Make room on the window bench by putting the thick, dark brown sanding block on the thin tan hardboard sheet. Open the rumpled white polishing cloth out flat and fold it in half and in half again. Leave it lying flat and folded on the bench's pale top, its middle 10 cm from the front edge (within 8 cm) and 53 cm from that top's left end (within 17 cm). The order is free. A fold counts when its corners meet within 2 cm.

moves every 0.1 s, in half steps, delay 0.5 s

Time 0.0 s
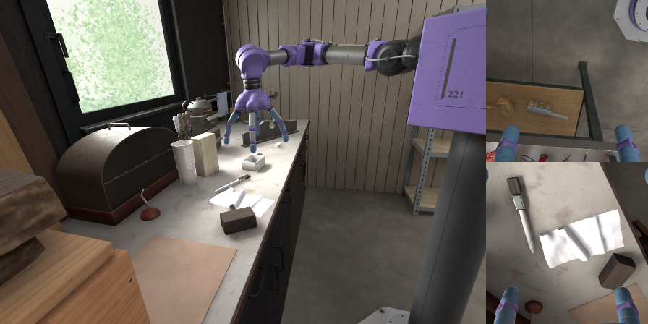C521 R508560468500600500487500401195t500390679i609500679m500609679r391500679 L636560274500600500446500584196t500610679i610500679m500390679r390500679

hold
Ri503500499r497500499
Ri513500494r487500494
Ri523500489r477500489
Ri526500486r474500486
Ri521500486r479500486
Ri514500489r486500489
Ri505500495r495500495
Ri508500493r492500493
Ri505500496r495500496
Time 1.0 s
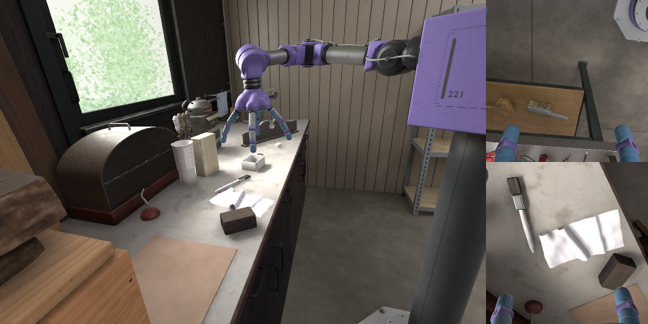C521 R508560468500600500487500401195t500390679i627500671m500609679r373500671 L636560274500600500446500584196t500610679i610500679m500390679r390500679

Ri505500496r495500496
R502502496497498500500i502500498r498500498
R504506489496494498500
R506510482494490500500i502500498r498500498
R507514474492486499500
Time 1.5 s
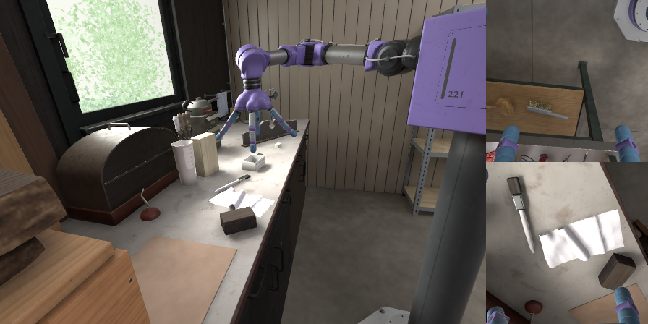C521 R508560468500600500487500401195t500390679i641500662m500609679r359500662 L636560274500600500446500584196t500610679i610500679m500390679r390500679

R510516465486484499500
R512518458483482499500
R513520450479478500500
R518522443476474499500
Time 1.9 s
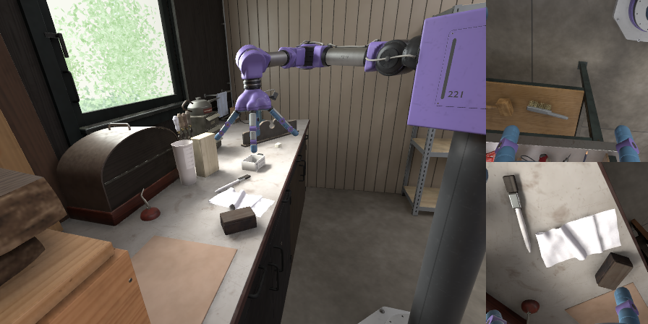C521 R509560466501600498489498401195t500390679i644500659m500609679r356500659 L636560274500600500446500584196t500610679i610500679m500390679r390500679

R520520436473474502500
R523518431470474502500
R525516424466472503500
R527512420463472505500
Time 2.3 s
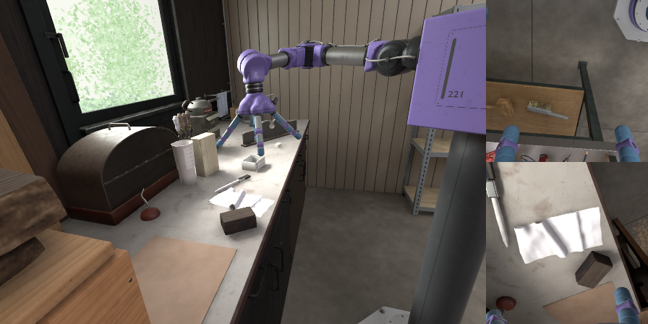C521 R511564459502599490501489401195t500390679i644500660m500609679r356500660 L636560274500600500446500584196t500610679i610500679m500390679r390500679

R529506416461474506500
R529500413458476509500
R529494413455480509500
R527486414454484510500
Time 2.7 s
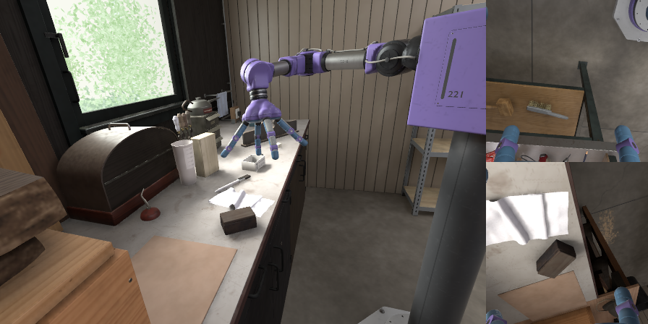C521 R516568446507596472520471406195t500390679i644500660m500609679r356500660 L636560274500600500446500584196t500610679i610500679m500390679r390500679

R524480417453488513500
R520474421452492514500
R514468426453496516500
R507466434453502516500
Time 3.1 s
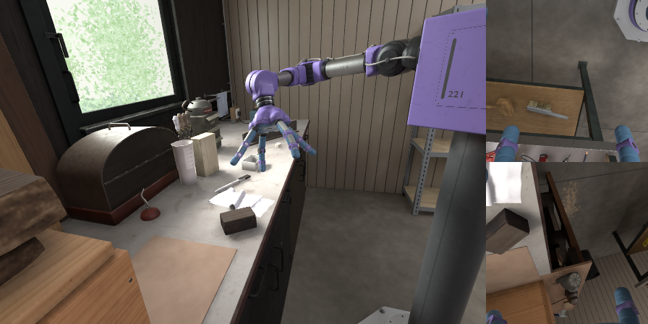C521 R524569427511585448539448424195t500390679i644500660m500609679r356500660 L636560274500600500446500584196t500610679i610500679m500390679r390500679

R501464442456508516500
R494464453459512516500
R489464462463516515500
R481468471468520514500
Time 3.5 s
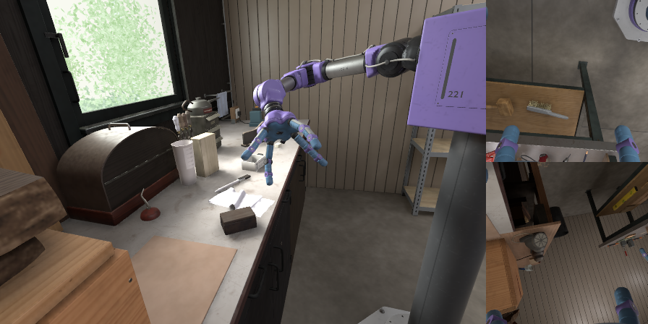C521 R530564409512564424551430450195t500390679i644500659m500609679r356500659 L636560274500600500446500584196t500610679i610500679m500390679r390500679

R478474480472524513500
R474480488475528511500
R472486498479530510500
R470494504484530508500
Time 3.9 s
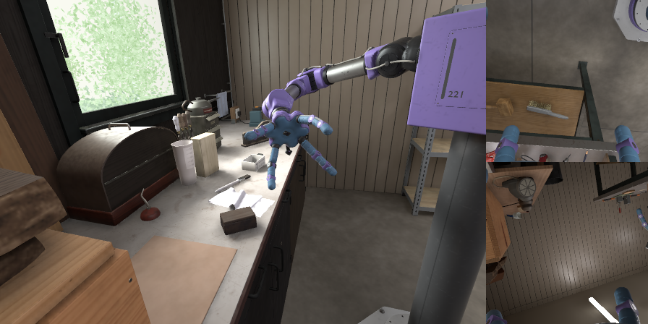C521 R531555396503537407558424472195t500390679i644500659m500609679r356500659 L636560274500600500446500584196t500610679i610500679m500390679r390500679

R471502512490530506500
R473508515495530504500
R474514519500528503500
R478520521501526502500
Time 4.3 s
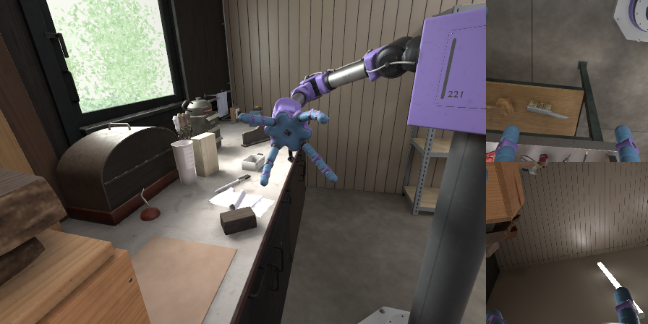C521 R526548391485516402561424478195t500390679i644500659m500609679r356500659 L636560274500600500446500584196t500610679i610500679m500390679r390500679

R480522522503526500500
R484526521506524498500
R487526522507520496500
R491526521507518496500
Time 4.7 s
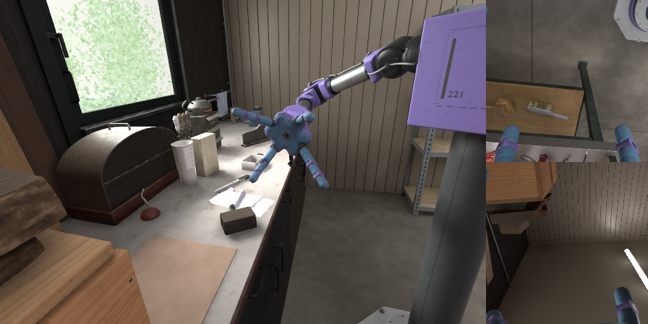C521 R518548393463507407559425471195t500390679i644500659m500609679r356500659 L636560274500600500446500584196t500610679i610500679m500390679r390500679

R493526519507516496500
R496524517507512496500
R496520514506510498500
R499516511506508498500
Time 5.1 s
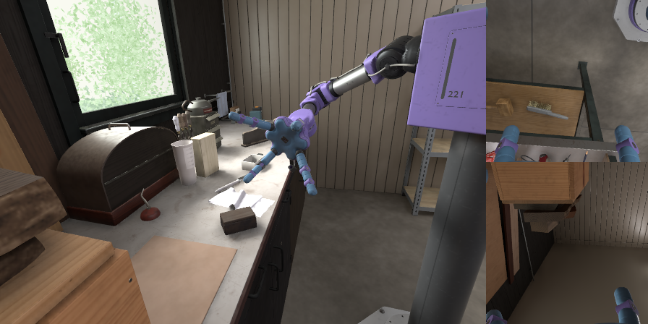C521 R513553398447509416553426459195t500390679i644500659m500609679r356500659 L636560274500600500446500584196t500610679i610500679m500390679r390500679

R501510507504506499500
R500508506
R500504503502502499500
hold
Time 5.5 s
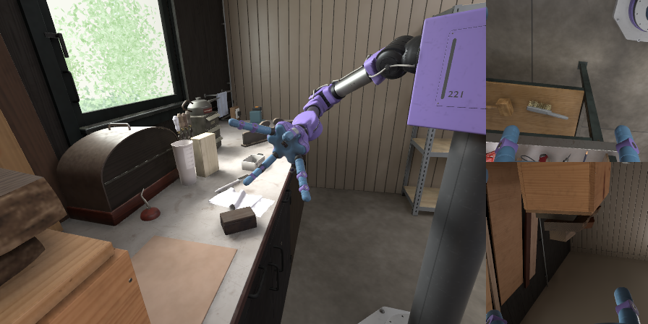C521 R511558402438515423546427449195t500390679i644500659m500609679r356500659 L636560274500600500446500584196t500610679i610500679m500390679r390500679

hold
Rt500501500i502500498m500499500r498500498
R496500501503500497500t500512500m500488500
R493502501507500496500t500512500
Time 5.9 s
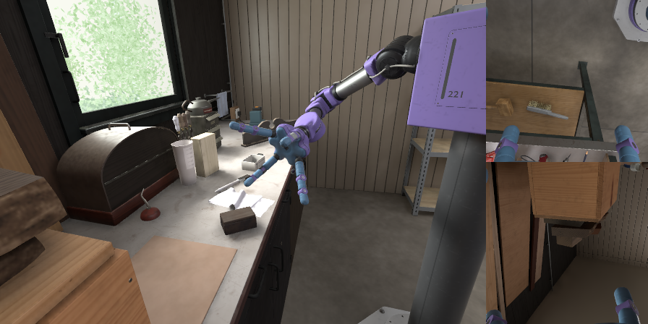C521 R511561404435517426543429445195t500390679i644500659m500609679r356500659 L636560274500600500446500584196t500610679i610500679m500390679r390500679

R487504500515500493500t500510500m500489500
R483506501521500490500t500506500m500490500
R480508501524498488500t500505500m500489500
R478508502525498487500t500505500m500489500
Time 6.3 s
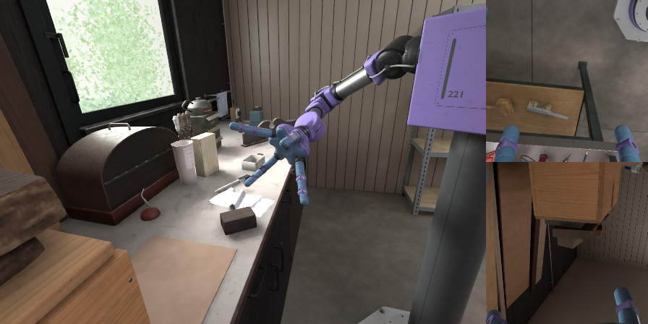C521 R511561404434518427543429444195t500391679i644500660m500609679r356500660 L636560274500600500446500584196t500610679i610500679m500390679r390500679

R480506504525498487500t500507500m500489500
R480508501528498484500t500508500m500489500
R479510500530496480500t500508500m500489500
R480510498530494480500t500508500m500489500
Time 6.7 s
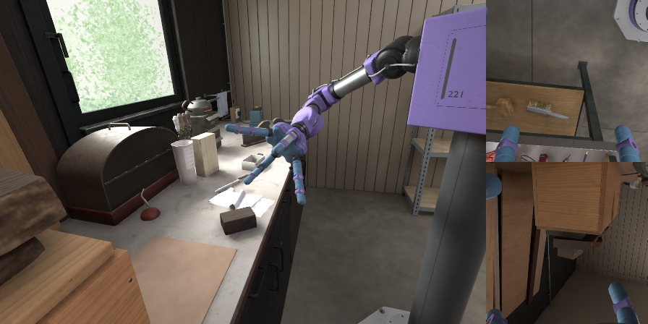C521 R508562404435528429540433437170t500404679i643500660m500594679r357500660 L636560274500600500446500584196t500610679i610500679m500390679r390500679

R480510501529496481500t500508500m500489500
R480514501529496478500t500508500m500488500
R477518501528494477500t500508500m500488500
R476520502528494477500t500508500m500495500
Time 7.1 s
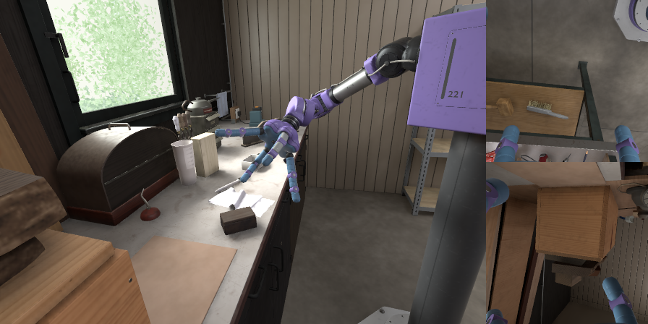C521 R504565405440548436535443425147t500413679i643500660m500580679r357500660 L636560274500600500446500584196t500610679i610500679m500390679r390500679

R477524506528494477500t500510500m500495500
R477528506528494474500t500511500
R477532506528492474500t500502499m500498499
R478536508526492475500t500506499i501500499m500488498r499500499
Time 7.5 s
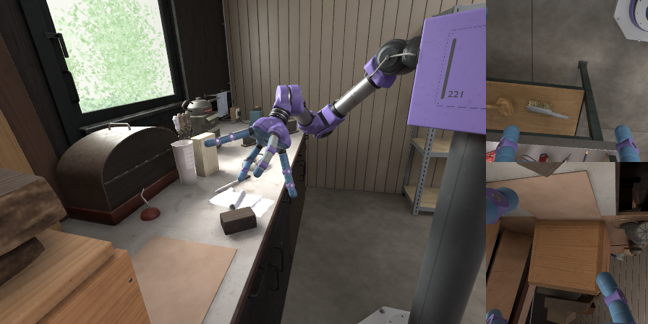C521 R500568406451568446531456416123t500423679i643500660m500567679r357500660 L636560274500600500446500584196t500610679i610500679m500390679r390500679

R479540510525494474500t500505500i503500497m500499500r497500497
R481540511523494475500t500509499i501500499m500490498r499500499
R482536510520494480500t500503500i505500496m500505500r495500496
R488528507515496487500
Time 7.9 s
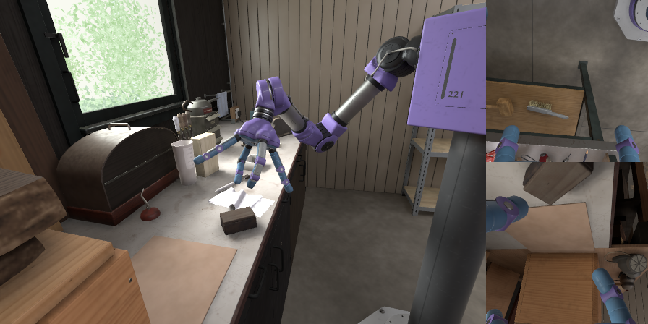C521 R496573407468585458531468410104t500435679i643500660m500559679r357500660 L636560274500600500446500584196t500610679i610500679m500390679r390500679

R493518504509498492500i503500497m500506501r497500497
Ri501500499m500503501r499500499
R498504501503500500500
hold
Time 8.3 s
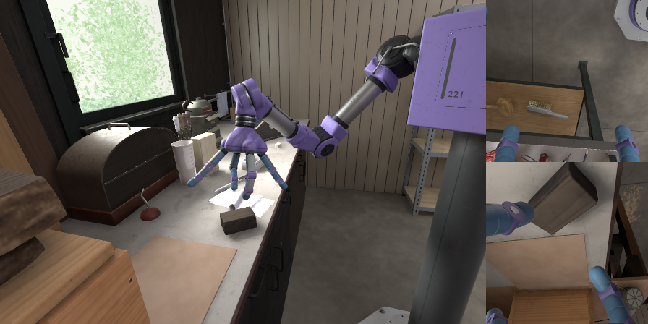C521 R492582409487595473533478408091t500442679i642500661m500553678r358500661 L636560274500600500446500584196t500610679i610500679m500390679r390500679

hold
R497506497502502499500
R495516494504502499500t500504500m500495500
R494532490509504498500
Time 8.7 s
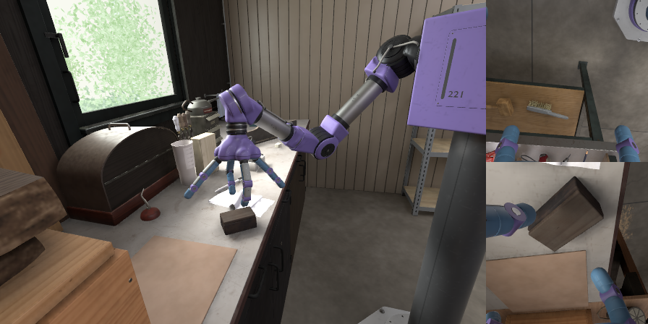C521 R490586410494598480534483407094t500443679i646500658m500557679r354500658 L636560274500600500446500584196t500610679i610500679m500390679r390500679

R493546488512504495500t500504500m500495500
R495552491513502494500t500500501m500499500
R497552497512502495500t500506499i497500502m500491498r503500502
R500540500507500496500t500503500i499500500m500497500r501500500
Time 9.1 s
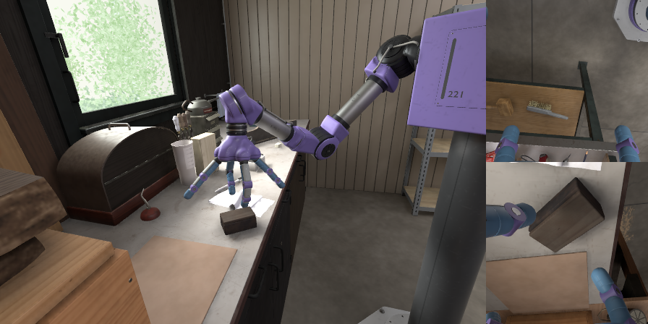C521 R490587410494598481533484407095t500443679i646500657m500558679r354500657 L636560274500600500446500584196t500610679i610500679m500390679r390500679

R502524499504500499500t500508498i498500502m500489497r502500502
R500510500503500500500t500499501i502500498m500502501r498500498
hold
Rt500497501
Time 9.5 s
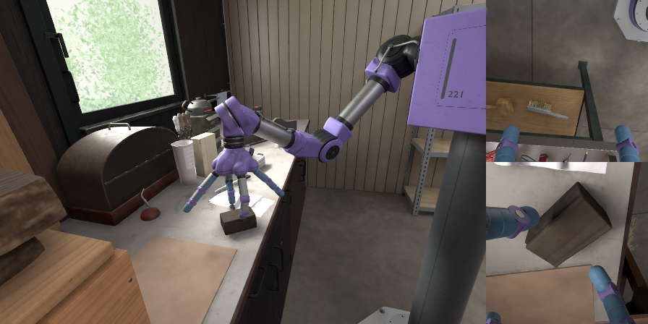C521 R489596408497599488531490406086t500447679i646500657m500553679r354500657 L636560274500600500446500584196t500610679i610500679m500390679r390500679

Rt500506500m500495501
Rt500512500m500488500
Rt500512500m500488500
Rt500505500m500495500
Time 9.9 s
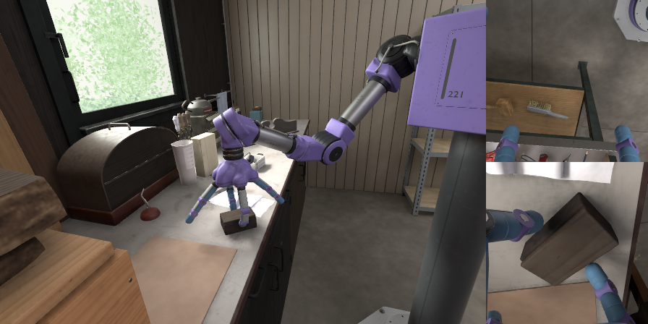C521 R489602408499600493531494405072t500453678i644500659m500545677r356500659 L636560274500600500446500584196t500610679i610500679m500390679r390500679

Rt500504498i499500501m500492497r501500501
Rt500512494i497500503m500481491r503500503
Rt500520490i494500505m500470485r506500505
Rt500520490i492500506r508500506
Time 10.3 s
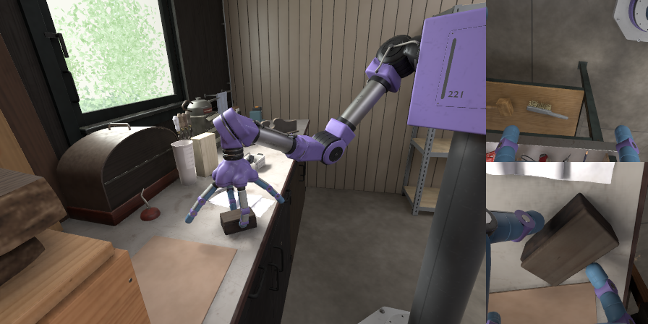C521 R489602408499600493531494405068t500456679i645500657m500544679r355500657 L636560274500600500446500584196t500610679i610500679m500390679r390500679

Rt500521490i492500506m500470485r508500506
Ri492500506r508500506
Ri492500505r508500505
Ri492500505r508500505
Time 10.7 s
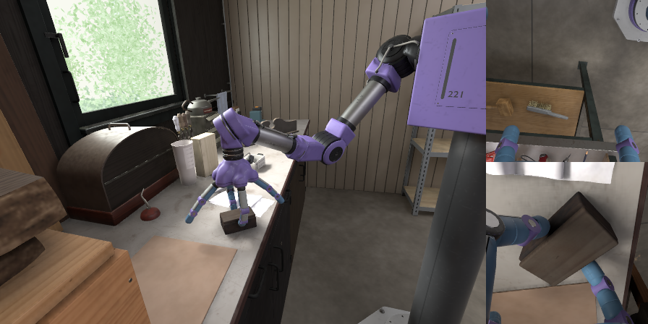C521 R489602408499600493531494405057t500462678i645500658m500538678r355500658 L636560274500600500446500584196t500610679i610500679m500390679r390500679

Ri492500505r508500505
R500498500i493500504r507500504
R500488500i493500504r507500504
R499476498498502501500i494500504r506500504
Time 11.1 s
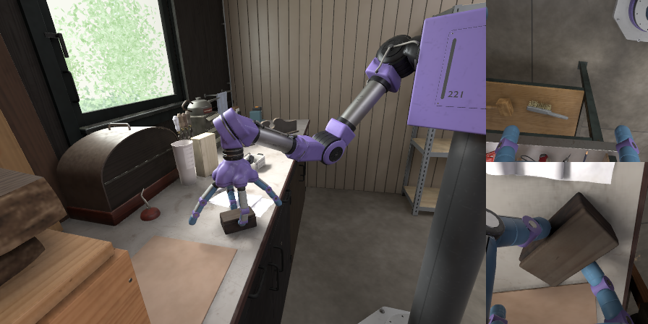C521 R489602408499600493531494405055t500463678i635500665m500538678r365500665 L636560274500600500446500584196t500610679i610500679m500390679r390500679

R493458488498506504500i495500503r505500503
R483448473498510504500i494500503r506500503
R468464449498520501500
R455490428497530500500
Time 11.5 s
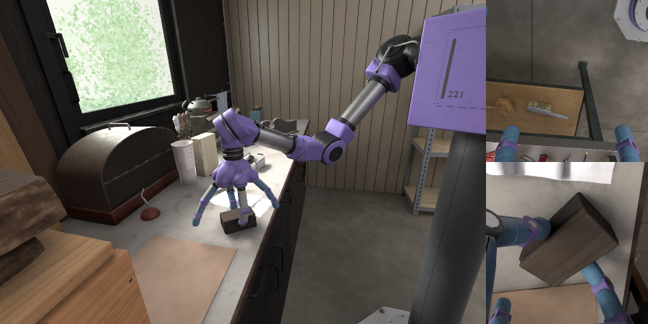C521 R489602408499600493531494405055t500463678i626500671m500538678r374500671 L636560274500600500446500584196t500610679i610500679m500390679r390500679

R449504417499534498500
R448506416499534498500
R448506416498534501500
R450506419498534501500
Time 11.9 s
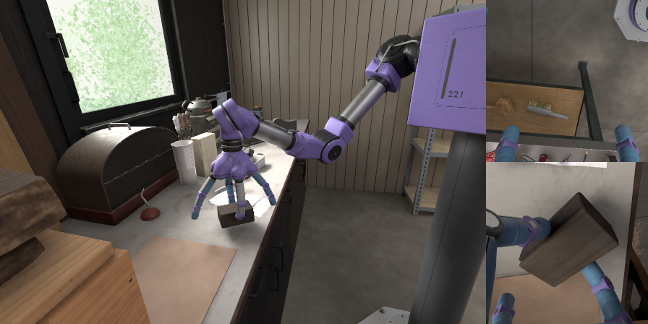C521 R487594405496600492527493404055t500463678i619500675m500538678r381500675 L636560274500600500446500584196t500610679i610500679m500390679r390500679

R458506431500528503500
R465504443501524502500
R471504453501520502500
R478502464501514502500
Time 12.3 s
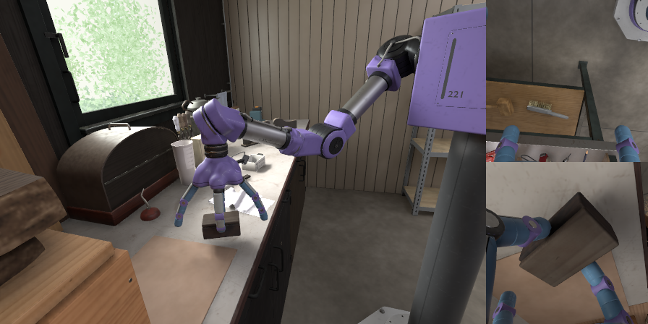C521 R477593388497600492503492400055t500463678i616500676m500538678r384500676 L636560274500600500446500584196t500610679i610500679m500390679r390500679

R484502477501508502500
R491500489500504503500
hold
hold
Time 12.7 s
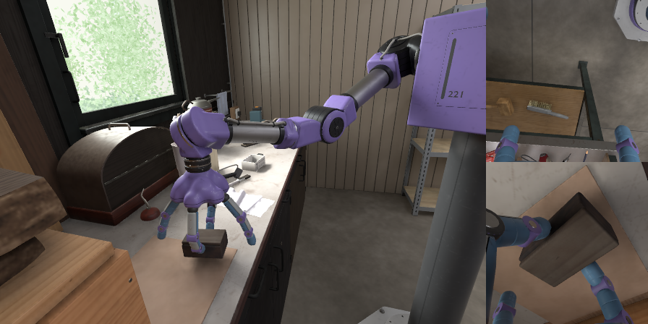C521 R469595373496600493482493402055t500463678i616500676m500538678r384500676 L636560274500600500446500584196t500610679i610500679m500390679r390500679

hold
R500512500
R500522500500500503500
R500526500
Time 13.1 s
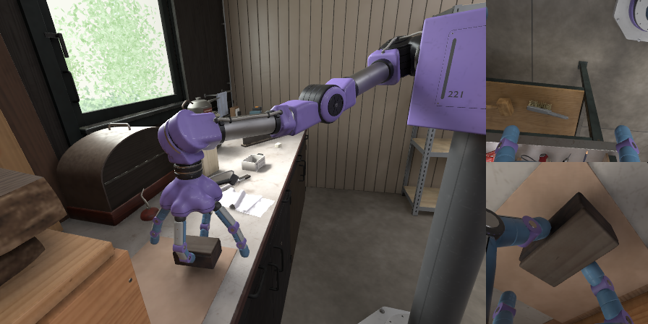C521 R465595368496600495475494403055t500463678i616500676m500538678r384500676 L636560274500600500446500584196t500610679i610500679m500390679r390500679

R500524500500500500500t500515493m500477490
R500516500t500505498m500492497
Rt500499500m500501500
Rt500497500m500503500
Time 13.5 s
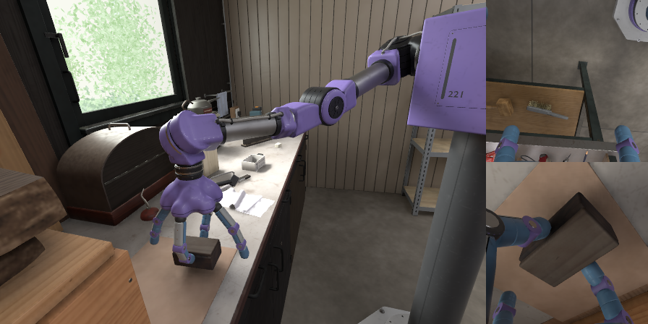C521 R465596368495600494475493403055t500463678i616500676m500538678r384500676 L636560274500600500446500584196t500610679i610500679m500390679r390500679

Rt500496500m500505500
Rt500489500i514500493m500510500r486500493
Rt500491501i517500491r483500491
Ri517500490r483500490
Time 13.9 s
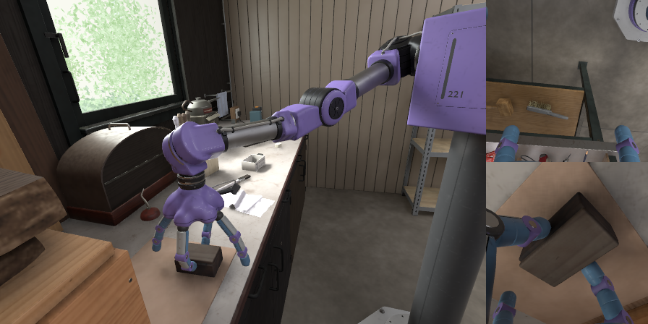C521 R465601368495600495475493403056t500462678i616500676m500538678r384500676 L636560274500600500446500584196t500610679i610500679m500390679r390500679

Ri516500489r484500489
Ri513500490r487500490
Ri509500493r491500493
hold
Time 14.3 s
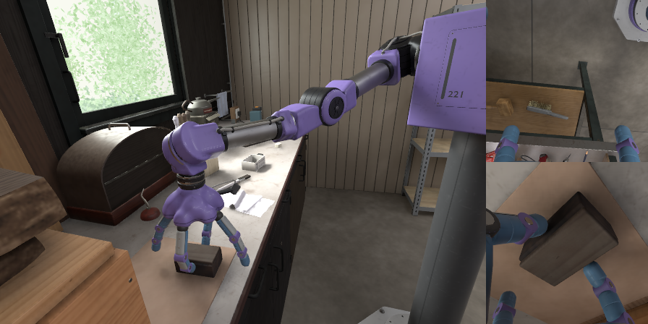C521 R465601368495600495475493403068t500456678i619500675m500544678r381500675 L636560274500600500446500584196t500610679i610500679m500390679r390500679

Ri504500496r496500496
R500498500i502500498r497500498
R500488500i502500498r498500498
R501474502i504500497
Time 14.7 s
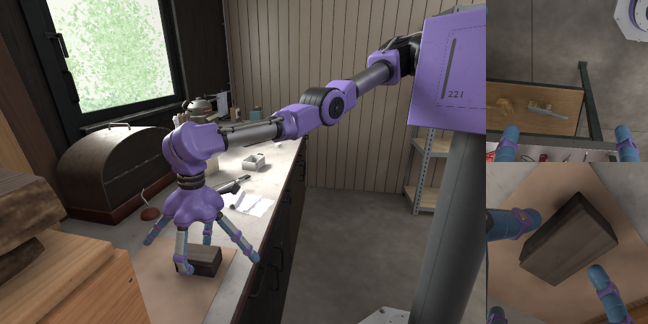C521 R465601368495600494475493403080t500450679i642500661m500550678r358500661 L636560274500600500446500584196t500610679i610500679m500390679r390500679

R505452509
R514440520500502497500t500506500i502500498m500495500
R526458538499506496500t500512500m500489500
R538486554498512494500t500512500m500489501
R540502560499518493500t500512500m500489500
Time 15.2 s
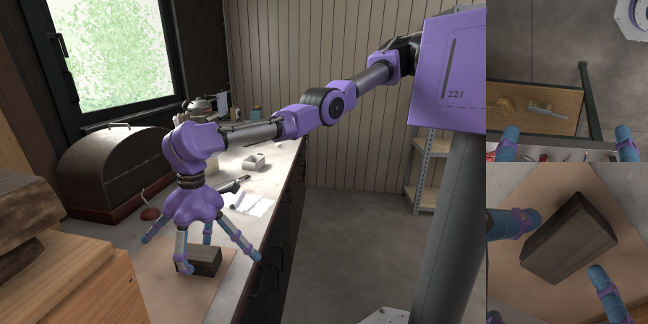C521 R465600368495600494475493404080t500450679i643500660m500550678r355500658 L636560274500600500446500584196t500610679i610500679m500390679r390500679

R535504551499526493500t500512500m500488500
R530504542499534493500t500510500m500488500
R526506541499536493500m500493500
R525504539500536494500m500494500
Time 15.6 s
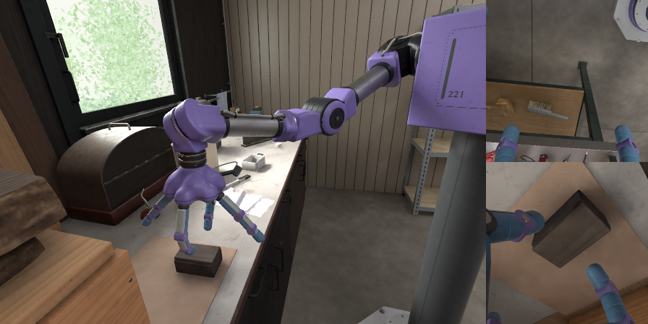C521 R468589372495600494473493404070t500456679i646500657m500546678r354500658 L636560274500600500446500584196t500610679i610500679m500390679r390500679

R526504538499536496500t500504498i499500501m500495497r501500501
R526504538499538496500t500501500i499500500m500497500r500500499
R526506538499538496500i499500500r500500499
R524504538499536498500i501500499r499500499
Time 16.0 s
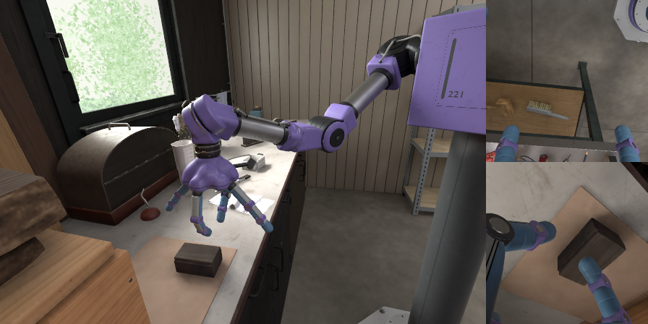C521 R476590383497600493455492411040t500472679i646500657m500532679r354500657 L636560274500600500446500584196t500610679i610500679m500390679r390500679

R526504538496536501500t500499500
R526504538496536501500
R525504536494536500500
R525504536493536501500
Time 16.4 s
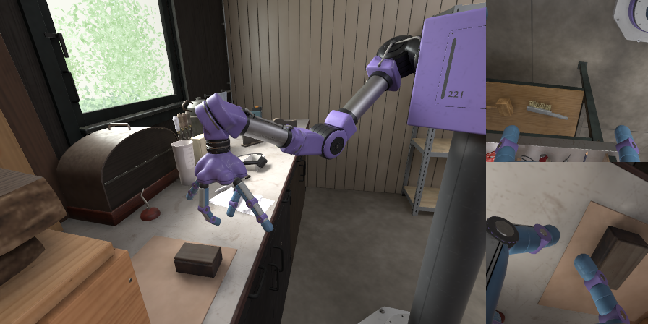C521 R481590391497600493432493427030t500476678i645500658m500525678r355500658 L636560274500600500446500584196t500610679i610500679m500390679r390500679

R526504538493536501500
R525504536494536500500
R525504536495536497500
R524504538496536495500
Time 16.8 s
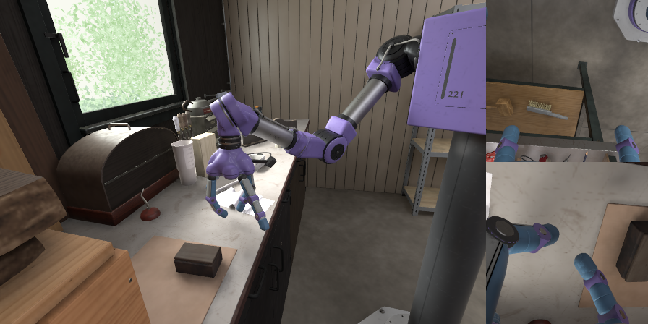C521 R487591400494599491415490448031t500474679i646500657m500526679r354500657 L636560274500600500446500584196t500610679i610500679m500390679r390500679

R524502538496536495500
R525502536495534494500
R525504536496534493500
R525504536498536494500
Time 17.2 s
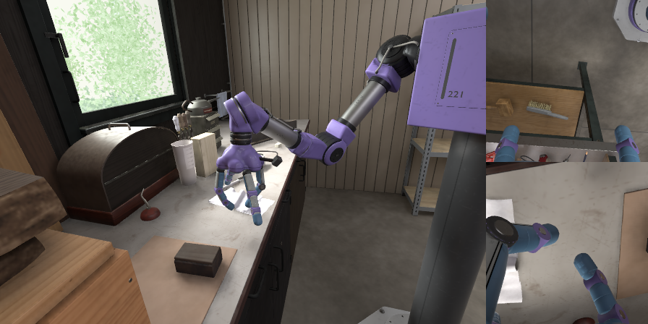C521 R492591407490599488404487474032t500474679i646500657m500526679r354500657 L636560274500600500446500584196t500610679i610500679m500390679r390500679

R525504536498536494500
R525502536496536493500
R524502535498536491500
R524502535499534490500
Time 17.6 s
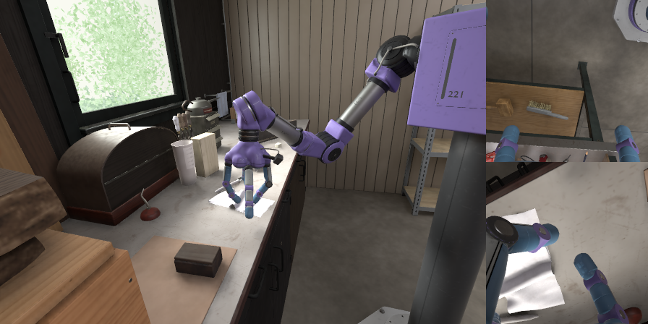C521 R497592416489599488401489501032t500474679i646500657m500526679r354500657 L636560274500600500446500584196t500610679i610500679m500390679r390500679

R523504533501530492500
R517502527502526493500
R511502519500518494500
R506502510500510497500
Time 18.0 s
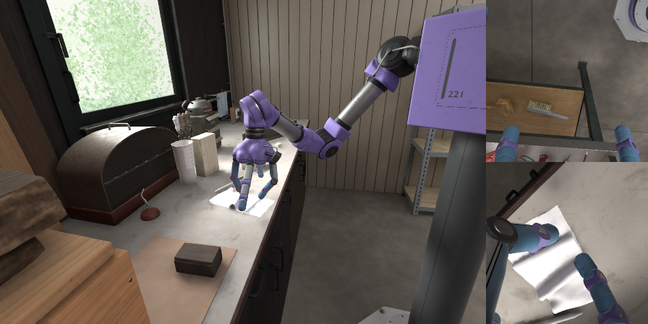C521 R502592424490599489404494528032t500474679i646500657m500526679r354500657 L636560274500600500446500584196t500610679i610500679m500390679r390500679

hold
hold
hold
hold
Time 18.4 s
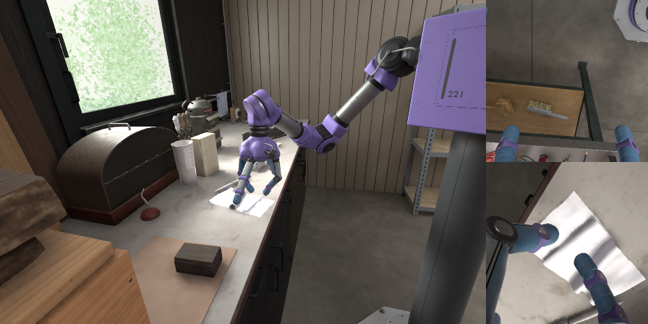C521 R507593431493599491413499550032t500474679i646500657m500526679r354500657 L636560274500600500446500584196t500610679i610500679m500390679r390500679

R500510500502500499500t500501500m500498499
R500524500503500497500t500505498i497500503m500492497r503500503
R502542499506500495500t500502499i499500501m500496498r501500501
R503554497508500494500t500505497i495500504m500492496r505500504
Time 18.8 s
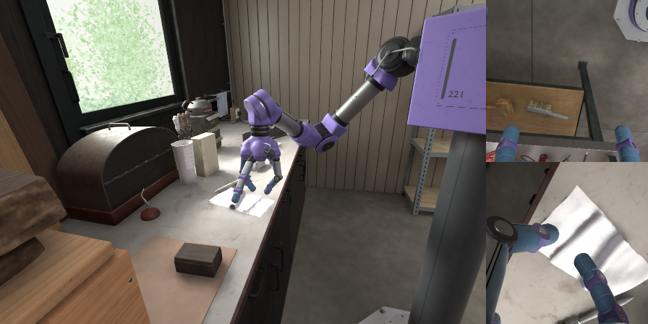C521 R508593432494599491416500554032t500474679i646500657m500526679r354500657 L636560274500600500446500584196t500610679i610500679m500390679r390500679

R503548497508500494500t500500501i500500499m500499500r499500500
R500536500507500496500t500504499i497500503m500494498r503500503
R500526500506500498500t500507497i494500505m500490495r507500506
R502520499504500499500t500498502i503500498m500505503r498500498
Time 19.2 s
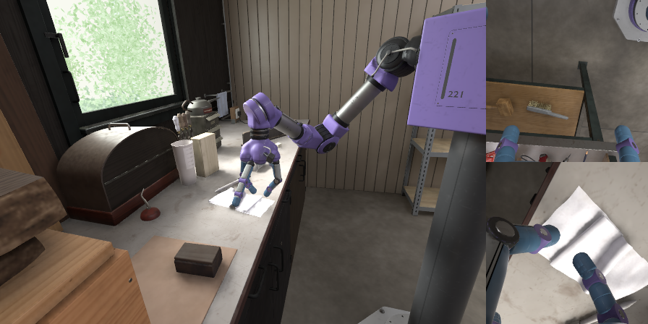C521 R508596432495600493416500554025t500477678i645500658m500521677r355500658 L636560274500600500446500584196t500610679i610500679m500390679r390500679

R502512499t500495503
Rm500510505
Rt500494503
Rt500494503m500506502
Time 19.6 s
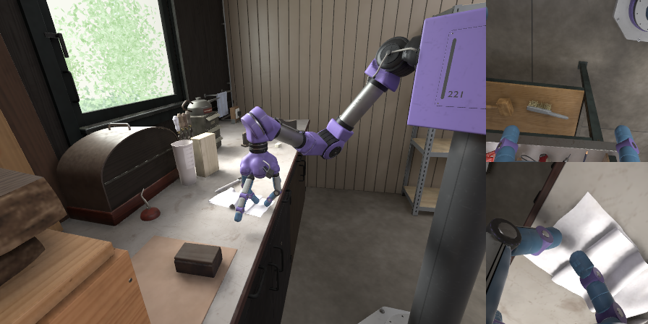C521 R508606432500600498416500554016t500480677i643500660m500516675r357500660 L636560274500600500446500584196t500610679i610500679m500390679r390500679

R500504500t500500502m500499502
Rt500501502
Rt500502502
Rt500503501m500496501
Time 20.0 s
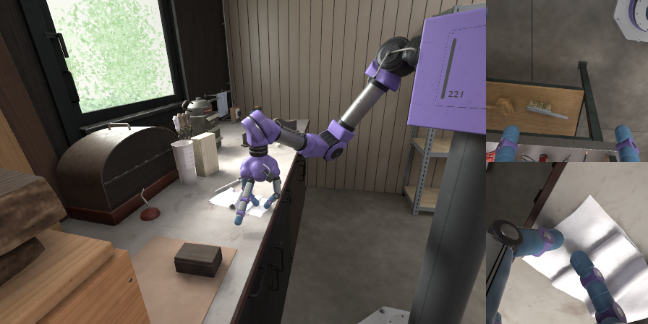C521 R508608432500600500416500554018t500481677i646500658m500519677r354500658 L636560274500600500446500584196t500610679i610500679m500390679r390500679

Rt500504501m500496501
Rt500504500m500496500
Rt500504500m500496500
Rt500504501m500496501
Rt500503501m500497501
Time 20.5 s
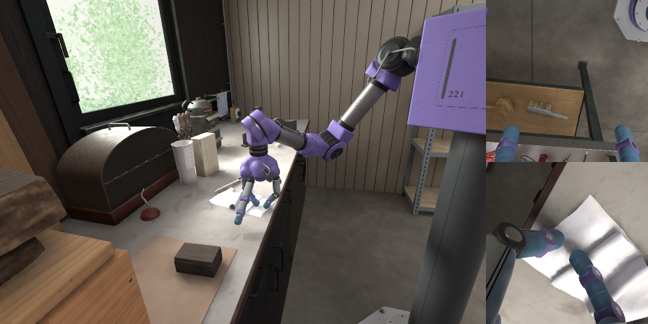C521 R508607432500600500416500554014t500483678i646500658m500517678r354500657 L636560274500600500446500584196t500610679i610500679m500390679r390500679

Rt500503501m500496501
Rt500503498i499500500m500495497r501500501
Rt500509495i497500503m500487493r505500505
Rt500514492i493500506m500481488r508500506
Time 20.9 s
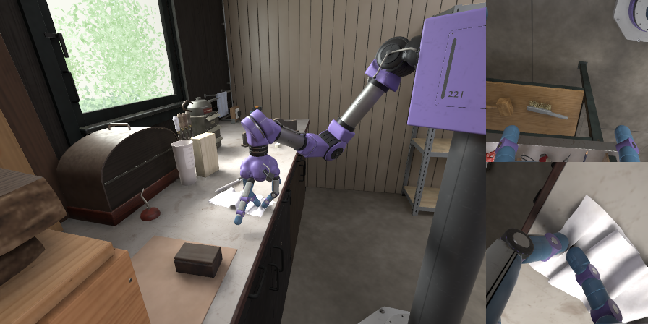C521 R508607432500600500416500554002t500489678i646500658m500512678r354500657 L636560274500600500446500584196t500610679i610500679m500390679r390500679

Rt500514492i492500507m500480488r508500506
Ri491500507r508500506
Ri492500506r508500506
Ri495500504r508500505
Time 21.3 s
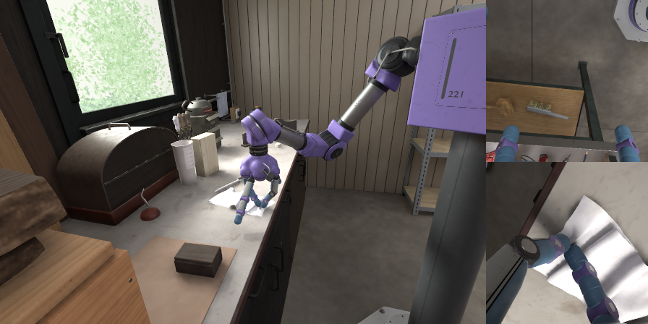C521 R508607432500600500416500554000t500491680i645500658m500509680r354500658 L636560274500600500446500584196t500610679i610500679m500390679r390500679

Ri497500502r508500505
Rr508500505
Rr508500505
Ri499500500r509500505
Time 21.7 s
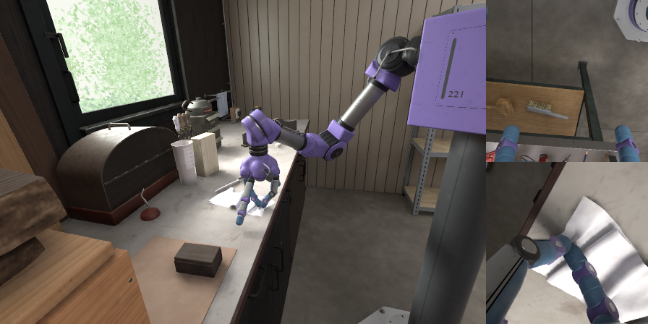C521 R508607432500600500416500554000t500493679i636500666m500508679r363500665 L636560274500600500446500584196t500610679i610500679m500390679r390500679

hold
Ri498500501r505500502
Ri494500503r503500501
Rr503500501
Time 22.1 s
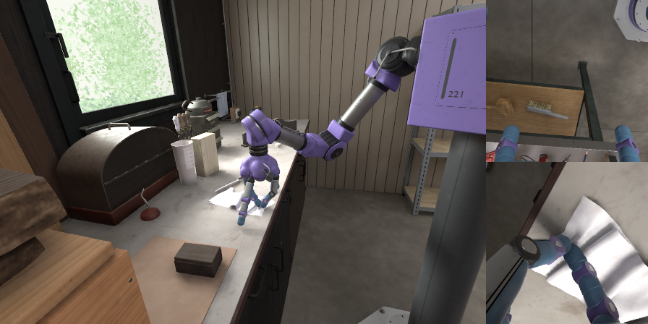C521 R508607432499600500416500554000t500493679i629500671m500508679r373500671 L636560274500600500446500584196t500610679i610500679m500390679r390500679

Ri495500503
Ri495500502
Ri496500502
hold
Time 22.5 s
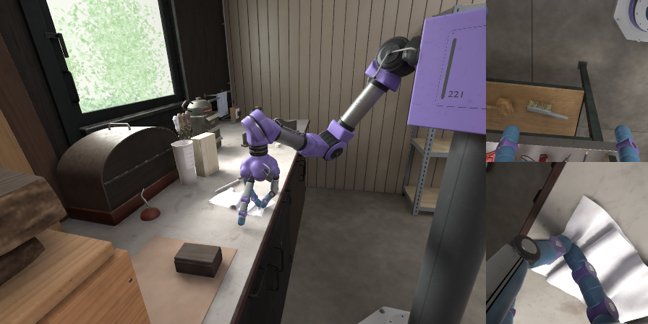C521 R508607432499600500416500554000t500493679i628500671m500508679r382500676 L636560274500600500446500584196t500610679i610500679m500390679r390500679

Ri497500501
R500506503t500509494i504500498m500486491r493500497
R497504505499500498500t500501498i517500490m500497497r483500491
R495502504t500494500m500505500r474500484
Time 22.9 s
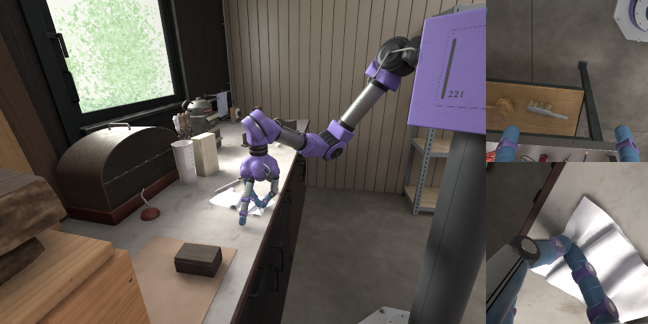C521 R508607432499600500416500554000t500493679i621500675m500508679r385500677 L636560274500600500446500584196t500610679i610500679m500390679r390500679

R495500504i516500489r480500486
R497498503503500500500t500481501i515500488m500519501r486500489
Rt500478500r493500494
Rt500486500
Rt500497500
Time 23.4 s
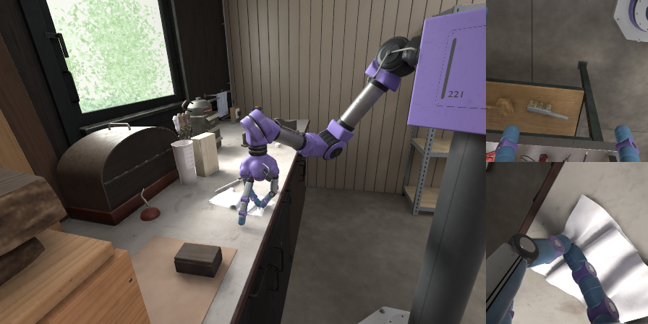C521 R508607432500600499416500554000t500492678i628500671m500508678r373500672 L636560274500600500446500584196t500610679i610500679m500390679r390500679

Rt500503500
Rt500501500m500499500
Rt500503499i498500502m500494498r502500502
Rt500505498i495500504m500490496r508500506
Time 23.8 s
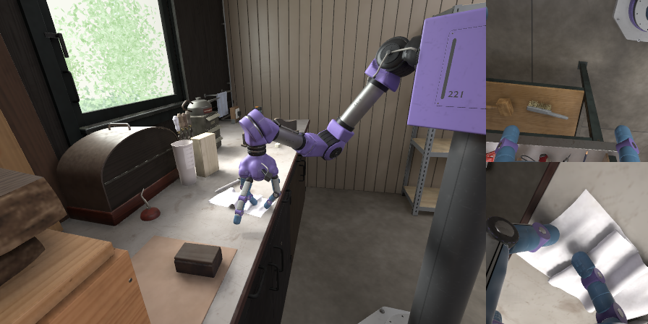C521 R507607433500600500416500554032t500472678i644500659m500524678r355500658 L636560274500600500446500584196t500610679i610500679m500390679r390500679

Rt500503498i492500506m500493497
Rt500498501i502500498m500506502r497500497
Rt500497502i504500497m500508503
Ri506500496r494500495
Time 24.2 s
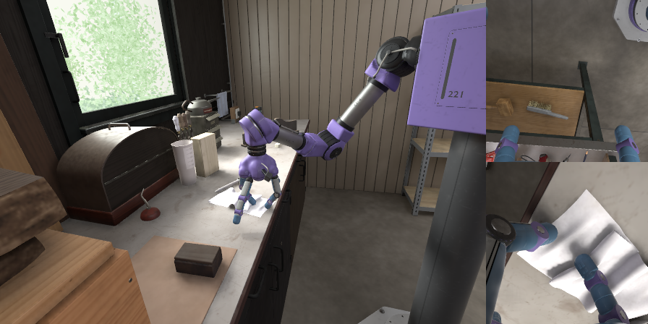C521 R507607433500600500416500554034t500472679i646500657m500526679r354500658 L636560274500600500446500584196t500610679i610500679m500390679r390500679

R500502500
R502504499497500500500
R503504497
R503506497500502500500
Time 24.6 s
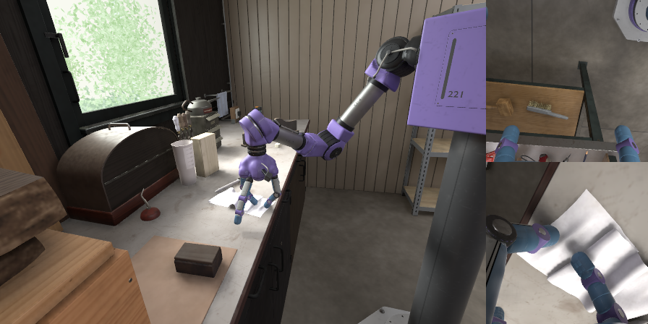C521 R507607433500600500416500554029t500474678i642500660m500523677r358500661 L636560274500600500446500584196t500610679i610500679m500390679r390500679

Rm500501500
Rt500498501
Rm500502501
Rt500497501
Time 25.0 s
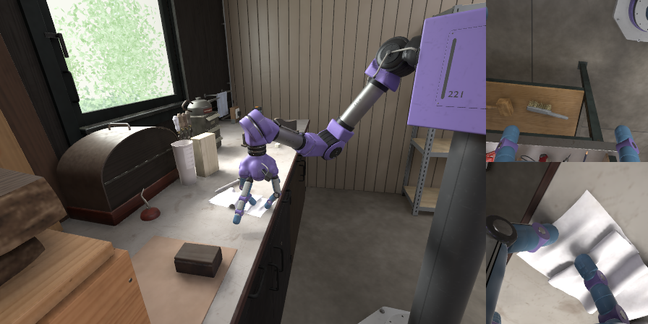C521 R508607433500600499416500554033t500474678i646500657m500526679r355500658 L636560274500600500446500584196t500610679i610500679m500390679r390500679

hold
Rt500496502
hold
R502506499504500505500
R502506499506500508500t500496502m500503501
R503506500505500506500m500502501
Rt500502502m500495500
R498508501t500503501
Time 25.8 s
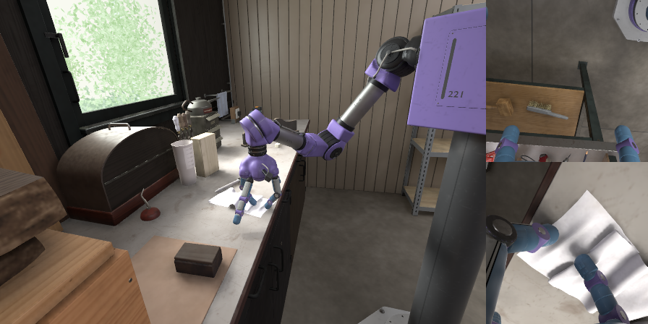C521 R508607432500600500416500554032t500474678i646500657m500526678r354500658 L636560274500600500446500584196t500610679i610500679m500390679r390500679

R497508503t500504500m500493499
R495508504t500504500m500494499
R494508505t500503501m500494500
R494506505501500502500m500495500
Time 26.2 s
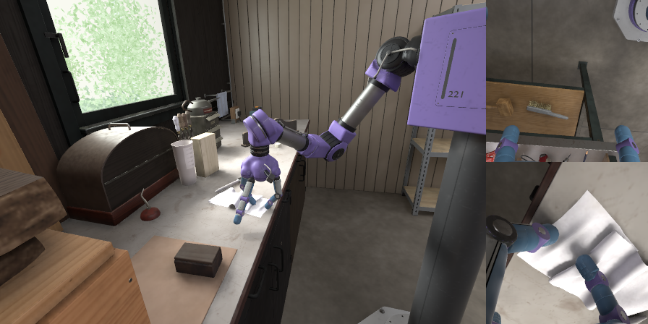C521 R508607432496600502416496554035t500474678i646500657m500529679r354500658 L636560274500600500446500584196t500610679i610500679m500390679r390500679

R495506504t500502502m500495500
R497506505t500502502m500495500
R497506505t500502501m500495500
R495506504t500503501m500495500
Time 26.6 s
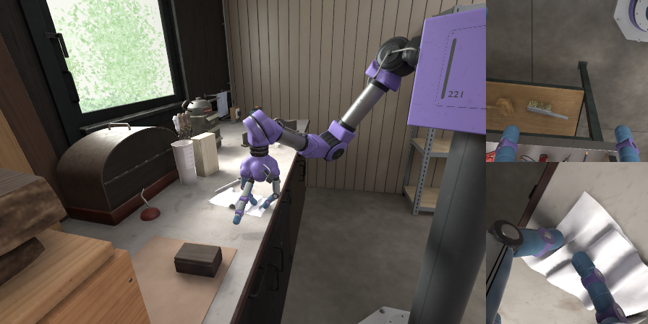C521 R507607433496600502416496554019t500482677i646500657m500521679r354500658 L636560274500600500446500584196t500610679i610500679m500390679r390500679

R494506505t500503501m500495500
R494506505t500503501m500495500
R495506504t500503501m500495500
Rt500498500m500493501
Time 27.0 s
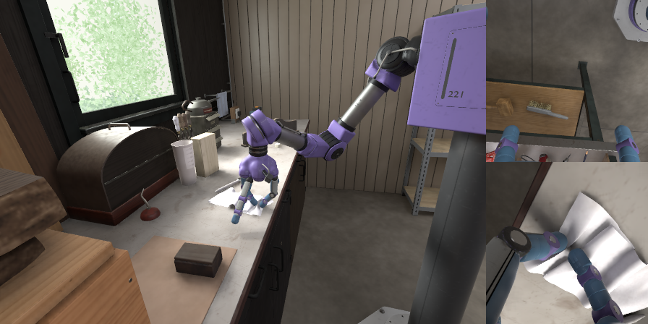C521 R506607433496600502416495554007t500487678i646500657m500515679r354500658 L636560274500600500446500584196t500610679i610500679m500390679r390500679

Rt500503499m500493498
R500510503t500510495i497500503m500487492r504500503
Rt500516492i493500506m500482487r507500506
Rt500516491i491500508m500479485r508500506
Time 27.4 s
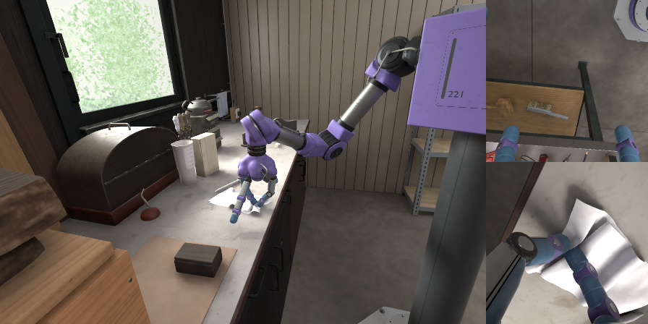C521 R505607434496600502416495554000t500491679i646500657m500510680r354500658 L636560274500600500446500584196t500610679i610500679m500390679r390500679

Ri492500506r508500506
Rt500514492i492500506r508500506
Ri492500506m500478486r508500505
Ri492500505r508500505
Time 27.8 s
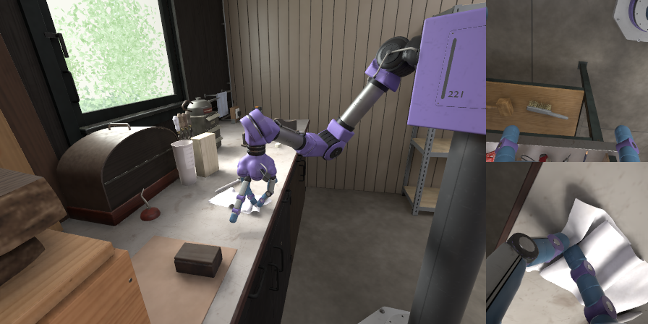C521 R505607434496600502416495554000t500491680i645500659m500509681r357500659 L636560274500600500446500584196t500610679i610500679m500390679r390500679

R500498500501496502500i493500504r508500505
R500484500500492503500i496500502r507500504
R499458498496484508500i494500503r507500504
R497432497495476512500i493500504r507500504
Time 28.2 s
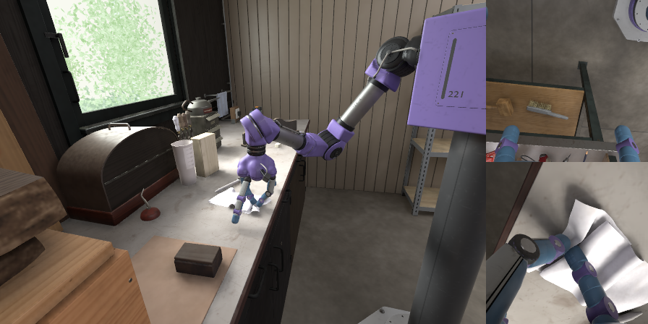C521 R505607434495600502416495554000t500492679i634500667m500510680r366500667 L636560274500600500446500584196t500610679i610500679m500390679r390500679

R498418494494470515500r506500503
R496410493494468518500i495500502r506500503
R498408491497468518500
R499410493498468520500i498500501
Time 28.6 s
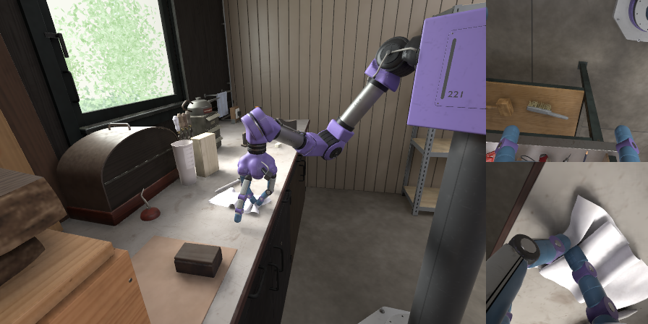C521 R505604434494600502414493550000t500492679i626500672m500510681r376500672 L636560274500600500446500584196t500610679i610500679m500390679r390500679

R496412493501468523500i498500501
R496414493502470522500
R497414490502470522500
R494414490502468522500i499500500
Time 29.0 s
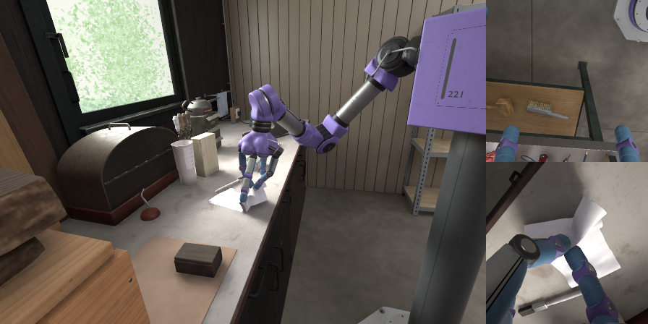C521 R504586433481598495406484530000t500492679i618500676m500510681r383500676 L636560274500600500446500584196t500610679i610500679m500390679r390500679

R493416488503468519500
R490418482504466517500
R488420476502464514500
R487422475499464511500
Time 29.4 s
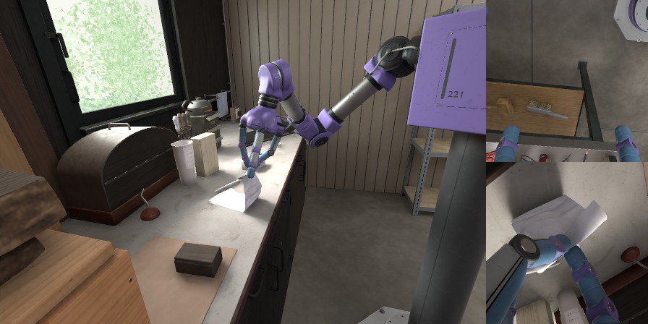C521 R503567430467594489406468508000t500492679i616500677m499510681r384500677 L636560274500600500446500584196t500610679i610500679m500390679r390500679

R483426473496464508500
R479432468496462508500
R478438464496462508500
R477444460498464507500
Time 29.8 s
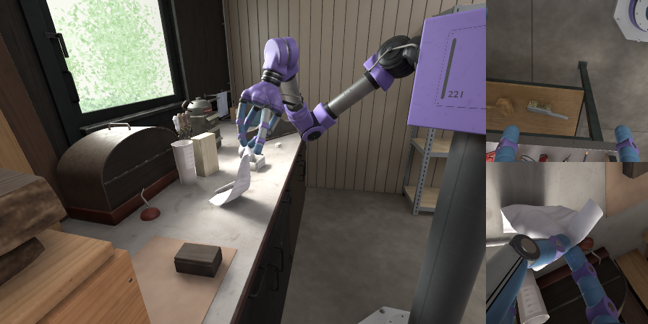C521 R501549427458589481412455483000t500492679i616500677m499510681r384500677 L636560274500600500446500584196t500610679i610500679m500390679r390500679

R474448457497464505500
R473452452495462507500
R472458451496462508500
R470460449498464510500
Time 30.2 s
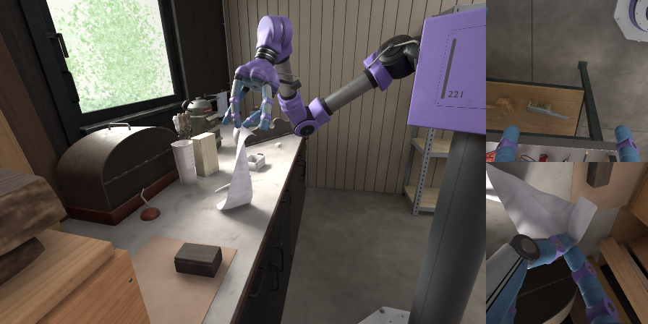C521 R497533420460586468423449461000t500492679i616500677m499510681r384500677 L636560274500600500446500584196t500610679i610500679m500390679r390500679

R469462448496464511500
R469462448496464511500
R470462449496466511500
R473466452498470510500
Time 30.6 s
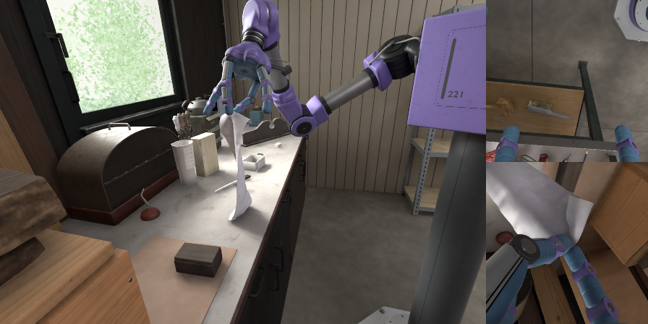C521 R492522410467583455439445442000t500492679i616500677m499510681r384500677 L636560274500600500446500584196t500610679i610500679m500390679r390500679

R480474467499478508500
R488484479500488506500
R495492491500494503500
hold
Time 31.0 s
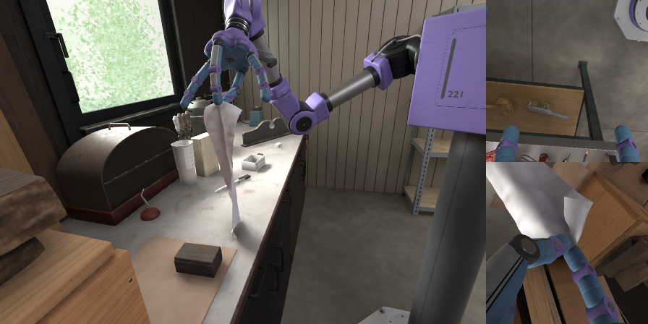C521 R486514398476580445461440430000t500492679i616500677m499510681r384500677 L636560274500600500446500584196t500610679i610500679m500390679r390500679

hold
R500500500
hold
hold
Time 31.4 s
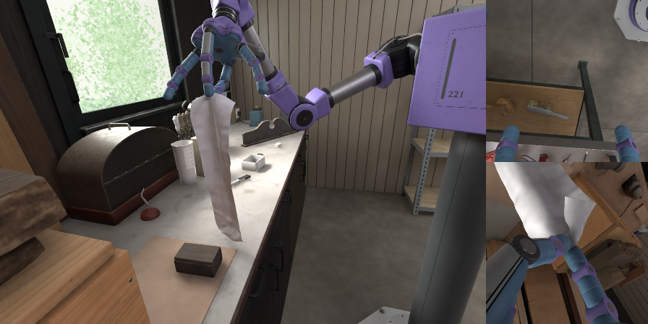C521 R483509391481579442475439425000t500492679i616500677m499510681r384500677 L636560274500600500446500584196t500610679i610500679m500390679r390500679

hold
hold
hold
hold
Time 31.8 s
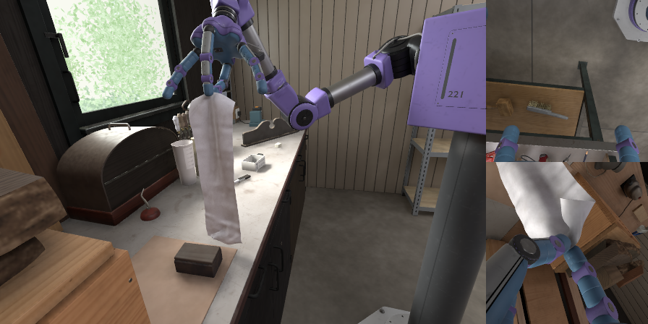C521 R482509391481579441476438425000t500492679i616500677m499510681r384500677 L636560274500600500446500584196t500610679i610500679m500390679r390500679

hold
hold
hold
hold
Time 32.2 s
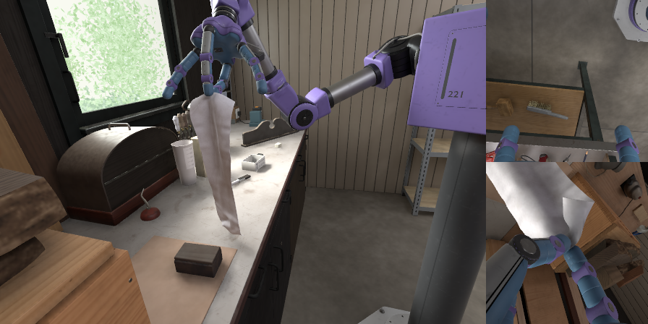C521 R482509391481579441475438425000t500492679i616500677m499510681r384500677 L636560274500600500446500584196t500610679i610500679m500390679r390500679

hold
hold
hold
hold
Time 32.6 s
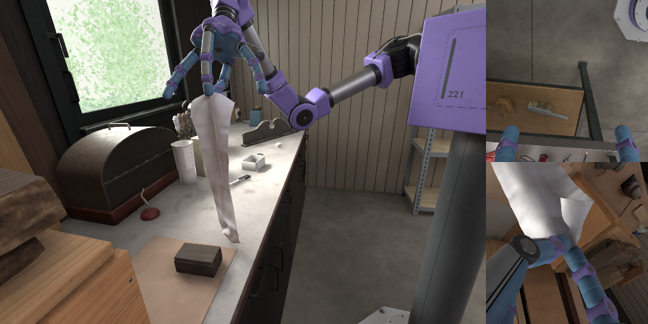C521 R482509391481579441475438425000t500492679i616500677m499510681r384500677 L636560274500600500446500584196t500610679i610500679m500390679r390500679

hold
hold
hold
hold
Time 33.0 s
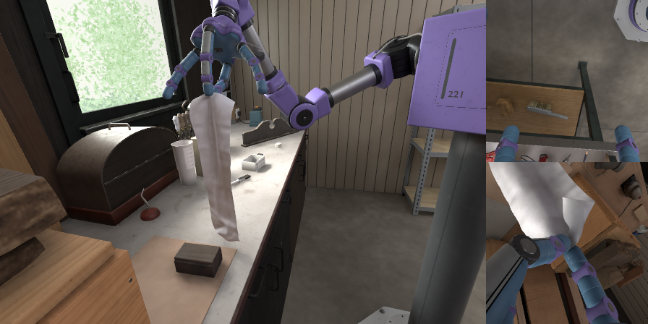C521 R482509391481579441475438425000t500492679i616500677m499510681r384500677 L636560274500600500446500584196t500610679i610500679m500390679r390500679

hold
hold
hold
hold
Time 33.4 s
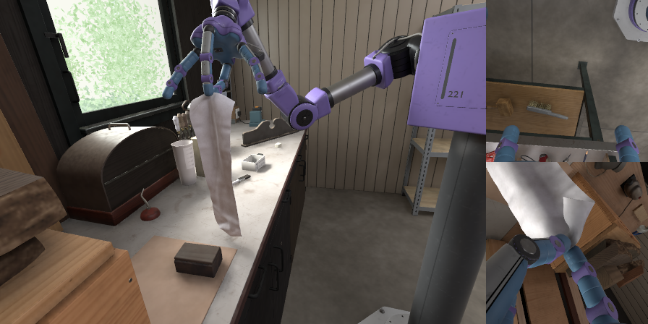C521 R482509391481579441475438425000t500492679i616500677m499510681r384500677 L636560274500600500446500584196t500610679i610500679m500390679r390500679

hold
hold
hold
hold
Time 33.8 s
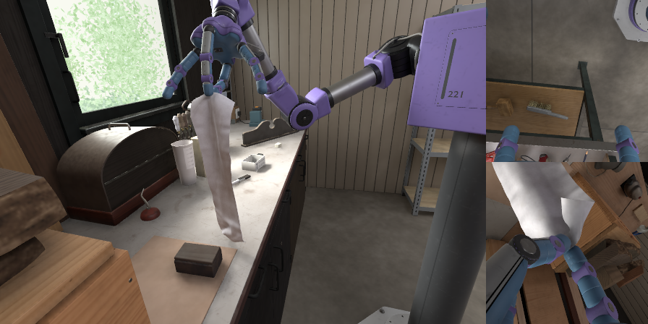C521 R482509391481579441475438425000t500492679i616500677m499510681r384500677 L636560274500600500446500584196t500610679i610500679m500390679r390500679

hold
hold
hold
hold
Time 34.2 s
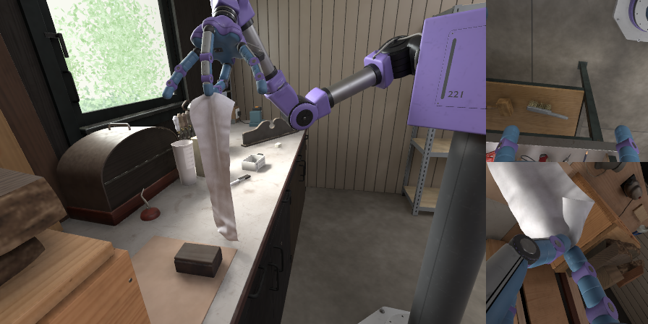C521 R482509391481579441475438425000t500492679i616500677m499510681r384500677 L636560274500600500446500584196t500610679i610500679m500390679r390500679

hold
hold
hold
hold
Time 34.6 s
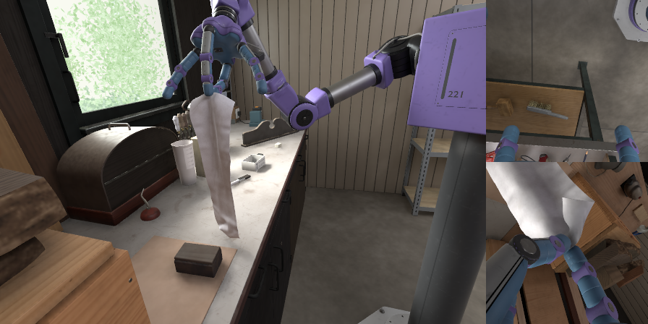C521 R482509391481579441475438425000t500492679i616500677m499510681r384500677 L636560274500600500446500584196t500610679i610500679m500390679r390500679

hold
hold
hold
hold
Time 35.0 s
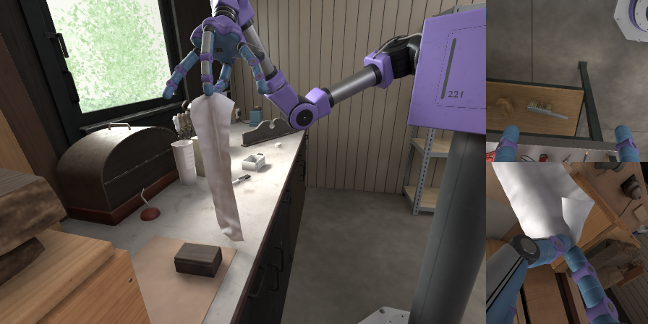C521 R482509391481579441475438425000t500492679i616500677m499510681r384500677 L636560274500600500446500584196t500610679i610500679m500390679r390500679

hold
hold
hold
hold
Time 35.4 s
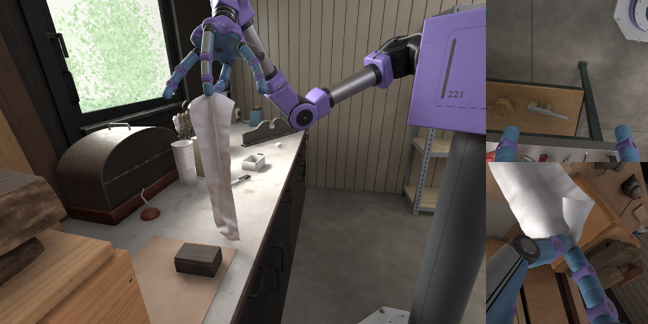C521 R482509391481579441475438425000t500492679i616500677m499510681r384500677 L636560274500600500446500584196t500610679i610500679m500390679r390500679

hold
hold
R501502502
R503508510
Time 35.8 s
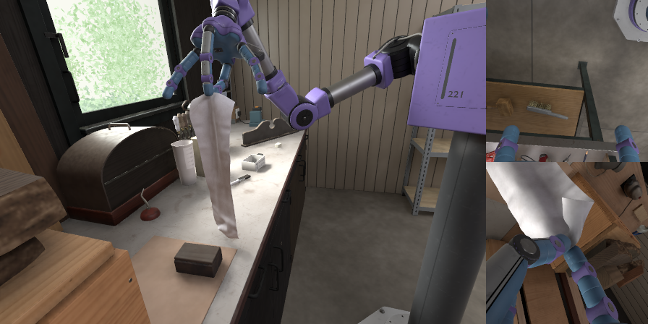C521 R482509391481579441475438425000t500492679i616500677m499510681r384500677 L636560274500600500446500584196t500610679i610500679m500390679r390500679

R507516520501502502500
R513532541504502502500
R523548559507500499500
R528556573509498495500
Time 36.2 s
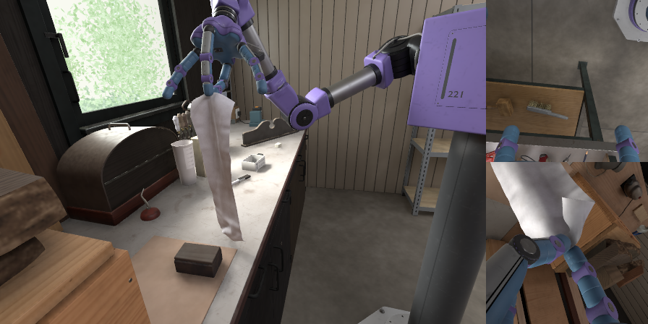C521 R482509391481579441475438425000t500492679i616500677m499510681r384500677 L636560274500600500446500584196t500610679i610500679m500390679r390500679

R530560579512498493500
R529566578516498492500
R527572576519498489500
R526576575521500488500
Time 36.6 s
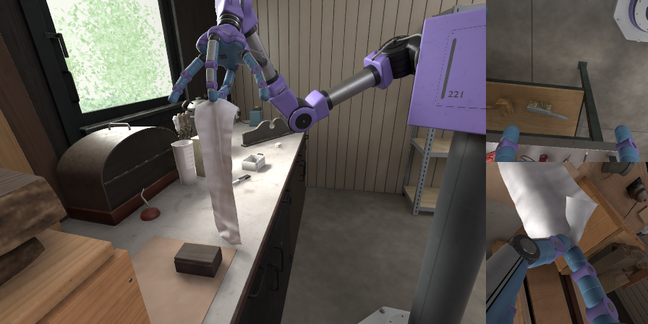C521 R485514398479580443475440424000t500492679i616500677m499510681r384500677 L636560274500600500446500584196t500610679i610500679m500390679r390500679

R525578573521500488500
R525580570519498489500
R525580570521498490500
R526578572524500491500
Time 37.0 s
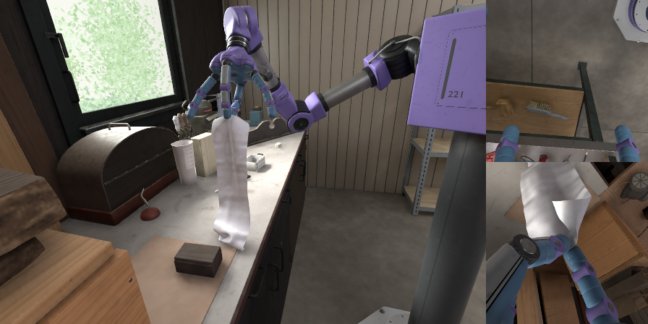C521 R490527414483586451474449418000t500492679i616500677m499510681r384500677 L636560274500600500446500584196t500610679i610500679m500390679r390500679

R528576571525500492500
R527576569525500492500
R527578569526500491500
R527578569528500490500
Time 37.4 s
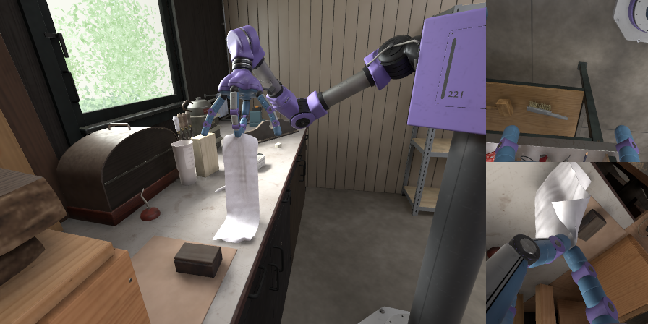C521 R496544430489593465471463412000t500492679i616500677m499510680r384500677 L636560274500600500446500584196t500610679i610500679m500390679r390500679

R528576571527500488500
R526576572524500485500
R526576572523500484500
R525576570520500483500
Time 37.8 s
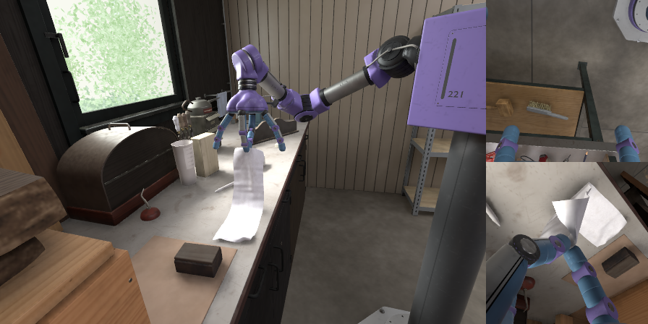C521 R501561446494598482469481407000t500492679i616500677m499510680r384500677 L636560274500600500446500584196t500610679i610500679m500390679r390500679

R527576569518500485500
R524566563514500486500
R521554556511500488500
R517544548508500491500
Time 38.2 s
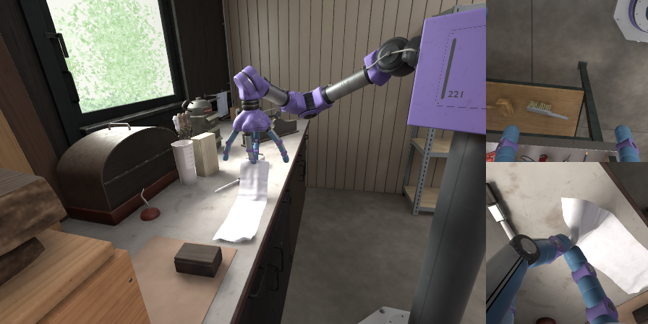C521 R507578462503600501469502405000t500492679i616500677m499510681r384500677 L636560274500600500446500584196t500610679i610500679m500390679r390500679

R515536542505500493500
R511526535
R509518526502500499500
R505510512
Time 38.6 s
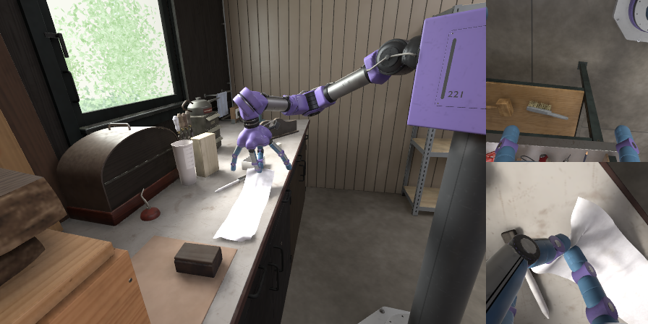C521 R512593477513598513470517406000t500492679i616500677m499510681r384500677 L636560274500600500446500584196t500610679i610500679m500390679r390500679

R500502503
hold
hold
hold
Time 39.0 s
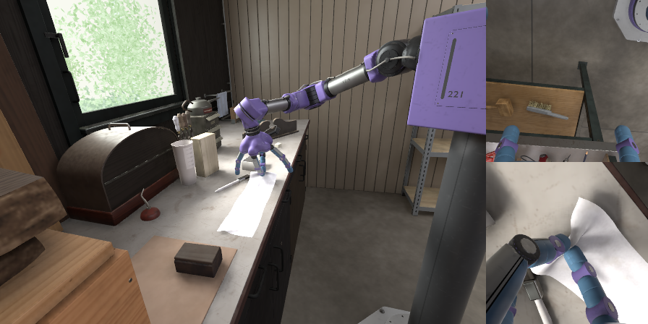C521 R515600486517597517470521407000t500492679i616500677m499510681r384500677 L636560274500600500446500584196t500610679i610500679m500390679r390500679

hold
Rm501478486
Rt500508494i508500496m501485490r492500496
Rt500497498i520500489m501499496r483500491
Rt500489500i522500487m501509498r475500485
Rt500488501i520500487m501511500r483500489
Ri513500489m501511501r486500489
Rt500497500m500505501
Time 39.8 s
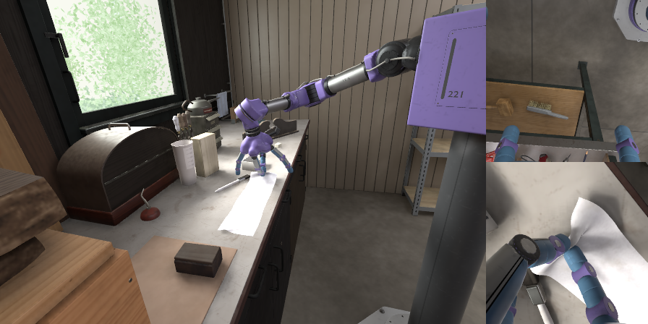C521 R515601486517597517470521407000t500492679i616500677m499510681r384500677 L636560274500600500446500584196t500610679i610500679m500390679r390500679

hold
hold
Ri501500500
Ri500500501
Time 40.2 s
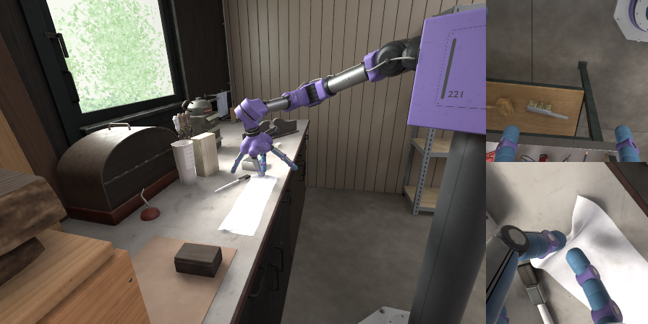C521 R515601486517597517470521407012t500483679i638500664m500515678r362500664 L636560274500600500446500584196t500610679i610500679m500390679r390500679

Ri500500501
hold
Rt500494500m500506500
R499492496t500488500m500511500
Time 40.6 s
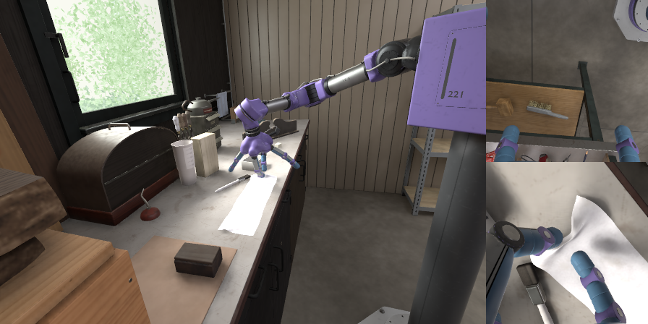C521 R515601486517597517470521407020t500480679i645500657m500520679r355500658 L636560274500600500446500584196t500610679i610500679m500390679r390500679

R496484485498500501500t500490500
R489480465498500504500m500507500
R481482443496500508500
R473488424492500512500i501500499
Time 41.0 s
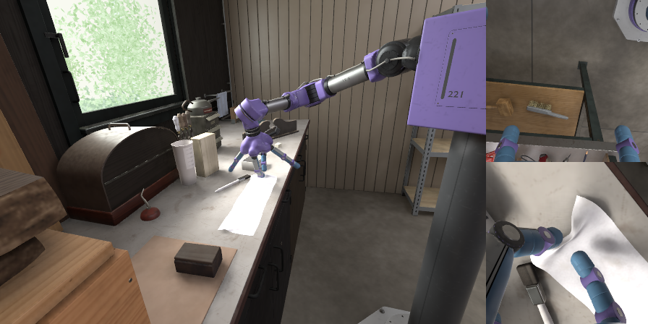C521 R515601486517597517470521407020t500480679i646500657m500520679r354500658 L636560274500600500446500584196t500610679i610500679m500390679r390500679

R468496412489500517500
R467500408487500519500
R467500408484500516500
R471500415488500510500
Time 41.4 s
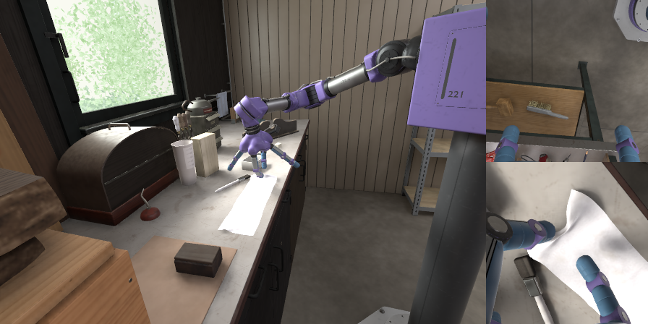C521 R514598483516597516470520407042t500469679i645500658m500530679r354500658 L636560274500600500446500584196t500610679i610500679m500390679r390500679

R475500427492500506500i502500498
R482500447495498504500
R489500468
R496500485500500503500
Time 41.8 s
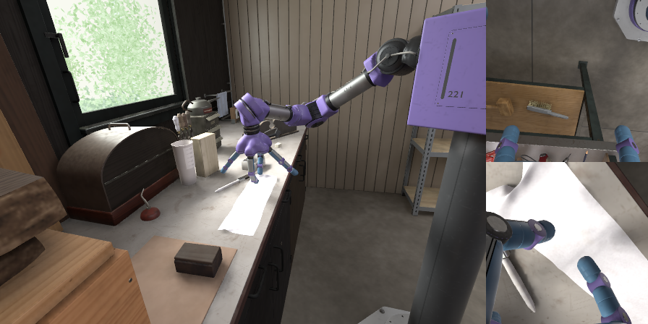C521 R508597464506600508469509406043t500468679i645500659m500532679r354500658 L636560274500600500446500584196t500610679i610500679m500390679r390500679

hold
R500500500
hold
R500502500
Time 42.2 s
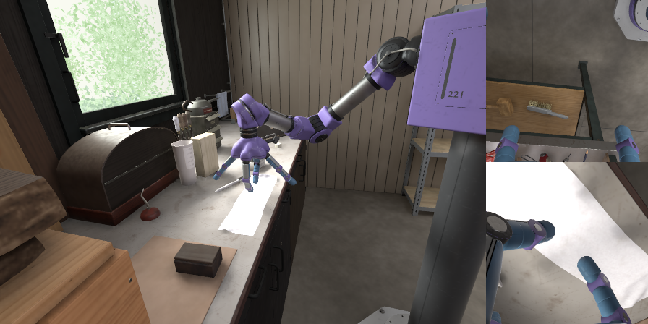C521 R502597449501600500469501405043t500468679i644500659m500532679r354500658 L636560274500600500446500584196t500610679i610500679m500390679r390500679

R500508500
R500516503
R498528504
R498536504
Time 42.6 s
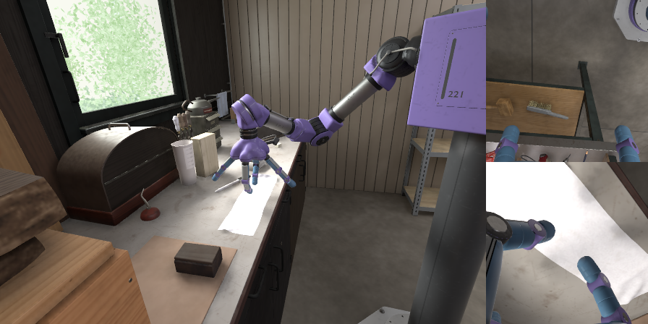C521 R502597447500600500469500405043t500468679i644500659m500532679r354500658 L636560274500600500446500584196t500610679i610500679m500390679r390500679

R498534501
R498528501
R500522500
R500516500
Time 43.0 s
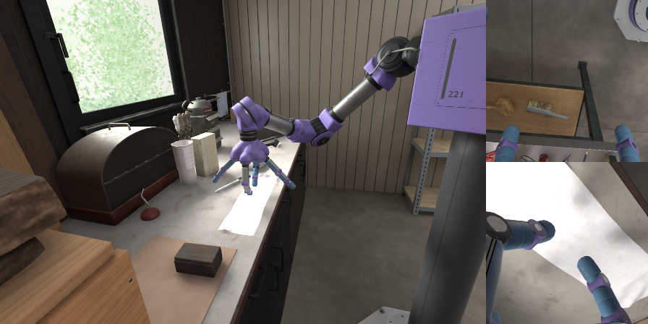C521 R502599447500600500469500405043t500468679i644500659m500532679r354500658 L636560274500600500446500584196t500610679i610500679m500390679r390500679

R500510500
hold
Rm500501501
Rt500499501
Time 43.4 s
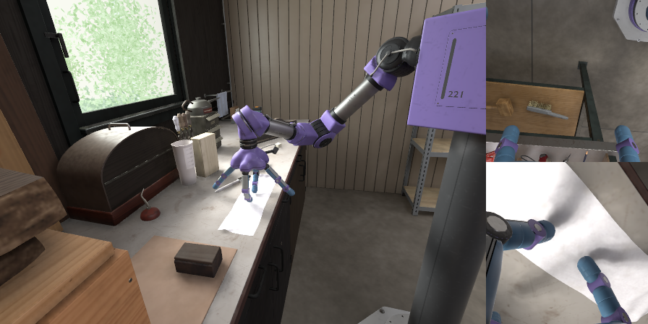C521 R501606448500600500469500405043t500468679i644500659m500532679r354500658 L636560274500600500446500584196t500610679i610500679m500390679r390500679

hold
R500504500
Rt500504501i502500498m500497501
R500504500m500496501
Rt500505500m500496500
Rt500505500m500495500
Rt500505500m500495500
Rt500504500m500496500
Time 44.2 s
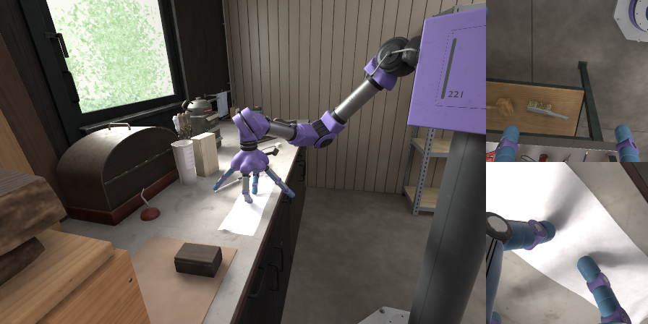C521 R501607447500600501469500405042t500469679i644500659m500531678r354500658 L636560274500600500446500584196t500610679i610500679m500390679r390500679

Rt500504500m500496500
Rt500504500m500496500
Rt500504501m500496501
Rt500504501m500496501
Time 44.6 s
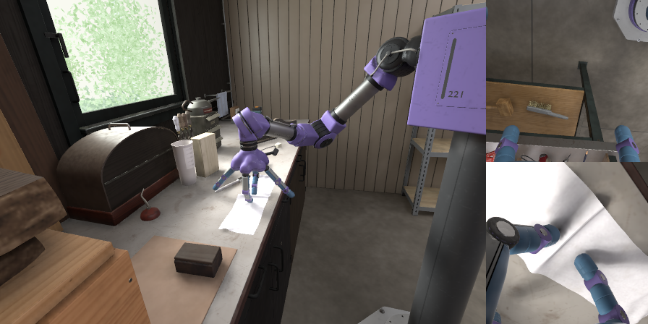C521 R501607447500600501469500405029t500476679i643500660m500525679r354500658 L636560274500600500446500584196t500610679i610500679m500390679r390500679

Rt500504501m500496501
Rt500505500m500495500
Rt500505500m500495500
Rt500505500m500495500
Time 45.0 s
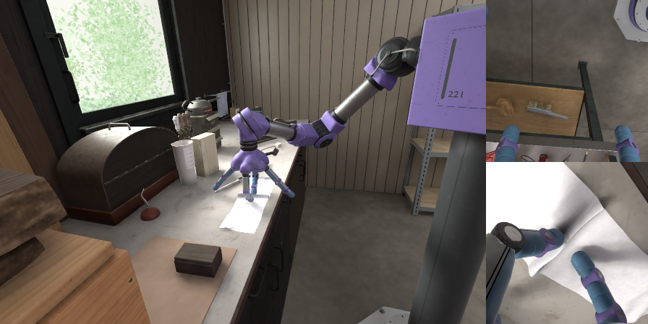C521 R501607447500600500469500405017t500482678i643500660m500520678r354500658 L636560274500600500446500584196t500610679i610500679m500390679r390500679

Rt500504500m500496500
Rt500504500m500496500
Rt500501499m500499499
Rt500506496i501500499m500491495r502500502
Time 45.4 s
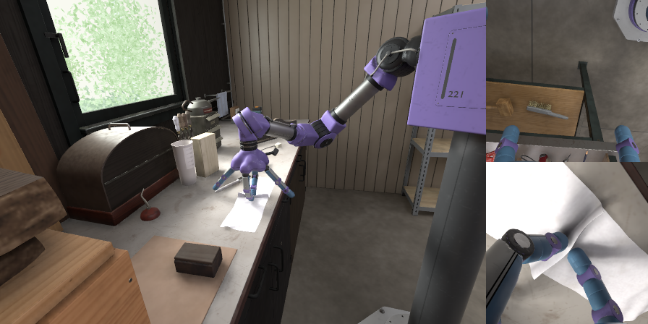C521 R501607447500600500469500405005t500489679i643500660m500514679r354500658 L636560274500600500446500584196t500610679i610500679m500390679r390500679

Rt500511494i498500502m500484491r508500506
Rt500515492i494500505m500480488
Ri492500506r508500506
Ri491500506r508500506
Ri493500505r508500505
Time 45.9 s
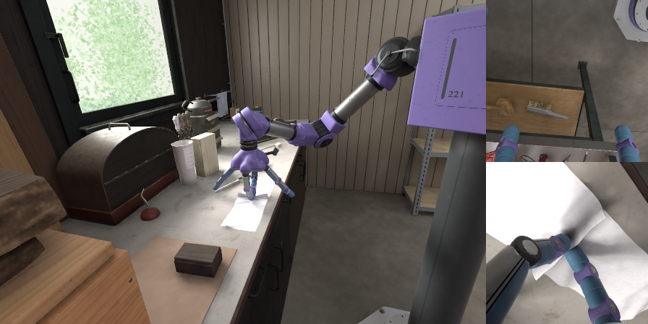C521 R501607447500600500469500405000t500492680i643500660m500511680r354500658 L636560274500600500446500584196t500610679i610500679m500390679r390500679

Ri492500505r508500505
Ri492500505r508500505
R500504500r508500505
R500492497497500500500i494500503r508500504
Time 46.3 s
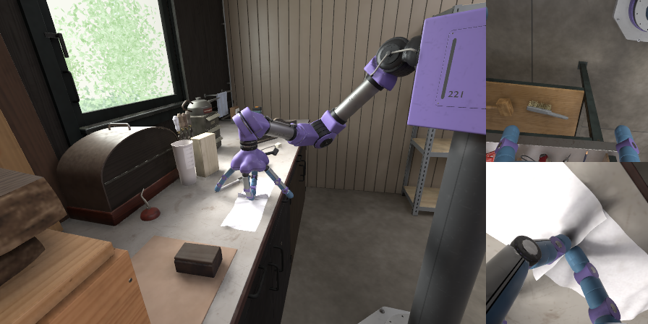C521 R501607447500600500469500405000t500493679i637500665m500511679r362500664 L636560274500600500446500584196t500610679i610500679m500390679r390500679

R499476493496500501500r509500504
R495444488494500502500i496500502r507500504
R493418482491500505500i496500502
R492402481488500507500i496500502
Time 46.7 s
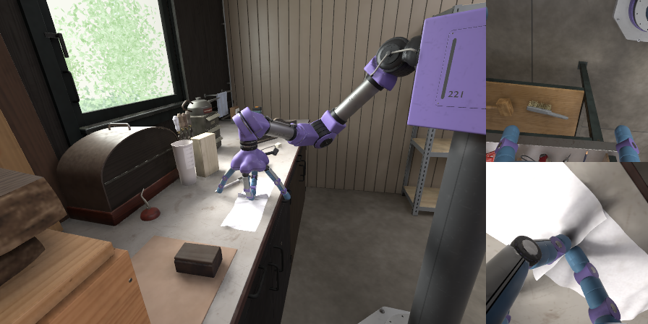C521 R501607447500600500469500405000t500493679i627500672m500511679r372500670 L636560274500600500446500584196t500610679i610500679m500390679r390500679

R494394477485498507500
R492392475484498506500i497500501
R489394475484500506500
R487398469482500507500
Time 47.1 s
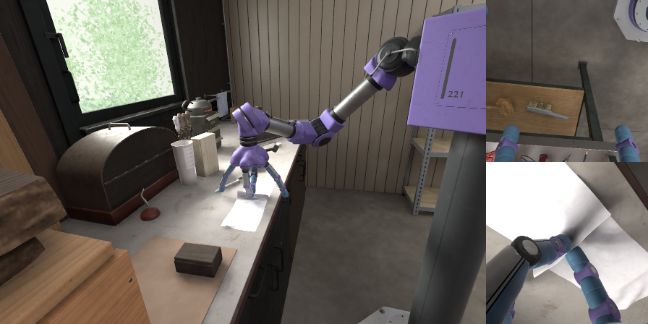C521 R501601446499600498469497405000t500493679i621500675m500511679r382500676 L636560274500600500446500584196t500610679i610500679m500390679r390500679

R487406459482500507500
R481426446484500506500
R475446432485500507500
R474468425488500505500
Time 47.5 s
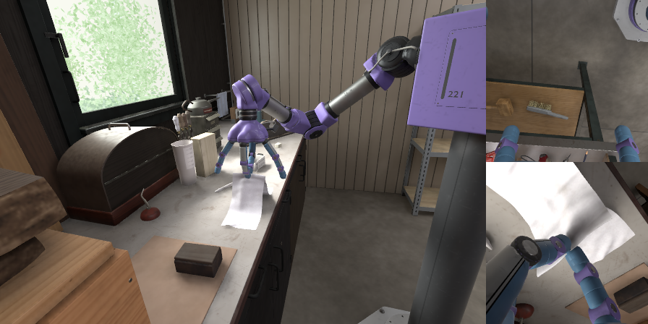C521 R499579441494599487470486406000t500493679i617500677m500511679r384500677 L636560274500600500446500584196t500610679i610500679m500390679r390500679

R478488433493502504500
R495520481500502503500
R512544537507500499500
R524552569510500497500
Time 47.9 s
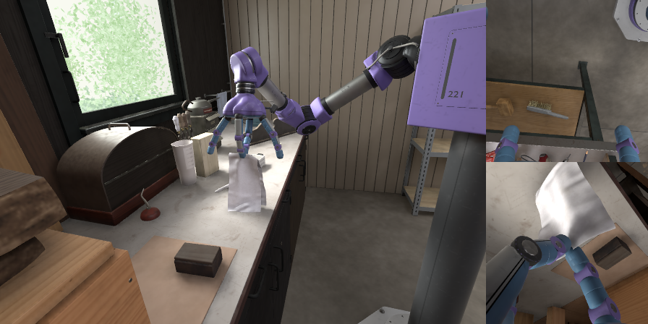C521 R496559432489596475471473408000t500493679i616500677m500511679r384500677 L636560274500600500446500584196t500610679i610500679m500390679r390500679

R528548573512500493500
R529542575514500491500
R527540576516500492500
R526544575518500493500
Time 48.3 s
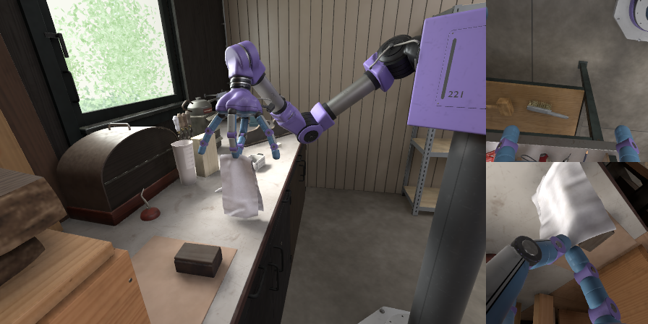C521 R492556420487595471471468410000t500493679i616500677m500511679r384500677 L636560274500600500446500584196t500610679i610500679m500390679r390500679

R525550570518500493500
R523558564518500493500
R522564560519500492500
R522566557518500493500
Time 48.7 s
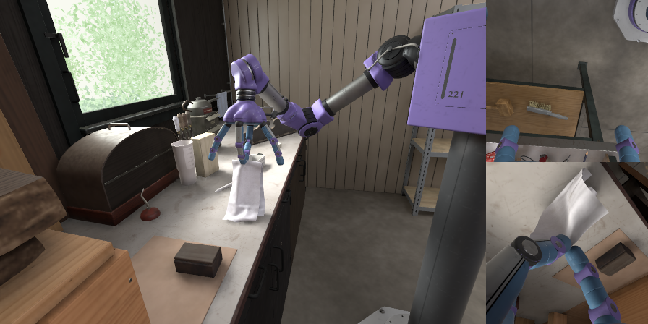C521 R498567435490597479470477407000t500493679i616500677m500511679r384500677 L636560274500600500446500584196t500610679i610500679m500390679r390500679

R521566556517500496500
R519566554517500499500
R520562551514500501500
R519554547509500505500
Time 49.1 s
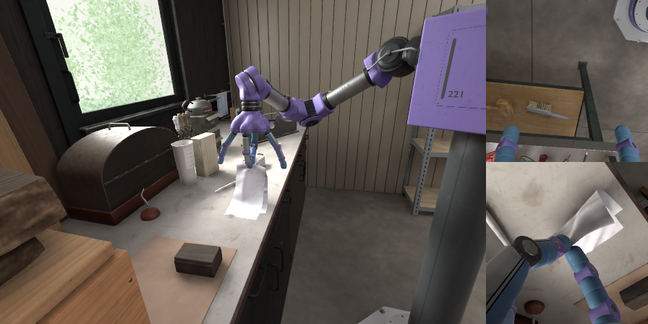C521 R503578451494600492469491405000t500493679i616500677m500511679r384500677 L636560274500600500446500584196t500610679i610500679m500390679r390500679

R516544538507500505500
R512532529504500505500
R508524522
R505512512500500503500
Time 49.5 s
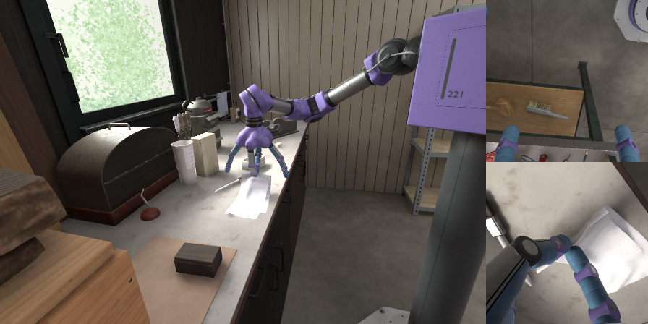C521 R507592464497600505469504405000t500493679i616500677m500511679r384500677 L636560274500600500446500584196t500610679i610500679m500390679r390500679

hold
hold
R500500500
hold
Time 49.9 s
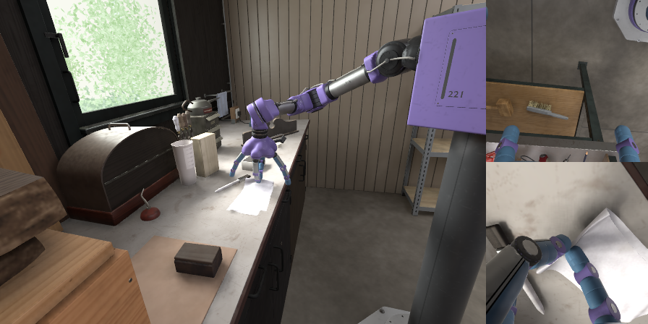C521 R510602473494599512468509406000t500493679i616500677m500511679r384500677 L636560274500600500446500584196t500610679i610500679m500390679r390500679

hold
hold
hold
hold
hold
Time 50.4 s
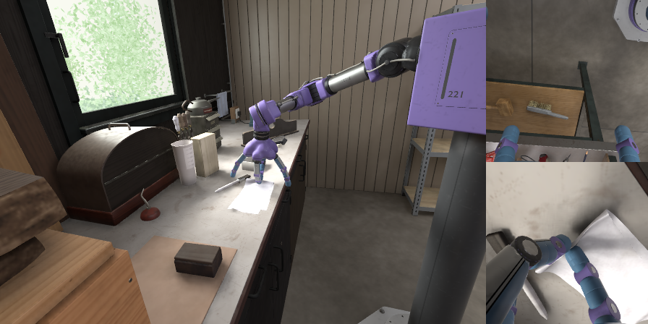C521 R510604474492599511468509406000t500493679i616500677m500511679r384500677 L636560274500600500446500584196t500610679i610500679m500390679r390500679

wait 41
R501504504502500496500
R503508510503500495500
R506510516505500493500
R508508522506502492500
R507504520
R506502516503500497500
R503500510
R501500504
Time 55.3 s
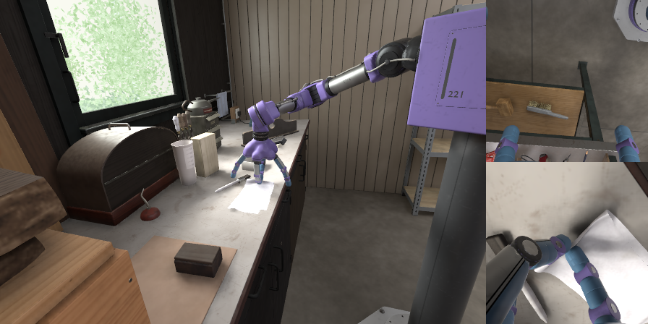C521 R511605475495599512469510406000t500493679i616500677m500511679r384500677 L636560274500600500446500584196t500610679i610500679m500390679r390500679

hold
hold
hold
hold
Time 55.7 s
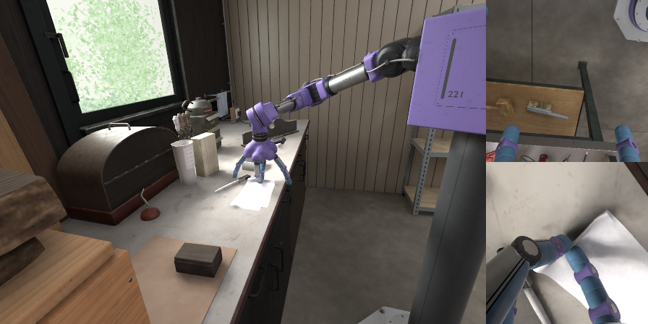C521 R512606479498599516468514406000t500493679i616500677m500511679r384500677 L636560274500600500446500584196t500610679i610500679m500390679r390500679

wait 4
Rt500508494i505500497m500485491r495500497
Rt500496498i517500491m500499496r484500491
Rt500486500i524500485m500511499r478500486
Rt500483501i520500487m500514500r483500489
Rt500487501i515500489r486500489
Rt500495500r491500493
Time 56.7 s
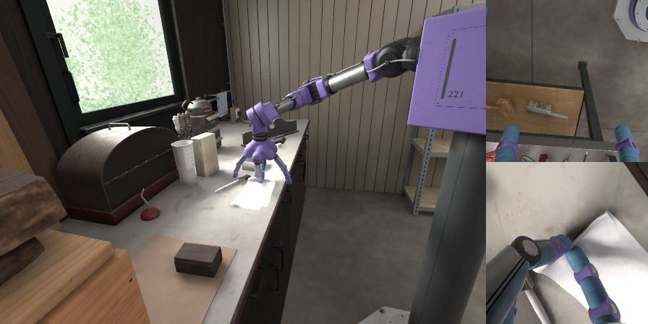C521 R512606480498599516469515406000t500493679i616500677m500511679r384500677 L636560274500600500446500584196t500610679i610500679m500390679r390500679

Rm500502501
Rt500501500i501500499r497500498
Rr497500498
Rr498500499
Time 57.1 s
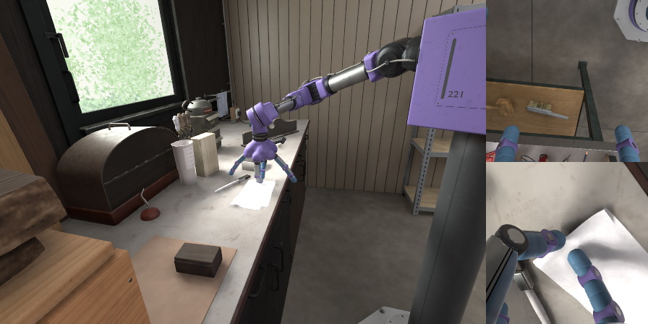C521 R512606480498599516469515406017t500481679i637500664m500518677r365500666 L636560274500600500446500584196t500610679i610500679m500390679r390500679

hold
hold
R500488500500500497500
R499472496
R492456481497502497500
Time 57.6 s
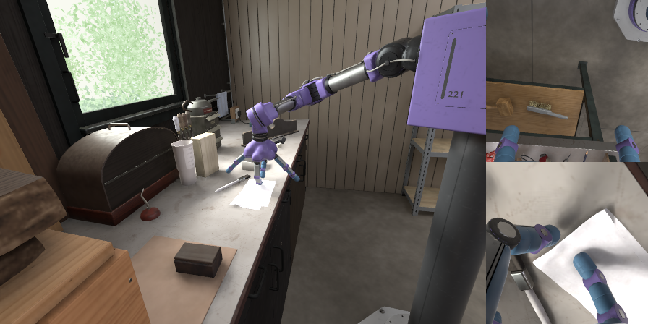C521 R512606480498599516469515406028t500476679i646500658m500524679r355500658 L636560274500600500446500584196t500610679i610500679m500390679r390500679

R484450462492504496500
R472470442484504500500
R467496426481504503500
R467508420483504504500
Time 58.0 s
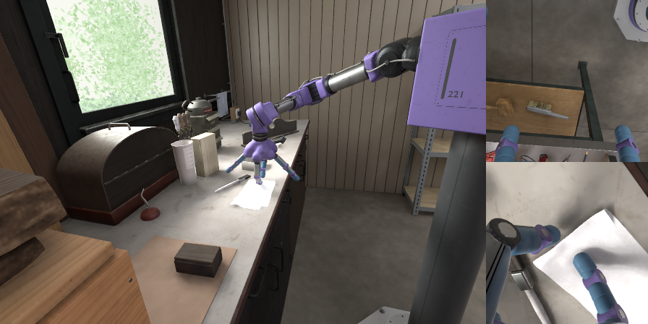C521 R512605480499599516469515406027t500476679i646500658m500524679r354500658 L636560274500600500446500584196t500610679i610500679m500390679r390500679

R467508420488506505500
R467508423493506504500
R466508419494504502500
R463508416496504501500
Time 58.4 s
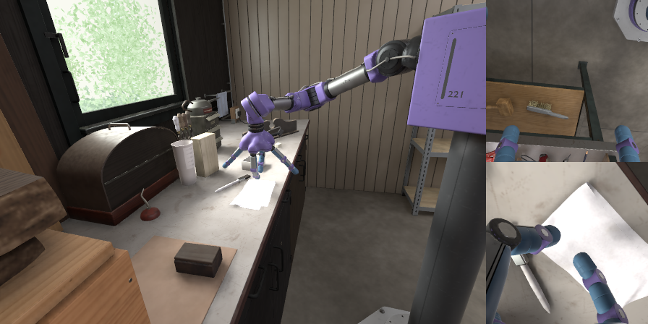C521 R509596472501600510467509406027t500476679i646500658m500524679r354500658 L636560274500600500446500584196t500610679i610500679m500390679r390500679

R472506429497504503500
R483504454
R493502480500502503500
hold
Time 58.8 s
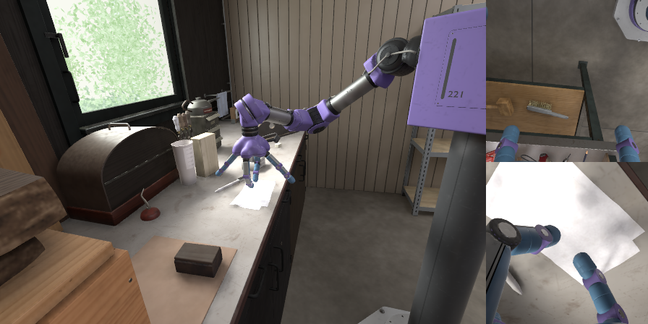C521 R502598455500600499463499407027t500476679i646500658m500524679r354500658 L636560274500600500446500584196t500610679i610500679m500390679r390500679

R499500498
hold
R500502500
R500508500502500499500
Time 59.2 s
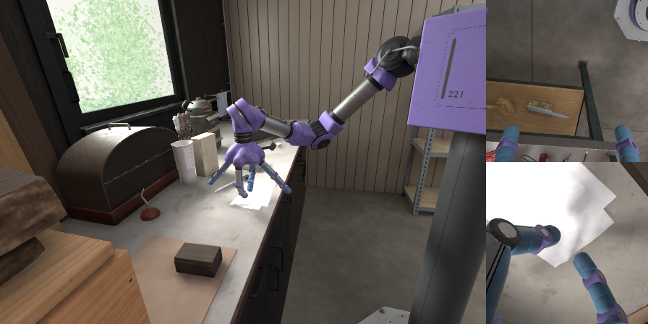C521 R497599441499600497461497408027t500477679i646500658m500524679r354500658 L636560274500600500446500584196t500610679i610500679m500390679r390500679

R500516500503500497500
R500524500506500498500
R500528500506500498500
R502528499506500498500
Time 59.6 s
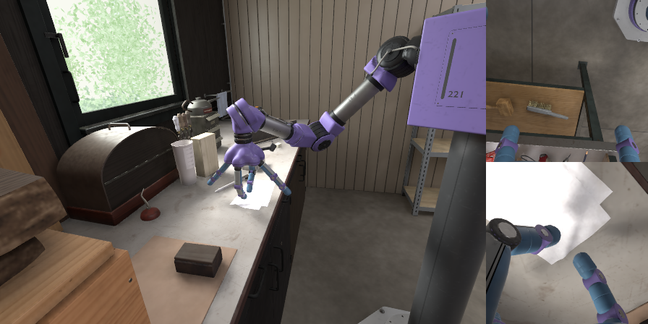C521 R496599439499600497461496408027t500477679i646500658m500524679r354500658 L636560274500600500446500584196t500610679i610500679m500390679r390500679

R500524500
R500514500503500500500
R500506500
hold
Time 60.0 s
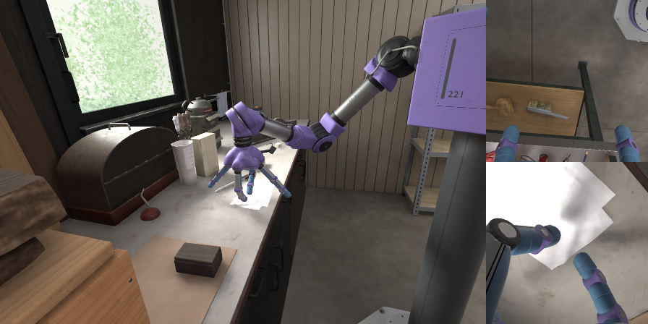C521 R496602440500600499460499408027t500477679i646500658m500524679r354500658 L636560274500600500446500584196t500610679i610500679m500390679r390500679

hold
R503502503t500504500m500497500
R502502506t500505500m500496500
R504502507t500505500m500496500
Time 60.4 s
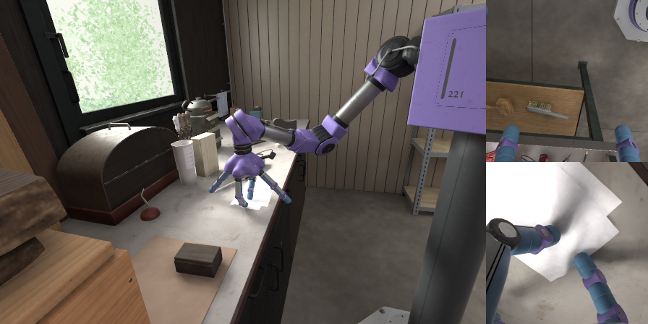C521 R497607440501600502460502408027t500477679i646500658m500524679r354500658 L636560274500600500446500584196t500610679i610500679m500390679r390500679

R502502506t500505500m500496500
R502502506t500505500m500496500
R502502506t500505500m500496500
R502502506t500505500m500496500
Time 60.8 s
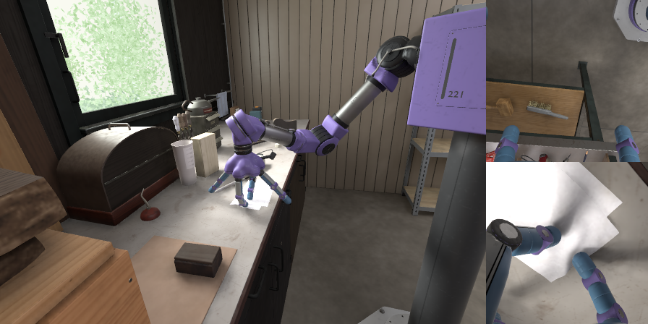C521 R497607440501600502460502408023t500479679i646500658m500522679r354500658 L636560274500600500446500584196t500610679i610500679m500390679r390500679

R504502505t500505500m500496500
R505502506t500504500m500496500
R502502506t500504500m500496500
R501502504t500505500m500495500
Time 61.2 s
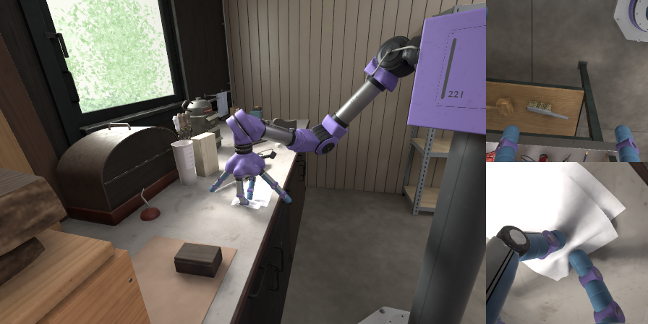C521 R497607441501600502460502408011t500486679i646500658m500517678r354500658 L636560274500600500446500584196t500610679i610500679m500390679r390500679

Rt500505501m500495500
Rt500506500m500498499
Rt500508496i498500502m500490495r501500501
Rt500512492i494500505m500482490r505500504
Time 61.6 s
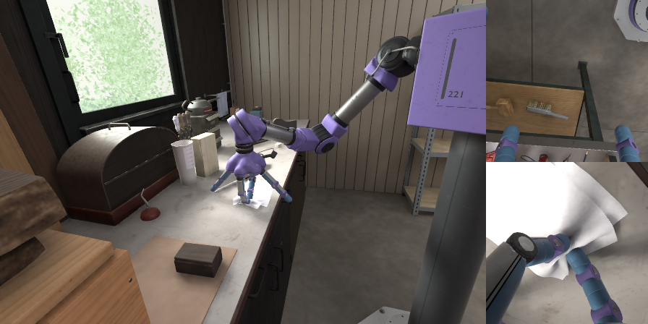C521 R498607442500600502460502408001t500491679i646500658m500513679r354500658 L636560274500600500446500584196t500610679i610500679m500390679r390500679

Rt500515490i493500506m500476486r509500508
Ri492500506
Ri492500506r508500506
Ri492500506r508500506
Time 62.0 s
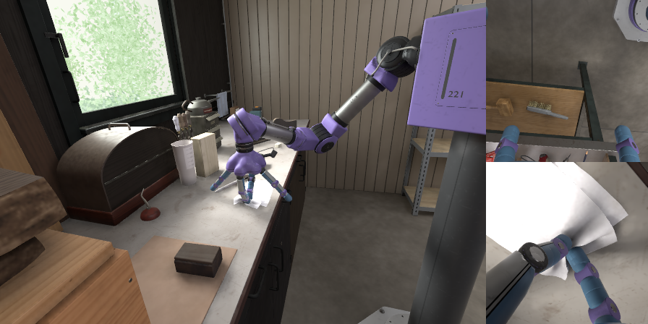C521 R498607443500600502460502408000t500494681i646500658m500513681r354500658 L636560274500600500446500584196t500610679i610500679m500390679r390500679

Ri492500505r508500506
R501504502i492500505r508500505
R503494503i492500505r503500502
R504482507497500500500i492500505r501500500
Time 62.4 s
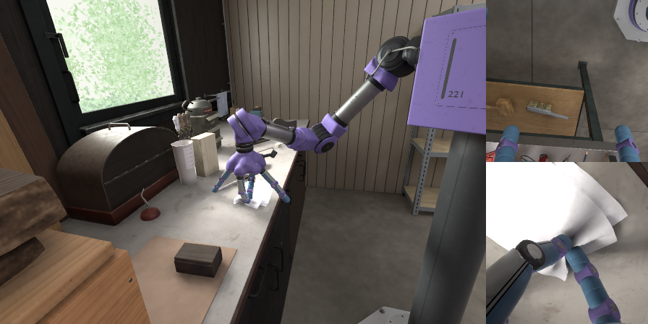C521 R498607443500600502460502408000t500494680i638500664m500512680r362500665 L636560274500600500446500584196t500610679i610500679m500390679r390500679

R506462513494500505500i493500504r502500501
R508446519492500509500i496500502
R512438527494498508500i498500501r505500503
R515436534497496503500i498500501
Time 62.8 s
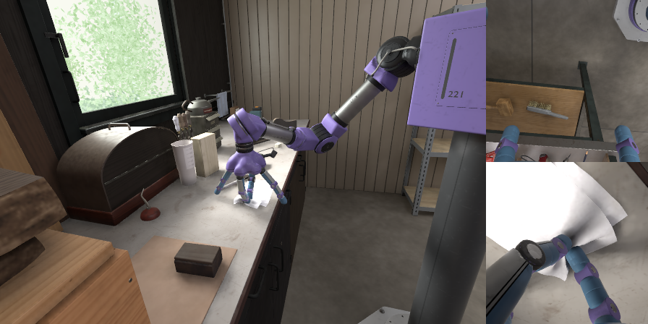C521 R498607443501600502460502408000t500494680i628500671m500512680r372500672 L636560274500600500446500584196t500610679i610500679m500390679r390500679

R520432549502494496500
R526430562504492489500
R529432572506492485500i499500500
R529438578509492482500
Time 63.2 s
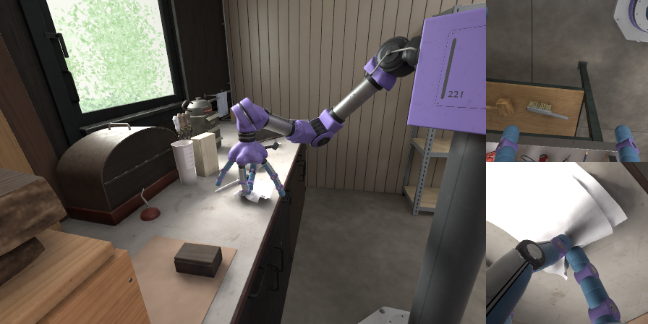C521 R499598446496600498461497408000t500494680i620500675m500512680r374500673 L636560274500600500446500584196t500610679i610500679m500390679r390500679

R530450582511492475500i499500500
R532462585511492470500i497500501
R532478588509494467500
R531494586510494471500
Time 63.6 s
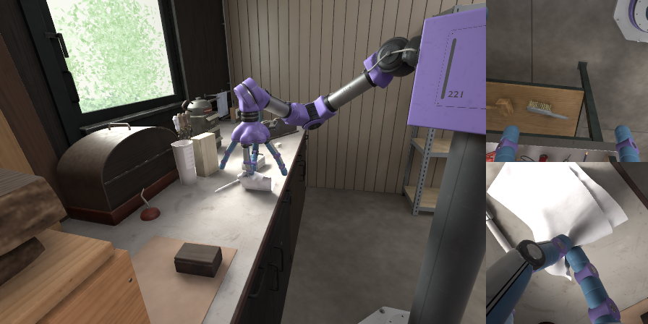C521 R504583457499600500465499406000t500494680i619500676m500512680r378500675 L636560274500600500446500584196t500610679i610500679m500390679r390500679

R524508566514496486500
R519514541523496502500
R514512523527496514500
R510510515528496518500
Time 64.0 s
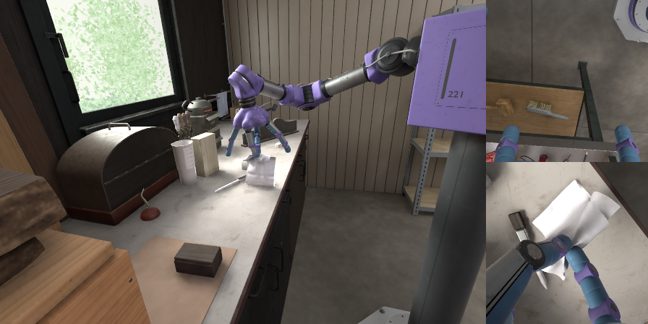C521 R510573475516598508472512405000t500494680i616500677m500512680r378500675 L636560274500600500446500584196t500610679i610500679m500390679r390500679

R507508512525496518500
R506508508523494518500
R504506505516496513500
R503502503509498508500
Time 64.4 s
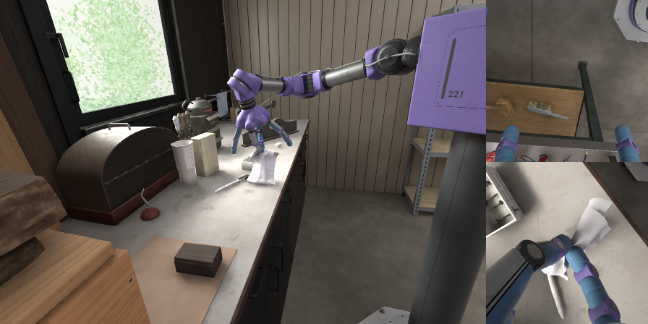C521 R515575487521595521476526407000t500494680i615500677m500512680r378500675 L636560274500600500446500584196t500610679i610500679m500390679r390500679

R500500503505500503500
hold
hold
hold
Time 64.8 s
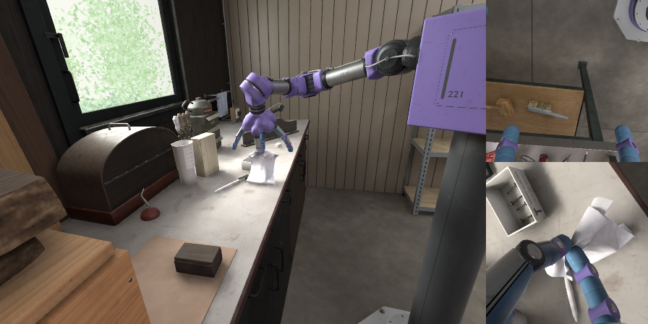C521 R516577490507592538474538411000t500494680i615500677m500512680r378500675 L636560274500600500446500584196t500610679i610500679m500390679r390500679

hold
hold
hold
R499498496496500498500
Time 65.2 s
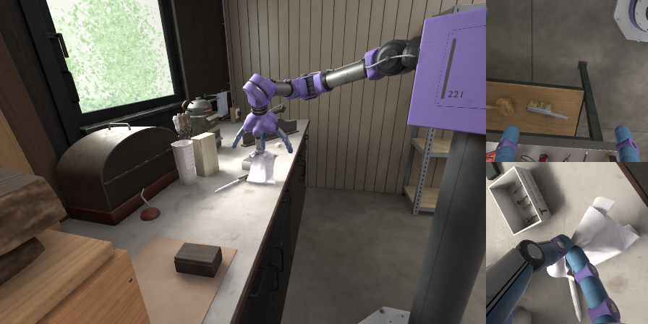C521 R516577490504591541473540412000t500494680i615500677m500512680r378500675 L636560274500600500446500584196t500610679i610500679m500390679r390500679

R496496493491500495500
R492492484484502490500
R487488472475504489500
R476488447472502498500
R468494425471500509500
R465512412472500516500
R465528412473502517500
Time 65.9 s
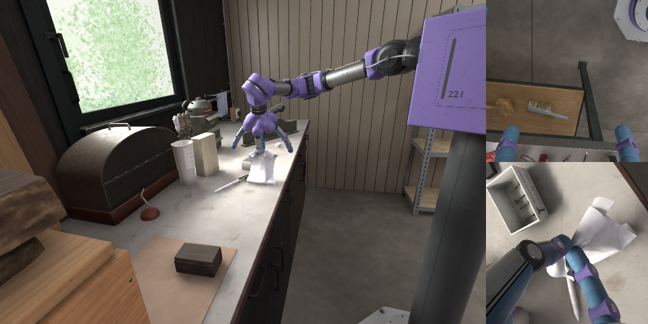C521 R515576490506592538474538411000t500494680i615500677m500512680r378500675 L636560274500600500446500584196t500610679i610500679m500390679r390500679

R465542415477504514500
R466550419482508510500
R469558422486512509500
R471566425491514511500
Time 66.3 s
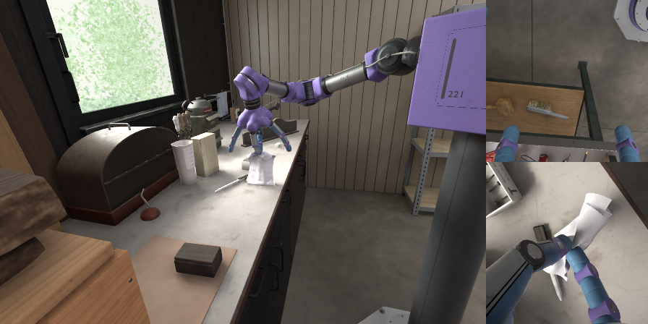C521 R511574478509598519474521406000t500494680i615500677m500512680r378500675 L636560274500600500446500584196t500610679i610500679m500390679r390500679

R475568432495512509500
R479562447498510507500
R486554465500506503500
R492548481502502499500
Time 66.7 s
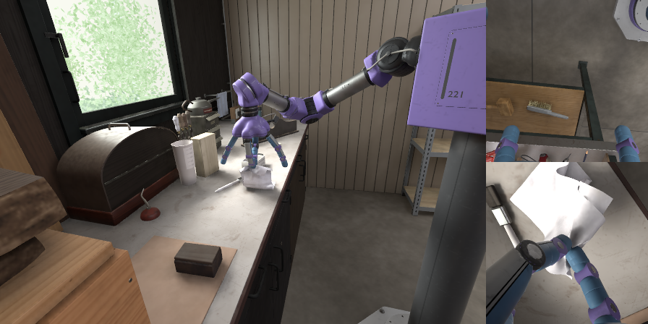C521 R504583460501600502469503405000t500494680i615500677m500512680r378500675 L636560274500600500446500584196t500610679i610500679m500390679r390500679

R496540493505500496500
R500530500505500496500
R500518503503500497500
R501508502
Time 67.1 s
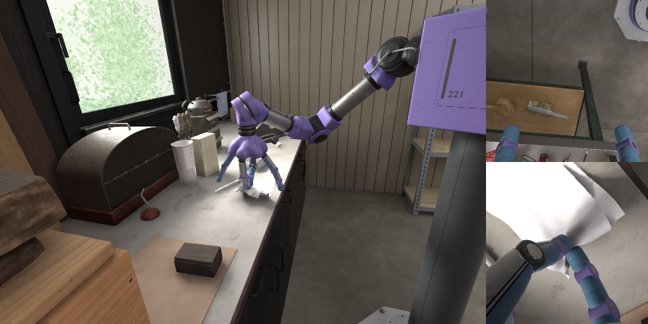C521 R499596445497600497461496408000t500494680i615500677m500512680r378500675 L636560274500600500446500584196t500610679i610500679m500390679r390500679

hold
hold
hold
Rt500512492i505500498m500481489r497500498
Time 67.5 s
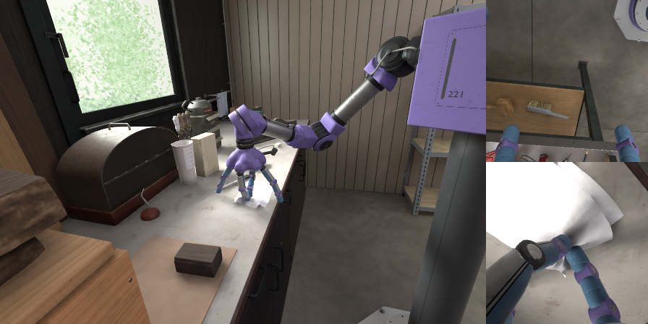C521 R498605443499600500461499408000t500494680i615500677m500512680r378500675 L636560274500600500446500584196t500610679i610500679m500390679r390500679

Rt500500497i516500491m500492494r488500492
Rt500489501i524500485m500503498r486500491
Rt500489499i521500486m500506499r481500486
Rt500491499i514500490m500508501
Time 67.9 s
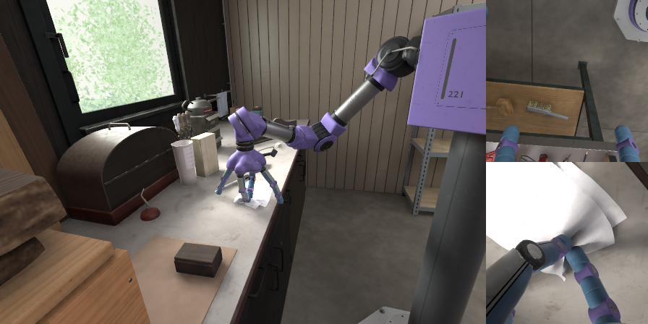C521 R498606443500600500461500408000t500494680i615500677m500512680r378500675 L636560274500600500446500584196t500610679i610500679m500390679r390500679

Rt500497499i508500494m500505501r491500492
Ri505500496
Rt500501500
hold
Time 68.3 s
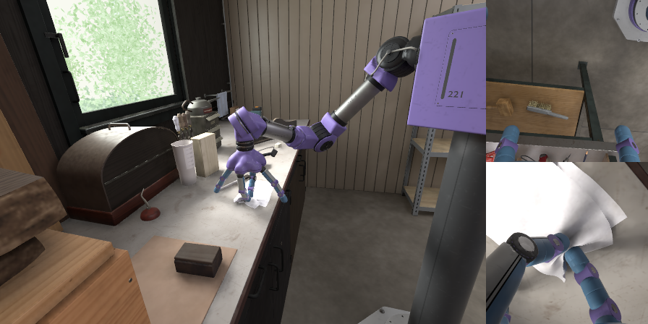C521 R498606443500600500461500408003t500488680i634500667m500511677r366500667 L636560274500600500446500584196t500610679i610500679m500390679r390500679

hold
hold
R500502500t500505500m500495500
hold
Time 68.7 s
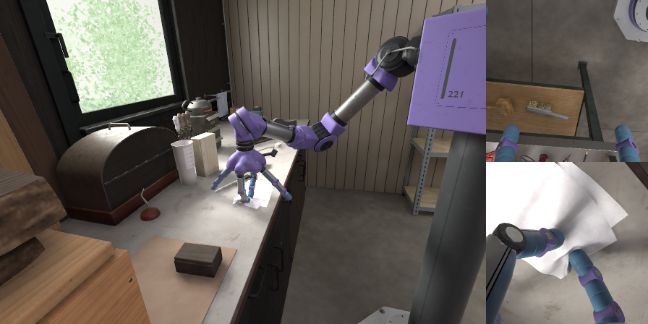C521 R498606443500600500461500408015t500482679i645500658m500517679r354500658 L636560274500600500446500584196t500610679i610500679m500390679r390500679

Rt500505500m500495500
Rt500505500m500495500
Rt500505500m500495500
Rt500505500m500494500
Rt500505500m500493502
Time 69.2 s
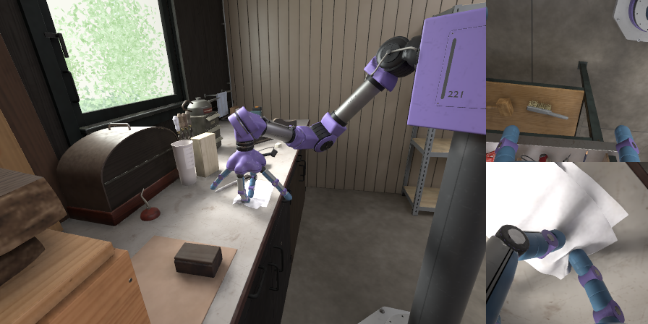C521 R498606443500600500461500408010t500485679i645500658m500515679r354500657 L636560274500600500446500584196t500610679i610500679m500390679r390500679

Rt500507500m500492500
Rt500508498m500491496r500500501
Rt500513493i496500503m500482491r504500504
Rt500518489i492500506m500475487r507500506
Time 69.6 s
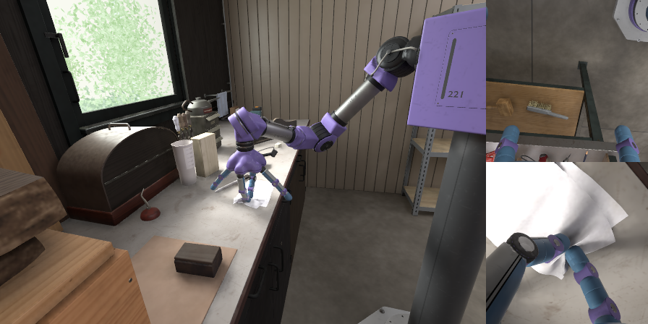C521 R498606443500600500461500408000t500491679i645500658m500510680r354500657 L636560274500600500446500584196t500610679i610500679m500390679r390500679

R500498500t500519488i492500506m500473485r508500506
R501488504i492500506r508500506
R502476509498500501500i492500506r508500506
R506460513496500501500i492500505r508500505
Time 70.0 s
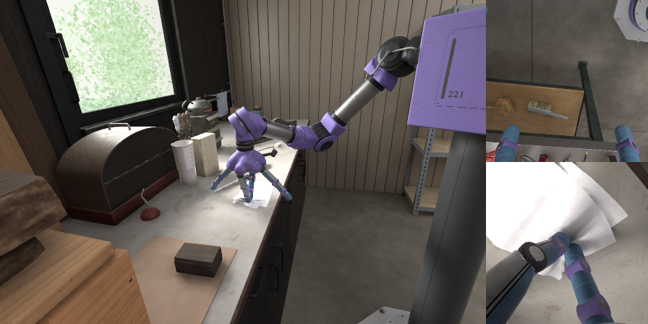C521 R498606443500600500461500408000t500491683i645500658m500508683r354500657 L636560274500600500446500584196t500610679i610500679m500390679r390500679

R507448518496500501500i492500505r508500505
R507452518496500501500i492500505r508500505
R505466512i492500505r508500505
R502484506i492500504r509500505
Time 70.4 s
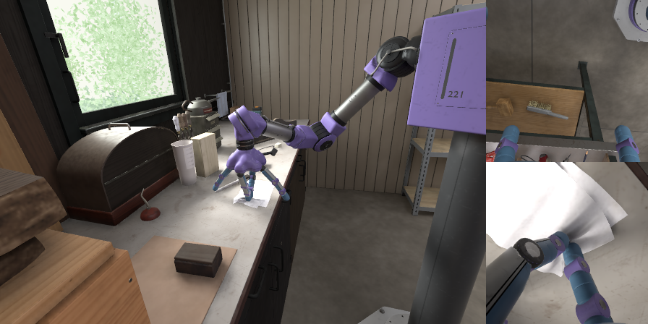C521 R498604444500600500460500408000t500490682i636500665m500507682r363500665 L636560274500600500446500584196t500610679i610500679m500390679r390500679

Ri491500504r508500504
Rr506500503
Ri496500502r504500502
Rr503500501
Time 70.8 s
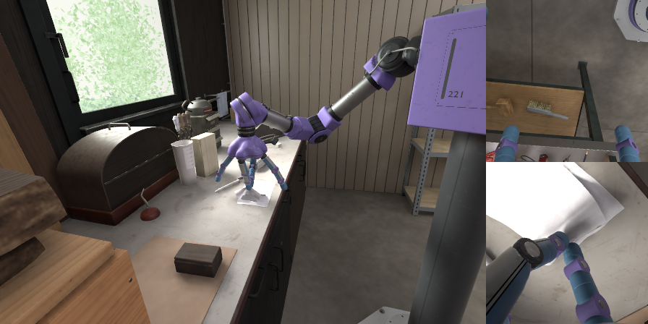C521 R500595447498600497460497408000t500489682i626500672m500507682r373500671 L636560274500600500446500584196t500610679i610500679m500390679r390500679

hold
hold
hold
hold
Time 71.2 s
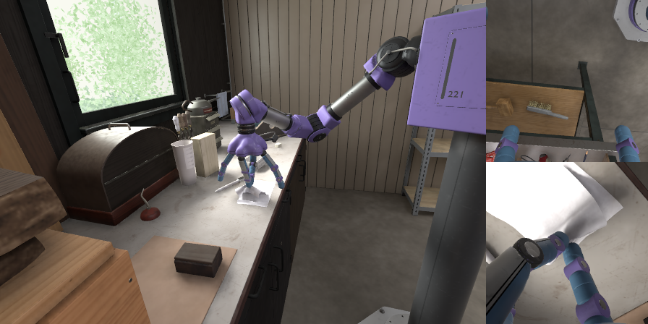C521 R500593448499600497460497408000t500489682i616500676m500507682r383500676 L636560274500600500446500584196t500610679i610500679m500390679r390500679

R501498502
R504492507500500503500
R507482518501498504500
R515464534501496502500
R521446550503494497500
R526440565508494494500
R529442569514494491500
R532452572523494494500
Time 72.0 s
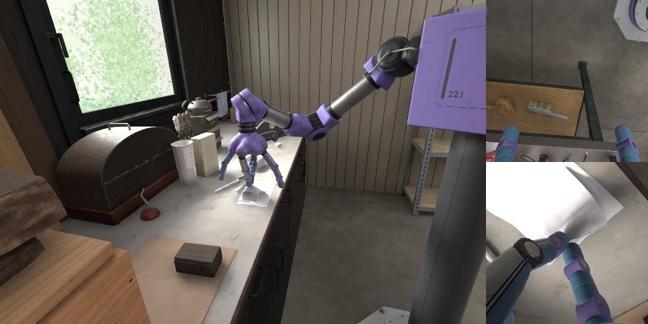C521 R500592449497600497461496408000t500489682i615500677m500507682r385500677 L636560274500600500446500584196t500610679i610500679m500390679r390500679

R532462575527494495500
R531474578528494493500
R533488580526496484500
R528516571520498480500
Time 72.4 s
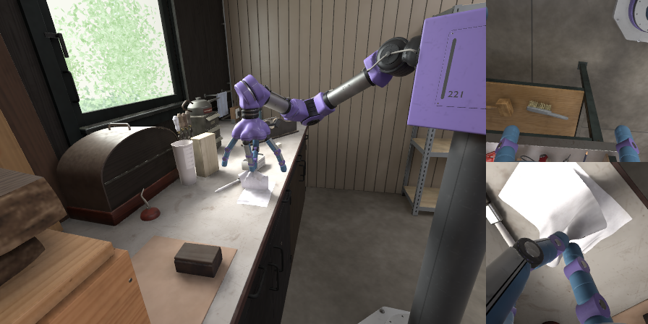C521 R505581460499600502464501407000t500490682i615500677m500507682r385500677 L636560274500600500446500584196t500610679i610500679m500390679r390500679

R521544556516500484500
R508560516507500496500
R497564474498498507500
R486560446487498513500
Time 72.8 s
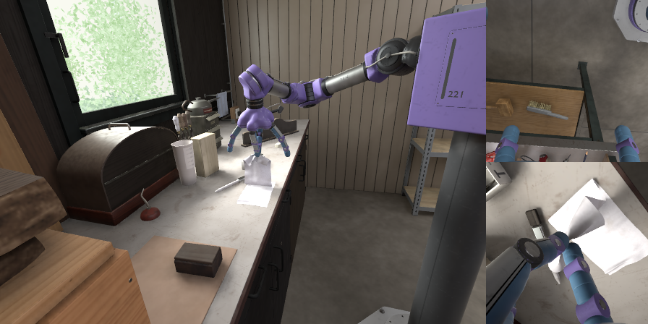C521 R511574477502598521469520407000t500490682i615500677m500507682r385500677 L636560274500600500446500584196t500610679i610500679m500390679r390500679

R482552434480500514500
R477542428474500509500
R474534425473500505500
R474530425474500503500m500475486
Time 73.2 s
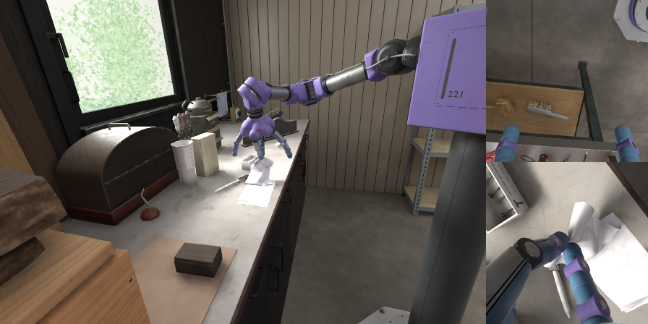C521 R514583484508596528472530409000t500490682i615500677m500507682r385500677 L636560274500600500446500584196t500610679i610500679m500390679r390500679

R477528426475500505500
R480524436
R482518447
R484514453
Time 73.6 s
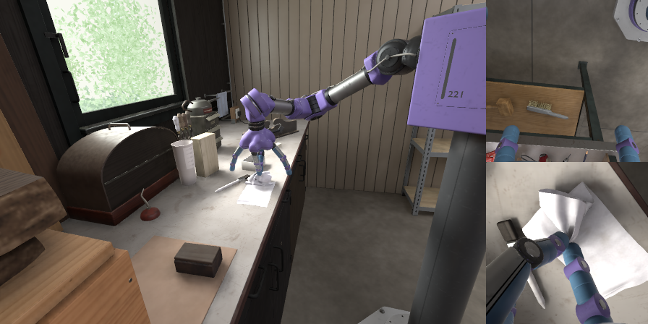C521 R510594470502599514470514405000t500490682i615500677m500507682r385500677 L636560274500600500446500584196t500610679i610500679m500390679r390500679

R487514459500500503500
R490512466
R491510474
R494506484
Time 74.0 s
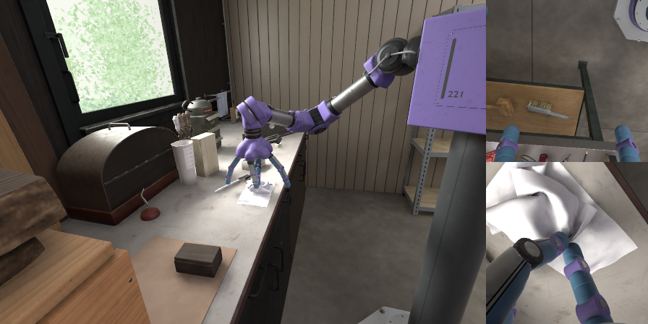C521 R506600455501600501470501405000t500490682i615500677m500507682r385500677 L636559274500600500446500584196t500610679i610500679m500390679r390500679

hold
hold
hold
hold
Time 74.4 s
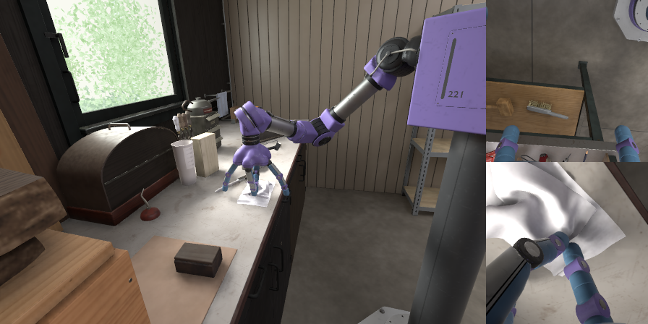C521 R503603447500600500470500404000t500490682i615500677m500507682r385500677 L636560274500600500446500584196t500610679i610500679m500390679r390500679

hold
hold
hold
hold
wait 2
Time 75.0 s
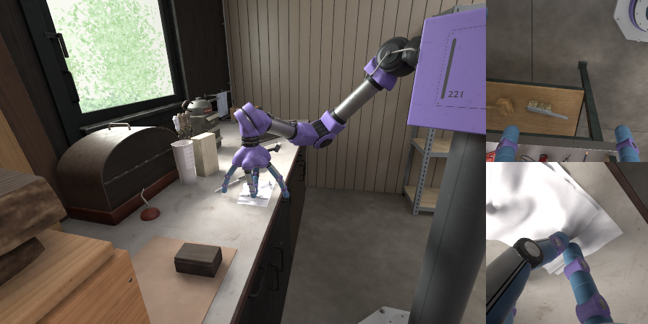C521 R503603446500600500470500405000t500490682i615500677m500507682r385500677 L636560274500600500446500584196t500610679i610500679m500390679r390500679

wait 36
R501490504
R502478509
R504460515
R505444522
R506434526
R506436526499500498500
R504452517
R502472512
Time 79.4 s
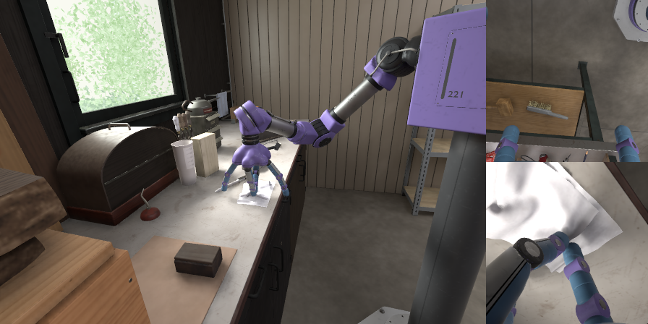C521 R503601446500600500470500405000t500490682i615500677m500507682r385500677 L636560274500600500446500584196t500610679i610500679m500390679r390500679

R500488506
R500496503
hold
hold
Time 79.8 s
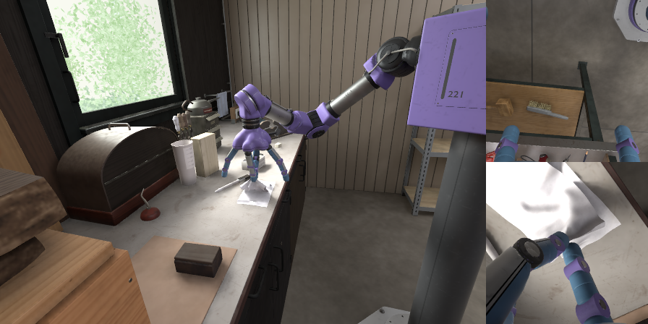C521 R504588451499600500470500404000t500490682i615500677m500507682r385500677 L636560274500600500446500584196t500610679i610500679m500390679r390500679

hold
hold
hold
hold
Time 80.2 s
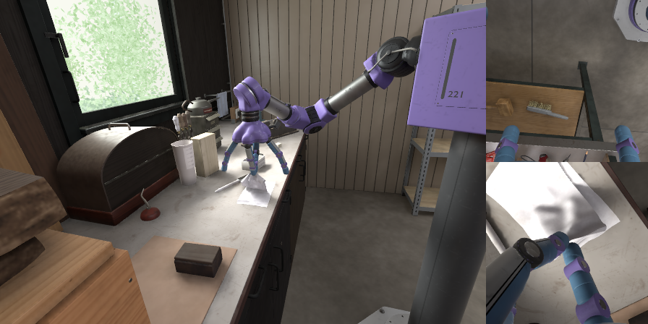C521 R505584453500600500470500404000t500490682i615500677m500507682r385500677 L636560274500600500446500584196t500610679i610500679m500390679r390500679

hold
R500486500498500501500
R501470502496500501500
R500442503494500502500
R500416503490500503500
R500398500488500505500
R498392494487500506500
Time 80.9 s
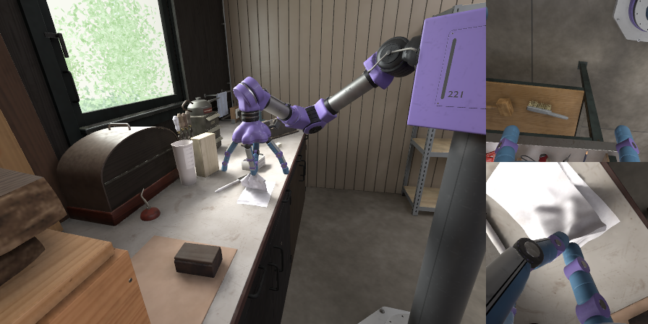C521 R505584453500600500470500405000t500490682i615500677m500507682r385500677 L636560274500600500446500584196t500610679i610500679m500390679r390500679

R493390485485500507500
R491392476482500507500
R486396468479500510500
R482398460476500509500
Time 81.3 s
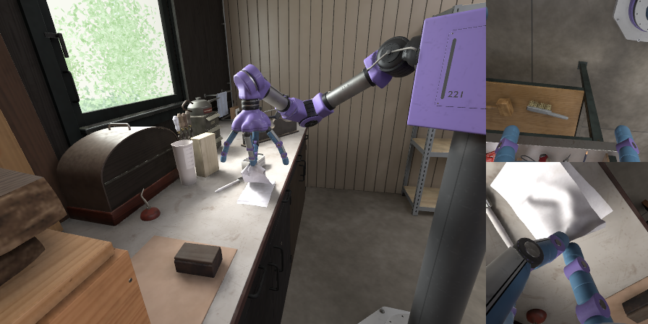C521 R504572453498600495470495405000t500490682i615500677m500507682r385500677 L636560274500600500446500584196t500610679i610500679m500390679r390500679

R481400456474500509500
R480404451471498509500
R478408443470498507500
R473414434470500507500
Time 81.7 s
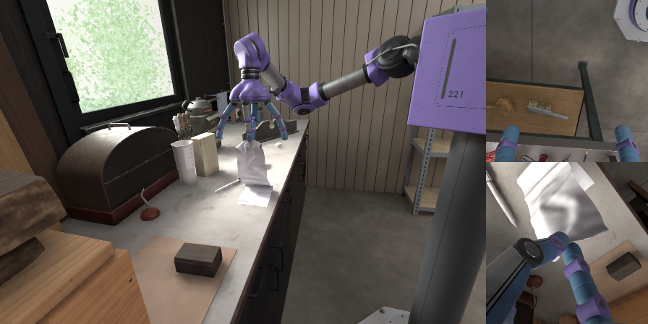C521 R503549450493599484471483406000t500490682i615500677m500507682r385500677 L636560274500600500446500584196t500610679i610500679m500390679r390500679

R469428422471502509500
R466444413475502511500
R464462407481502508500
R465474412485502504500
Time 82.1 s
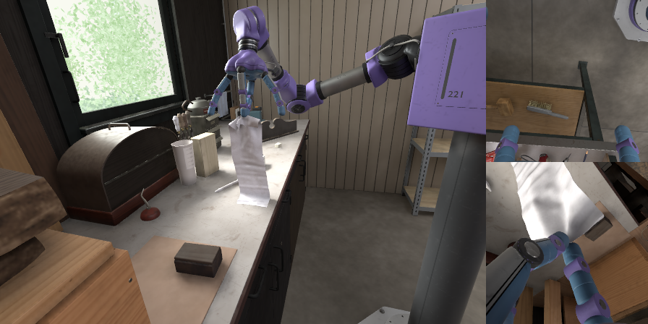C521 R500527440487593466473464411000t500490682i615500677m500507682r385500677 L636560274500600500446500584196t500610679i610500679m500390679r390500679

R476486434490502503500
R487492459
R492496481497500503500
hold
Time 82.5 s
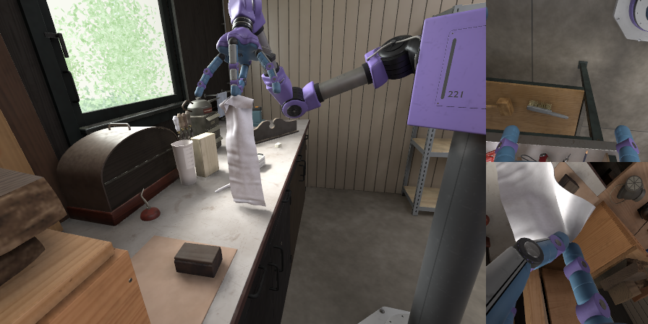C521 R494511424483584448475445420000t500490682i615500677m500507682r385500677 L636559274500600500446500584196t500610679i610500679m500390679r390500679

hold
hold
hold
hold
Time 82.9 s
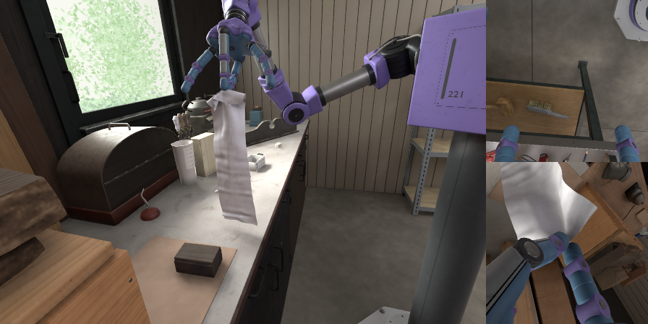C521 R489507410481579442475439425000t500490682i615500677m500507682r385500677 L636560274500600500446500584196t500610679i610500679m500390679r390500679

hold
hold
hold
hold
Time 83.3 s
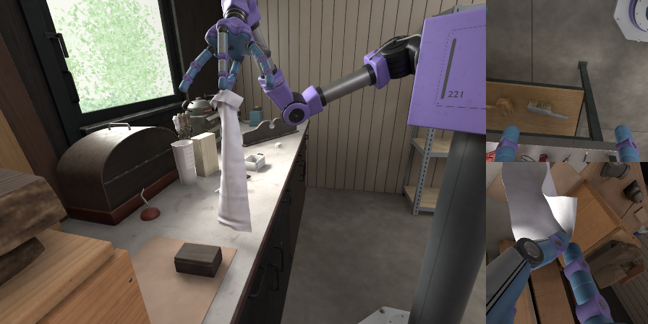C521 R489507409481579441476438425000t500490682i615500677m500507682r385500677 L636560274500600500446500584196t500610679i610500679m500390679r390500679

hold
hold
hold
hold
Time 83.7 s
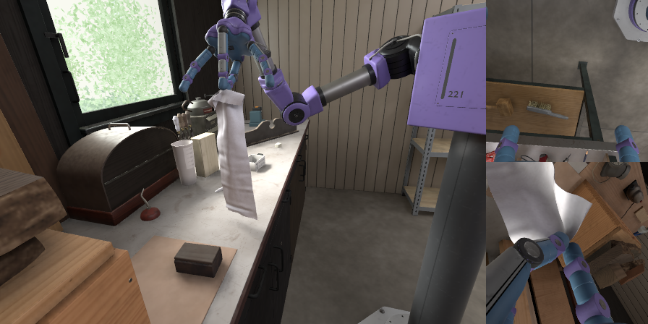C521 R489507409480579441476438425000t500490682i615500677m500507682r385500677 L636560274500600500446500584196t500610679i610500679m500390679r390500679

hold
hold
hold
hold
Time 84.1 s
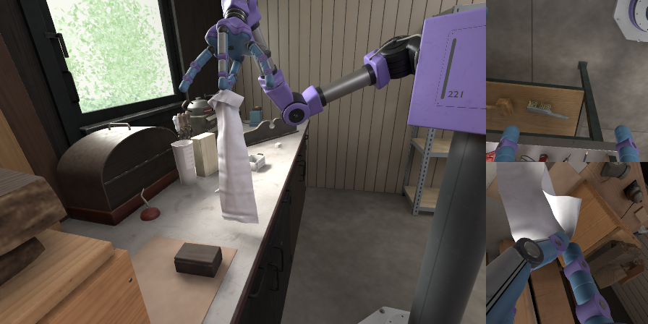C521 R489507409480579441476438425000t500490682i615500677m500507682r385500677 L636560274500600500446500584196t500610679i610500679m500390679r390500679

hold
hold
hold
hold
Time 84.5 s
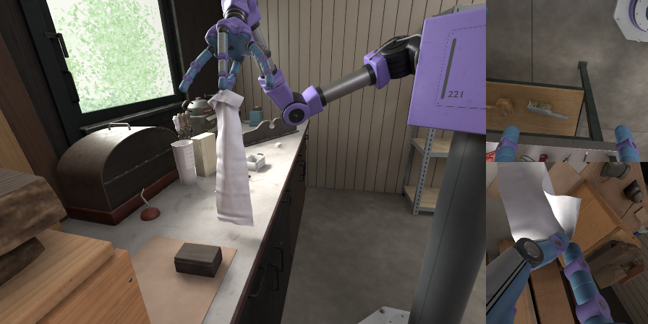C521 R489507409480579441476438425000t500490682i615500677m500507682r385500677 L636560274500600500446500584196t500610679i610500679m500390679r390500679

hold
hold
hold
hold
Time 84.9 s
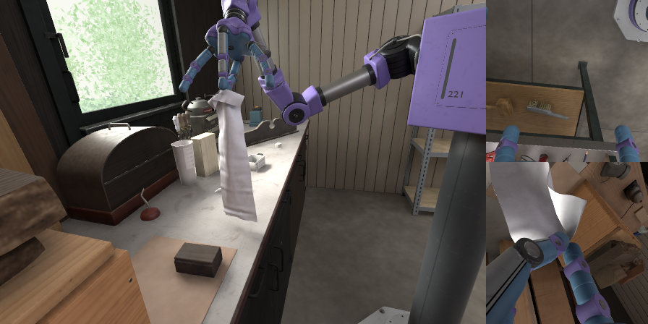C521 R489507409480579441476438425000t500490682i615500677m500507682r385500677 L636560274500600500446500584196t500610679i610500679m500390679r390500679

hold
hold
hold
hold
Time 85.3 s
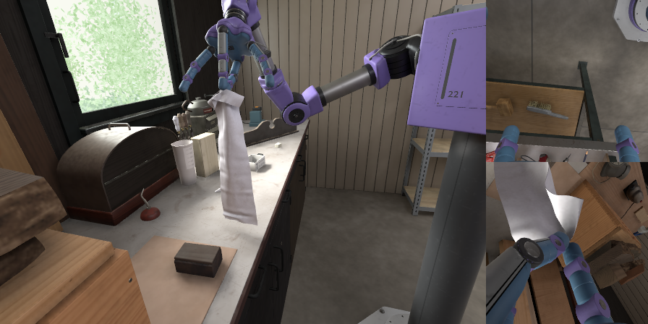C521 R489507409480579441476438425000t500490682i615500677m500507682r385500677 L636560274500600500446500584196t500610679i610500679m500390679r390500679

hold
hold
hold
hold
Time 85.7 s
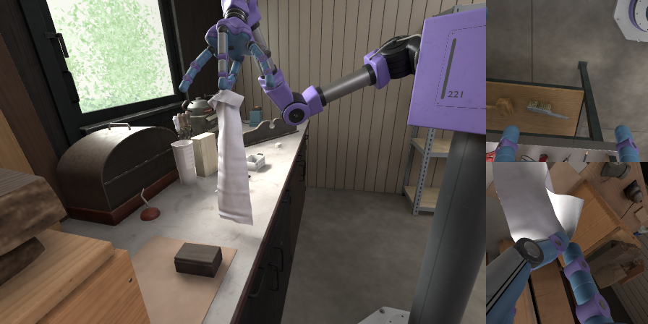C521 R489507409480579441476438425000t500490682i615500677m500507682r385500677 L636560274500600500446500584196t500610679i610500679m500390679r390500679

hold
hold
hold
hold
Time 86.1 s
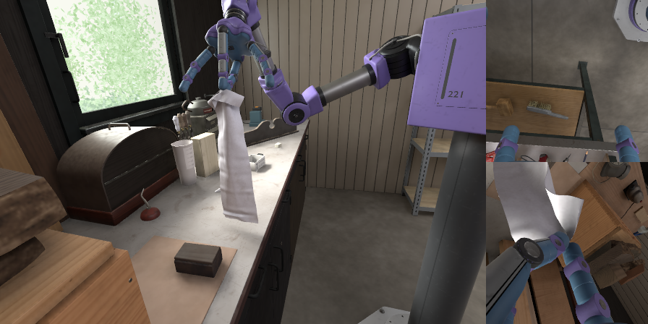C521 R489507409480579441476438425000t500490682i615500677m500507682r385500677 L636560274500600500446500584196t500610679i610500679m500390679r390500679

hold
hold
hold
hold
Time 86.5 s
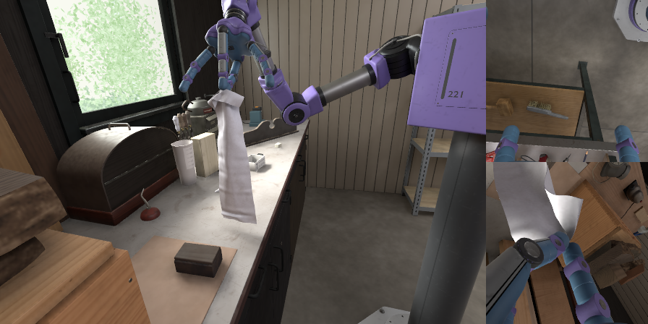C521 R489507409480579441476438425000t500490682i615500677m500507682r385500677 L636560274500600500446500584196t500610679i610500679m500390679r390500679

hold
hold
hold
hold
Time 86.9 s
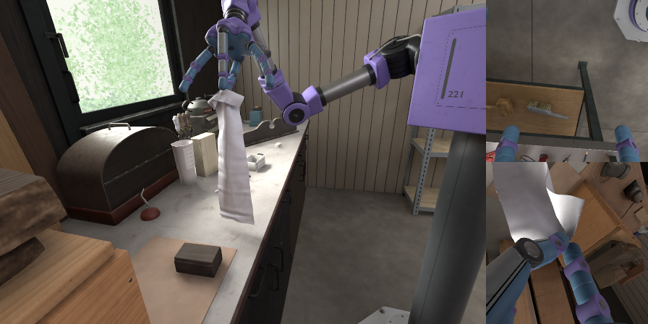C521 R489507409480579441476438425000t500490682i615500677m500507682r385500677 L636560274500600500446500584196t500610679i610500679m500390679r390500679

hold
hold
hold
hold
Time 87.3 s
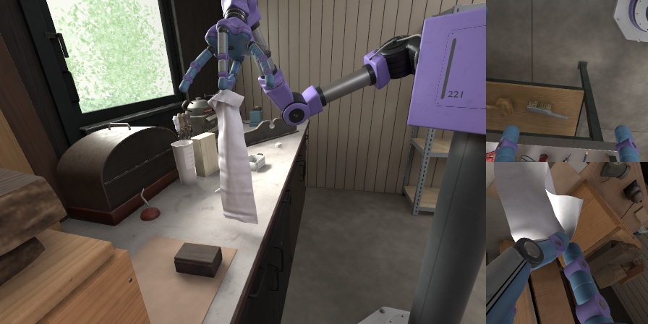C521 R489507409480579441476438425000t500490682i615500677m500507682r385500677 L636560274500600500446500584196t500610679i610500679m500390679r390500679

R504508507502500499500
R507520518503500497500
R513536534507500496500
R518550550512500495500
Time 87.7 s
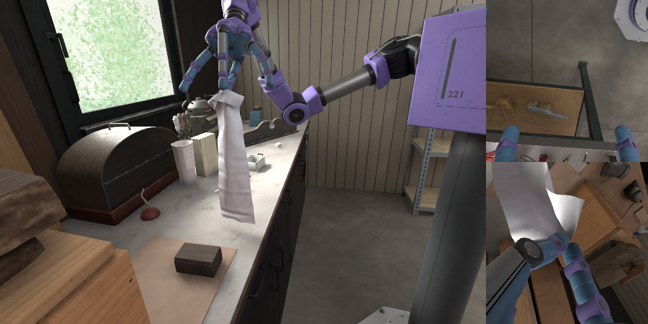C521 R489507409480579441476438425000t500490682i615500677m500507682r385500677 L636560274500600500446500584196t500610679i610500679m500390679r390500679

R523560564516500494500
R526564575520500493500
R527566576523500494500
R528568573525500492500
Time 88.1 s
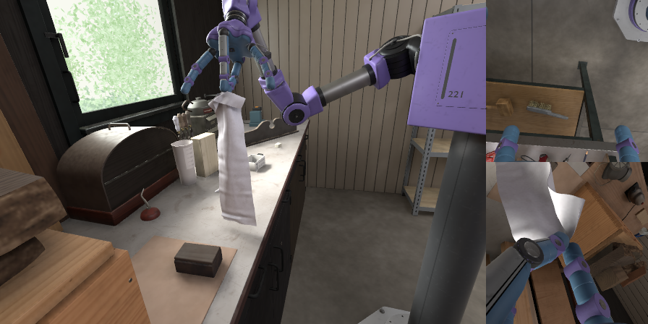C521 R489509411481580442475439424000t500490682i615500677m500507682r385500677 L636560274500600500446500584196t500610679i610500679m500390679r390500679

R528572571526500491500
R525574570528500490500
R524576569529500491500
R525576568532500491500
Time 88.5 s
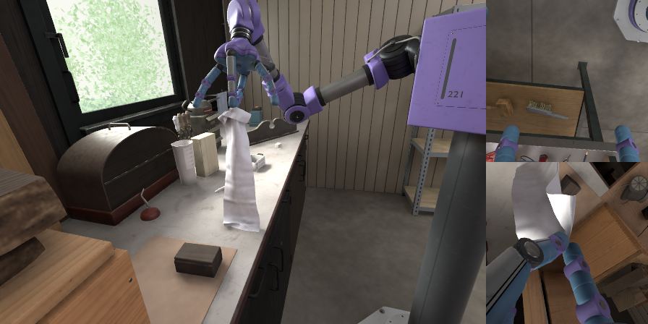C521 R494521424483586452473449418000t500490682i615500677m500507682r385500677 L636560274500600500446500584196t500610679i610500679m500390679r390500679

R525576568531500487500
R524574566527502485500
R522566560525502489500
R521556550525500495500
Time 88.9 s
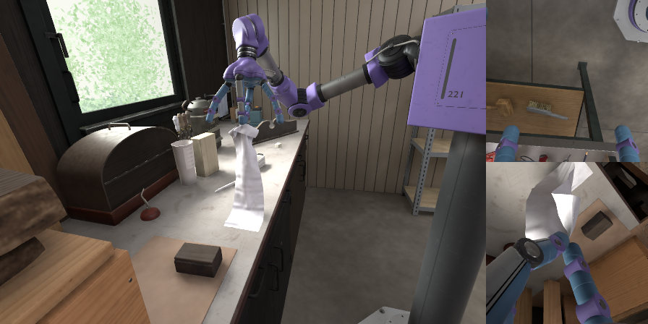C521 R499537440487594470471467410000t500490682i615500677m500507682r385500677 L636560274500600500446500584196t500610679i610500679m500390679r390500679

R519550544523500496500
R516546544520500493500
R511536535513500494500
R508526522506500495500
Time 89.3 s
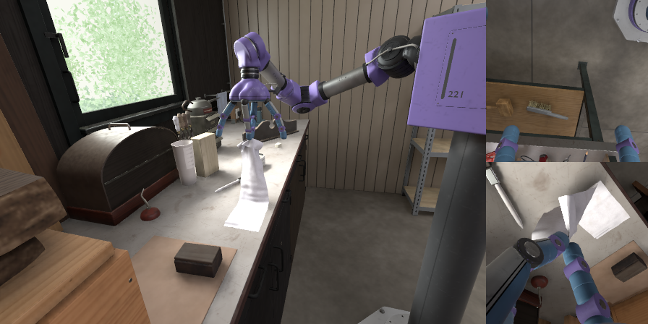C521 R504553455494599491469489406000t500490682i615500677m500506682r385500677 L636560274500600500446500584196t500610679i610500679m500390679r390500679

R506512513503500497500
hold
R500500500
hold
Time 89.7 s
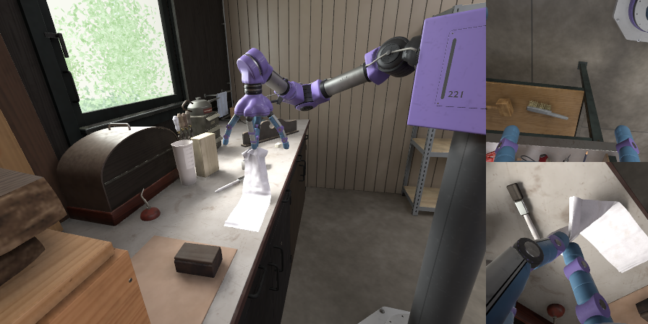C521 R507564466498600508469506405000t500490682i615500677m500506682r385500677 L636560274500600500446500584196t500610679i610500679m500390679r390500679

hold
hold
hold
hold
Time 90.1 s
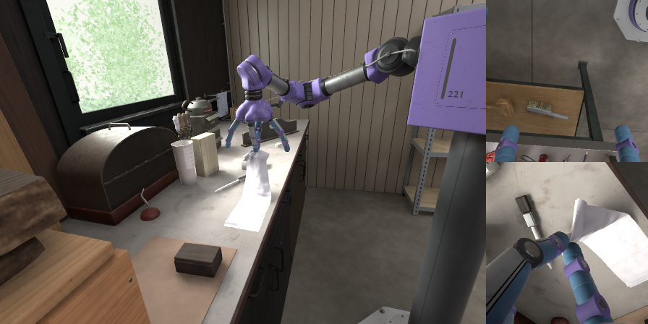C521 R509568469500599511469510405000t500490682i615500677m500506682r385500677 L636560274500600500446500584196t500610679i610500679m500390679r390500679

hold
hold
hold
hold
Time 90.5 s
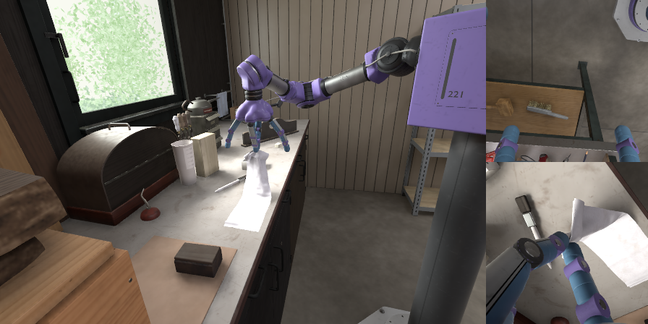C521 R509568469500599511469510405000t500490682i615500677m500506682r385500677 L636560274500600500446500584196t500610679i610500679m500390679r390500679

hold
hold
hold
hold
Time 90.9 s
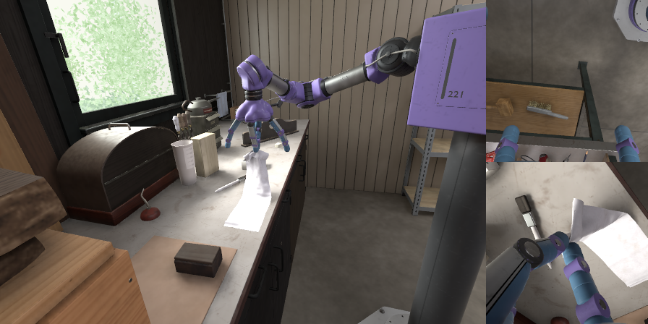C521 R509568469500599511469510406000t500490682i615500677m500506682r385500677 L636560274500600500446500584196t500610679i610500679m500390679r390500679

hold
hold
hold
hold
hold
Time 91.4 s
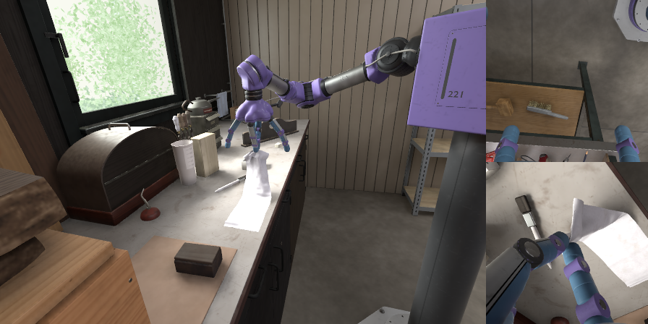C521 R509568469500599511469510405000t500490682i615500677m500506682r385500677 L636560274500600500446500584196t500610679i610500679m500390679r390500679

hold
hold
hold
hold
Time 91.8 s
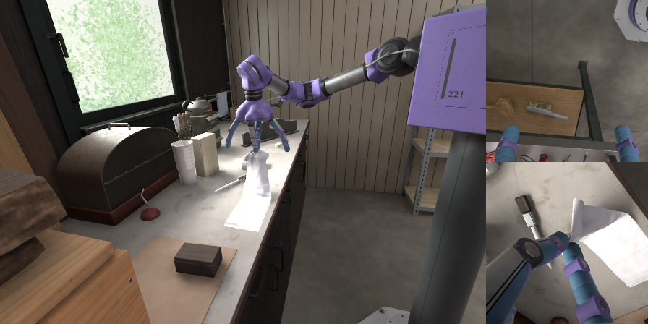C521 R509568469500599511469510405000t500490682i615500677m500506682r385500677 L636560274500600500446500584196t500610679i610500679m500390679r390500679

hold
hold
hold
hold
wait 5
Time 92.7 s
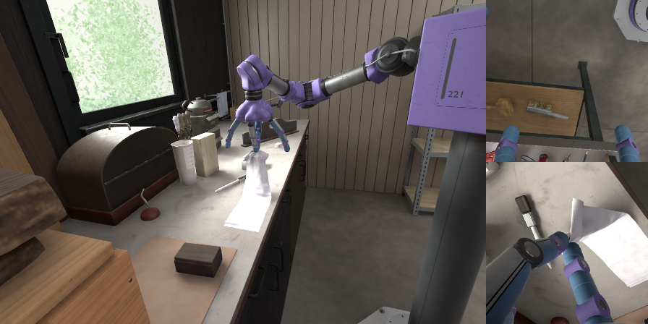C521 R509568469500599511469510405000t500490682i615500677m500506682r385500677 L636560274500600500446500584196t500610679i610500679m500390679r390500679

hold
hold
hold
hold
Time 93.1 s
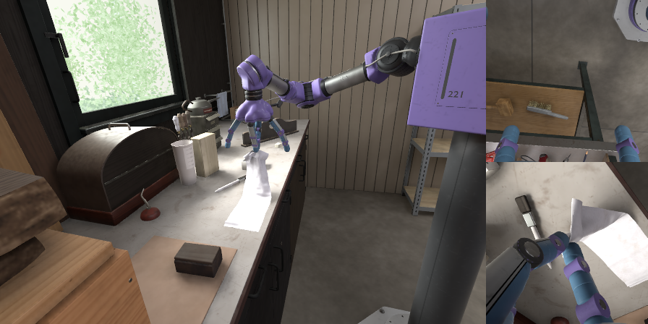C521 R509568469500599511469510405000t500490682i615500677m500506682r385500677 L636560274500600500446500584196t500610679i610500679m500390679r390500679

hold
hold
hold
hold
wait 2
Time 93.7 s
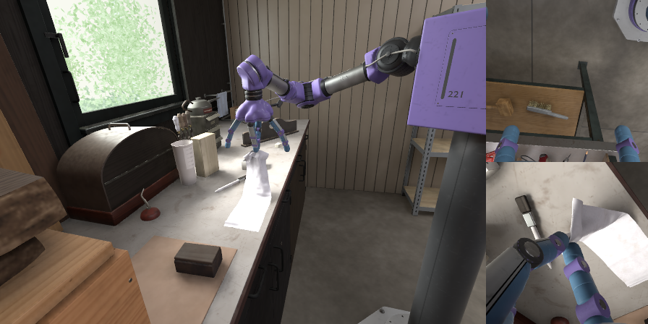C521 R509568469500599511469510405000t500490682i615500677m500506682r385500677 L636560274500600500446500584196t500610679i610500679m500390679r390500679

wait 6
R505510506503500497500
R510522515505500496500
R517538527510500494500
R524552538514502491500
R525560539515502490500
R525560539518500490500
R522558536516500492500
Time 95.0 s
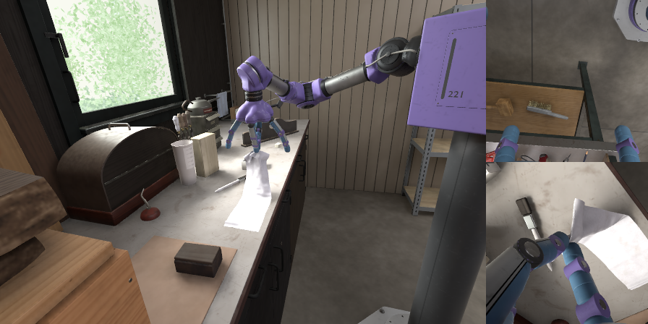C521 R509569470501599512469512406000t500490682i615500677m500506682r385500677 L636560274500600500446500584196t500610679i610500679m500390679r390500679

R518554534515500493500
R516542528512500495500
R511526517
R504502502
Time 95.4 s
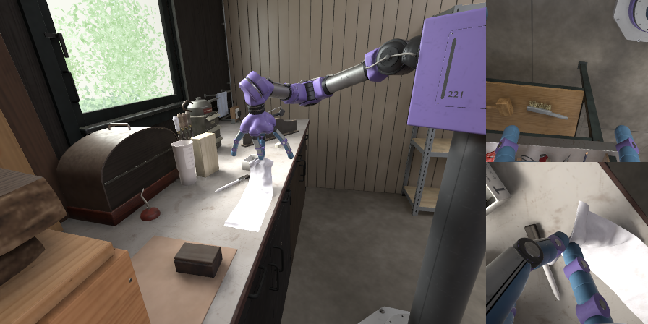C521 R514580478507597522469523408000t500490682i615500677m500506682r385500677 L636560274500600500446500584196t500610679i610500679m500390679r390500679

R494478487498500501500
R487456466491500505500
R483440452486500509500
R477434436482498515500
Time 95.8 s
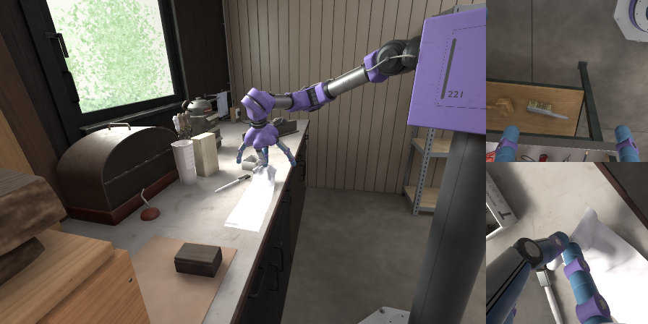C521 R518591485511594531470533410000t500490682i615500677m500506682r385500677 L636560274500600500446500584196t500610679i610500679m500390679r390500679

R472438419477498519500
R468448409473498517500
R463462403468498514500
R462482399468500509500
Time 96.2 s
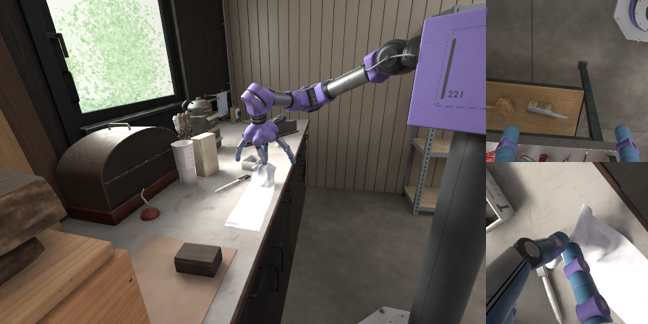C521 R516585480508596528470529409000t500490682i615500677m500506682r385500677 L636560274500600500446500584196t500610679i610500679m500390679r390500679

R461496397470500504500
R462512396473500502500
R465526402480500501500
R467538410486500502500
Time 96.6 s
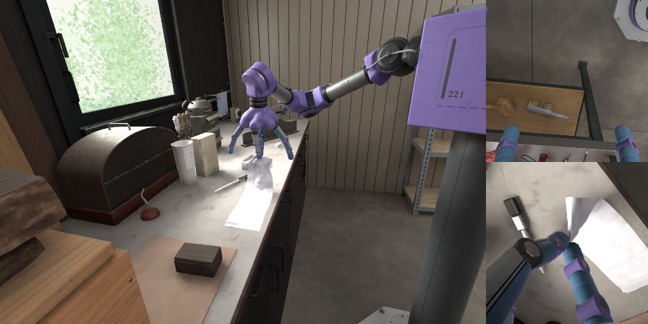C521 R510572462497599510469508405000t500490682i615500677m500506682r385500677 L636560274500600500446500584196t500610679i610500679m500390679r390500679

R470544418490500501500
R477548428
R480550436
R481548446504500502500
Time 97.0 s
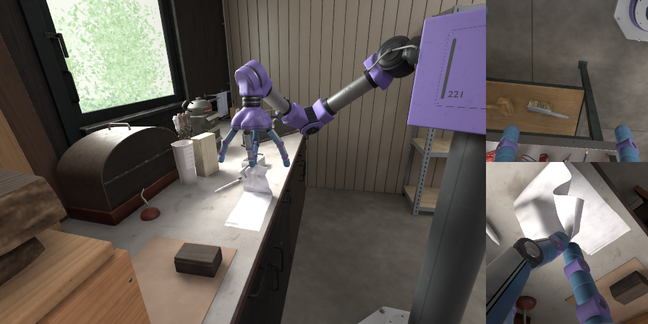C521 R503573440495599489469488406000t500490682i615500677m500506682r385500677 L636560274500600500446500584196t500610679i610500679m500390679r390500679

R484546456506500500500
R490538466506500500500
R494530477504500502500
R495518488
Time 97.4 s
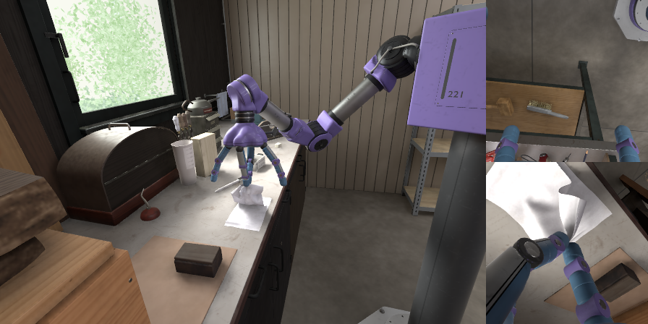C521 R497582423496598483469482407000t500490682i615500677m500506682r385500677 L636560274500600500446500584196t500610679i610500679m500390679r390500679

R499506496501500502500
hold
hold
hold
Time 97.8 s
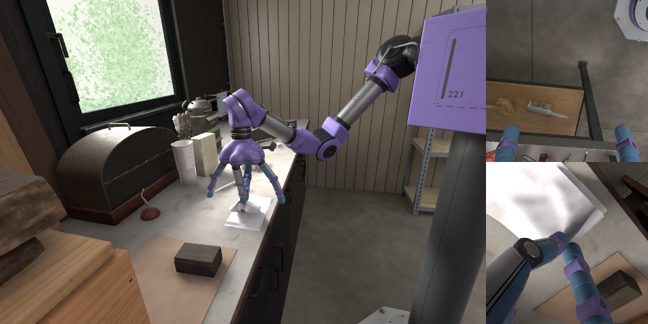C521 R494591414496599486469486406000t500490682i615500677m500506682r385500677 L636560274500600500446500584196t500610679i610500679m500390679r390500679

hold
hold
hold
hold
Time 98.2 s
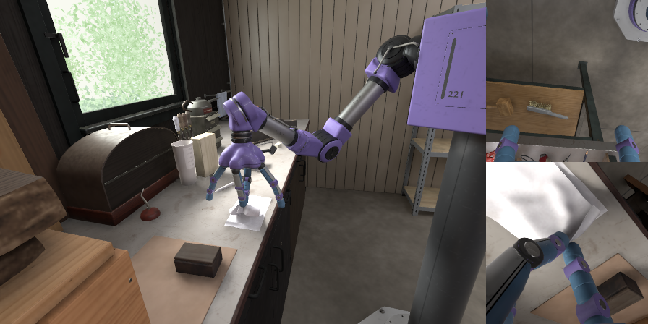C521 R494592413496599487469486406000t500490682i615500677m500506682r385500677 L636560274500600500446500584196t500610679i610500679m500390679r390500679

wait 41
R496506493502500499500
R494512484506500498500
R493522480509500498500
R494532484510500497500
R496536493512500495500
R500532500510500497500
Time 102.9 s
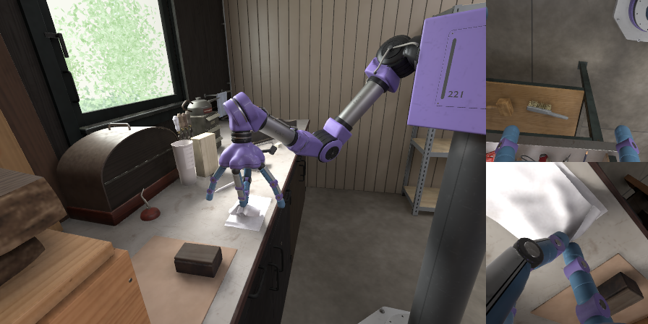C521 R494592413496599487469486406000t500490682i615500677m500506682r385500677 L636560274500600500446500584196t500610679i610500679m500390679r390500679

R503526503509500498500
R504522505507500499500t500520489r499500500
R501512504t500512492i508500496m500485492r492500496
Rt500496498i517500491m500502497r483500491
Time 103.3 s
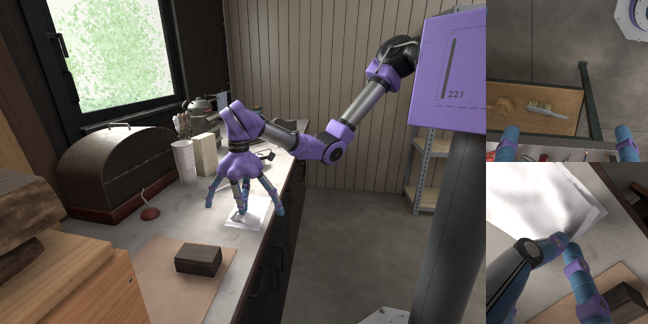C521 R493598410499600493469493405000t500490682i615500677m500506682r385500677 L636560274500600500446500584196t500610679i610500679m500390679r390500679

Rt500495495i523500486m500509496r474500484
Rt500488498m500519497r481500487
Rt500488499i513500490m499525501r486500489
Rt500493501i509500493m500512501
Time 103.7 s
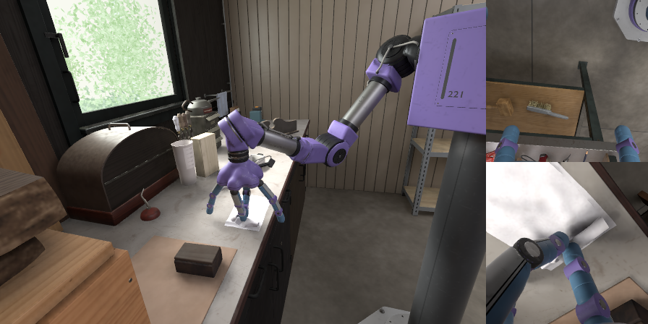C521 R493603410500600500469500405000t500490682i616500677m500506682r384500677 L636560274500600500446500584196t500610679i610500679m500390679r390500679

Rt500499500m500502500
Rr499500499
Ri501500499
hold
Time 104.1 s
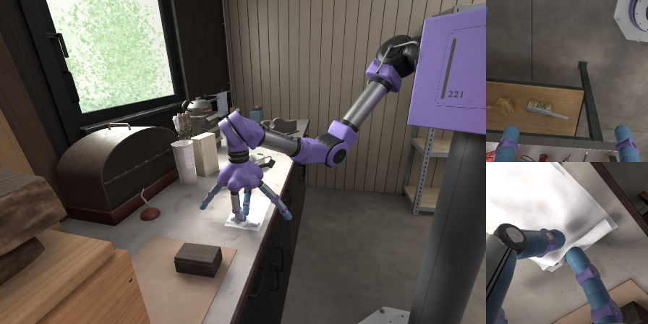C521 R493604411500600500469500405016t500480679i638500664m500517678r359500662 L636560274500600500446500584196t500610679i610500679m500390679r390500679

hold
R500494500498500501500
R500488500496500501500
R500478503491500502500
R498472504487500503500
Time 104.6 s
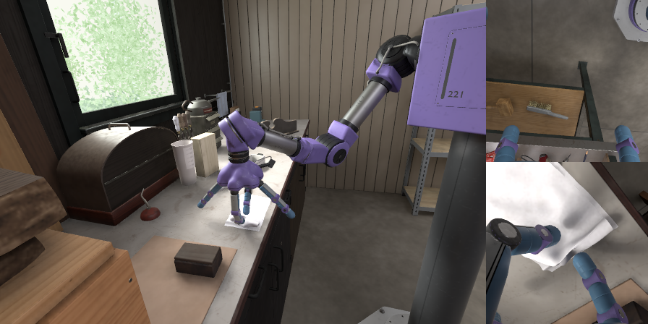C521 R493604411500600500469500405026t500477679i646500658m500523679r354500658 L636560274500600500446500584196t500610679i610500679m500390679r390500679

R498474504488500505500
R500482503493496504500
R500492500497478503500
R498498501500456503500
R500500500502432506500
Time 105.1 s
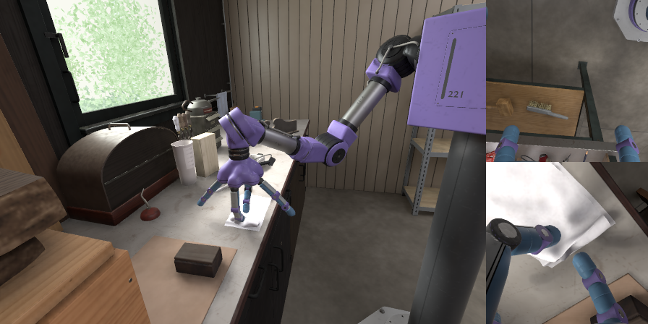C521 R493601411499600496469496405026t500477679i646500657m500523679r354500658 L636560274500600500446500584196t500610679i610500679m500390679r390500679

R500500500504416507500
R499500498503408510500
R499500498503406510500
R500500500503406510500
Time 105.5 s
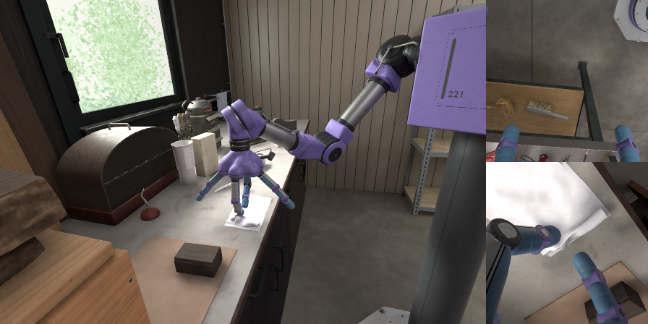C521 R493597411496599490476490404026t500477679i646500657m500523679r354500658 L636560274500600500446500584196t500610679i610500679m500390679r390500679

R500500500503406510500
R501500502505406509500
R501500502505406509500
R500500500502406509500
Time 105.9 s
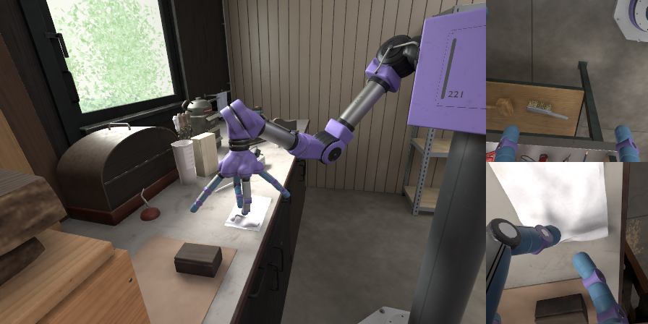C521 R493597411497599490534492406026t500477679i646500657m500523679r354500658 L636560274500600500446500584196t500610679i610500679m500390679r390500679

R500500500502408509500
R500500500503408510500
R502500499503406510500
R500500500503406510500
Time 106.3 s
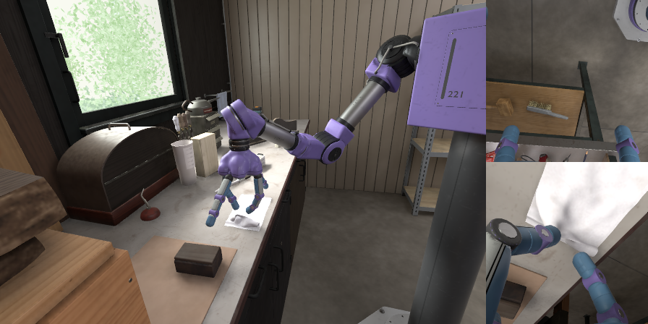C521 R493597411497599490587498451026t500477679i646500657m500523679r354500658 L636560274500600500446500584196t500610679i610500679m500390679r390500679

R500500500503406510500
R500500500505406509500
R500500500504418507500
R500500500502436506500
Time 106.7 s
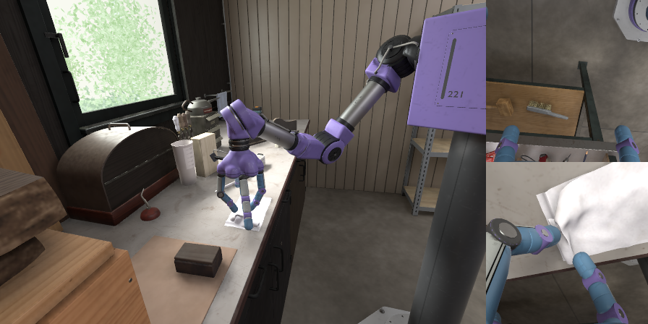C521 R493597411497599490598505520026t500477679i646500657m500523679r354500658 L636560274500600500446500584196t500610679i610500679m500390679r390500679

R500500500501460504500
hold
R500500500500496500500
hold
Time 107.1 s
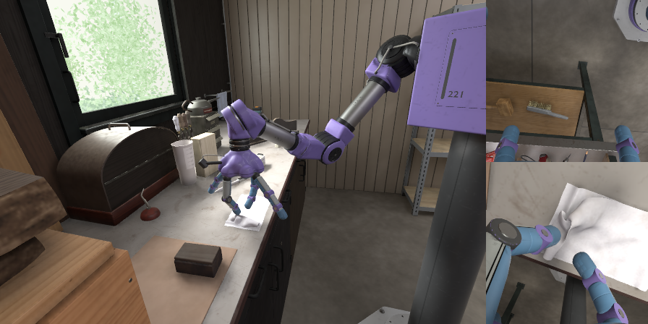C521 R493597411497599490560510579026t500477679i646500657m500523679r354500658 L636560274500600500446500584196t500610679i610500679m500390679r390500679

Rt500501500m500499500
R499506498502502499500t500503499i499500501m500497499r501500501
R502518496504502499500t500506497i495500504m500491496r505500504
R504530492509500498500t500502499i499500501m500497499r501500500
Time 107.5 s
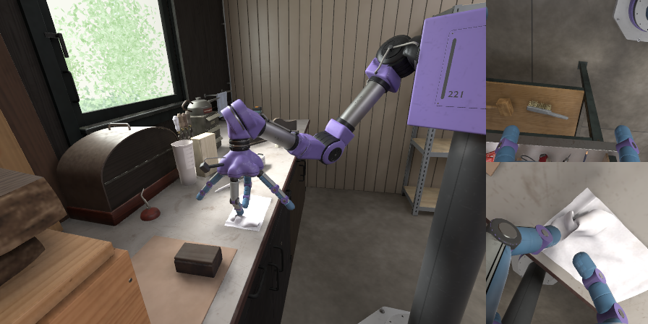C521 R493597411497599490531510594026t500477679i646500657m500523679r354500658 L636560274500600500446500584196t500610679i610500679m500390679r390500679

R505536491510500497500t500498501i501500499m500502501r498500499
R501534492510500497500t500497502i503500498
R502528496509500498500
R502516499506500498500
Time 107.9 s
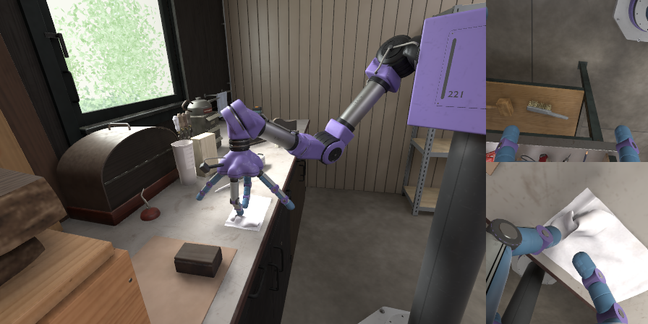C521 R493597411497600491531510595024t500478679i646500657m500522679r354500658 L636560274500600500446500584196t500610679i610500679m500390679r390500679

hold
hold
R500500500t500501500
Rt500505500m500496501
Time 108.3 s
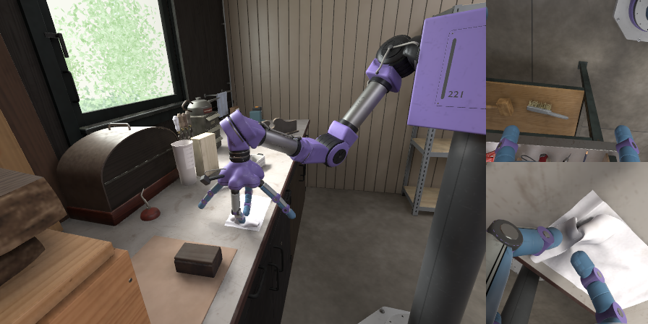C521 R494604410499600497531503595022t500479678i646500658m500520678r354500657 L636560274500600500446500584196t500610679i610500679m500390679r390500679

Rt500505500
Rt500505500m500495500
Rt500505500m500494499
Rt500505500m500494500
Rt500505500m500495500
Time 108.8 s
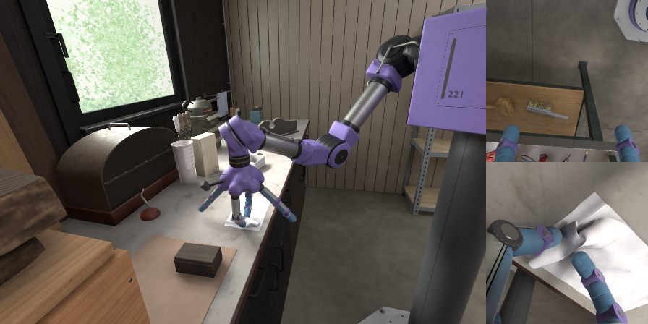C521 R494606409500600500531500595023t500478679i646500657m500521678r354500657 L636560274500600500446500584196t500610679i610500679m500390679r390500679

Rt500505500m500494500
Rt500505500m500494500
Rt500506500m500494500
Rt500507500m500492500
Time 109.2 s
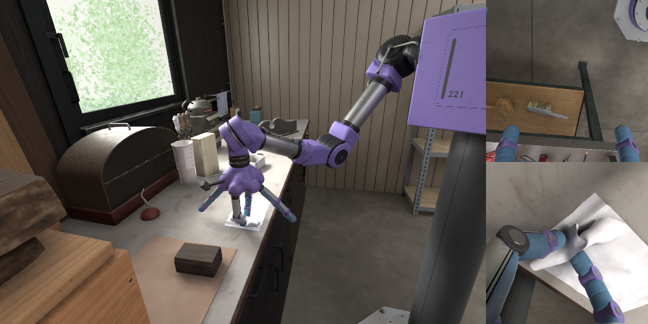C521 R494606410500600500531500595012t500485679i646500657m500516679r354500657 L636560274500600500446500584196t500610679i610500679m500390679r390500679

Rt500508499m500491499
Rt500510494i498500501m500485494r503500502
Rt500516490i494500505m500478489r507500506
Rt500520487i493500506m500474485r508500506
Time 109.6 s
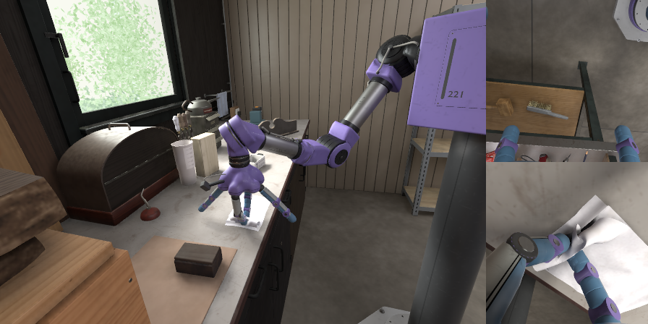C521 R494606410500600500531500595000t500491680i646500657m500511680r354500657 L636560274500600500446500584196t500610679i610500679m500390679r390500679

Ri492500506m500475486r508500506
Rt500521488i492500506r508500506
Ri492500506r508500505
Ri492500505r508500505
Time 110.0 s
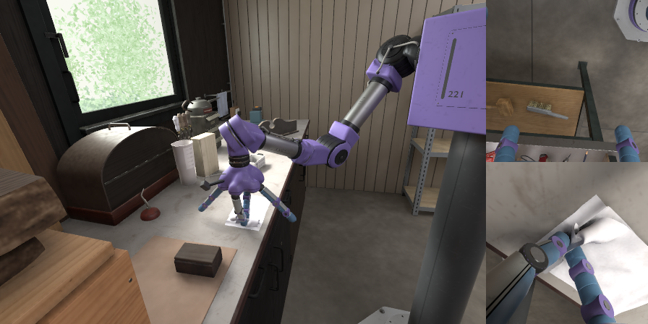C521 R494606409500600500531500595000t500490683i645500658m500509683r355500658 L636560274500600500446500584196t500610679i610500679m500390679r390500679

Ri492500505r508500505
Ri492500505r508500505
R500494500498500501500i492500505r508500504
R500482503494500502500i492500504r508500504
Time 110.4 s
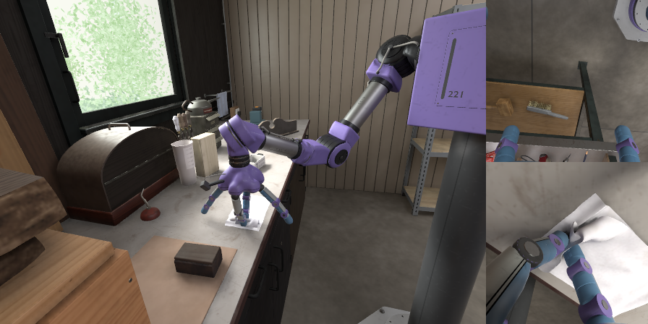C521 R494606410500600500531500595000t500488683i636500666m500506682r364500665 L636560274500600500446500584196t500610679i610500679m500390679r390500679

R500462506490500503500i496500502r507500504
R501440510485500504500i497500501r505500503
R499436511484500506500i497500501
R499450508488500505500
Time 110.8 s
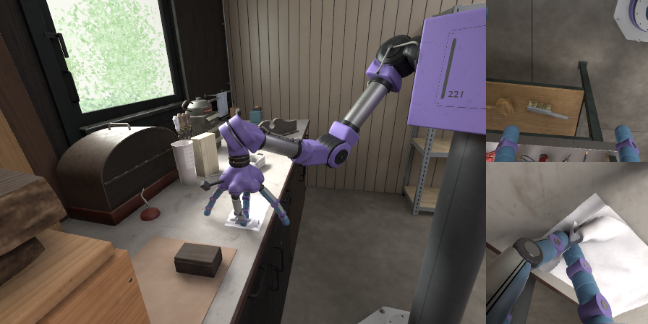C521 R494606410500600500531500595000t500488683i627500672m500506682r374500672 L636560274500600500446500584196t500610679i610500679m500390679r390500679

R498470504493500501500i497500501
hold
hold
hold
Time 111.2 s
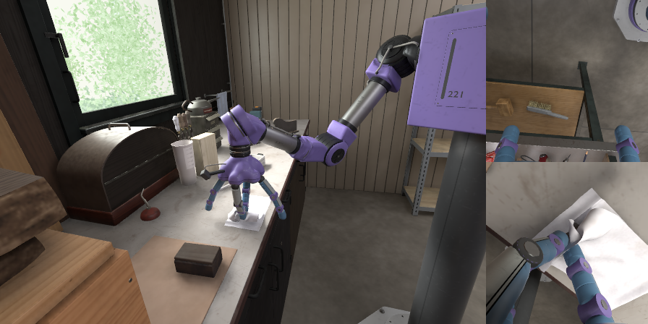C521 R494598410497600493531508595000t500488683i619500676m500506682r383500676 L636560274500600500446500584196t500610679i610500679m500390679r390500679

hold
hold
hold
hold
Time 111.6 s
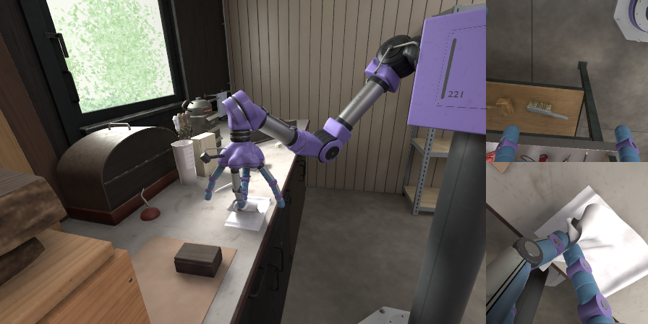C521 R493591411496599487531514594000t500488683i616500677m500506682r384500677 L636560274500600500446500584196t500610679i610500679m500390679r390500679

hold
R501486502498504501500
R501468504495508504500
R501442507490512506500
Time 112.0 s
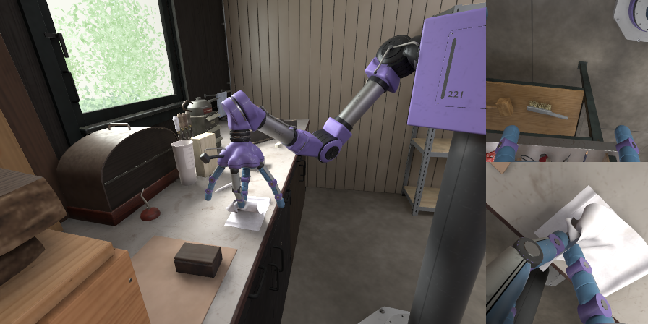C521 R493591411496599487531514594000t500488683i615500677m500506682r384500677 L636560274500600500446500584196t500610679i610500679m500390679r390500679

R501420510482518507500
R502400512479524510500
R503392513479526510500
R502388512482526510500
R501388507482528510500
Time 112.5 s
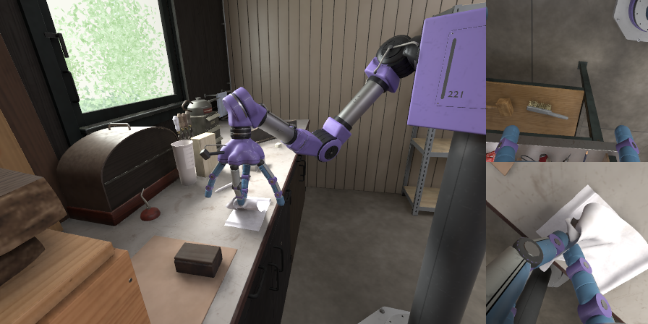C521 R493588412494599485534516593000t500488683i615500677m500506682r384500677 L636560274500600500446500584196t500610679i610500679m500390679r390500679

R497392500482530510500
R495398491481530511500
R492406484482530513500
R489414478483530514500
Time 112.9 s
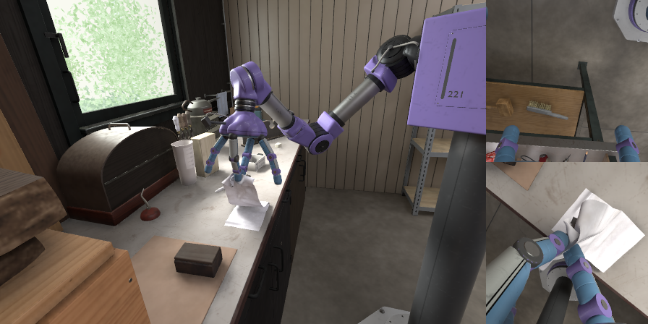C521 R493567414484595474547531583000t500488683i615500677m501506682r384500677 L636560274500600500446500584196t500610679i610500679m500390679r390500679

R488424471483530514500
R489432465482532515500
R487438459484532516500
R484442456486532517500
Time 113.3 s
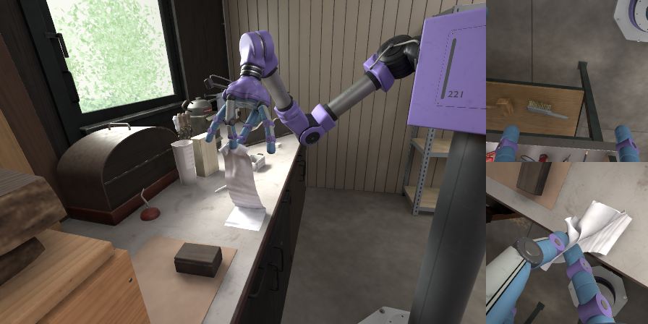C521 R492544413470589466560545566000t500489683i615500677m500507682r384500677 L636560274500600500446500584196t500610679i610500679m500390679r390500679

R483442452486532514500
R483442452485532510500
R485452460482530500500
R490468472477526491500
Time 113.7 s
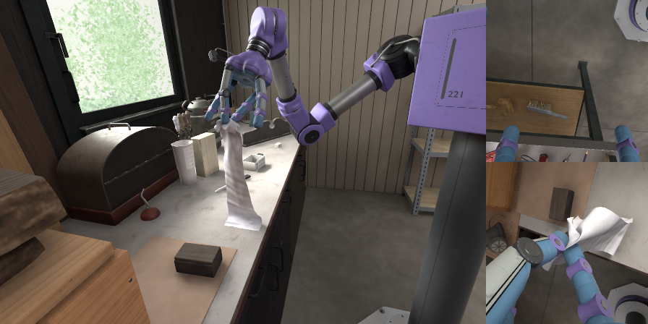C521 R490527407453581464568559544000t500489683i615500677m500507682r384500677 L636560274500600500446500584196t500610679i610500679m500390679r390500679

R493480485474522485500
R495488491473520483500
R496494495473518481500
R497494500473518481500
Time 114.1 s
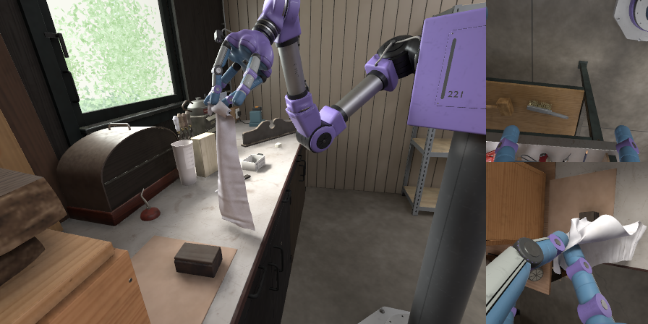C521 R486513397439572468570569519000t500489683i615500677m500507682r384500677 L636560274500600500446500584196t500610679i610500679m500390679r390500679

R497496500475518479500
R497498497475516477500
R497496500475514474500
R497496500477516472500
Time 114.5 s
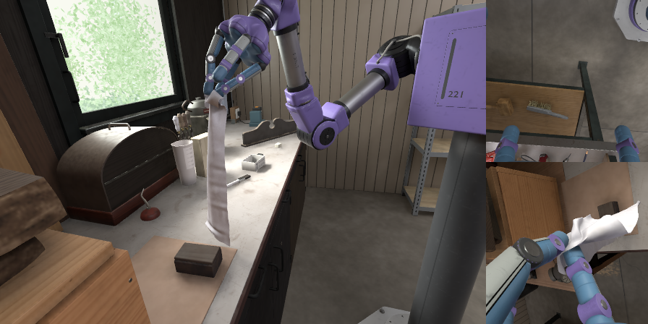C521 R484508393441573465579562494000t500489683i615500677m500507682r384500677 L636560274500600500446500584196t500610679i610500679m500390679r390500679

R497496500478516474500
R499498498478516474500
R498498501480516473500
R497498500480516473500
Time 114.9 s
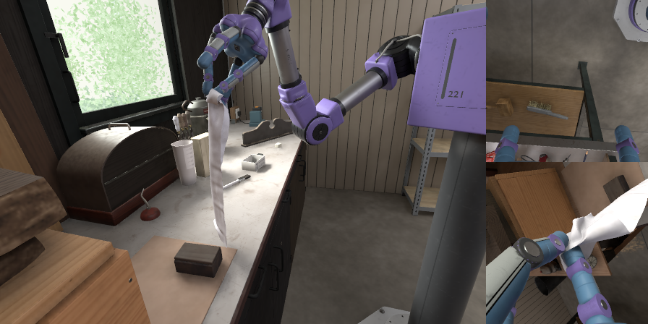C521 R484508392448575459585545473000t500489683i615500677m500507682r384500677 L636560274500600500446500584196t500610679i610500679m500390679r390500679

R497498500481516471500
R498498501481516471500
R498498501481518471500
R499500498483520470500
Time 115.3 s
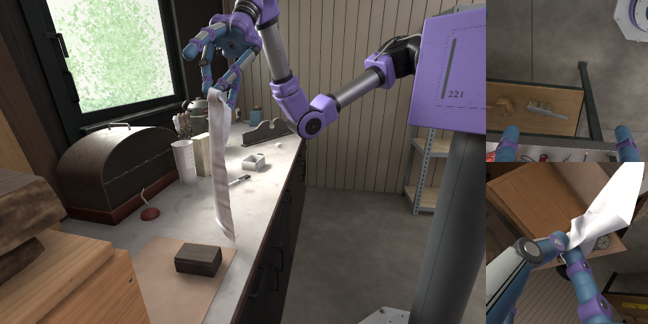C521 R484507392458577453588521457000t500489682i615500677m500507682r384500677 L636560274500600500446500584196t500610679i610500679m500390679r390500679

R499500498486520470500
R497500500486520470500
R498498501485522473500
R500498500487522475500
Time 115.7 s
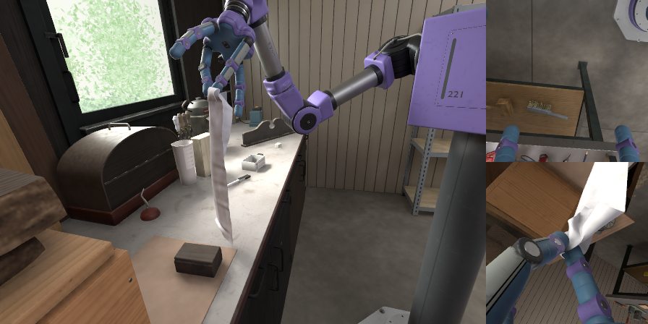C521 R483507392469579446583495445000t500489682i615500677m500507683r384500677 L636560274500600500446500584196t500610679i610500679m500390679r390500679

R500500500488524473500
R497500500490526472500
R500498500491526474500
R502498499491526476500
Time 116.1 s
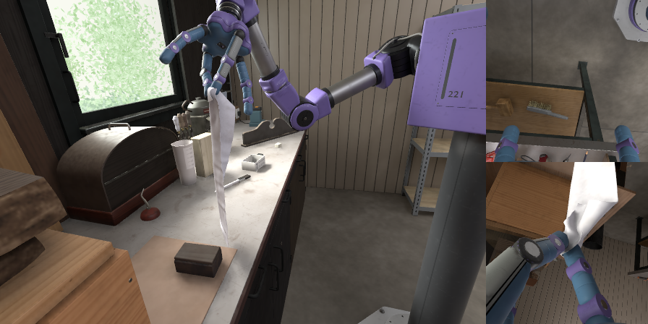C521 R483507391478578442570471435000t500489682i615500677m500507683r384500677 L636560274500600500446500584196t500610679i610500679m500390679r390500679

R500500500491528476500
R499500498492530478500
R499500498494530477500
R502500499493530480500
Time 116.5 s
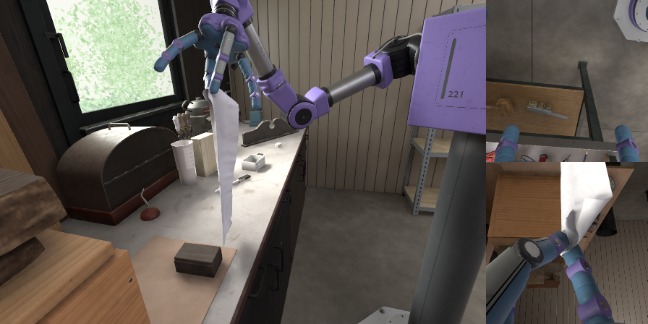C521 R483506391483577439549453427000t500489682i615500677m500507683r384500677 L636560274500600500446500584196t500610679i610500679m500390679r390500679

R500500500493532480500
R500498500493532480500
R500498497495528481500
R502498499494526484500
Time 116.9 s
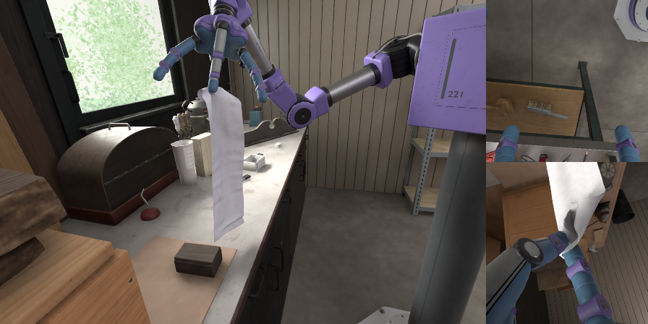C521 R483506391484577438523442422000t500489682i615500677m500507683r384500677 L636560274500600500446500584196t500610679i610500679m500390679r390500679

R500500500495520488500
R498500501496512493500
hold
hold
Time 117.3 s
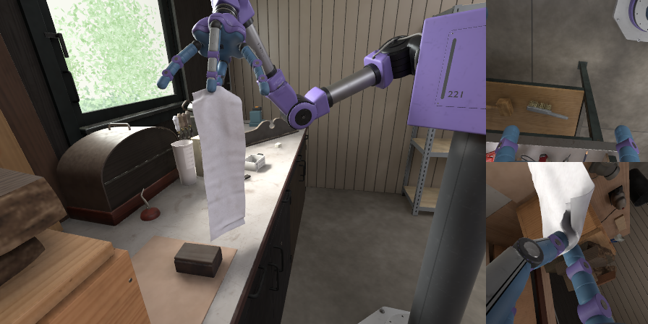C521 R483506391482577438494437423000t500489682i615500677m500507683r384500677 L636560274500600500446500584196t500610679i610500679m500390679r390500679

R500500500500500500500
hold
hold
hold
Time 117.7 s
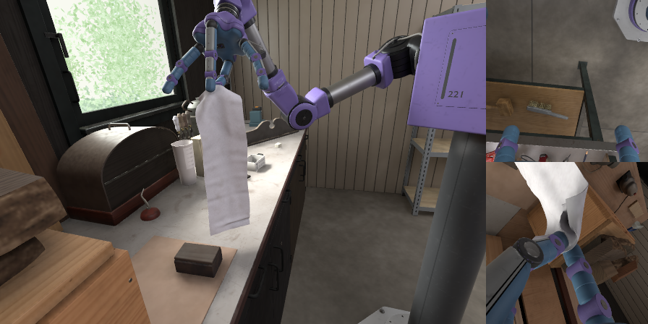C521 R483506391480577439477436427000t500489682i615500677m500507683r384500677 L636560274500600500446500584196t500610679i610500679m500390679r390500679

hold
hold
hold
hold
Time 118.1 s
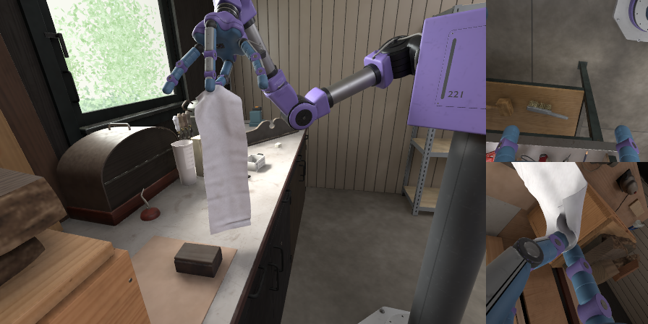C521 R483506391480577439476436427000t500489682i615500677m500507683r384500677 L636560274500600500446500584196t500610679i610500679m500390679r390500679

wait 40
R501502502500504497500
R501506502499510496500
R501512502499518496500
R503518503498526494500
R504522505496532493500
R505524506498536491500
R507534512501536492500
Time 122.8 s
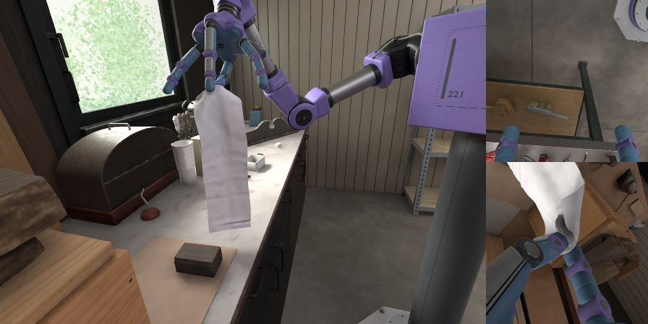C521 R483506391480577439475436427000t500489682i615500677m500507683r384500677 L636560274500600500446500584196t500610679i610500679m500390679r390500679

R511544522503532495500
R518558543510520499500
R524570563515506503500
R527568579517492499500
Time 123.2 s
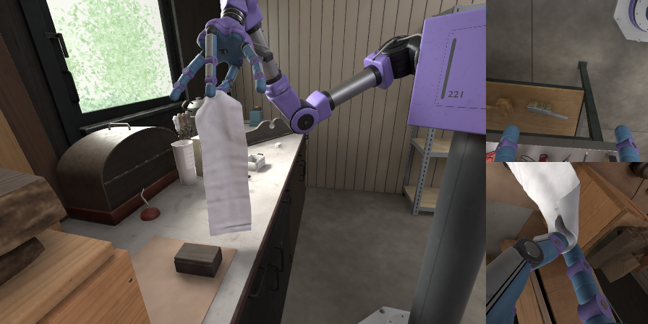C521 R483510392472577442459436435000t500489682i615500677m500507683r384500677 L636560274500600500446500584196t500610679i610500679m500390679r390500679

R528560586518484493500
R529556588519480489500
R530556589520478486500
R530556589519478482500
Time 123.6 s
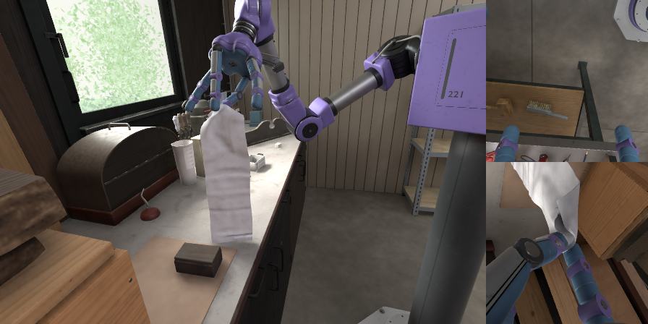C521 R486519397463579452444439444000t500489682i615500677m500507683r384500677 L636560274500600500446500584196t500610679i610500679m500390679r390500679

R529558588520478478500
R527560585522478479500
R528564583524478482500
R529566585527480488500
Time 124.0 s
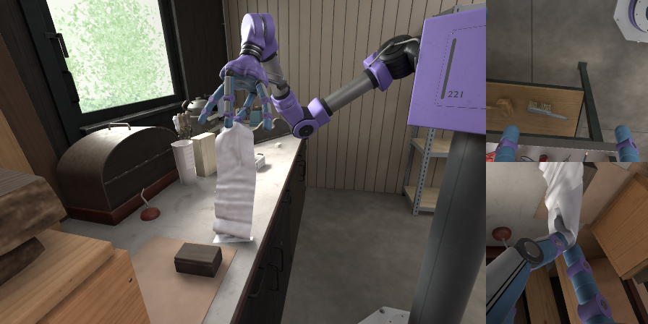C521 R491533416468586460448449432000t500489682i615500677m500507683r384500677 L636560274499600500446500584196t500610679i610500679m500390679r390500679

R530566582528484493500
R530564582529486491500
R528564581532488489500
R528564581531492484500
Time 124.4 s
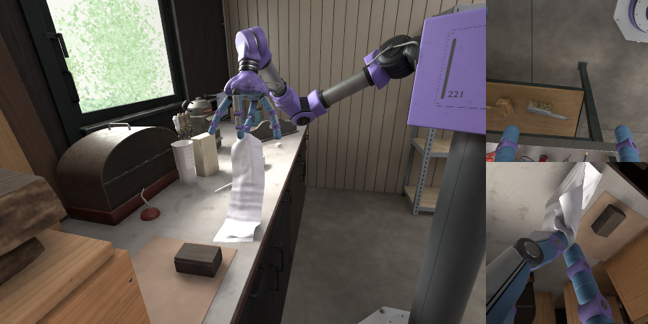C521 R498546434484594470455466417000t500489682i615500677m500508683r384500677 L636560274499600500446500584196t500610679i610500679m500390679r390500679

R530566582529494481500
R530564582531498487500
R530564579533500493500
R530564576529500491500
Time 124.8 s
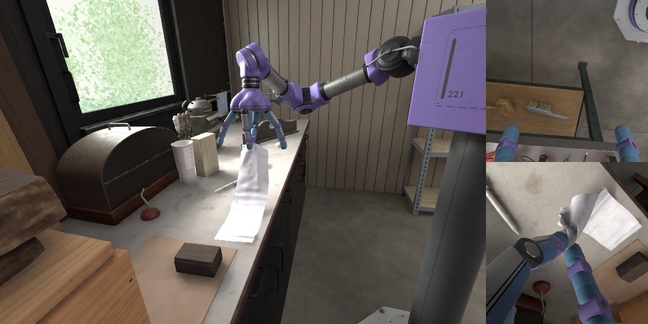C521 R504560453493599489464487407000t500490682i615500677m500508683r384500677 L636560274500600500446500584196t500610679i610500679m500390679r390500679

R526564572523500486500
R518562553510502487500
R512560529499502490500
R505558512492500494500
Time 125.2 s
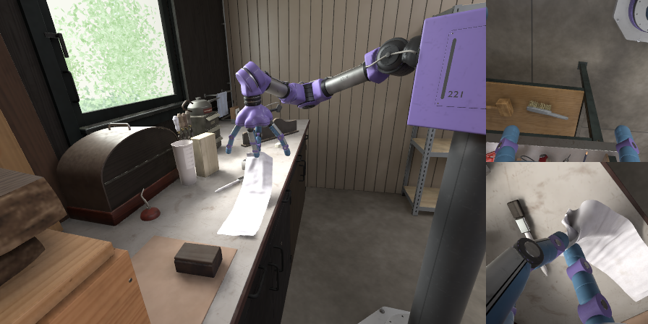C521 R510574471503599511469512406000t500490682i615500677m500508683r384500677 L636560274500600500446500584196t500610679i610500679m500390679r390500679

R497554497489500496500
R495542491487502497500
R495532491489502499500
R497516497
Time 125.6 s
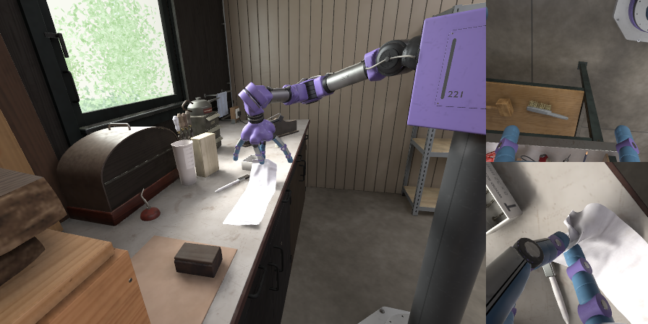C521 R515588486510596527470529409000t500490682i615500677m500508683r384500677 L636560274500600500446500584196t500610679i610500679m500390679r390500679

R500506497
R499500498
hold
hold
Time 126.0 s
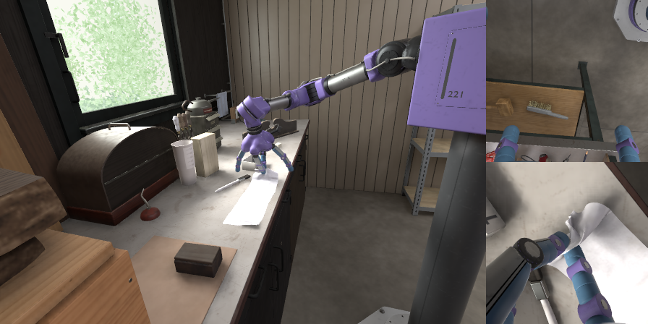C521 R515600487515597520471524407000t500490682i615500677m500508683r384500677 L636560274500600500446500584196t500610679i610500679m500390679r390500679

hold
hold
Rt500514491i507500497m500482490r494500497
Rt500501496i520500489m500501498r483500491
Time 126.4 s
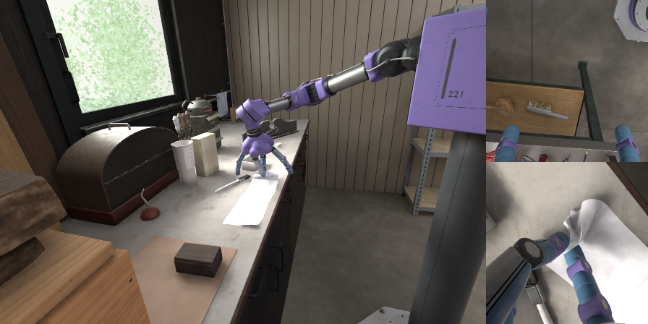C521 R515602486515597518470522407000t500490682i615500677m500508683r384500677 L636560274500600500446500584196t500610679i610500679m500390679r390500679

Rt500490498m500510497r478500487
Rt500487500i519500487m500511496r481500487
Rt500491499i515500489m499514497r486500489
Rt500498499m500508500r491500492
Rm500503501
Rt500501500
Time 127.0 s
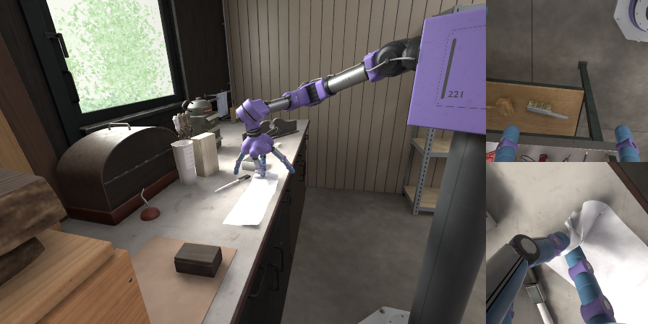C521 R515602486515597518470522407000t500489680i628500671m500508682r373500672 L636560274500600500446500584196t500610679i610500679m500390679r390500679

hold
hold
R499488496t500496500m500504500
R497476490498500501500t500488500m500512500
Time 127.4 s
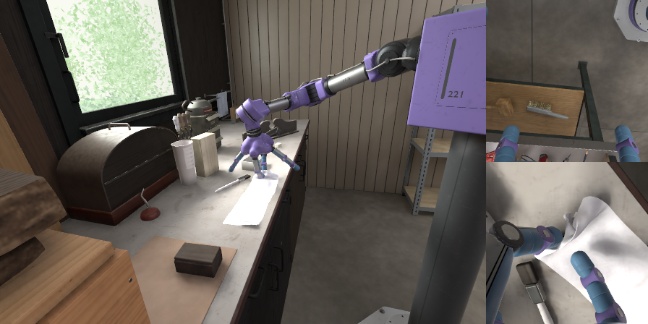C521 R515602486515597518470522407021t500479679i645500658m500520678r356500659 L636560274500600500446500584196t500610679i610500679m500390679r390500679

R490470469497500505500
R485474445495500509500t500493500
R477486420489500515500
R473498408483500517500
R474504410480498514500
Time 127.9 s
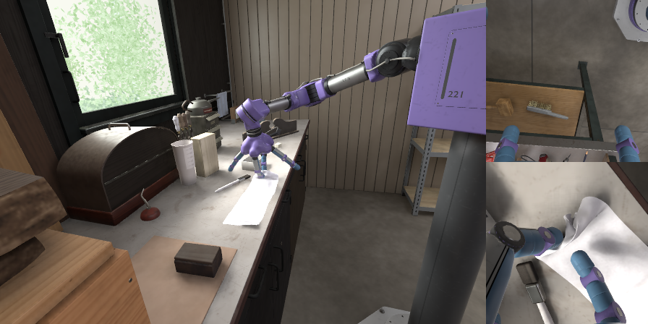C521 R515601486515597518470522407021t500479679i646500658m500520679r354500657 L636560274500600500446500584196t500610679i610500679m500390679r390500679

R476504418483498511500
R481504440490500506500
R489502462495500504500
R496502483
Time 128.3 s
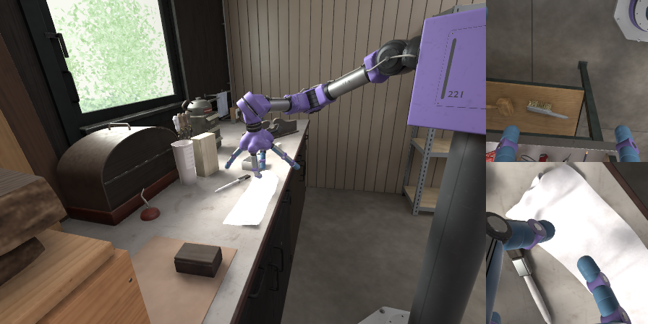C521 R511596475508599513469515406043t500468679i646500658m500531679r354500657 L636560274500600500446500584196t500610679i610500679m500390679r390500679

R499500496498500501500
hold
R500500500
R500504500
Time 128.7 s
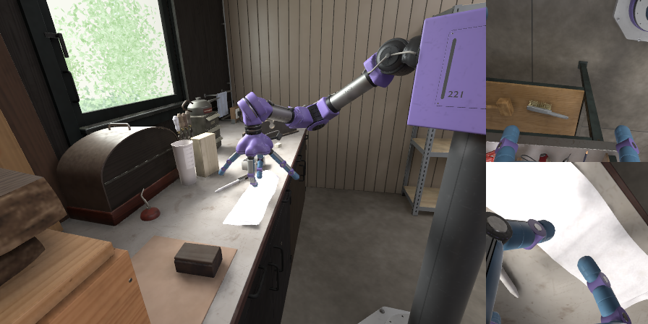C521 R507596457501600501469501405044t500468679i646500658m500532679r354500657 L636560274500600500446500584196t500610679i610500679m500390679r390500679

R499514498
R500526497
R502538496
R500542494
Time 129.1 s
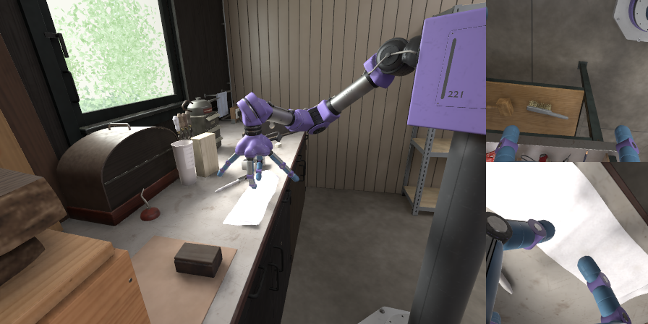C521 R506597455500600500469500405044t500468679i646500658m500532679r354500657 L636560274500600500446500584196t500610679i610500679m500390679r390500679

R500536497
R500526497
R500514500
hold
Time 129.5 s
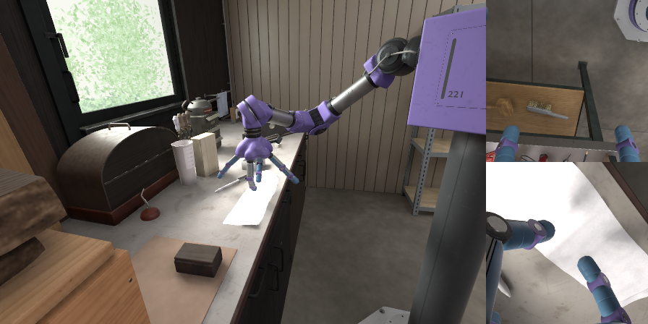C521 R506599455500600500469500405044t500468679i646500658m500532679r354500657 L636560274500600500446500584196t500610679i610500679m500390679r390500679

Rt500505500m500496500
hold
Rt500505500m500496500
Rt500505500m500496500
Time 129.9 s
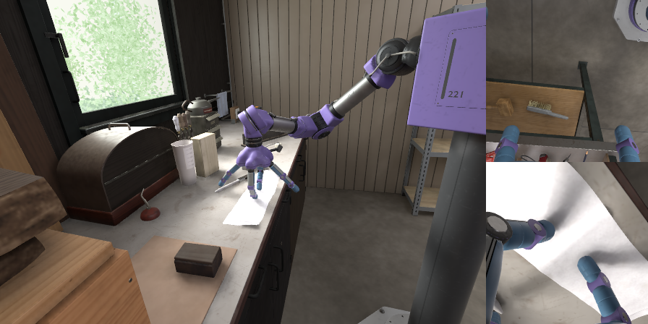C521 R506607454500600500469500405043t500468679i646500658m500532679r354500657 L636560274500600500446500584196t500610679i610500679m500390679r390500679

Rt500505500m500496500
Rt500505500m500496500
Rt500505500m500496500
Rt500505500m500496500
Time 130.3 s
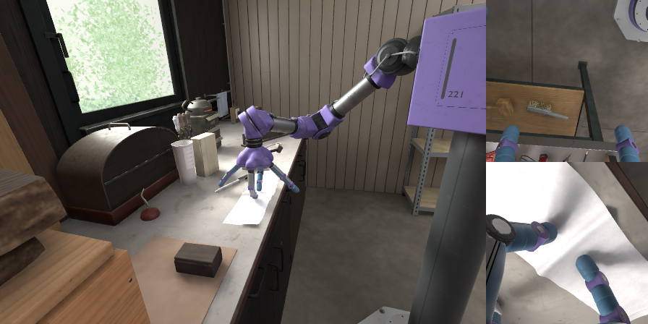C521 R506607454500600500469500405035t500472679i646500658m500528678r354500657 L636560274500600500446500584196t500610679i610500679m500390679r390500679

Rt500505500m500496500
Rt500505500m500496500
Rt500505500m500496500
Rt500505500m500496500
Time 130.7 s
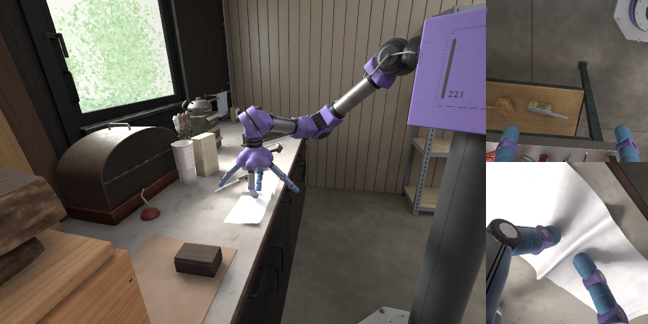C521 R506607454500600500469500405025t500478679i646500658m500523678r354500657 L636560274500600500446500584196t500610679i610500679m500390679r390500679

Rt500505500m500496500
Rt500505500m500496500
Rt500505500m500496500
Rt500505500m500496500
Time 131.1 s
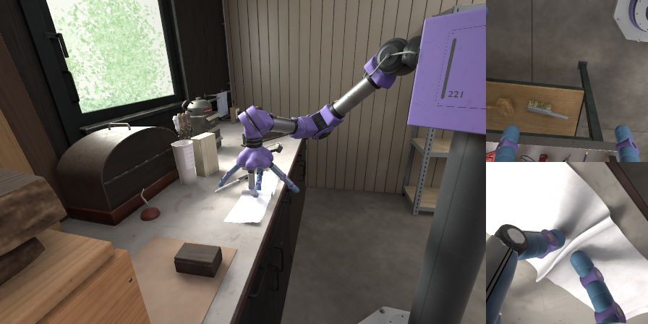C521 R506607454500600500469500405014t500484679i646500658m500518678r354500657 L636560274500600500446500584196t500610679i610500679m500390679r390500679

Rt500505500m500496500
Rt500506501m500495500
Rt500505500m500498499
Rt500508495i499500501m500489494r502500502
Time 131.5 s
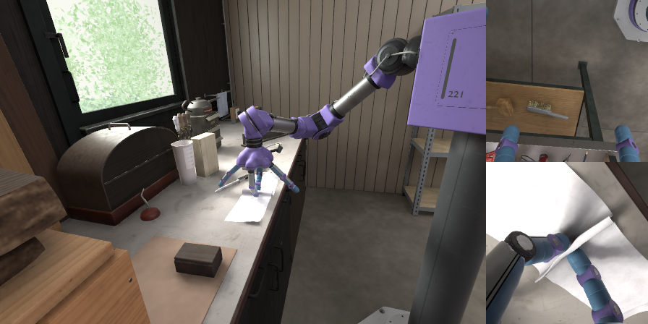C521 R506607454500600500469500405003t500491679i646500658m500514678r354500657 L636560274500600500446500584196t500610679i610500679m500390679r390500679

Rt500514492i495500505m500480489r504500504
Rt500517491i492500507m500476487r508500506
Rt500517491i492500507m500477487r508500506
Ri492500506r508500506
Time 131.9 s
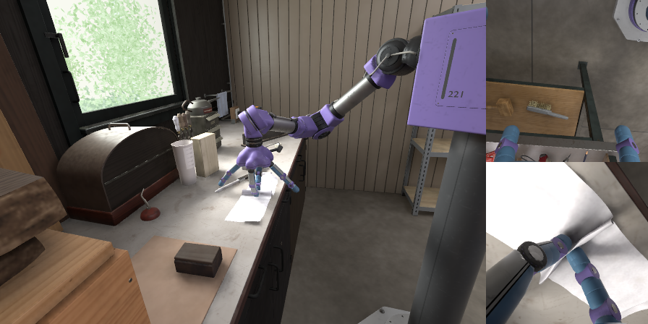C521 R506607454500600500469500405000t500494682i646500658m500514681r354500657 L636560274500600500446500584196t500610679i610500679m500390679r390500679

Ri492500506r508500505
Ri493500505r508500505
Ri493500505r508500505
R500502497i496500503r507500504
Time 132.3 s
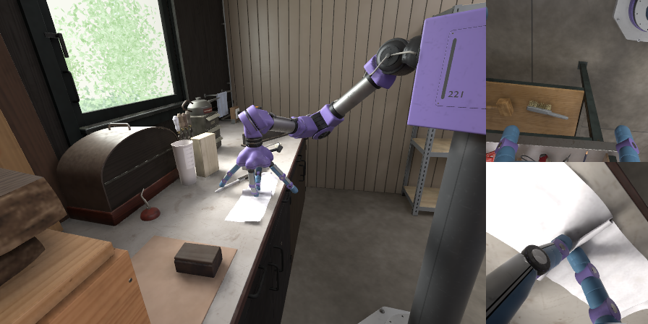C521 R506607454500600500469500405000t500495681i640500663m500513681r360500662 L636560274500600500446500584196t500610679i610500679m500390679r390500679

R498490494i498500501r507500504
R497470490498500501500r506500504
R494448484i501500499r505500503
R490438479496500501500r506500503
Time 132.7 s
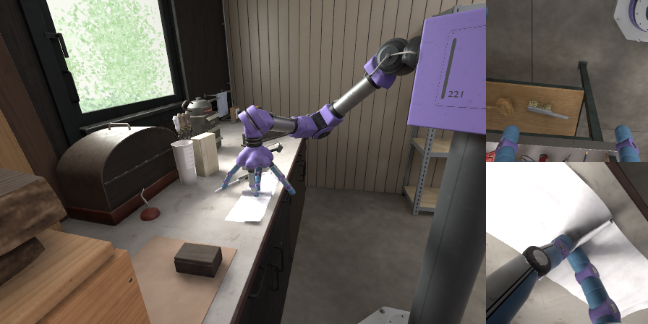C521 R506607454500600500469500405000t500495681i631500670m500513681r370500668 L636560274500600500446500584196t500610679i610500679m500390679r390500679

R488436473493500501500r506500503
R488440471491500502500
R487442466490500503500
R487452469493500504500
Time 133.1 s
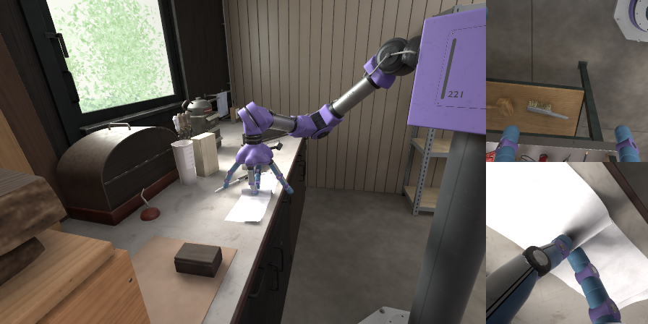C521 R506602453499600499469499405000t500495681i624500674m500513681r378500673 L636560274500600500446500584196t500610679i610500679m500390679r390500679

R489466475494500502500
R494480484
hold
hold
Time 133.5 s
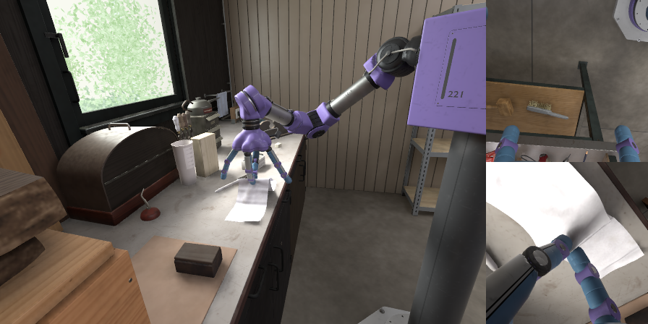C521 R503589446498600494469493405000t500495681i624500674m500513681r384500676 L636560274500600500446500584196t500610679i610500679m500390679r390500679

R500500500
hold
hold
hold
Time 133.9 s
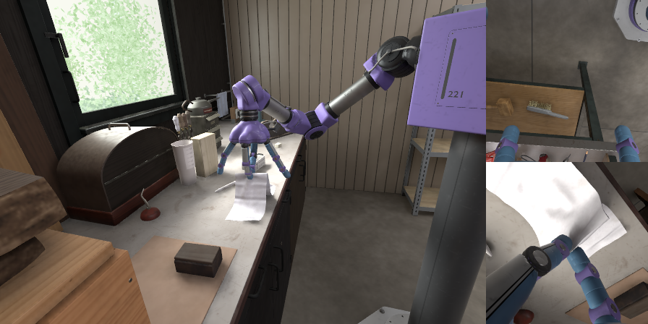C521 R502582442497599490469490406000t500495681i624500674m500513681r384500677 L636560274500600500446500584196t500610679i610500679m500390679r390500679

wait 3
R499488496498500501500
R497472490496500501500
R492448481490500503500
R487430472487500506500
R484416462484500508500
R481414453481500511500
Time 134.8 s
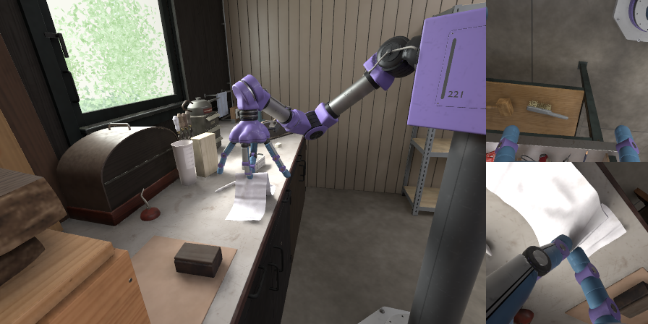C521 R502582441497599490469489406000t500495681i624500674m500513681r384500677 L636560274500600500446500584196t500610679i610500679m500390679r390500679

R478428443482500510500
R476448437484500508500
R478474440488500507500
R485498458
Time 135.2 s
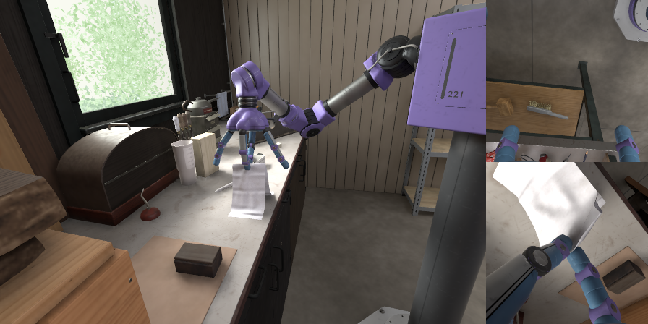C521 R500570436493598482469481407000t500495681i624500674m500513681r384500677 L636560274500600500446500584196t500610679i610500679m500390679r390500679

R502524499503500500500
R516544541510500497500
R524548569512500493500
R526544572514500491500
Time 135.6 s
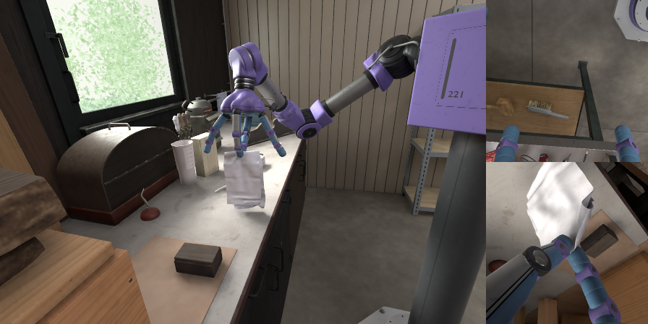C521 R495556423488595470471468410000t500495681i624500674m500513681r384500677 L636560274500600500446500584196t500610679i610500679m500390679r390500679

R526540572516500492500
R528540573519500495500
R526544572519500495500
R524550569518500493500
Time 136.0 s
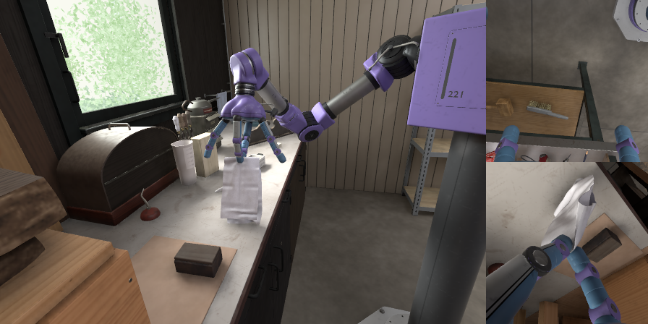C521 R496562426488596473471471409000t500495681i624500674m500513681r384500677 L636560274500600500446500584196t500610679i610500679m500390679r390500679

R521558563516500492500
R520562559517500489500
R521566556516500492500
R519566554516502494500
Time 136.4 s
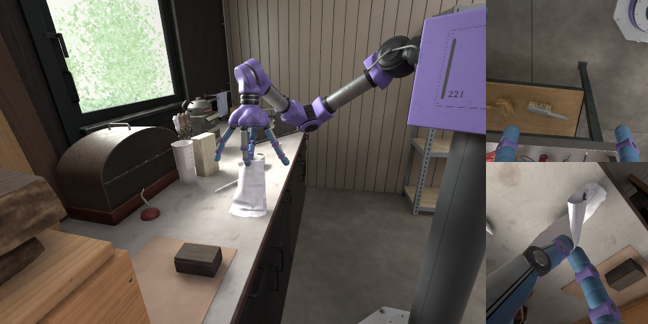C521 R501571442492599486469484406000t500495681i624500674m500513681r384500677 L636560274500600500446500584196t500610679i610500679m500390679r390500679

R521564553516500497500
R520560549514500501500
R518552543509500505500
R515542537506500508500
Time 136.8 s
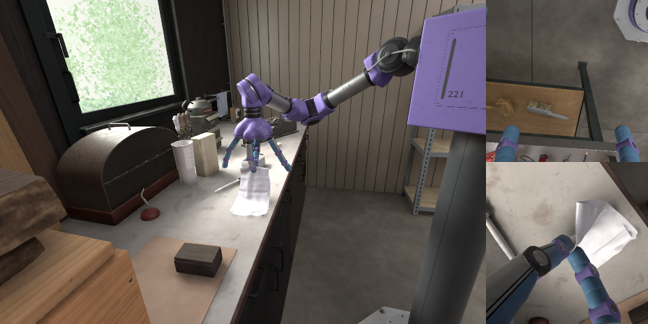C521 R506584456498600498469498405000t500495681i624500674m500513681r384500677 L636560274500600500446500584196t500610679i610500679m500390679r390500679

R512532529504500507500
R508522522502500506500
R505510512
hold
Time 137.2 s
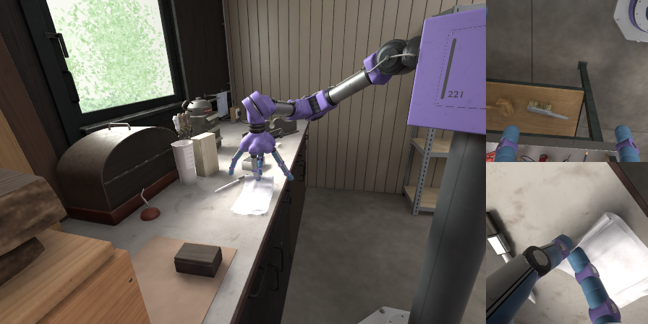C521 R510598468498600509468508405000t500495681i624500674m500513681r384500677 L636560274500600500446500584196t500610679i610500679m500390679r390500679

R500500500
hold
R499498498
R498488494
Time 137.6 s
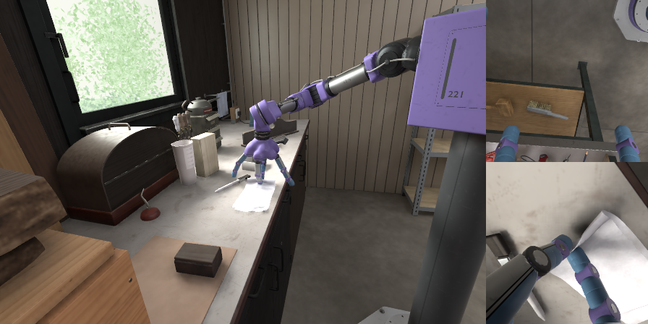C521 R512604474493599512468510406000t500495681i624500674m500513681r384500677 L636560274500600500446500584196t500610679i610500679m500390679r390500679

R497476490500500497500
R492452481499500496500
R487430469495500494500
R484416459489500493500
R479414450484500493500
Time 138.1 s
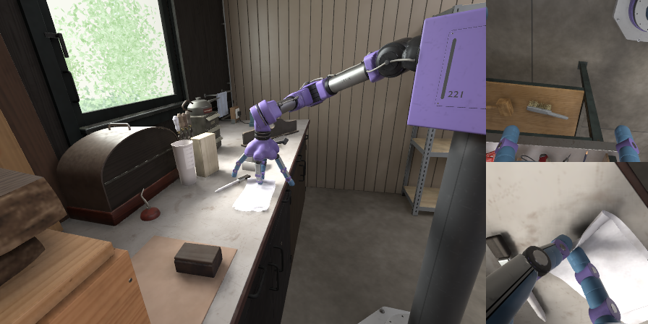C521 R512604474493599512468509406000t500495681i624500674m500513681r384500677 L636560274500600500446500584196t500610679i610500679m500390679r390500679

R477418441479500500500
R475422432475500505500
R475426430475500508500
R472428427476500509500
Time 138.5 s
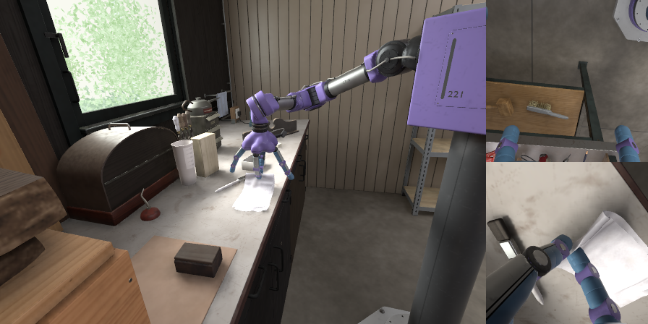C521 R510594469496599510468508406000t500495681i624500674m500513681r384500677 L636560274500600500446500584196t500610679i610500679m500390679r390500679

R471432422476500509500
R472438419475500508500
R470448421477500506500
R472460427482500507500
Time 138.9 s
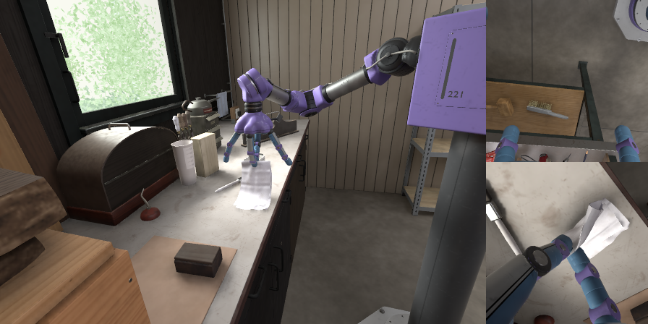C521 R506576456497600495468494405000t500495681i624500674m500513681r384500677 L636560274500600500446500584196t500610679i610500679m500390679r390500679

R481474446488500505500
R489484465493500504500
R494492484
hold
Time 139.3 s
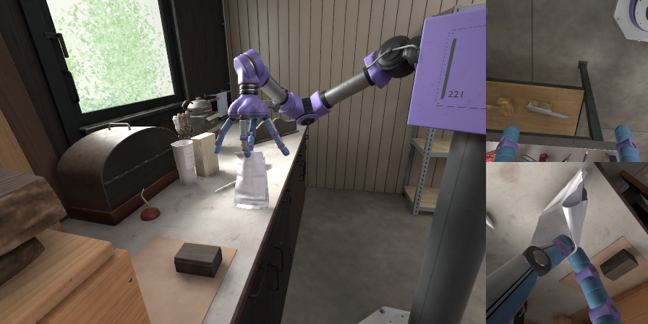C521 R500561439492597477469476408000t500495681i624500674m500513681r384500677 L636560274500600500446500584196t500610679i610500679m500390679r390500679

hold
hold
hold
hold
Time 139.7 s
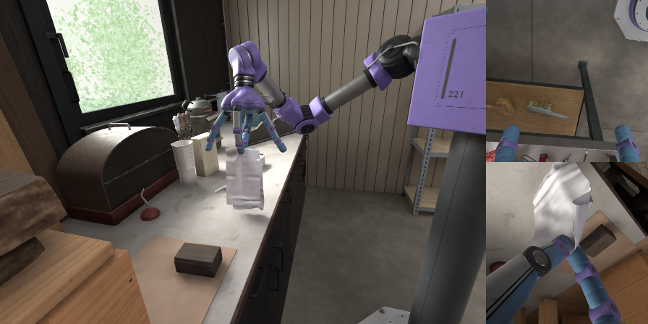C521 R496555427490594468470466411000t500495681i624500674m500513681r384500677 L636560274500600500446500584196t500610679i610500679m500390679r390500679

hold
hold
hold
hold
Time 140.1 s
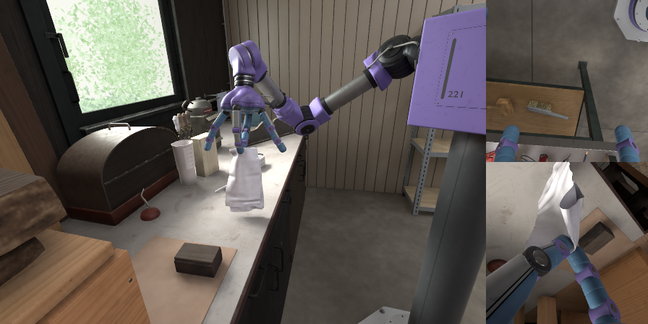C521 R496554426489594467470466411000t500495681i624500674m500513681r384500677 L636560274500600500446500584196t500610679i610500679m500390679r390500679

hold
hold
hold
hold
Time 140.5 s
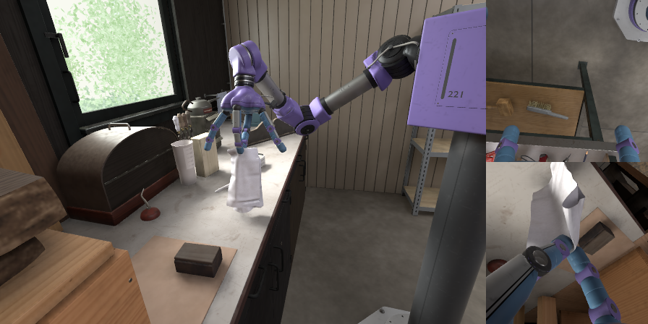C521 R496554426489594467470466411000t500495681i624500674m500513681r384500677 L636560274500600500446500584196t500610679i610500679m500390679r390500679

hold
hold
hold
hold
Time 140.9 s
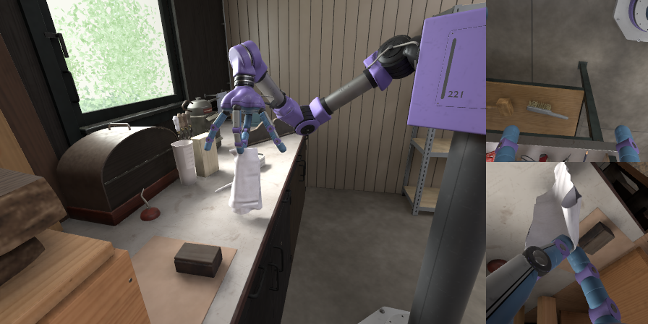C521 R496554426489594467470466411000t500495681i624500674m500513681r384500677 L636560274500600500446500584196t500610679i610500679m500390679r390500679

hold
hold
hold
hold
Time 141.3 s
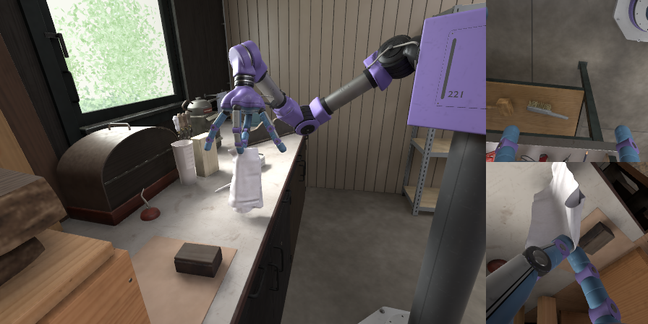C521 R496554426489594467470466411000t500495681i624500674m500513681r384500677 L636560274500600500446500584196t500610679i610500679m500390679r390500679

hold
hold
hold
hold
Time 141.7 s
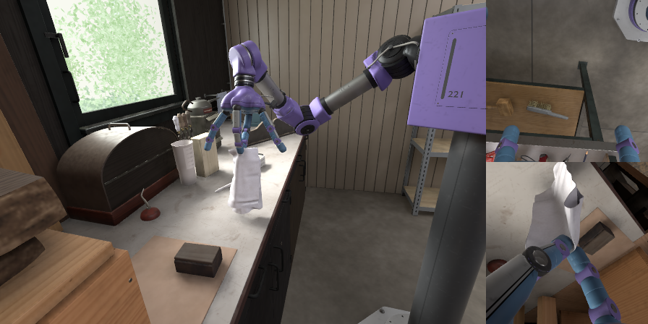C521 R496554426489594467470466411000t500495681i624500674m500513681r384500677 L636560274500600500446500584196t500610679i610500679m500390679r390500679

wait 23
R499510498
R500522497502500499500
R502532493503500497500
R502532490
R503528487504500499500
R504526486
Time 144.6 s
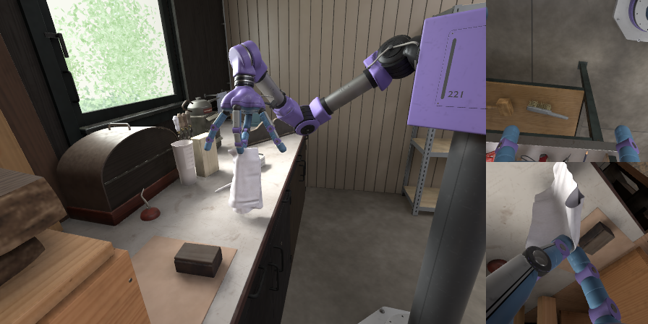C521 R496554426489594467470466411000t500495681i624500674m500513681r384500677 L636560274500600500446500584196t500610679i610500679m500390679r390500679

R503528487504500499500
R505528493506500498500
R504528505506500498500
R507526515506500498500
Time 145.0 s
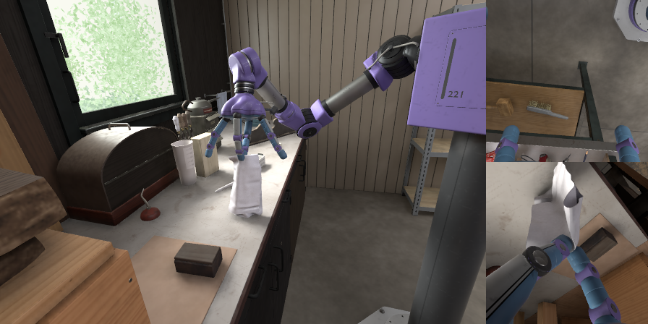C521 R496560425490595469470467410000t500495681i624500674m500513681r384500677 L636560274500600500446500584196t500610679i610500679m500390679r390500679

R510526531507500496500
R515528540510500497500
R516532544513500497500
R517536546515500496500
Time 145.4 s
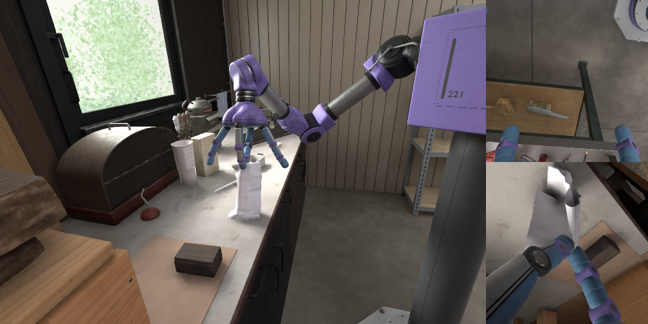C521 R497566423491596472470471409000t500495681i624500674m500513681r384500677 L636560274500600500446500584196t500610679i610500679m500390679r390500679

R517538546513500494500
R516538544512500495500
R511532535507500496500
R508522525506500498500
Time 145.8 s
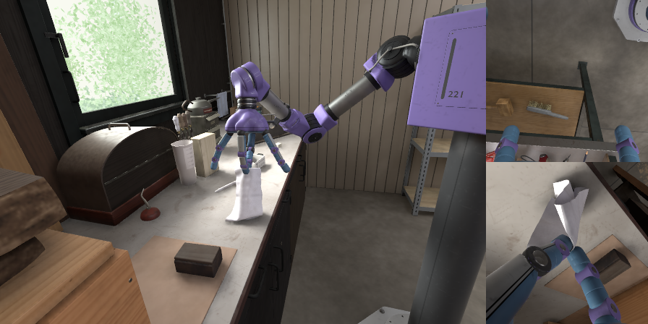C521 R499572429493597478469477408000t500495681i624500674m500513681r384500677 L636560274500600500446500584196t500610679i610500679m500390679r390500679

R505512512
R503504503
hold
hold
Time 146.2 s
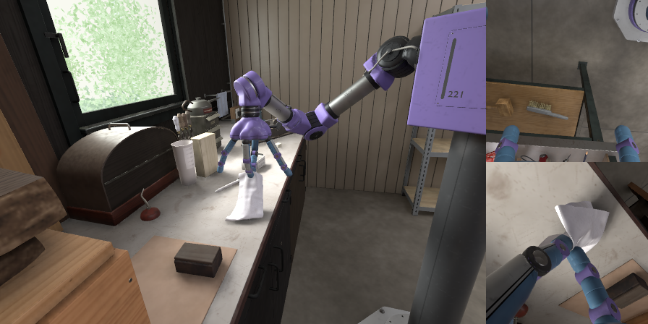C521 R503580439496599487469487406000t500495681i624500674m500513681r384500677 L636560274500600500446500584196t500610679i610500679m500390679r390500679

hold
hold
hold
hold
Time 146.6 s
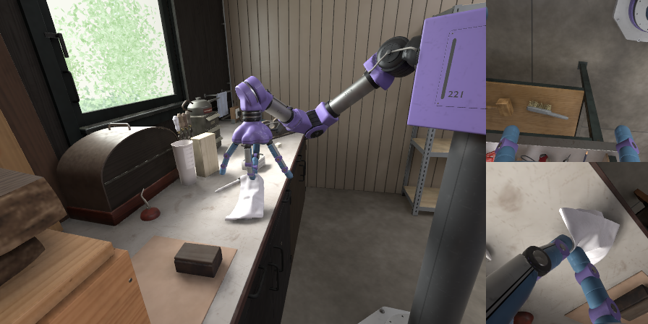C521 R504583442496599490469489406000t500495681i624500674m500513681r384500677 L636560274500600500446500584196t500610679i610500679m500390679r390500679

hold
R502506509502500499500
R507516520
R511528535503500500500
R516538547504500499500
R515542550506500500500
R515542550505500503500
R516542547507500505500
R514542545508500504500
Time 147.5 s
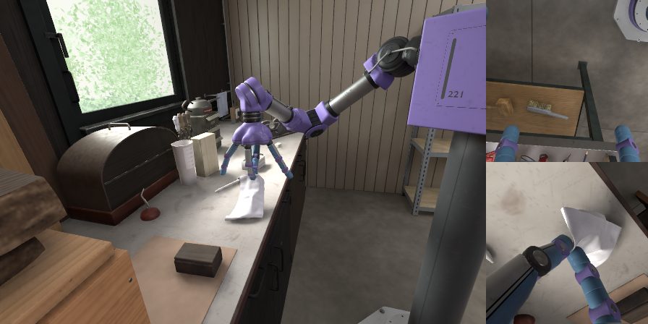C521 R504585444497600491469490406000t500495681i624500674m500513681r384500677 L636560274500600500446500584196t500610679i610500679m500390679r390500679

R513538541509500505500
R512532539508500506500
R513522534507500505500
R509514524
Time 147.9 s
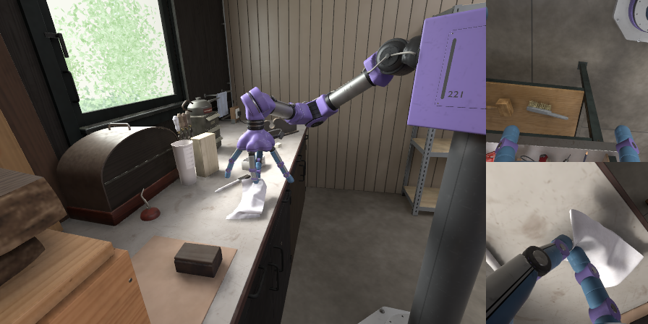C521 R507594455496600495469494405000t500495681i624500674m500513681r384500677 L636560274500600500446500584196t500610679i610500679m500390679r390500679

R503508513501500502500
hold
hold
hold
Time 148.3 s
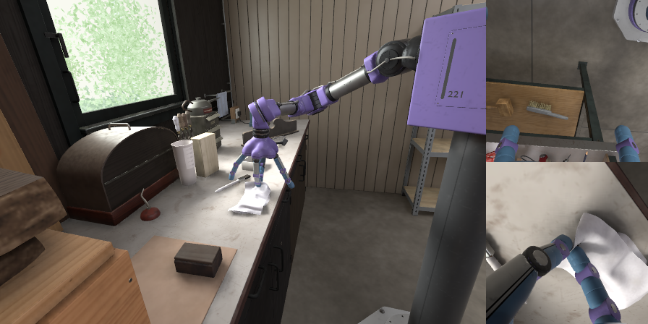C521 R510602464491600502469499405000t500495681i624500674m500513681r384500677 L636560274500600500446500584196t500610679i610500679m500390679r390500679

hold
hold
hold
hold
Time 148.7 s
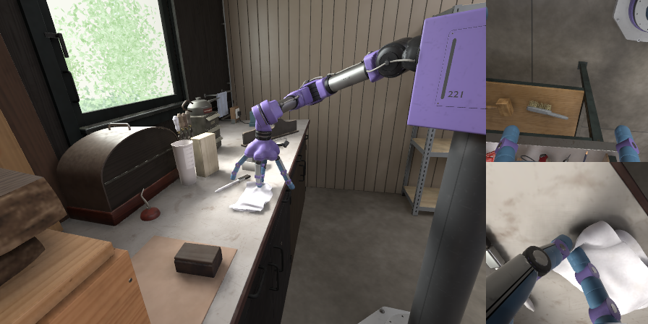C521 R511604468490599504469500405000t500495681i624500674m500513681r384500677 L636560274500600500446500584196t500610679i610500679m500390679r390500679

R502500506502500499500
R506498513505500496500
R509498524510500494500
R511500535518502493500
R513500541521502490500
R515498542522502492500
R518498543522500495500
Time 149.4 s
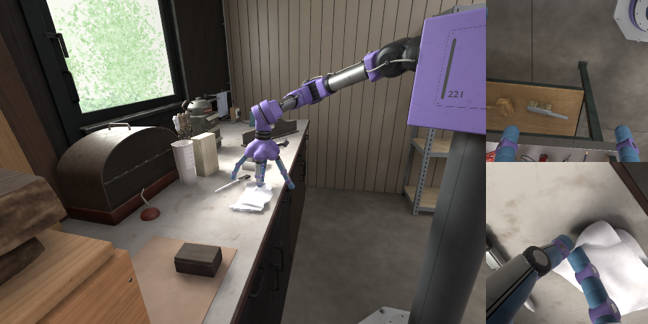C521 R511604468491599504469501405000t500495681i624500674m500513681r384500677 L636560274500600500446500584196t500610679i610500679m500390679r390500679

R516500541520500496500
R513500534514500498500
R509500524509500498500
hold
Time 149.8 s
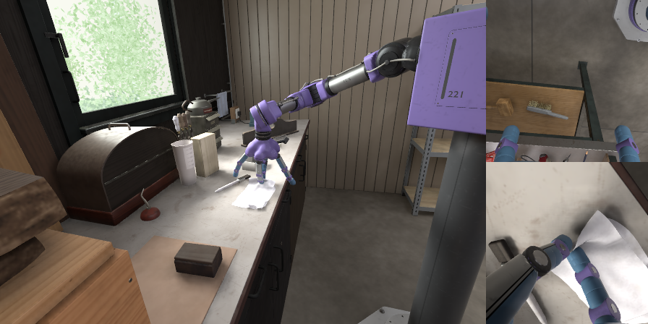C521 R513604476496599516468514406000t500495681i624500674m500513681r384500677 L636560274500600500446500584196t500610679i610500679m500390679r390500679

R501498504
hold
R500500500
hold
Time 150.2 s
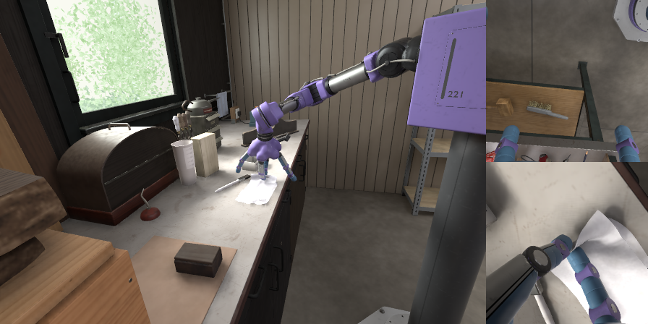C521 R516604484497596528469526409000t500495681i624500674m500513681r384500677 L636560274500600500446500584196t500610679i610500679m500390679r390500679

hold
hold
hold
hold
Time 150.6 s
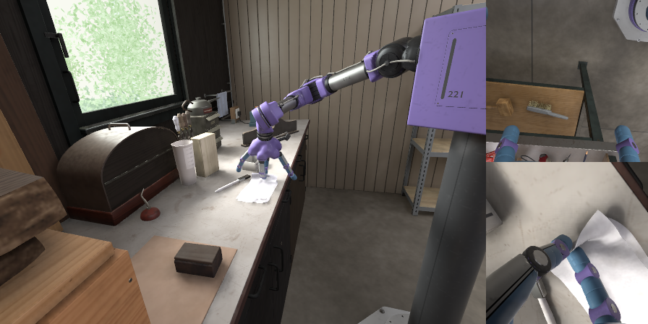C521 R517603486498596529469527409000t500495681i624500674m500513681r384500677 L636560274500600500446500584196t500610679i610500679m500390679r390500679

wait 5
R499490496
R495478491500502497500
R490462482496502495500
R487450472492500494500
R481446459486500493500
R475452445481500495500
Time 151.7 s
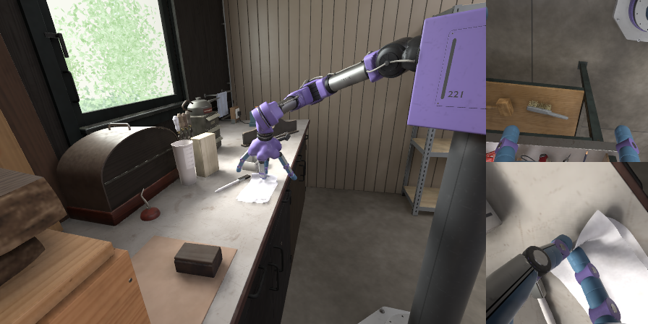C521 R517603485498596529469527409000t500495681i624500674m500513681r384500677 L636560274500600500446500584196t500610679i610500679m500390679r390500679

R471466438479500500500
R472480435478502502500
R472498432481502505500
R472516435484500506500
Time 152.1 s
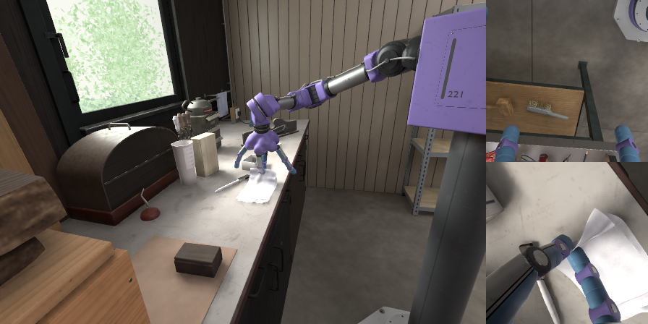C521 R515594480502597525469524408000t500495681i624500674m500513681r384500677 L636560274500600500446500584196t500610679i610500679m500390679r390500679

R474530441488498505500
R478536448491500505500
R484536459
R487536469
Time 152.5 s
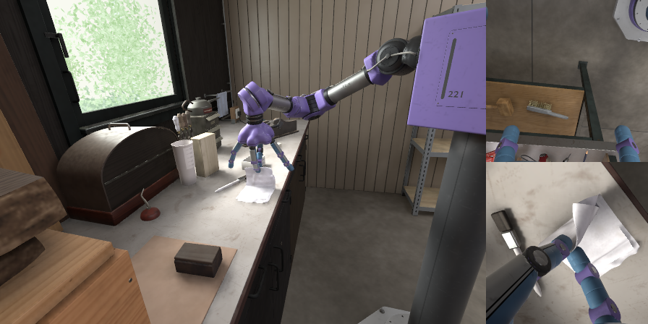C521 R509588466503600509468510406000t500495681i624500674m500513681r384500677 L636560274500600500446500584196t500610679i610500679m500390679r390500679

R489538475498500501500
R492538478
R493532482
R494522487
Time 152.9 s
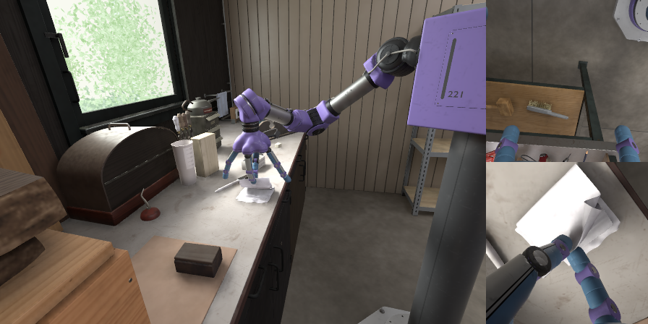C521 R504594454500600501468501405000t500495681i624500674m500513681r384500677 L636560274500600500446500584196t500610679i610500679m500390679r390500679

R498512494
hold
R502502499
hold
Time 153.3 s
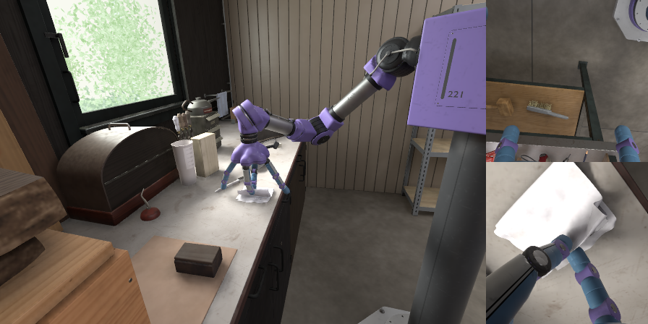C521 R502602448500600500469500405000t500495681i624500674m500513681r384500677 L636560274500600500446500584196t500610679i610500679m500390679r390500679

hold
hold
hold
Rt500511493m500482489r495500498
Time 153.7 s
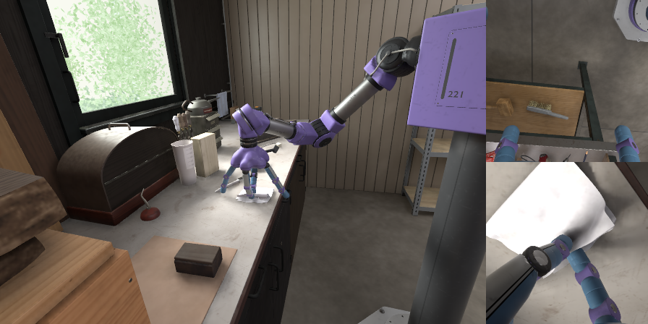C521 R502604447500600500468500405000t500495681i624500674m500513681r384500677 L636560274500600500446500584196t500610679i610500679m500390679r390500679

Rt500497497i513500491m500495494r482500490
Rt500487499i521500484m500506498r478500487
Rt500485498m500509499r476500484
Rt500486499m500511501r486500489
Rt500494499i508500494m500506501r492500493
Ri507500494
Ri505500496
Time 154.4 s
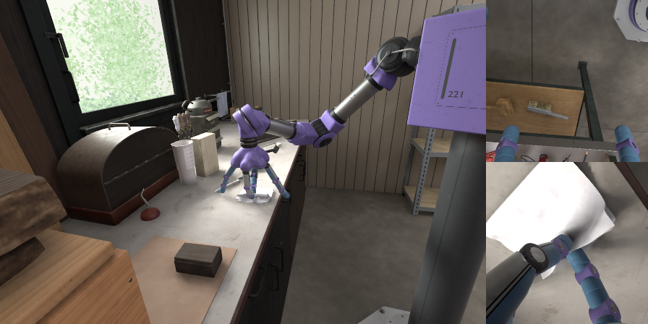C521 R502605447500600500468500405000t500493681i625500673m500513680r378500674 L636560274500600500446500584196t500610679i610500679m500390679r390500679

Ri503500497
hold
Ri502500498
Ri505500496
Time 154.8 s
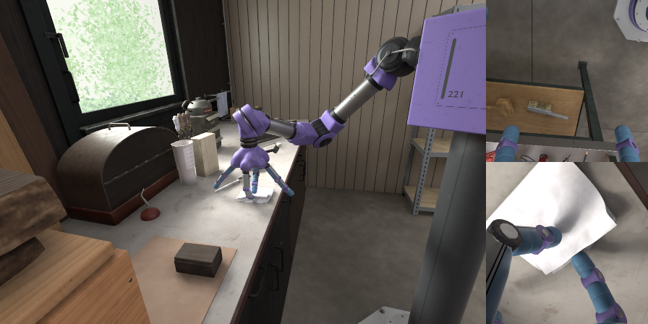C521 R502605447500600500468500405024t500478678i640500663m500522678r356500659 L636560274500600500446500584196t500610679i610500679m500390679r390500679

R500498500t500496500m500504500
R499492498t500484500i502500498m500516500
R497484497t500483500m500517500
R498466494498500501500
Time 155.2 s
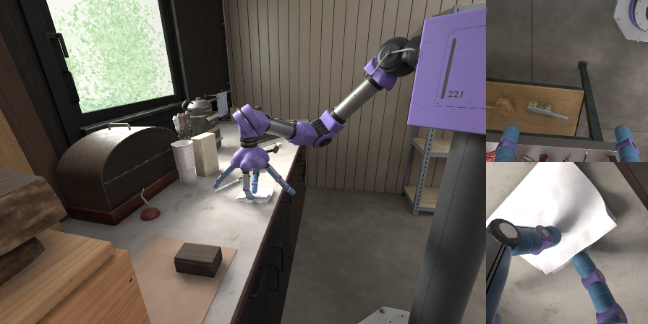C521 R502605447500600500468500405024t500478679i643500660m500522679r354500657 L636560274500600500446500584196t500610679i610500679m500390679r390500679

R499448496497500503500
R504440507496500501500
R507442520
R506456523497500500500
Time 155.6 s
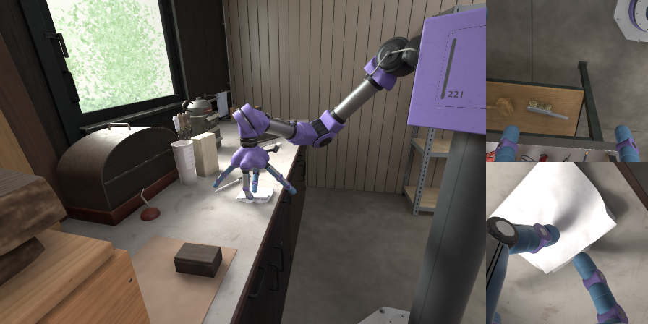C521 R501604447500600500468500405035t500472679i646500657m500527679r354500657 L636560274500600500446500584196t500610679i610500679m500390679r390500679

R506472516
R504488507
hold
hold
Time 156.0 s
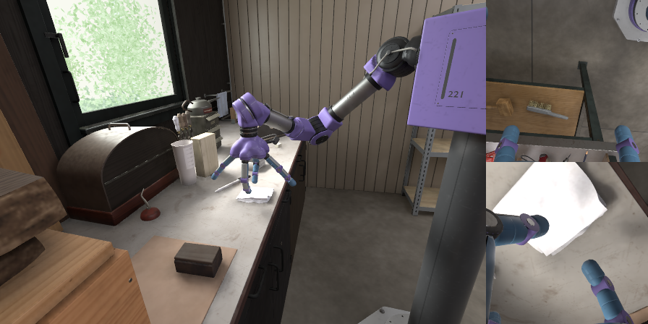C521 R502594446498600498468498405059t500460679i646500657m500539679r354500657 L636560274500600500446500584196t500610679i610500679m500390679r390500679

R506506498t500503500m500496500
R515514493t500511500m500488500
R528526487501500502500t500511500m500488500
R537538482t500512500m500487500
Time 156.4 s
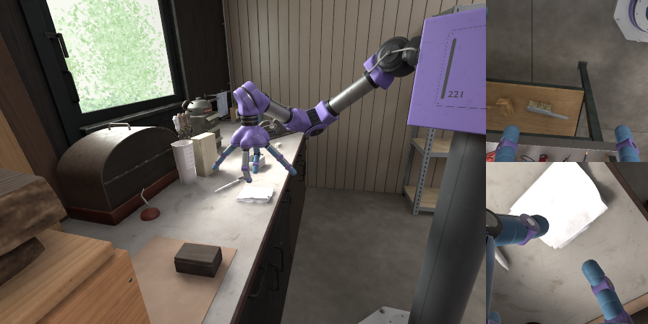C521 R503587450498600497468496405060t500460679i646500657m500540679r354500657 L636560274500600500446500584196t500610679i610500679m500390679r390500679

R540540482503500500500t500512500m500487499
R534538485t500511500m500489499
R522534489503500497500t500503498i499500501m500494497r501500501
R510530494t500503500i499500500m500497500r499500500
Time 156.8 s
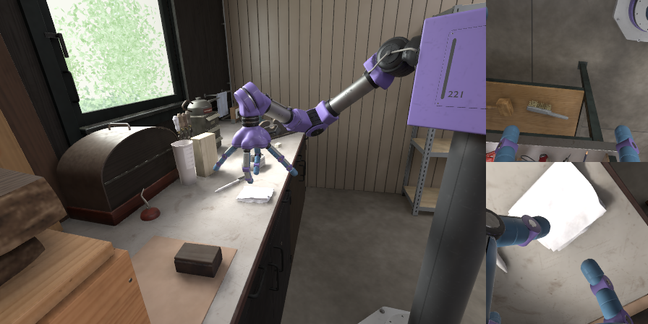C521 R504589449498600497468496405052t500464679i646500657m500536679r354500657 L636560274500600500446500584196t500610679i610500679m500390679r390500679

R505528496500500497500t500504499i499500501m500495498r501500501
R503528500t500508497i493500506m500489495r506500505
R500524500502500499500t500501500i501500500m500499500r501500500
R498518501t500502499i498500502m500496498r502500502
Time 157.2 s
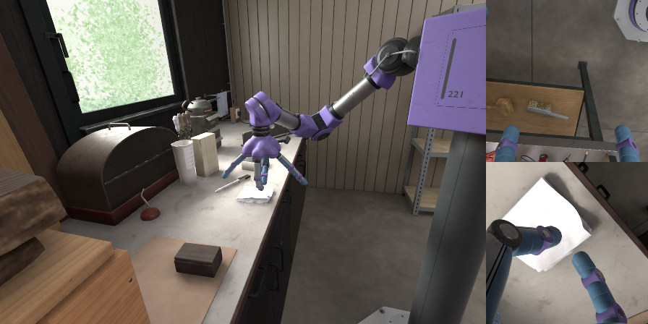C521 R512597446498600498468498405020t500480679i646500657m500520679r354500657 L636560274500600500446500584196t500610679i610500679m500390679r390500679

R500510500t500498501i503500497m500503502r497500498
R500504500t500504498i498500501m500495498r503500503
Rt500499501i502500498m500502502r499500499
Rt500503499i497500503m500496498r502500502
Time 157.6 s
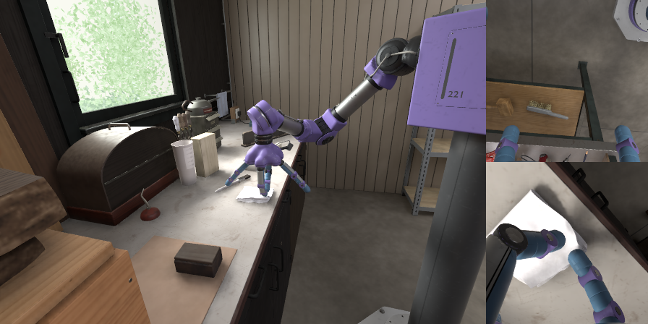C521 R514603445499600499468499405008t500485677i644500659m500513676r356500659 L636560274500600500446500584196t500610679i610500679m500390679r390500679

Rt500496502i503500497m500506503r496500497
Rt500497502i502500498
R500498500t500490502m500512503
R500488500t500482501i503500497m500521502r498500498
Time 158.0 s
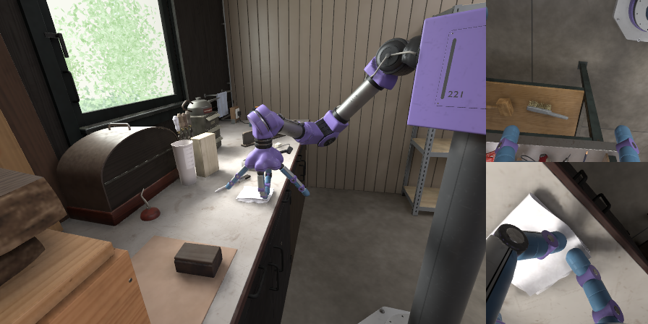C521 R514606445500600500468500405006t500486677i643500660m500512676r356500659 L636560274500600500446500584196t500610679i610500679m500390679r390500679

R500474500497500500500t500491501i503500497m500506501
R498448504493500501500t500489500m500513500
R495426507491500502500t500482500i503500497m500519500
R489410512493498501500t500480500i503500497m500527500
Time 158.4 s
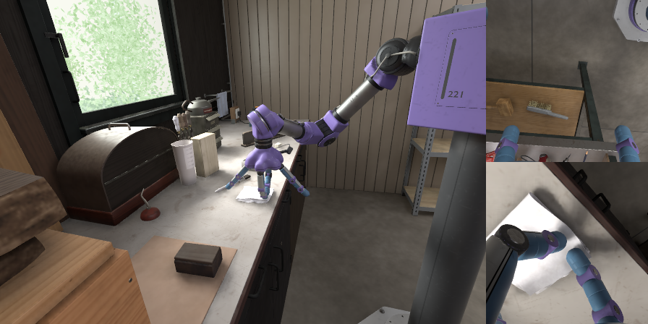C521 R514606445500600500468500405009t500485678i642500661m500514677r355500659 L636560274500600500446500584196t500610679i610500679m500390679r390500679

R483404517494500500500t500481500i503500497
R481408518496500501500i503500497
R483418517i503500497
R488442510
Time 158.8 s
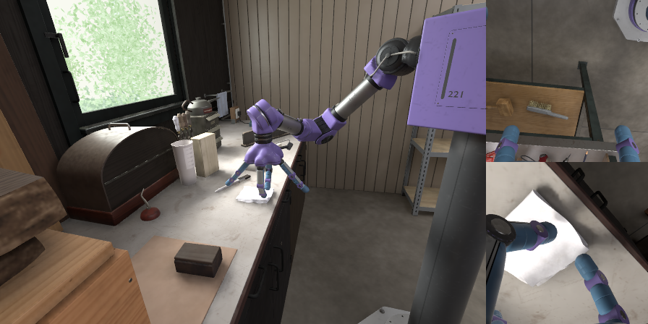C521 R513600445499600498468498405037t500471679i641500662m500528679r356500659 L636560274500600500446500584196t500610679i610500679m500390679r390500679

R491466508
R495486504i506500495
R498496501i506500495
hold
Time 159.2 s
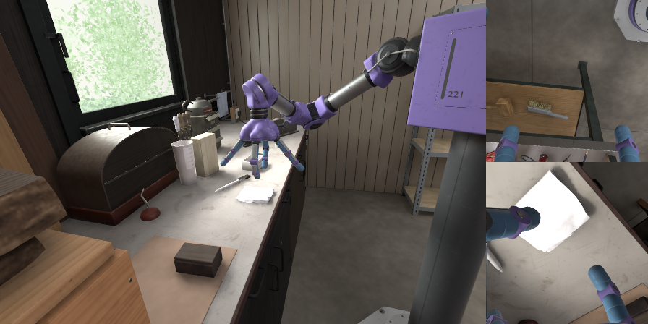C521 R510580448498600494469493405086t500447679i638500664m500553679r356500659 L636560274500600500446500584196t500610679i610500679m500390679r390500679

Ri505500496
Ri505500496
Ri505500496
Ri504500496
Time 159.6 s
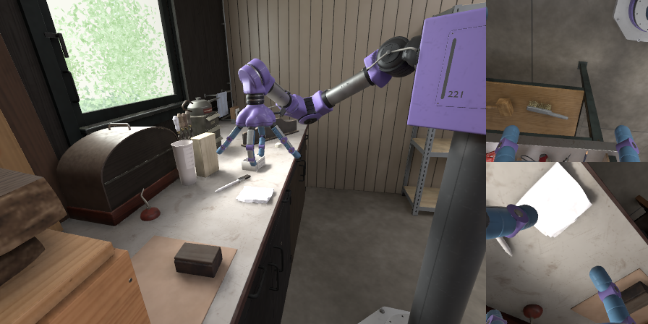C521 R508571450498600493469493405089t500445679i637500665m500554679r356500659 L636560274500600500446500584196t500610679i610500679m500390679r390500679

hold
Ri503500497
Ri505500496
hold
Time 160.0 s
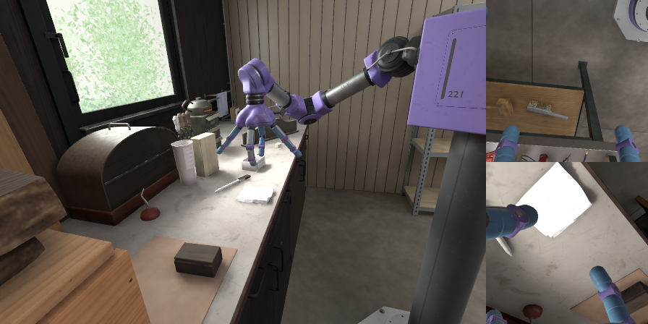C521 R508571450498600493469493405089t500445679i642500661m500554679r356500659 L636560274500600500446500584196t500610679i610500679m500390679r390500679

Ri503500497
hold
hold
hold
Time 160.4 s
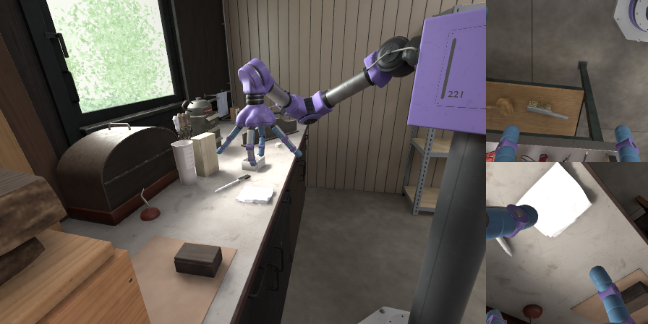C521 R508571450498600493469493405089t500445679i642500661m500554679r356500659 L636560274500600500446500584196t500610679i610500679m500390679r390500679

hold
hold
hold
hold
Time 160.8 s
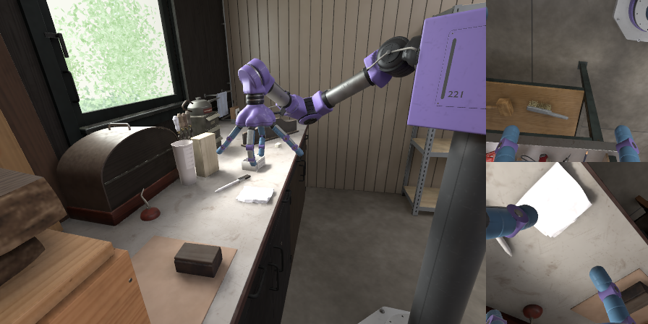C521 R508571450498600493469493405089t500445679i646500657m500554679r356500659 L636560274500600500446500584196t500610679i610500679m500390679r390500679

hold
hold
hold
hold
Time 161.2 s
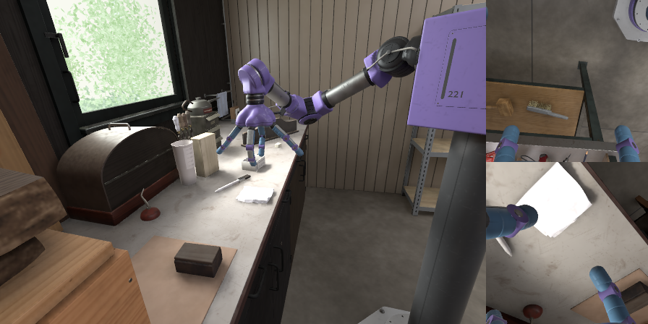C521 R508571450498600493469493405089t500445679i646500657m500554679r356500659 L636560274500600500446500584196t500610679i610500679m500390679r390500679

done
